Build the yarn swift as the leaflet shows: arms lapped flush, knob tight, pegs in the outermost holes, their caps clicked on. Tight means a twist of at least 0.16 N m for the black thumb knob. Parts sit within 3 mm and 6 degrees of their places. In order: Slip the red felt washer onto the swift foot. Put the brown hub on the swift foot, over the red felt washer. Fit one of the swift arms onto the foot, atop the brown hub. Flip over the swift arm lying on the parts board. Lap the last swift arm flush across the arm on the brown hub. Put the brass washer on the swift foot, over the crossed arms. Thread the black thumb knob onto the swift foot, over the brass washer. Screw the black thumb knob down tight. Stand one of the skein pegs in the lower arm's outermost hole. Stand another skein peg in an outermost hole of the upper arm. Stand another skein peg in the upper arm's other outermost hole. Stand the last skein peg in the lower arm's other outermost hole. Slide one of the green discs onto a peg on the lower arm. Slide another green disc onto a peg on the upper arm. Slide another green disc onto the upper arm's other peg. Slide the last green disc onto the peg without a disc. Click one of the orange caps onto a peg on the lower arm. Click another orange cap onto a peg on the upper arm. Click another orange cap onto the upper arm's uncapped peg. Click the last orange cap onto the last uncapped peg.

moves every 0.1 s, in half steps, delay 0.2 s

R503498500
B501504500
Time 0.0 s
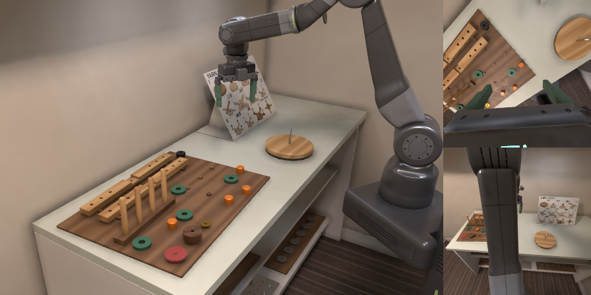C526 R512618568500600500591500542110e584524521

B504516500
B508530500
B511543500
B513551499
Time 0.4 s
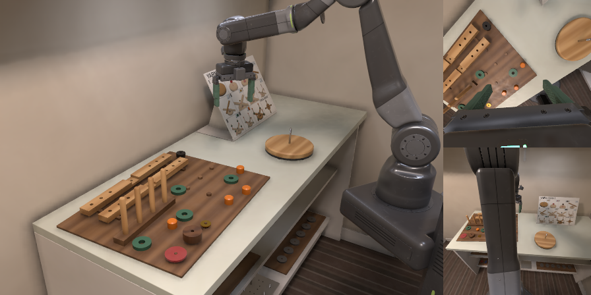C526 R508618567500600500591501542110e581524521

B514554499
B514551500
B512544500
B508533499
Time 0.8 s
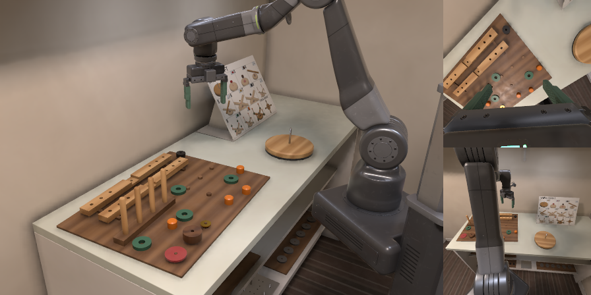C526 R485619563500600500591500541110e560524517

B504519499
hold
hold
hold
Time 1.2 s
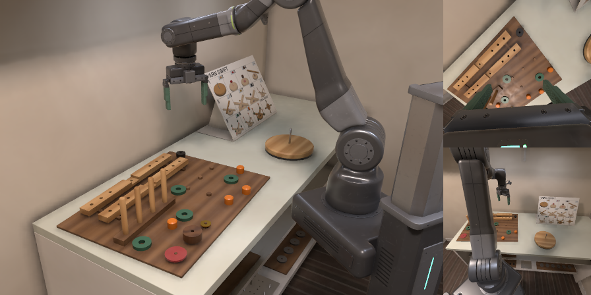C526 R472618561500600500591500541110e545524514

hold
hold
hold
hold
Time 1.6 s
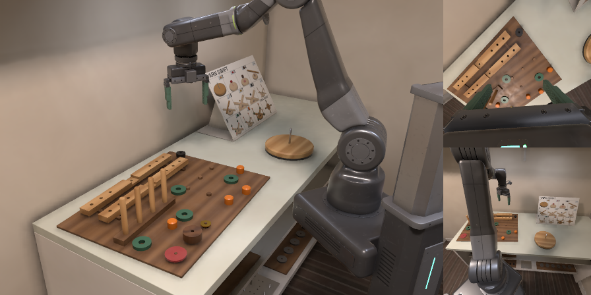C526 R473618561500600500591500541110e545524514

R504506467500500500463
R502514432
R503518408
R504520398
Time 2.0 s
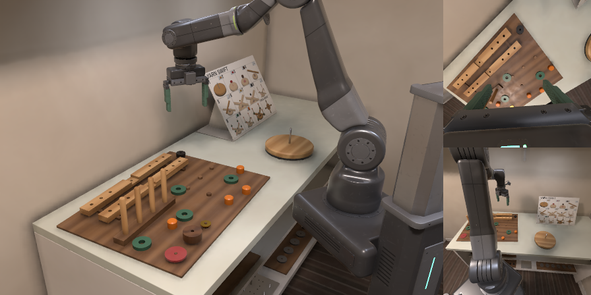C526 R473620556500600500591500541110e545524513

R502522394
R501524395
R501524395
R501526395
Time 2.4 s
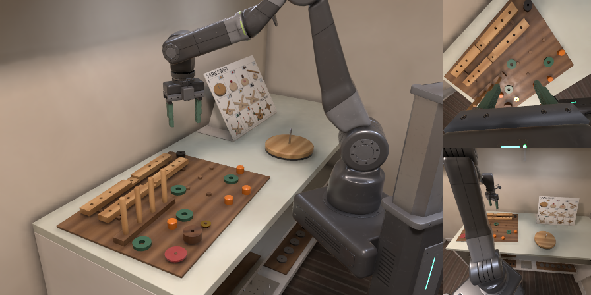C526 R473625534500600500591500541073e547521504

R500526397
R501526398499500501500
R503528400
R502532397
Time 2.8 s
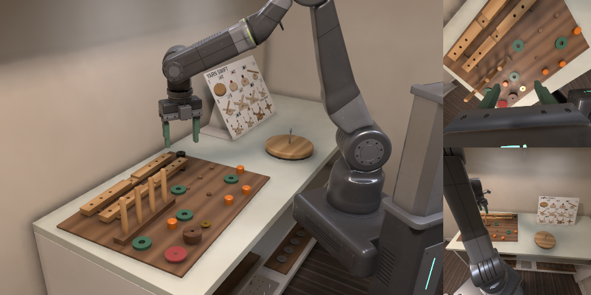C526 R472631511500600500591500541073e548521495

R501534395
R501536398
R501538401
R500544402
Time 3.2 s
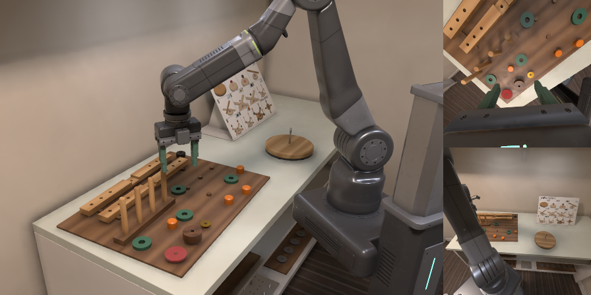C526 R472638488500600500591500541073e546522486

R500550405
R498558410
R497568422
R499576438
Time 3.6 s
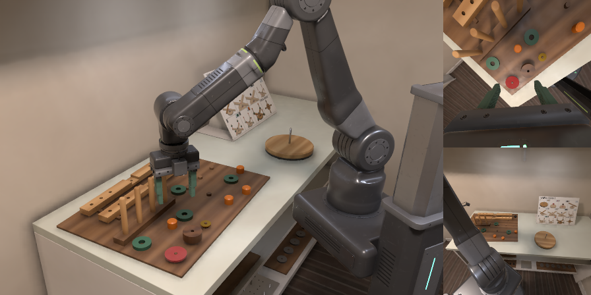C526 R472647469500600500591500541073e541526476

R501570462
R503554483
R503528497
hold
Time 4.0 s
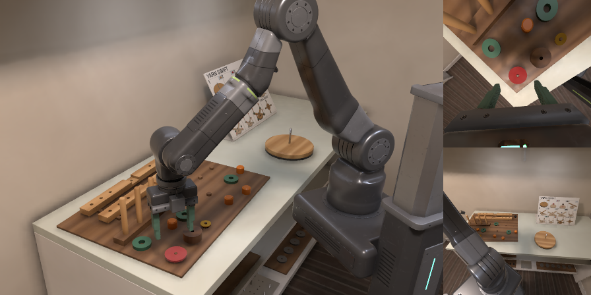C526 R471664454500600500591500541073e532534465

hold
hold
hold
hold
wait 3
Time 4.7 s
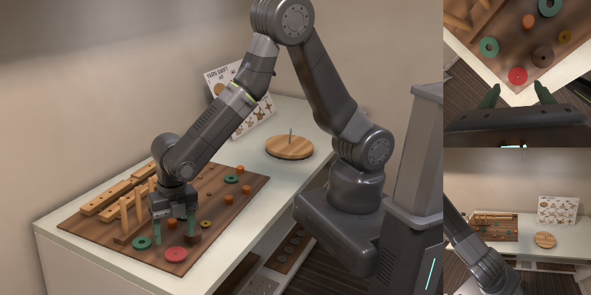C526 R472667454500600500591500541073e530536464

R503516506
R503536508
R502548507
R503548506
R504540504
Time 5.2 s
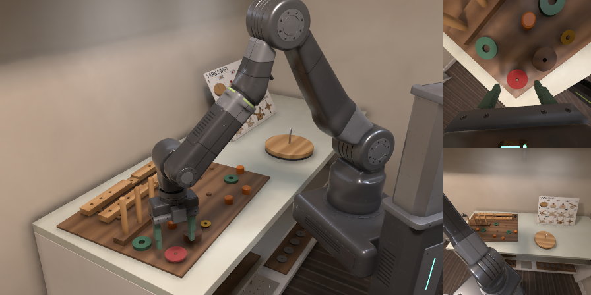C526 R472672455500600500591500541073e528538463

R503528503
R501514501
hold
R501500501
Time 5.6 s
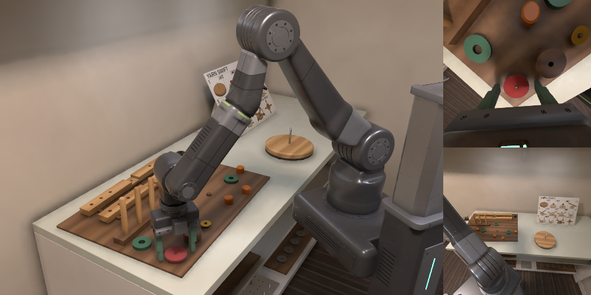C526 R472680455500600500591500541073e523543461

R501500501500500500460
R501498501500500500460
R501498501500500500460
hold
R501500501500500500460
R501500501500500500490
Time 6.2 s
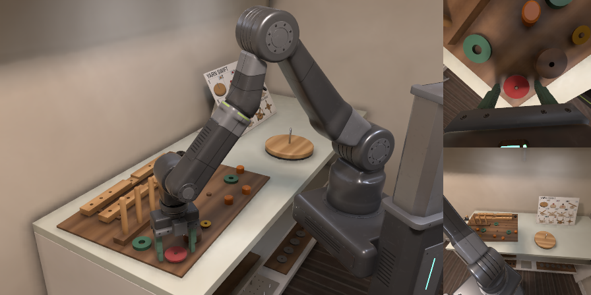C526 R472680455500600500591500541065e523544461

R501498501500500500490
R501498501500500500490
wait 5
R501466504
R506430511
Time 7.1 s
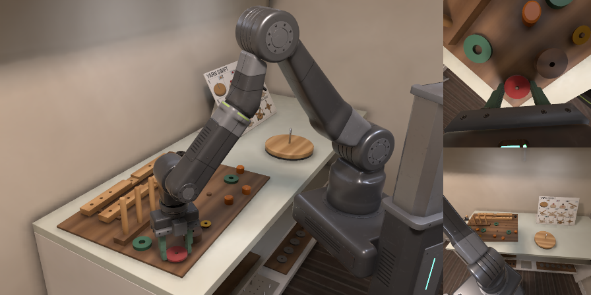C526 R472680455500600500591500541054e523544461

R517410531
R528412549
R538426564500500497500
R545442577
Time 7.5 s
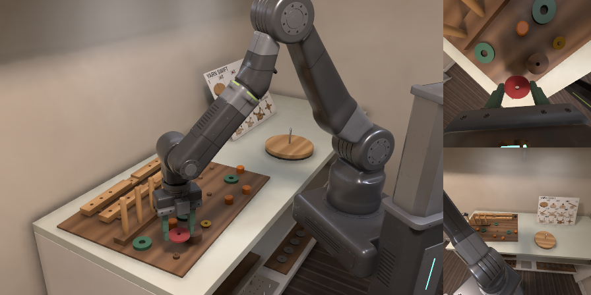C526 R474665460499600500591501541054e530535466

R550454584503500497500
R554462588503500497500
R557470591
R557478594503500497500
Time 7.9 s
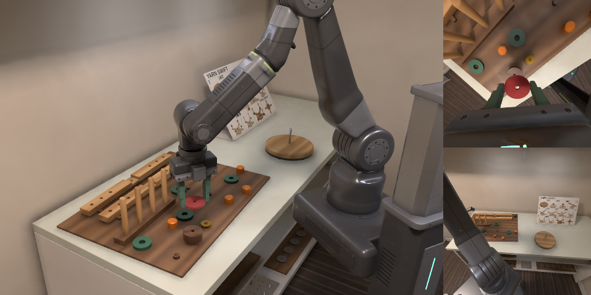C526 R484653476501600500591499541054e543525477

R558482595
R560486597503500497500
R558488598
R554492597503500497500
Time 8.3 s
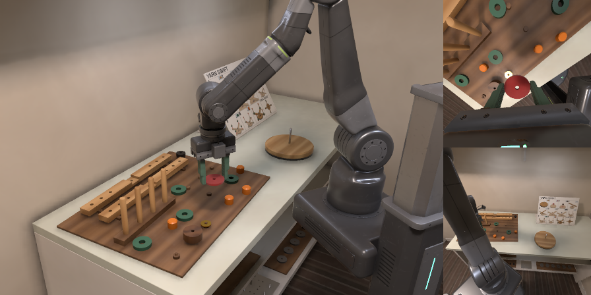C526 R497648497502600501591497541054e553519488

R554494594
R554494594503500497500
R555498595
R553502598503500497500
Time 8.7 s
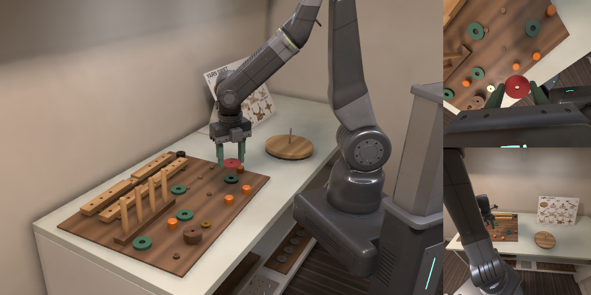C526 R509646518504600502591496541054e560516496

R555502601
R558502601503500497500
R560504599503500497500
R557506597503500497500
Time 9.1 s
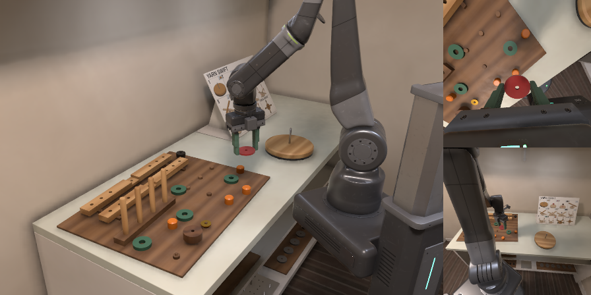C526 R521647539505600502591494541054e564515503

R557506597503500497500
R558506595503500497500
R560506594503500497500
R560508597503500497500
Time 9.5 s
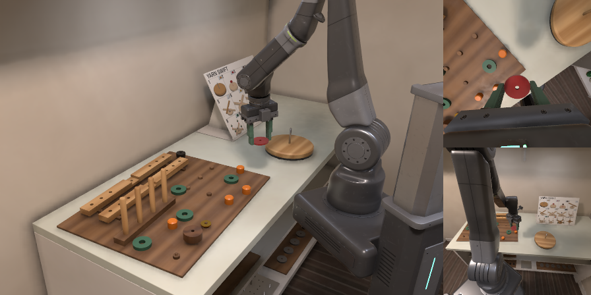C526 R534648560507600503591492541054e565516513

R560510599503500497500
R558510601504500496500
R558512598
R557512597503500497500
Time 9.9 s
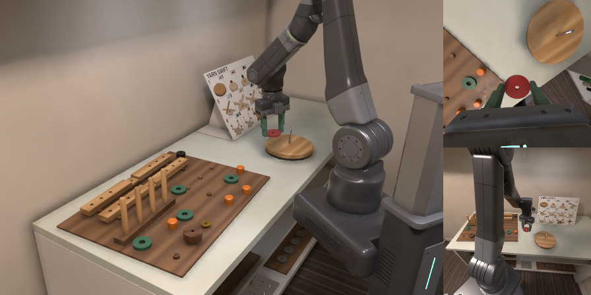C526 R547649581509600504591491541054e566519525

R554512597503500497500
R553512595
R551514594503500497500
R547516587
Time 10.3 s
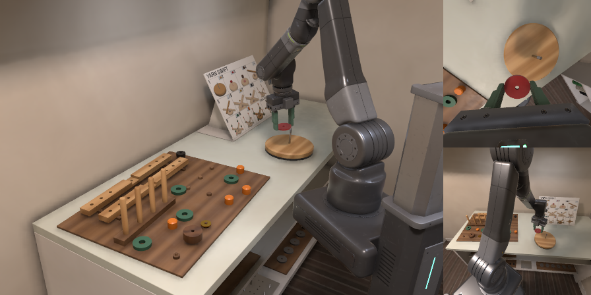C526 R559652602510599504591489541054e567524539

R532522562
R519526535
R507516515503498497500
hold
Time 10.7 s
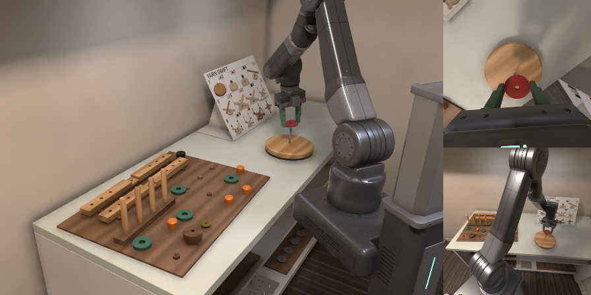C526 R568657618511599505591488541054e569530552

R500498497500500500500
hold
R500500500
hold
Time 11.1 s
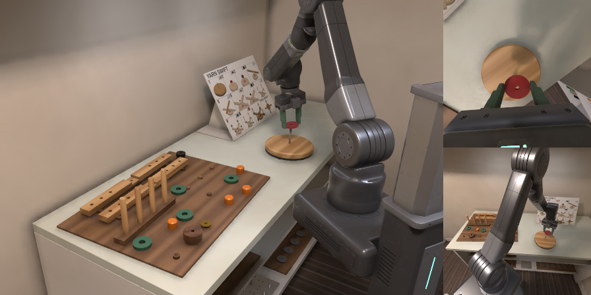C526 R568658619512599506590487541054e569532554

R499504496
R498506493
R497508492
R498508493
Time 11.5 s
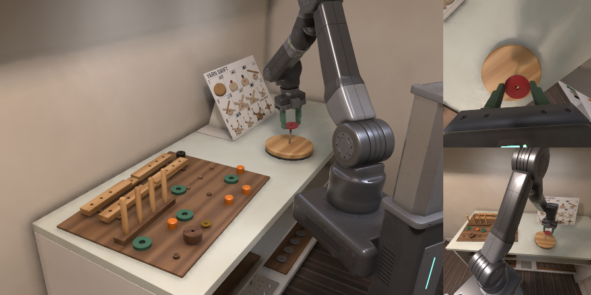C526 R568659619512599505590487541054e569532554

R500508497
R501508499
R500510500
R499510499
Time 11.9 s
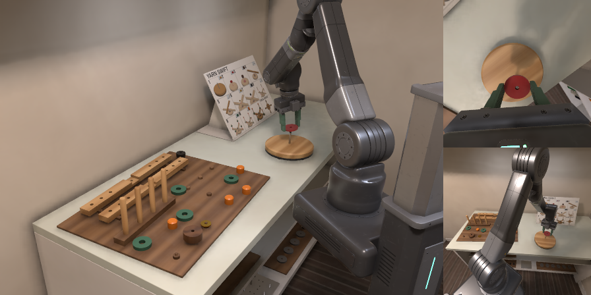C526 R568661619512599505590487541054e568533555

R499510499
R499510499
R499510499
R499510499
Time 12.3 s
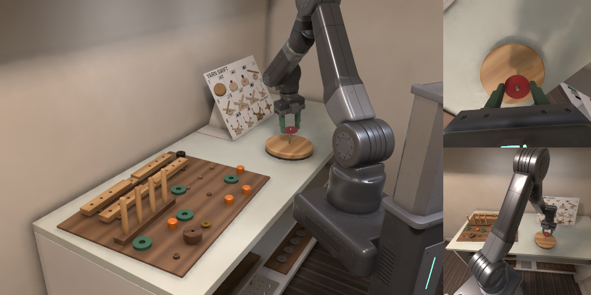C526 R568663619512599505590487541054e568534556

R499510499
R500510497499500504500
R500512497496500510500
R501512499495500511500
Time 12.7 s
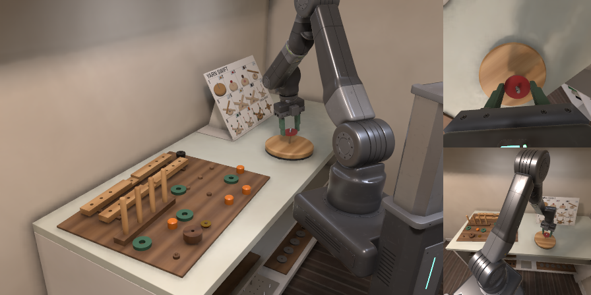C526 R568665619512599505590487541054e567535558

R503508500495500511500
R501506499493500513500
R503508500496500510500
R500510500
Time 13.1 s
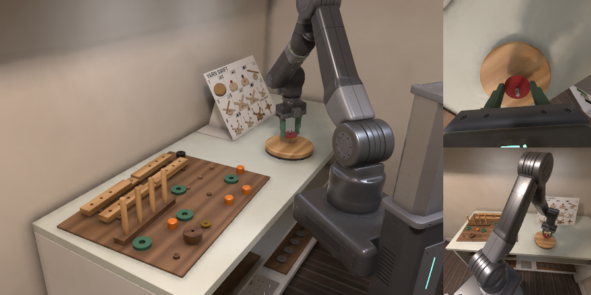C526 R568668619503600501591497541054e569537560

R500510500
R500512500500500500500
R501510499
R501510499
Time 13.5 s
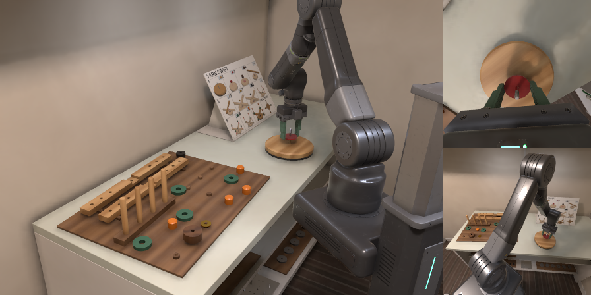C526 R568670619500600499591500541054e570538562

R500510500
R500510500
R500510500
R501512499
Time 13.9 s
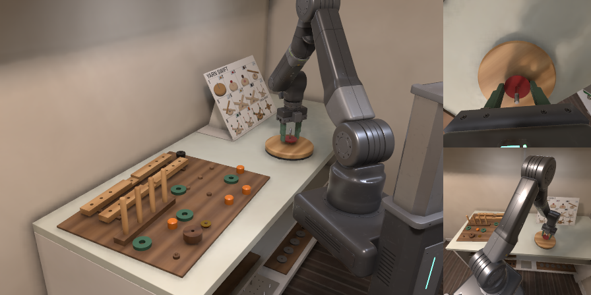C526 R568672619500600499591500541054e570539564

R501510499
R500510500
R500510500
R500508500
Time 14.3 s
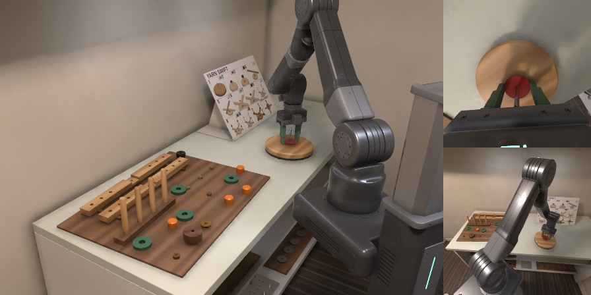C526 R568675619500600499591500541054e569541565

hold
hold
R501498499
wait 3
R500498500500500500514
R500498500500500500512
hold
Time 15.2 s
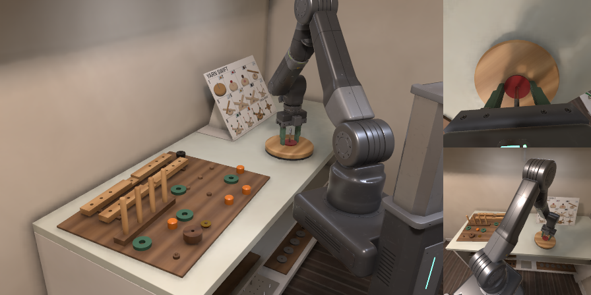C526 R568676619500600499591500541054e569541566

R500500497
R500496497
R499470496
R498442493501500501503
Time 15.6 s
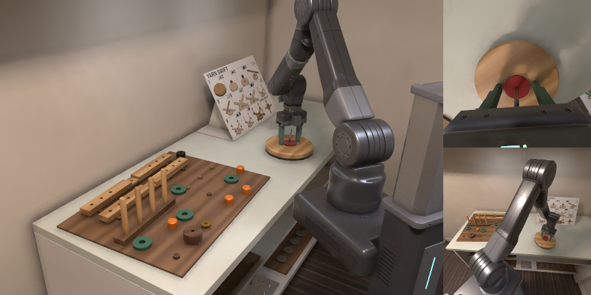C526 R568676619500600499591500541066e569542566

R494422472
R489416451
R482424430
R480438414
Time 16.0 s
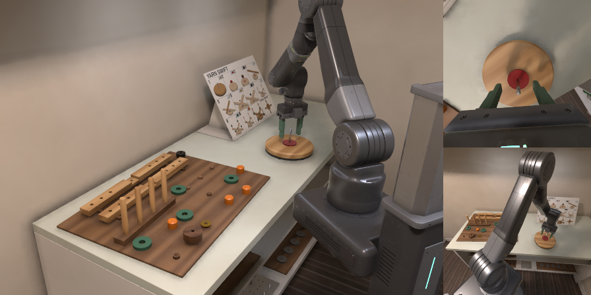C526 R567665616499600500591501541066e571534558

R477454406
R474468403
R470478399
R469482394
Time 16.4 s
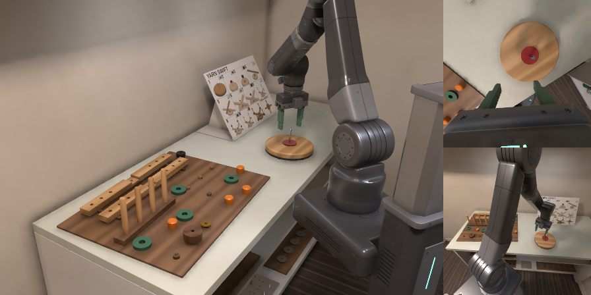C526 R563651599499600500591500541069e573522539

R464486396
R462492399
R459496399
R456498399
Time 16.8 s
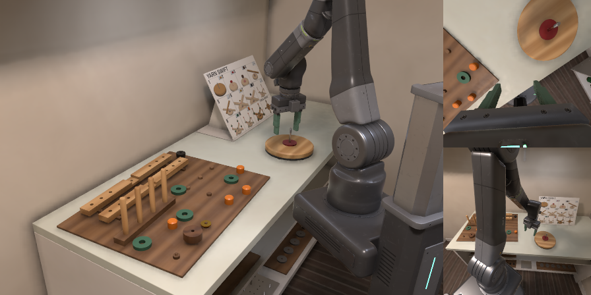C526 R556647576500600500591500541069e574516522

R453500402
R452504403
R453506405
R452508406
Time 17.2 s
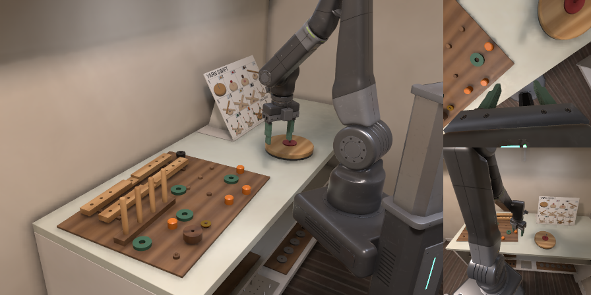C526 R546647554500600500591500541069e576513509

R449510409
R445510410
R439512411
R435514412
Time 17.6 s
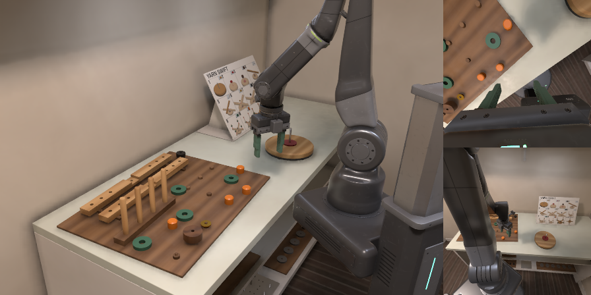C526 R537648536500600501591500541069e575513501

R433516413
R432516415
R429514418
R428514419
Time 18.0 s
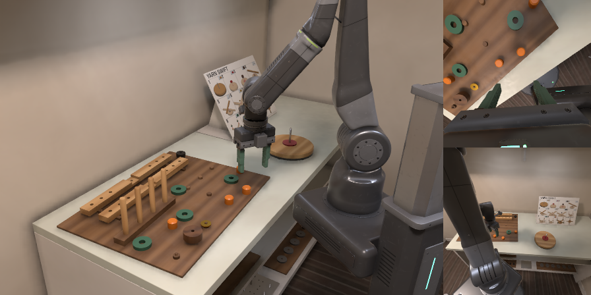C526 R524651517500600501591500541069e567514496

R427516421
R425518419
R424520421
R422520425
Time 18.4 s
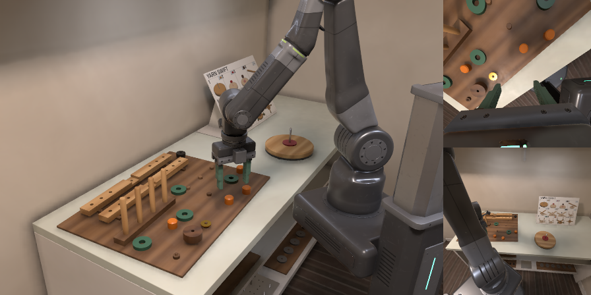C526 R506655496500600501591500541069e555518488

R422522428
R425526433
R444532451
R467534474
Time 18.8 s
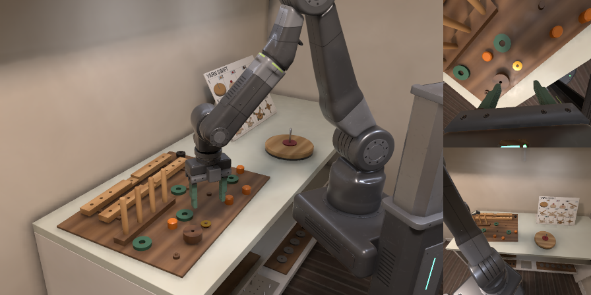C526 R490659479500600500591500541069e543524479

R486522489
hold
hold
R501498501500500500500
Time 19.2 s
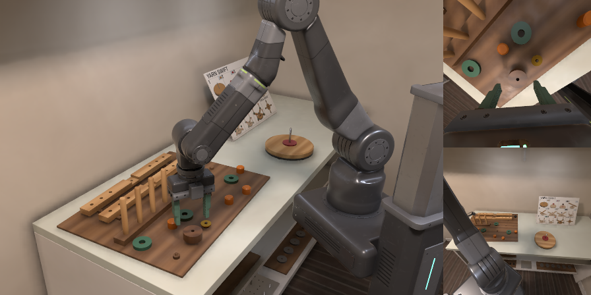C526 R481666472500600500591500541069e534531473

hold
R501502501
R503516503
R504532504
R503544503
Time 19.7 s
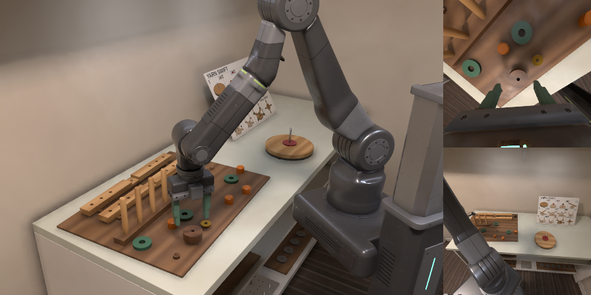C526 R481666472500600500591500541069e534531473

R503546503
R501540501
R501530501
R501516501
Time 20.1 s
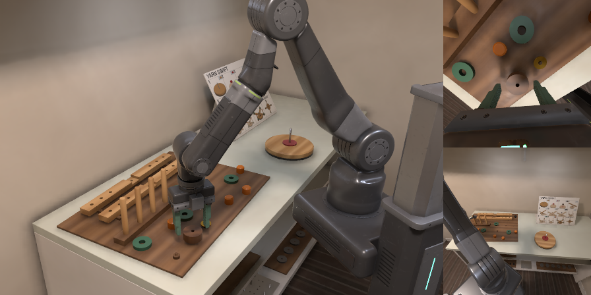C526 R481675472500600500591500541069e528536471

hold
hold
R501498501500500500460
R501498501500500500460
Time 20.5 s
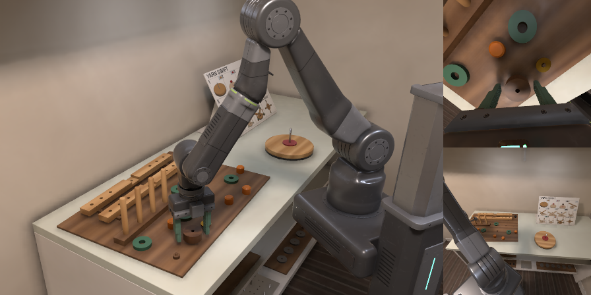C526 R481679472500600500591500541069e525538470

R501498501500500500460
hold
R500500500500500500460
R500500500500500500490
R501498501500500500490
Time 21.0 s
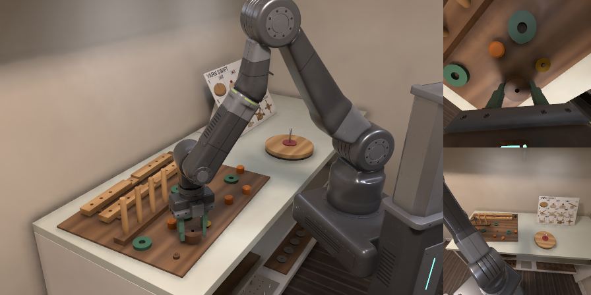C526 R481679473500600500591500541051e525538471

R501498501499500501490
hold
R501500501500500500500
hold
hold
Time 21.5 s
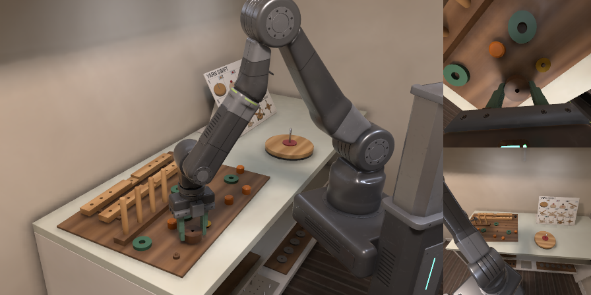C526 R481679473499600500591501541050e525538471

hold
R503476500
R504452501
R509434508
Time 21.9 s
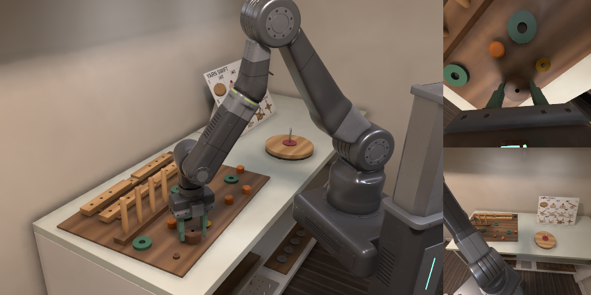C526 R481679473500600500591500541050e525538471

R513422518
R525416538
R535418559
R545430574
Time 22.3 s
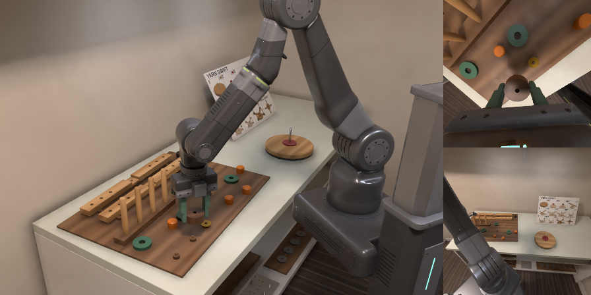C526 R483663475499600500591501541050e535530475

R550446584501500499500
R552460590
R554472591
R555480592501500499500
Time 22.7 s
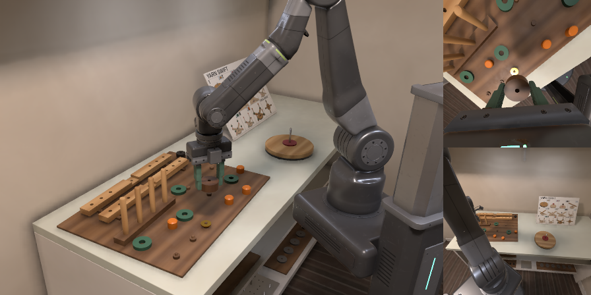C526 R493649492500600500591501541050e551520485

R555486595
R557490597
R560494597501500499500
R558498598
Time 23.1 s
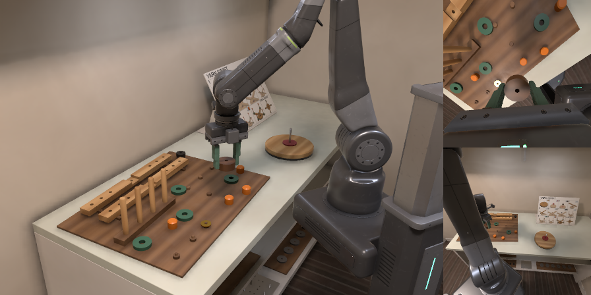C526 R505645512500600500591500541050e561515494

R554502600503500497500
R554504600
R555506598
R557506597
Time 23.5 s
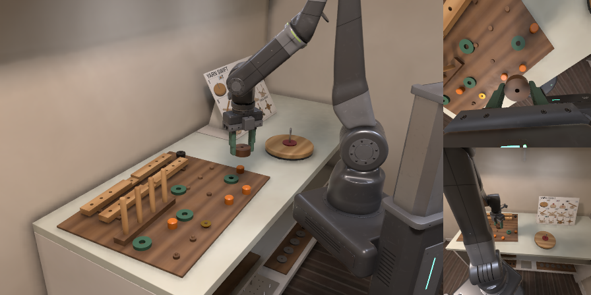C526 R517645533501600500591499542050e566514501

R558508595
R560508597
R560508597
R558508598503500497500
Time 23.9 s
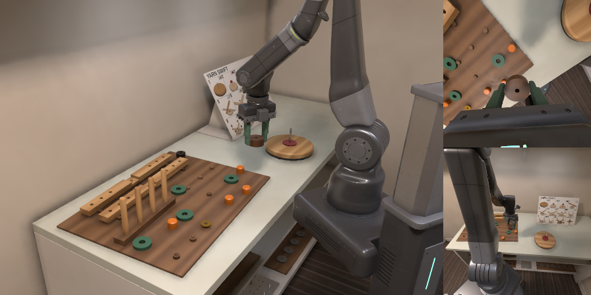C526 R530646554501600500591499541050e567515510

R560512599
R558512598
R558512595
R558512595
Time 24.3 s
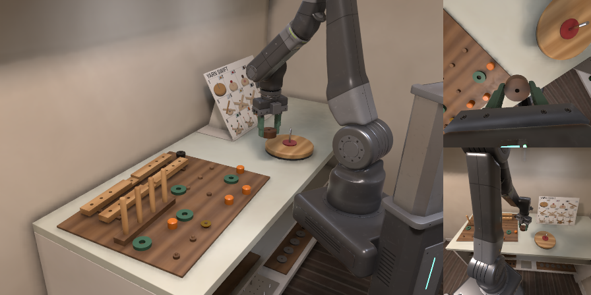C526 R541648573502600500591498541050e567517521

R555514595
R555514595
R555514595503500497500
R557516591
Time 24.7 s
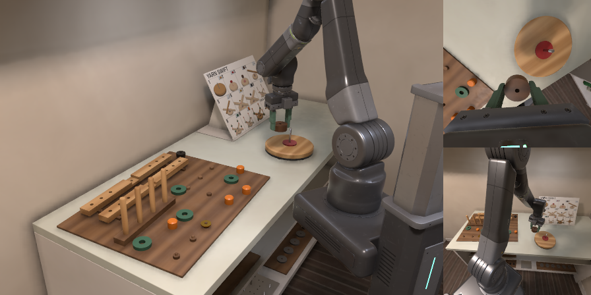C526 R555651596502600500591498541050e569522535

R551518583
R538526559
R523530534
R509518514
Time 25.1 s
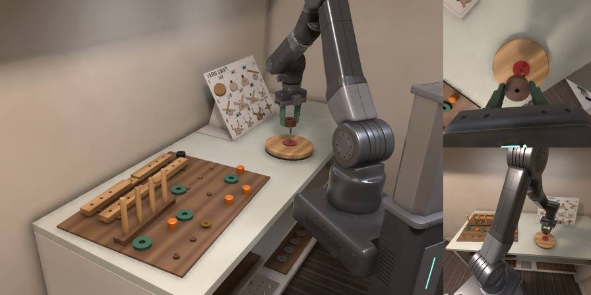C526 R565654614503600501591497541050e571528549

hold
hold
hold
R501500499
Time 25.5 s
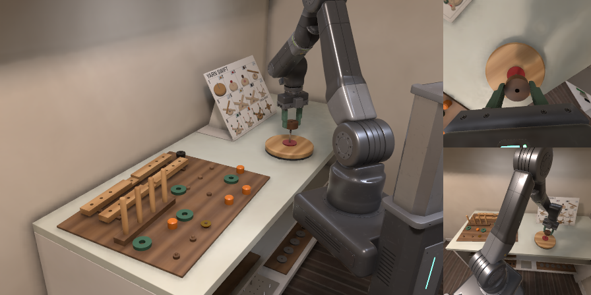C526 R568658618503600501591497541050e572532554

hold
R500500497
hold
R500500497
hold
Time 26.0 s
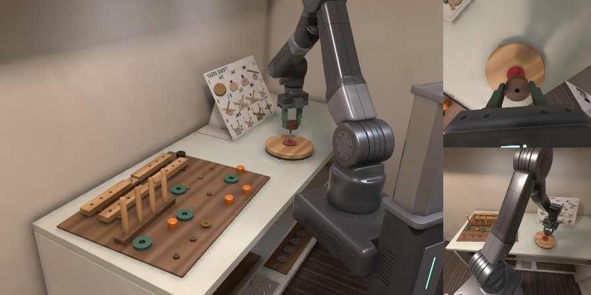C526 R568658618503600501591497541050e572532554

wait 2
R500498497
R497496497
hold
R499500499
R500504500
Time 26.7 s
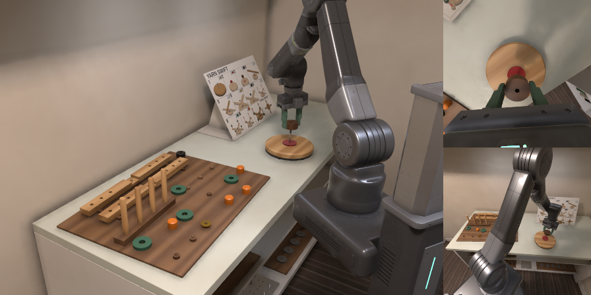C526 R568658618503600501591497541050e571532554

R500506500
R500508500
R500508500
R500510497
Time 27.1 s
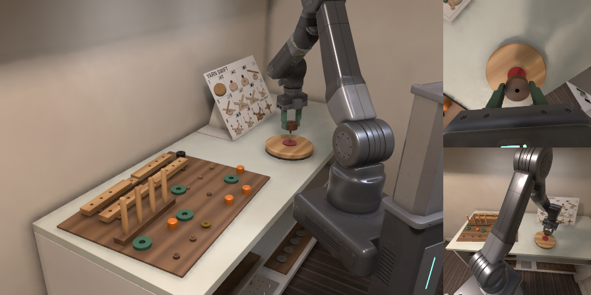C526 R568659618503600501591497541050e571532555

R500510497
R497510497
R499510499
R499510499
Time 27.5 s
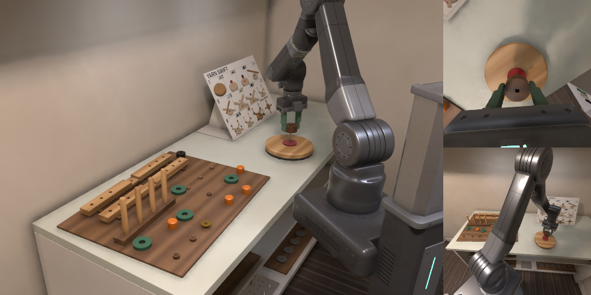C526 R568662618503600501591497541050e571533556

R499510496
R500510497
R500510497500500503500
R501510499
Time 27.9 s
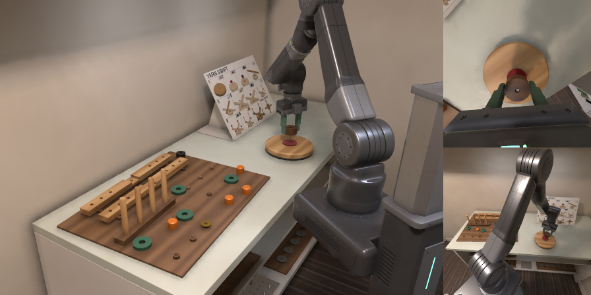C526 R568664618503600502591496541050e570534558

R501510499499500504500
R501510499
R503510500500500503500
R501508499499500501500
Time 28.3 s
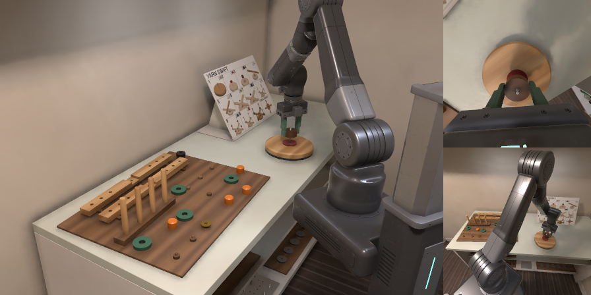C526 R568667618501600501591499541050e570536560

R501508499
R501510499
R501510499
R501510499
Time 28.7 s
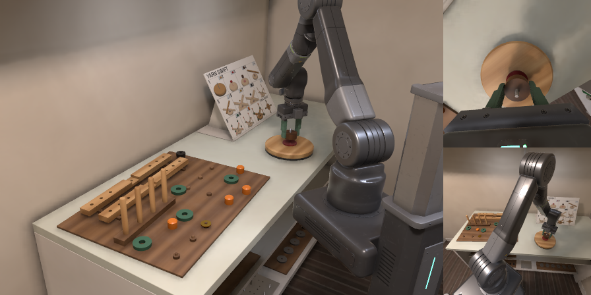C526 R568669618500600500591500541050e570537561

R501510499
R501510499
R501510499
R500510497
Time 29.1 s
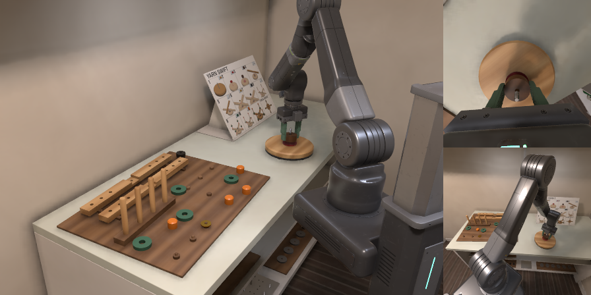C526 R568672618500600500591500541050e570538563

R500510497
R501508499
hold
hold
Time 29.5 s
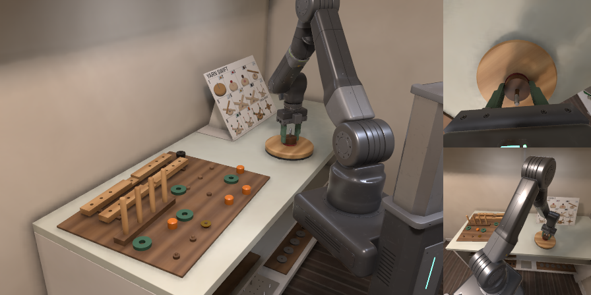C526 R568674618500600500591500541050e569540564

R501498499
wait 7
R501498499500500500515
R501498499500500500512
hold
hold
R500494497500500500488
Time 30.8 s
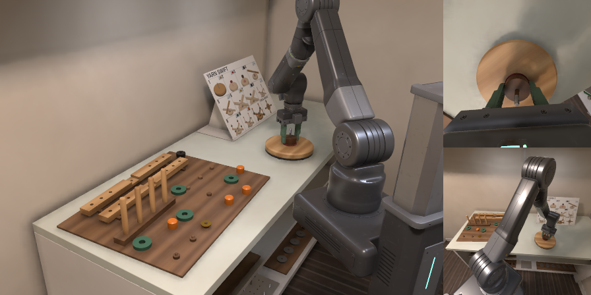C526 R568674618500600500591500541050e569540564

R499468499
R497436500
R484414493501502501500
R467408485500506500500
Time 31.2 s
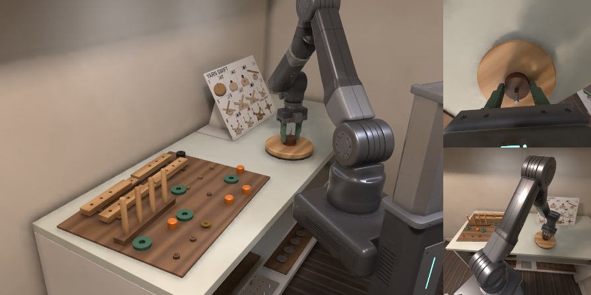C526 R568673618500600500591500541054e570538563

R449416473500510500500
R433428463500512500500
R421442455500514500500
R413456452500516500500
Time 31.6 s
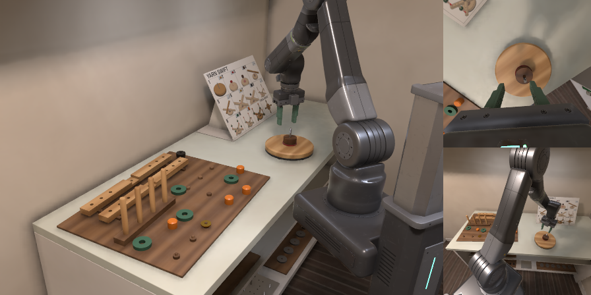C526 R561652615500600500593500537054e571529550

R410470452500518500500
R409480451499518501500
R407486449499516501500
R407488449500516500500
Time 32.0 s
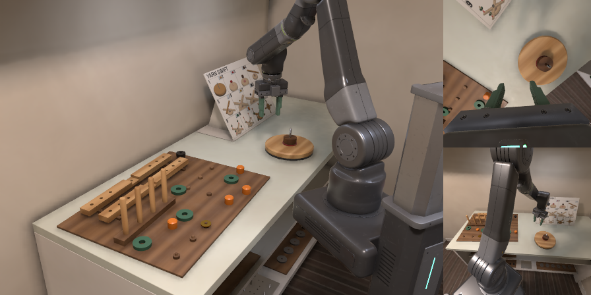C526 R542642605500600501597500526054e565524538

R409488451500518500500
R410490449499518501500
R410496449499518501500
R407498449499518501500
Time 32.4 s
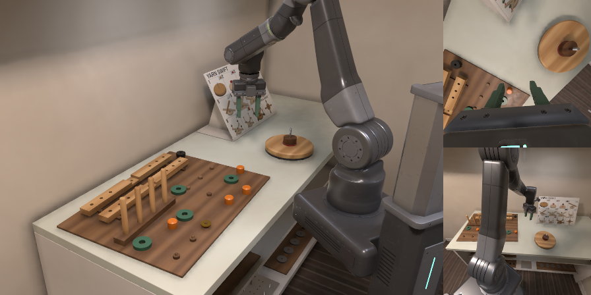C526 R522640595501600501599499513054e558523531

R407500449500518503500
R409502451500516503500
R411504451499516501500
R409506451500518500500
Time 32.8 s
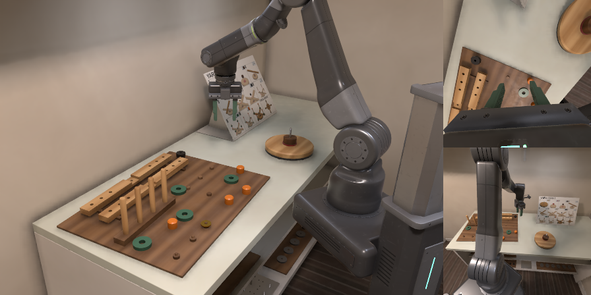C526 R501639584500600500600500499054e549525527

R407508449500518500500
R409512448499518501500
R410514449500518503500
R410512449500516503500
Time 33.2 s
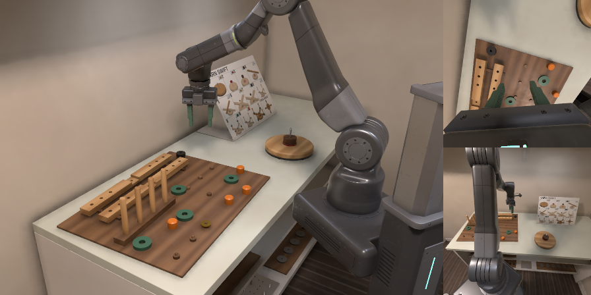C526 R480641573501600500599499485054e538530523

R411510451499516501500
R413512452499518501500
R413516449501518501500
R411518448501518501500
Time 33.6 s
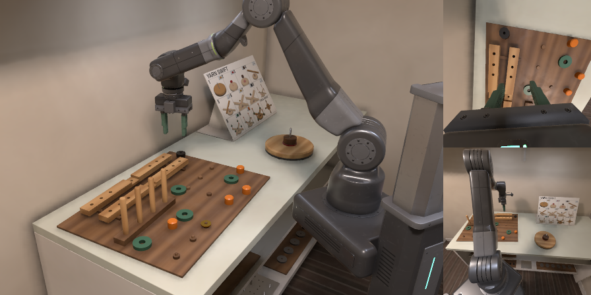C526 R459644562500600500596500472054e527537519

R413528452499516501500
R417540459499514501500
R429556464500514503500
R444566471501510501500
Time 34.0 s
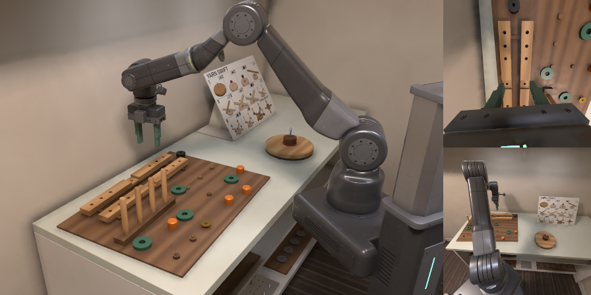C526 R439649551500600500591500459054e514548515

R469564484500506500500
R490552493
R500526497
R503506497500500503500
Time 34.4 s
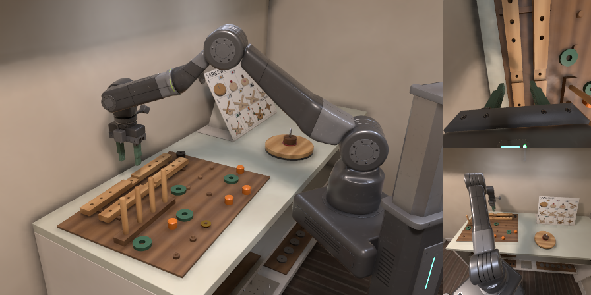C526 R427663545501600500588499452054e503562513

hold
hold
hold
hold
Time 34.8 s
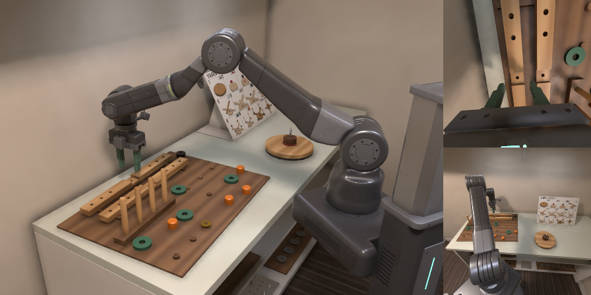C526 R426666545500600500588500452054e502563513

R503496500
hold
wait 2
R503516500
R506536500
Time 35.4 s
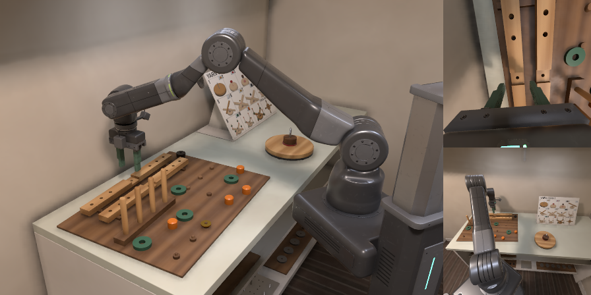C526 R426666545500600500588500452054e502563513

R506548500
R504544499
R504538499
R504528499
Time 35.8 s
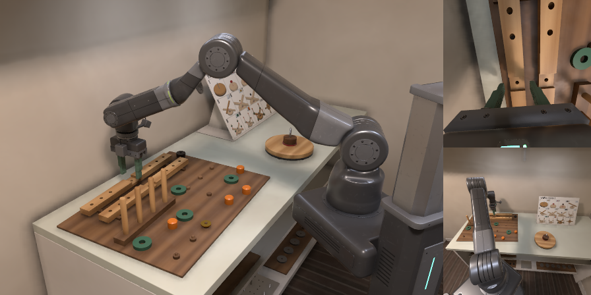C526 R427674545500600500588500452054e500566513

R504514499
hold
hold
R503498500500500500460
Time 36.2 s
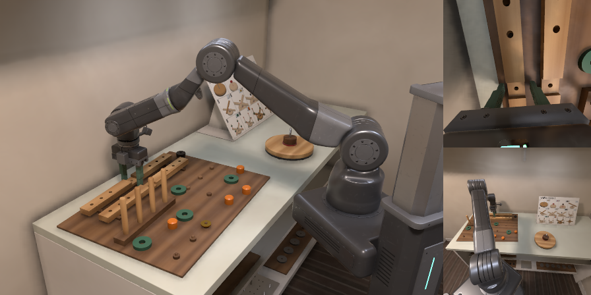C526 R427680545500600500588500452054e499570514

R503498500500500500460
R503498500500500500460
R501496499500500500460
R501498499500500500490
R501498499500500500490
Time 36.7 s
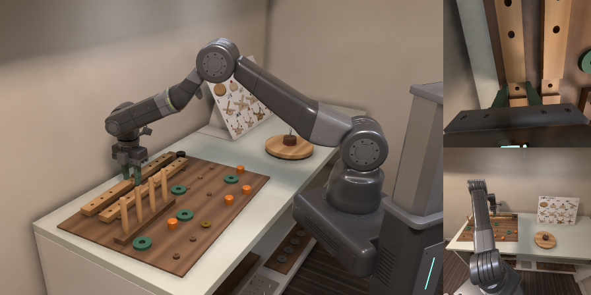C526 R427680545500600500588500452036e499570514

R503498500500500500490
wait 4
R506466500
R511432503
R527412512
R546412522
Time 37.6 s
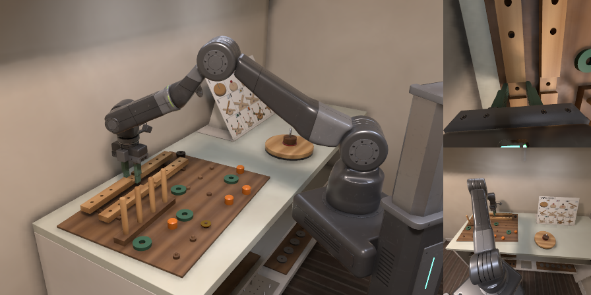C526 R428675545500600500588500452036e499568514

R564422531
R577436538499502499500
R586450544
R591460547499502499500
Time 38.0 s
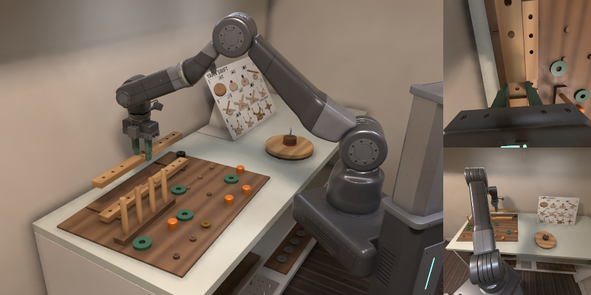C526 R439658551500600500588500452036e509554515

R593468545
R593472545500502500500
R593478548500502500500
R593482548499502499500
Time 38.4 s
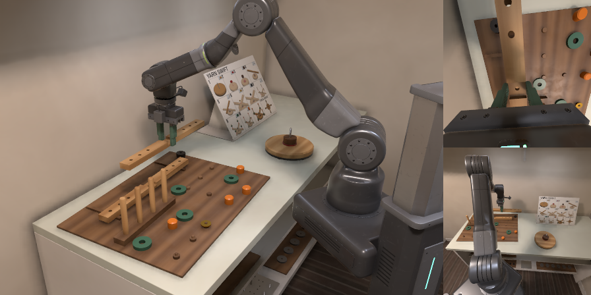C526 R458650561500600499587499451036e522541520

R594486547499502499500
R597490546
R596494548500504500500
R594496549499504499500
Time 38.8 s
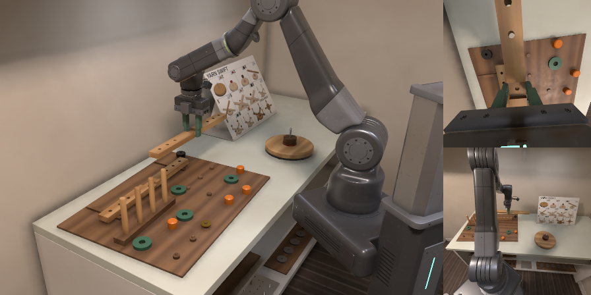C526 R479647572500600498586499450036e534533524

R594502549
R597504546
R598504548499502499500
R598502551
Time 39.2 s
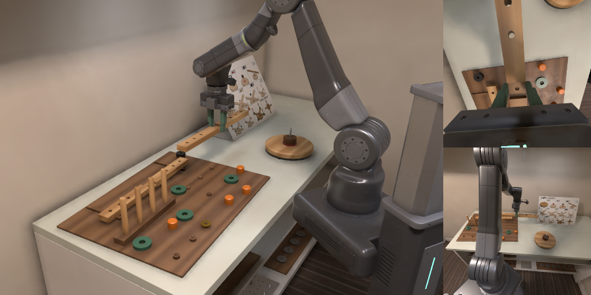C526 R499648583500600497586498448036e544529530

R596504551500502500500
R594504547500502500500
R596504545
R597506546500502497500
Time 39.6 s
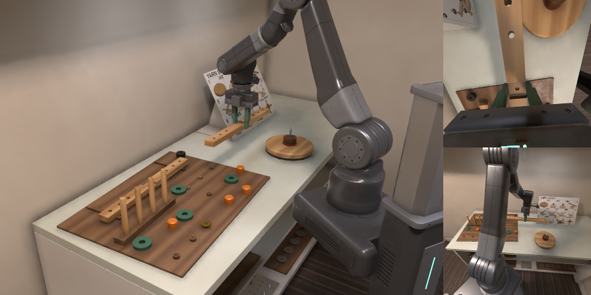C526 R520649594500600496585498447036e553527536

R596506551499504499500
R594508552
R594508549
R593510545500502497500
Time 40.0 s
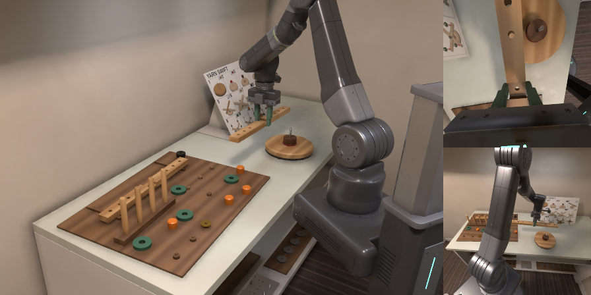C526 R541651605500600495584497446036e561528543

R590514545
R581518542500502500500
R558524529500502500500
R533526515
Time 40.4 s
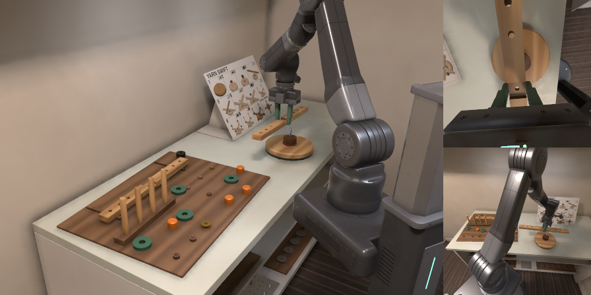C526 R561654615501600494583496445036e569530552

R513514507
hold
R500498497
hold
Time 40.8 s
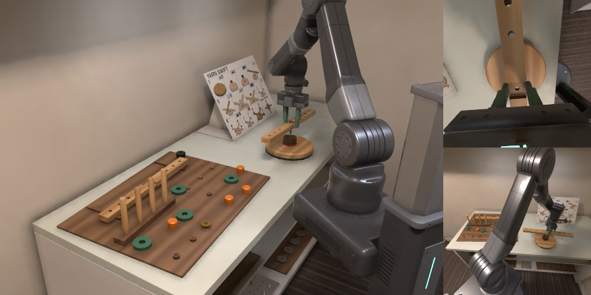C526 R568659619501600494583496444036e572534557

hold
hold
hold
R497498497
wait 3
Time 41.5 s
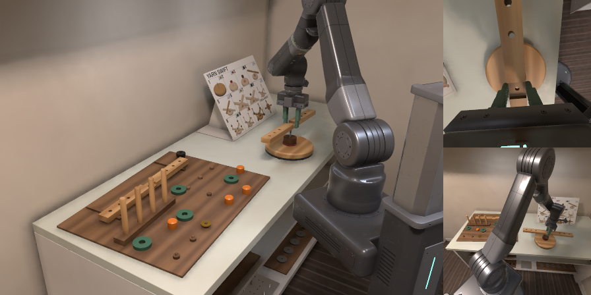C526 R568659619501600494583496444036e572534557

R501500499
R504502499501500499500
R504506499
R503506497
R501506499
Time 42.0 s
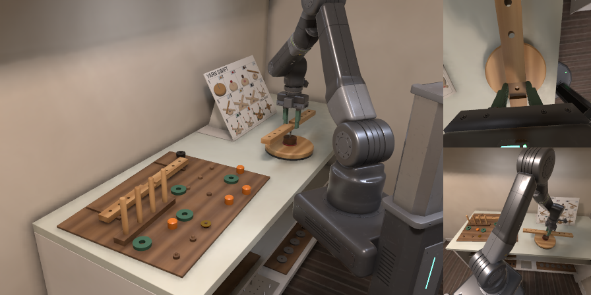C526 R568659619501600495583496444036e572534558

R500508500
R500508500
R499508501
R500510503
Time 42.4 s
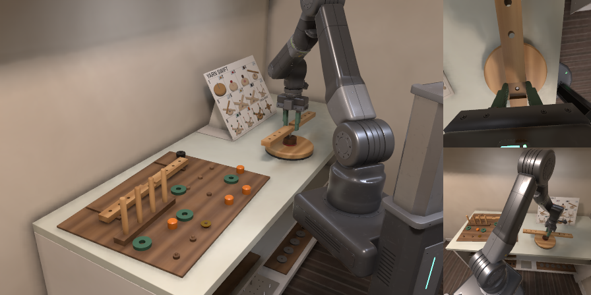C526 R568662619501600494583496444036e571535559

R501510501
R501510501
R501510501
R501510501504500501500
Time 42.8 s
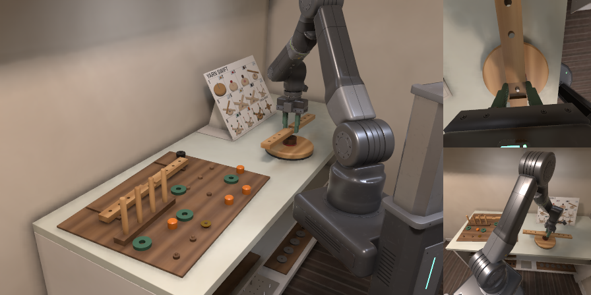C526 R568664619501600494583495444036e571536560

R501508501507500501500
R501508501507500501500
R501510501507500501500
R501510501507500501500
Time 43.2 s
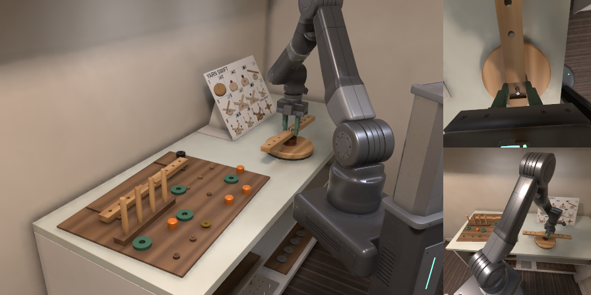C526 R568666619501600497583498444036e571537561

R501510501506500500500
R500508503
R500506503
hold
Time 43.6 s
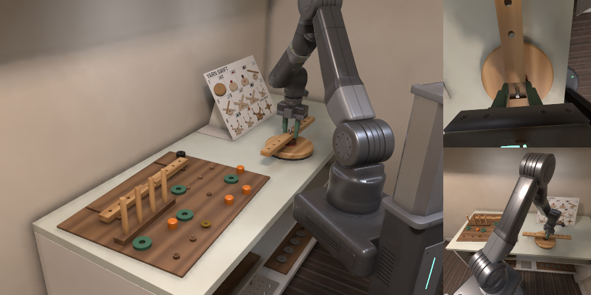C526 R568669619500600500583500444036e570537561

hold
R501498499500500500500
hold
hold
hold
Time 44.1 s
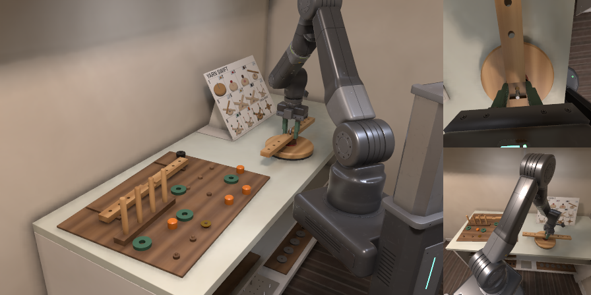C526 R568669619500600500583500444036e570538562

hold
hold
hold
hold
R501498499500500500515
R501498499500500500510
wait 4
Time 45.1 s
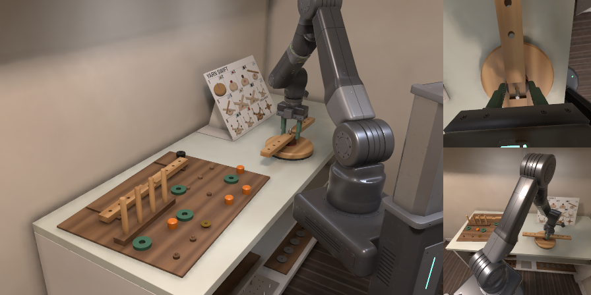C526 R568669619500600500583500444051e570537562

R500498497500500500507
R500474497503500500500
R499442499
R486420495499500501500
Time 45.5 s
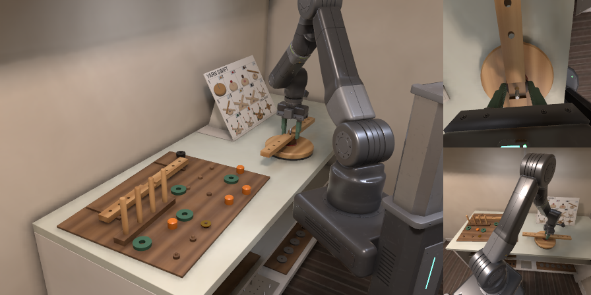C526 R568669619500600500583500444046e570537562

R466412486493498504500
R440424476487498507500
R422444466485498510500
R409466459483498512500
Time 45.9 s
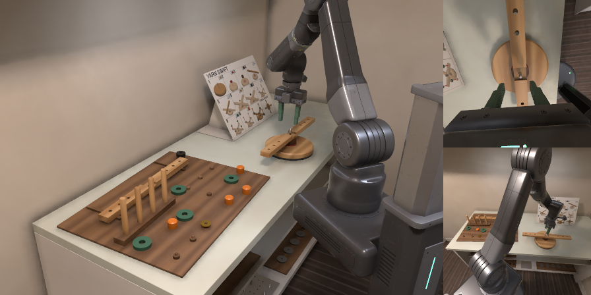C526 R563651617498600498583501444053e572530552

R402480455480498512500
R397492456480498512500
R396502458480496512500
R397508459479498513500
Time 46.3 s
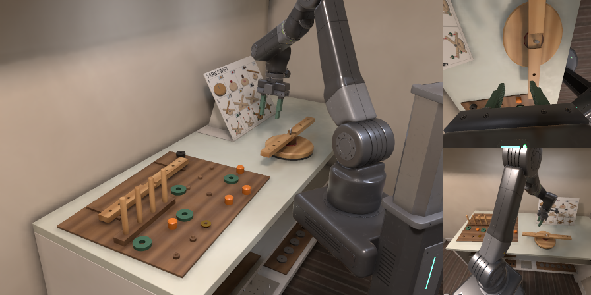C526 R542645608490598484584500446053e567528547

R397512459480498514500
R402516458482498513500
R403518456480498512500
R402522455480498512500
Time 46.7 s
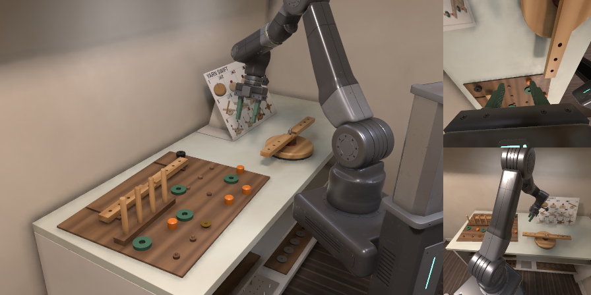C526 R520647600482594470585500448053e558532549

R402524455482498513500
R403526456482498513500
R403528459480498512500
R402528461480498512500
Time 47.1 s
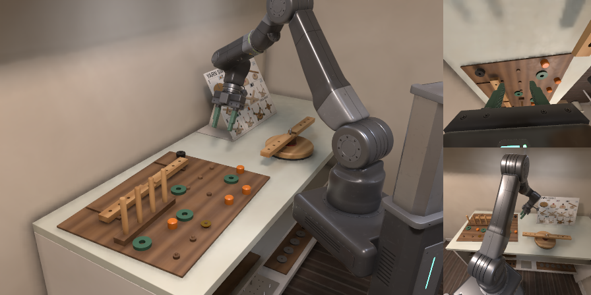C526 R498651590475587457586500449053e548539551

R402528461480498512500
R405528463482498513500
R412530468483498512500
R437536476487500507500
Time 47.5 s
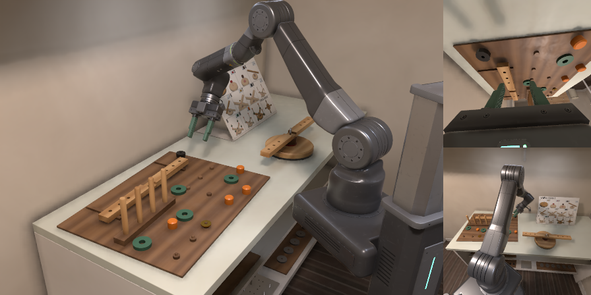C526 R476657582470577444587499451053e536549554

R464542485492500506500
R486530492
hold
hold
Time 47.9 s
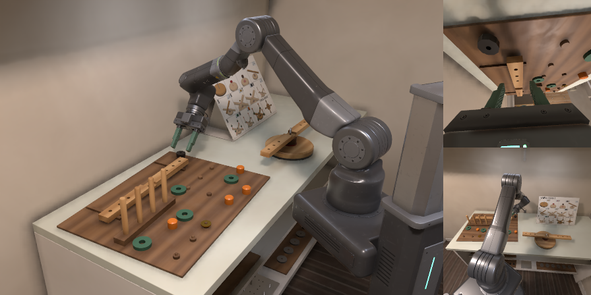C526 R464665577467571438588500452053e527560557

hold
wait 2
R503498500
R504498501
hold
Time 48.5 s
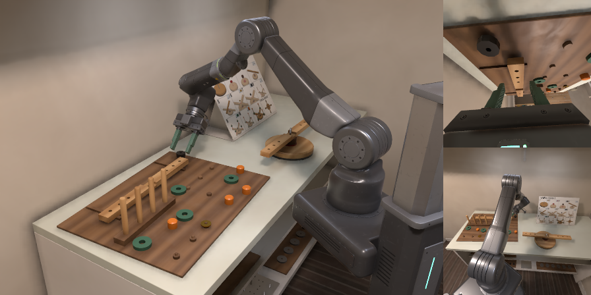C526 R464666577466571438588500452053e526562557

hold
hold
R503518497
R503536497
R504546499
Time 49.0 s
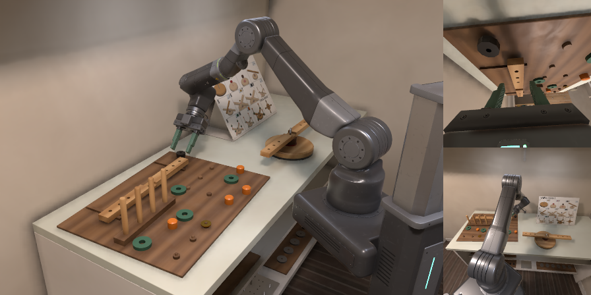C526 R464666577466571438588500452053e526562557

R504546499
R504540499
R503530497
R503514497
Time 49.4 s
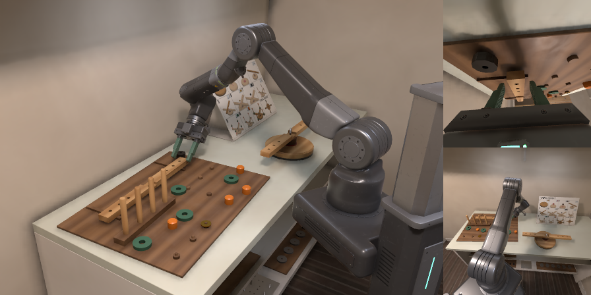C526 R464674577466571438588500452053e524567560

hold
R503498500
R503498500500500500481
hold
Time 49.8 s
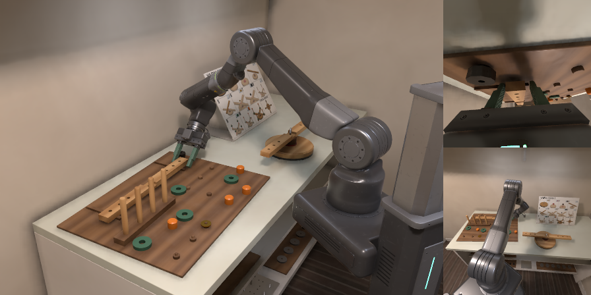C526 R464680577466571438588500452053e523570561

hold
hold
hold
hold
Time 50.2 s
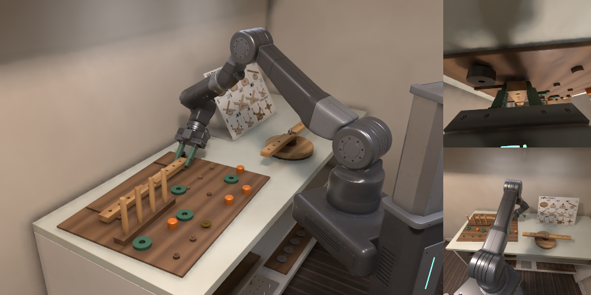C526 R464680577466571438588500452036e523570561

R501482499494500503500
R500464497489500506500
R499444496485500507500
R498432493482500510500
R497424489479500513500
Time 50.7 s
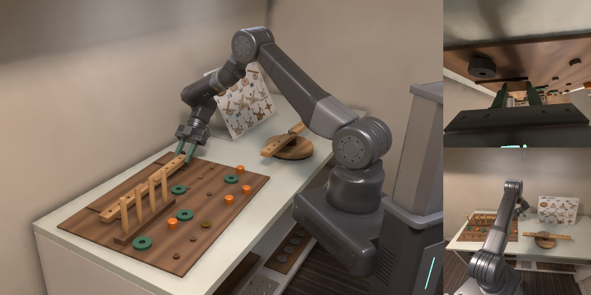C526 R464675576464566434588499452036e524569561

R494420486476500513500
R493418482476500513500
R493418479476500513500
R494428480479500510500
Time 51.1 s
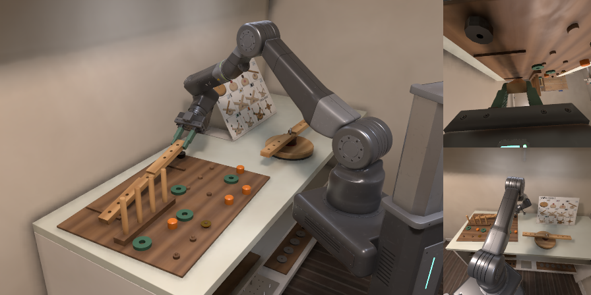C526 R463658574459552425588499452036e528565562

R494446486483500509500
R497470492
hold
R501496499499500501500
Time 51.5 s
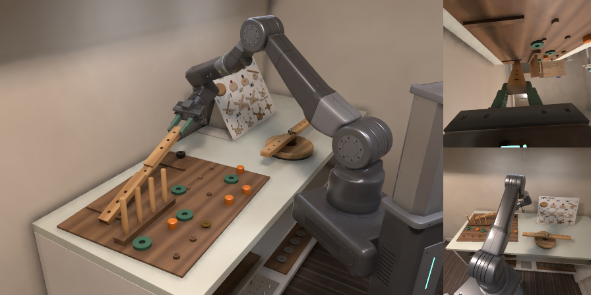C526 R461645570456538419588499452036e530561561

R503498500499500501490
R503498500499500501490
R504498499500500500490
R504498499500500500500
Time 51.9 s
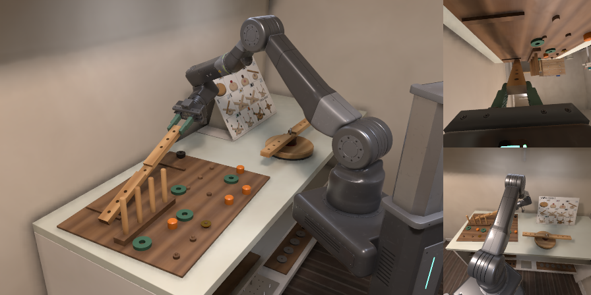C526 R461644570456538418588499452036e531561561

hold
R501498499
R501492499
R501464499
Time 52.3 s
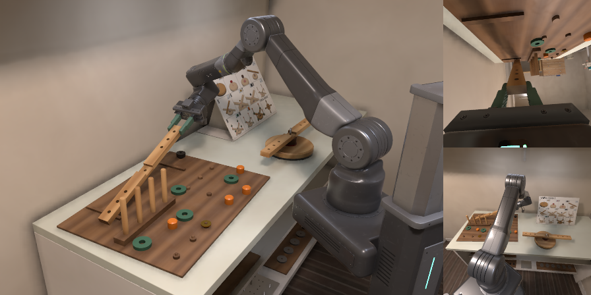C526 R461644570456537418588499452036e531561561

R500438500503498506500
R501452499518484536500
R501482499534468569500
R503496500540462583500
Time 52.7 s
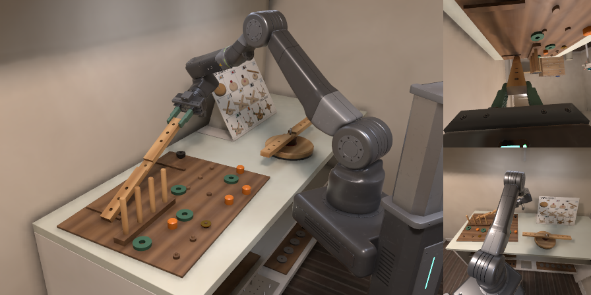C526 R461638570456538419588501453036e532557559

R503498500542462586500
R503496497542462586500
R503496497544462584500
R503496500544462584500
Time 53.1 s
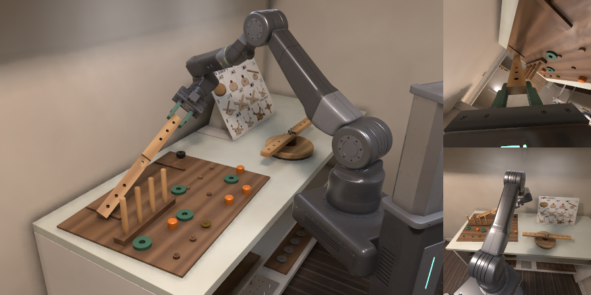C526 R461636570456537418574567491036e533556558

R503496500542462586500
R501496499542462586500
R501496499544462584500
R501496499545462586500
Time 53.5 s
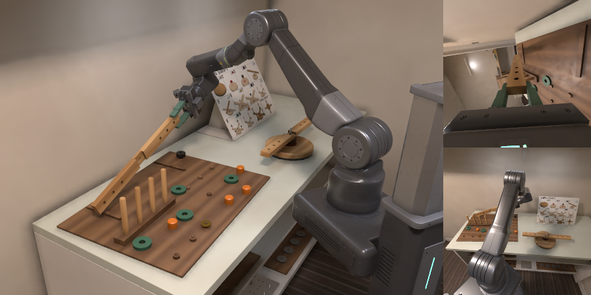C526 R461635570456537418516593533036e533556558

R504498499545462586500
R504498499544462584500
R503496500544462584500
R503496500542462586500
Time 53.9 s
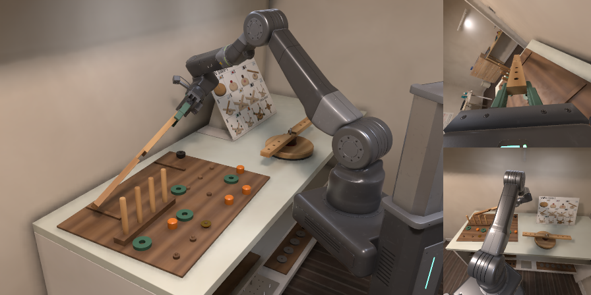C526 R461635570457538418449564557036e533556558

R504500499540466580500
R506520503525480549500
R507540507509494517500
R509554511508498500500
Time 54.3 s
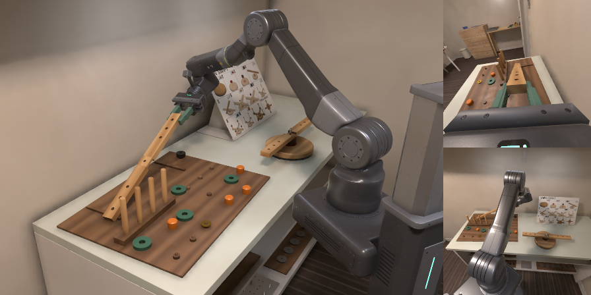C526 R461636570456537418413505549035e533556559

R507560513517500491500
R509564514528500485500
R510568515534500482500
R512568517536500480500
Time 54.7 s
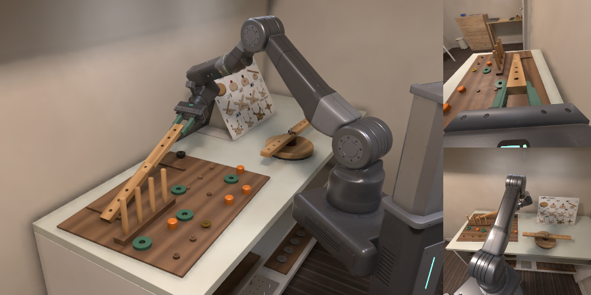C526 R463649573458544421412501548036e531561561

R513572515536500480500
R510570513536500480500
R509566511536500480500
R506560508534500482500
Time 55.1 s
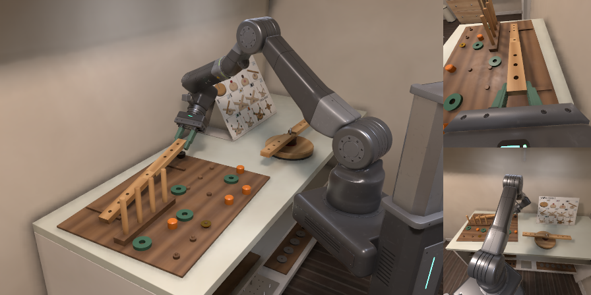C526 R465665576465568435412501548036e528562559

R504552507531500485500
R504540504522500488500
R504526501513500493500
R504514499507500496500
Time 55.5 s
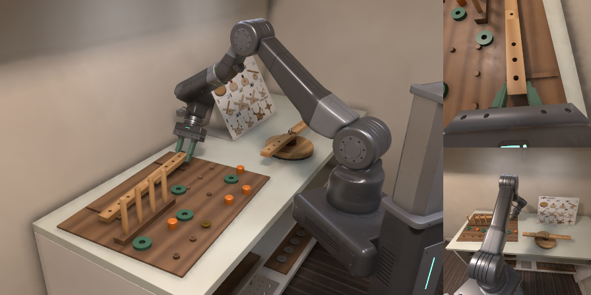C526 R466677578474584452412501548035e523562554

hold
hold
hold
R503498500500500500519
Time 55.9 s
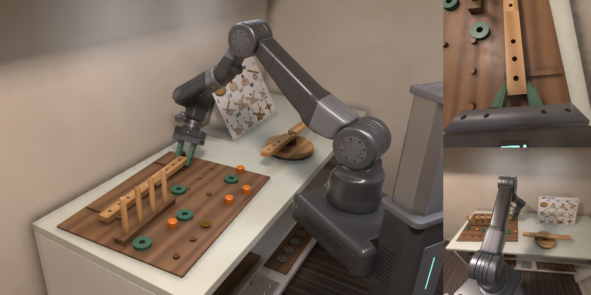C526 R466680579477586455412501548036e521563553

hold
hold
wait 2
R501498499
R501492499
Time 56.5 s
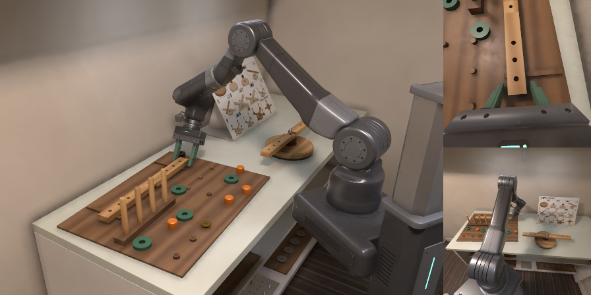C526 R466680579477586455412501548055e521563553

R501466499
R503436497503500500500
R496416487504500499503
R487414473507498496500
R475432451513498493500
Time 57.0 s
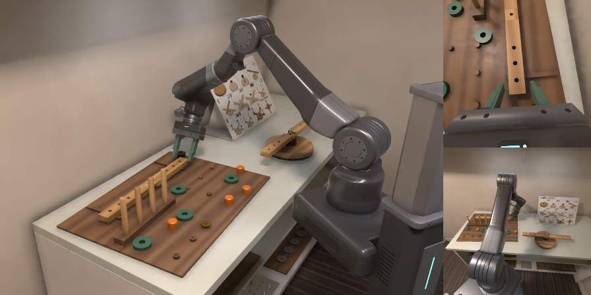C526 R466673578477587456412501548055e523558551

R466452431517500491495
R460472420520500488500
R458488417522500488500
R456504416522500488505
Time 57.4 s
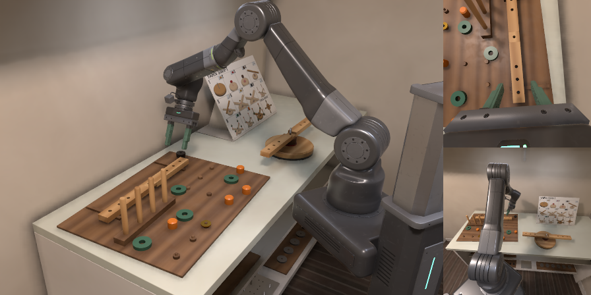C526 R461659571480591462412501548058e525547538

R456510416522500488500
R459516416521500490500
R459516416521500490500
R460516420521500490500
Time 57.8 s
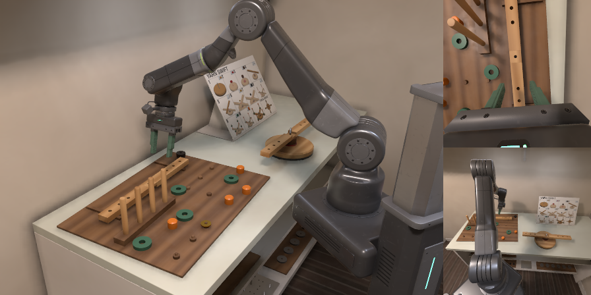C526 R450658550490598480412501548053e519545522

R463518426520500491500
R474524447515500493500
R484526468510500496500
R496518487
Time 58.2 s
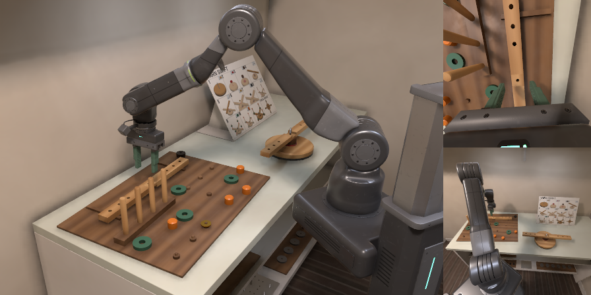C526 R442662535498600494412501548053e512549508

hold
R503500500
hold
hold
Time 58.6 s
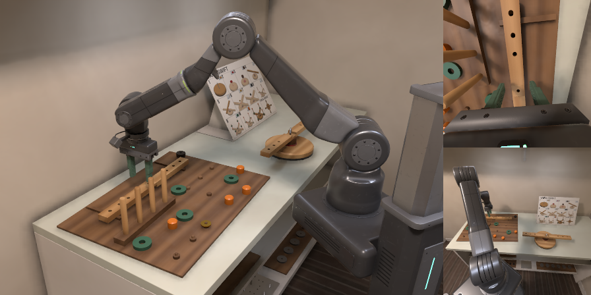C526 R439667529501600500412500548053e509552504

hold
R503516500
R504534501
R503546503
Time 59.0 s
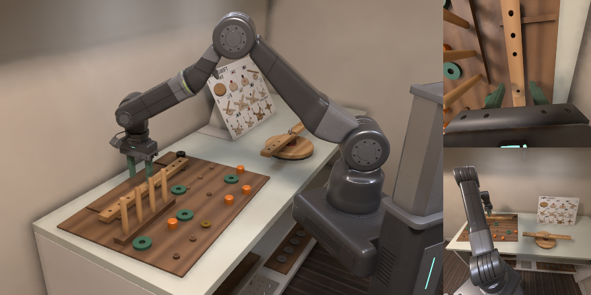C526 R439667528500600500412500548053e509552504

R501546501
R503540500
R503528500
R503514500
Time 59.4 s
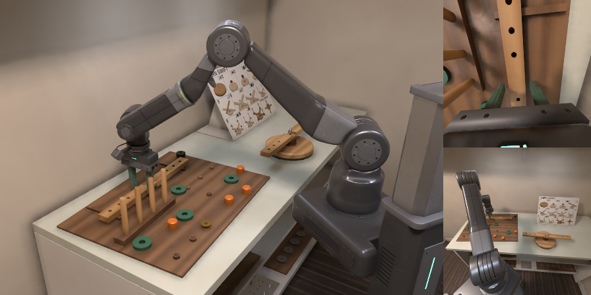C526 R439677529501600500412501548053e505557505

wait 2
R501498499500500500460
R501498499500500500460
R503498500500500500460
R503498500
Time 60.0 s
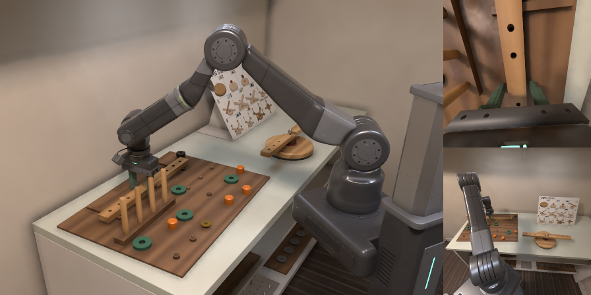C526 R439680529501600500412501548053e503559505

R503498500500500500460
R501498499500500500490
R501498499500500500490
R501498499500500500490
R503498500
hold
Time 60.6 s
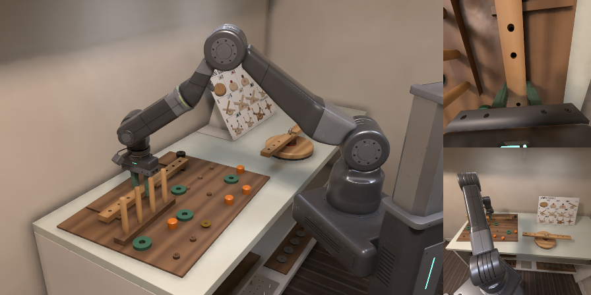C526 R439680529501600500412501548036e503560505

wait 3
R507466504500502500500
R516430510500506500500
R533410523500512500500
R550410537500518500500
R564424548501524499500
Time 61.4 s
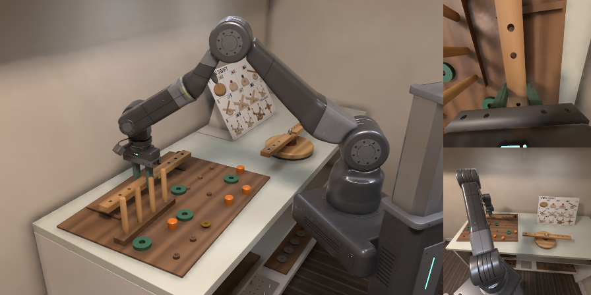C526 R441671531501600500414501551036e507555505

R574442555501528499500
R580460561500530497500
R583470564500532497500
R586476564501534499500
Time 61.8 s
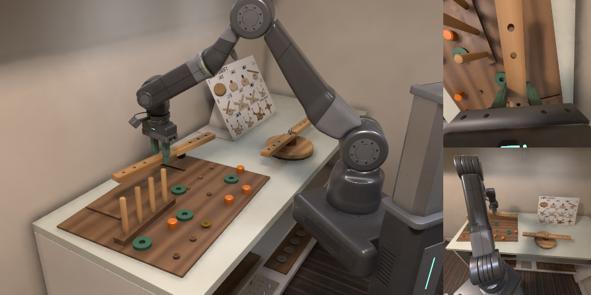C526 R455656542501600500425501567036e519541510

R589480564501534499500
R590486565500532497500
R592490566500532497500
R592492566500534497500
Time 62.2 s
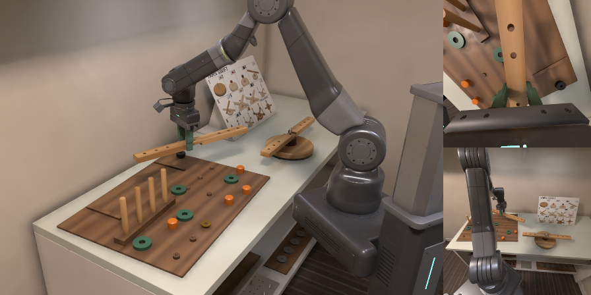C526 R474652556502600499445502584036e531533517

R592496566501534499500
R592500566501534499500
R592502566500534497500
R590504568500534497500
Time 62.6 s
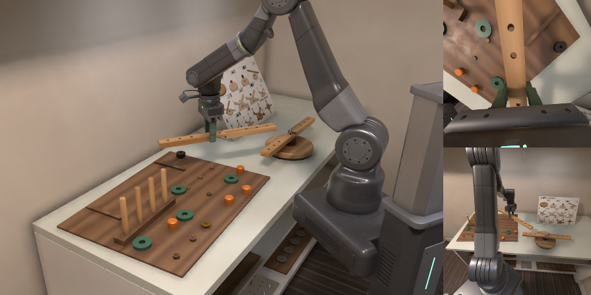C526 R494651571502600498469502595036e540529524

R592504566500534497500
R590502565500534497500
R590502565501534499500
R590504565500534500500
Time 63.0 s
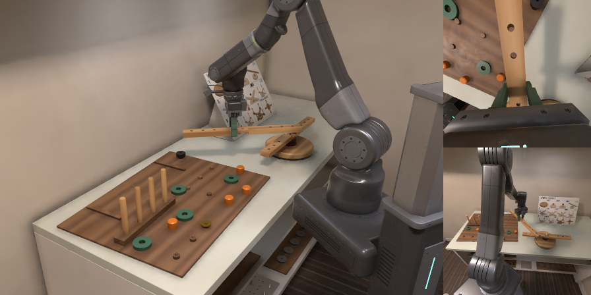C526 R514652586503600497495503600036e548528533

R592504566499534499500
R593504565500532497500
R593504565500532497500
R589502566500534497500
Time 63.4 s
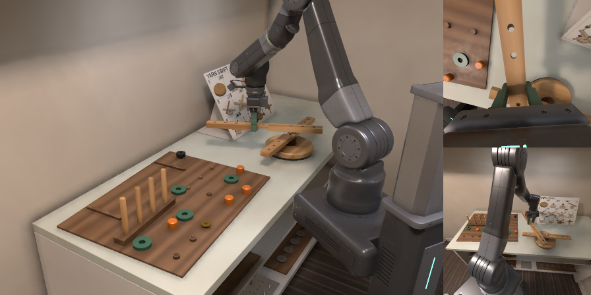C526 R534654601502600495521504598036e556529542

R585502568499534499500
R582506565499532499500
R576512557501530499500
R550526535501520499500
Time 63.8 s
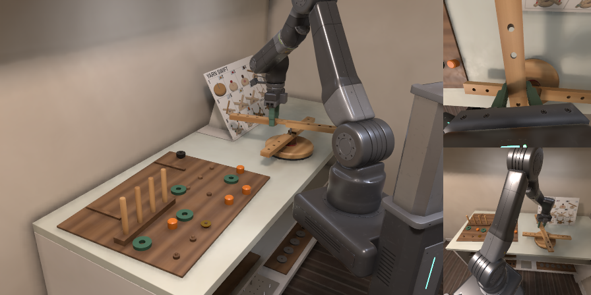C526 R553655616501600494546505589036e564532552

R520534514
R503524500
R500506497500500500500
hold
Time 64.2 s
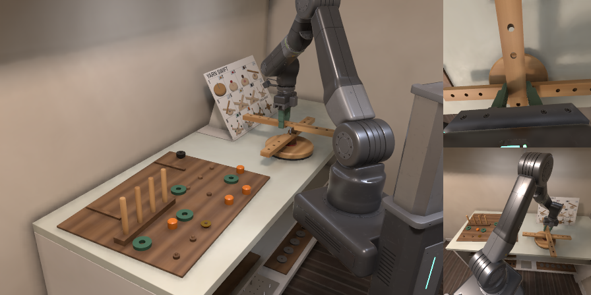C526 R562661623501600494556505583036e568537560

hold
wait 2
R499498499
R497498497
hold
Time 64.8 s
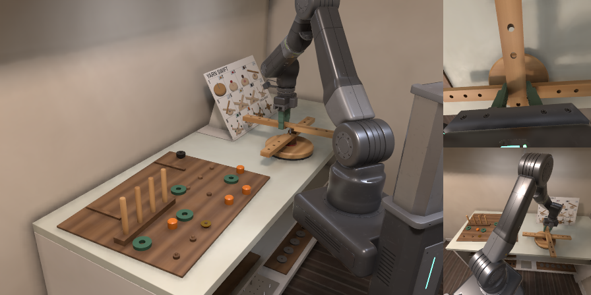C526 R562661623501600494556505583036e568537561

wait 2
R500500497
R500504497
R500508497
R499508499
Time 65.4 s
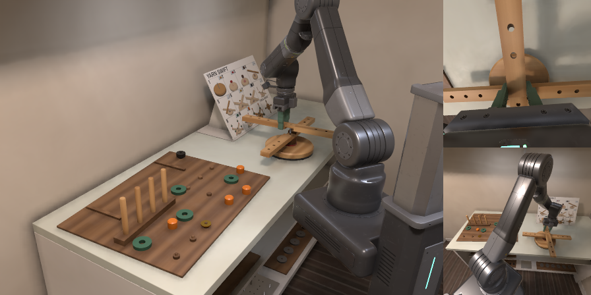C526 R561662622501600494556505583036e568537561

R500506500503500500500
R500504503506500500500
R500504503504500501500
R499508501
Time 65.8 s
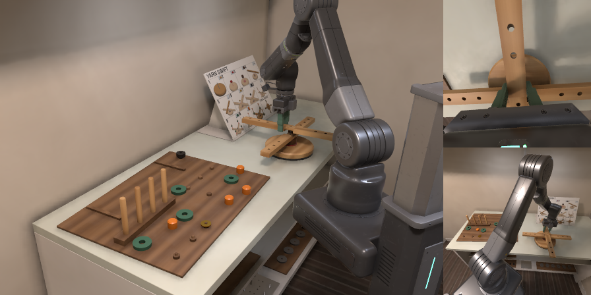C526 R561664622501600494556505583036e568538562

R500510500
R501510501499500499500
R501510501496500499500
R501510501
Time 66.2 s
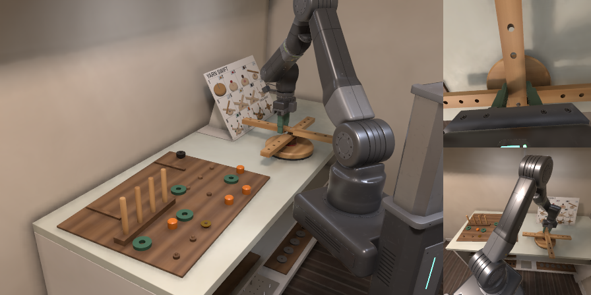C526 R561666623500600496556503583036e567539563

R500508500
R500506500506498500500
R500506500509498503500
R501510499509498503500
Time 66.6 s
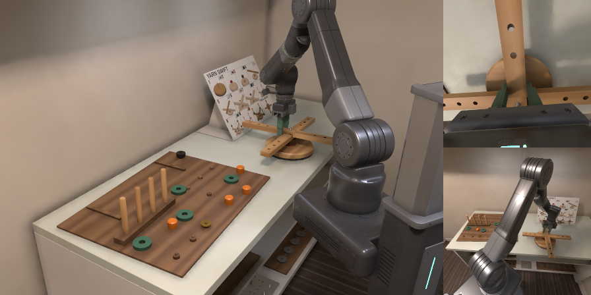C526 R561668623501600494557505582036e567541564

R501514499506500503500
R500498500500500500500
hold
hold
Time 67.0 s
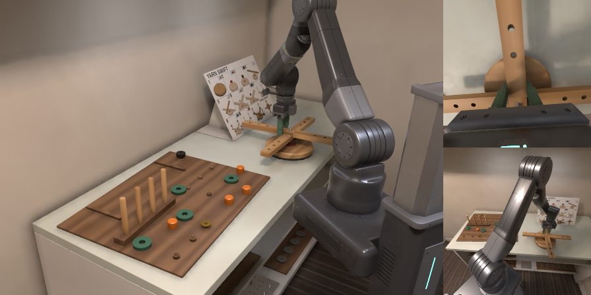C526 R561668623500600499556500583036e567539563

hold
hold
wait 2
R500498497497500503500
R500498497494500503500
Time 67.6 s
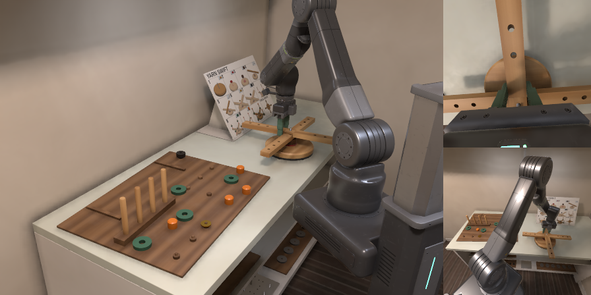C526 R561668623501600498556501583036e567540563

R501498496494500503500
R501502496
R501504499503500500500
R501504499507500501500
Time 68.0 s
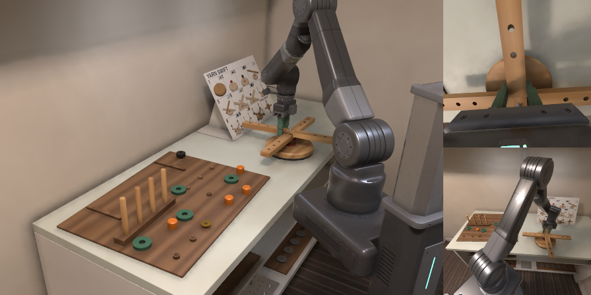C526 R561668623499600495556505583036e567540564

R501508499509500503500
R501512499
R501512499503500500500
R500498500500500500500
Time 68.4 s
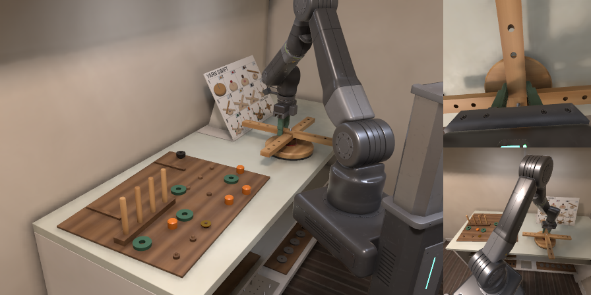C526 R561668623498600500556501583036e567539563

R501496499497500500500
hold
hold
hold
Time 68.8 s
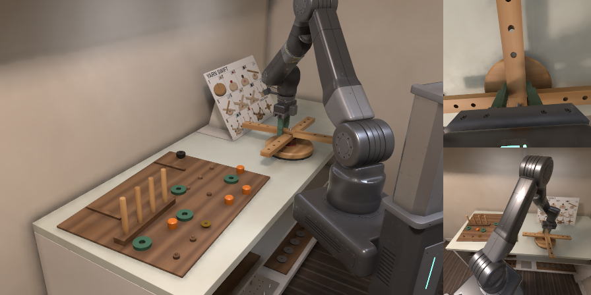C526 R561668623498600499556502583036e567539563

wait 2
R501498499497498500500
R501498499494498503500
R500500500
R500502500499500501500
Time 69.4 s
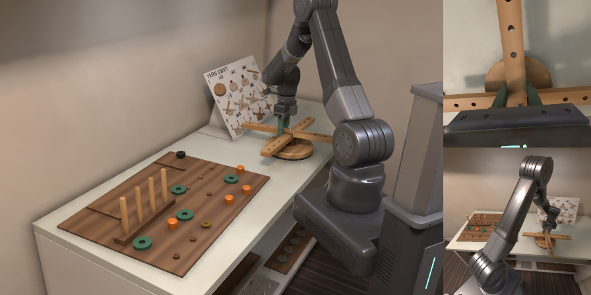C526 R561668623498600498556503583036e568539563

R500502500503500500500
R501502499507500501500
R501506499509498503500
R501510499506498503500
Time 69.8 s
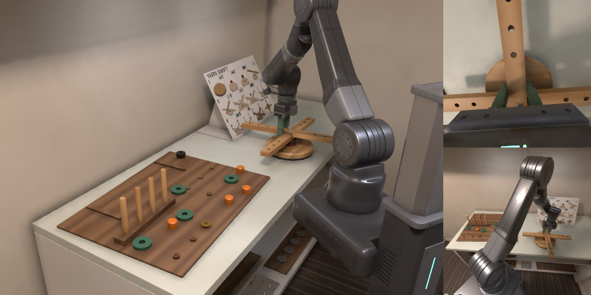C526 R561668623497600498556503583036e568539563

hold
R501510499
hold
hold
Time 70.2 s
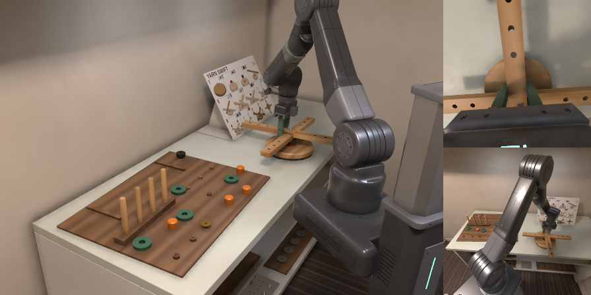C526 R561668623496600502555501584036e568539562

hold
R501504499496500501500
R501502499493502504500
R501504499494502503500
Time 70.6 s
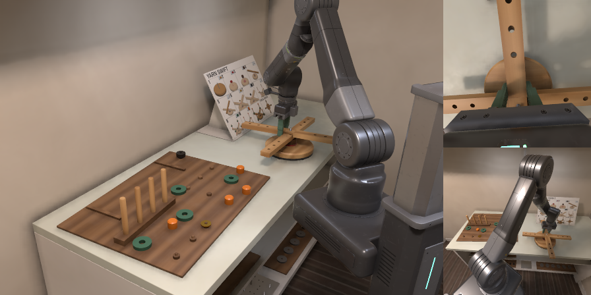C526 R561668623496600501555501584036e568539562

R503506497499498501500
R503508497504498501500
R503510497509500503500
R501512496506500503500
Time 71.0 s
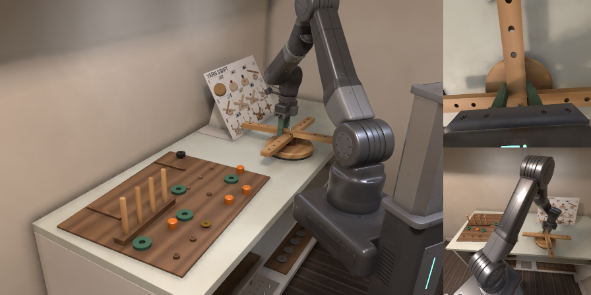C526 R561668623494600500555503583036e569539563

R501516496503500503500
hold
hold
hold
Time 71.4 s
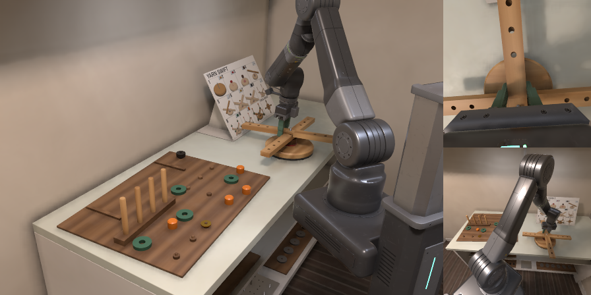C526 R561669623493600504555500583036e569538562

R503510497
R503504497501498501500
hold
R503508497
R503512497
hold
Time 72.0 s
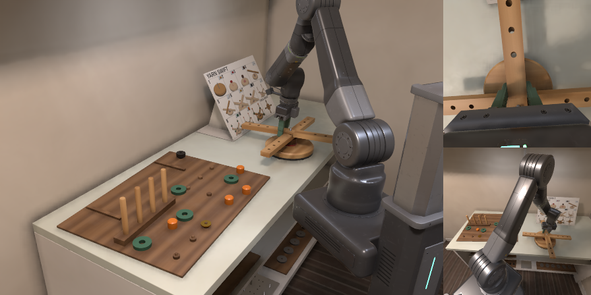C526 R561669623492600505555500584036e569538562

hold
R503510497499500501500
R504506496499500504500
R507500496496502507500
R507498496496502507500
R507502496
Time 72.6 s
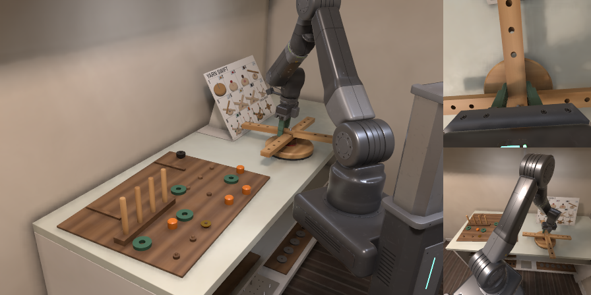C526 R561669623491599505555501584036e570538562

R507504496
R507506496504498501500
R507508496507498501500
R507512496507500501500
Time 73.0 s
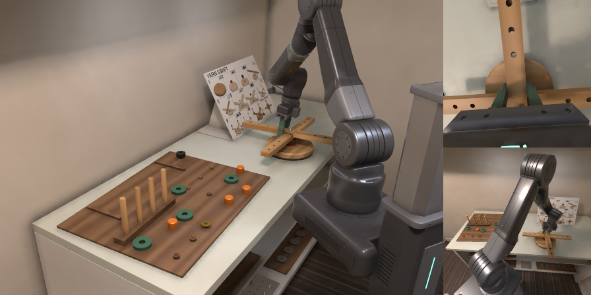C526 R561669623487599504556504583036e571538562

R507516496
R501498499499500499500
hold
hold
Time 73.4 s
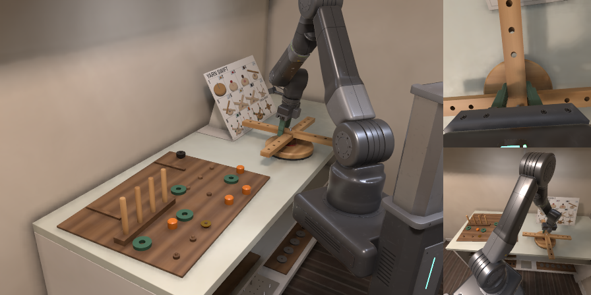C526 R561669623487599509556500583036e571537561

hold
hold
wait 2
R506498497496500501500
R508498494493500504500
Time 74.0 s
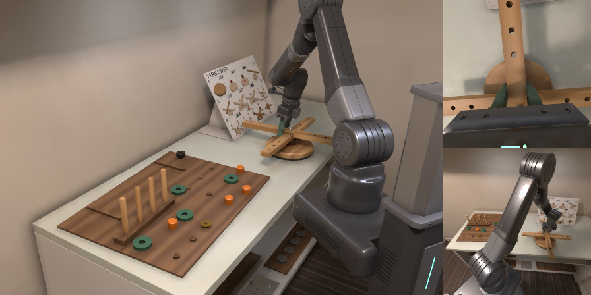C526 R561669623487599508556501583036e571537561

R508502494494500503500
R507504496
R507506496503498500500
R507508496508498500500
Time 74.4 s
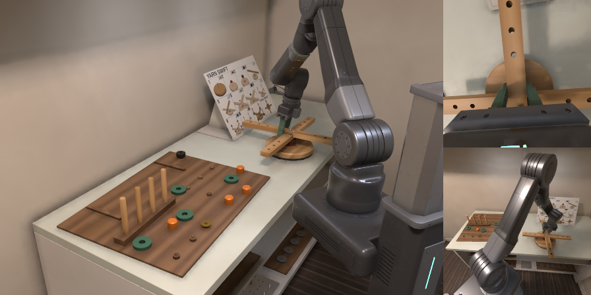C526 R561668623485599505556505583036e572537562

R507512496507498501500
R501498499500500500500
hold
hold
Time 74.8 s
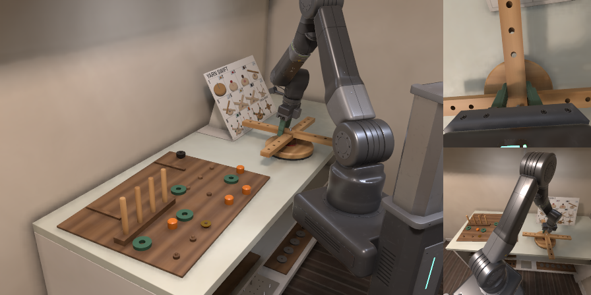C526 R561669623484598509556501583036e572537561

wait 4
R504500499
R503502500
hold
hold
R501502499
hold
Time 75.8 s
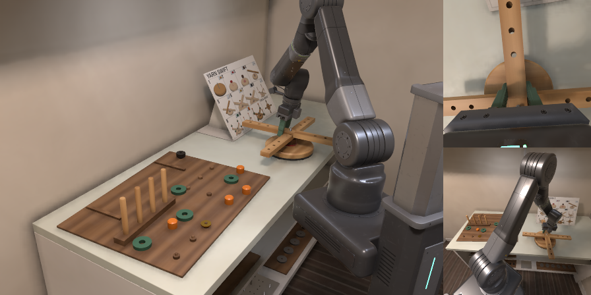C526 R561669623485598508556502583036e572537562

R501502499500500500500
R500502497
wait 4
R501502499
hold
R503502497
R501502496
hold
R500502494
hold
R499502496
R497502494
R497502497
R499502499
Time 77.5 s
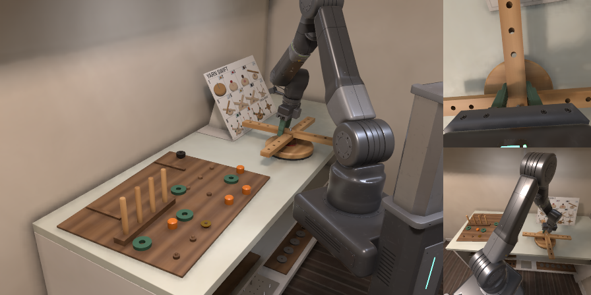C526 R561669623485599508556502583036e571537561

R500502500
hold
R500502497500498500500
hold
R500502497500498500500
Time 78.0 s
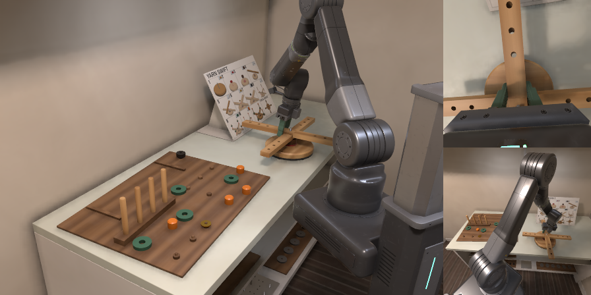C526 R561669623485599508556502583036e571537562

R503502497500498500500
R506502497
R507502496
hold
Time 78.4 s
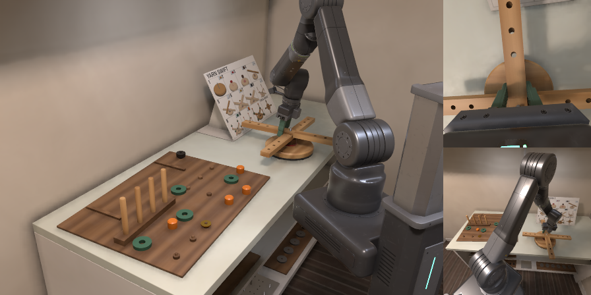C526 R561669623485599508555502584036e571537562

R506502494
R507502493
hold
R504502493499498499500
R503502494
R501502496
R499502499
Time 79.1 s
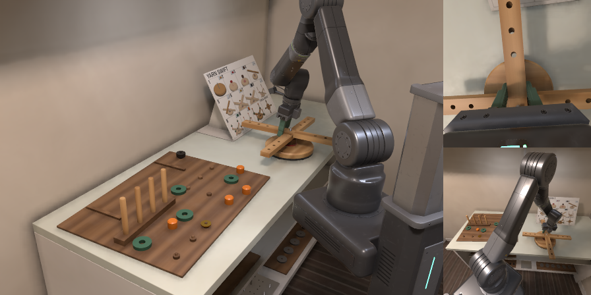C526 R561669623484598508554502584036e572537561

R499502499500498500500
R496502499
R497502500500498500500
hold
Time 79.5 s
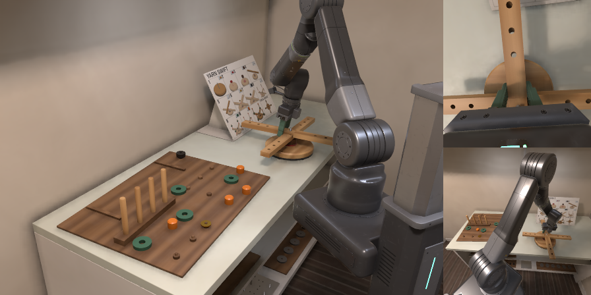C526 R561669623484598508554502584036e571537562

R499502499500498500500
hold
R496502499
hold
R493502502
hold
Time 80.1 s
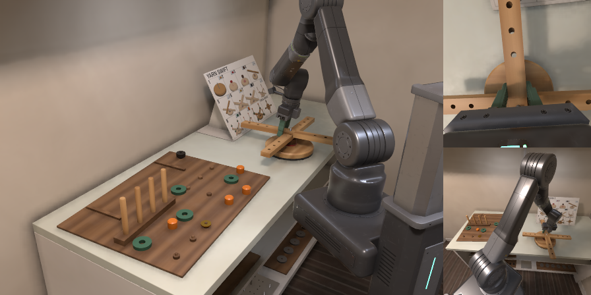C526 R560669623485599507553502585036e571537562

R492502503
R494502503
R497502500
R500502500
R501500499500498500500
R501498499
R503494497
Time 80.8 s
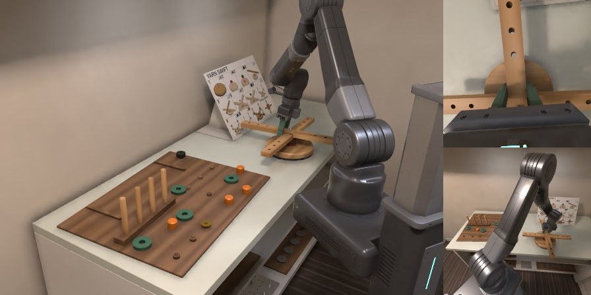C526 R560669623485599507552502585036e571537562

R501496496
R501498496
R500502497500498500500
hold
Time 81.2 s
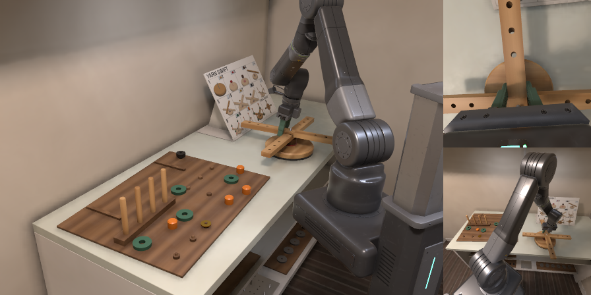C526 R561668622485599507552502586036e571537561

R501504499500498500500
R501504499500496500500
hold
R501502501
R503502503
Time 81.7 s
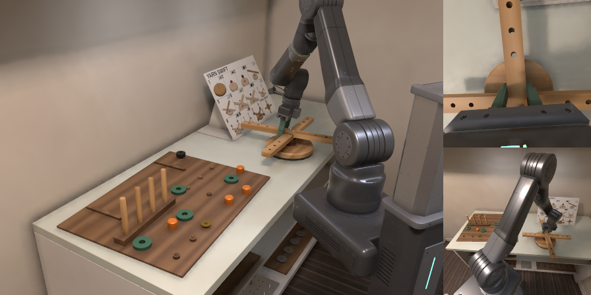C526 R561669622485599506551502586036e571537562

R504502504
hold
R506502506
R503502503501500499500
R501500501
R501500499499500499500
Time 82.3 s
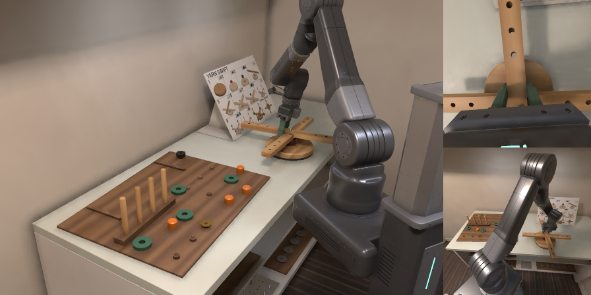C526 R561669622485599506550503586036e571537562

R500500497
R500496497500500500500
R499494496
hold
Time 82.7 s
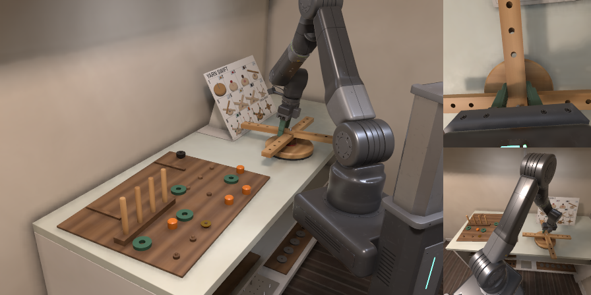C526 R561669622486599506551502586036e571537562

R500498497
R500502497
R500504497500498500500
hold
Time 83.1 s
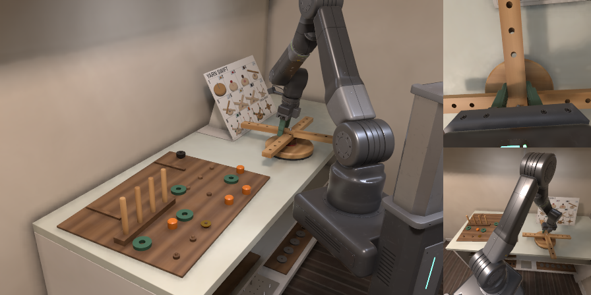C526 R560668622486599506551502586036e571537561

R500504497
hold
R503502497
hold
R504502496
R506502494
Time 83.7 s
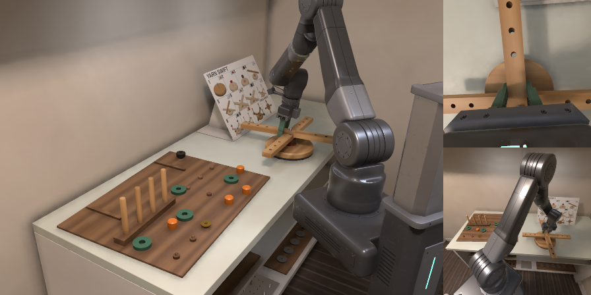C526 R560669622486599506550502587036e571537562

R507504493
R508502491
hold
R506502491
R504500493
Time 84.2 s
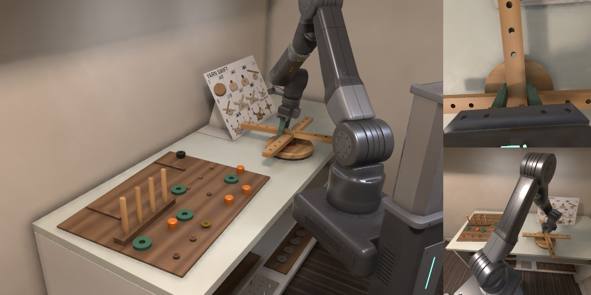C526 R560669622485599506550502587036e571537561

R501496496
R499496499
R497498500
R497502500
R500504500
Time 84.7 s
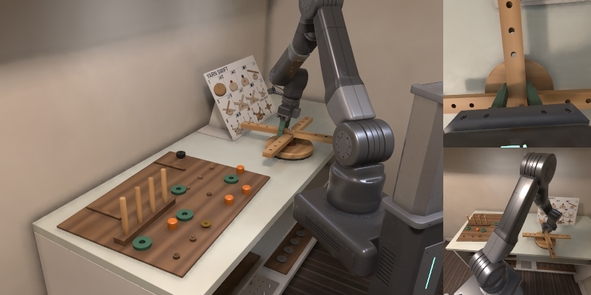C526 R560668622485599506550502586036e571537561

R500504500
hold
hold
R500502497
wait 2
R499502496
hold
R497502494
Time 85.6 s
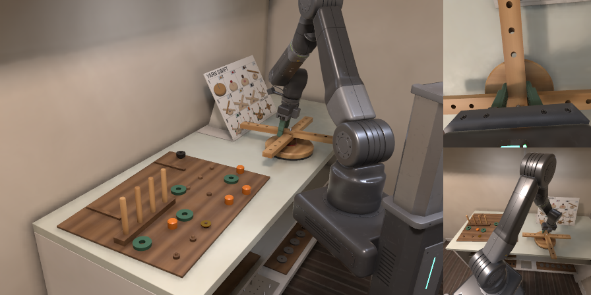C526 R560669622486599506550502587036e571537562

R496502493
R493502493
hold
R493502493
R494502494
R497502497
R500504497
R501504499
R503502500
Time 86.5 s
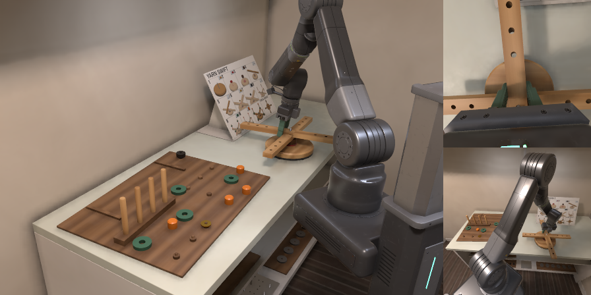C526 R560669622486599506550502587036e571537562

R503502500
hold
hold
hold
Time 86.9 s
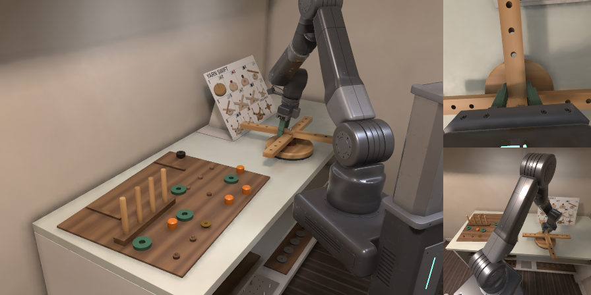C526 R560669622486599506550502586036e571537562

hold
R501502501
hold
R503502503
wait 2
R503502503500502500500
R503502503500504500500
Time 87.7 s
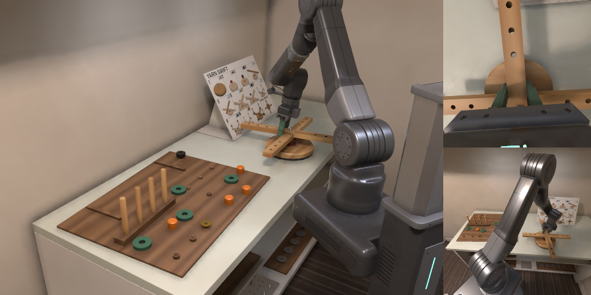C526 R560669622486599505550503586036e571537562

R503502503500500500500
R501502501500494500500
R503500503501492501500
R503502503
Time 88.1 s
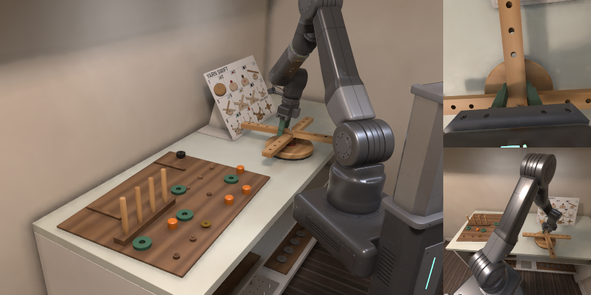C526 R561669623486599505552503585036e571538562

hold
R503500500
R501496499500502500500
R500494497500504500500
R499496496501504499500
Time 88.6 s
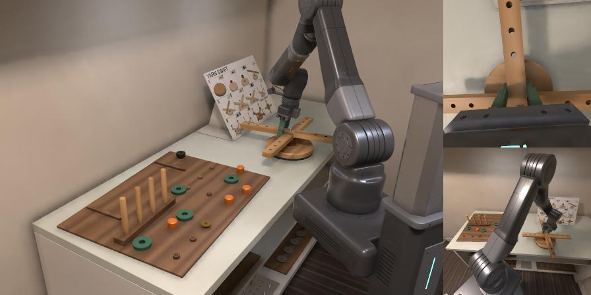C526 R560669622485599505550503587036e571537562

R499500496
R500502497500500500500
R500502497
R500504497500498500500
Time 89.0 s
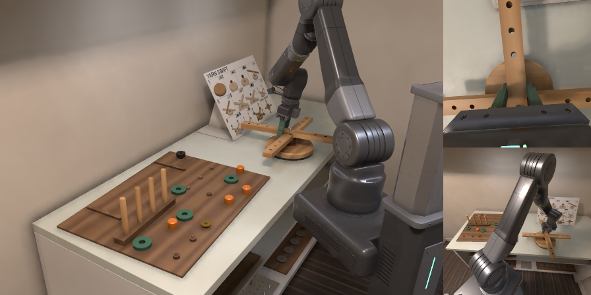C526 R560669622486599506552502585036e571537561

R500504497500496500500
R500502497500496500500
hold
hold
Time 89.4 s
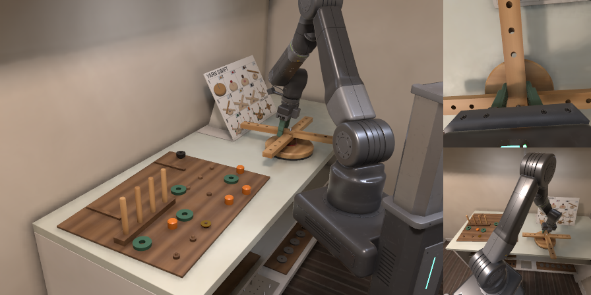C526 R560669622486599506551502586036e571537562

R500502497500502500500
R500502497500506500500
hold
R497502497499498501500
R497502497500496500500
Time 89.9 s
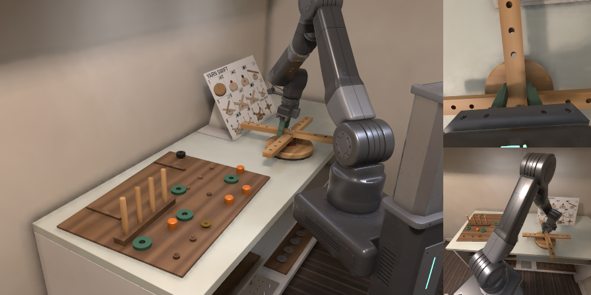C526 R560669622486599506552502586036e571537562

R499504496500496500500
R497502497499496501500
R497502500
R497502500500504500500
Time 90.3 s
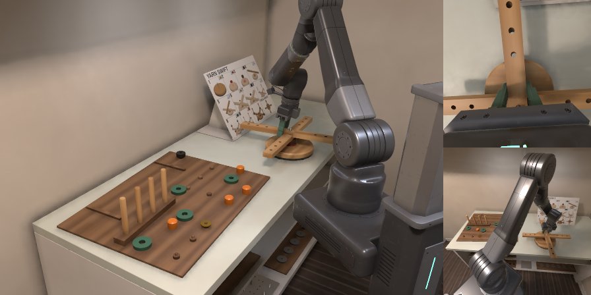C526 R560669622486599506550502586036e571537562

R499502501500508500500
hold
R497502500500498500500
hold
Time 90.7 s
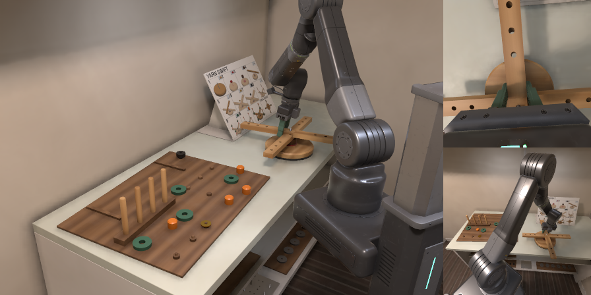C526 R560669622486599506552502586036e571537562

R499502501500496500500
R499502499501494501500
R499502499501498501500
R500502500500506500500
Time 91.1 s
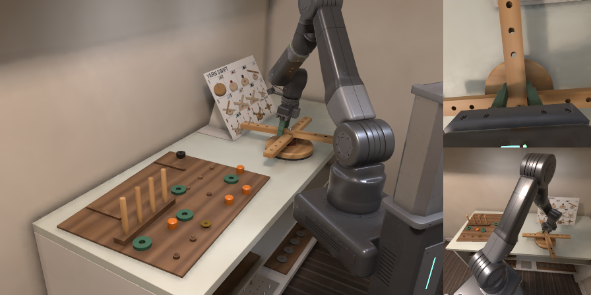C526 R560669622486599505550502586036e571537562

R499502499500508500500
R497502497500502500500
R497502494499496501500
R497502494499492501500
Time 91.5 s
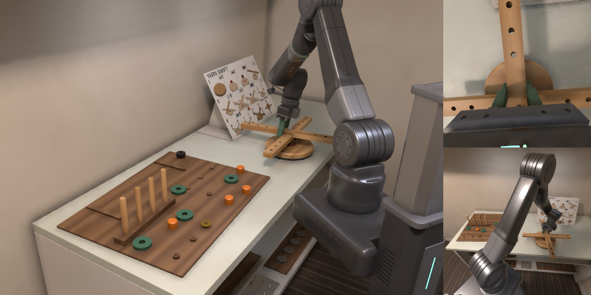C526 R560669622486599506552502586036e571537562

R496502496500496500500
R494502497500504500500
R496502499500508500500
hold
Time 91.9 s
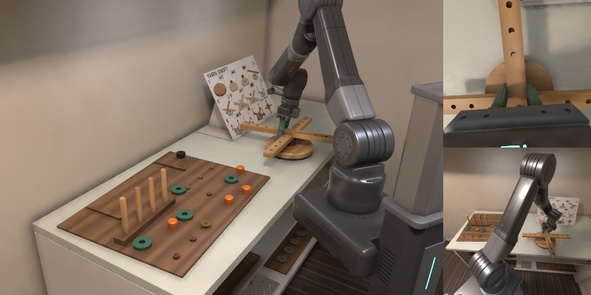C526 R560669622486599506549502587036e571537562

hold
hold
R497502497500504503500
R503500497497506506500
R504500496496506504500
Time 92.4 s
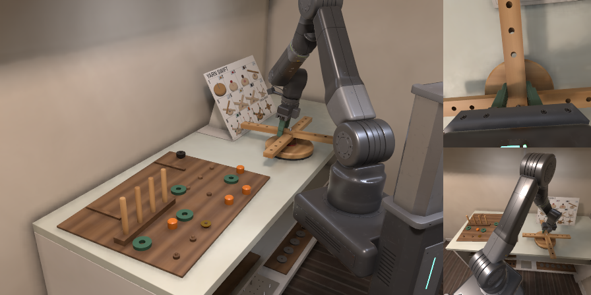C526 R560669622486599506552502586036e570537562

R506502497497504503500
R504504496
R504506496503502500500
R503508497507500501500
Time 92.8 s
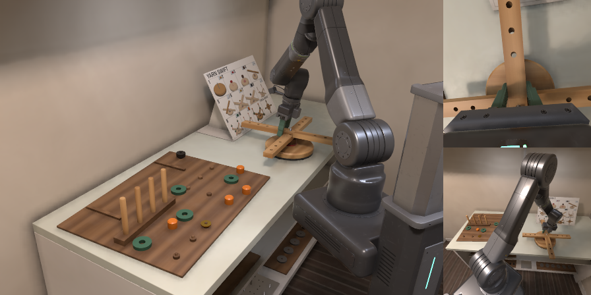C526 R560669622484599505554505584036e572537562

R503512497507500501500
R503516497506500503500
R501498499499500501500
hold
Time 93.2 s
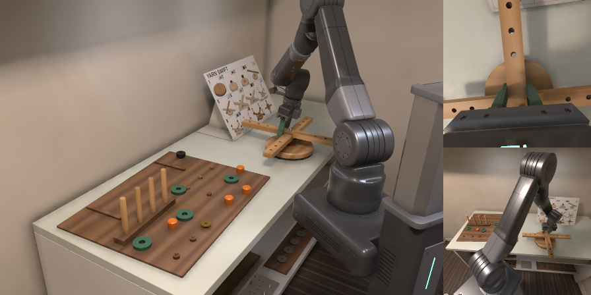C526 R561668623483598509555501584036e572537561

hold
hold
hold
hold
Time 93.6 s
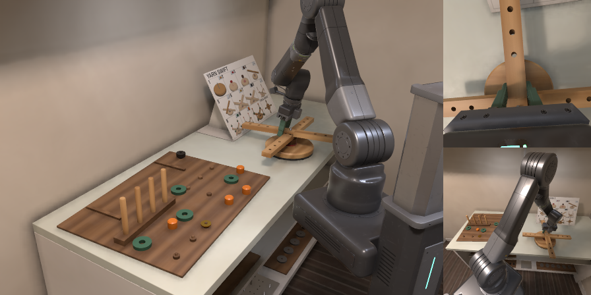C526 R561669623483598509555502583036e572537561

hold
R500496497500498506500
R497496500500496511500
R497500500
R500504500501500501500
R500506500506500500500
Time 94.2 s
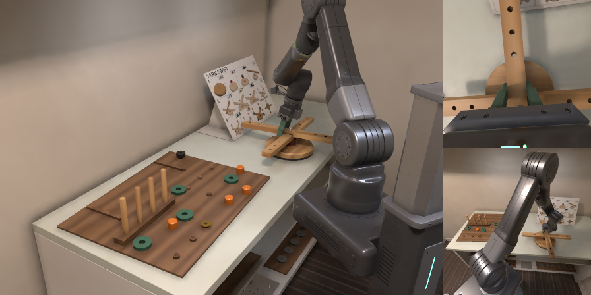C526 R560668623478597509554505584036e573537562

R501504499510500501500
R500504497
R500504497504500501500
R501504499
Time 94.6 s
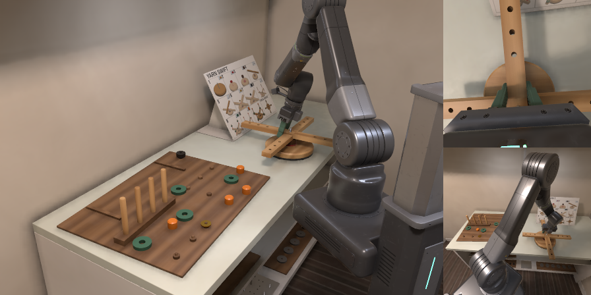C526 R560670623477597512554502584036e573537562

hold
R500498497
hold
R500500497500500500514
R500500497500500500510
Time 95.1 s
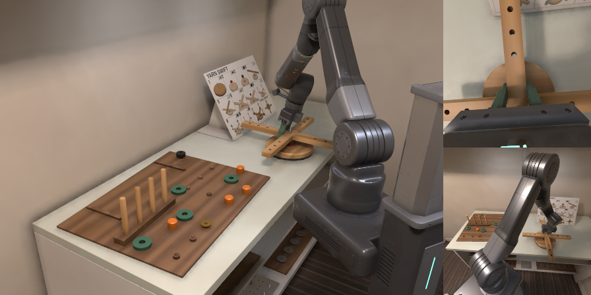C526 R560671623476596514554501584036e573537562

hold
hold
R501488499501500501497
R500458497
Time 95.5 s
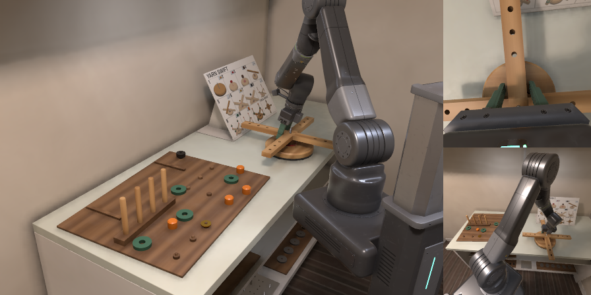C526 R560671623477596514554501584046e573537562

R497428492500500500500
R488410475500500497500
R479410455499498496500
R468426433
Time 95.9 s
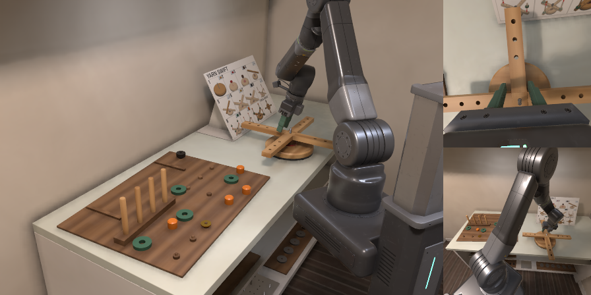C526 R560660621476596514554501584047e575532556

R459448419497498497500
R452464409496498496500
R446476403497498494500
R446488400497498494500
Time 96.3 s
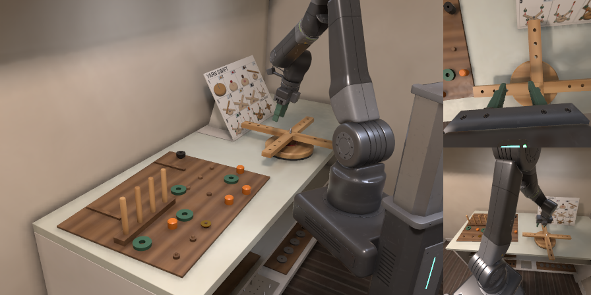C526 R553647609478597513553500585047e575522538

R447496399496498496500
R449504400496498496500
R450508402496498496500
R450510402496498496500
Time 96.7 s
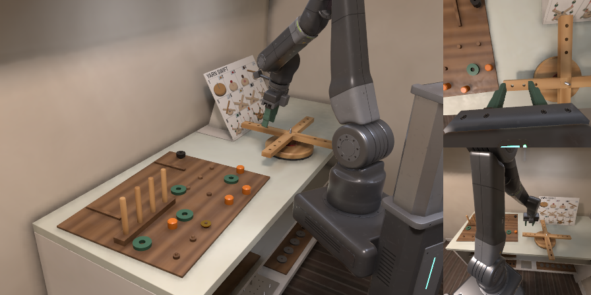C526 R542643587483598511552500586047e573517523

R452514400496498496500
R453518399496498496500
R453518402496498496500
R452518403496498496500
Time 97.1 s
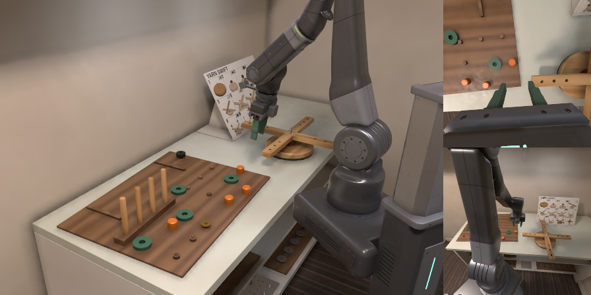C526 R530646565486599508550500586047e570515513

R449518403496498496500
R450520402496498496500
R450520402496498496500
R450520402496498496500
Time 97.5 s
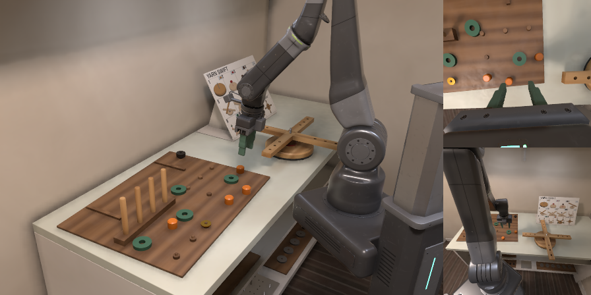C526 R518650541491599506549499587047e565515506

R449522403496498496500
R449520403494498497500
R449520403494498497500
R447522402496498496500
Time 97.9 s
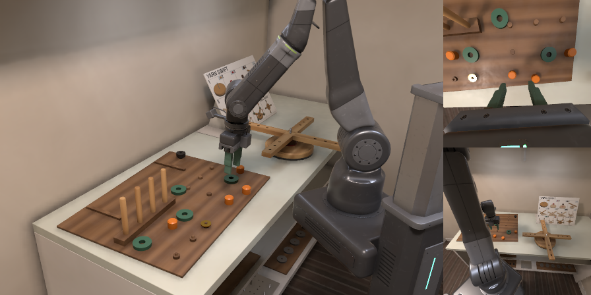C526 R507655520495600504548499588047e556517499

R447524402496498496500
R447526405496498496500
R452530415496498496500
R469536440
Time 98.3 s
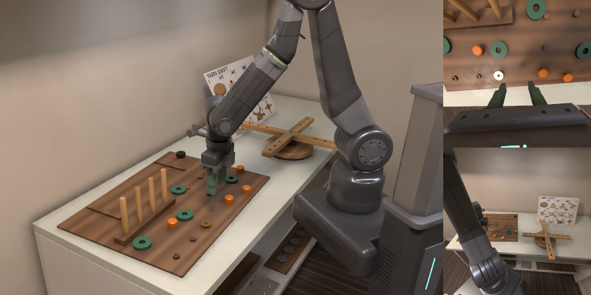C526 R497659501498600502547499588047e546522489

R485536469
R494520489497500500500
hold
R501500501
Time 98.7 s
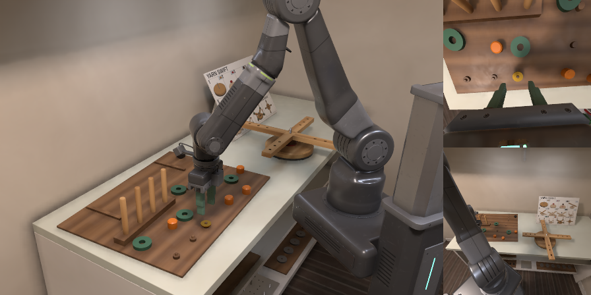C526 R490667487500600501546500589047e537528481

hold
R501504501
R501520501
R501536501
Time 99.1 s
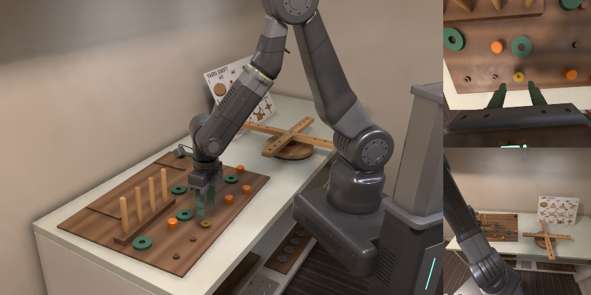C526 R490667486500600500546500589047e536528481

R499546501
R499544501
R501536501
R503526503
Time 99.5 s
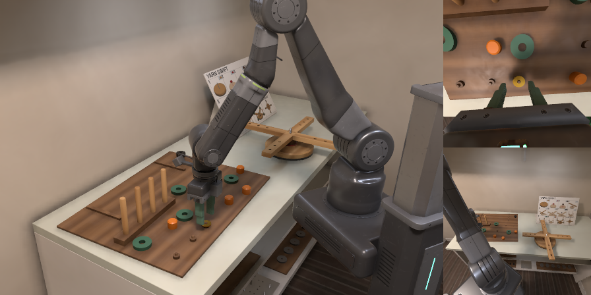C526 R490676487500600500546500589047e530532479

hold
R501502501
R503498500500500500460
R503500500500500500460
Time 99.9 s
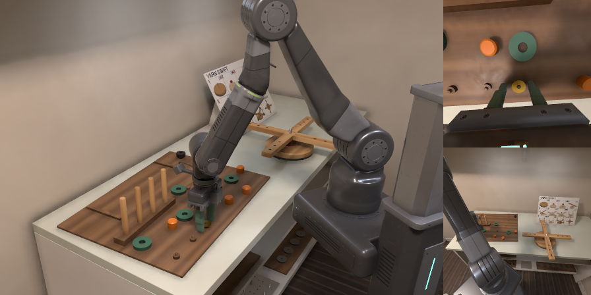C526 R490680487500600500546500589047e525536479

R501500501500500500460
R501498501500500500460
R500498500500500500490
R500498500500500500490
R500500500499500501490
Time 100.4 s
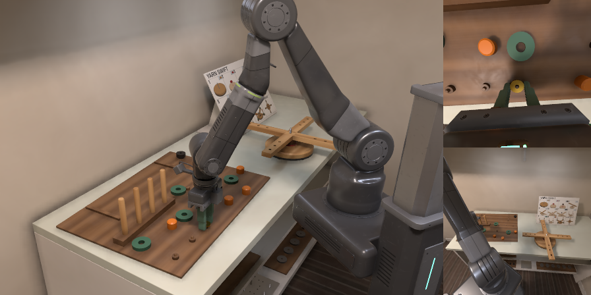C526 R490680487500600500546500589029e525536478

hold
hold
hold
hold
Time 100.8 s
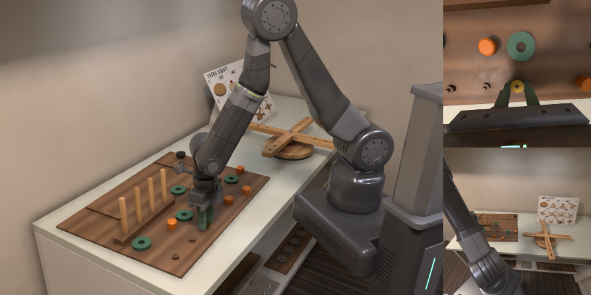C526 R490681487500600499546500589029e525536479

hold
hold
hold
R503466503
R507432510
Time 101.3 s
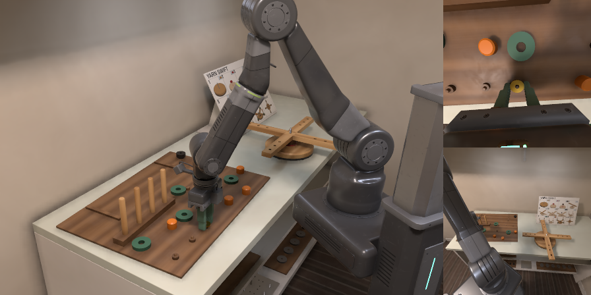C526 R490681487500600500546500589029e525536479

R519414529
R529414548
R539428566
R548446580501500499500
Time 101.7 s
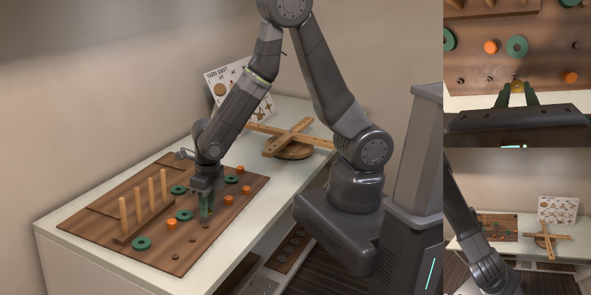C526 R491668490499600499546501589029e535528483

R552460587
R554470591
R557476594
R557482594
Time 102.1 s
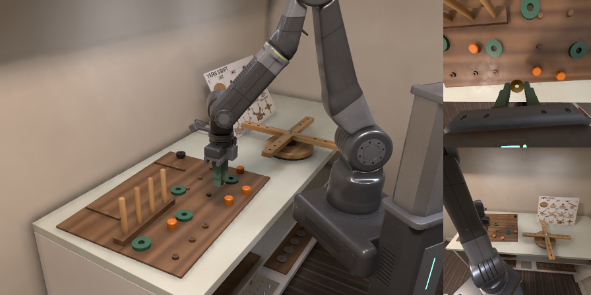C526 R501655506499600499546501589029e551519493

R557488594
R555494595
R557496594
R557498591
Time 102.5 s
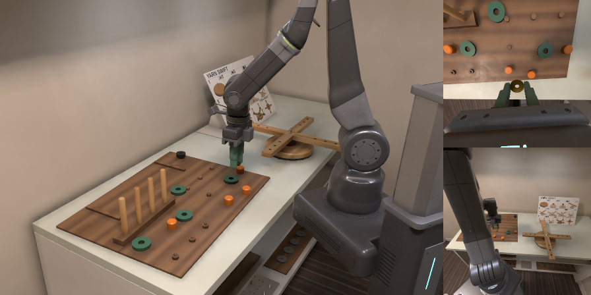C526 R513651526499600499546501589029e559516501

R557502594
R557504597
R558506598
R558506598
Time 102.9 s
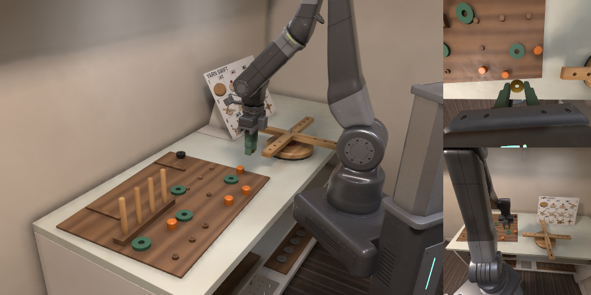C526 R525651547499600499546501589029e563516510

R557508597
R557508597
R558510595
R558510592
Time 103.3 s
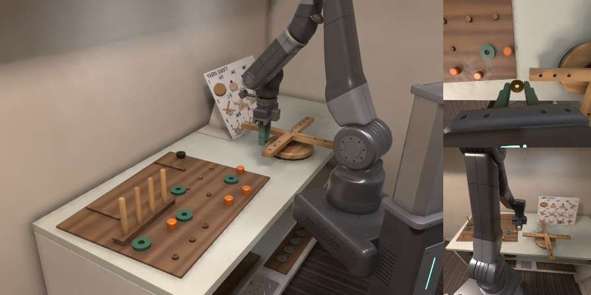C526 R536652565499600499546501589029e565518521

R560508591
R561506592
R562506594
R561506595
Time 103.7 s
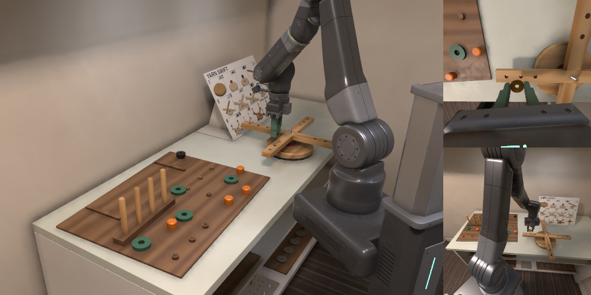C526 R549654586499600499546501589029e567522534

R557508591
R550510584
R535518559
R517526531
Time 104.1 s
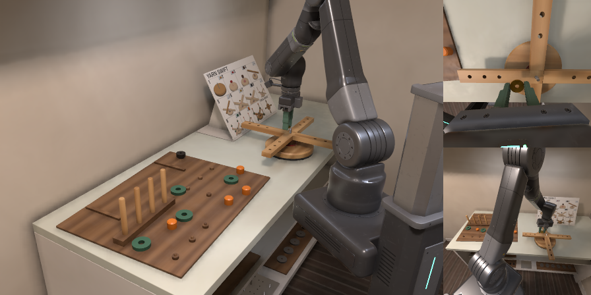C526 R564655609499600499546501589029e571527548

R506518511
hold
hold
hold
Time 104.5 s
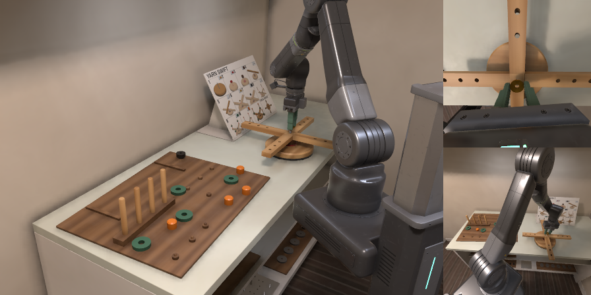C526 R569660618500600499546501589029e573532556

hold
R499500499
R499502499
R499506499
R499508499
R500510497
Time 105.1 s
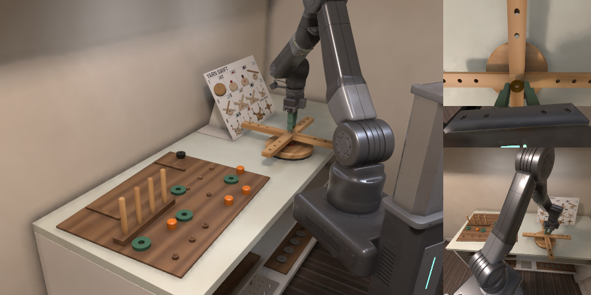C526 R569660618500600500546500589029e572532556

R501510496
R500510497
R501508499
R501508499
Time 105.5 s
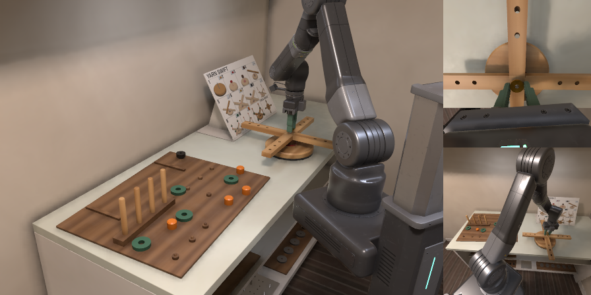C526 R568662618500600500546500589029e572534557

R501510499
R500508497
hold
R500500497
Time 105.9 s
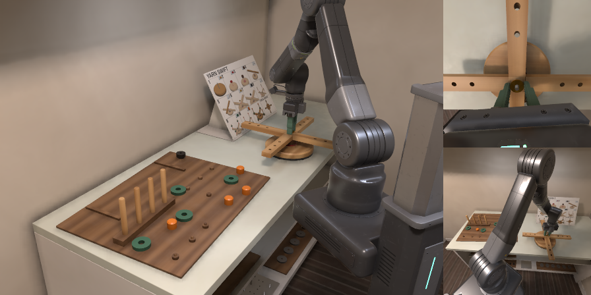C526 R569665618500600500546500589029e571535559

hold
hold
hold
R501500499500500500514
R501500499500500500511
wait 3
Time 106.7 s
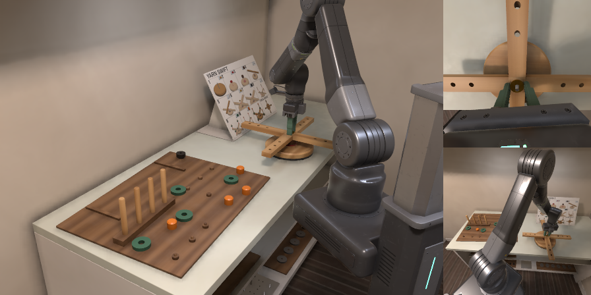C526 R569665618500600499546501589029e571535559

hold
R497484497500500500513
R493452499
R479426496
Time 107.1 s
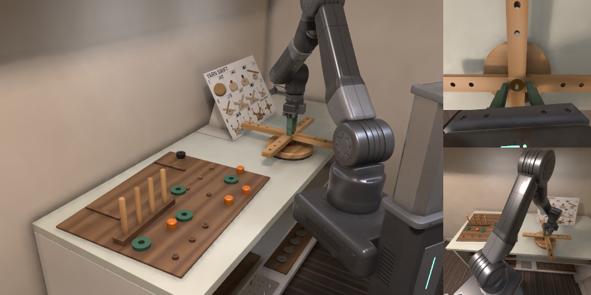C526 R569665618500600499546501589040e571535559

R453420491
R426432484
R408454480
R398476479
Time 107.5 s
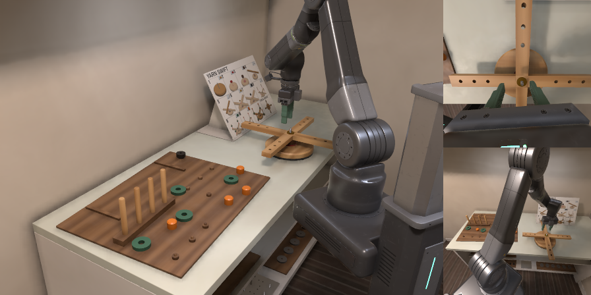C526 R561650617500600500546500589053e571529550

R392490476
R391498475
R392506474
R395512473
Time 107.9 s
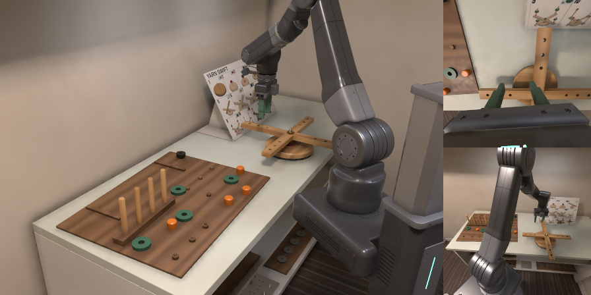C526 R538645612500600500546500589053e563528544

R393516475
R392518476
R392524476
R393526475
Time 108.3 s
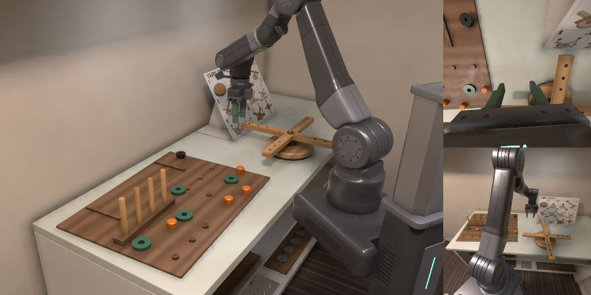C526 R514648607501600500546500589053e551532543

R395528476
R396528481
R398528482
R399528480
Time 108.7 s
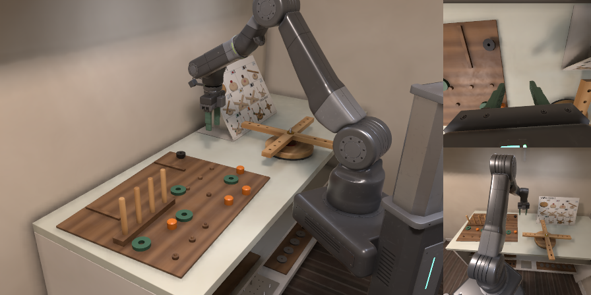C526 R490654602501600500546500589053e537540542

R402534478
R419540480
R452544487
R479534493
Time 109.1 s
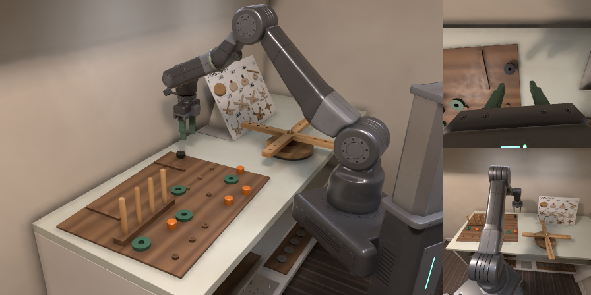C526 R467662597501600499546500589053e523551542

R494516497
hold
hold
hold
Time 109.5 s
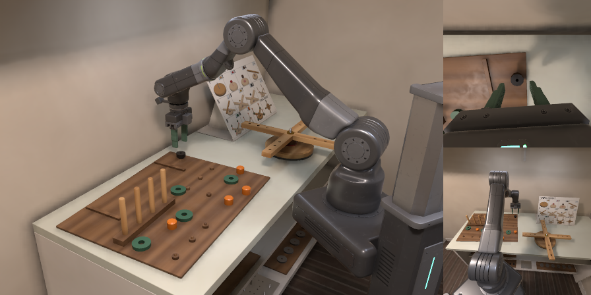C526 R462668596500600499546500589053e518558542

hold
hold
R504498499
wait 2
R503498500
hold
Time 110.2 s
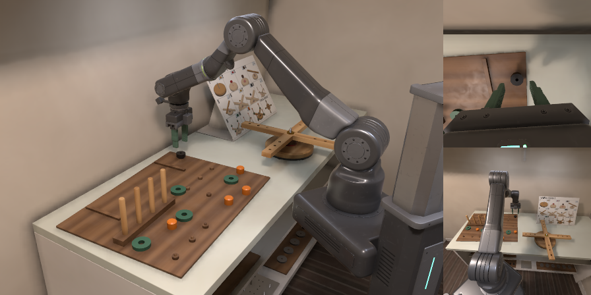C526 R463668596500600500546500589053e518558542

R503500500
R501514499
R501532496
R503544497
R504546499
R503540500
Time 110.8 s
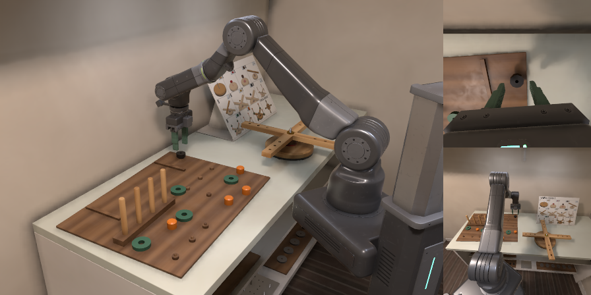C526 R463672596500600499546500589053e517560543

R503530500
R503516500
hold
hold
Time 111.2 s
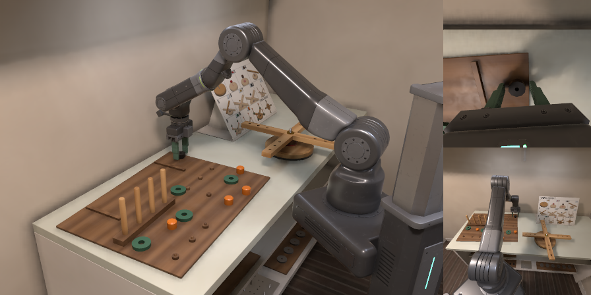C526 R463681596500600499546500589053e514564545

R501498499501500501460
R501498499501500501460
R501496499500500500460
hold
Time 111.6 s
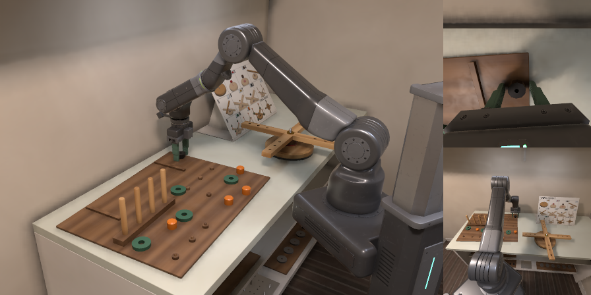C526 R463682596500600500546500589053e514565545

hold
R503498500500500500465
hold
hold
hold
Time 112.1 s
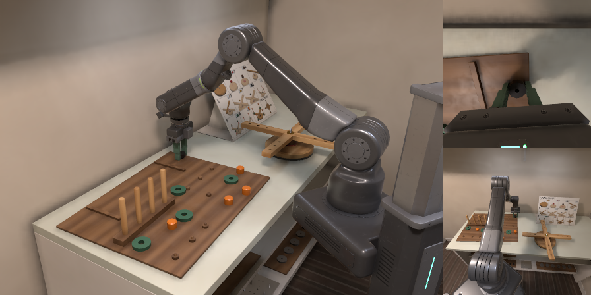C526 R463682596500600500546500589035e514565545

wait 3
R504464499500498500500
R513430498
R537412505500494500500
R560414513500488500500
R580426518500484500500
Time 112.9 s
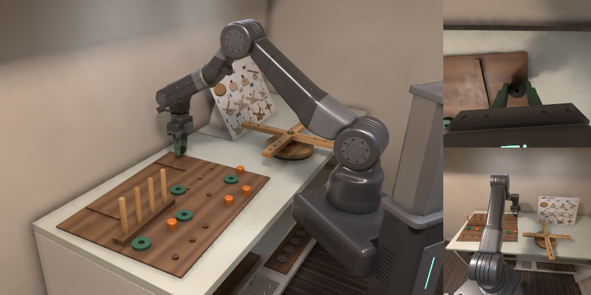C526 R464674596500600500545500589035e517560543

R592442520500484500500
R601458520500482500500
R606468519500480500500
R608474521499480499500
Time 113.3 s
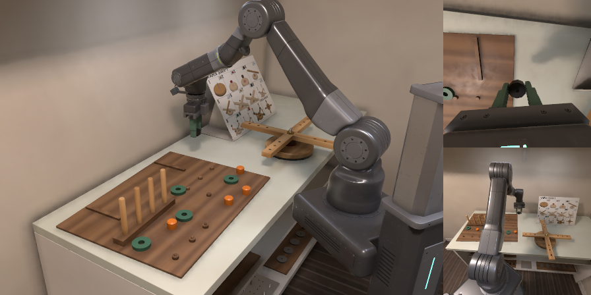C526 R480658600499600500535500594035e530546542

R609480522499480499500
R611488521501478499500
R611494521501478499500
R611496521500480500500
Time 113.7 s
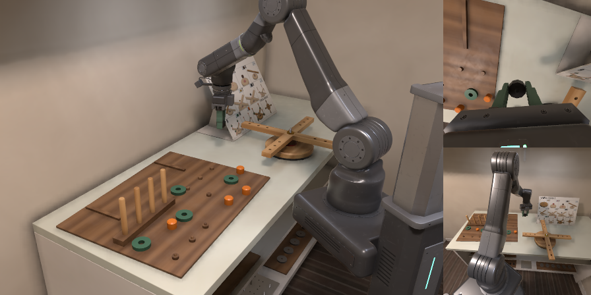C526 R500653604499600499522501597035e543537544

R612500522500480500500
R612502522501480499500
R612502522501480499500
R612502522501480499500
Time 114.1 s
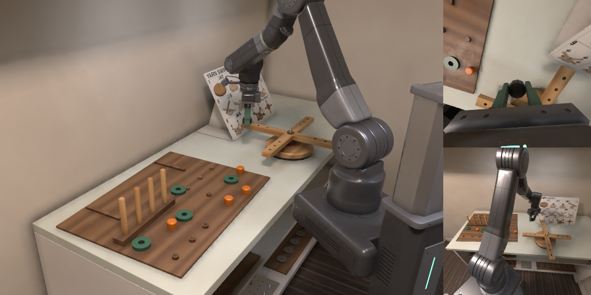C526 R528652609499600499504501600035e555532546

R609504522500480500500
R606506519499480499500
R599508518500482497500
R568516513501486499500
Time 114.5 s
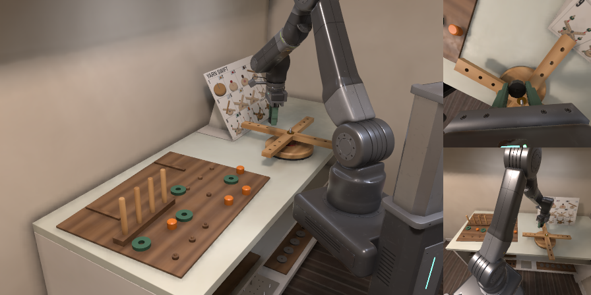C526 R552653615499600500489500599035e566530550

R535524506
R514518503501498499500
hold
hold
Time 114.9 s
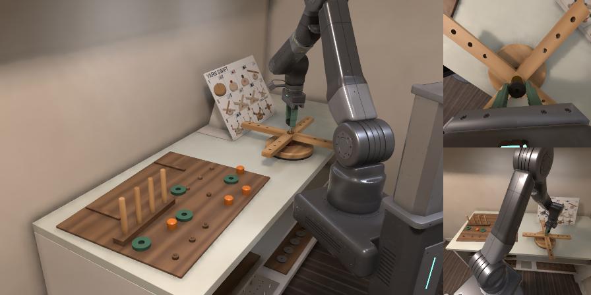C526 R568657618500600499479500598035e573531554

hold
R500500497
hold
R500502497
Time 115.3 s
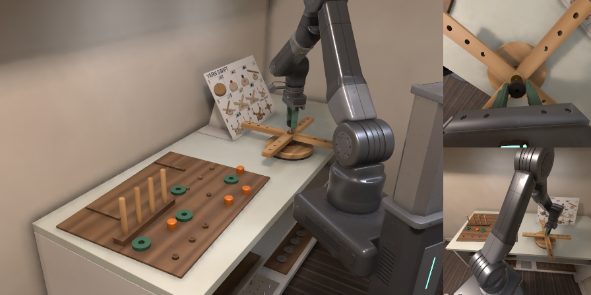C526 R568658618500600500478500598035e573532555

R497506497
R497510497499500501500
R499508499
R501506499
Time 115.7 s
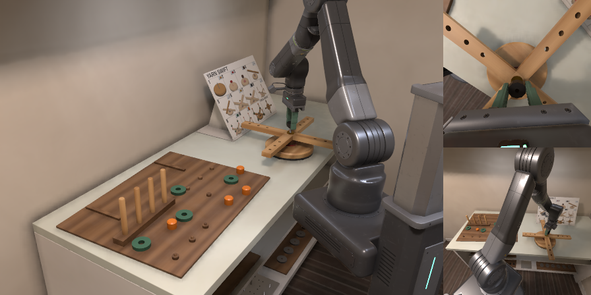C526 R568659618500600500478500598035e572532555

R501508499
R501510499
R500510497
R501510496
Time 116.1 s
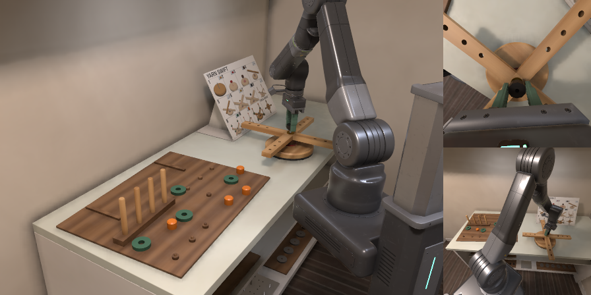C526 R568661618499600499478501598035e572533557

R503508497
R501498499
hold
hold
hold
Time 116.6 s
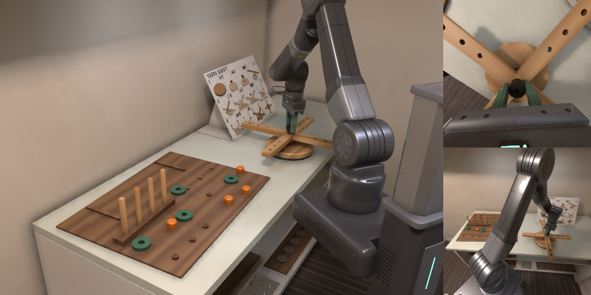C526 R568662618499600499478501598035e572534558

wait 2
R500498497
R500500497500526500500
R500500497500564500500
R500502497500586500500
R500502497500590500500
R500502497500590500500
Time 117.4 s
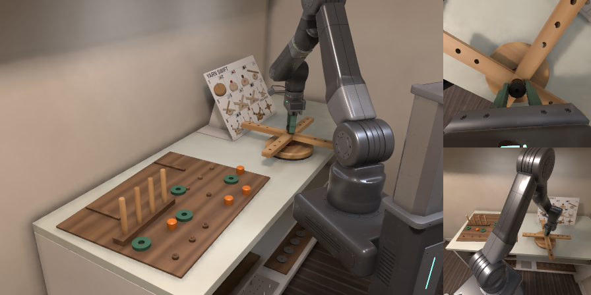C526 R568662618499600500501500600035e572534557

R500502497500590500500
R500502497500590500500
R500502497499590501500
R500502497499590501500
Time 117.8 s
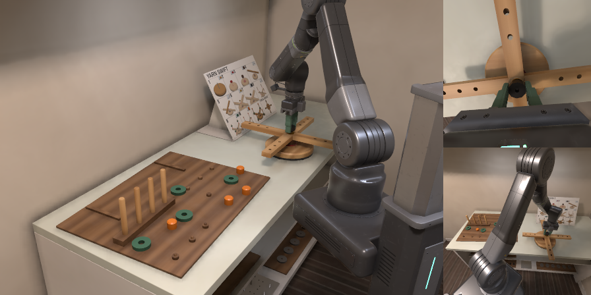C526 R568662618499600500565500576035e572534557

R500502497500592500500
R500502497500592500500
R500502497499590501500
R500500497499590501500
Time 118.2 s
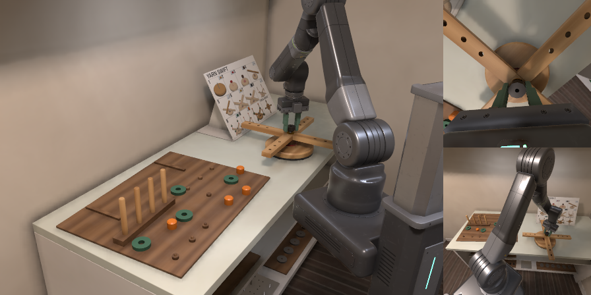C526 R568663618499600500597501526035e572534557

R500502497499590501500
R500502497500590500500
R500502497500590500500
R500500497499590501500
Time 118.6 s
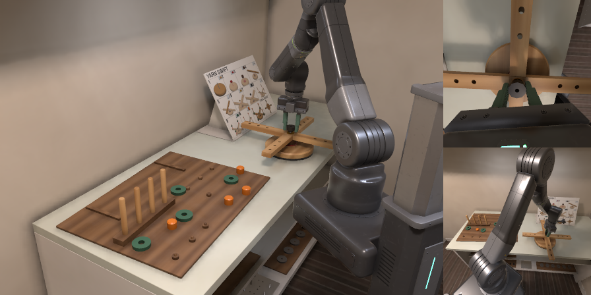C526 R568663618499600501587501451035e572534557

R500502497499592501500
R500502497500592500500
R500500497500590500500
R500502497500590500500
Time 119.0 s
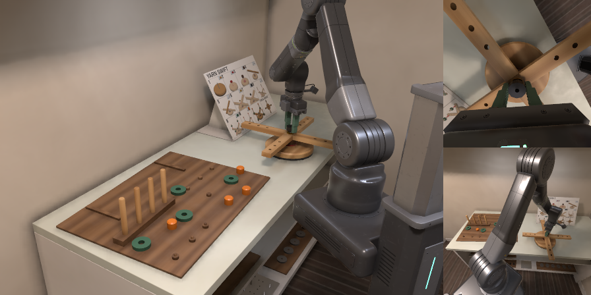C526 R568663619500600500535501406034e572534558

R499502499500590500500
R499500499500590500500
R499500499499590501500
R499502499499590501500
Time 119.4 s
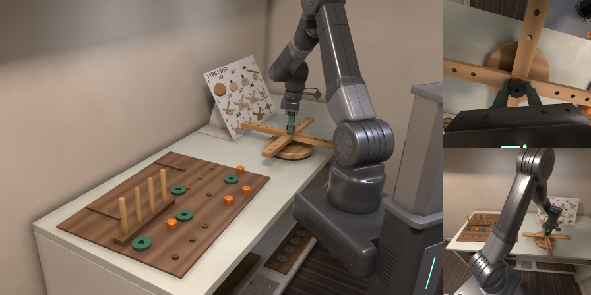C526 R568663618500600500468501405034e572534558

R499502499500574500500
R499502499500538500500
hold
hold
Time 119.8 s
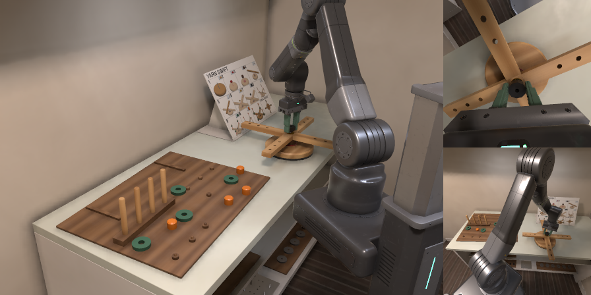C526 R568663618500600500418500443034e572534558

R500498497500500500500
hold
hold
hold
R500498497500500500514
R500498497500500500509
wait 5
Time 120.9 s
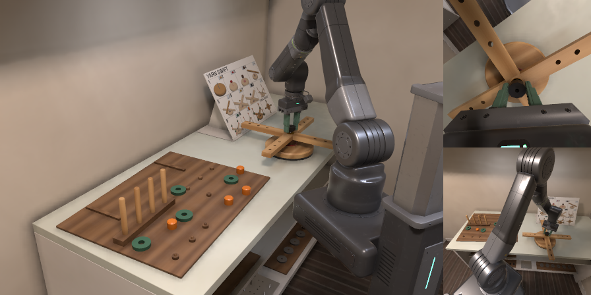C526 R568663618500600500415500448034e572534557

R500500500
R500500500500498500500
R501500499500468500500
R500500497500426500500
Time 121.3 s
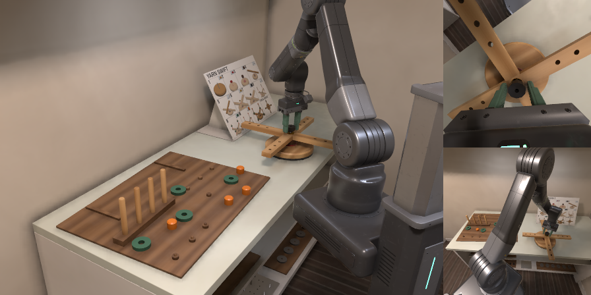C526 R568663618500600500415500448043e572534558

R500500497500404500500
R499498499500398500500
R500498500500396500500
R500498500500398500500
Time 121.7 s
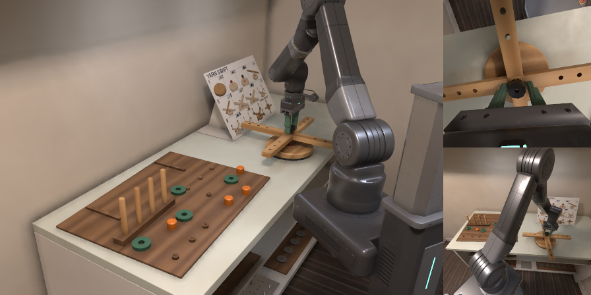C526 R568663618500600500447500415043e571534558

R501500499500398500500
R500500497500398500500
R500498497500398500500
R499498499500396500500
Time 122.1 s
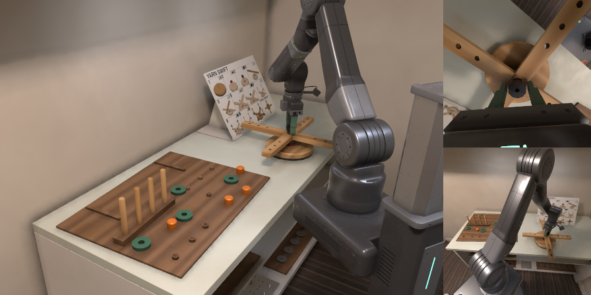C526 R568663619500600500523500403043e571534558

R501500499500396500500
R501500499500398500500
R500498497500398500500
R500498497500398500500
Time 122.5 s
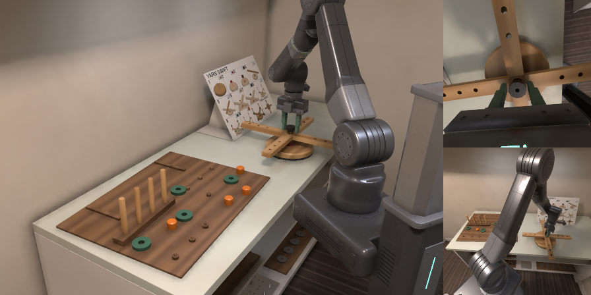C526 R568663618500600500585500448043e571534558

R500498497500398500500
R501500499500398500500
R501498499500398500500
R501498499500398500500
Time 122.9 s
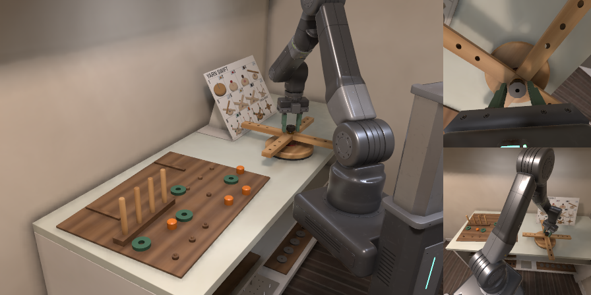C526 R568663618500600500597500523043e571534558

R500498497500396500500
R500500497501396499500
R499498499501398499500
R499498499500398500500
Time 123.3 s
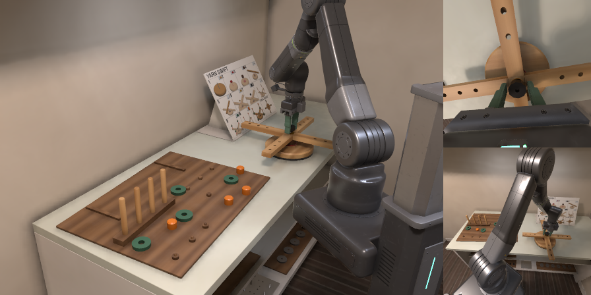C526 R568663618500600500552501585043e572534558

R500498500500398500500
R501498499500398500500
R501498499500398500500
R501498499500398500500
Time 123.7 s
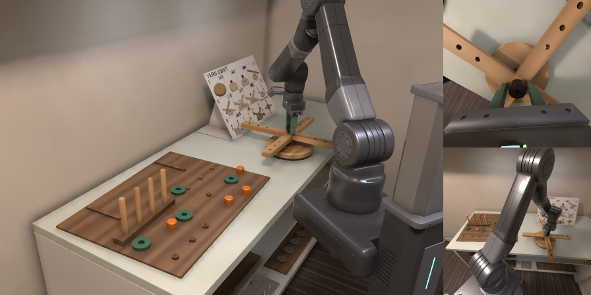C526 R568663618500600500477500597043e571534558

R500498500500398500500
R500498500500398500500
R500500497500428500500
R500500497501470501500
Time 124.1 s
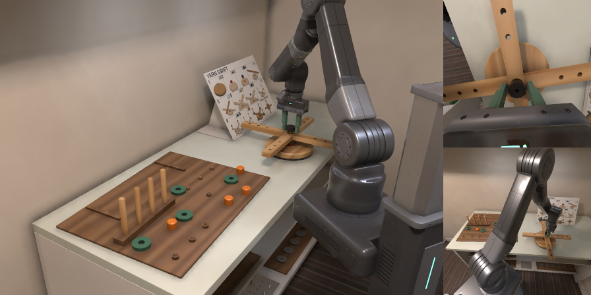C526 R568663618500600500415500553043e571534558

hold
R501498499500500500460
R501498499500500500460
R501498499500500500460
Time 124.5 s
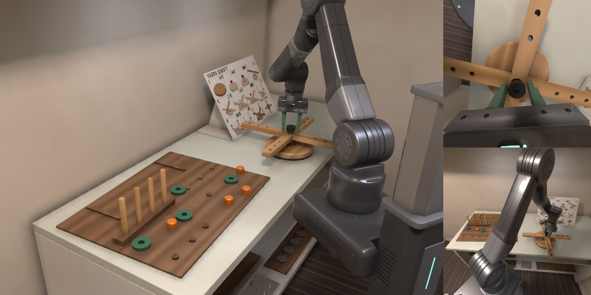C526 R568663618500600500402500522043e572534558

hold
R499498499500502500464
hold
hold
R500498497500530500500
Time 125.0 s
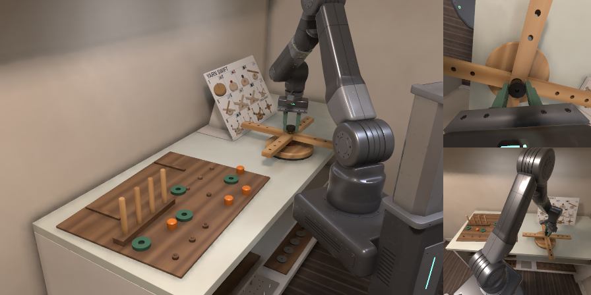C526 R568663618500600500403500523034e572534558

R501500499500574500500
R501500499500598500500
R499498499500602500500
R499500499500602500500
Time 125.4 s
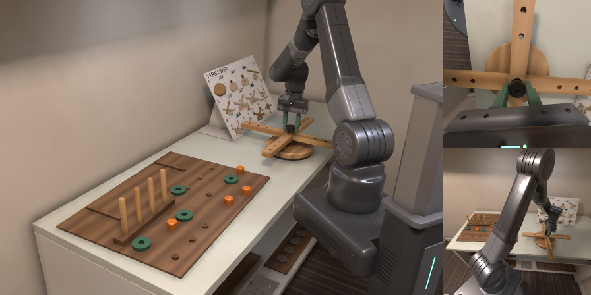C526 R568663618500600500412500548034e572534558

R499500499500602500500
R500500497500602500500
R500500497500602500500
R500500497500604500500
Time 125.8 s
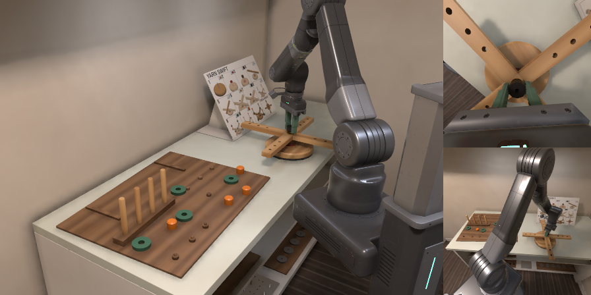C526 R568663618500600500471500596034e572534558

R499500499500604500500
R499498499500602500500
R500498497500602500500
R500498497500602500500
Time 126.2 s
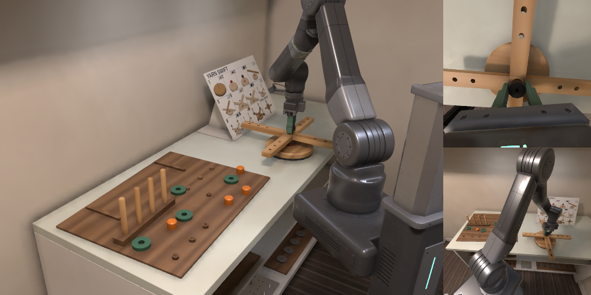C526 R568663618500600500548500588034e571534558

R499498499500602500500
R499498499500604500500
R499500499500604500500
R500498497500602500500
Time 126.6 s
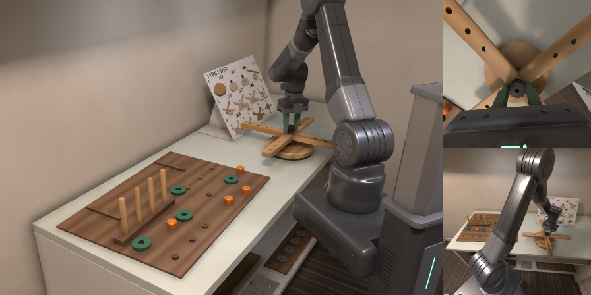C526 R568663618500600500592500538034e571534558

R500498497500602500500
R500498497500602500500
R500498497500602500500
R500498497500604500500
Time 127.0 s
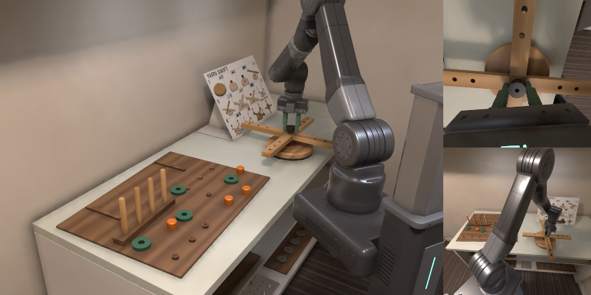C526 R568663618500600500588500453034e571534558

R500498497500604500500
R500498497500602500500
R500496497500602500500
R500496497500604500500
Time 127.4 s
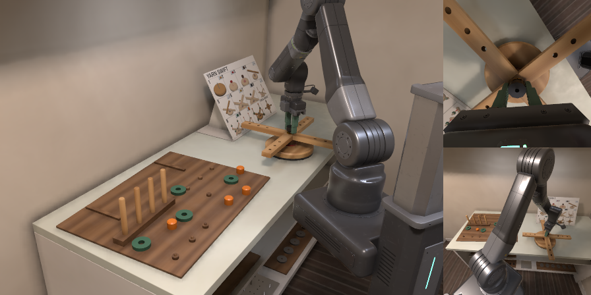C526 R568663618500600500529500404034e571534558

R500498497500604500500
R500498497500602500500
R500498497500600500500
R500498497500572500500
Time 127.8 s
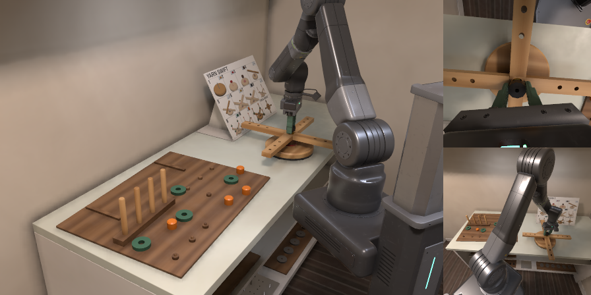C526 R568663618500600500452500412034e571534558

R500498497500530500500
hold
hold
R500498497500500500515
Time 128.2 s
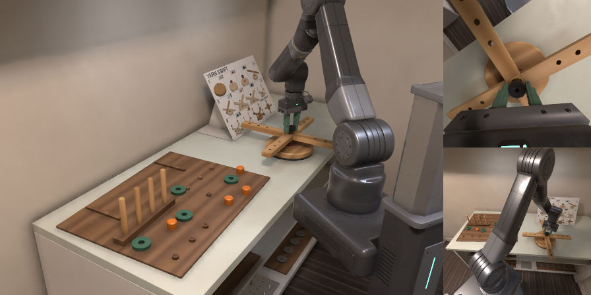C526 R568663618500600500415500447034e571534558

R500498497500500500510
hold
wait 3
R500498497500488500500
R501498499500448500500
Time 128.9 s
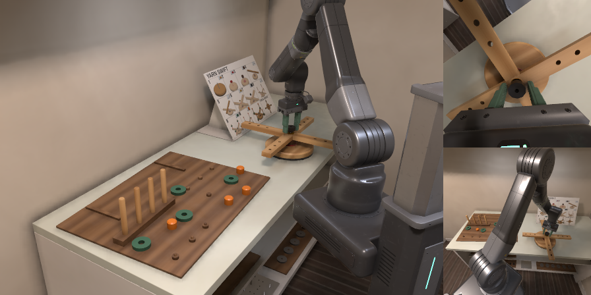C526 R568663618500600500415500447044e571534558

R500498500500412500500
R499498499500400500500
R500498497500398500500
R501498499501398501500
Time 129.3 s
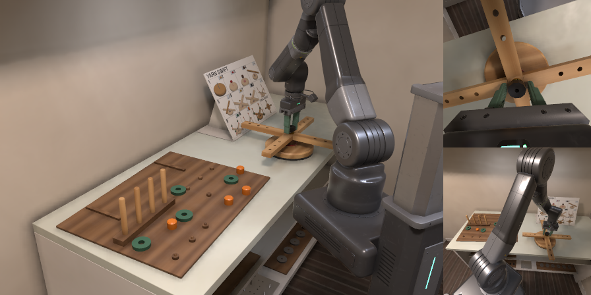C526 R568663618500600500440500420044e571534558

R500498500501398501500
R499498499500396500500
R499498499500396500500
R501500499500398500500
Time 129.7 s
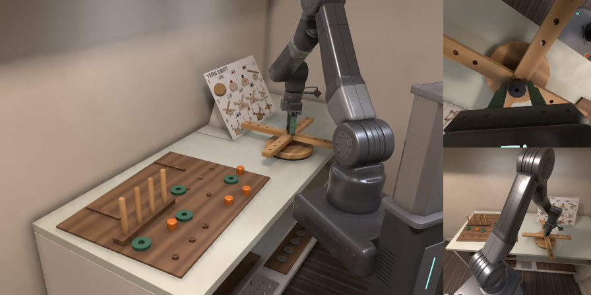C526 R568663618500600500513500401044e571534558

R501500499500398500500
R501498499500398500500
R500498497500398500500
R500498497500398500500
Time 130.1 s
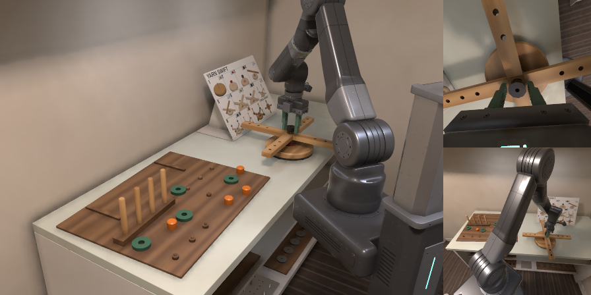C526 R568663618500600500580500440044e571534558

R500498497500398500500
R501498499500396500500
R501500499500396500500
R499500499500398500500
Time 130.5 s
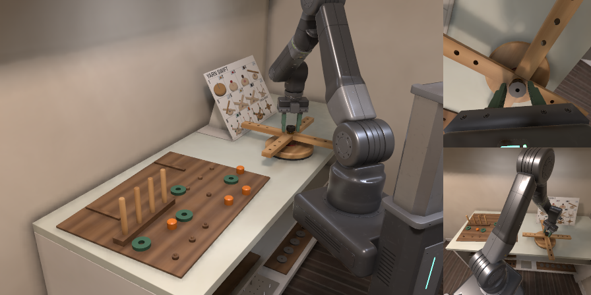C526 R568663618500600500600500504044e571534558

R499498499500398500500
R500498497500398500500
R501500499500398500500
R501500499501398501500
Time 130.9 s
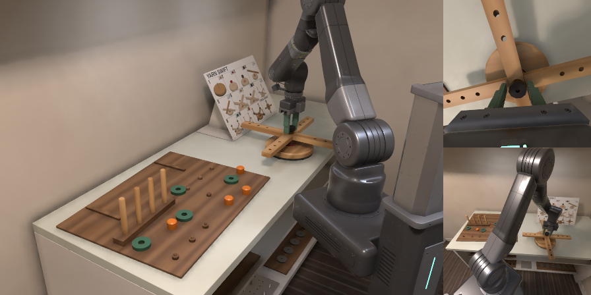C526 R568663618500600499568501573044e571534558

R500498497501398501500
R500498497500398500500
R501498499500396500500
R500498500500396500500
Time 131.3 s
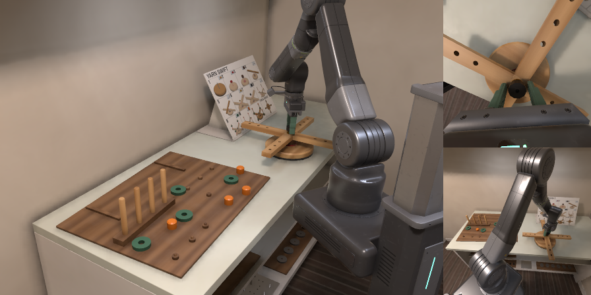C526 R568663618500600500487500599044e572534558

R500498497501398501500
R500498497501398501500
R501498499500410500500
R501498499500450500500
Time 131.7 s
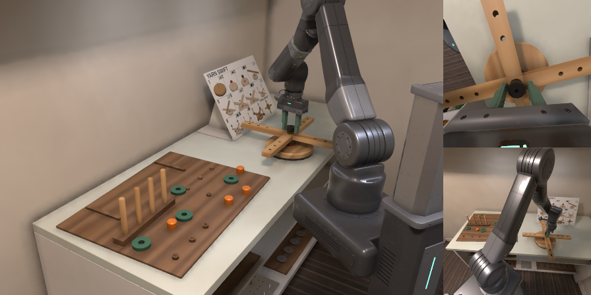C526 R568663618500600499420500560044e571534558

hold
hold
R501500499500500500460
R500500500500500500460
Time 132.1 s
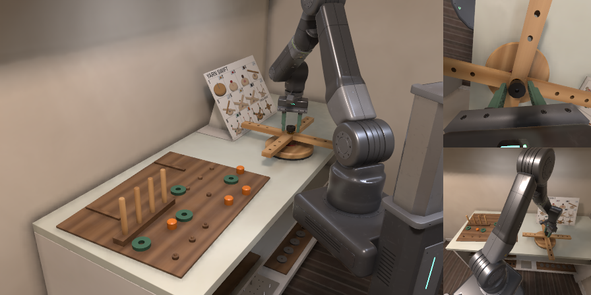C526 R568663618500600499403500523044e572534558

R499498499501500499460
R500498497
R500498497500500500463
hold
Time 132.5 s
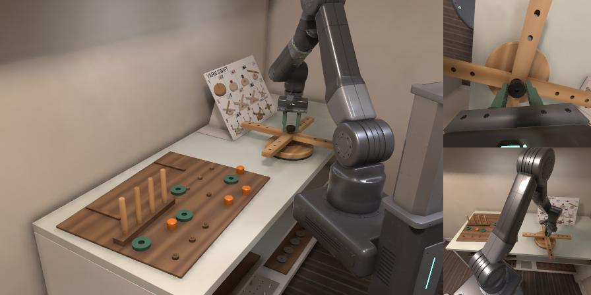C526 R568663618501600500403501523035e571534558

R500498497500512500500
R500498497500552500500
R500498497500588500500
R500498497500600500500
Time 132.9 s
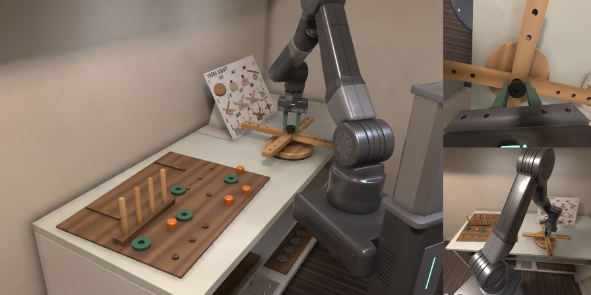C526 R568663618500600500405501531034e571534558

R500498497500602500500
R500498497500604500500
R500498497500604500500
R500498497500602500500
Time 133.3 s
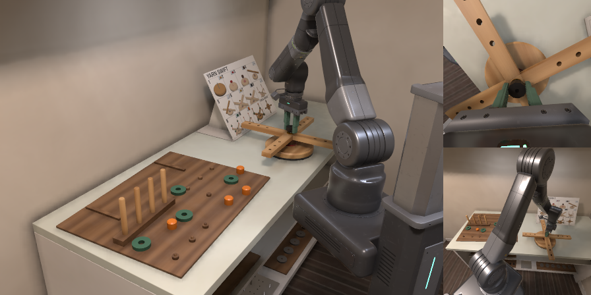C526 R568663618500600500453500588034e572534558

R500498497500602500500
R500498497500602500500
R500498497500602500500
R500498497500602500500
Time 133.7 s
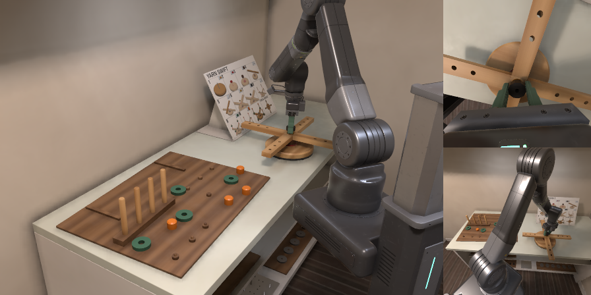C526 R568663618500600500529500596034e572534558

R500498497499604499500
R500498497499604499500
R500498497500602500500
R500498497500602500500
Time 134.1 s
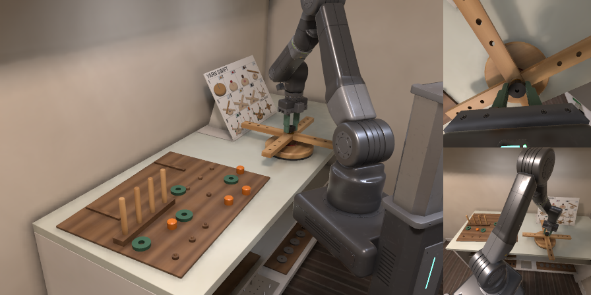C526 R568663618500600500583500555034e571534558

R500496497500602500500
R500496497500602500500
R500496497500602500500
R500496497500604500500
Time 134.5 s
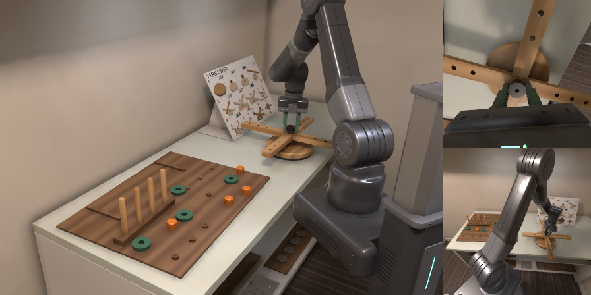C526 R568663618500600500596500471034e572534558

R500496497500604500500
R500496497500602500500
R500496497500602500500
R499496499500602500500
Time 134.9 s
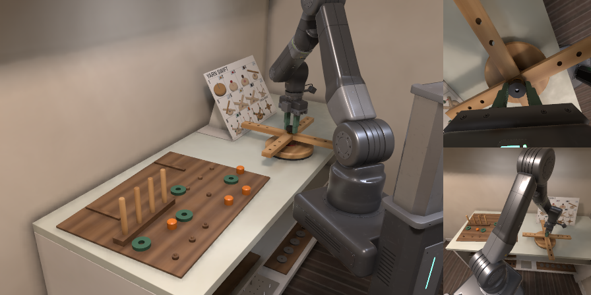C526 R568663619500600500547500412034e572534558

R499496499500602500500
R499496499500604500500
R499496499500604500500
R499496499500602500500
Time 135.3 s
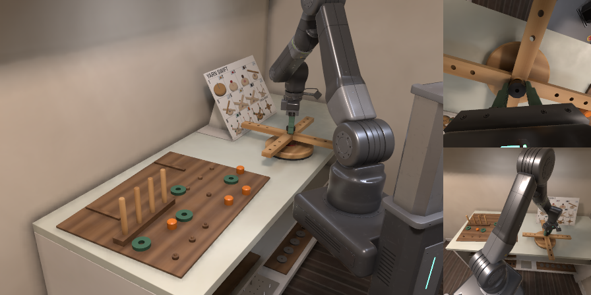C526 R568663618500600500471500404034e572534558

R499496499500588500500
R499496499500550500500
R499496499499516501500
hold
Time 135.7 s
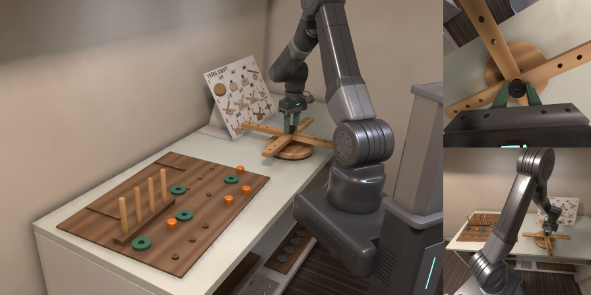C526 R568663618500600500417500444034e571534558

R499496499500500500500
hold
hold
R499496499500498500514
R499496499500498500510
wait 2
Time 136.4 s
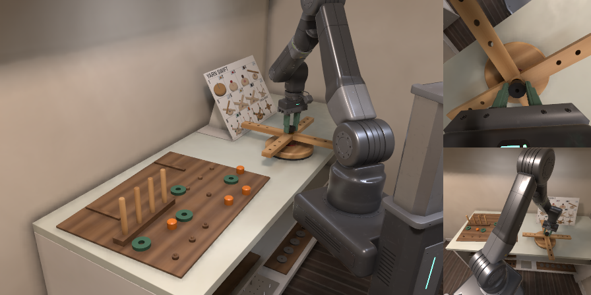C526 R568663618500600500415500447034e571534558

R500498497500488500500
R501500499500448500500
R501500499500412500500
R500500497500400500500
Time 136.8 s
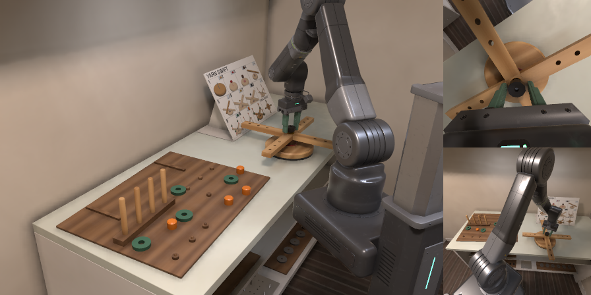C526 R568663618500600500417500444044e571534558

R501498496500398500500
R501498496499396501500
R501498499499398501500
R500500500501398501500
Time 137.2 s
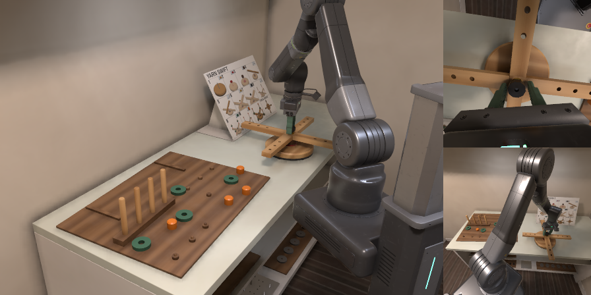C526 R568663618501600500475500403044e571534558

R499500499501398501500
R500498497500398500500
R501498499500398500500
R501498499500396500500
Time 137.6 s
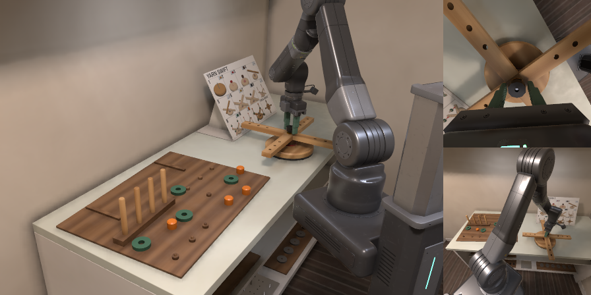C526 R568663618500600500551500414044e571534558

R500498497500396500500
R500498497500398500500
R500498500500398500500
R500500500500398500500
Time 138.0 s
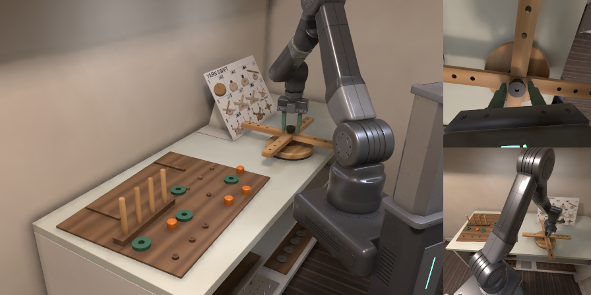C526 R568663618500600500597500475044e571534558

R501500499500398500500
R500498497500398500500
R499498499500398500500
R499498499501396501500
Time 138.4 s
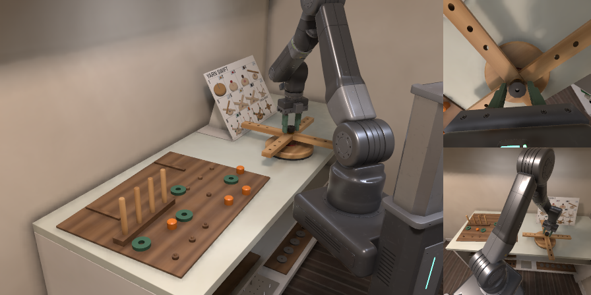C526 R568663618500600499586500551044e571534558

R501500499501396501500
R501498499500398500500
R501498499500398500500
R500498497500398500500
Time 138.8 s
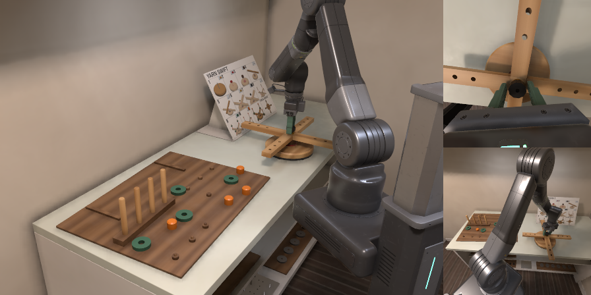C526 R568663618500600500524500597044e572534558

R500498497500398500500
R500498497500398500500
R501498499501398501500
R501498499501398501500
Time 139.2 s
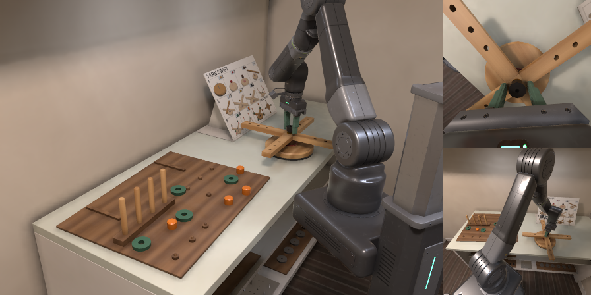C526 R568663618500600499449501586044e571534558

R501498499500410500500
R499500499500448500500
R499500499
hold
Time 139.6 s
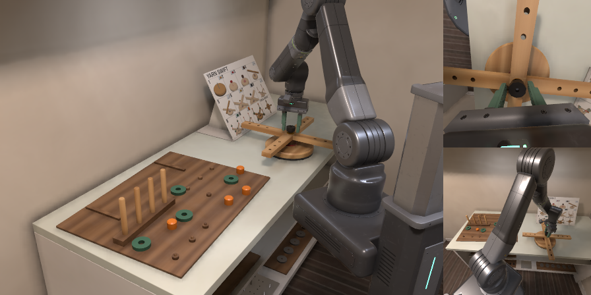C526 R569663618500600499404500529044e572534558

R501498499500500500460
R501498499500500500460
R501498499500500500460
hold
hold
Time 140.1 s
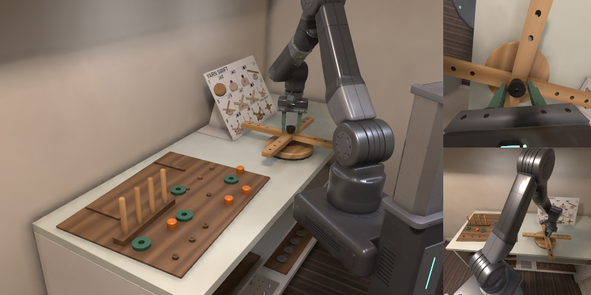C526 R568663618500600499402500522044e572534558

R500498497501502499490
R500498497501514499490
R500498497500552500490
R500498497500586500500
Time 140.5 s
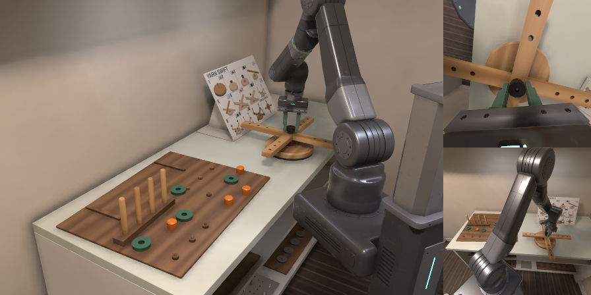C526 R568663618500600500403500522034e572534558

R500498497500600500500
R500498497500602500500
R500498497500602500500
R500498497500602500500
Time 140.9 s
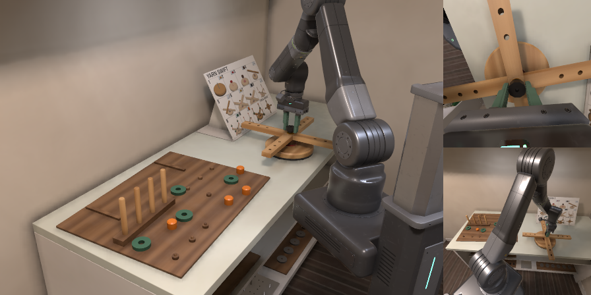C526 R568663618500600500429500570034e572534558

R500498497500604500500
R500498497500604500500
R500498497500602500500
R500498497500602500500
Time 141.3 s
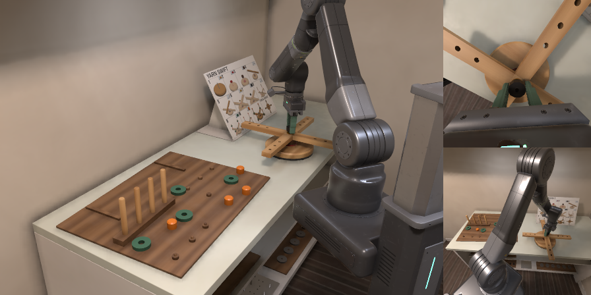C526 R568663618500600500500500600034e572534558

R500498497500602500500
R500498497500602500500
R500498497500604500500
R500498497500604500500
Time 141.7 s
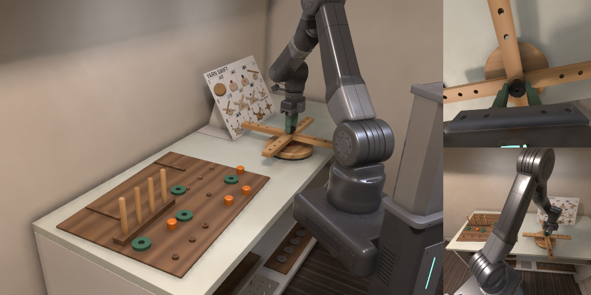C526 R568663618500600500563500578034e571534558

R499496499500602500500
R499496499500602500500
R499496499500602500500
R499496499500602500500
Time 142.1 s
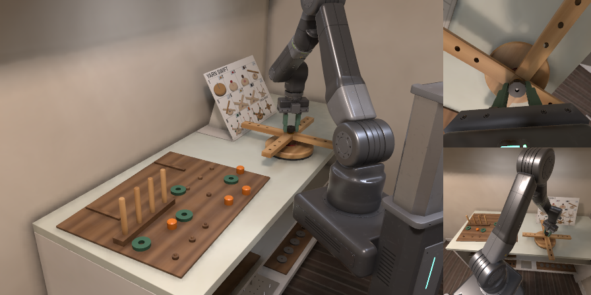C526 R568663618500600500600500501034e571534558

R499496499500602500500
R499496499500602500500
R500496497500604500500
R500496497500604500500
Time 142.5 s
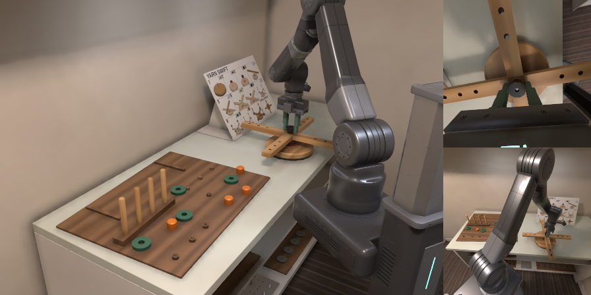C526 R568663618500600500572500430034e571534558

R500496497500602500500
R500496497500602500500
R500496497500602500500
R500496497500602500500
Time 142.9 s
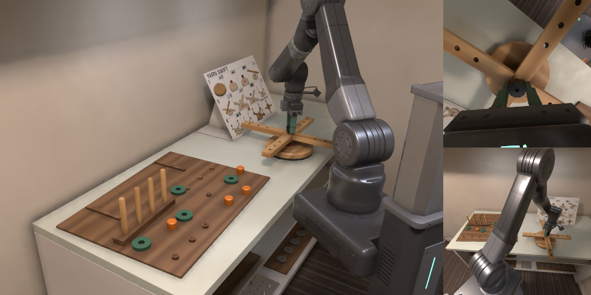C526 R568663619500600500501500400034e571534558

R500496497500602500500
R500496497500590500500
R500496497500552500500
hold
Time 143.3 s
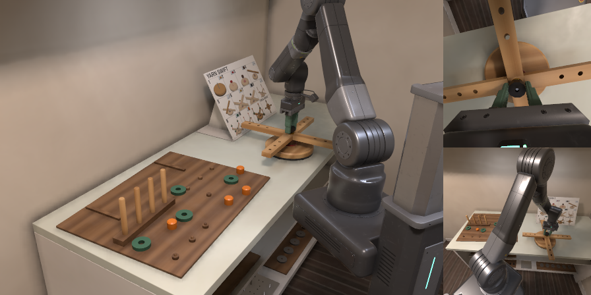C526 R568663618500600500430500428034e571534558

hold
R500496497500500500515
R500496497500500500510
hold
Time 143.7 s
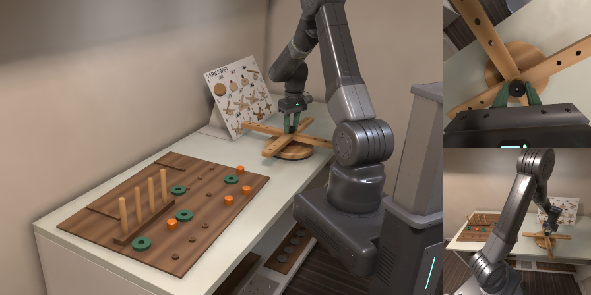C526 R568663618500600500416500446034e571534558

hold
hold
R499500499
R499500499500498500500
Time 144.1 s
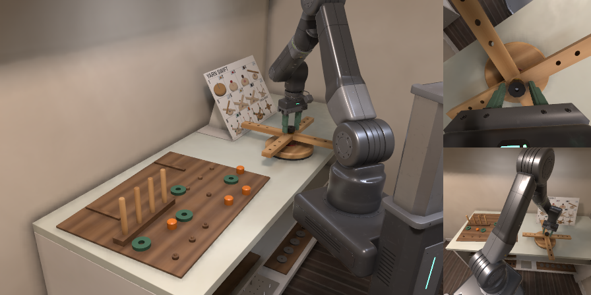C526 R568663618500600500416500446049e571534558

R500498497500468500500
R501498499500428500500
R501498499500404500500
R499500499500398500500
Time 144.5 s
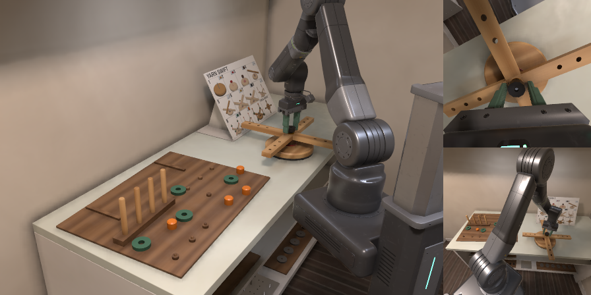C526 R568663618500600500427500432044e571534558

R499500499499398501500
R501500499499398501500
R501498499501398501500
R500498497501396501500
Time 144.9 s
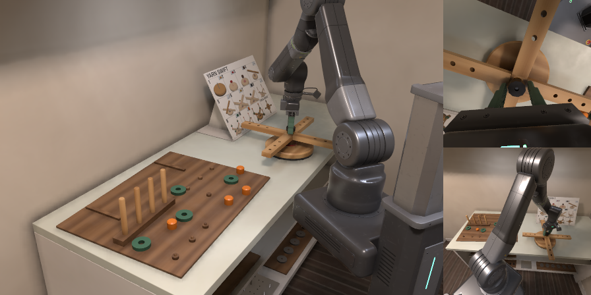C526 R568663619500600500495500400044e571534558

R500498497500396500500
R501500499500398500500
R501498499500398500500
R501498499500398500500
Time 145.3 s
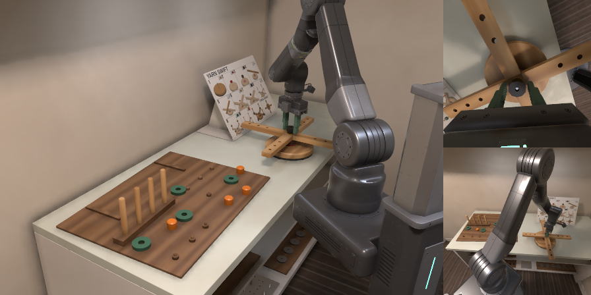C526 R568663618500600500568500426044e571534558

R500498497500398500500
R500498497500398500500
R499498499500398500500
R500498500500398500500
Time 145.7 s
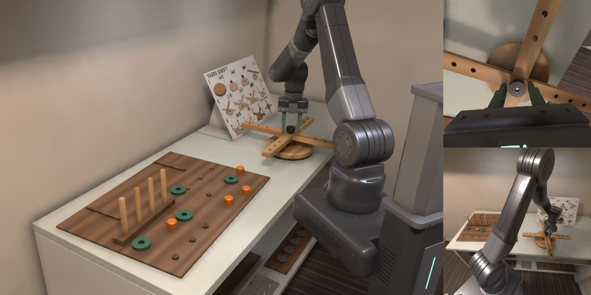C526 R568663618500600500600500495044e571534558

R501500499500396500500
R501500499500396500500
R501498499501398501500
R500498500501398501500
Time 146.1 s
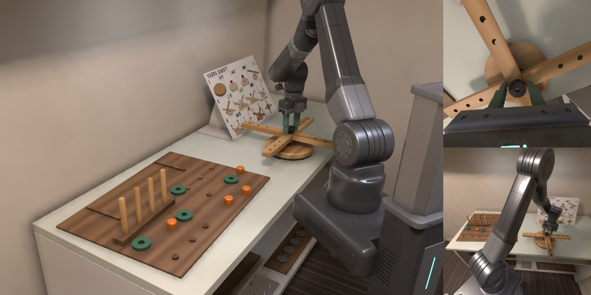C526 R568663618500600499580500560044e571534558

R500498497500398500500
R500498497500398500500
R500498497500398500500
R501500499500398500500
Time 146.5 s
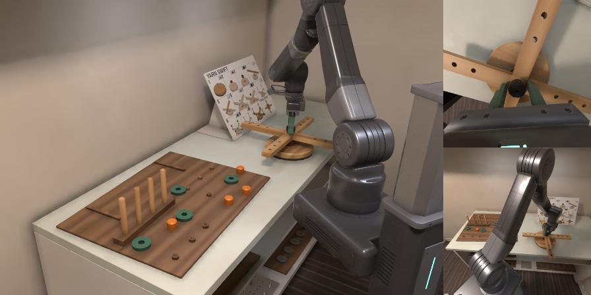C526 R568663618500600499505501600044e571534558

R500500500500428500500
R499498499501470501500
R500498497
R501498499500500500460
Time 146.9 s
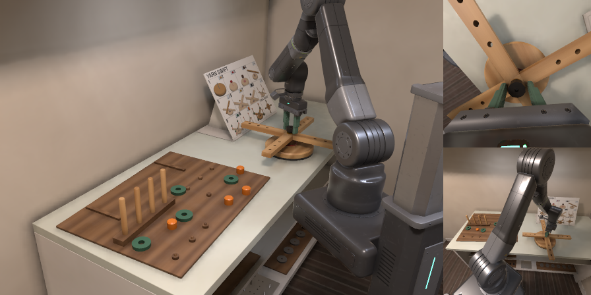C526 R568663618500600499446501584044e571534558

R501498499500502500460
R500500497501502499460
hold
R499498499500500500490
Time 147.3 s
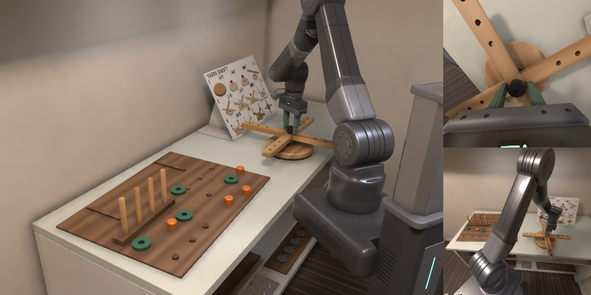C526 R568663618500600499446500584044e572534558

R499498499500500500490
R499498499500500500490
R499498499500530500500
R499498499500572500500
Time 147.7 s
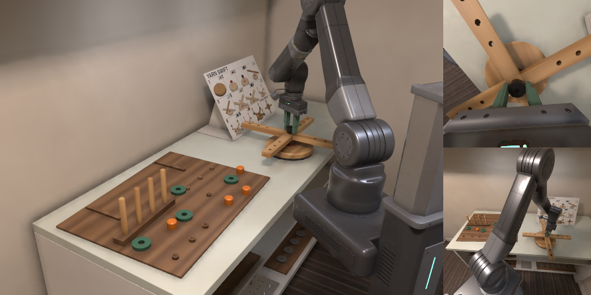C526 R568663618500600500446500584034e571534558

R500498497500594500500
R500498497500600500500
R500498497500600500500
R499498499500600500500
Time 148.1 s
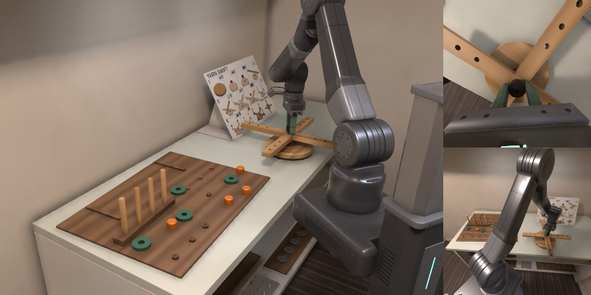C526 R568663618500600500497500600034e571534558

R499498499500600500500
R500496497500598500500
R500496497500598500500
R500496497500600500500
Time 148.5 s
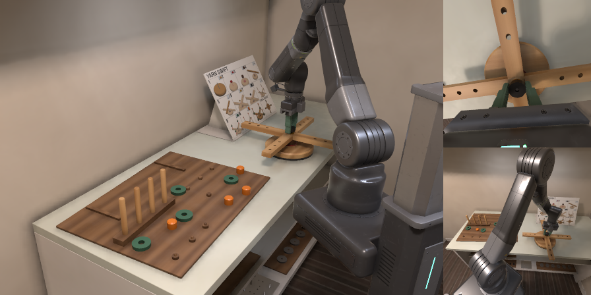C526 R568663618500600500567500574034e571534558

R499496496500600500500
R499496496500600500500
R499496496500600500500
R499496496500600500500
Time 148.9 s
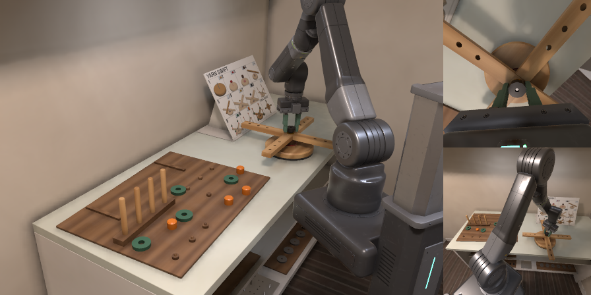C526 R568663618500600500599500517034e571534558

R499496496500600500500
R499496496500600500500
R499496496500600500500
R499496496500598500500
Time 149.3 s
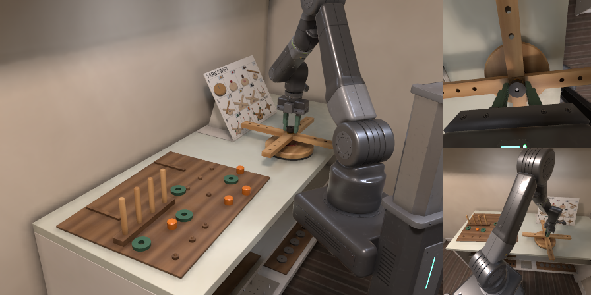C526 R568663618500600500577500437034e571534558

R499496496500576500500
R499496496500544500500
R499496496500528500500
R499496496500522500500
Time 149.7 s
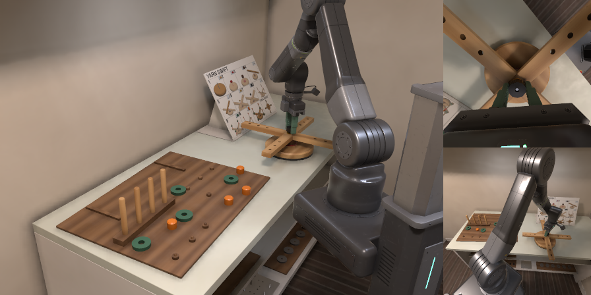C526 R568663619500600500525500403034e571534558

R499496496500522500500
R497496497500522500500
R497496497500522500500
R497496497500522500500
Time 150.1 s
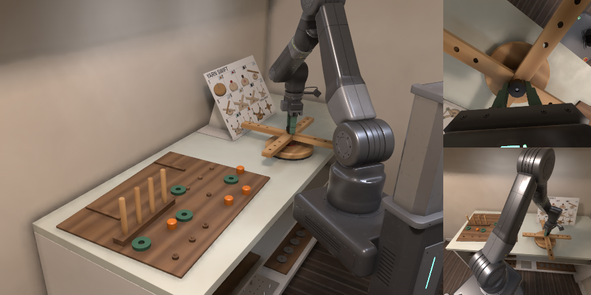C526 R568663619500600500509500400034e571534558

R497496497500522500500
R497496497500522500500
R497496497500522500500
R499494499500522500500
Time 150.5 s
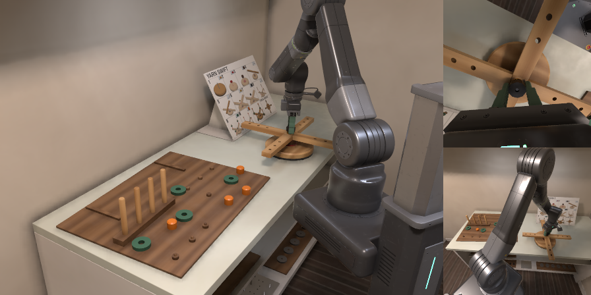C526 R568663618500600500490500401034e571534558

R499494499500522500500
R499496499500522500500
R499496499500518500500
R499496499500512500500
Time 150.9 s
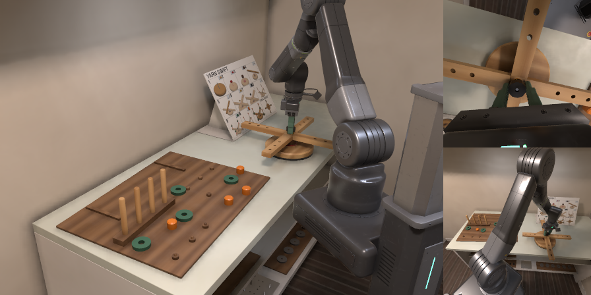C526 R568663618500600500474500404034e571534558

R499496499500508500500
R499496499500508500500
R499496499500508500500
R500498497500498500500
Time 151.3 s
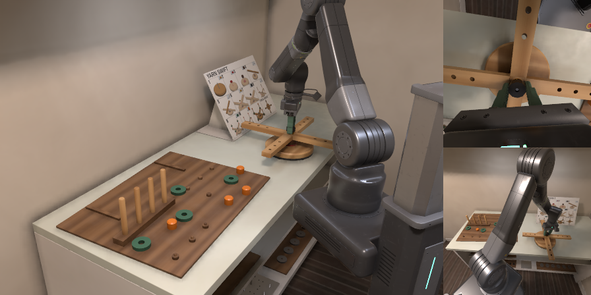C526 R568663618500600500465500406034e571534558

hold
hold
hold
hold
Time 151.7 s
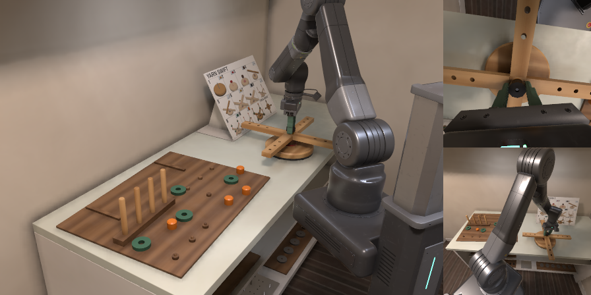C526 R568663618500600500465500406034e571534558

R500498497500504500500
R500498497500508500500
R500498497500510500500
R499498499500510500500
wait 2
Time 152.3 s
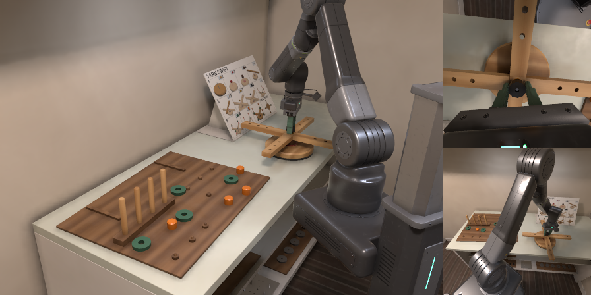C526 R568663618500600500462500408034e571534558

R499498499500502500514
R500498497500502500512
hold
hold
R499494499500502500489
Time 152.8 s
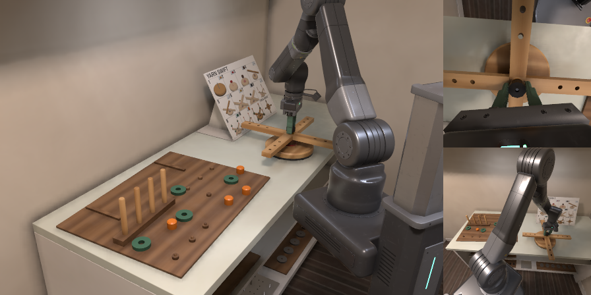C526 R568663618500600500460500408034e571534558

R499466499500500500500
R496436493500498500500
R481418479500492500500
R467412465500484500500
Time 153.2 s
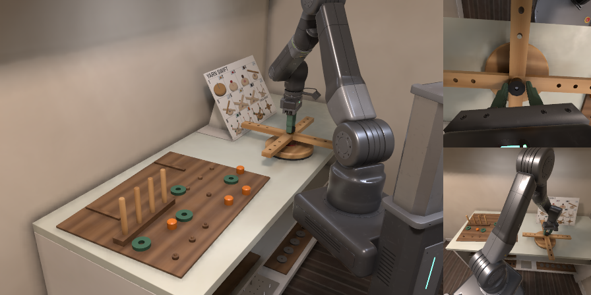C526 R568660618500600500459500409037e572533556

R451422450500476500500
R437438439500470500500
R428456430500466500500
R427470426500464500500
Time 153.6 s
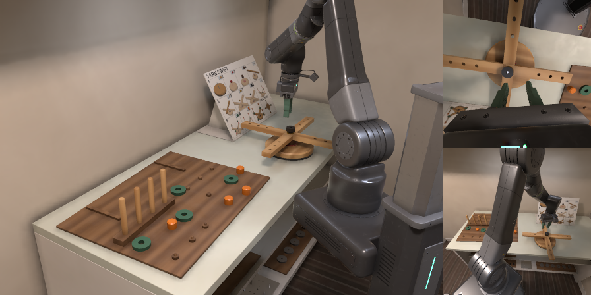C526 R561643611500600501470501405037e573524542

R427480423499462501500
R428486422499462501500
R427492423500464500500
R425496425500464500500
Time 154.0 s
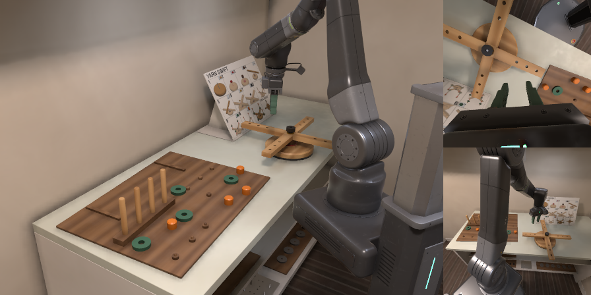C526 R545635596500600501497501400037e570519528

R424498426499462501500
R424502426499462501500
R421506426499462501500
R418508426499462501500
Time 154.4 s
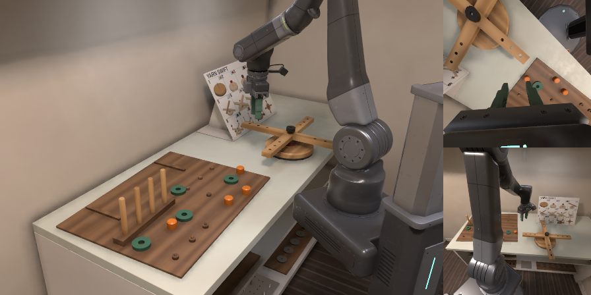C526 R528634579500600501525501403037e567517519

R418510426499464501500
R420510425499464501500
R422510425499462501500
R422510425499462501500
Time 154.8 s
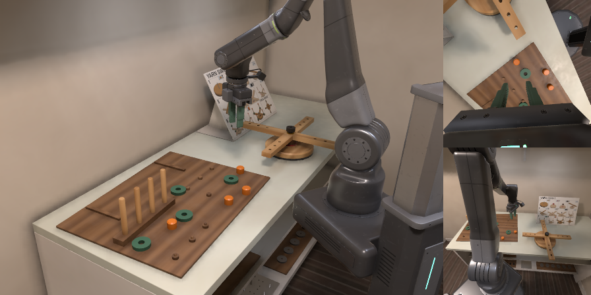C526 R510636563500600501551501414037e561517513

R424508426499462501500
R422508428499462501500
R424510429500464500500
R425512428500464500500
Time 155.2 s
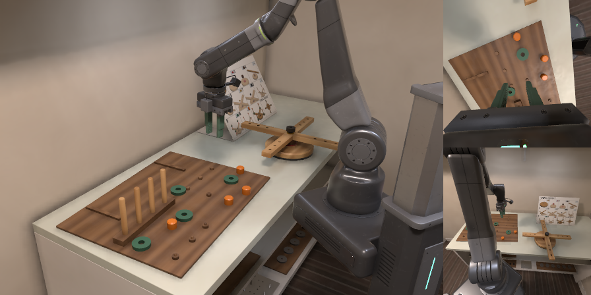C526 R493638546500600501574500433037e553519508

R424512426499462501500
R424512426499462501500
R427512429499464501500
R432514432499466501500
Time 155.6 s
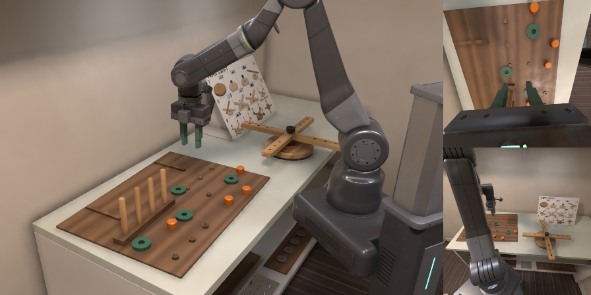C526 R475640530500600501590500456037e543524502

R447518446499474501500
R464522462499482501500
R483514480
hold
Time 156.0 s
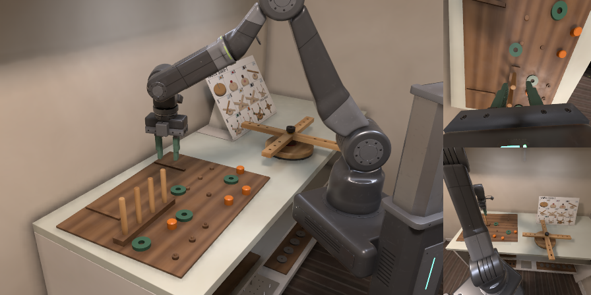C526 R460644516500600500598500480037e533529497

hold
R501500501500500500500
hold
R501502501
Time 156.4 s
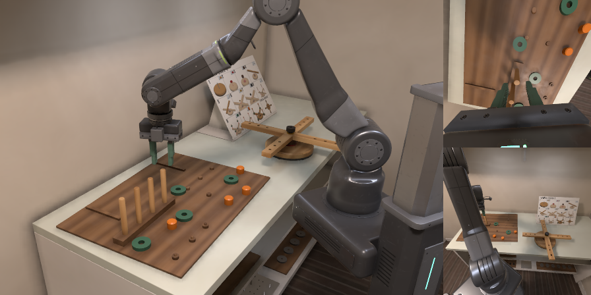C526 R458646513500600500599500483037e530531496

R503518500
R501538499
R501548499
R501548499
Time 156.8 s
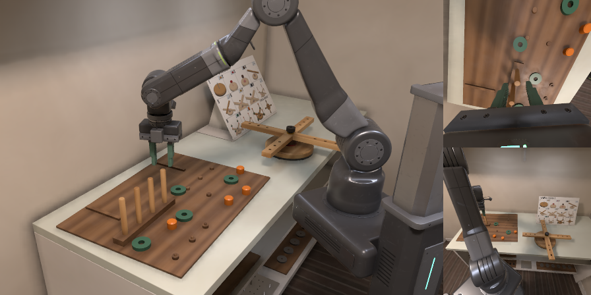C526 R458647513500600500599500484037e529532496

R501540499
R503530500
R503516500
R503504500
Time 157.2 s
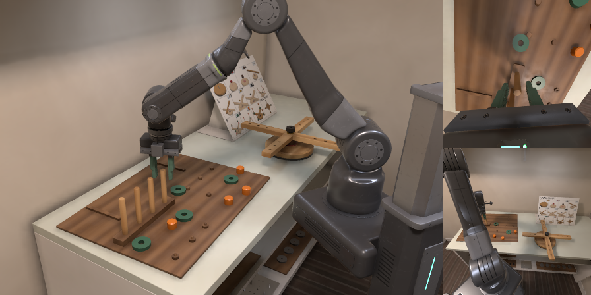C526 R458658513500600500599500484037e524536495

hold
R503498500500500500463
hold
hold
hold
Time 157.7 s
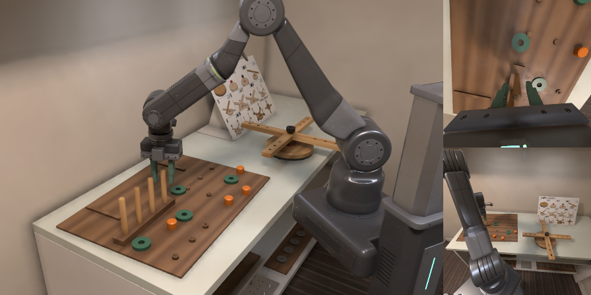C526 R458660513500600500599500483037e522537496

hold
hold
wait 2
R500478500
R500456500
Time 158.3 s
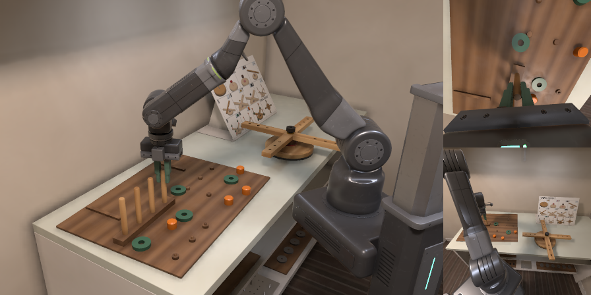C526 R458660513500600500599500483015e523537496

R504438501
R510428507
R522418521
R536414538
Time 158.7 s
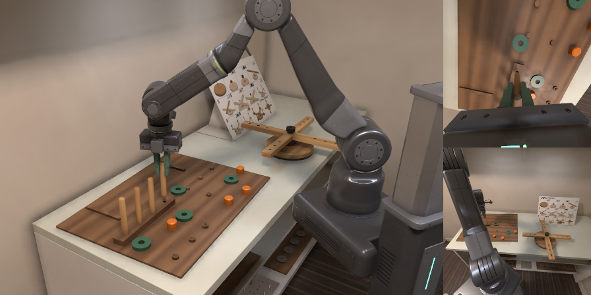C526 R458652513500600500599500484015e527533496

R552424556
R562440565
R569456570
R572468572
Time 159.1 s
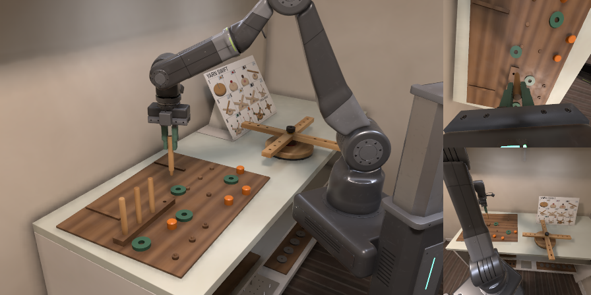C526 R465634521499600500599501484015e540525499

R576476577
R578482581
R578488581
R575494581
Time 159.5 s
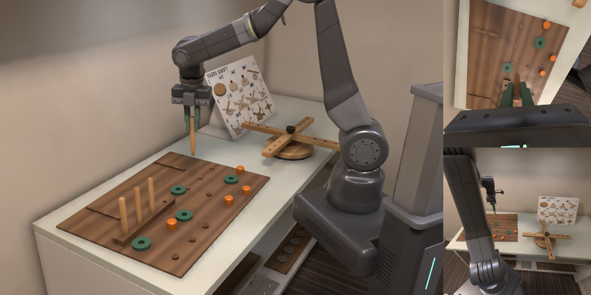C526 R481627537499600500599500484015e552519504

R573500579
R571504579
R572504581
R574504582
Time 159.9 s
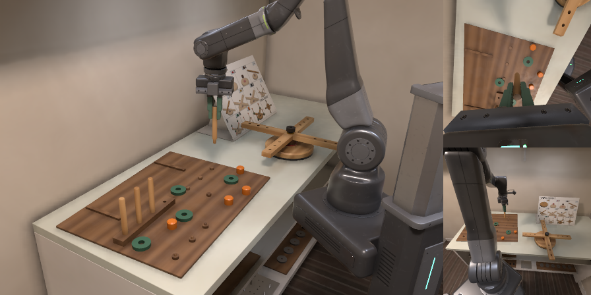C526 R497625555499600499599500484015e560517509

R575504581
R578506581
R579506579
R578506578
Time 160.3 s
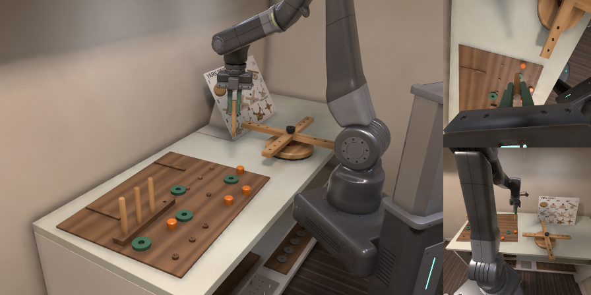C526 R513626573499600499599500483015e565517515

R576506579
R575504581
R575504581
R575504578
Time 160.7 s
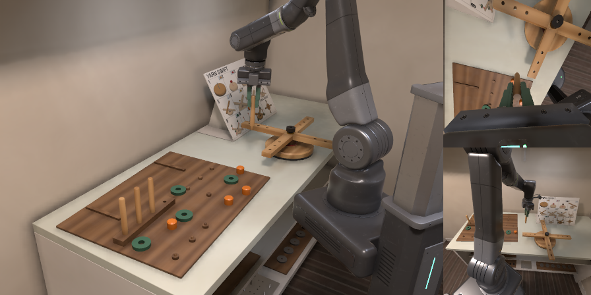C526 R530628590499600499599500484015e568518523

R575504575
R576504577
R578504578
R579504576
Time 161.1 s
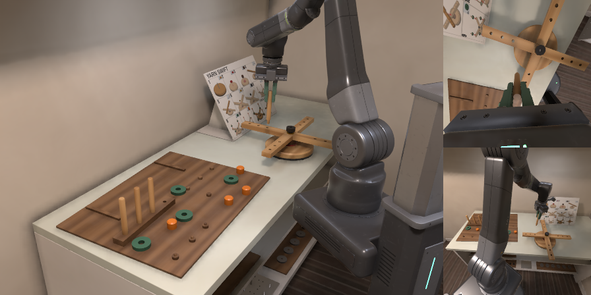C526 R546629608499600499599500484015e571521534

R576504577
R575504578
R575504578
R575504578
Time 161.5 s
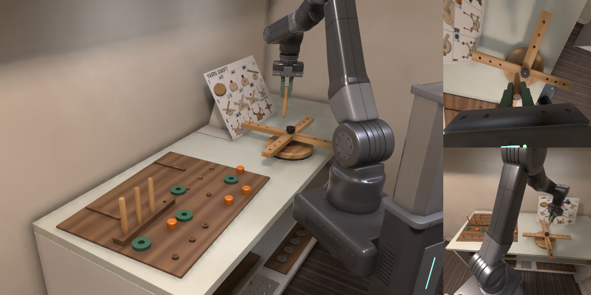C526 R563630625499600500599500484015e575526546

R573506579
R572508578
R566524570
R556540557
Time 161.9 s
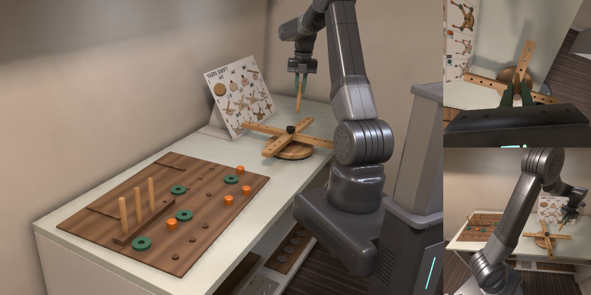C526 R578631641500600499599500484015e580534559

R533546535
R513542513
R500524500
hold
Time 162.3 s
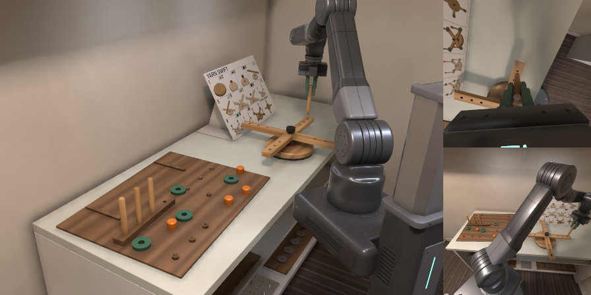C526 R591638656500600499599500483015e585544571

hold
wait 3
R497498497
R496498496
hold
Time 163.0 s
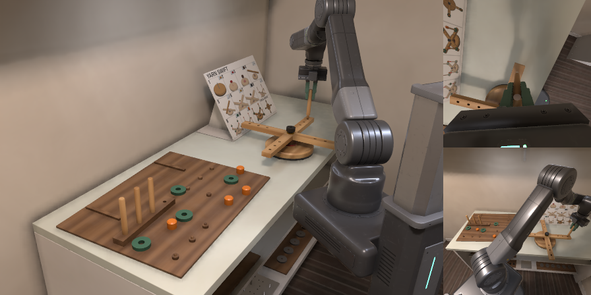C526 R592643657500600500599500484015e585545573

hold
hold
R501498499
R503498497
R503502497
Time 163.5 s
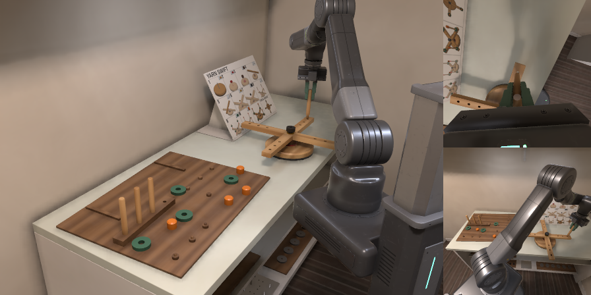C526 R591643656500600500599500484015e584545572

R501506499
R500508497
R499508499
R499508499
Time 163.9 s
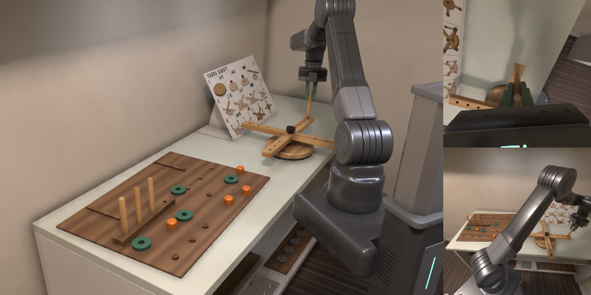C526 R592644656500600500599500483015e585545573

R499508499
R500508497
R500508497
R500506497
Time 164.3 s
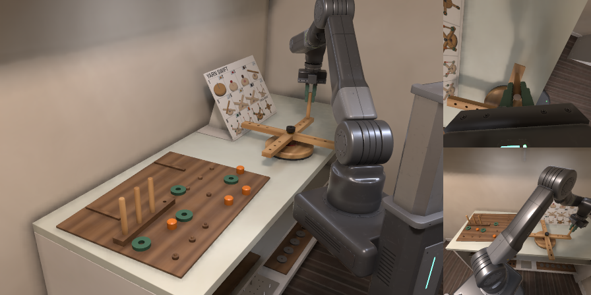C526 R592646657500600500599500483015e585546574

hold
hold
R499498499500500500515
hold
hold
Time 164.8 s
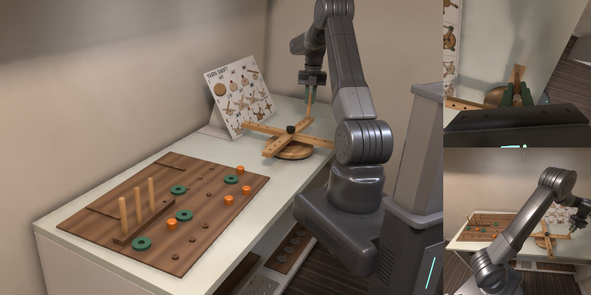C526 R592647656500600500599500483015e585546574

hold
R500496497
R499470496
R499436496500500500506
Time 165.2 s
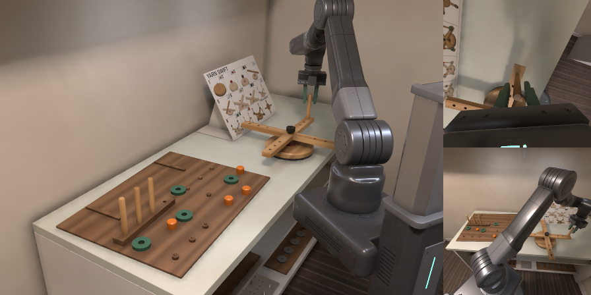C526 R592647657500600500599500483030e585546574

R493408493
R487396487
R474400472500498500500
R460412453
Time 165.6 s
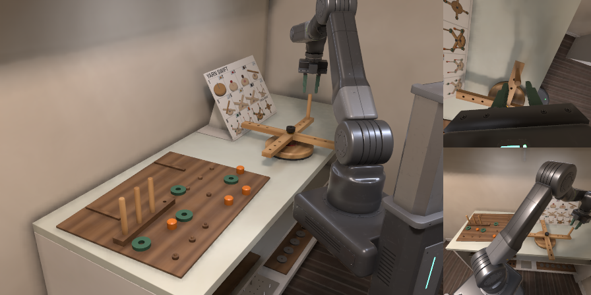C526 R591636656500600500599500483036e585542570

R445430439500498500500
R437450428
R432468423500498500500
R429476421
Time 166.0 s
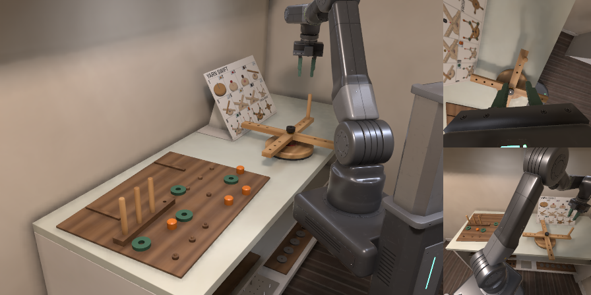C526 R583616647500600500599500485036e582532558

R426486418499496501500
R425494416
R426500415
R429504415500498500500
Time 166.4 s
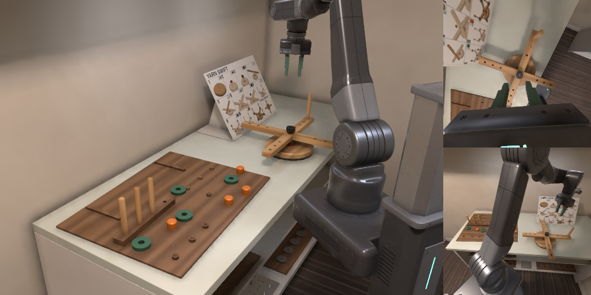C526 R565611628500600500599501487036e578523542

R429508415500496500500
R428510416
R428510416499498501500
R429510415499498501500
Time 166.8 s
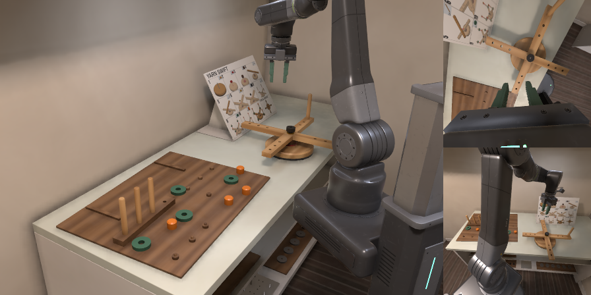C526 R549613609500600501599500489036e575518529

R429510415499496501500
R425510416
R424510418500498500500
R424508421500498500500
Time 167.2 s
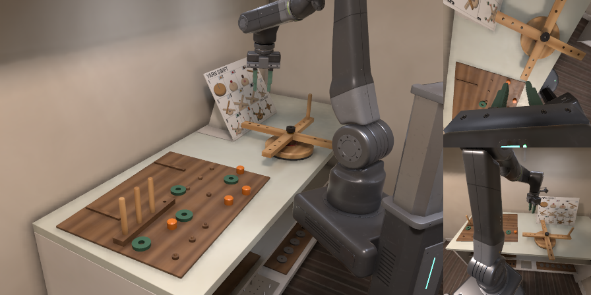C526 R535615593500600500600500491036e573515519

R427508421499496501500
R428510419
R429512418499498501500
R428510419499498501500
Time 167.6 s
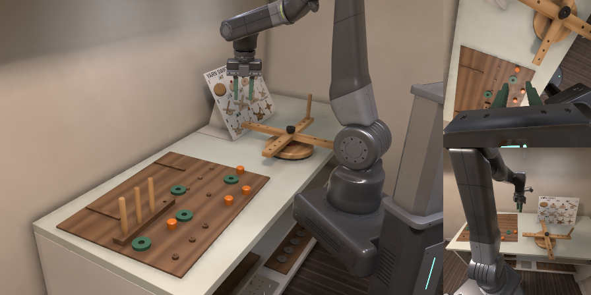C526 R516617573500600500600500493036e570515512

R428510419499496501500
R429508421
R429508418499498501500
R431510416499498501500
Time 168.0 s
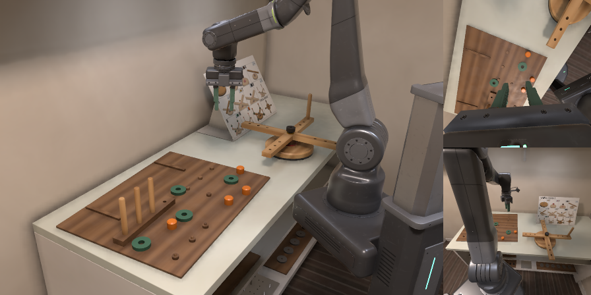C526 R500620555500600500600500495036e566515508

R431512416500498500500
R431510419499496501500
R429508421
R427508421499498501500
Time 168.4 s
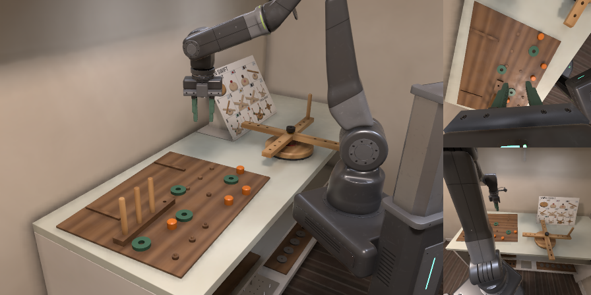C526 R484622537500600500600500497036e558517503

R425512419
R427518421499496501500
R429528423
R432538426
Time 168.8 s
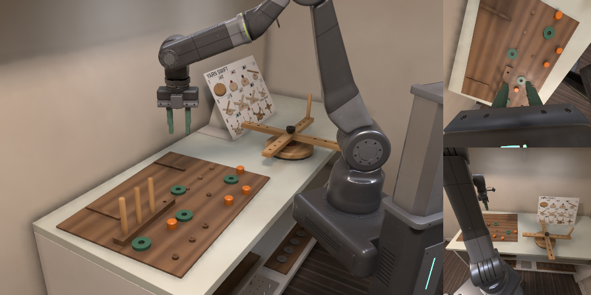C526 R468625519500600500600500498036e548521498

R438552435500498500500
R448564447
R467566465499498501500
R488558483
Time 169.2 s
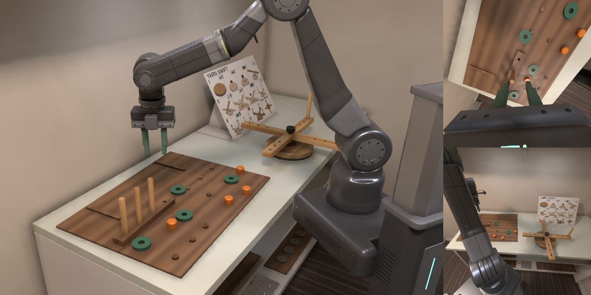C526 R453635503501600500600499500036e534528492

R499534496
hold
R501500501
hold
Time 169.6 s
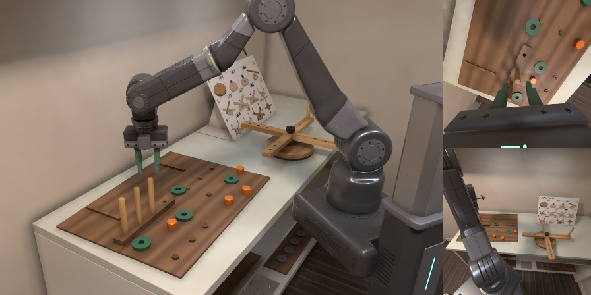C526 R450645499500600500600500501036e526534489

hold
hold
R504498501
R506498503
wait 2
R503520500
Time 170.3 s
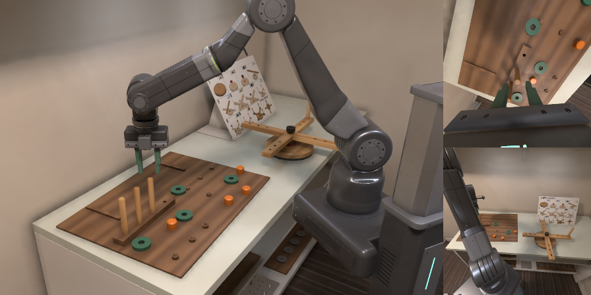C526 R451645500500600500600500501036e526534489

R503540500
R500550500
R501550501
R503544500
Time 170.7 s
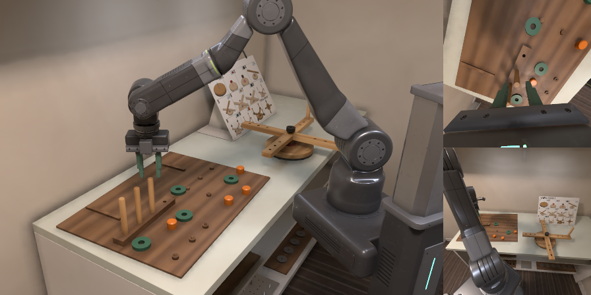C526 R451650500500600500600500501036e524535489

R504532501
R503516500
hold
hold
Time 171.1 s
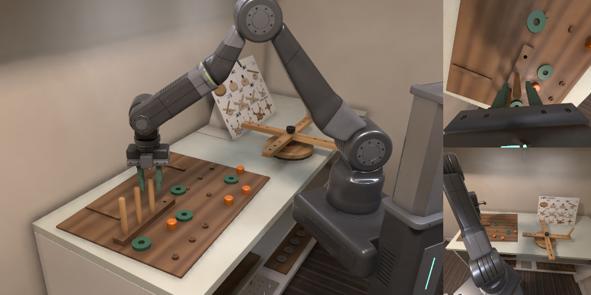C526 R451660500500600500600500501036e520539489

R501498501501500501464
hold
R503498500500500500500
hold
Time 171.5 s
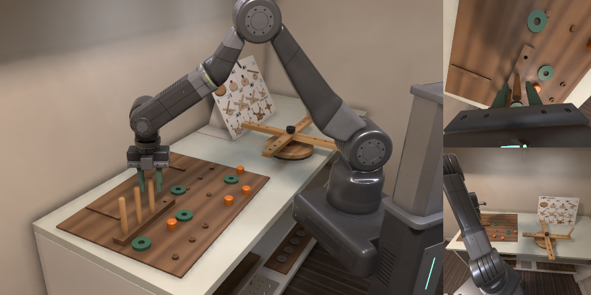C526 R451660500500600500600500501036e520540489

hold
hold
hold
hold
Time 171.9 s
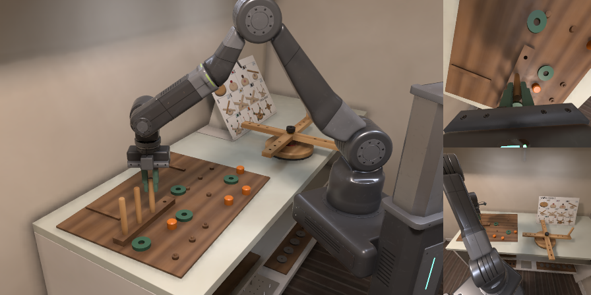C526 R451660500500600500600500501015e520540489

R500478500
R501458501
R506442503
R510432507
R527422518
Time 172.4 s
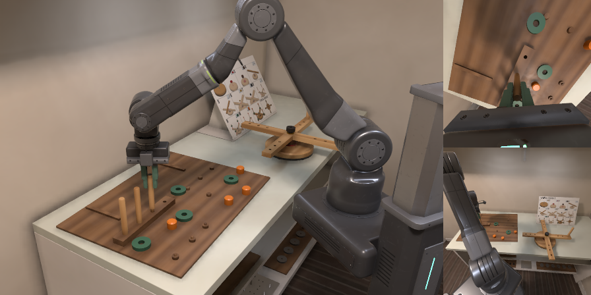C526 R451656500500600500600500501015e522538489

R547418529
R564428540
R577442547
R581456551
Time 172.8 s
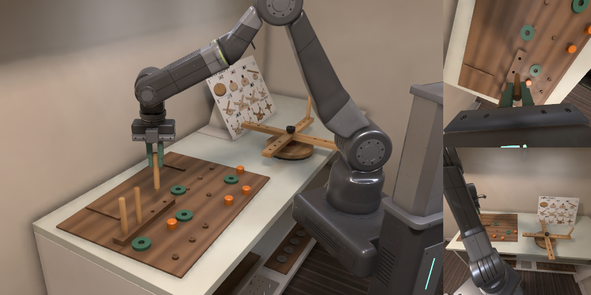C526 R456640504499600500600501501015e533529491

R584464551
R589474552
R593482554
R593486554
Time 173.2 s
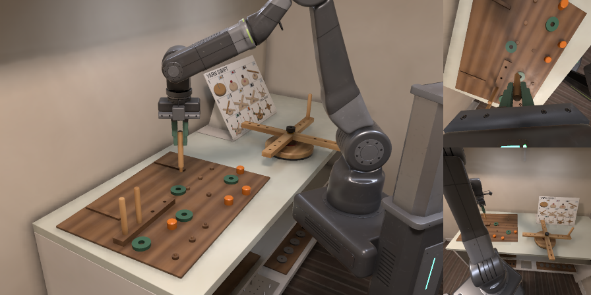C526 R474629515499600500600501501015e550520496

R591490552
R590496554
R591498555
R594498558
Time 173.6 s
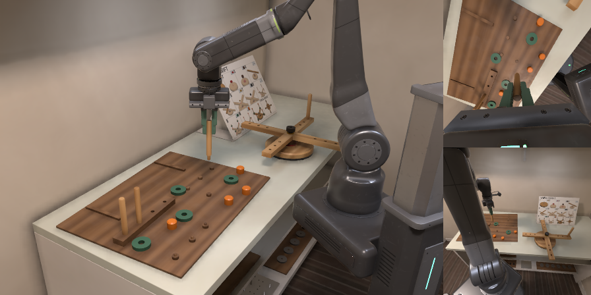C526 R494626526499600500600501501015e565514499

R596498556
R593500554
R590504554
R589506555
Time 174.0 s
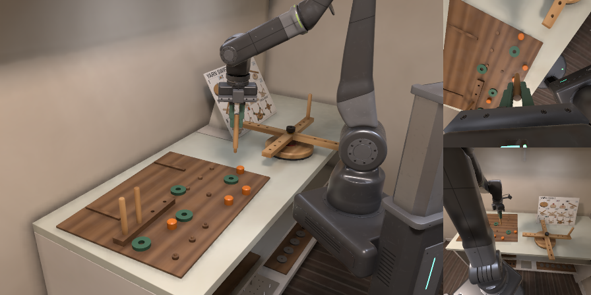C526 R514626538499600499600501501015e578512500

R590508556
R591510558
R590512559
R590512556
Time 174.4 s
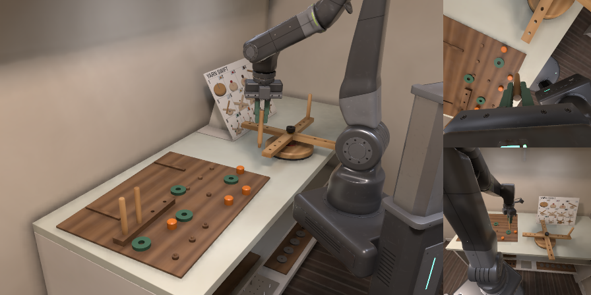C526 R534627550499600499600501501015e586511499

R590512556
R593516556
R591518558
R589514558
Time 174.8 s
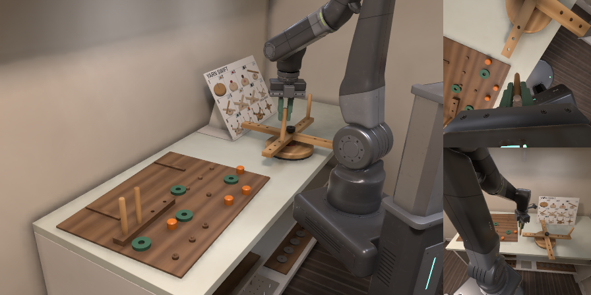C526 R551629561499600499600501501015e587511501

R589510558
R589512558
R589512558
R590512559
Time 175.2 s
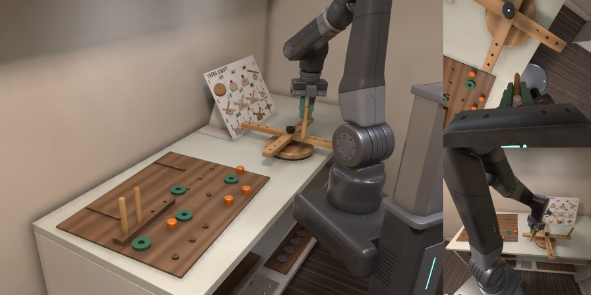C526 R571633573499600499600501501015e587512508

R591512558
R589516555
R581522548
R557530533
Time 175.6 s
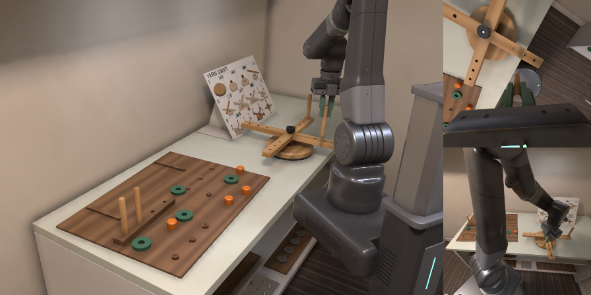C526 R593636587499600499600501501015e589514520

R530532518
R510520507
hold
hold
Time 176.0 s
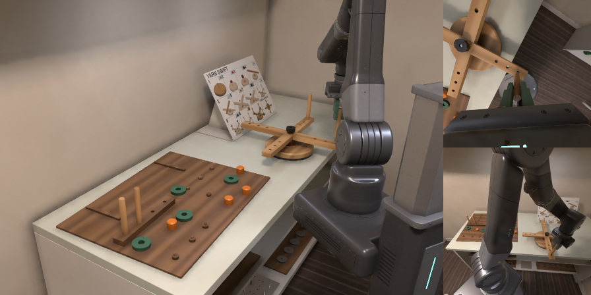C526 R606642595499600500600501501015e592517531

hold
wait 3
R497500497
hold
R499498499
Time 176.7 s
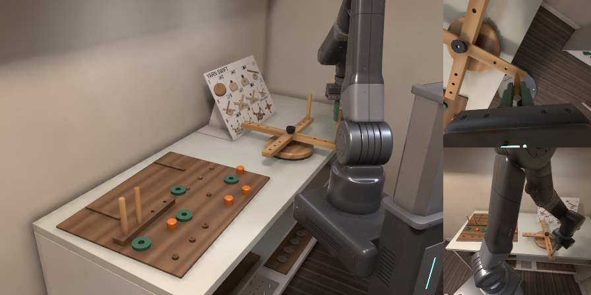C526 R606642595500600500600500501015e592517532

hold
hold
R501502499
R501504499
R501506499
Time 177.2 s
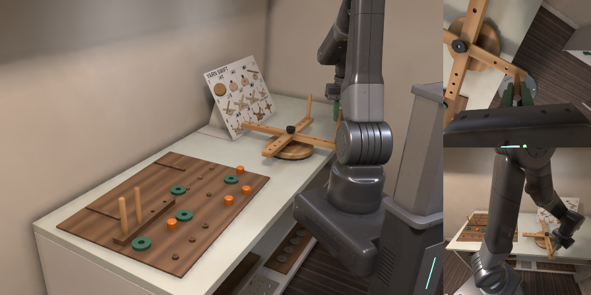C526 R606642595500600500600500501015e592517532

R501508499
R500510500
R499510499
R499510499
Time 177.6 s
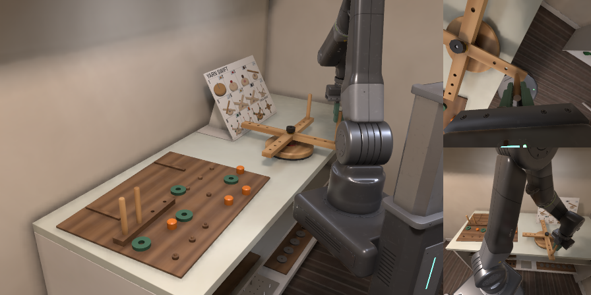C526 R606644595500600500600500501015e592518533

R499510499
R499510499
R500510497
hold
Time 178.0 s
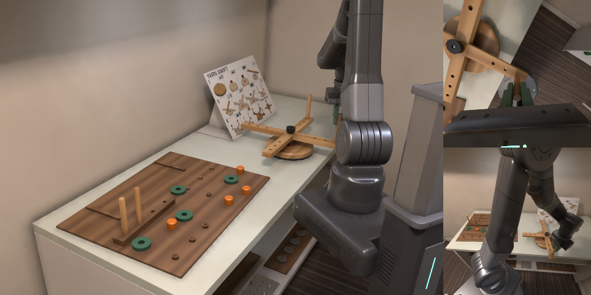C526 R606646595500600500600500501015e592519535

hold
hold
R499500499500500500515
hold
hold
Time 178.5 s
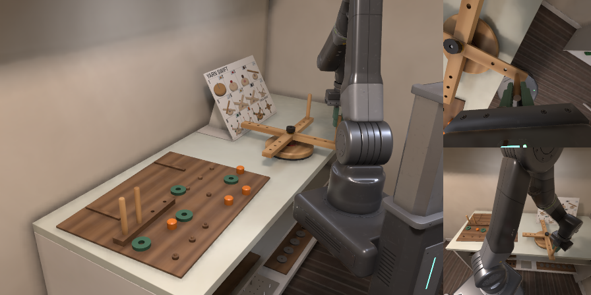C526 R606648595499600500600501501015e592519536

hold
hold
hold
R500480497
R499448496
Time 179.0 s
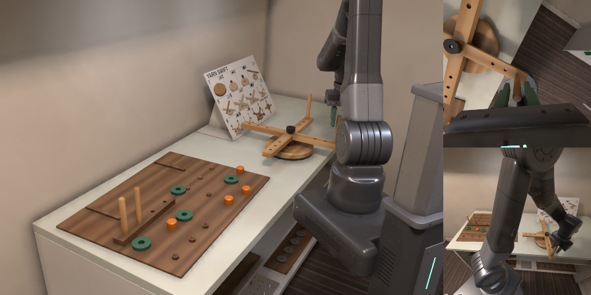C526 R606648595500600500600500501030e592519536

R494418494500500500506
R487400493
R476398485
R458406471
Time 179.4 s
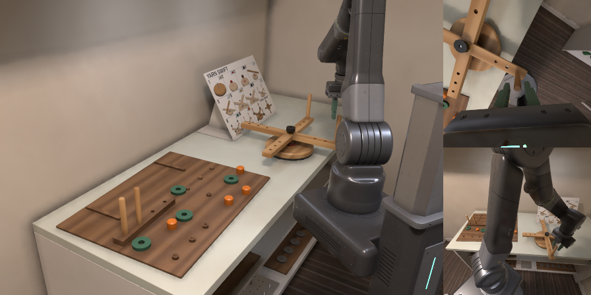C526 R606641595499600500600501501030e592516528

R441424460500498500500
R427442455
R417460448
R411476442
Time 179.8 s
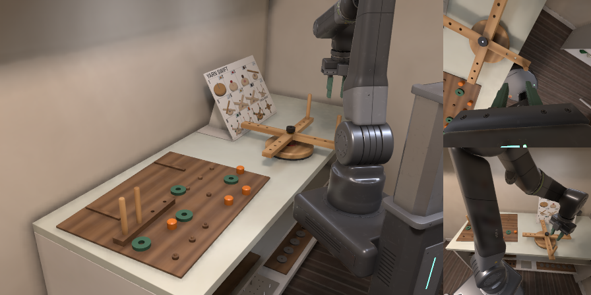C526 R597618589500600500600500502036e591512509

R410488438499498501500
R410496435
R408504436
R407510438499498501500
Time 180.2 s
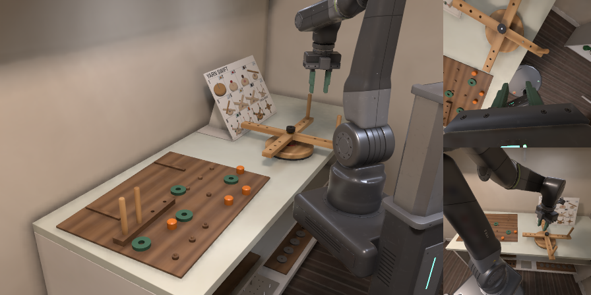C526 R578611577500600500600500502036e593511495

R407512441
R408512439
R408510439499498501500
R407512441
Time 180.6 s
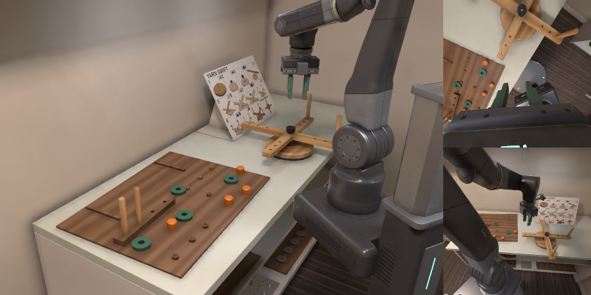C526 R561612565500600500600500504036e596511491

R407514441
R408512439499498501500
R410512441
R408514442
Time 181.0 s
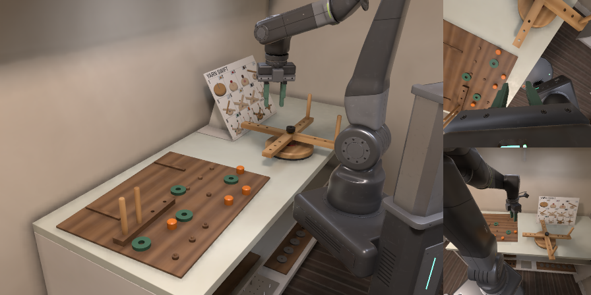C526 R541614552501600500600499504036e595511493

R408516442
R408516439499498501500
R408514436
R408512436499498501500
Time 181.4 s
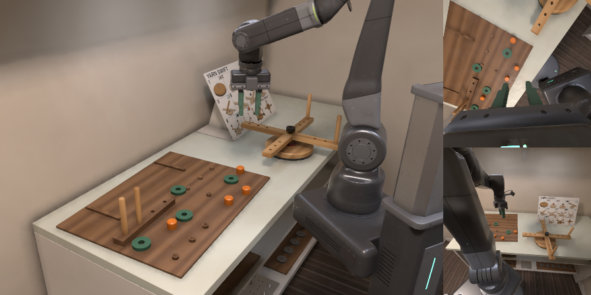C526 R518617537501600500600499505036e586511497

R410512438
R411514439
R411516439500498503500
R410516438
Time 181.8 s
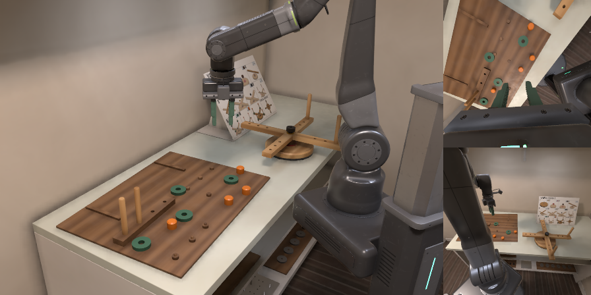C526 R498620523501600500600499507036e573513497

R408514439499498501500
R409512442
R410514444
R413518443499498501500
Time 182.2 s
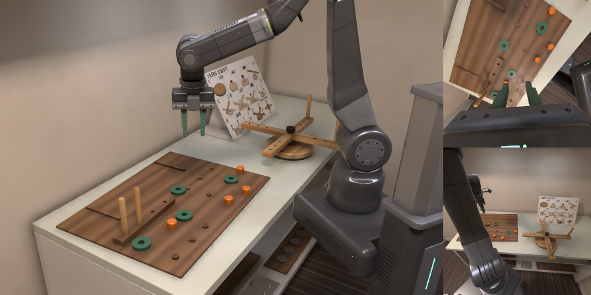C526 R478622510500600501600500508036e557517494

R414526445
R417534445
R423548448
R433564454499498501500
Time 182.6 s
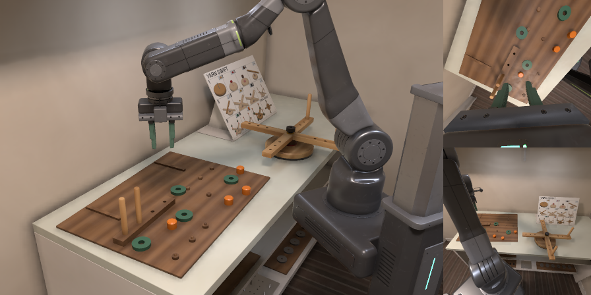C526 R461626499500600500600500509036e540525489

R453568468
R477562483
R494544494
R501520499
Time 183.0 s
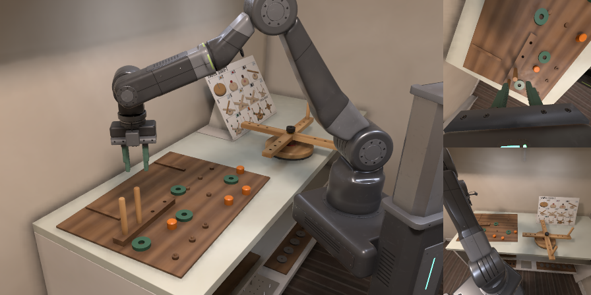C526 R444639487501600500600499510036e525535484

hold
R501498501
hold
hold
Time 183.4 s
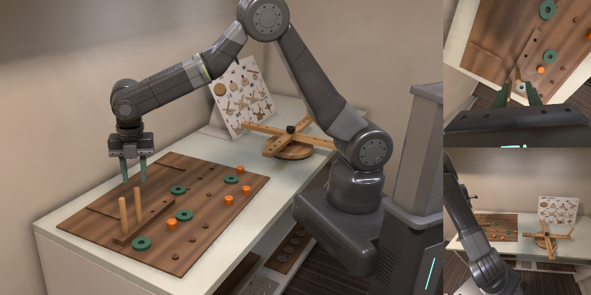C526 R443645486500600500600500510036e522538483

hold
R504498501
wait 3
R503520500
R506542500
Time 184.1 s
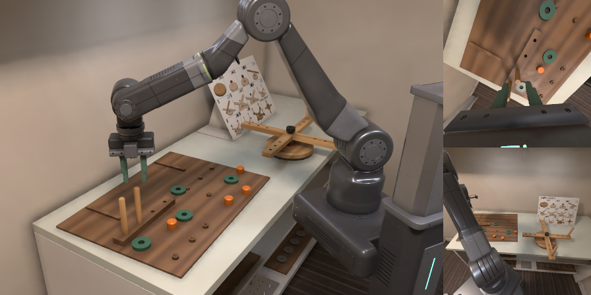C526 R443645487500600500600500510036e523538483

R504554501
R503552500
R503544500
R503532500
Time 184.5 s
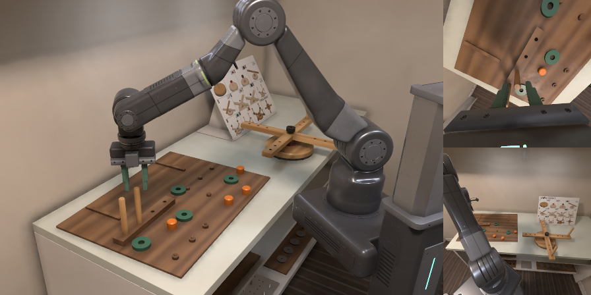C526 R443653487500600500600500510036e520540483

R501516501
hold
hold
R503498500500500500464
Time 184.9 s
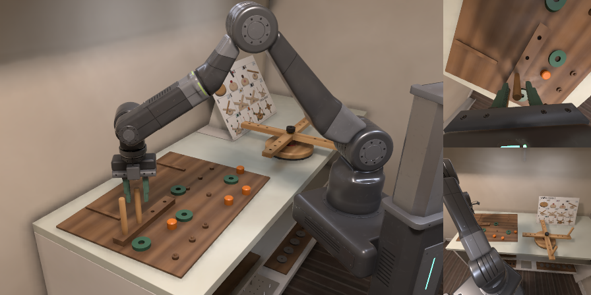C526 R443660487500600500600500510036e516544482

hold
hold
hold
hold
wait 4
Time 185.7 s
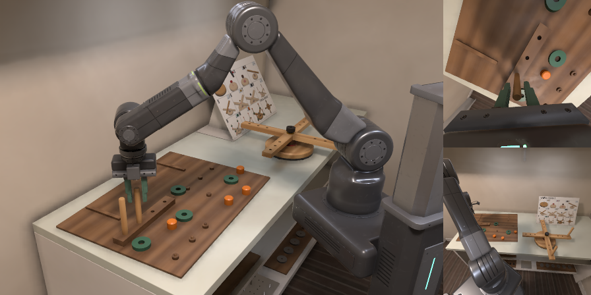C526 R444660487500600500600500510018e516544482

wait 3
R500478500
R501456501
R506438506
R509430514
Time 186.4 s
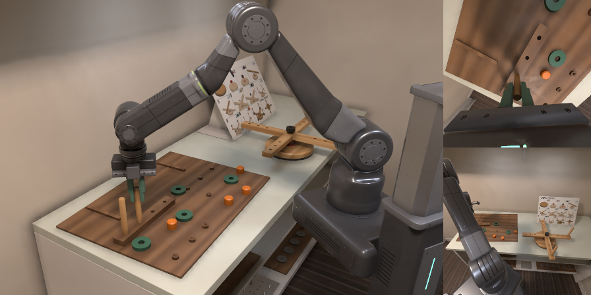C526 R444660487500600500600500510015e517543482

R517420531
R529416548
R539426566
R548442580
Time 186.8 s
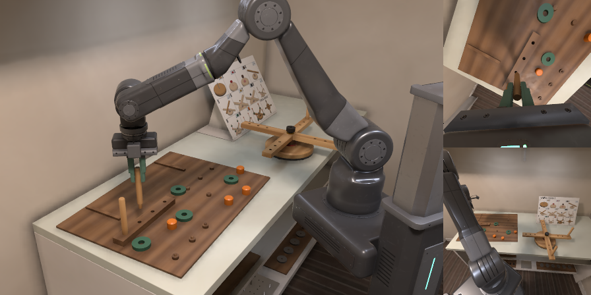C526 R445644490500600500600500510015e524536485

R552458590
R555468592
R555476592
R555480595
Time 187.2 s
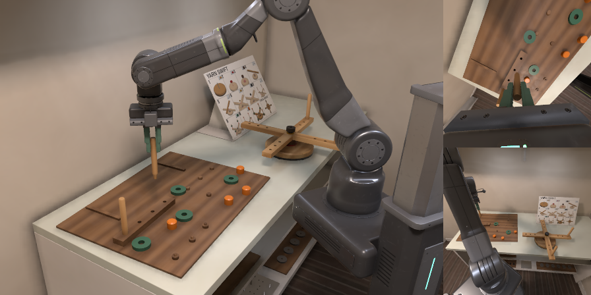C526 R455630507500600499600501510015e536527493

R554484597
R555490598
R554494600
R554498600
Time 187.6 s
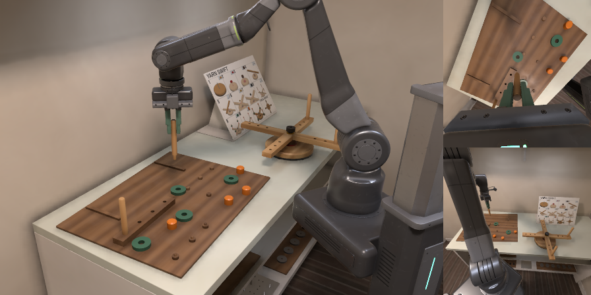C526 R467626528500600499600500510015e544523501

R553498598
R554500597
R554504594
R555508592
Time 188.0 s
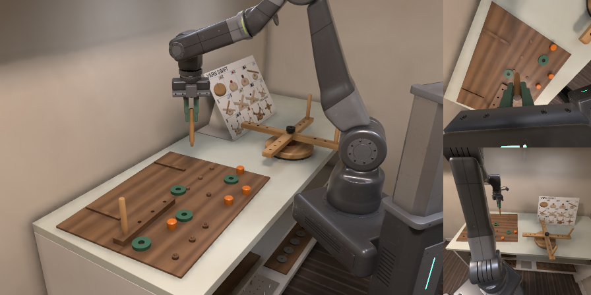C526 R478625550500600499600500510015e549521509

R555508592
R557508594
R557510594
R555510592
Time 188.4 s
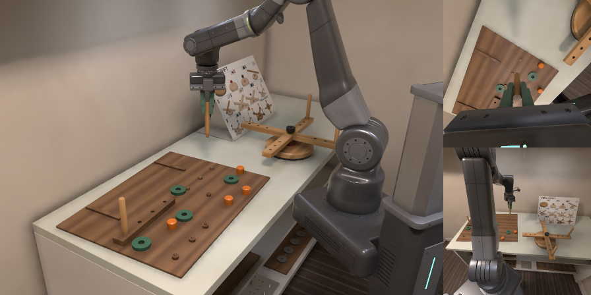C526 R490627571500600499600500510015e551522518

R555510592
R557510594
R558512595
R558512595
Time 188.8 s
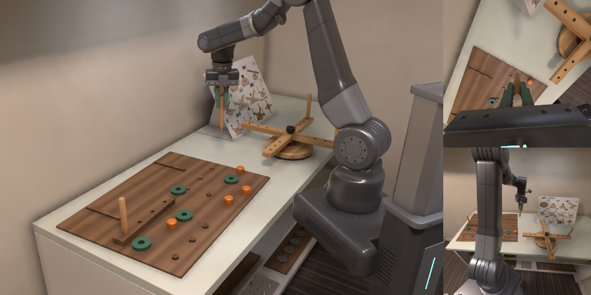C526 R502630592500600499600500510015e552525529

R555512595
R551512594503500500500
R552516592
R555518590
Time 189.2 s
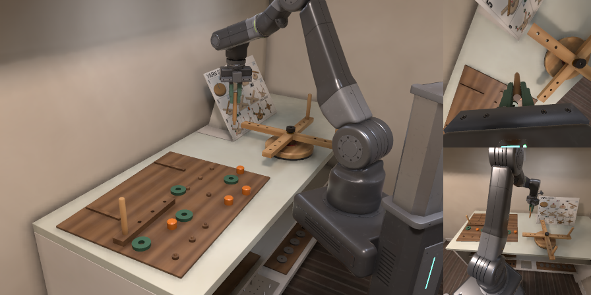C526 R514632613500600499600500510015e554530542

R554518588
R547520581
R532528556
R516532529
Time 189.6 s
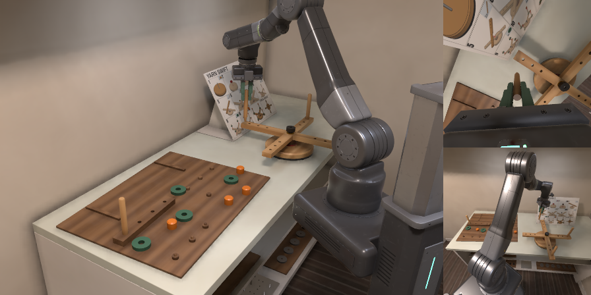C526 R526637634500600500600500510015e555538555

R506518508
R501504501
hold
hold
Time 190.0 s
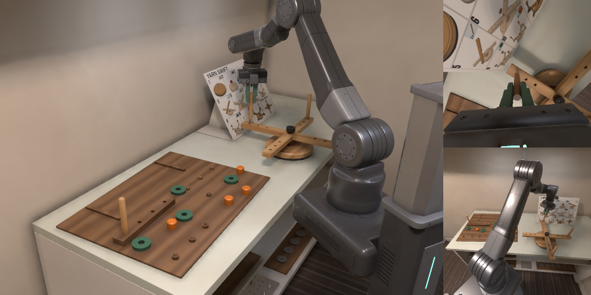C526 R530642642500600500600500510015e556543562

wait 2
R501498496
hold
R500498497
R500498497
hold
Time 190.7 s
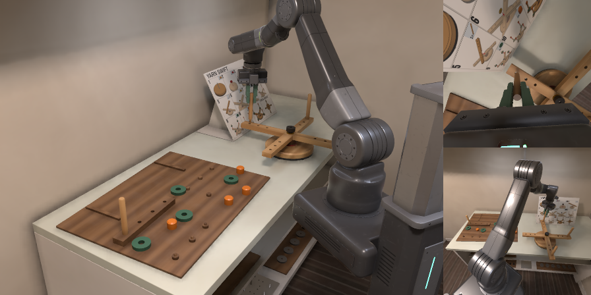C526 R530642642500600500600500510015e556543562

hold
R500500497
R499502499
R499504499
R499506499
R499510499
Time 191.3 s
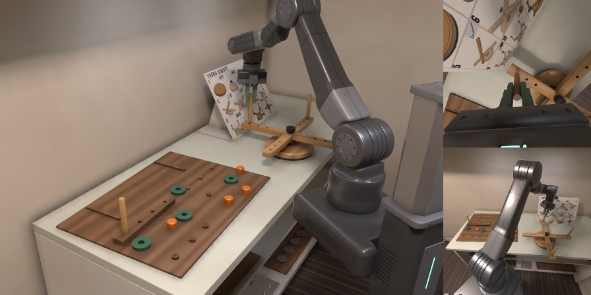C526 R530643642500600500600500510015e555543562

R501510499
R501510499
R501510499
R500510497
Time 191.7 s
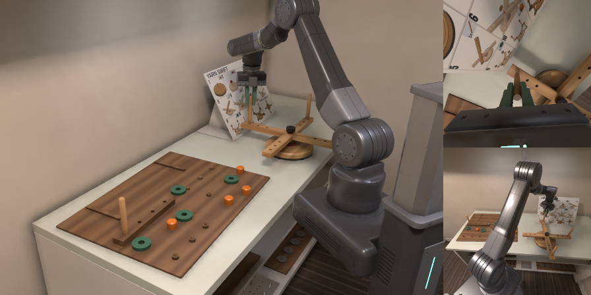C526 R530645642500600500600500510015e555544563

R500510497
hold
R501500499
hold
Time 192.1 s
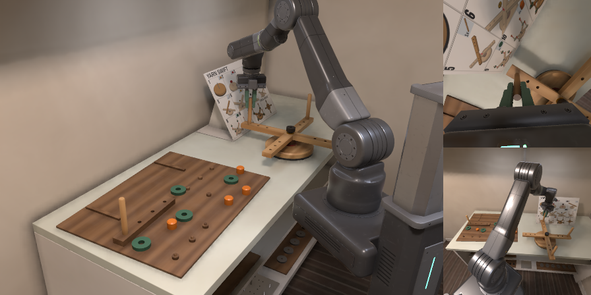C526 R529647642500600500600500510015e554545564

hold
R501498499500500500515
hold
hold
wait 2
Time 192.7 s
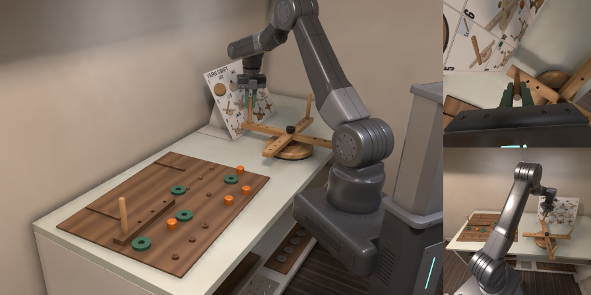C526 R529648642500600500600500510015e555545564

hold
R500484497
R500452497
R497422494500500500506
R494404492
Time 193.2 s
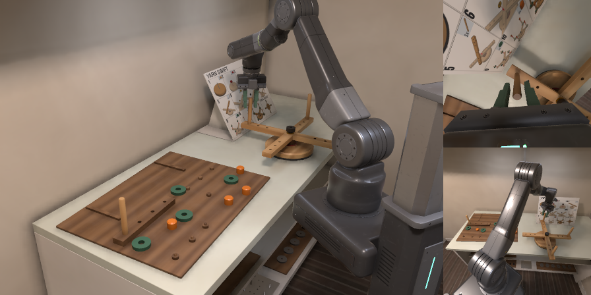C526 R529647642500600500600500510030e555545563

R488400480
R481408459
R471422441500498500500
R462438424
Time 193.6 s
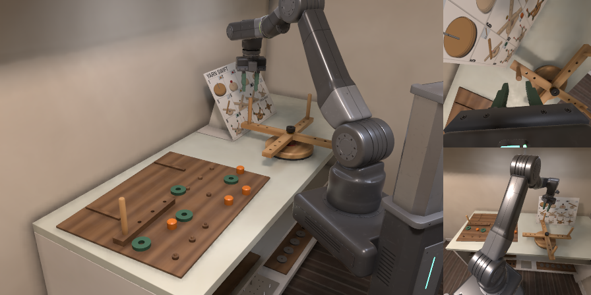C526 R528627640500600500600500510036e557538557

R455456414
R452472412
R450482410500498500500
R449490406
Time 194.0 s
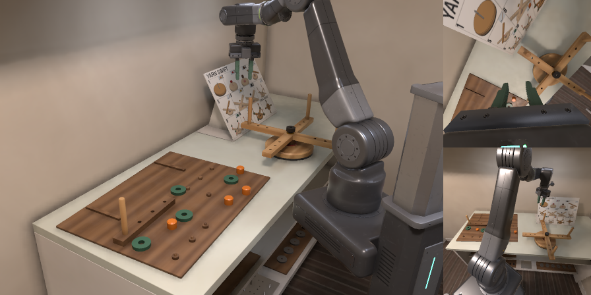C526 R520613624500600500599500511036e558529543

R449496403
R449502403499498501500
R450506405
R453508405
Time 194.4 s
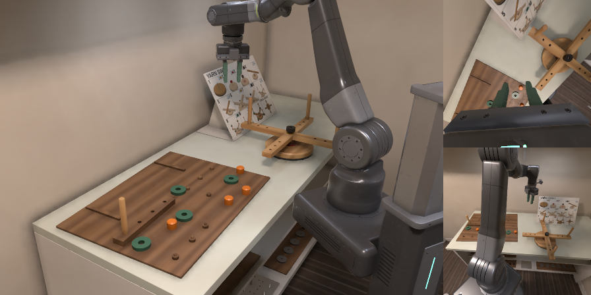C526 R508611604500600501599500511036e557523530

R453510405500498500500
R452508406
R450508407
R450510407499498501500
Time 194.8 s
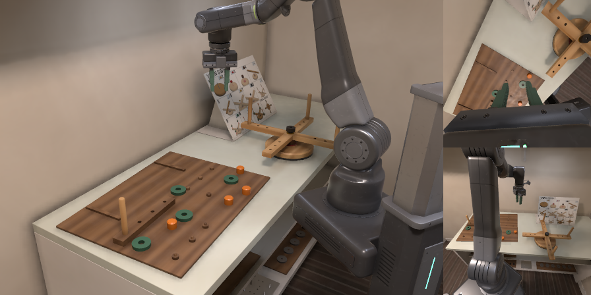C526 R497613583500600501599500513036e557520520

R452510406
R453510405
R453512405499498501500
R452514403
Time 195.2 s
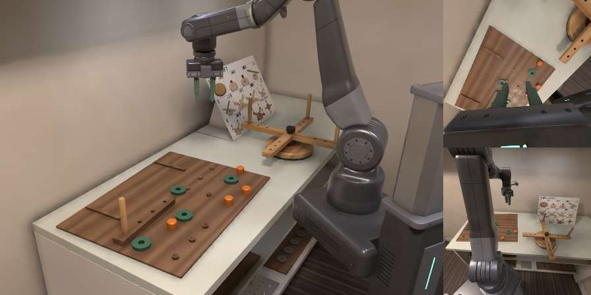C526 R485616563500600501599500514036e554520512

R450512405
R453510407500498500500
R453510407
R453510407499498501500
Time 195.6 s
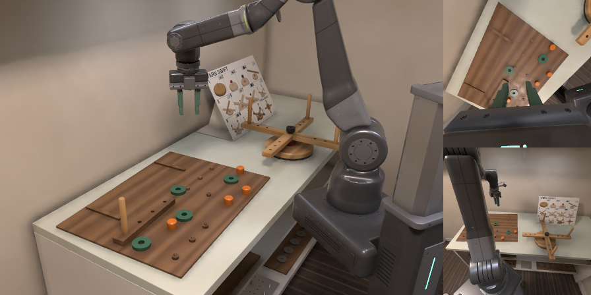C526 R474619541500600501599500515036e550520505

R452510406
R449510406
R447510405497498500500
R447512405
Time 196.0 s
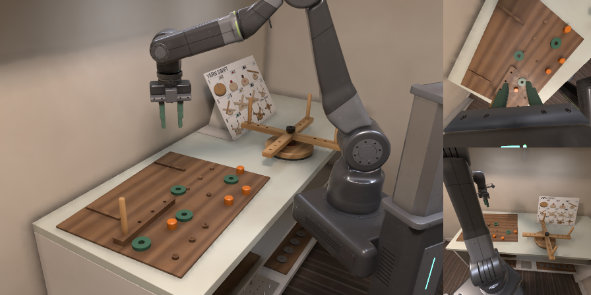C526 R463621521500600501599500516036e544522498

R449516406
R450518407500498500500
R450524410
R450534413
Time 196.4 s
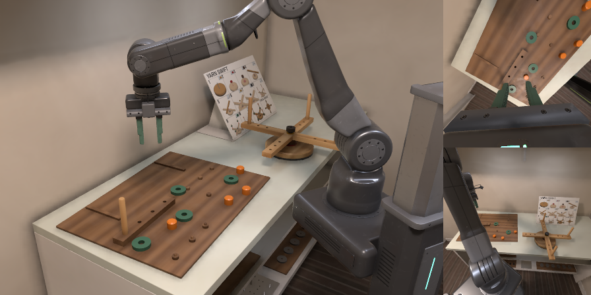C526 R451624499500600500599500517036e535528490

R456546422
R465560433499498501500
R475566454
R487560476
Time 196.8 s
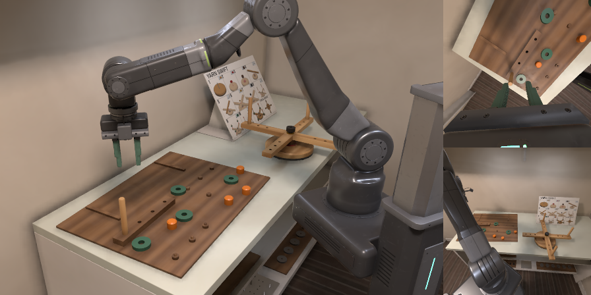C526 R440632480501600501598499518036e525536481

R497542492
R501518499
hold
hold
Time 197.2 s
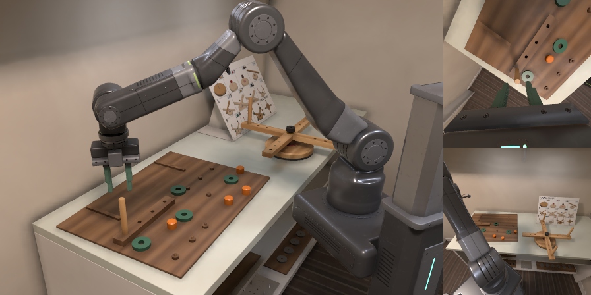C526 R436644473500600500598499518036e518543476

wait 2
R503498503
hold
R503500503
hold
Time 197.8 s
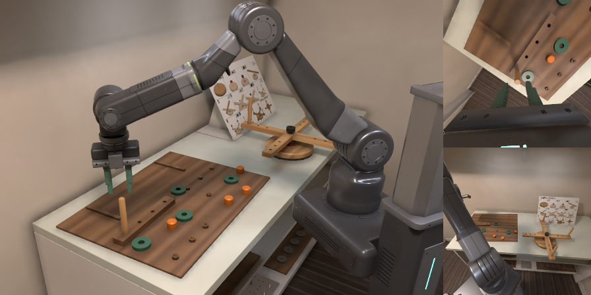C526 R436645473500600500598500519036e518543476

hold
R501518501
R499540501
R499550501
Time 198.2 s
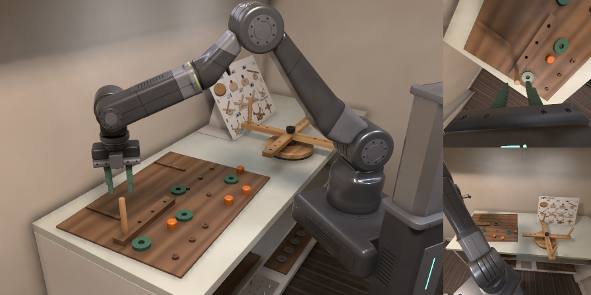C526 R436645474500600500598500519036e518543477

R501548501
R504540501
R504532501
R501516501
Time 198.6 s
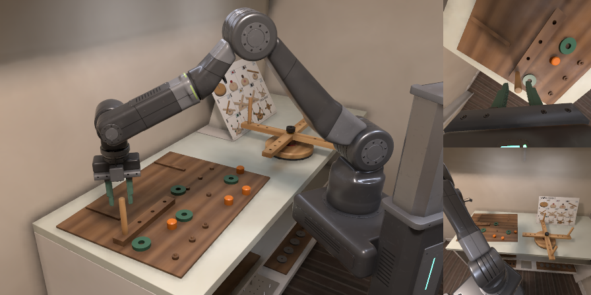C526 R436654474500600500598500519036e515547476

R501504501
hold
R503498500499500501464
hold
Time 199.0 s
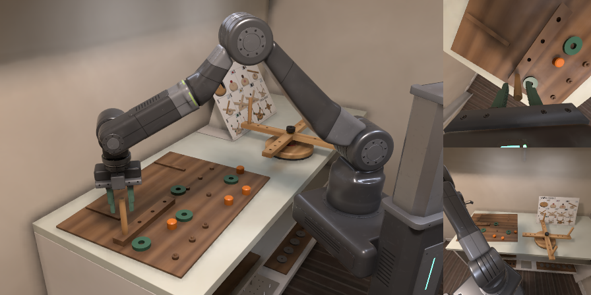C526 R436660474500600500598500519036e513549475

R501498501
hold
hold
hold
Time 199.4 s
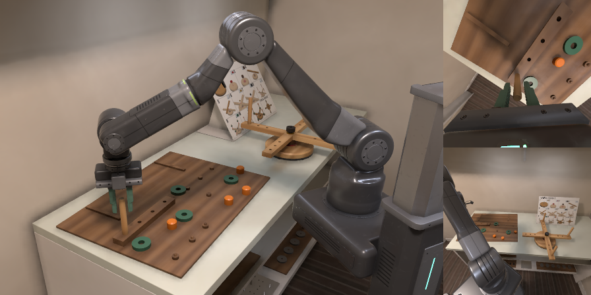C526 R436660474500600499598501519017e513548476

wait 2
R503478500
R504456501
R507438504
R511430508
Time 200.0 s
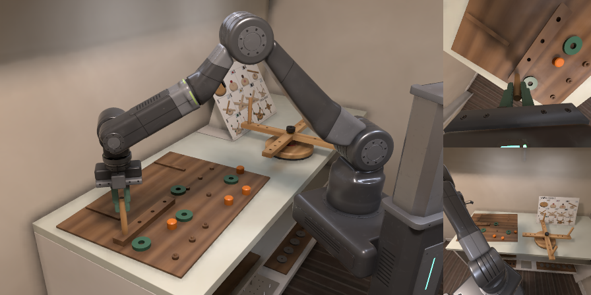C526 R436658474500600499598500519015e514548476

R527422524
R545420540
R559430557
R569446567501500499500
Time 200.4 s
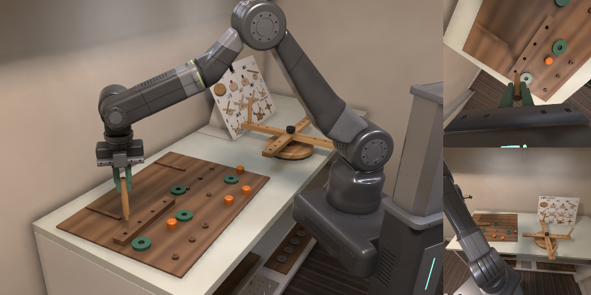C526 R439643476499600499598501519015e521540478

R573460574
R576472574
R579480576
R579486579
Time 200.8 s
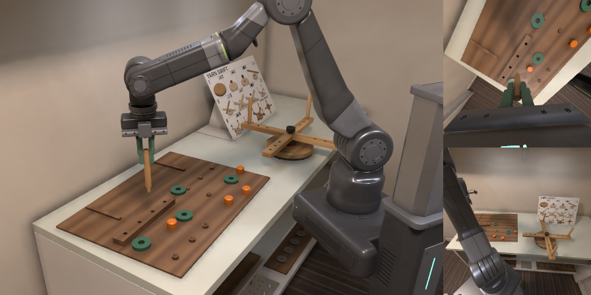C526 R453631490499600500598501519015e535528486

R579490579
R579496579
R581500578
R581502578
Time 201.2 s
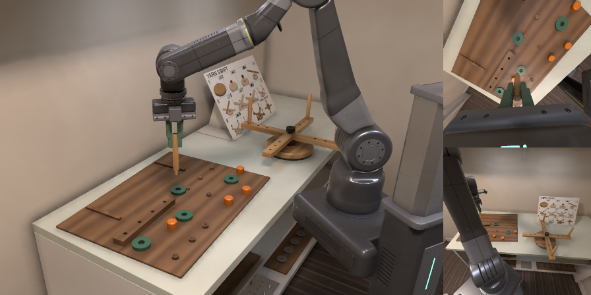C526 R470628507499600499598501519015e549520493

R581504578
R581508578
R578508578
R576508577
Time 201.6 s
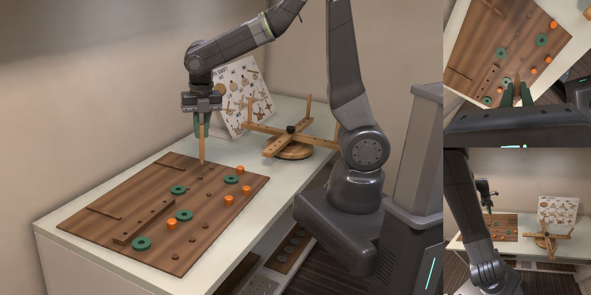C526 R488628525499600499598501519015e559516499

R576506577
R575506578
R575506578
R575506578
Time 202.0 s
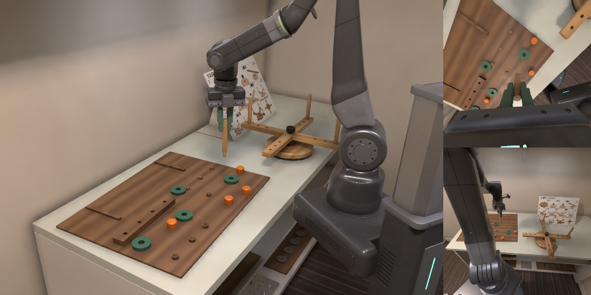C526 R505630542499600499598501519015e567514503

R578506578
R578508578
R578508578
R578510578
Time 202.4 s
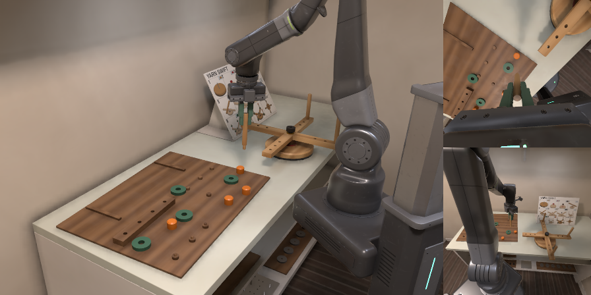C526 R521632559499600499598501519015e571514508

R573518574
R565526563
R543534539
R522536518
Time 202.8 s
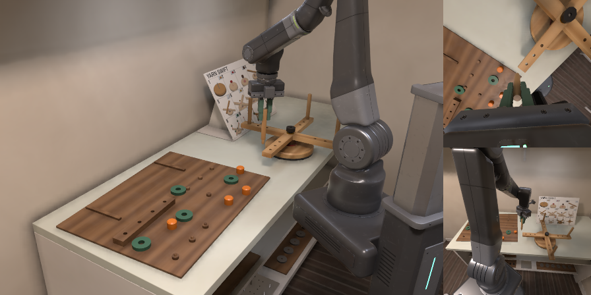C526 R538635575499600499598501518015e573515515

R506524506
hold
hold
hold
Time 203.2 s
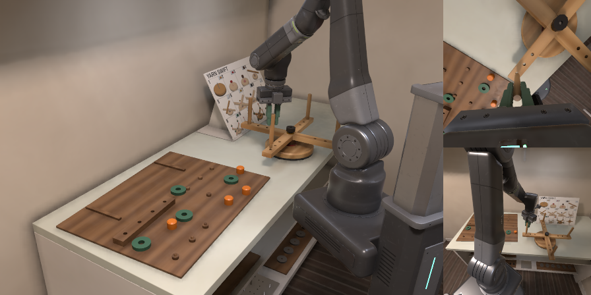C526 R544642581500600500598500519015e571517522

hold
hold
R500500497
hold
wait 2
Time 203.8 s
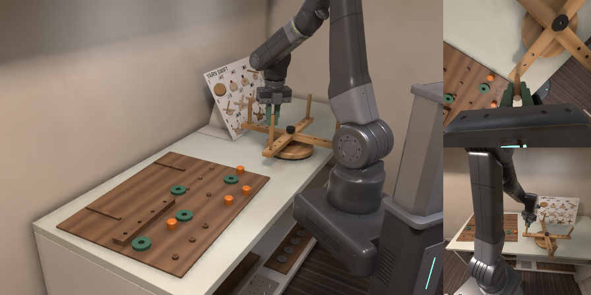C526 R544642581500600500598500519015e571517522

R501502499
R501506499
R501508499
R503510500
R503510500
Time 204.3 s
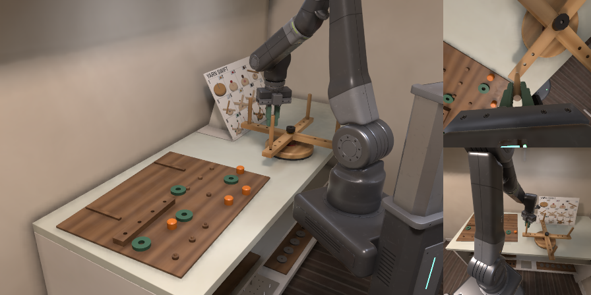C526 R544642581500600500598500519015e571517522

R500510500
R500510500
R503510500
R503510500
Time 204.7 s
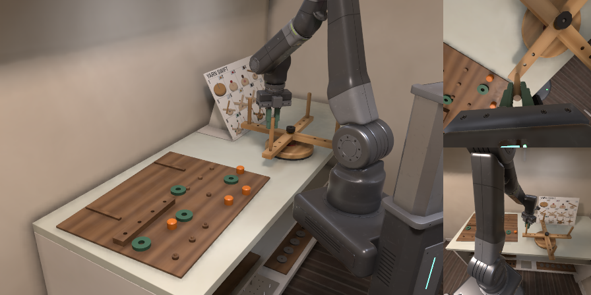C526 R544645581500600499598500518015e569518524

R501510499
hold
hold
hold
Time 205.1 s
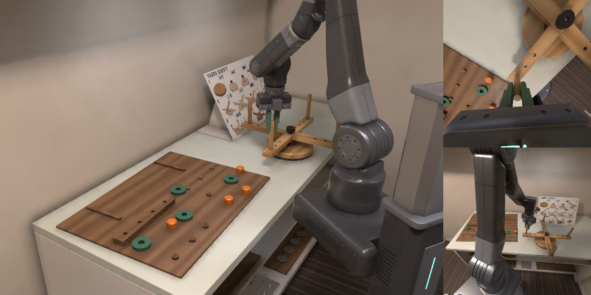C526 R544647581500600500598500519015e568518525

hold
hold
hold
hold
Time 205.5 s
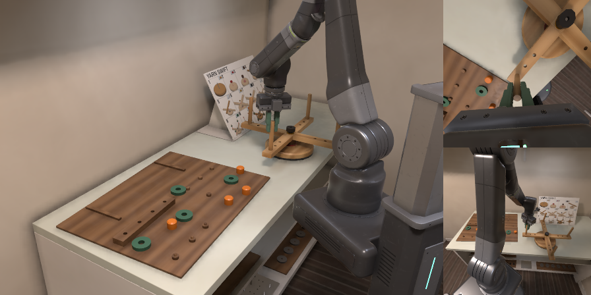C526 R544647581500600500598500519015e568518525

hold
hold
hold
hold
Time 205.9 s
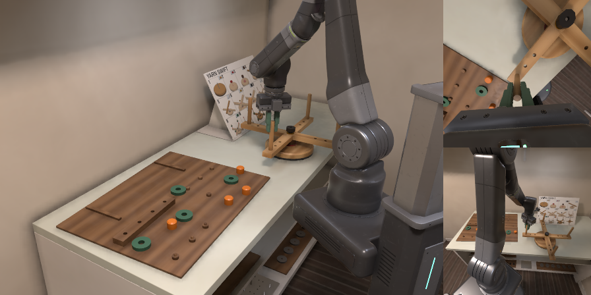C526 R544647581500600500598500519015e568518525

hold
hold
hold
R500500500501500501515
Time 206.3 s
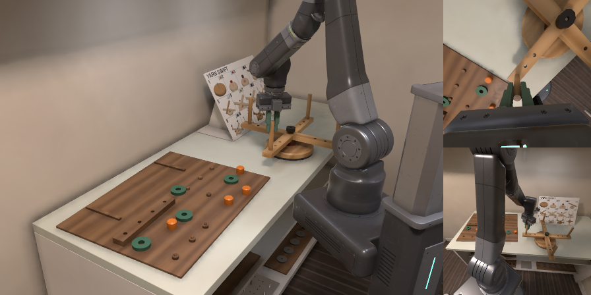C526 R544647581500600500598500519015e568518525

hold
R501500499500500500500
hold
hold
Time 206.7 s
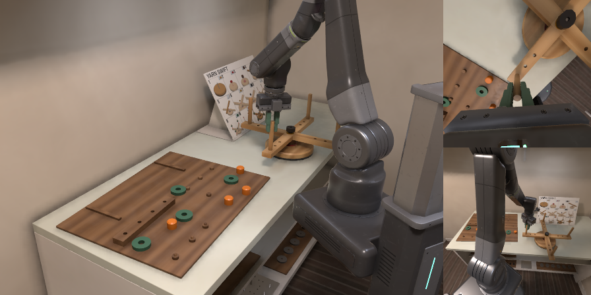C526 R544647581499600500598501519015e568518525

R501498499
R501488499
R500460500
R499436499500500500537
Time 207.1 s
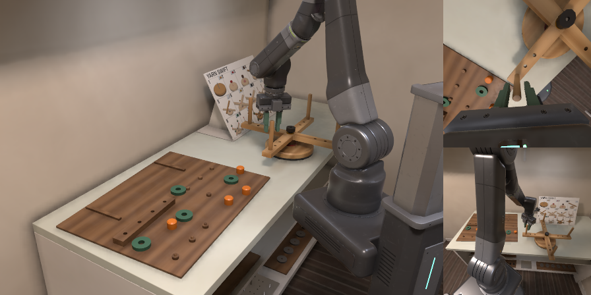C526 R544647581499600500598500519030e568518525

R496426493497500500500
R486436483490498499500
R463466467482496496500
R443498453476496493500
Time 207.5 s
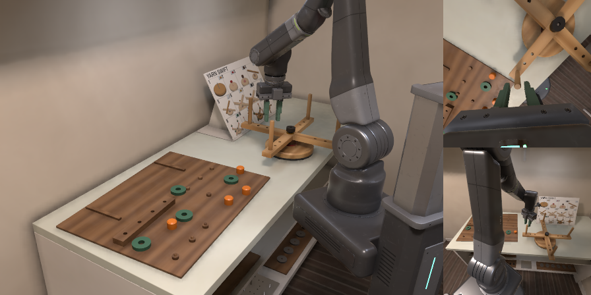C526 R544638581499600500598501519030e574515518

R428526445470496493500
R427544440467496493500
R428552442469494492500
R433556443470494493500
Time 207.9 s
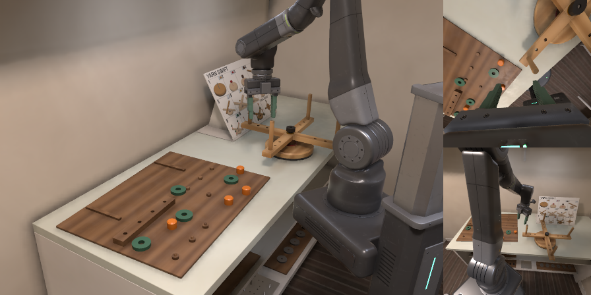C526 R532634571504598482598500521067e568517520

R438564446473496496500
R445574453476498496500
R457582461482498496500
R470584471487498496500
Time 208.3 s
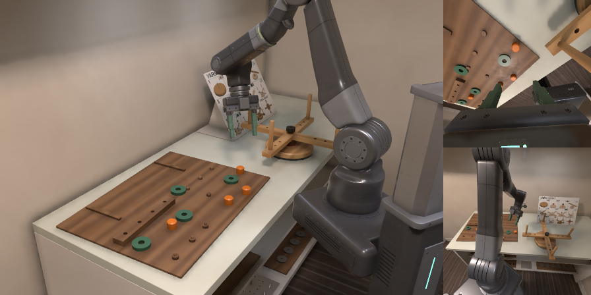C526 R517646559510592462597500525067e551526529

R486570483493498499500
R497548492
R503522497
hold
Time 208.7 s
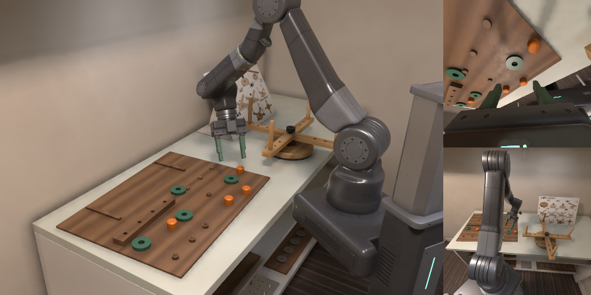C526 R510663552514587452596499527067e536537536

hold
hold
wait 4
R503518497
R501538496
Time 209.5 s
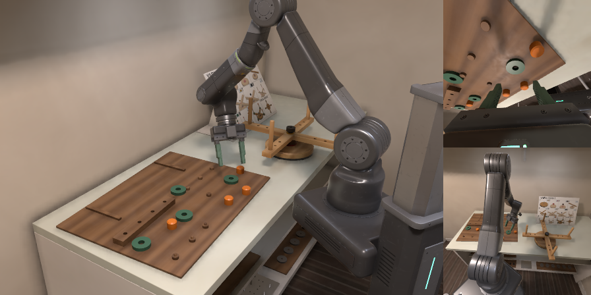C526 R510666552513587452596500527067e534539537

R501548493
R501546496
R503540497
R503532497
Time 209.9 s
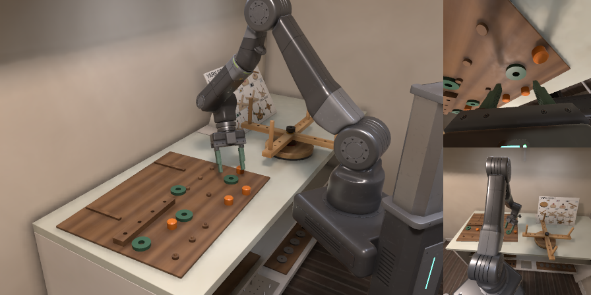C526 R510673551514587452596500527067e531543540

R501516499
R503504500
hold
R501498499500500500460
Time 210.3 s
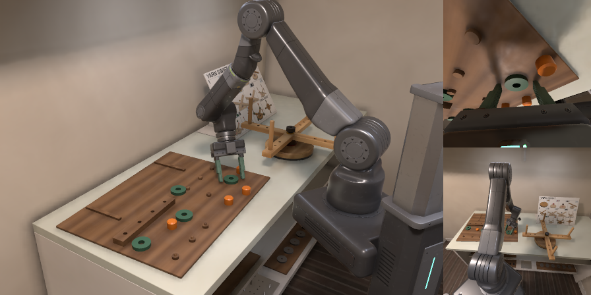C526 R510681551514587452596500527067e527548542

R501498499500500500460
R501498499500500500460
hold
hold
R503500500499500501460
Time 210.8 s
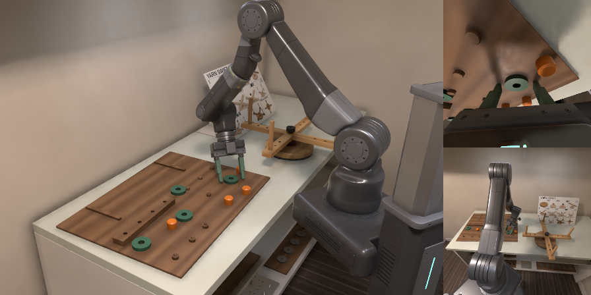C526 R510681551514587452596500527067e527548542

R503500500499500501490
R503500500500500500490
R501500499500500500490
hold
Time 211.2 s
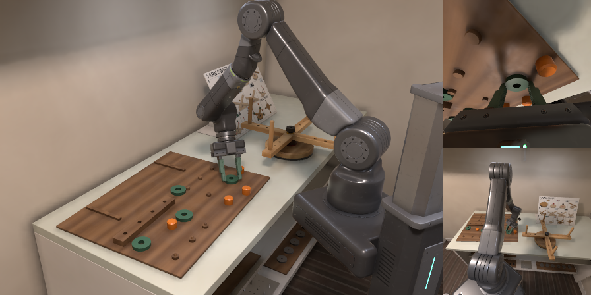C526 R510680551513587452596500527045e527548542

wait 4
R504466501
R506432506
R516408512500498500500
R524402521500494500500
R532404533500492500500
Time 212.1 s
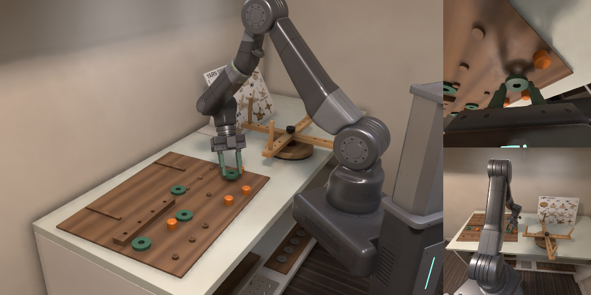C526 R510673552513587452596500527045e531543540

R539412543499490499500
R546422553499488499500
R552430561500486500500
R558436567501484499500
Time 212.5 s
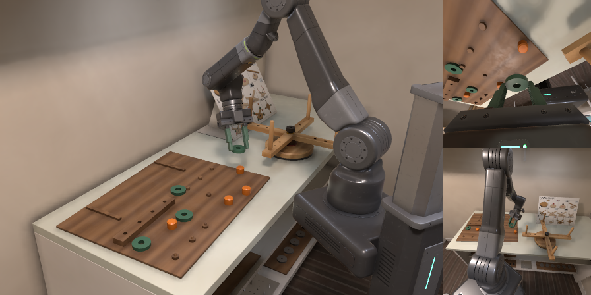C526 R516653559516587453595501532045e543532536

R563440570501484499500
R565450574500484500500
R566458575499482499500
R566464578500482497500
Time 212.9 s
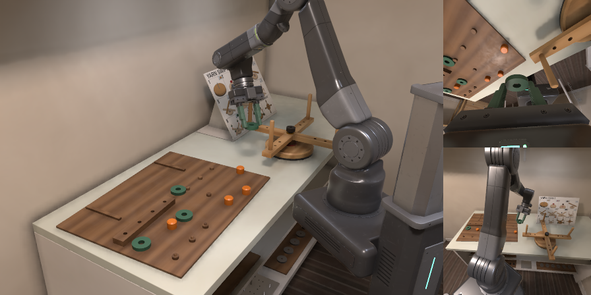C526 R528638574521587455590500543045e553528538

R565466582501482499500
R565472582500482500500
R565478582500482500500
R566480584501480499500
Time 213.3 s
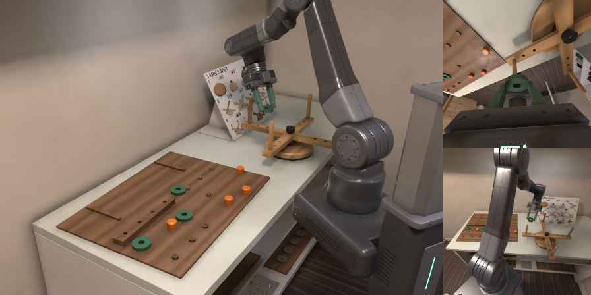C526 R543630591527587458584500554045e558529544

R569478584501480499500
R568478582500482500500
R566480584500482500500
R567480587501480499500
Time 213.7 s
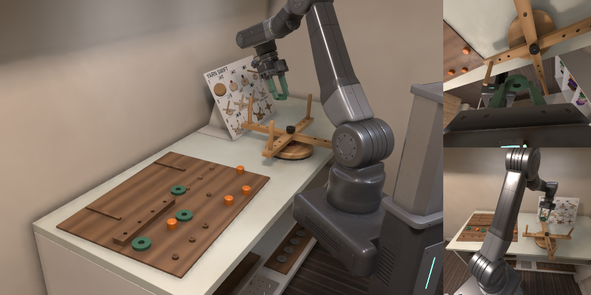C526 R557625610532587462576501565045e562533553

R568482588501480499500
R569486584501482499500
R569492584503482500500
R568502582503480500500
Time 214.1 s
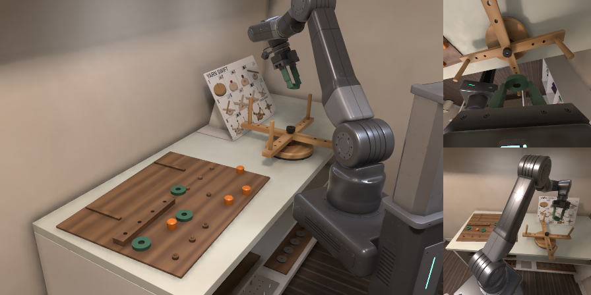C526 R572620629537586466566501575045e566540563

R568516579500480500500
R556540571500484500500
R542558557501488499500
R523558531501492499500
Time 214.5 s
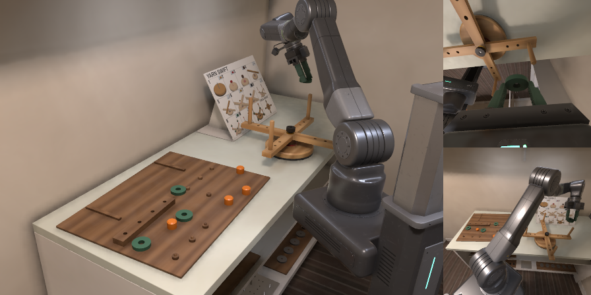C526 R587621648541587472554501584045e571550575

R507548510
R500526500
R499508499
hold
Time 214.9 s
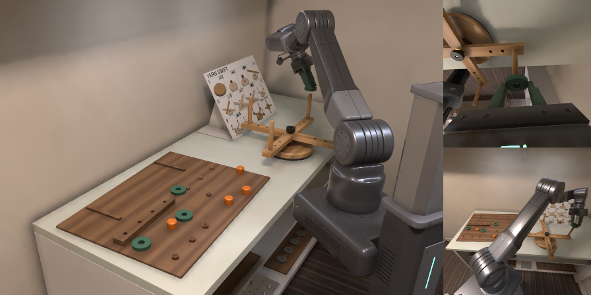C526 R594633656543586475549501587045e573559582

hold
hold
R500498497
R499498496
R497498494
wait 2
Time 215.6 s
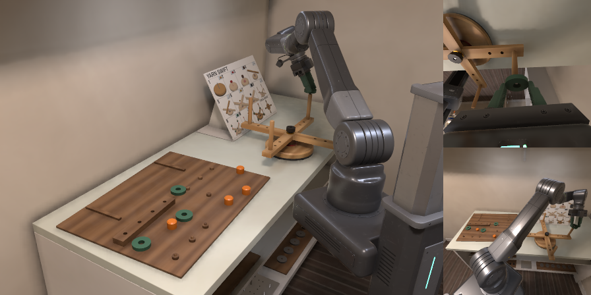C526 R594634656543587475549501587045e573559582

hold
R500500497
R501504496501500501500
R501508493
R501510493
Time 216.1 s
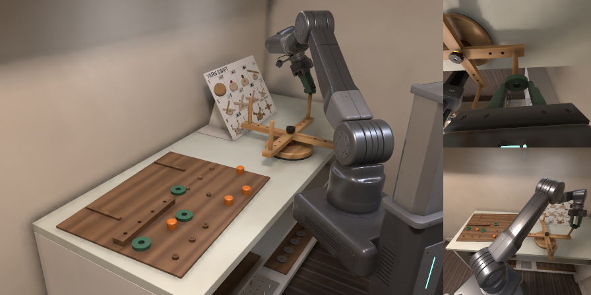C526 R593634656543587475549501587045e573559582

R501510496
R500510497
R500510497
R500510497
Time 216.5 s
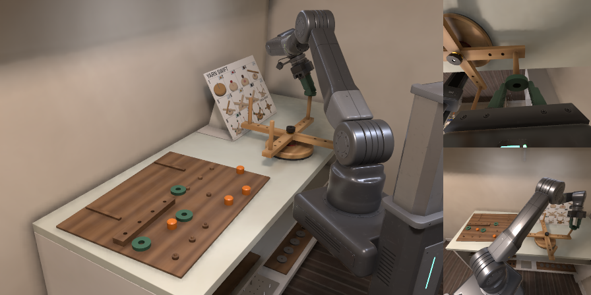C526 R594637655543587475549500587045e573558582

R499510499
R499508499
hold
hold
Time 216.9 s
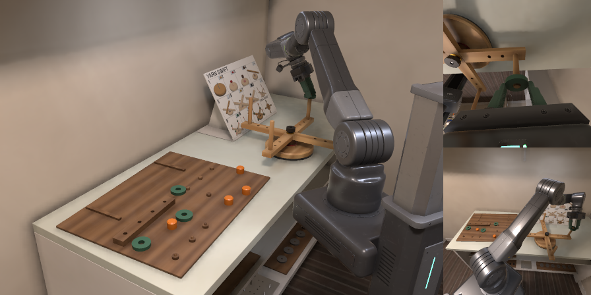C526 R594639655543587475549501587045e573559582

R500520497
R500542497
R500554497
R500558497
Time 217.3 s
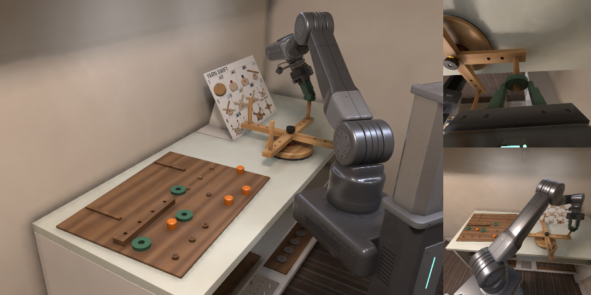C526 R594643655543587475549500587045e573560583

R501560499
R501560499
R500550497
R499536496
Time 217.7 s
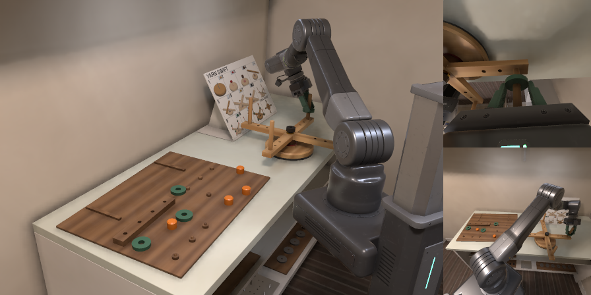C526 R594656655543587475549501587045e572566586

R499518499
hold
hold
hold
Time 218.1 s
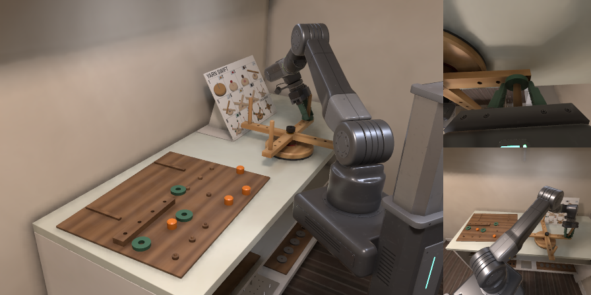C526 R594663655543587475549501587045e572570588

R500498497500500500515
hold
hold
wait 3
R497484500
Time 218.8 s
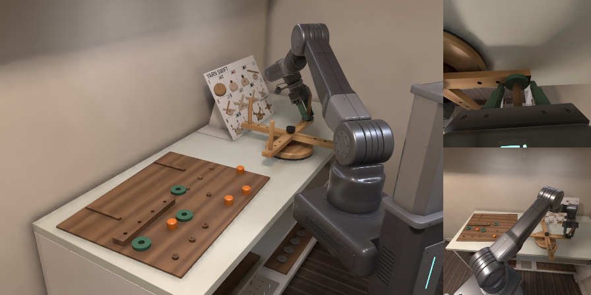C526 R594663655543587475549501587055e572570588

R493460502
R493434499500500500507
R496412496
R494396492
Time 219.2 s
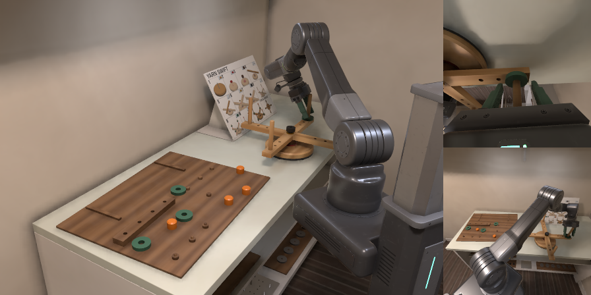C526 R593659656543587475549501587060e572568587

R487390487500498500500
R480392481
R476396474500498500500
R465408464500496500500
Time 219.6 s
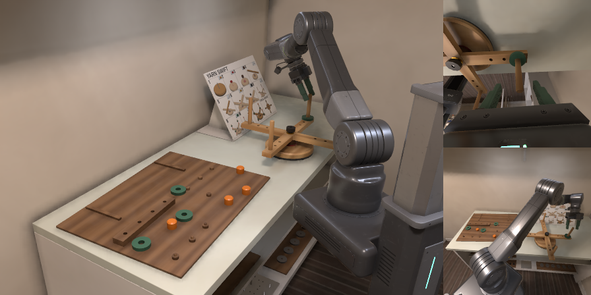C526 R591638654543587476549501587067e572558581

R450426449500494500500
R435452435500494500500
R427480426500494497500
R424504426499494499500
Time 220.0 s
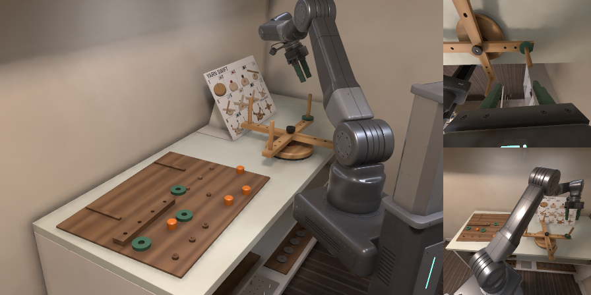C526 R583619647543587477546500589067e569546571

R424516426500492500500
R425520425500492500500
R425520422499494501500
R427522423499494501500
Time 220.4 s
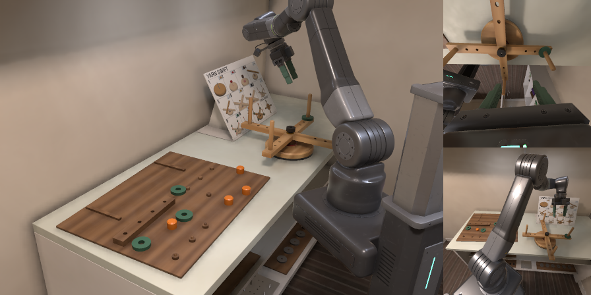C526 R567618631545587480541500591067e563537559

R428526425500492500500
R428524425500492500500
R427522426499494501500
R427522426499494501500
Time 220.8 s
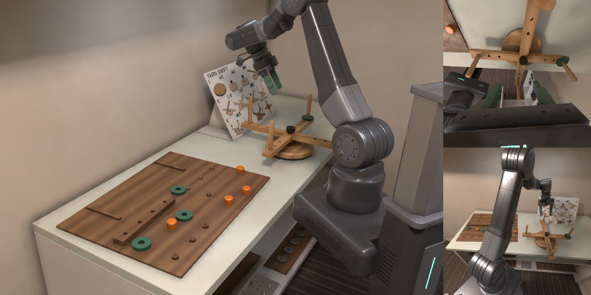C526 R550623614547587483535500594067e556533548

R427520426501492501500
R427520423501492501500
R429522423499494501500
R431524428499494501500
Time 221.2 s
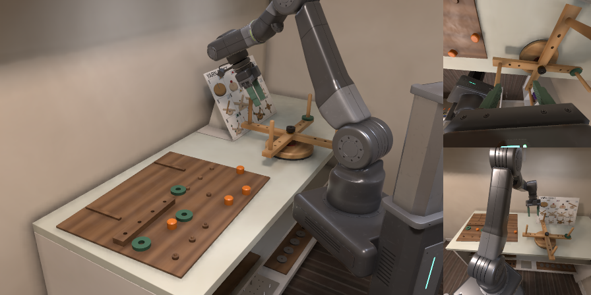C526 R534628598548587486530499595067e549531540

R429524429499492501500
R428522428500492500500
R427522426500494500500
R427522426499494501500
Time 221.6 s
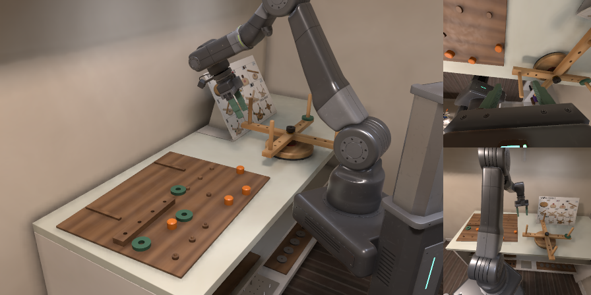C526 R518634582548587488524500597067e541532532

R425522428499492501500
R427522426500492500500
R427522426500494500500
R428524425499494501500
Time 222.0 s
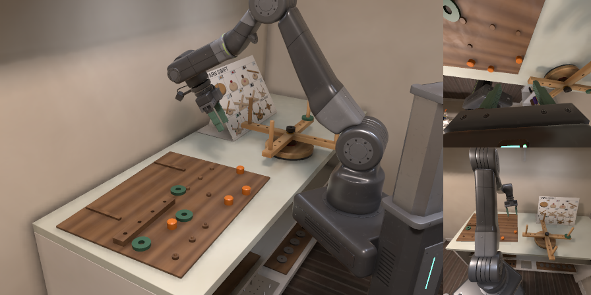C526 R501639566549587491519500598067e531535524

R431526428499492501500
R434532430499492501500
R434542433499494501500
R441556443500494500500
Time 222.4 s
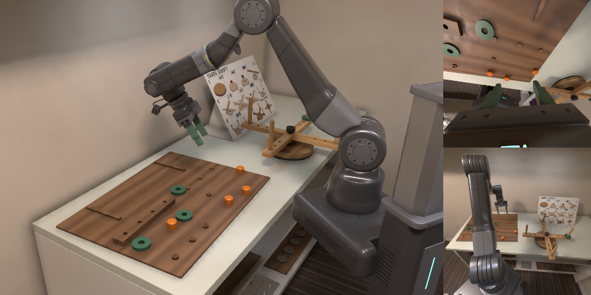C526 R484645550550586494513500599067e521541516

R452572451
R467576465500498503500
R484564482500498503500
R496540493
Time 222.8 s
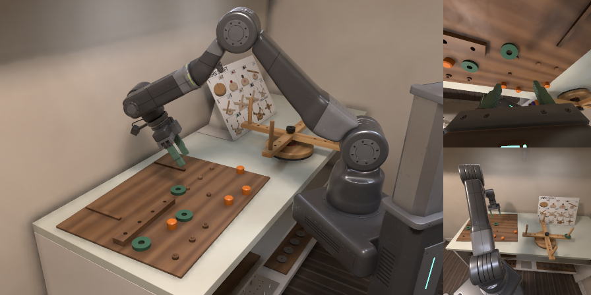C526 R471657537551586496509500600067e510552510

R500516497
hold
R503498500
hold
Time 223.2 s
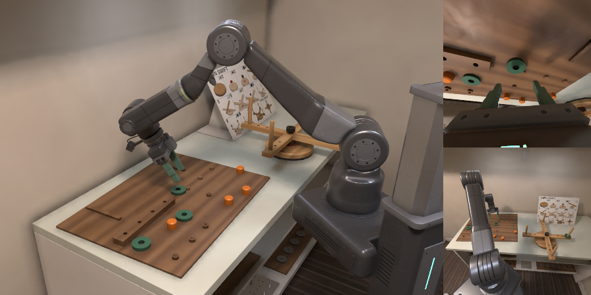C526 R468667534550587496508500600067e505557509

hold
hold
R504498501
hold
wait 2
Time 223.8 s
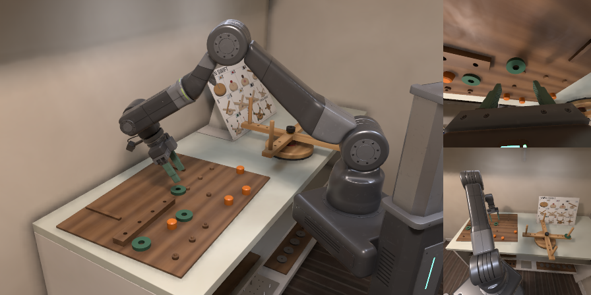C526 R468667534550587496508500600067e505557509

R501516499
R503536497
R503548497
R501546499
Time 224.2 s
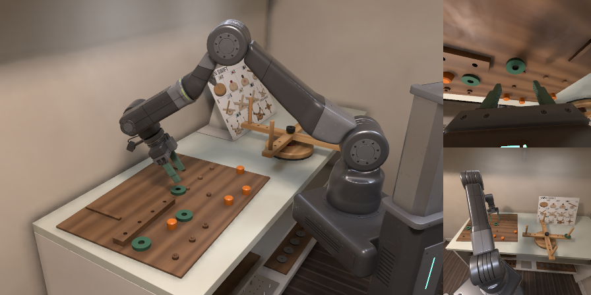C526 R468668534550587496508500600067e505558509

R500540500
R500530500
R501516499
hold
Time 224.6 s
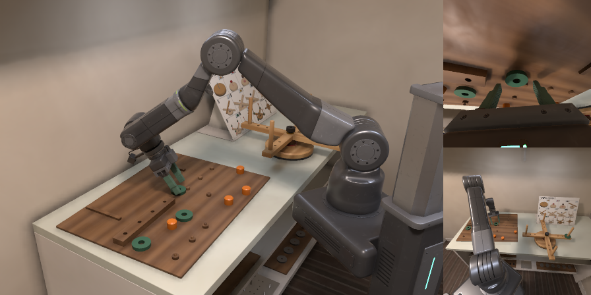C526 R468679534550587496508500600067e501564510

R503500500
R503500500500500500460
R503500500500500500460
R503500500500500500460
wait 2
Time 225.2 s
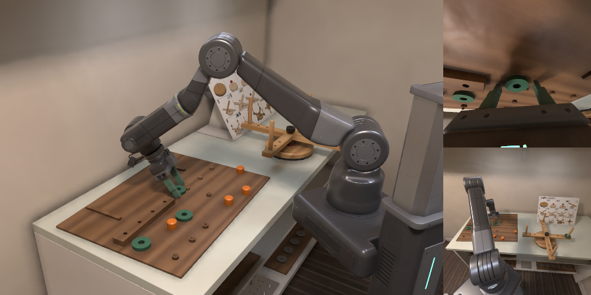C526 R468681534550587496508500600067e500566510

R503500500501500501460
R504500499500500500490
R504500499500500500490
R501500499500500500490
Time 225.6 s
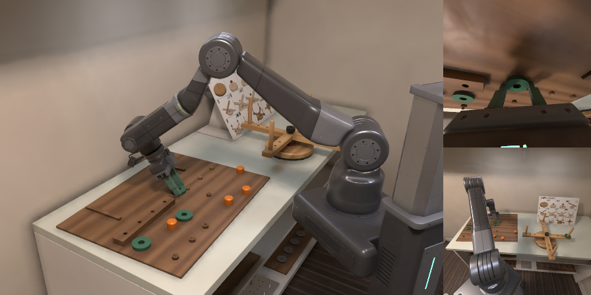C526 R468681534550587496508500600045e500566510

hold
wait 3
R506466500
R511432503
R526410508
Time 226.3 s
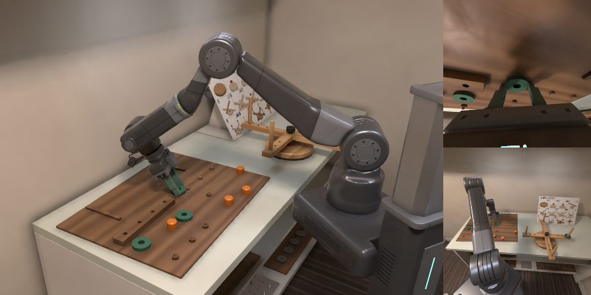C526 R468681534550587496508500600045e500566510

R541404515
R556410523
R570424529
R580436533
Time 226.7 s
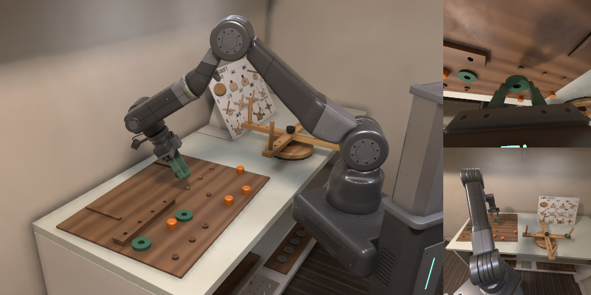C526 R473663536549587496508500600045e509553510

R586442538
R590448540
R593454537
R594460538
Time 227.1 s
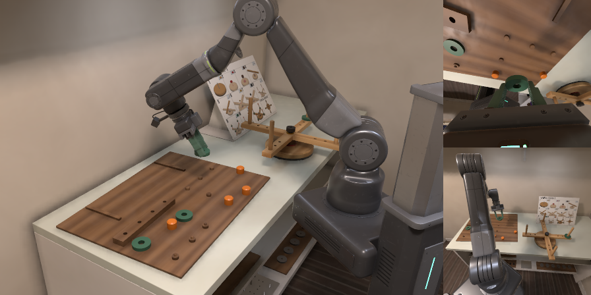C526 R489649544549587496508500600045e523538513

R595464539
R595468539
R597472541
R598476542
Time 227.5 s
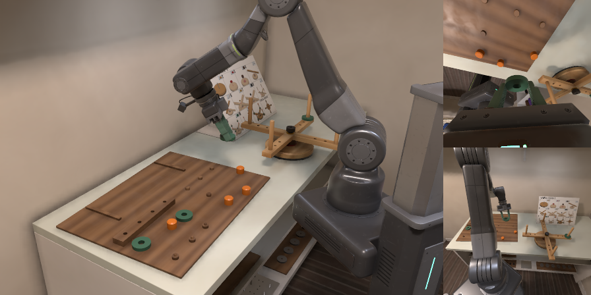C526 R510640552549587495508501600045e538528515

R600478541
R600480541
R597482541
R597486541
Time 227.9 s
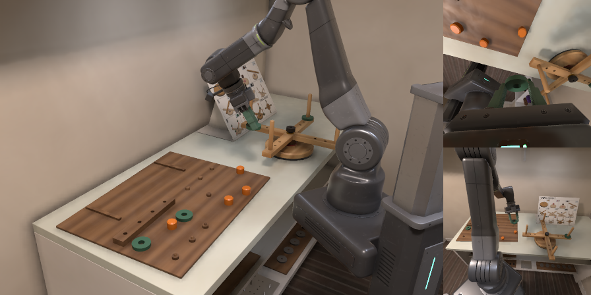C526 R531634561549587495508501600045e552521517

R598486539
R597488541
R595490542
R597490544
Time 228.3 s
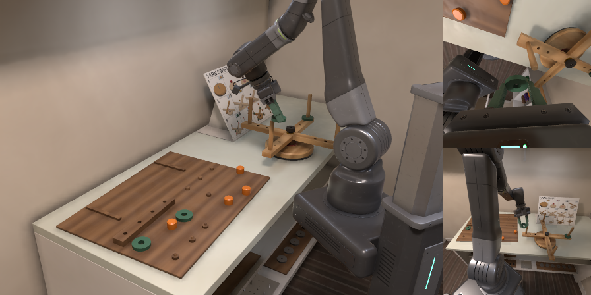C526 R553631570549587495508501600045e564518519

R600488541
R600488541
R600490541
R598492542
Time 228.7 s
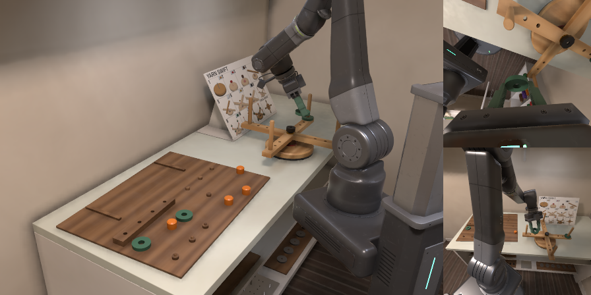C526 R574629579549587495508501600045e573516521

R597492544
R593500542
R583514538
R551530525
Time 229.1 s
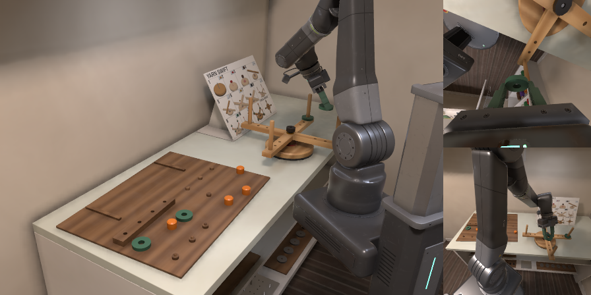C526 R596627589549587495508501600045e580516524

R523538511
R506526503
hold
hold
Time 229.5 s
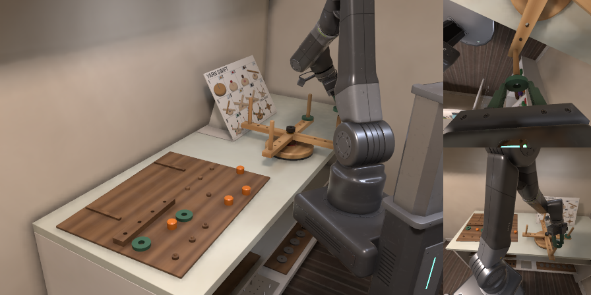C526 R608633594550587495508501600045e583518532

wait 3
R499500499
hold
R499500499
hold
hold
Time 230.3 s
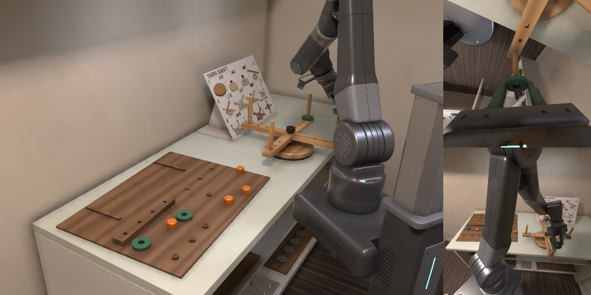C526 R608634594550587496508500600045e582518532

hold
R500504497
R501510496
R503512497
R503510497
R500510497
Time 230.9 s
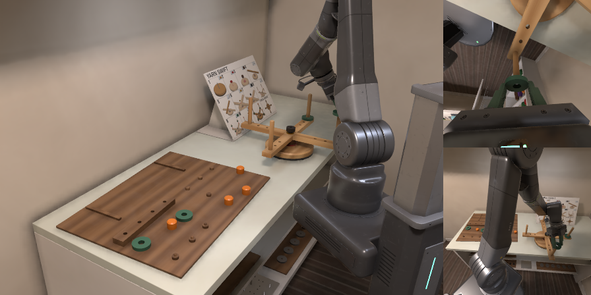C526 R608636594550587496508500600045e582519533

R499510499
R499510499
R500510497
R500510497
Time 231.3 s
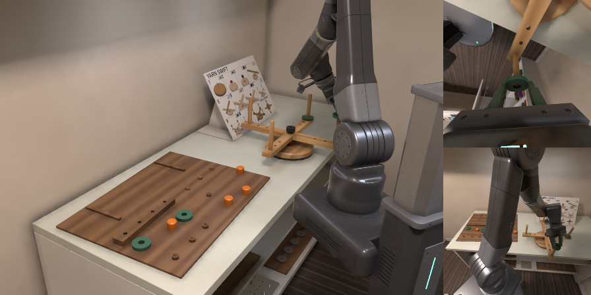C526 R608638594550587496508500600045e582519535

R499508499
hold
hold
R501502499
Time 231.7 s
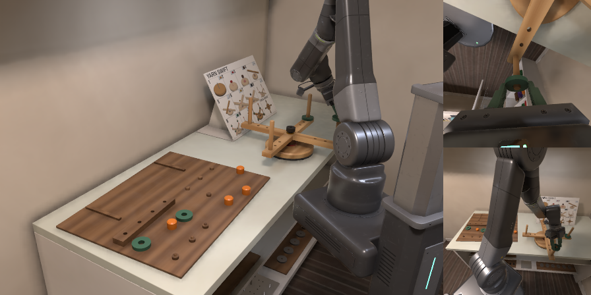C526 R608640594550587496508500600045e581520537

R501522499
R500544500
R501556501
R501560501
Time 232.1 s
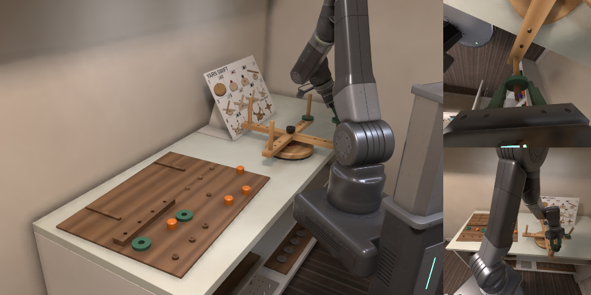C526 R608644594550587496508500600045e581521538

R500562500
R499560499
R501550499
R501538499
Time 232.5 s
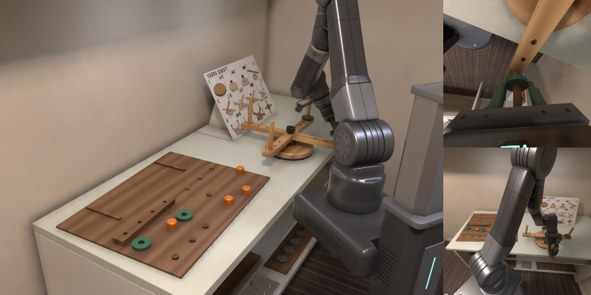C526 R608657595550586495508501600045e578527549

R501520499501500501500
hold
hold
hold
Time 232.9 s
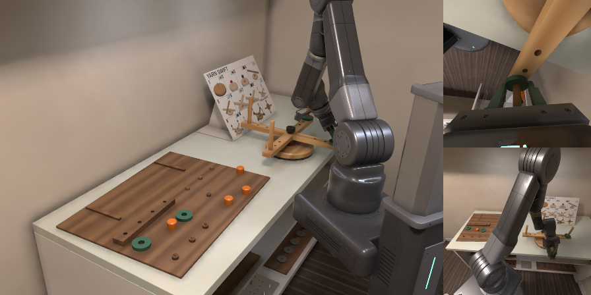C526 R608664595550587496508500600045e577532557

hold
hold
hold
hold
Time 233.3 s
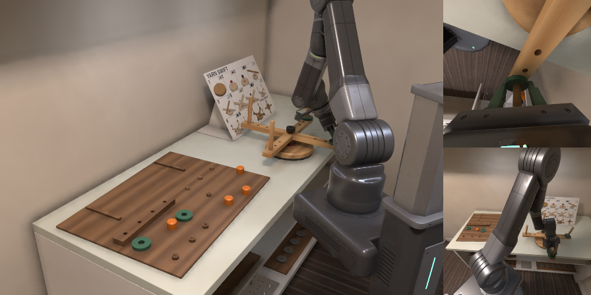C526 R608664595549587496508500600045e577532556

hold
R500500497500500500515
hold
hold
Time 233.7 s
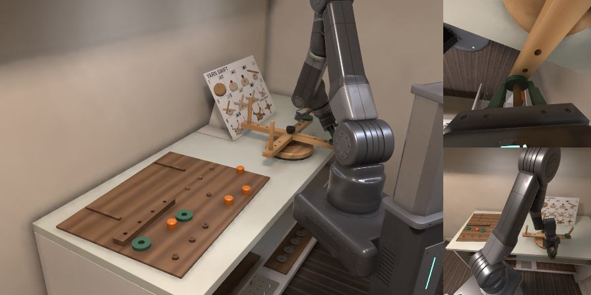C526 R608664595549587496508500600045e577532556

hold
R500496497500500500507
R496478499
R491458497
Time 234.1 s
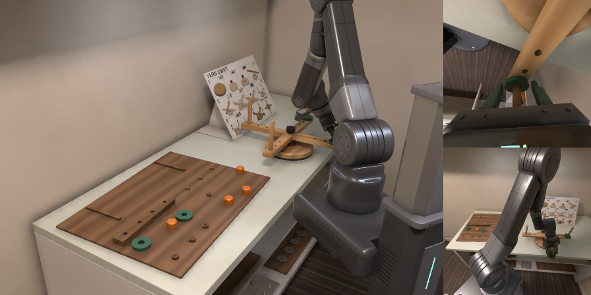C526 R608664595549587496508500600067e577532556

R484438493
R476424491500498500500
R456420485500496500500
R436424477500496500500
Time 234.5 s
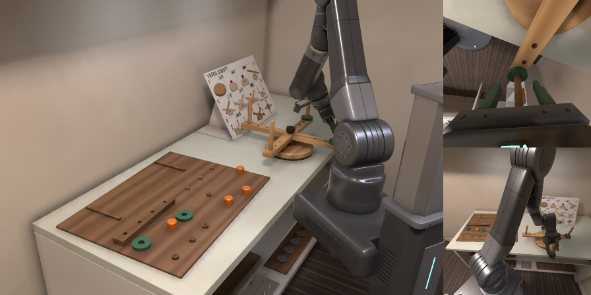C526 R605654594549587496508500600067e577527549

R419434472500496500500
R410446469500496500500
R406462465500494500500
R406474459499494499500
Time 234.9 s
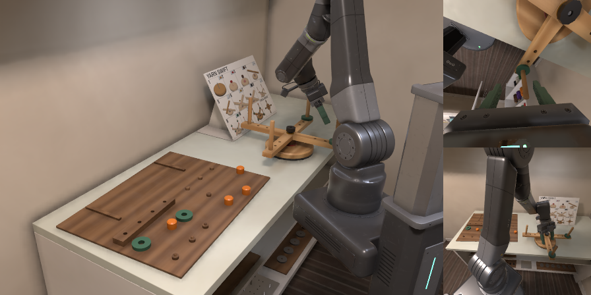C526 R590638589549587498504500600067e575519533

R406482456499494499500
R406486456499494501500
R406490454499494501500
R409494451500494500500
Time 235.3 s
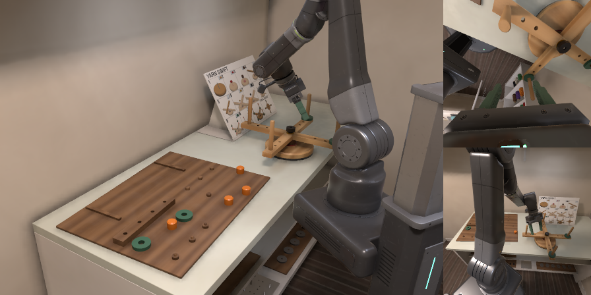C526 R570632580550586501499500600067e570517523

R409500448500494500500
R410504446499494501500
R410506444499494501500
R410508441499496501500
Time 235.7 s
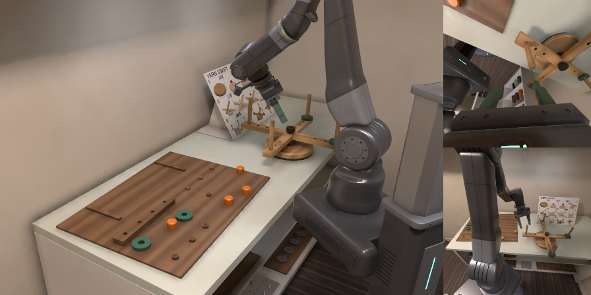C526 R552631571550586503495499600067e564517517

R411510439499494501500
R416510438500494500500
R420512436500494500500
R420514436499494501500
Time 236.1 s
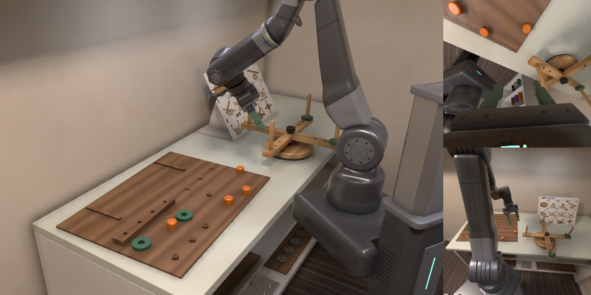C526 R529633556550586506489500599067e555519513

R421516432499494501500
R422516428500494500500
R425518425500494500500
R427520426499494501500
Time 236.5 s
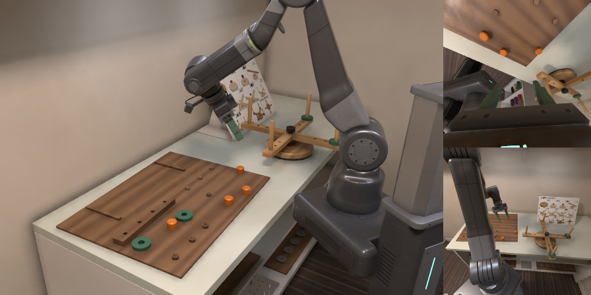C526 R512636542550586508484500599067e545523507

R428524425499496501500
R429526423500496503500
R435532423499494501500
R439536425500494500500
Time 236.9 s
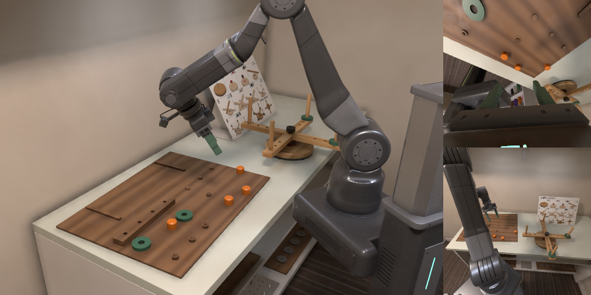C526 R495640525549586510480500598067e534528499

R442548427500496500500
R448558430499496501500
R458570440499496501500
R471578452499496501500
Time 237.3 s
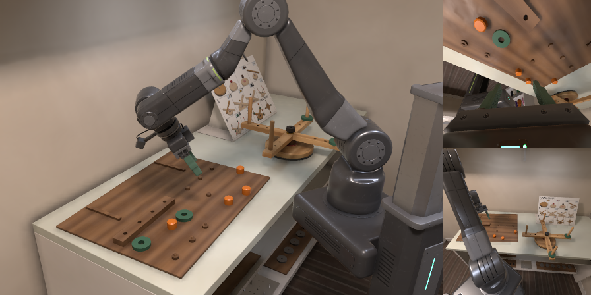C526 R481649508549586513476500597067e523536491

R483572472
R493556487
R500530497
R503510500
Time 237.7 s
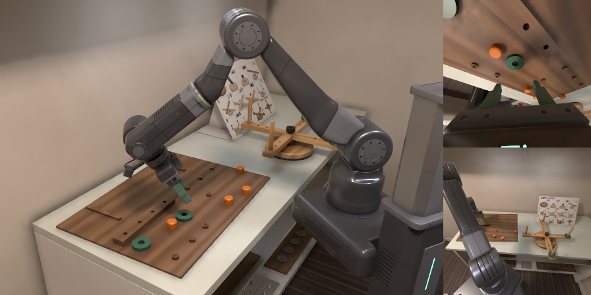C526 R475665499549586513473500596067e513547484

hold
hold
R501498501
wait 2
R503498503
hold
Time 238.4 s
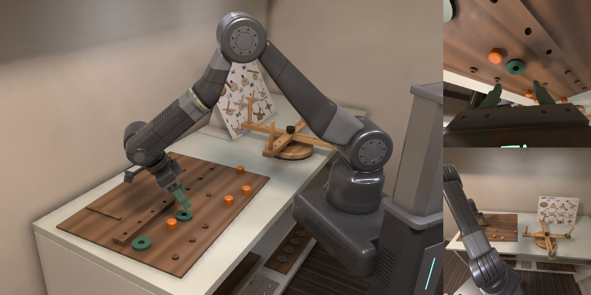C526 R475667499548587513473500596067e511549484

hold
hold
R501516499
R501536499
R501546499
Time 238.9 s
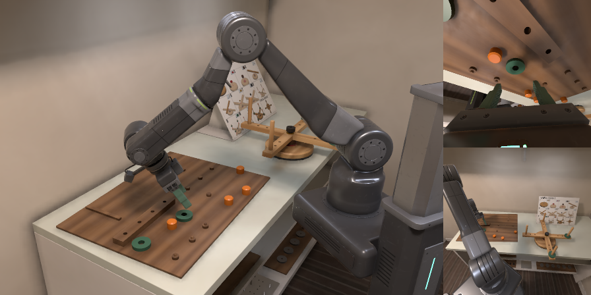C526 R475667500548587513473500596067e511549484

R500546500
R501540499
R503530500
R503514500
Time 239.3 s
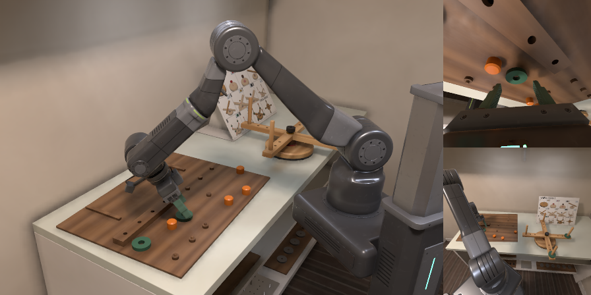C526 R475676499548587513473500596067e506555483

hold
hold
R501498501500500500460
R501498501500500500460
R501500501500500500460
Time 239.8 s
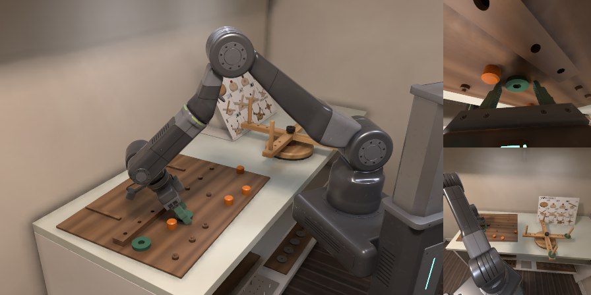C526 R476681499548587513473500596067e505558483

hold
R503498500501500501460
R501498499501500501490
R501500499500500500490
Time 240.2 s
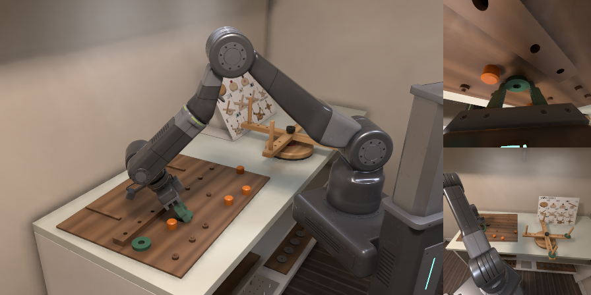C526 R475681499548587513473500596048e505558483

R501500501500500500490
hold
hold
hold
hold
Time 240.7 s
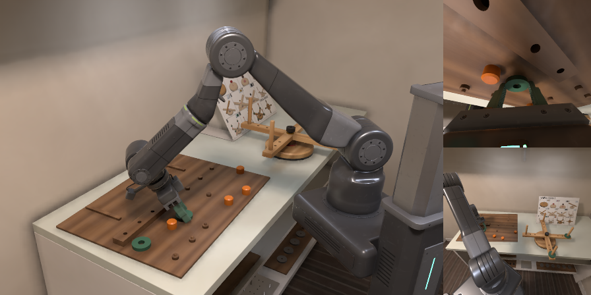C526 R476681499548587514473500596048e505558483

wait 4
R503500500
hold
hold
R504468504
R507436510
R512414525
R518410539
R524416556
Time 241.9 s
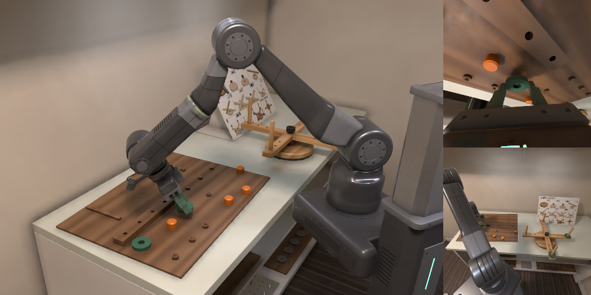C526 R476672501548587514473499596048e508553484

R530430573
R533442584
R535448590
R537456591
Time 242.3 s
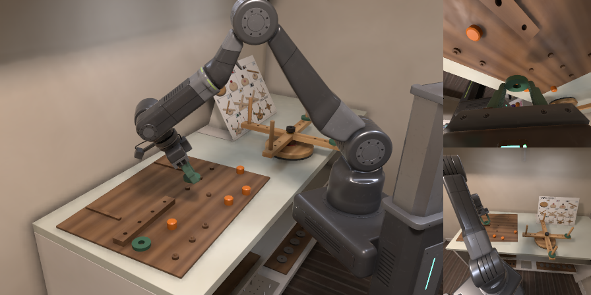C526 R482655515548587513474500596048e518541491

R538462593
R540466594
R540472594
R541476593
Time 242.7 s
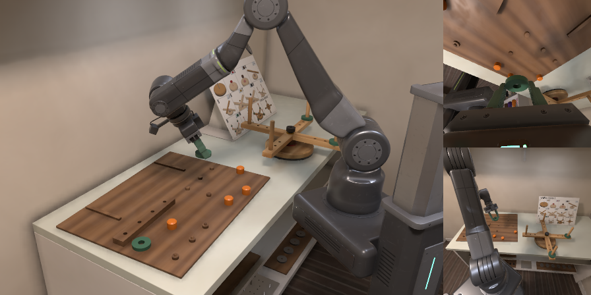C526 R488646532548587513474500596048e526534502

R543480591
R541482593
R538482593
R538484596
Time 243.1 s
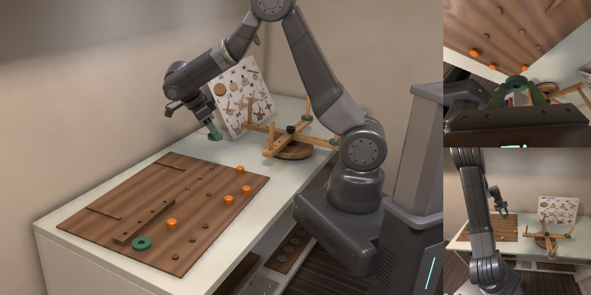C526 R498641556548587513474500596048e532531512

R540484597
R543484597
R541484598
R540488597
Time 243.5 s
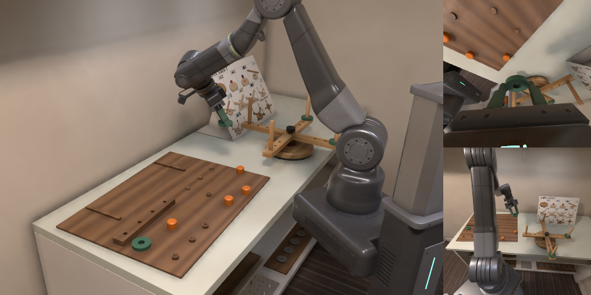C526 R505638574548587513474500596048e536531522

R537488597
R538486596
R540482594
R540482594
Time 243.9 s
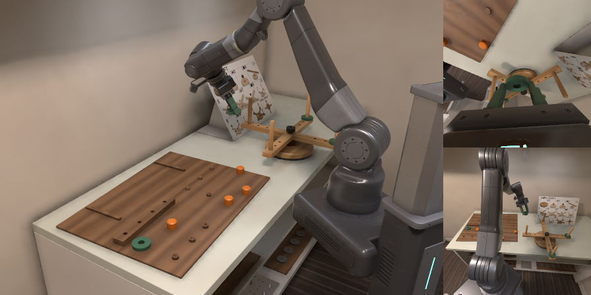C526 R515635599548587513474500596048e539534533

R541484595
R541488598
R540490597
R537492591
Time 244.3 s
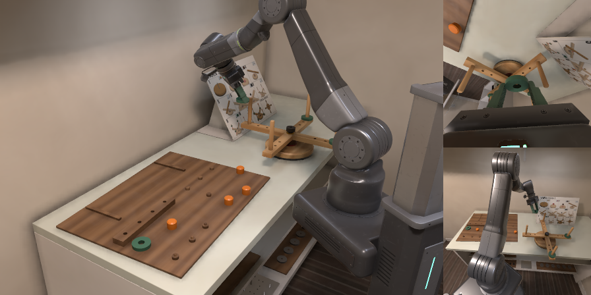C526 R523631621548587513474500596048e542538544

R532498581
R524512556
R513524529
R506516508
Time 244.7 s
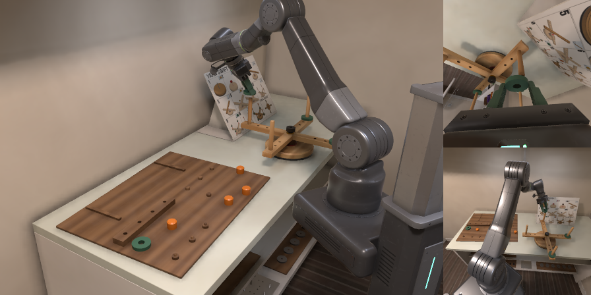C526 R531631640548587513474500596048e543545556

hold
hold
hold
hold
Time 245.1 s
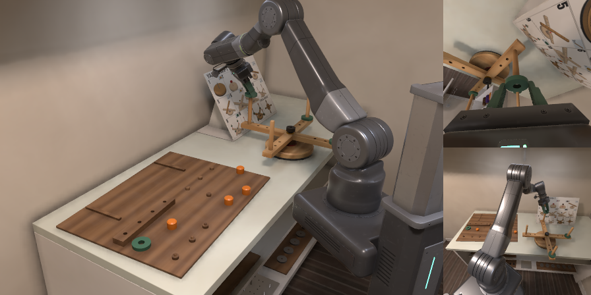C526 R532634642548587514473499596048e543548559

hold
hold
R500498497
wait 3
R501500499
R503506497
R503510497
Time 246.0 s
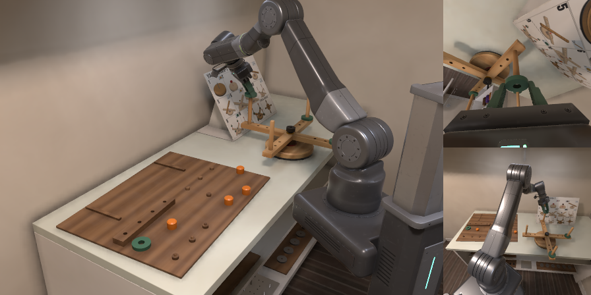C526 R531634642548587514473499596048e543548559

R501510499
R501510499
R503510497
R503510497
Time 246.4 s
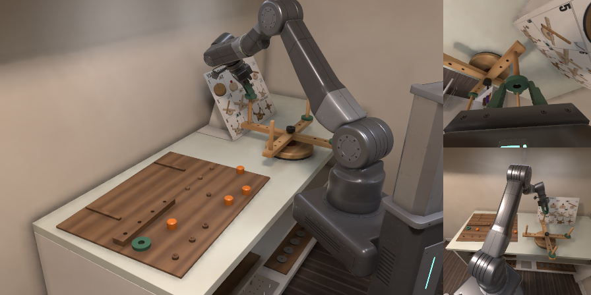C526 R531636642548587514473499596048e543549559

R501510499
R501510499
R501510499
hold
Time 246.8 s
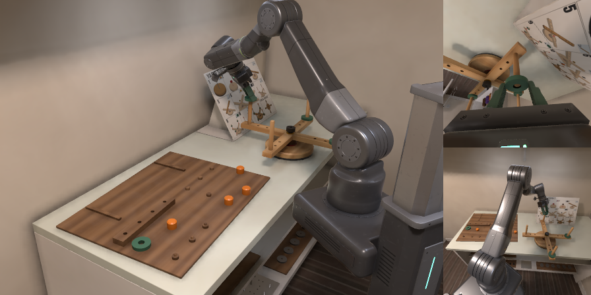C526 R532638642548587514473499596048e542549560

hold
hold
R501520499
R500542500
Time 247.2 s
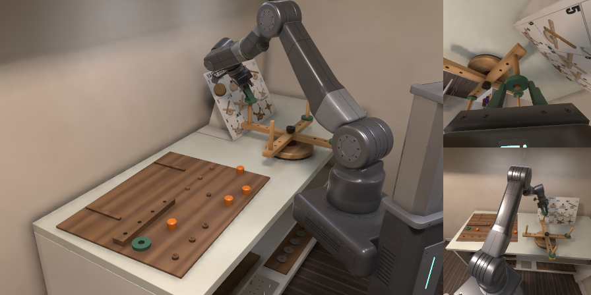C526 R532640642548587514473500596048e542550560

R500556500
R500558497
R500560497
R501560499
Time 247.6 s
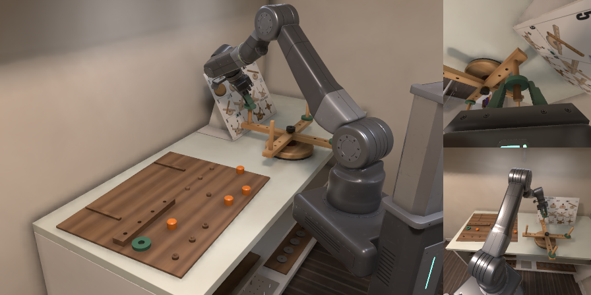C526 R531648642548587514474500596048e540553562

R503550500
R504538499
R504518499
hold
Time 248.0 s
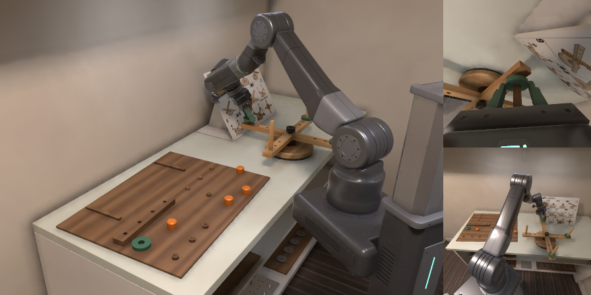C526 R531661642548587513473500596048e538559566

R501498499
hold
hold
hold
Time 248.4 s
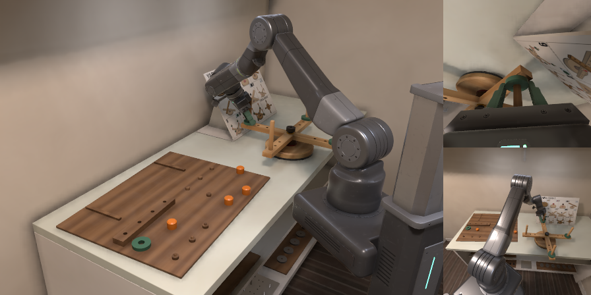C526 R532663642548587514473499596048e538560566

R501498499500500500490
R501498499500500500490
R501498499500500500490
R501500499500500500515
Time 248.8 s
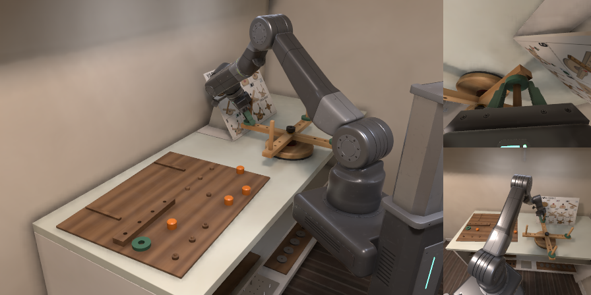C526 R532663642548587514473500596046e537560566

hold
R501498499
hold
hold
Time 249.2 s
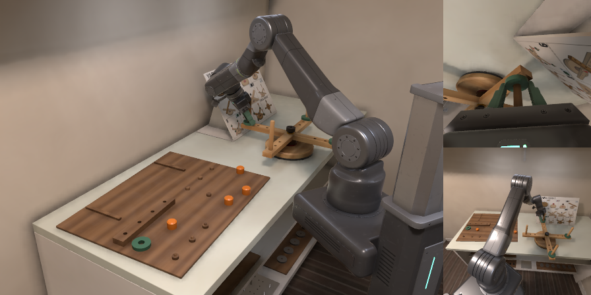C526 R532664642548587513473500596045e537561567

hold
R501496499500500500506
R497480497
R493458496
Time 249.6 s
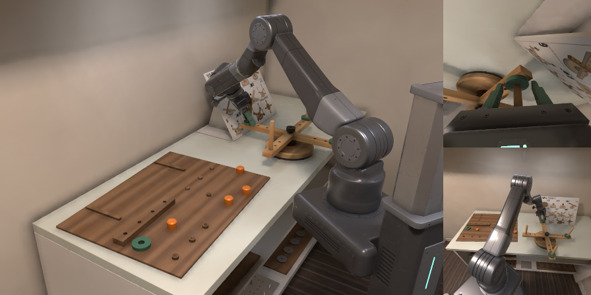C526 R532663642548587513473500596060e537561566

R486436489
R478420482500502500500
R460418470500504500500
R438426457500506500500
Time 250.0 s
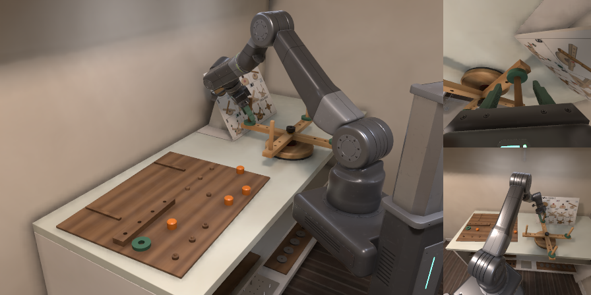C526 R530655641548587514473500596066e538557564

R426440445500508500500
R421454435500508500500
R420468431500508500500
R420480428500510500500
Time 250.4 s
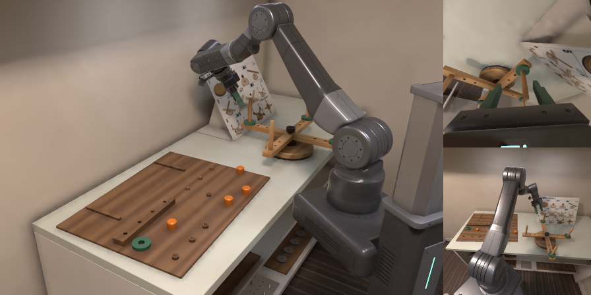C526 R519641634548587512477499597066e535551555

R421490424499510501500
R424498421499510501500
R428502419499510499500
R431506419499510499500
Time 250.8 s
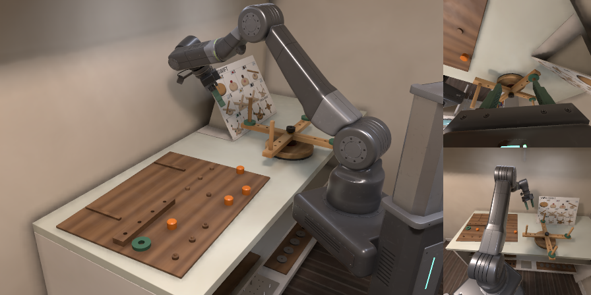C526 R499635616549587509484499599066e527551547

R434510416499510501500
R436510413500510503500
R442508410500510500500
R445506408500510500500
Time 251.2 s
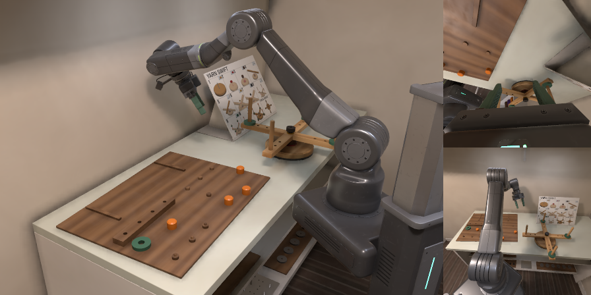C526 R482636598550587504492500600066e519554539

R446506406499510501500
R449506400499510501500
R454508400499510501500
R459508399500510500500
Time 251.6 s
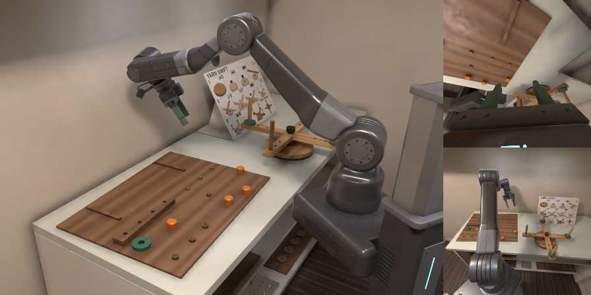C526 R469638578550587501499499600066e512556529

R463510397500510500500
R466510394499510501500
R469510394499510501500
R470510393499510501500
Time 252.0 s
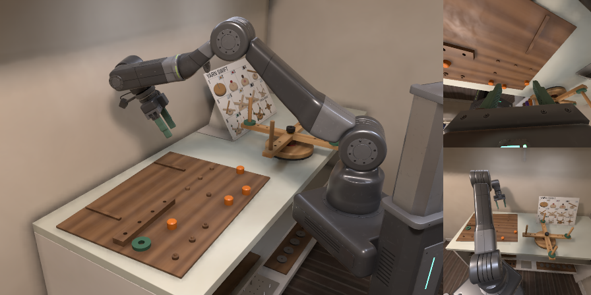C526 R459640556550587498507499600066e508557518

R473510390499512499500
R478510390499512499500
R483510389499510501500
R485508389499508501500
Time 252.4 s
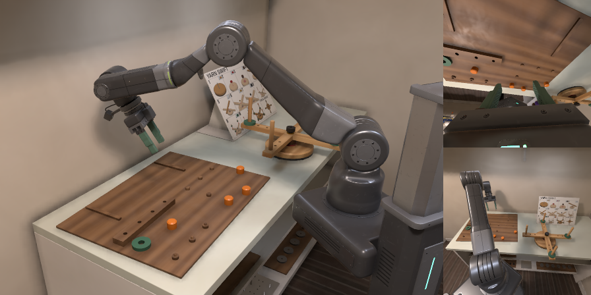C526 R452643532550587493515499599066e504558507

R491506388500510500500
R492508390500510500500
R497512391499510501500
R502516394499510501500
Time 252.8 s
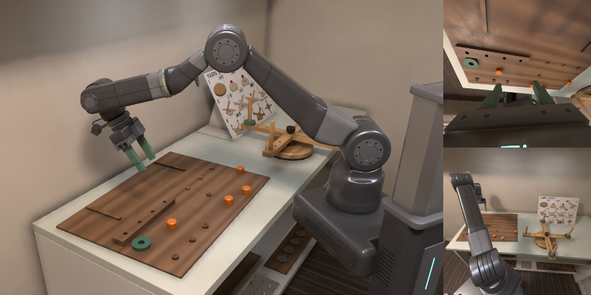C526 R448645507549586490522499598066e503558496

R507524395499508501500
R508534397499508501500
R511550408500508500500
R511562422500506500500
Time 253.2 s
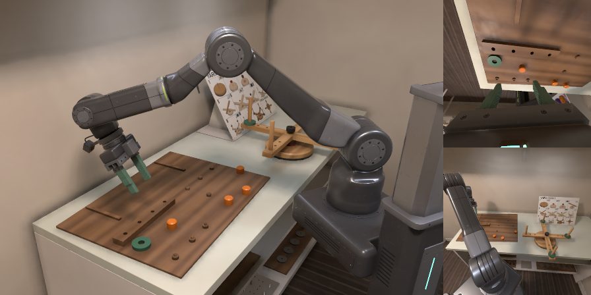C526 R448649483548587486528500596066e504558485

R508564449499504501500
R505556477
R503532494
R501510499
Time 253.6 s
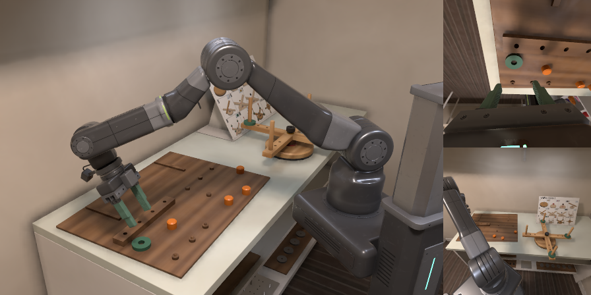C526 R449662466547587484533499595066e502563476

hold
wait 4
R503498503
hold
hold
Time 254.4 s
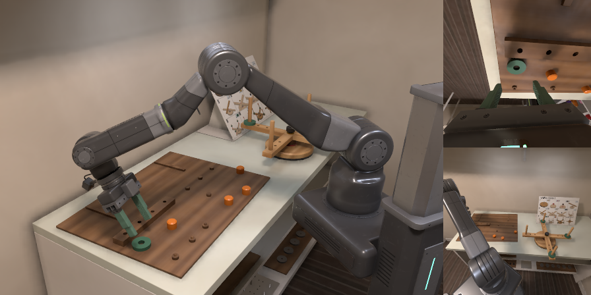C526 R450667465547587484533500594066e501565475

hold
R501518499
R501538499
R503550500
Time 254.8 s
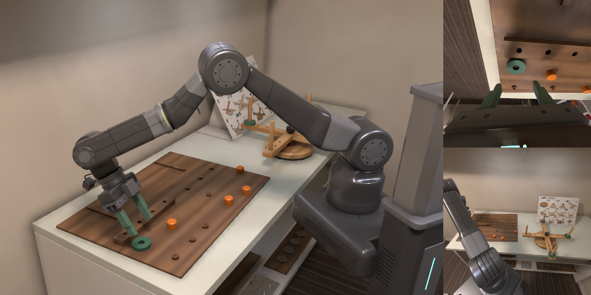C526 R450667466547587484533500594066e501565475

R504548501
R501540501
R500530500500502500500
R500516500
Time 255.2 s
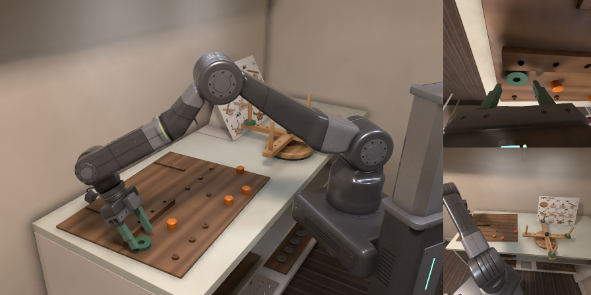C526 R450678466547587484533500594066e498571475

R501504501500500500500
R501500501500500500460
R503500500500500500460
R503500500500500500460
hold
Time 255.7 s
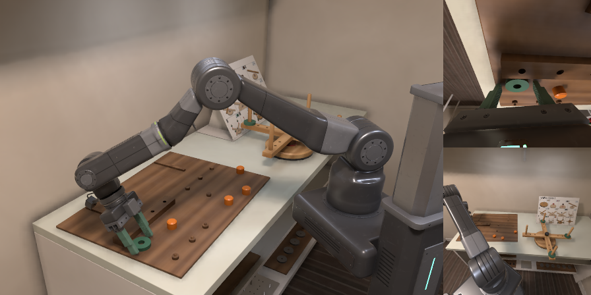C526 R450681465547587483533500594066e497574475

R501500501500500500460
R501500501500500500490
R501500501500500500490
R503500500500500500490
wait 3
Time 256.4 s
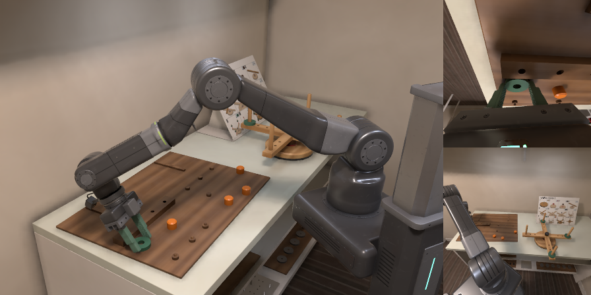C526 R450681465547587483533500594048e497574475

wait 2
R504466504
R509430508
R522408524
R535406539
R545412554
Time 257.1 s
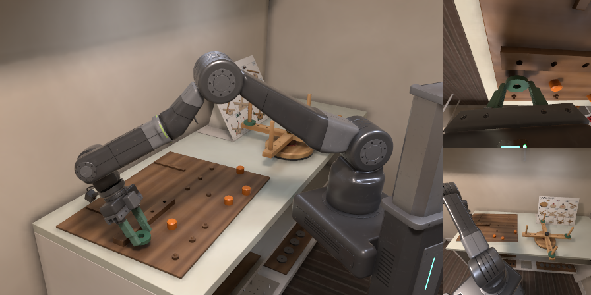C526 R450673466547587483533500594048e499568476

R555426564
R562440571
R566452572
R568460577
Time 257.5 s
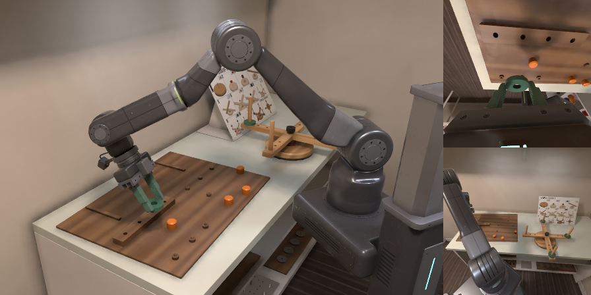C526 R460655477547587483534500594048e509551482

R566464581
R568468582
R571474579
R572478581
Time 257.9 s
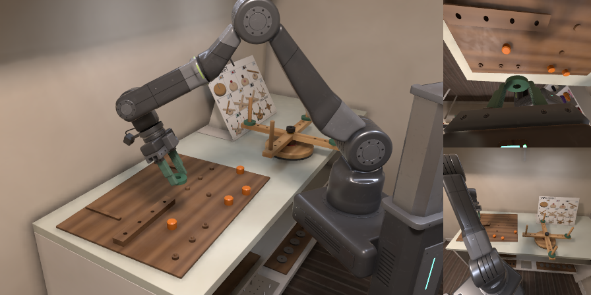C526 R474646494547587483534500594048e520539491

R571480585
R571484588
R569484587
R569484587
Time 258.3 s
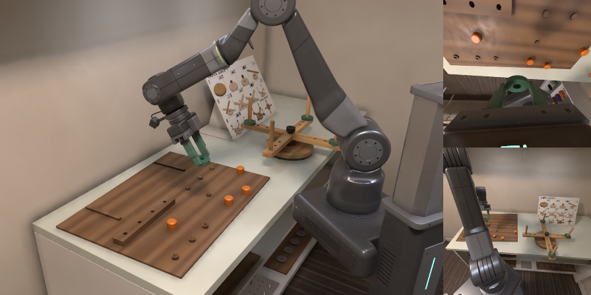C526 R489641512547587483534500594048e530531500

R571484585
R572486584
R574486585
R572486584
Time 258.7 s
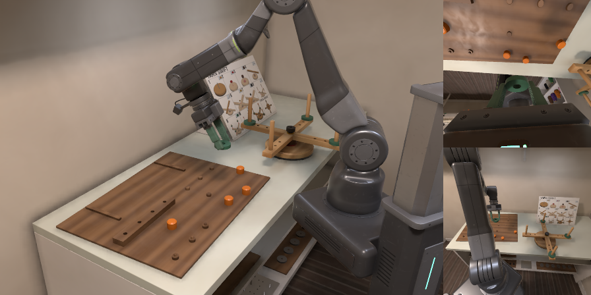C526 R505637531547587483534501594048e539526508

R571486582
R571486582
R571484585
R572484584
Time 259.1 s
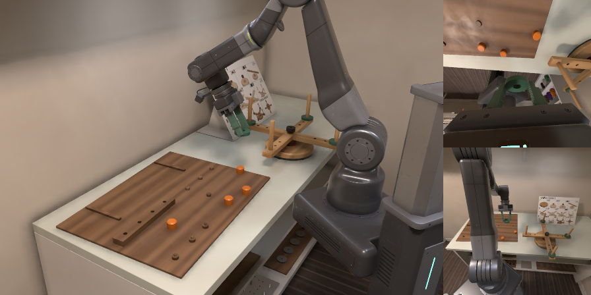C526 R520634549547587483534501594048e547523516

R574488582
R574490582
R568494577
R546510553
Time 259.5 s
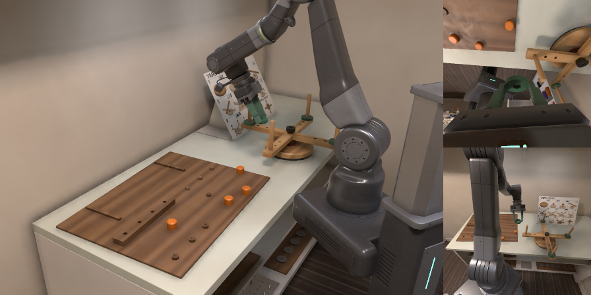C526 R536631568547587483534501594048e554522523

R523524528
R507518510
R501506501
R501500499
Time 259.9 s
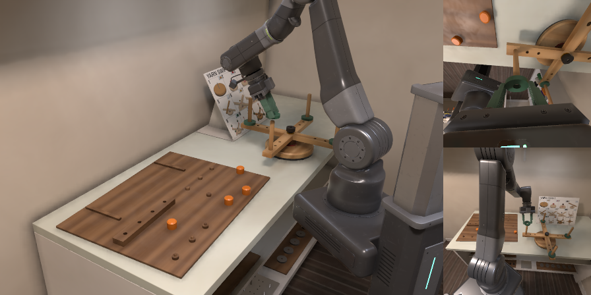C526 R546633580547586483534500594048e557523530

hold
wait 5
R501502496
R500506494
R500510494
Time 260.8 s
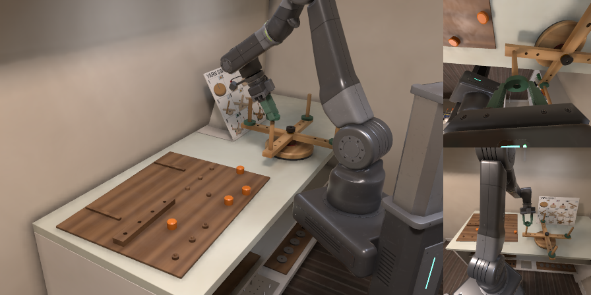C526 R546634580547586483533500594048e556524530

R501510496
R500510497
R500510500
R500508500
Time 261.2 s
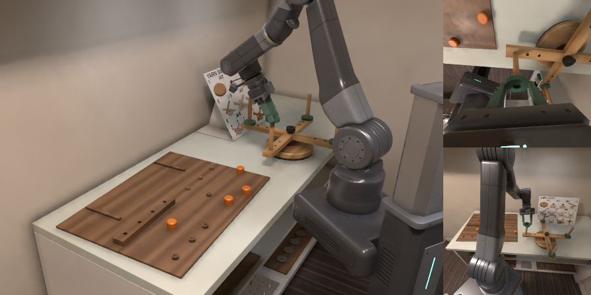C526 R546636579547586483533500594048e555524531

R503508500
R503510500
R500508500
R500504500
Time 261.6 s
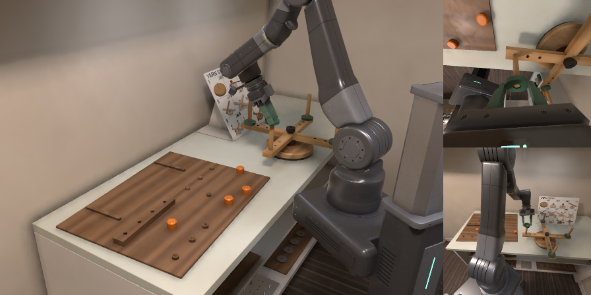C526 R546638579547586483533500594048e554525532

hold
hold
R503520497
R503544497
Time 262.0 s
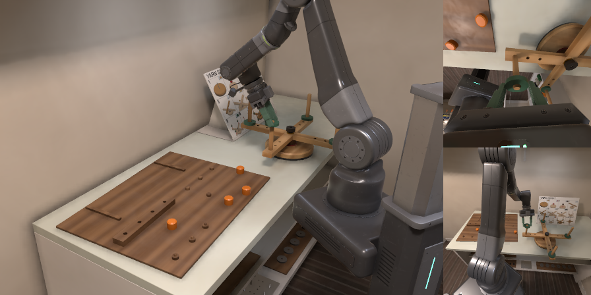C526 R546640580547586483533500594048e554526533

R500556500
R499560499
R500562497
R503560497
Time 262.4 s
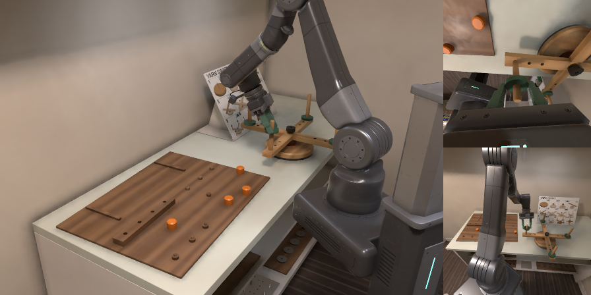C526 R546648580548586483533500594048e550529536

R503550497
R503536497
R503518497
hold
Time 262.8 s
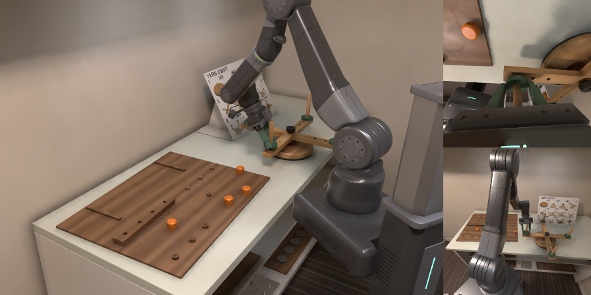C526 R546661579548586483533500594048e544535542

R501500499
hold
hold
hold
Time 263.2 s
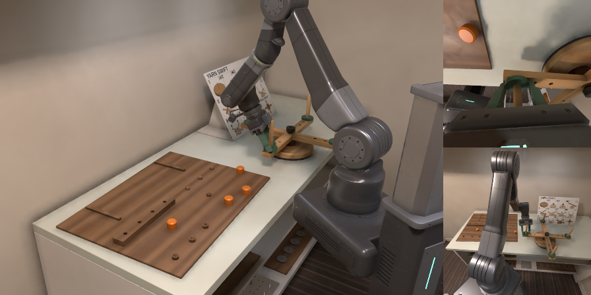C526 R546664579547587483533500594048e543537543

hold
hold
hold
hold
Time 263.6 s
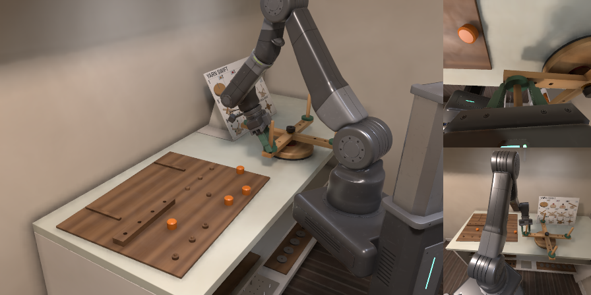C526 R546664579547586483533500594048e542537543

R501498499500500500514
R501498499500500500512
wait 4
R501482499
R497454500
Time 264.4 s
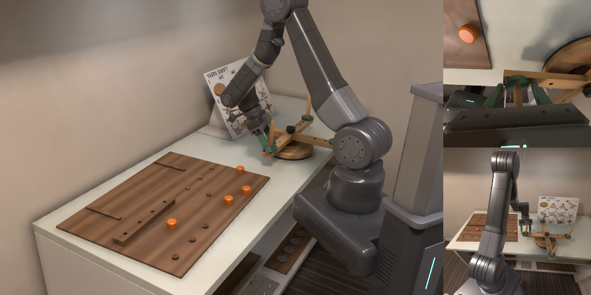C526 R546664579547586483533500594060e542537543

R494426500500500503491
R494408497501500504500
R490402493503500506500
R480406492503500508500
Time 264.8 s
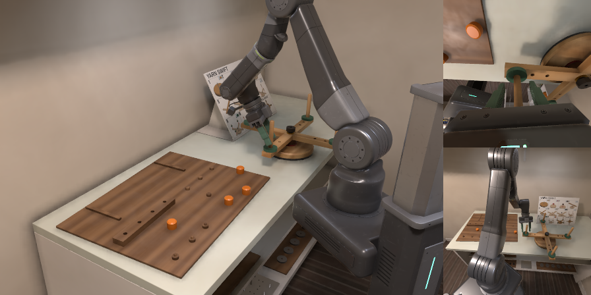C526 R545654579547587483533500594051e547532539

R472430489503500514500
R463462484506500520500
R452502478509500525500
R442542474510500532500
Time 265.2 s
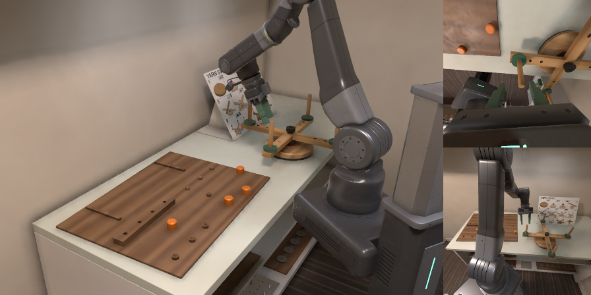C526 R540635578540591486533500594051e557523528

R440568473512500534500
R440582473510500532500
R446588475509500528500
R454590478509500525500
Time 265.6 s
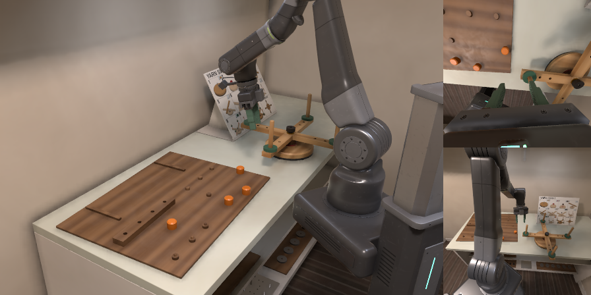C526 R528642572519598493533500594051e557521523

R469584484507500518500
R486568492503500511500
R497544497
R501518499
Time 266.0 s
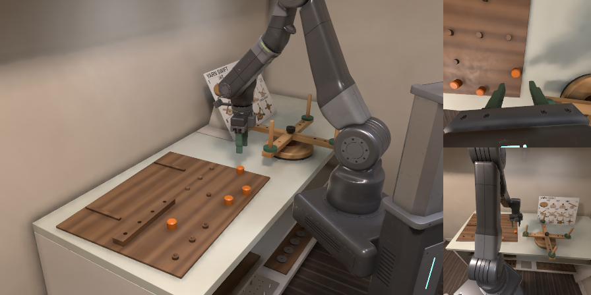C526 R518662568502600499533500594051e547526527

hold
hold
R501518499500500500494
R501538499
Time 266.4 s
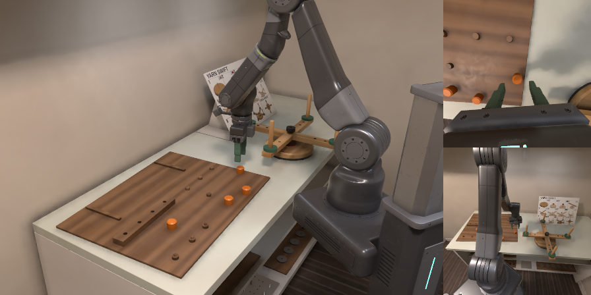C526 R517668568500600500533500594051e544529529

R503548500
R503548500501500501504
R503540500
R503528500
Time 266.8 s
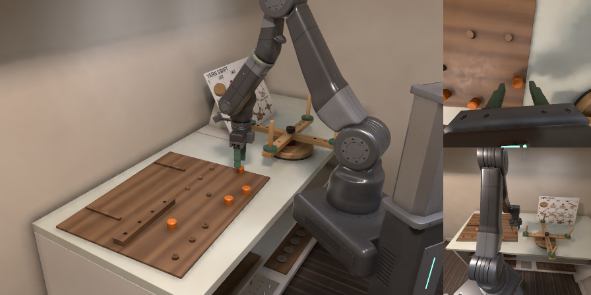C526 R517675568500600499533501594051e539533532

R503514500
hold
hold
R504498499500500500460
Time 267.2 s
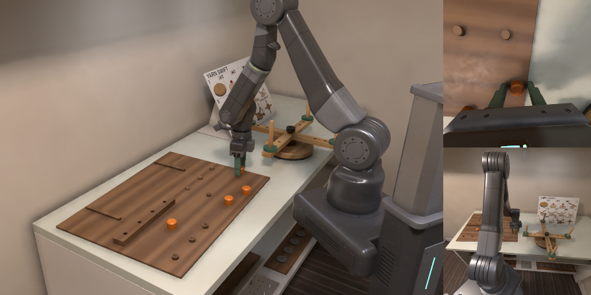C526 R517681568500600500533500594045e535538536

R503498500500500500460
R501498499500500500460
hold
R501498499500500500465
hold
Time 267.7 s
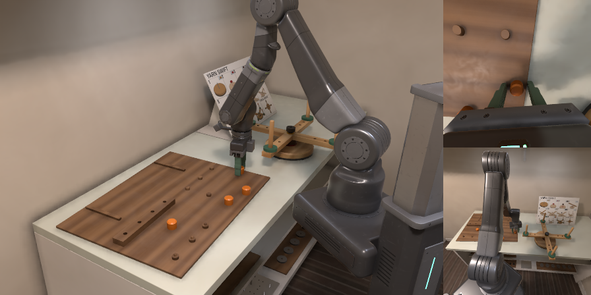C526 R517681568500600500533500594035e535538536

hold
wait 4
R504468501
R510436507
R521414515
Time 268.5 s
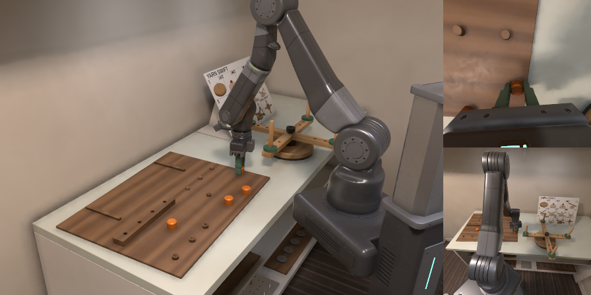C526 R517681568500600500533500594027e535538536

R530408526
R539414540
R545426552
R549436561
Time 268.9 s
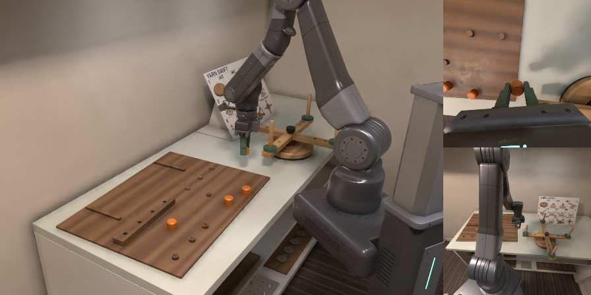C526 R521664571499600500533500594027e548527530

R552444567
R556452574
R561462575
R564470575
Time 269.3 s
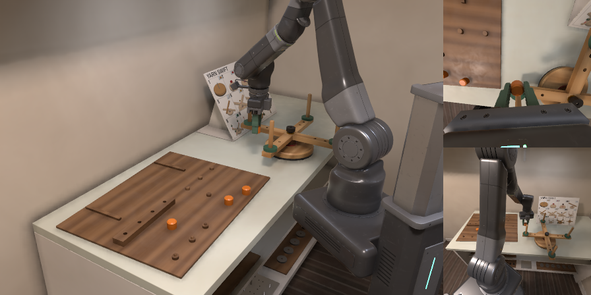C526 R533648587499600500533501594027e560522530

R565474577
R564476581
R562478582
R562478580
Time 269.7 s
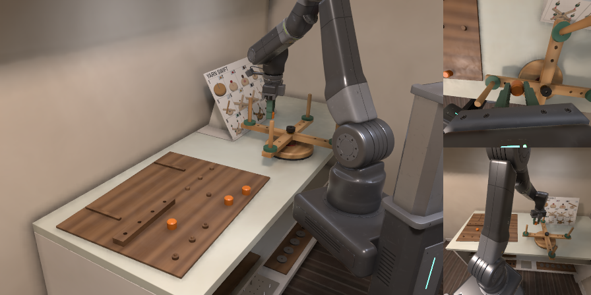C526 R547642604499600499533501594027e567522536

R562480574
R562480574
R562484574
R562484577
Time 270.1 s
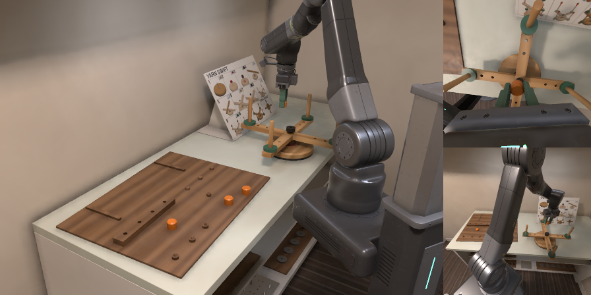C526 R560637622500600499533501594027e572526545

R562482577
R565482577
R566482575
R565486574
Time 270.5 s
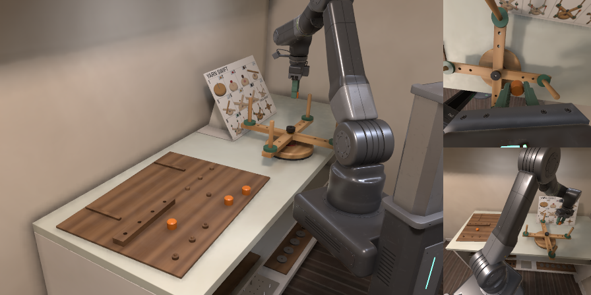C526 R574634639500600499533501594027e577531556

R558492567
R540506547
R523518525
R509512508
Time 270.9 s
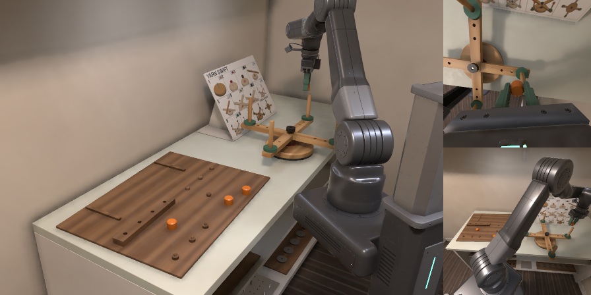C526 R588632655500600499533501594027e583540567

R501502499
R499498496
hold
hold
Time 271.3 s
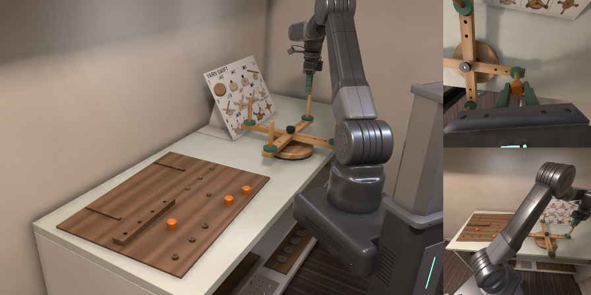C526 R590634657500600500533500594027e584543571

hold
R497498497
R497496497
hold
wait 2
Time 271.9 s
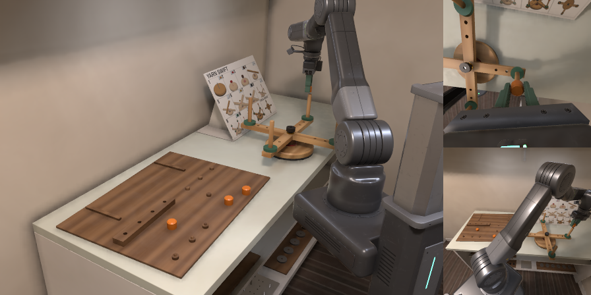C526 R590634657500600500533500594027e584543571

R501500496
R504504496
R506506494
R507506496
R508504494
R506506494
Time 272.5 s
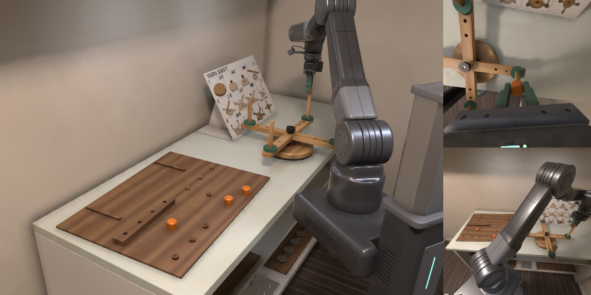C526 R590635657500600500533500594027e584543571

R503508497
R499510499
R499510499
R500508497
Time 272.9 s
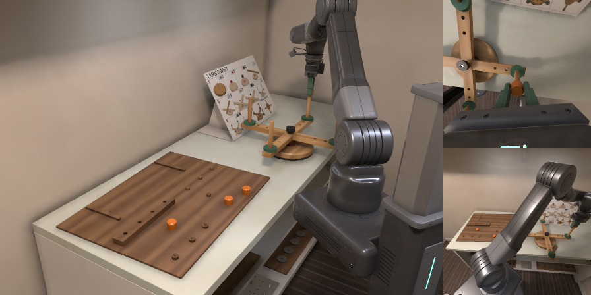C526 R592637656500600500533500594027e585543571

R500508497
R499508499
R499510499
R500510497
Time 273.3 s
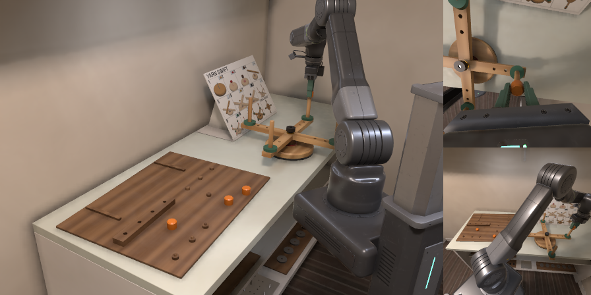C526 R592640656500600500533500594027e585544572

R499510496
R499510496
hold
R500506497
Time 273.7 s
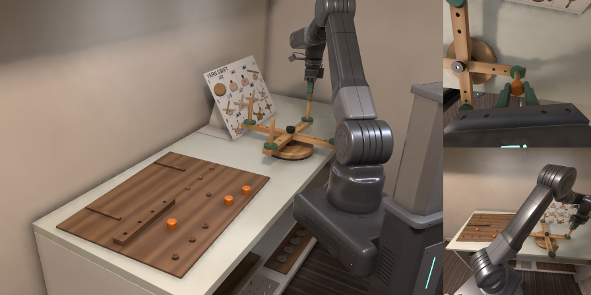C526 R592642656500600500533500594027e585544572

hold
hold
R497492497
R499482496499500499514
R499484496500500500513
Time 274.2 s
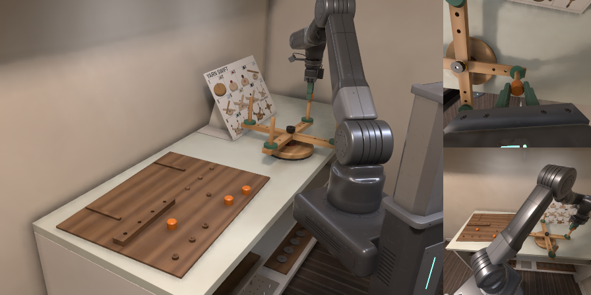C526 R592642656500600500533500594027e585545572

hold
hold
R500492497500500500505
R499464499
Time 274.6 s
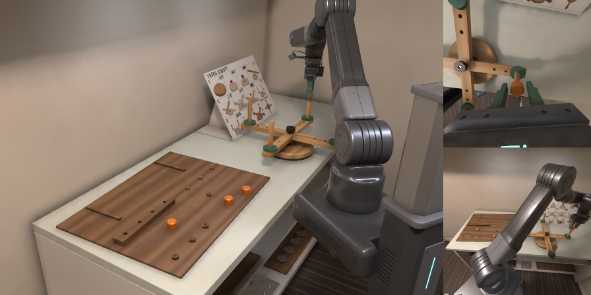C526 R591640656500600500533500594040e585544572

R497432497
R487410482
R475404465
R461416445
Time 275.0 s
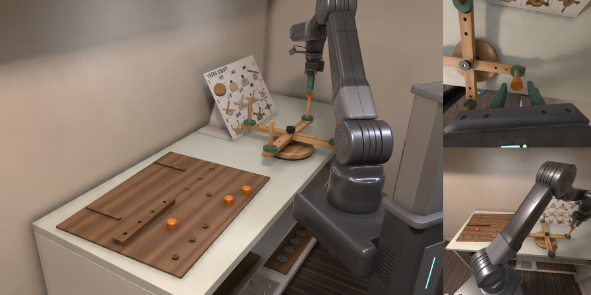C526 R591632656500600500533500594045e585541569

R451440430
R441462420
R436476413
R436490411
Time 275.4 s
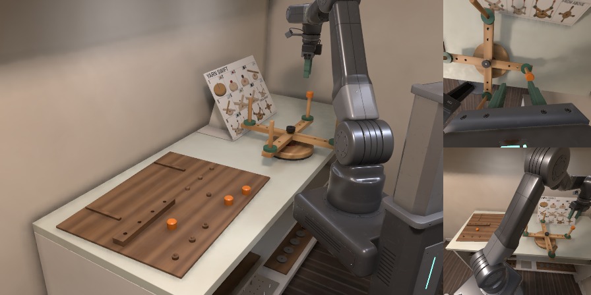C526 R583615645500600500533500594045e582531556

R438500412
R438508412
R438512412
R435516412
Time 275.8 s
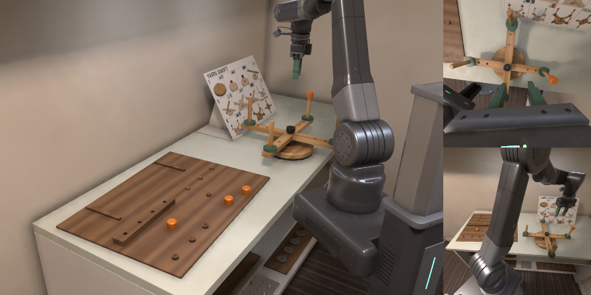C526 R569612627500600500533500594045e579522540

R433522411
R435522409
R436520411
R439522411
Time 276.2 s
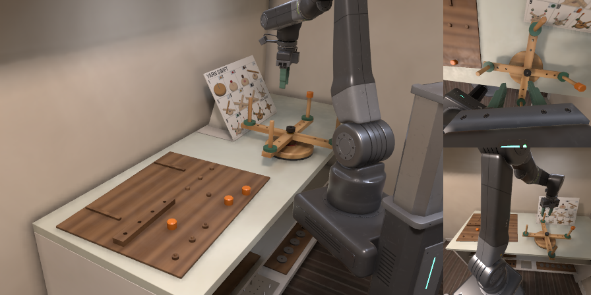C526 R555616607500600500533500594045e577517527

R442522413
R439522416
R435524415
R435524412
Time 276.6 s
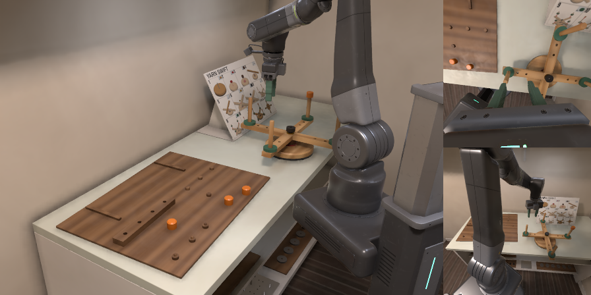C526 R541621588500600500533500594045e576515517

R438524412
R439524413
R438524415
R438524415
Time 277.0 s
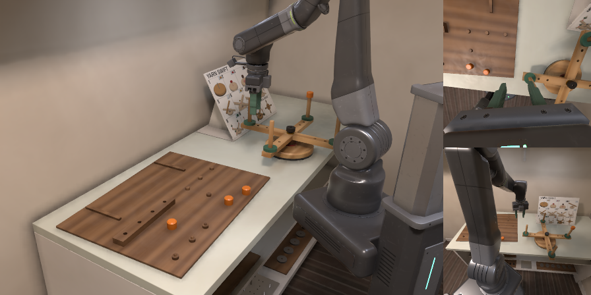C526 R527627569500600500533500594045e573514510

R436524416
R436524416
R436524416
R438522415
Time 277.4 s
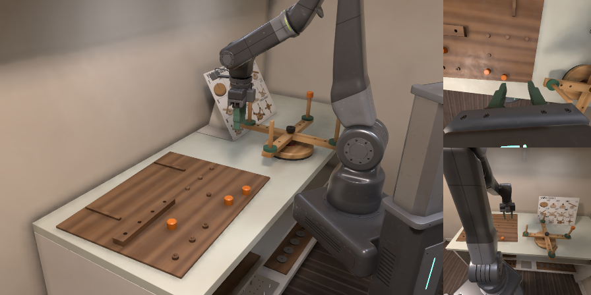C526 R513633550500600500533500594045e568514506

R436522413
R436520413
R438520415
R438522418
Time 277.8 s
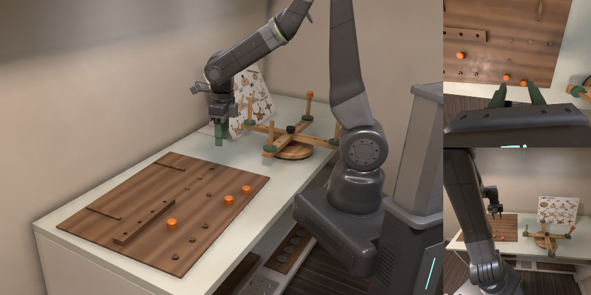C526 R499638531500600500533500594045e560516501

R439524419
R439526419
R441530418
R441540418
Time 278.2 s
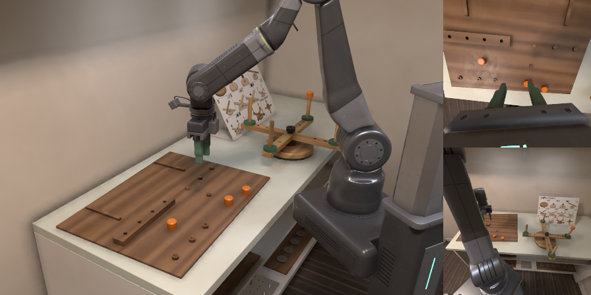C526 R487642515500600500533500594045e550520495

R442550422
R448564433
R460572447
R474568466
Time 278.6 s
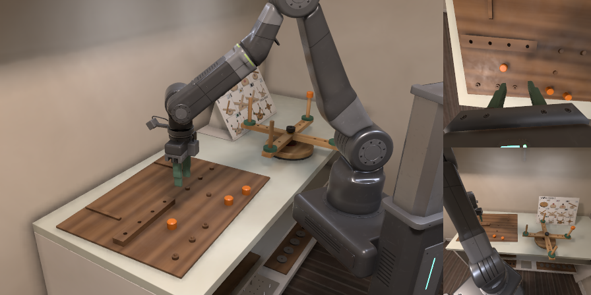C526 R472652494500600500533500594045e537527487

R488554486
R497528497
hold
hold
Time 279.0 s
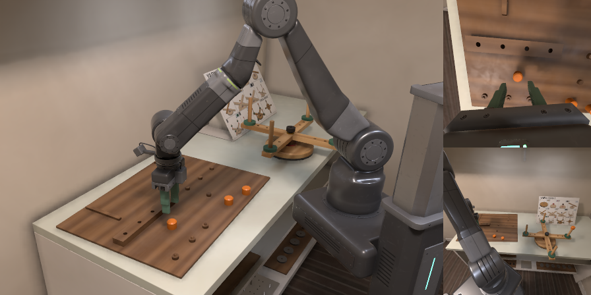C526 R466666486500600500533500594045e525536481

hold
hold
R501500501
R503500503
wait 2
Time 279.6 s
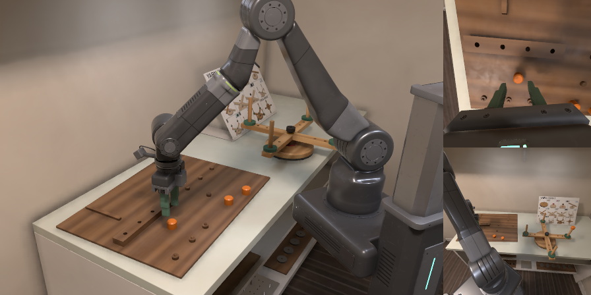C526 R466667486500600500533500594045e524536481

hold
R501518501
R500538503
R501548501
R501546501
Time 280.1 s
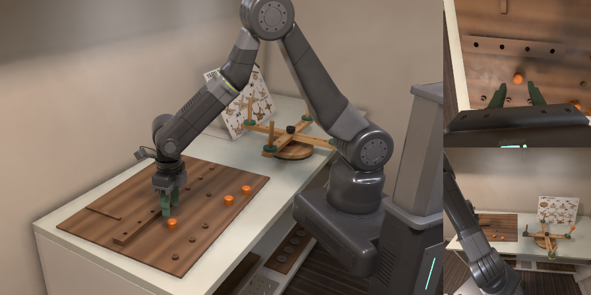C526 R466669486500600500533500594045e523537481

R504538501
R503528503
R501516501
hold
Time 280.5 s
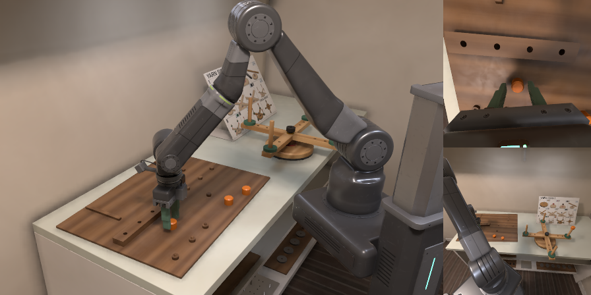C526 R466679486500600500533500594045e517543480

hold
R501498501500500500460
R501498501500500500460
R501498501500500500460
hold
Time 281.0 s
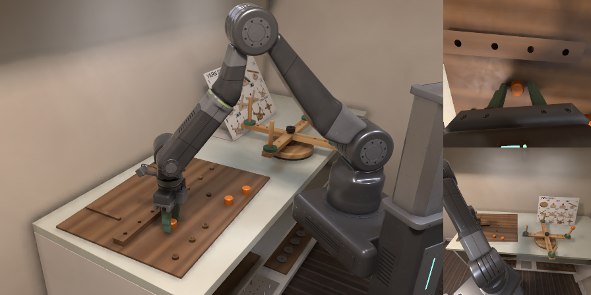C526 R466681486500600500533500594045e516544480

R501500499500500500473
hold
hold
R501500501
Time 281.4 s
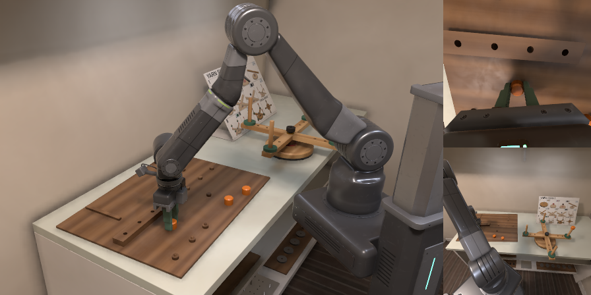C526 R466681486500600500533500594027e516544480

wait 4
R507466504
R514432508
R527412521
R542412532
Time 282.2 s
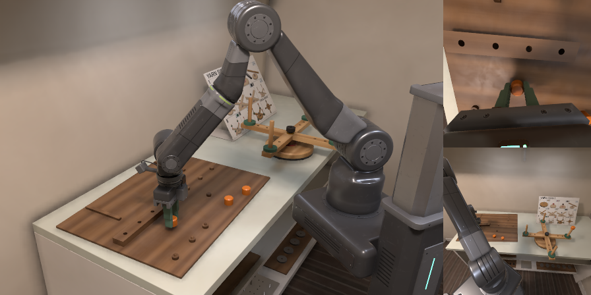C526 R467676487500600500533500594027e518543480

R553418543
R565428554
R572438561
R577448564
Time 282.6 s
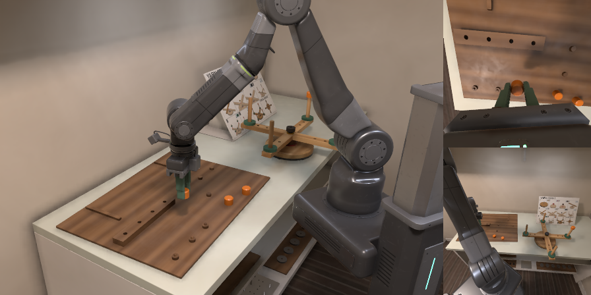C526 R476658495500600500533501594027e533529486

R582456562
R586460561
R586466561
R586470564
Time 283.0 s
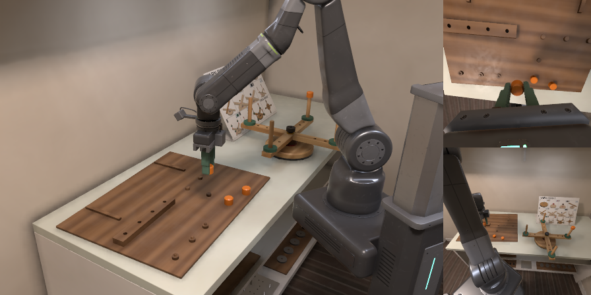C526 R493647508500600499533501594027e551519493

R586474566
R587476568
R587478568
R587482568
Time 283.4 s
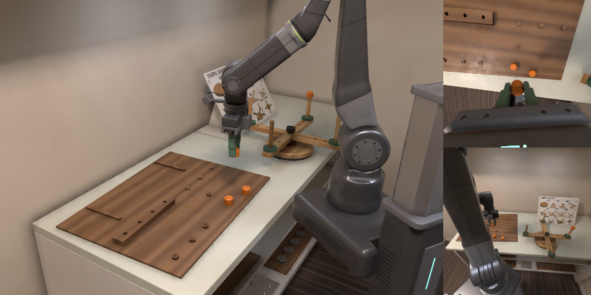C526 R512640522500600499533501594027e568514497

R585484568
R583486566
R585486568
R585488571
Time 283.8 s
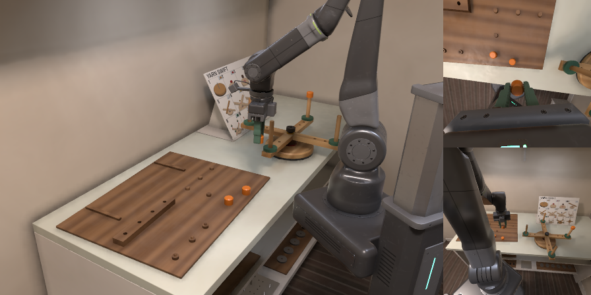C526 R531636537499600499533501594027e582511499

R586490572
R589490572
R590490573
R590492573
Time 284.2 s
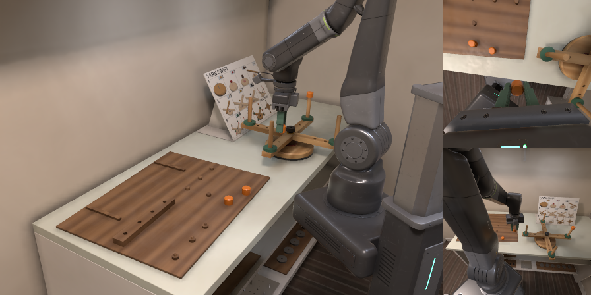C526 R550634552499600499533501594027e588511498

R589494572
R590494568
R589494569
R589496569
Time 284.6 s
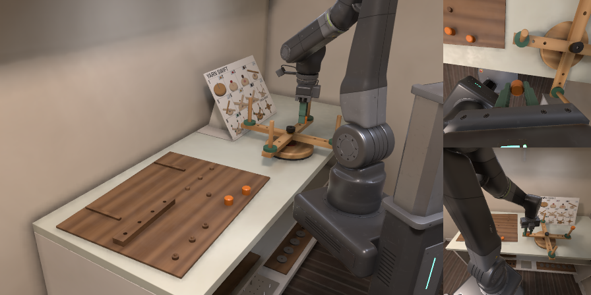C526 R567632565499600499533501594027e589511501

R588494573
R585494574
R585496571
R579502565
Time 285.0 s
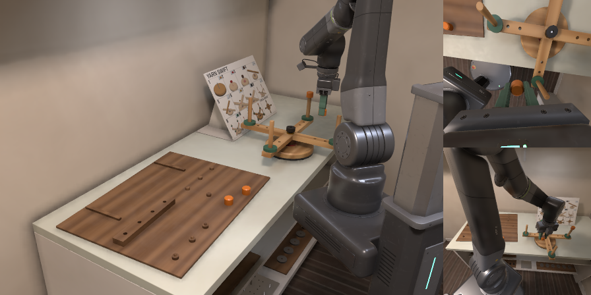C526 R589631582499600499533501594027e589512511

R559514549
R533522529
R514516514
hold
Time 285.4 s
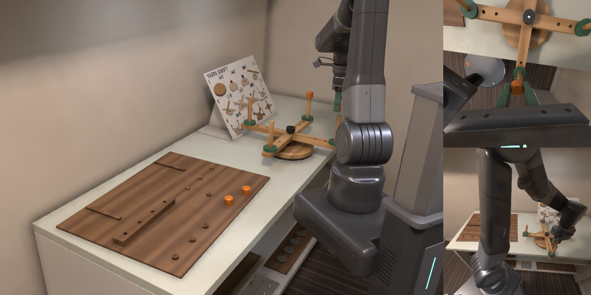C526 R603632593499600499533501594027e591515523

hold
hold
hold
hold
R497500497
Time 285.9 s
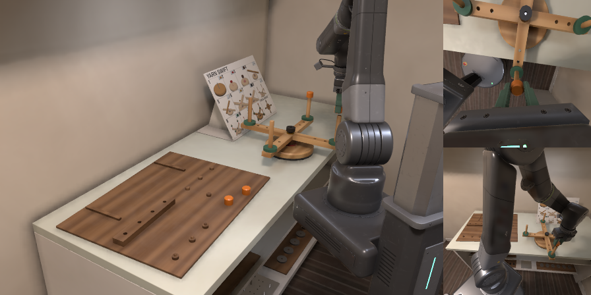C526 R604634595500600500533500594027e592515526

hold
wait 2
R503500497
R504502496
R506506494
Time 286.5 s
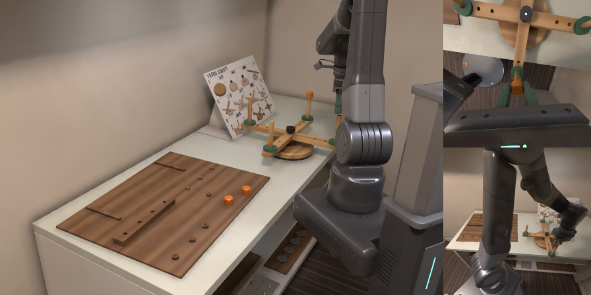C526 R604634595500600500533500594027e591515526

R507508493
R507506496
R503506497
R501510499
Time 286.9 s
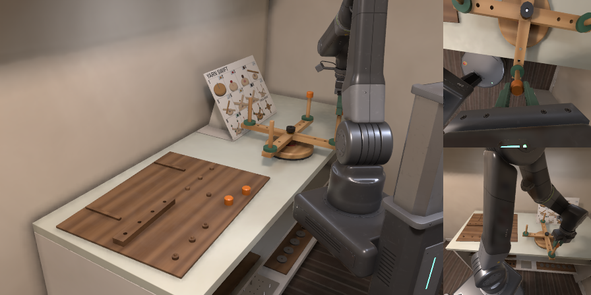C526 R606635594500600500533500594027e592516526

R499510499
R499510499
R499510499
R501512499
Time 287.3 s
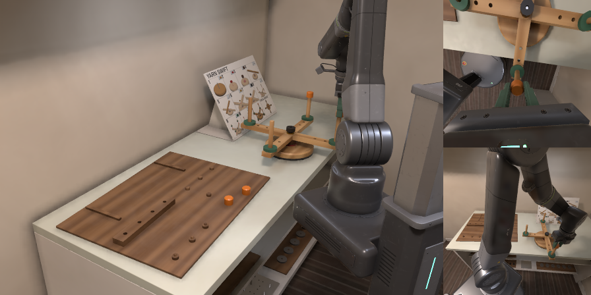C526 R606638594500600500533500594027e592516528

R501510499
R499510499
R499510499
R499512499
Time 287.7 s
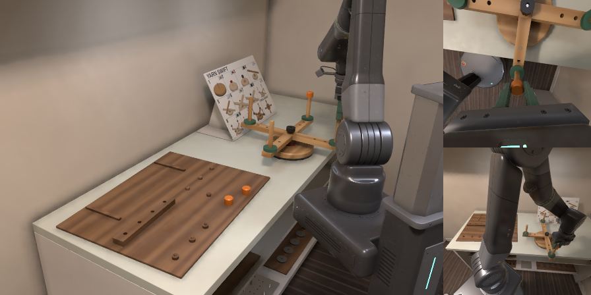C526 R606640594500600500533500594027e592517530

R499510499
R499500499
hold
hold
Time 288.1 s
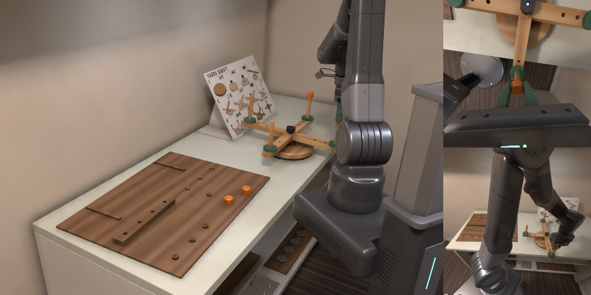C526 R606642594500600500533500594027e592517531

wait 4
R500494497
R500488497500500500514
R501490499500500500513
R500496500
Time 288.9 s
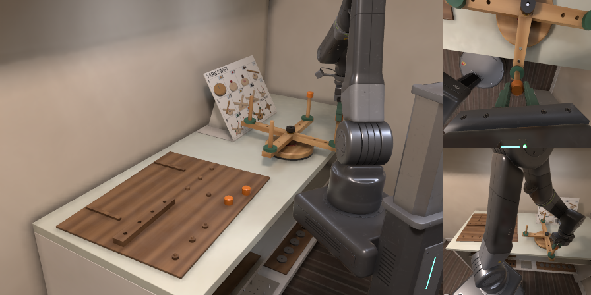C526 R606641594500600500533500594027e592517530

hold
hold
hold
R500494497500500500505
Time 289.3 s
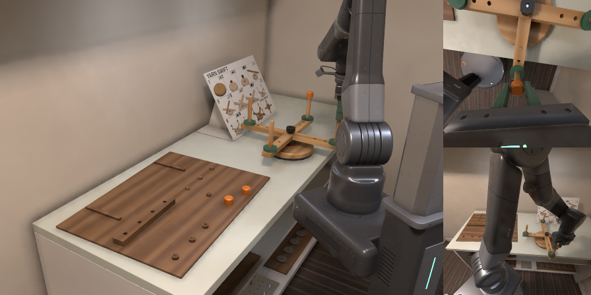C526 R606640594500600500533500594040e592517529

R497466497
R494434494
R481414485
R464410471
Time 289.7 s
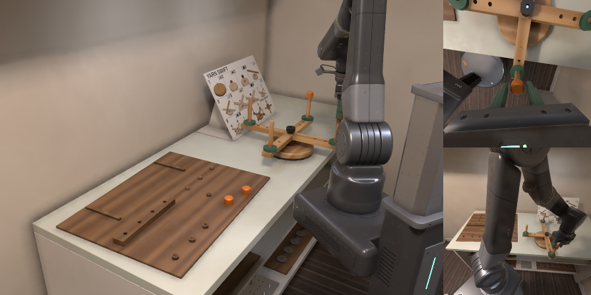C526 R606637594500600500533500594040e592516527

R443430456
R428456442
R418484435
R413502432
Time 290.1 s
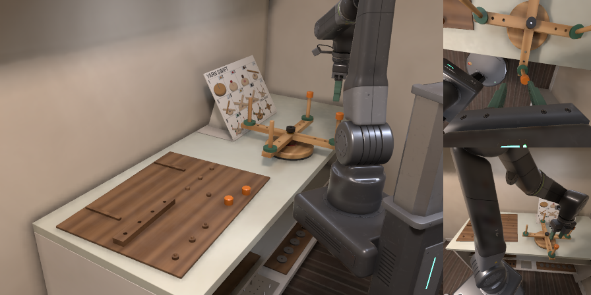C526 R598619588500600500533500594045e591512510

R414512434
R418518435
R418524438
R418528438
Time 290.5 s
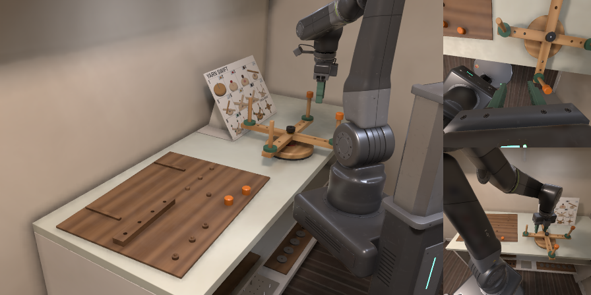C526 R580618574501600500533500594045e592511496

R417534436
R417538434
R418540435
R420542436
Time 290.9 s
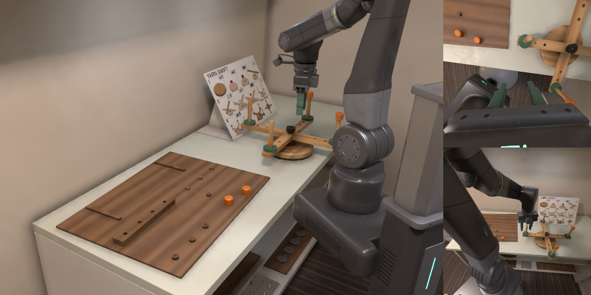C526 R562624560501600500533500594045e594511493

R420542436
R420540436
R418540438
R417542439
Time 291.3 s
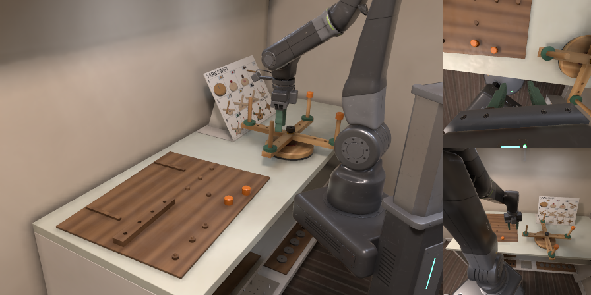C526 R544632546501600500533500594045e590511496

R418546441
R420552442
R424560443
R427564446
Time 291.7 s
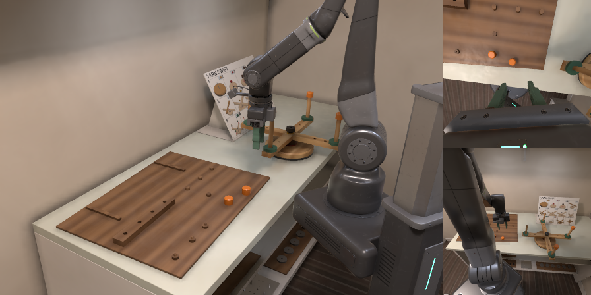C526 R526641533501600500533499594045e576512500

R437572453
R448578461
R468570475
R487556487
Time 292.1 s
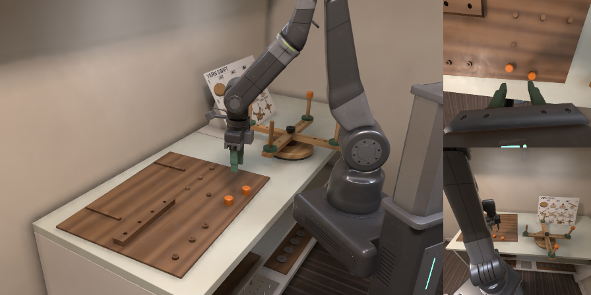C526 R511655521501600500533500594045e554518499

R499532496
hold
hold
hold
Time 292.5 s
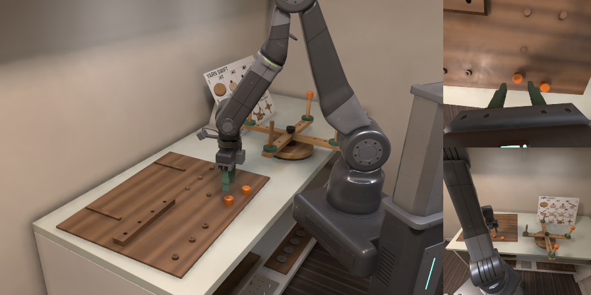C526 R506667517500600500533500594045e540525499

R500500500
hold
R501500501
hold
hold
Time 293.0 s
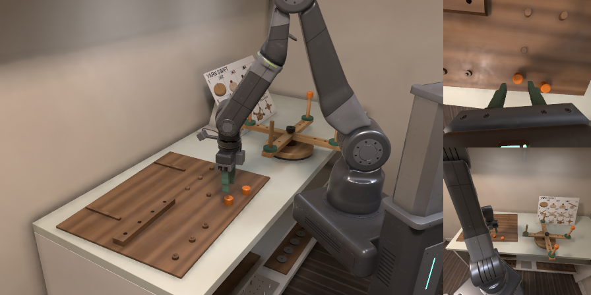C526 R506667517500600500533500594045e540525499

hold
R501518501
R501538501
R501548501
R504548501
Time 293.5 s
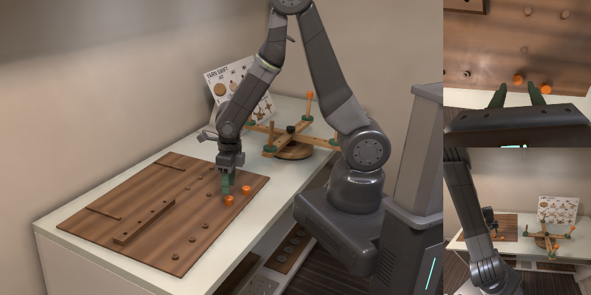C526 R506670518500600500533500594045e538526499

R506540500
R504528501
R503514500
hold
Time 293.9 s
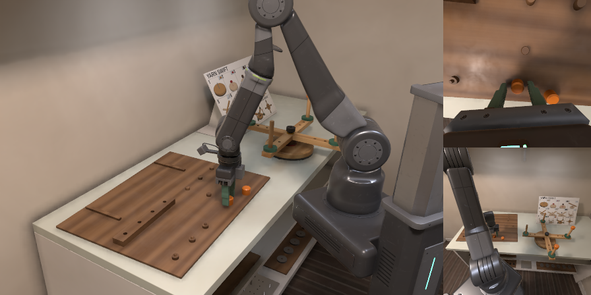C526 R506680518500600500533500594045e528533500

hold
R503498500500500500460
R501498501500500500460
R501498501500500500460
hold
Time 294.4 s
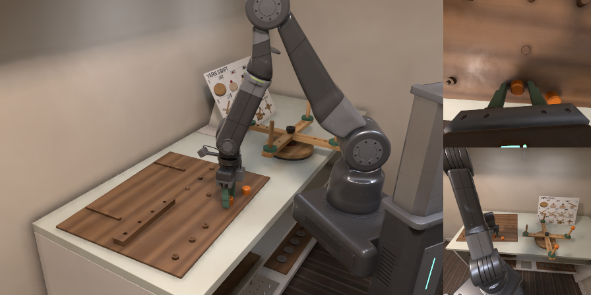C526 R506681518500600500533500594045e526534500

R501500499501500501467
hold
hold
R501500501
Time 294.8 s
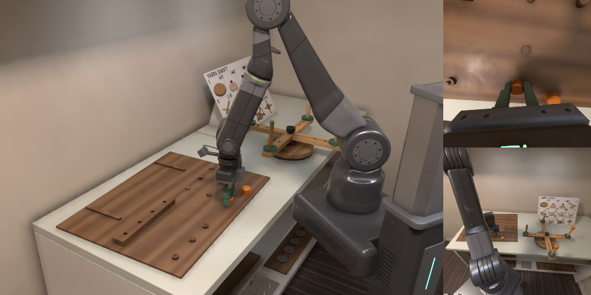C526 R506681518500600500533500594027e526534500

hold
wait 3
R501468504
R503432511
R508412527
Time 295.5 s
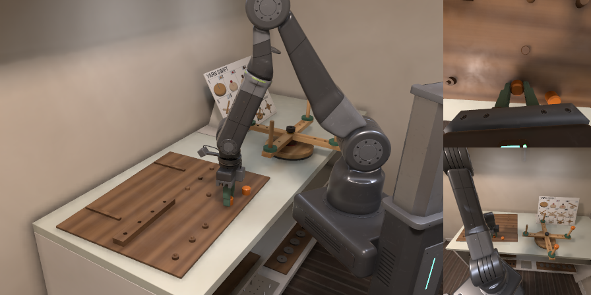C526 R506681518500600500533500594027e526534500

R509408545
R512416565
R517426580
R519438590
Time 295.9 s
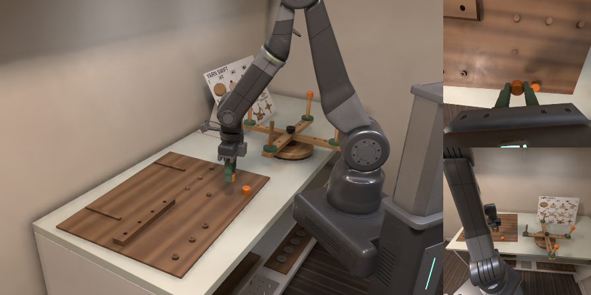C526 R508661525499600500533500594027e544523502

R516448596
R516458602
R519464604
R522470607
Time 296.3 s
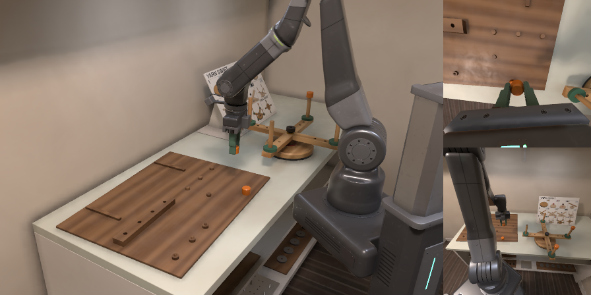C526 R511648545499600500533500594027e557518508

R522474610
R520478609
R520480606
R520482606
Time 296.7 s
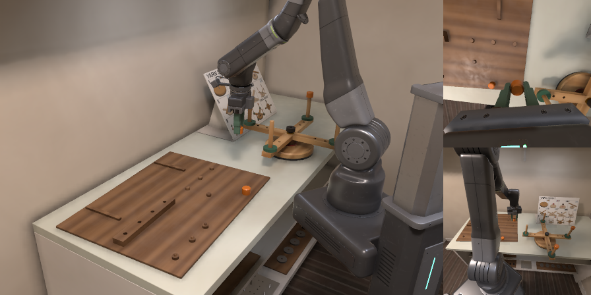C526 R515642569499600500533501594027e559519517

R520484609
R520486609
R519486607
R519484607
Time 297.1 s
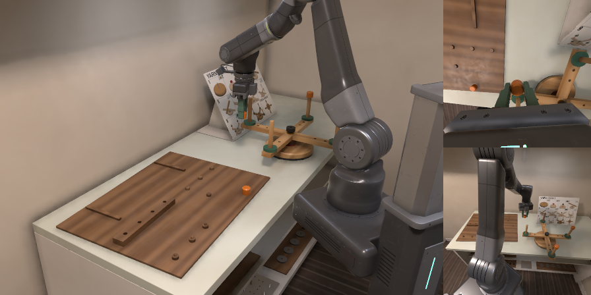C526 R520638593500600500533500594027e559522528

R520482609
R522484607
R520484606
R517484603
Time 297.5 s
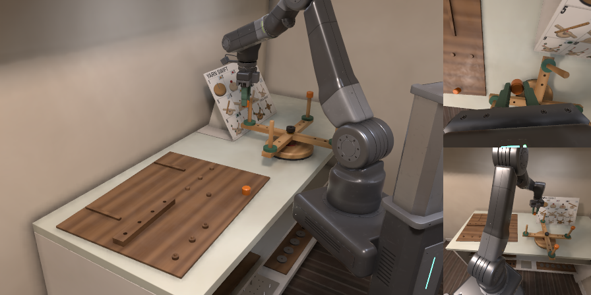C526 R524634617500600500533500594027e557529542

R516486596
R511502569
R505516538
R503514514
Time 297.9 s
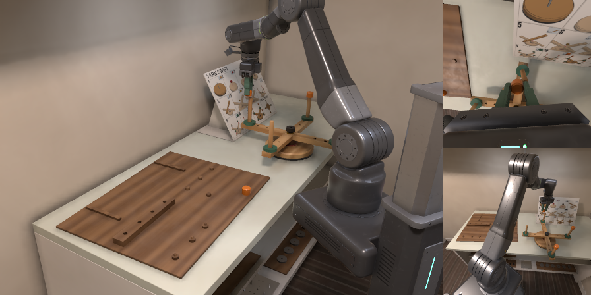C526 R527632637500600500533500594027e556538556

hold
hold
hold
hold
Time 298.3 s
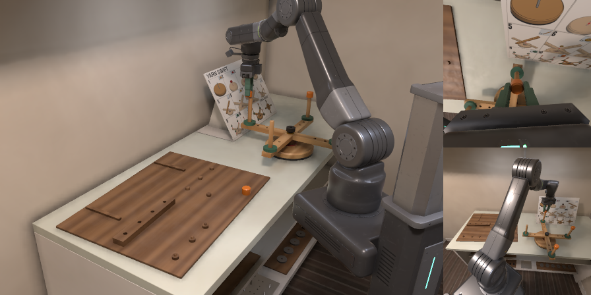C526 R528634642500600500533500594027e556542560

hold
R500498497
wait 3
R503500497
R507504496
R507506496
R507508496499500499500
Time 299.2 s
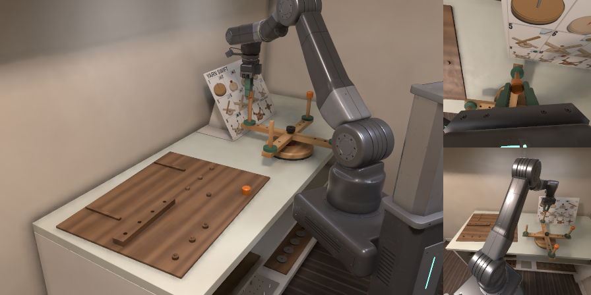C526 R528635642500600500533500594027e556542560

R507508496
R504510499
R501510499
R501510499
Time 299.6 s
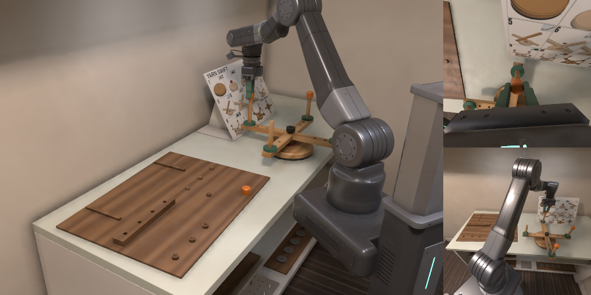C526 R529637642500600500533500594027e556542561

R501512499
R501516499
R501498499
hold
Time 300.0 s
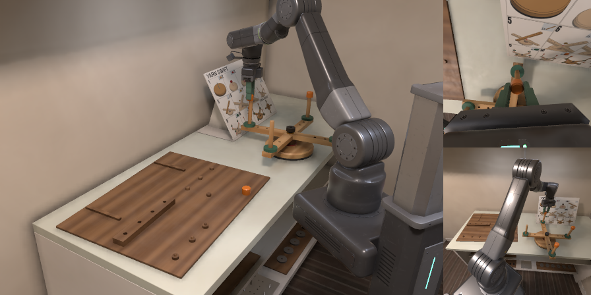C526 R529638642500600500533500594027e556542561

hold
hold
hold
hold
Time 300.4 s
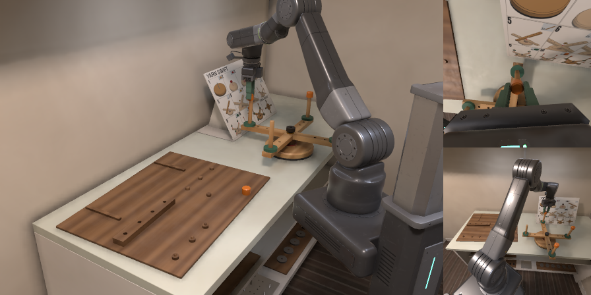C526 R529638642500600499533500594027e556542561

R500492497
R499484499
R493480502
R489484503
R490492502
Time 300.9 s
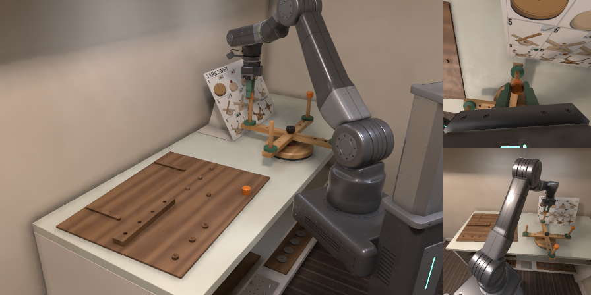C526 R529635642500600500533500594027e556542561

hold
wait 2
R503500497
R507502496
R510504496
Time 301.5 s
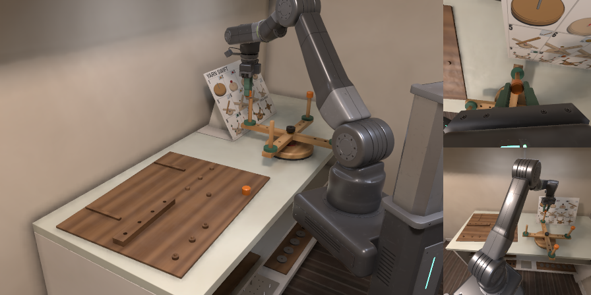C526 R527634642500600499533500594027e555542561

R510506496501502501500
R508506494
R507506496
R506508497
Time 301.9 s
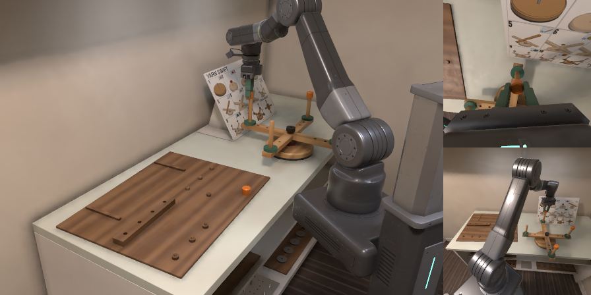C526 R528635642500600500533500594027e556542560

R504510499
R501510499
R501510499
R503512497
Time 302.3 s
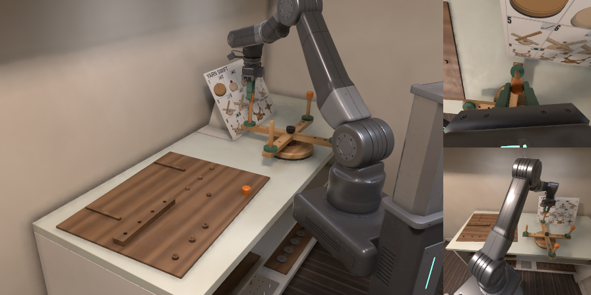C526 R530637642500600500534500594027e556542561

R503516497
R501498499
hold
R500500497
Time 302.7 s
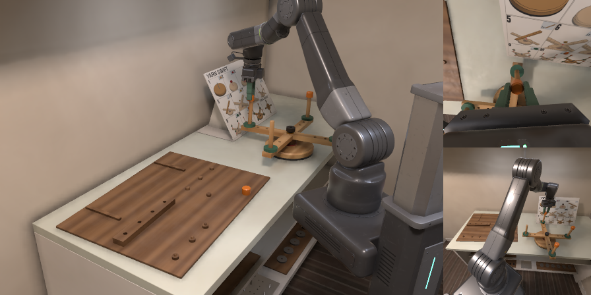C526 R530638642500600501534500594027e556542561

hold
hold
hold
hold
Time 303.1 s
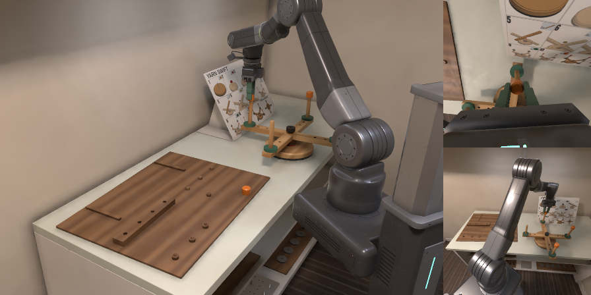C526 R530638642500600500534500594027e556542561

hold
hold
hold
R500492497
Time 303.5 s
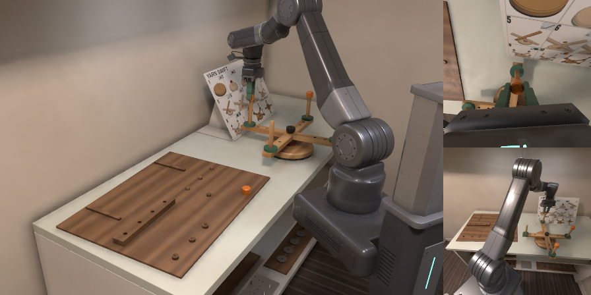C526 R530638642500600500534500594027e556542561

R500484497
R496482499
R490486502
R492492500
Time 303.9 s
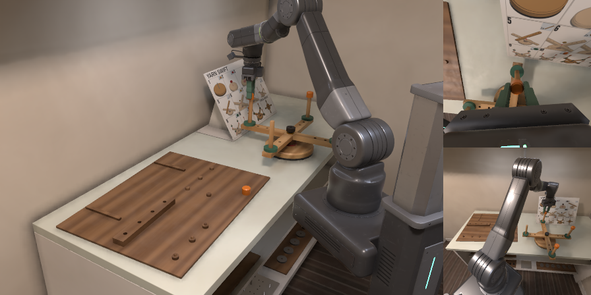C526 R529636642500600500534500594027e556541560

hold
hold
hold
hold
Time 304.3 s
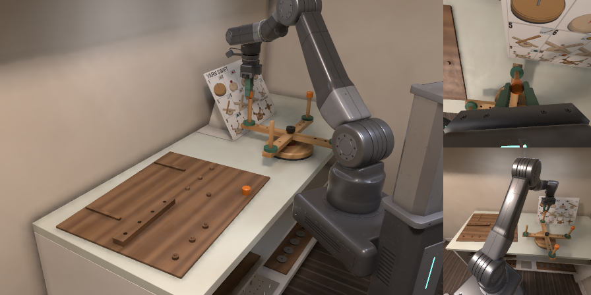C526 R528635642500600500534500594027e556542560

hold
R503500497
R504504496
R506506494500500503500
R507506496
R506506497
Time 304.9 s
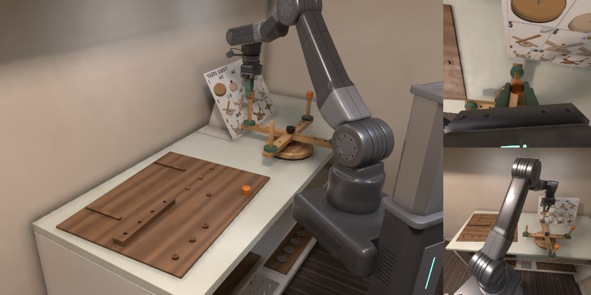C526 R528635642500600500534500594027e556541560

R501510499
R501510499
R501510499
R501510499
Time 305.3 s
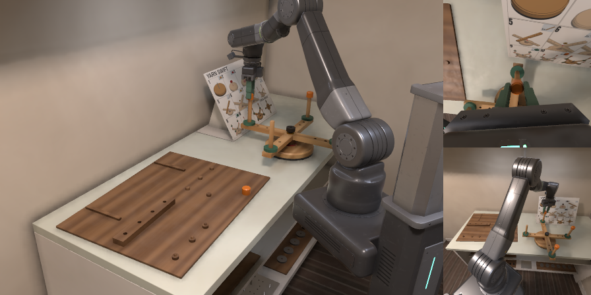C526 R529637641499600500534501594027e556541560

R501510499
R501510499
R501510499
R500512497
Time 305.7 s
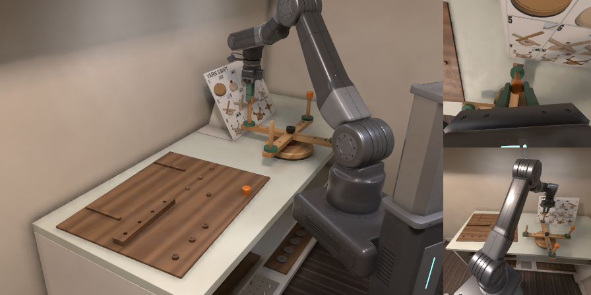C526 R529640641499600500534501594027e556542561

R503514497
R501498499500500500500
hold
hold
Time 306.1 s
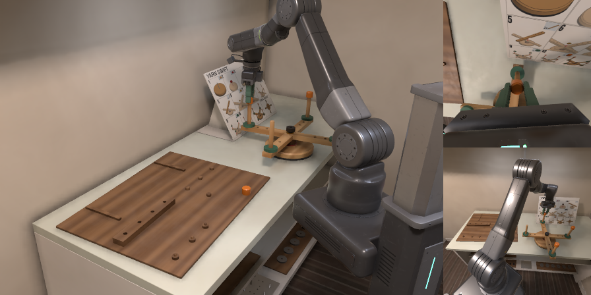C526 R529641641498600501534500594027e556543561

R503502497
hold
hold
R504498496
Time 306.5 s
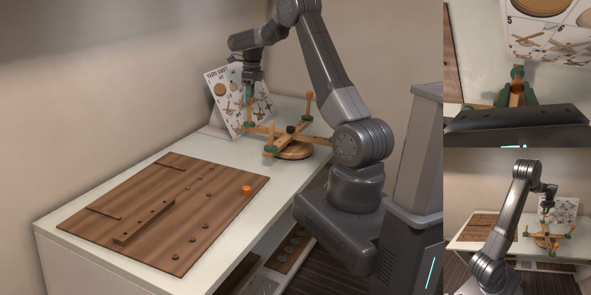C526 R529641642498600501534500594027e556542561

R504494496499500499515
R503496497499500499513
hold
hold
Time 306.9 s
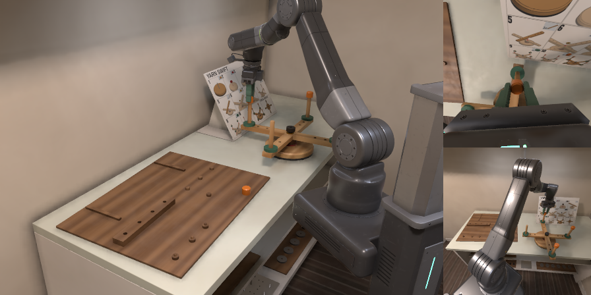C526 R529640641498600500534500594027e556542561

hold
hold
hold
hold
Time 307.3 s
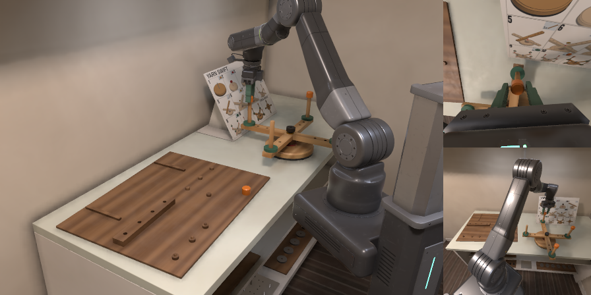C526 R529640641498600500534501594040e556542561

R500492497501500499505
R500466497
R500436492
R500418475
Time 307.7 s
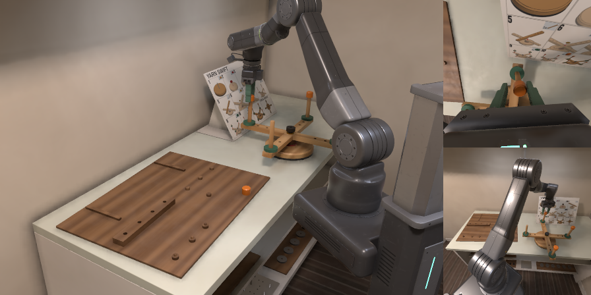C526 R529639641499600500534500594040e556542561

R499418452
R496440427
R493466407
R491488397
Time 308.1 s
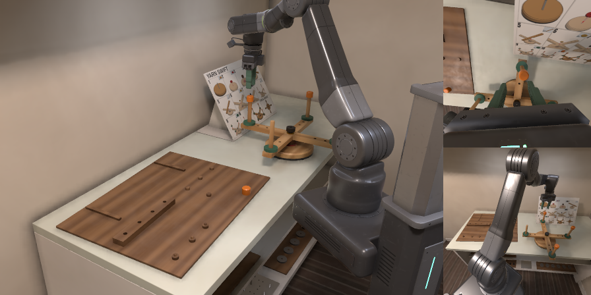C526 R529622634499600501534500594045e559535553

R490500396
R491510394
R493518395
R495524398
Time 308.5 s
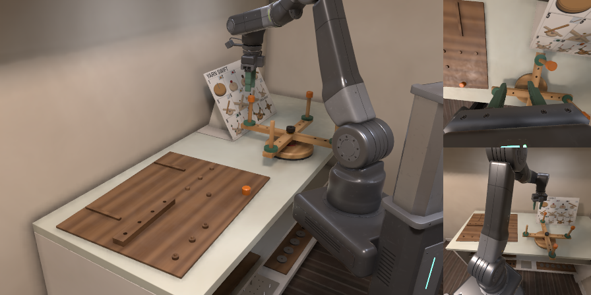C526 R526620612499600501534499594045e563524537

R498528401
R498532401497498500500
R495532401
R494534403
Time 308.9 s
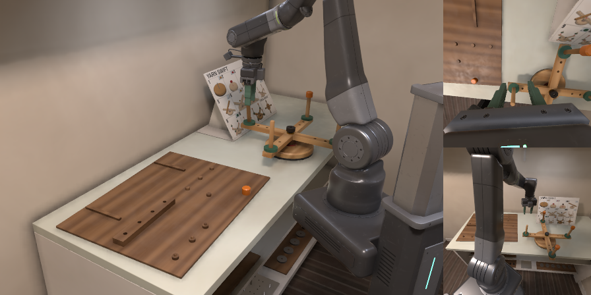C526 R525626589499600501533500594045e566518524

R496538404
R494540405
R494542405
R493546407
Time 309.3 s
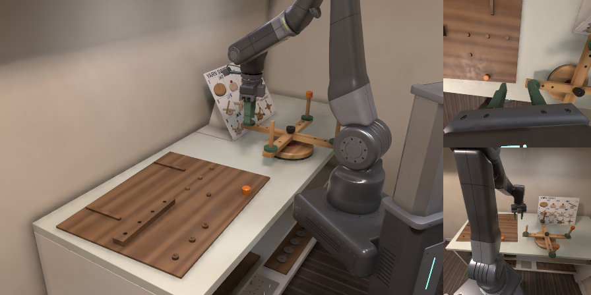C526 R524635568500600500533500594045e568516514

R491552408
R493558412
R493562421
R495572434
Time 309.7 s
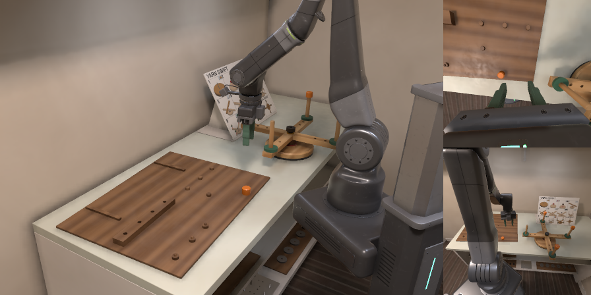C526 R522646547500600500533500594045e566515509

R498578448
R499570469
R500554486
R501528496
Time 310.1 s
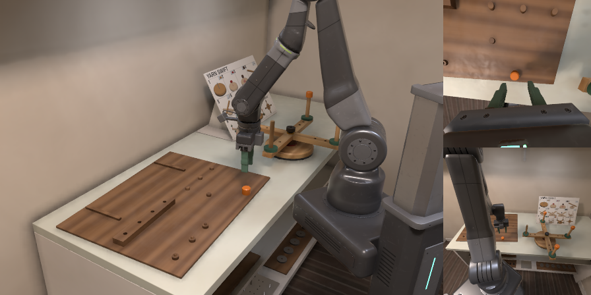C526 R521660535500600500533500594045e553519507

hold
R503498500500500500500
hold
hold
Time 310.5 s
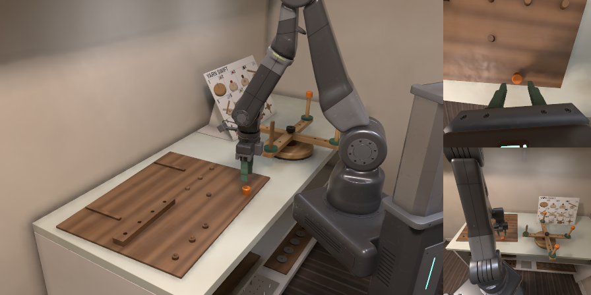C526 R521667533499600500533500594045e546523509

hold
hold
R501500501
hold
R501500501
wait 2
R503518500
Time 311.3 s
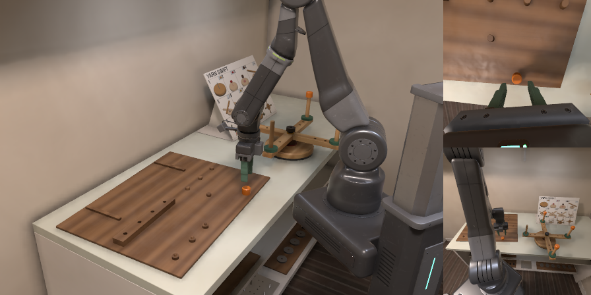C526 R521667533500600500533500594045e545523509

R503538500
R501546501
R501546501
R503540500
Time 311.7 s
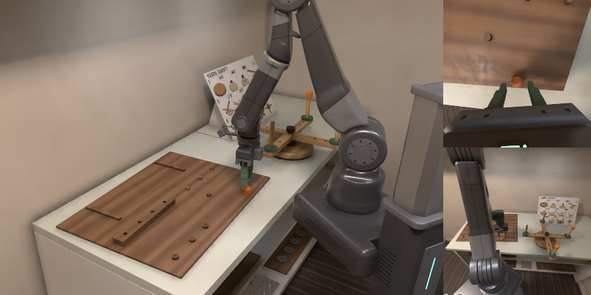C526 R521673533500600500533500594045e541526510

R503530497
R503514497
hold
hold
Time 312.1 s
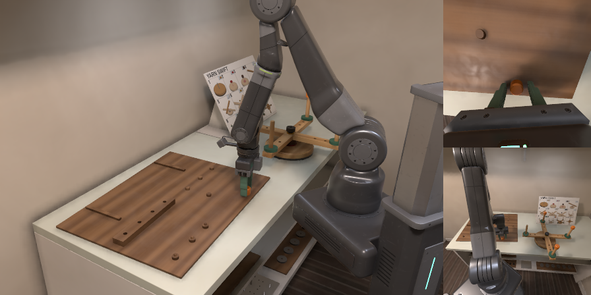C526 R521681533500600500533500594045e531532513

R503500500500500500460
R503500500500500500460
R501500501500500500460
hold
R503498500500500500471
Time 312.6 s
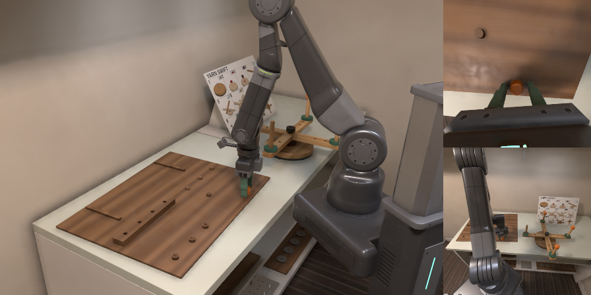C526 R521681533500600500533500594039e531533513

hold
hold
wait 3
R501466501
R504432504
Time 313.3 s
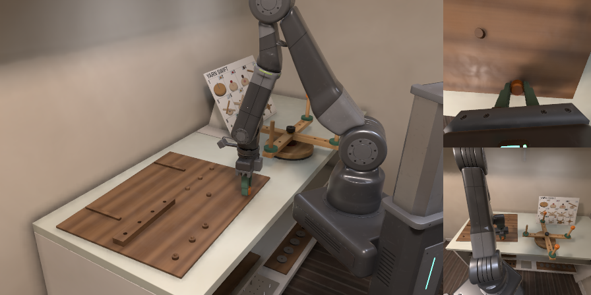C526 R521681533500600500533500594027e531532513

R509412511
R512408522
R515408537
R519412549
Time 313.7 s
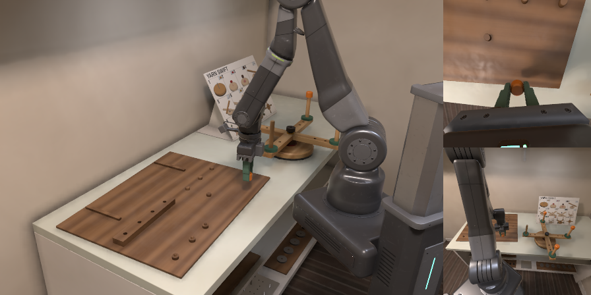C526 R522666535500600500533500594027e544524510

R526422559
R532432567
R537440577
R541446584
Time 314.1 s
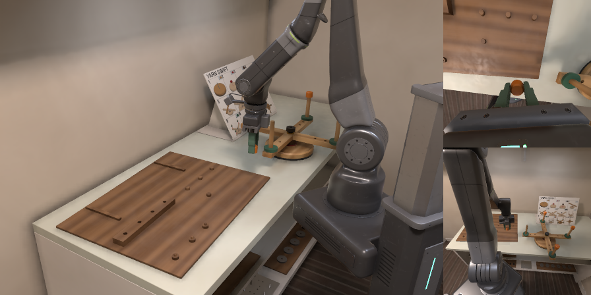C526 R527648546499600499533501594027e565515508

R541454587
R541460587
R540466588
R537476583
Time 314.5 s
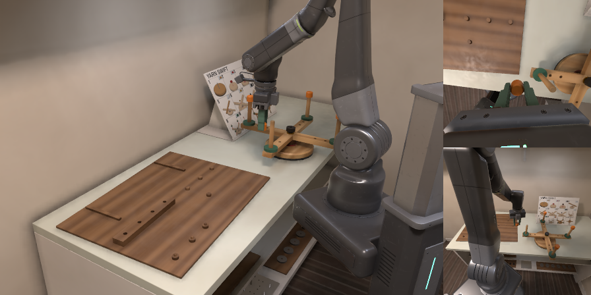C526 R535636564499600499533501594027e574514510

R526496559
R515514534
R506514514
hold
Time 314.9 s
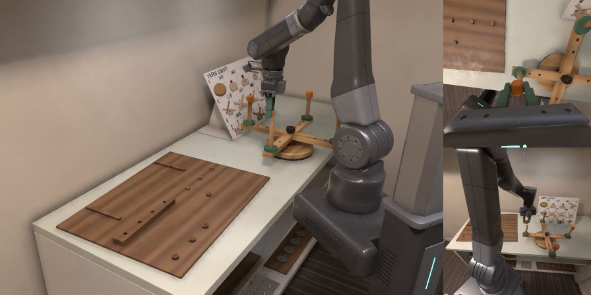C526 R542633579500600499533501594027e575514516

hold
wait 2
R503500500
R506502497
R508504497
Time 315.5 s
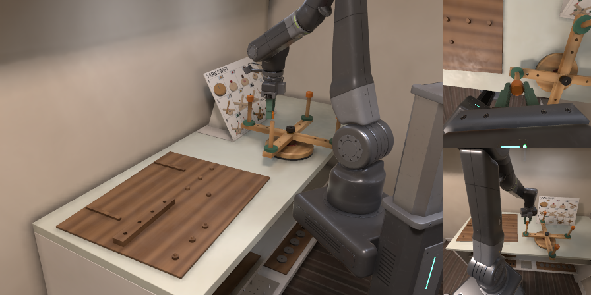C526 R542634581500600500533500594027e573515518

R510504496
R510506496
R510506496
R506508497
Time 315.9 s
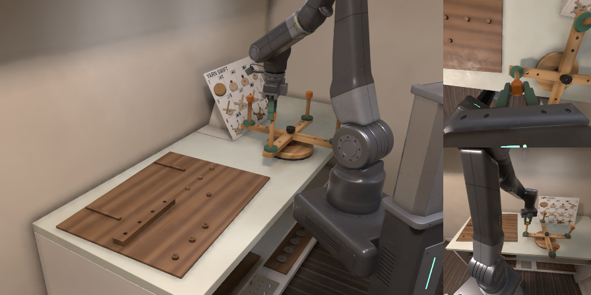C526 R544635580500600500533500594027e574515518

R501510499
R500510500
R500510500
R501510499
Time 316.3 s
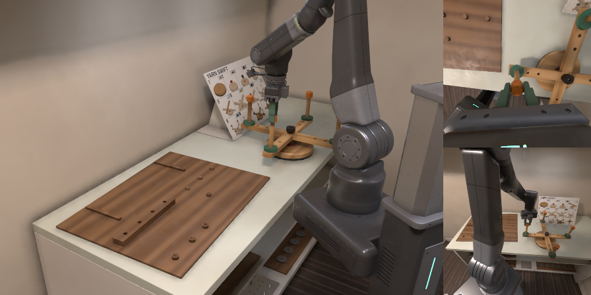C526 R545637580500600500533500594027e573515519

R501510499
R501510499
R501512499
R501512499
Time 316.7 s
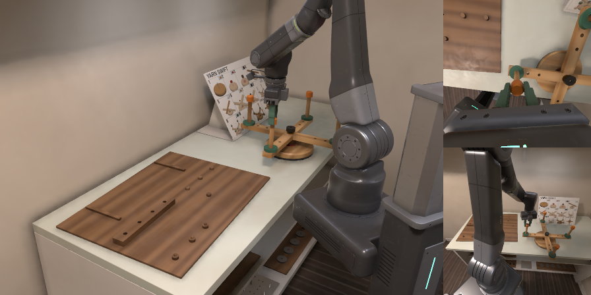C526 R545640580500600500533500594027e572516520

R500510500
R501510501
hold
R500498500
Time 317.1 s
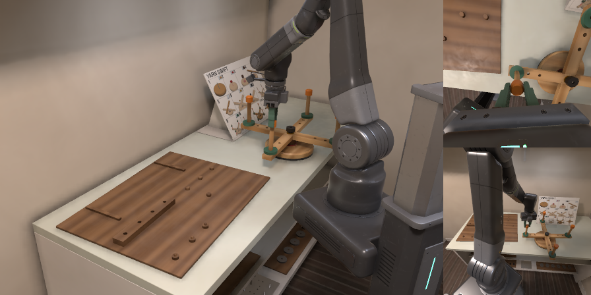C526 R545642580500600499533501594027e571516521

hold
hold
R503502500
hold
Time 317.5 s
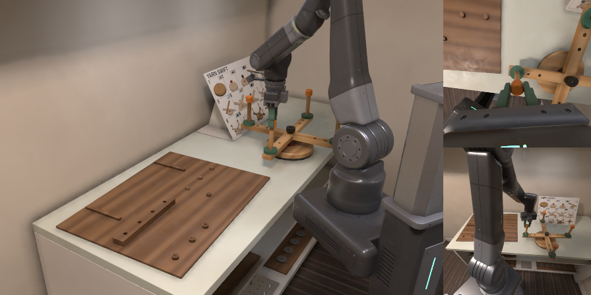C526 R544642580500600499533501594027e571516521

hold
R503492500
R503486500500500500515
R501490499500500500513
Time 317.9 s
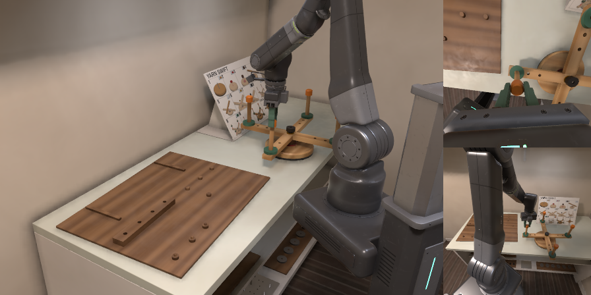C526 R545641580500600499533501594027e571516521

R501496499
hold
hold
hold
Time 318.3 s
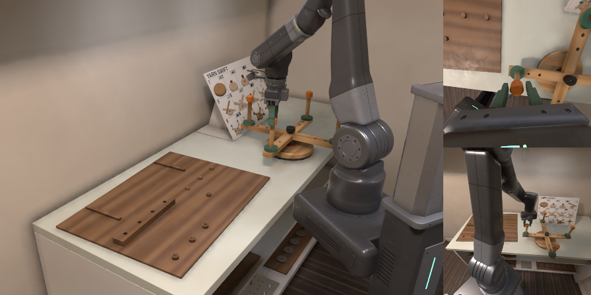C526 R545640580500600499533501594042e572516520

R500494500
R499470499
R496440496
R486420486
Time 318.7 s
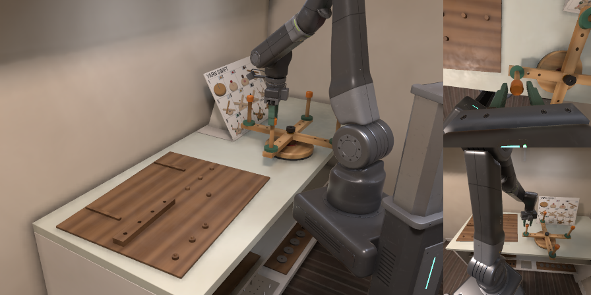C526 R545639580500600499533501594040e572516520

R474416475
R454430461
R436452452
R426476450
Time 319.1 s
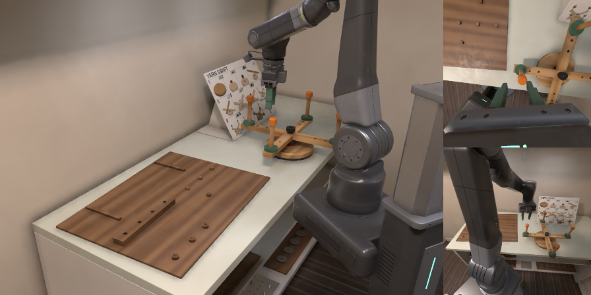C526 R540622576500600500533500594040e579513510

R426492450
R439500460
R457500470
R478500482
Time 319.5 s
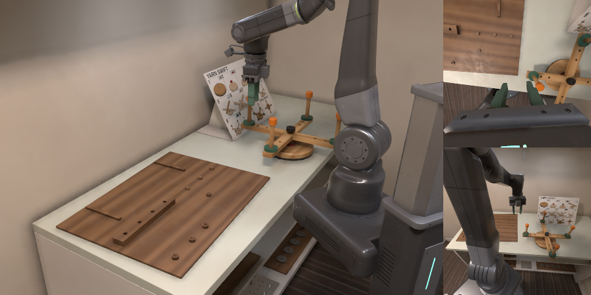C526 R524617565500600500533500594040e578512506

hold
hold
hold
hold
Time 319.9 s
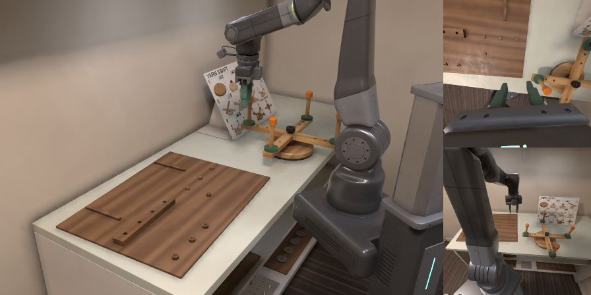C526 R520617562500600500533501594040e577512505

hold
hold
hold
hold
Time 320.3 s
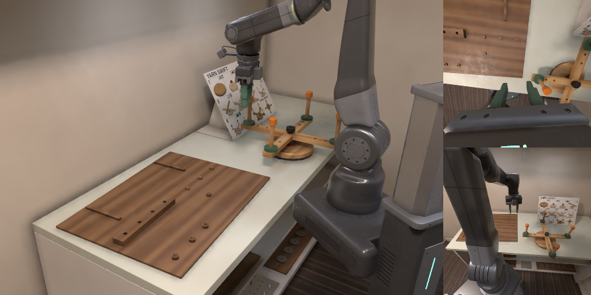C526 R520617562500600499533501594040e577512505

hold
hold
hold
hold
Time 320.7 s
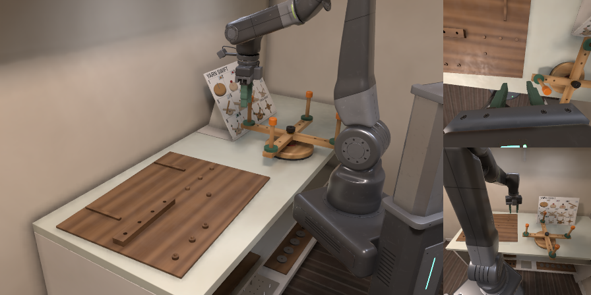C526 R520617562500600499533501594040e577512505

done
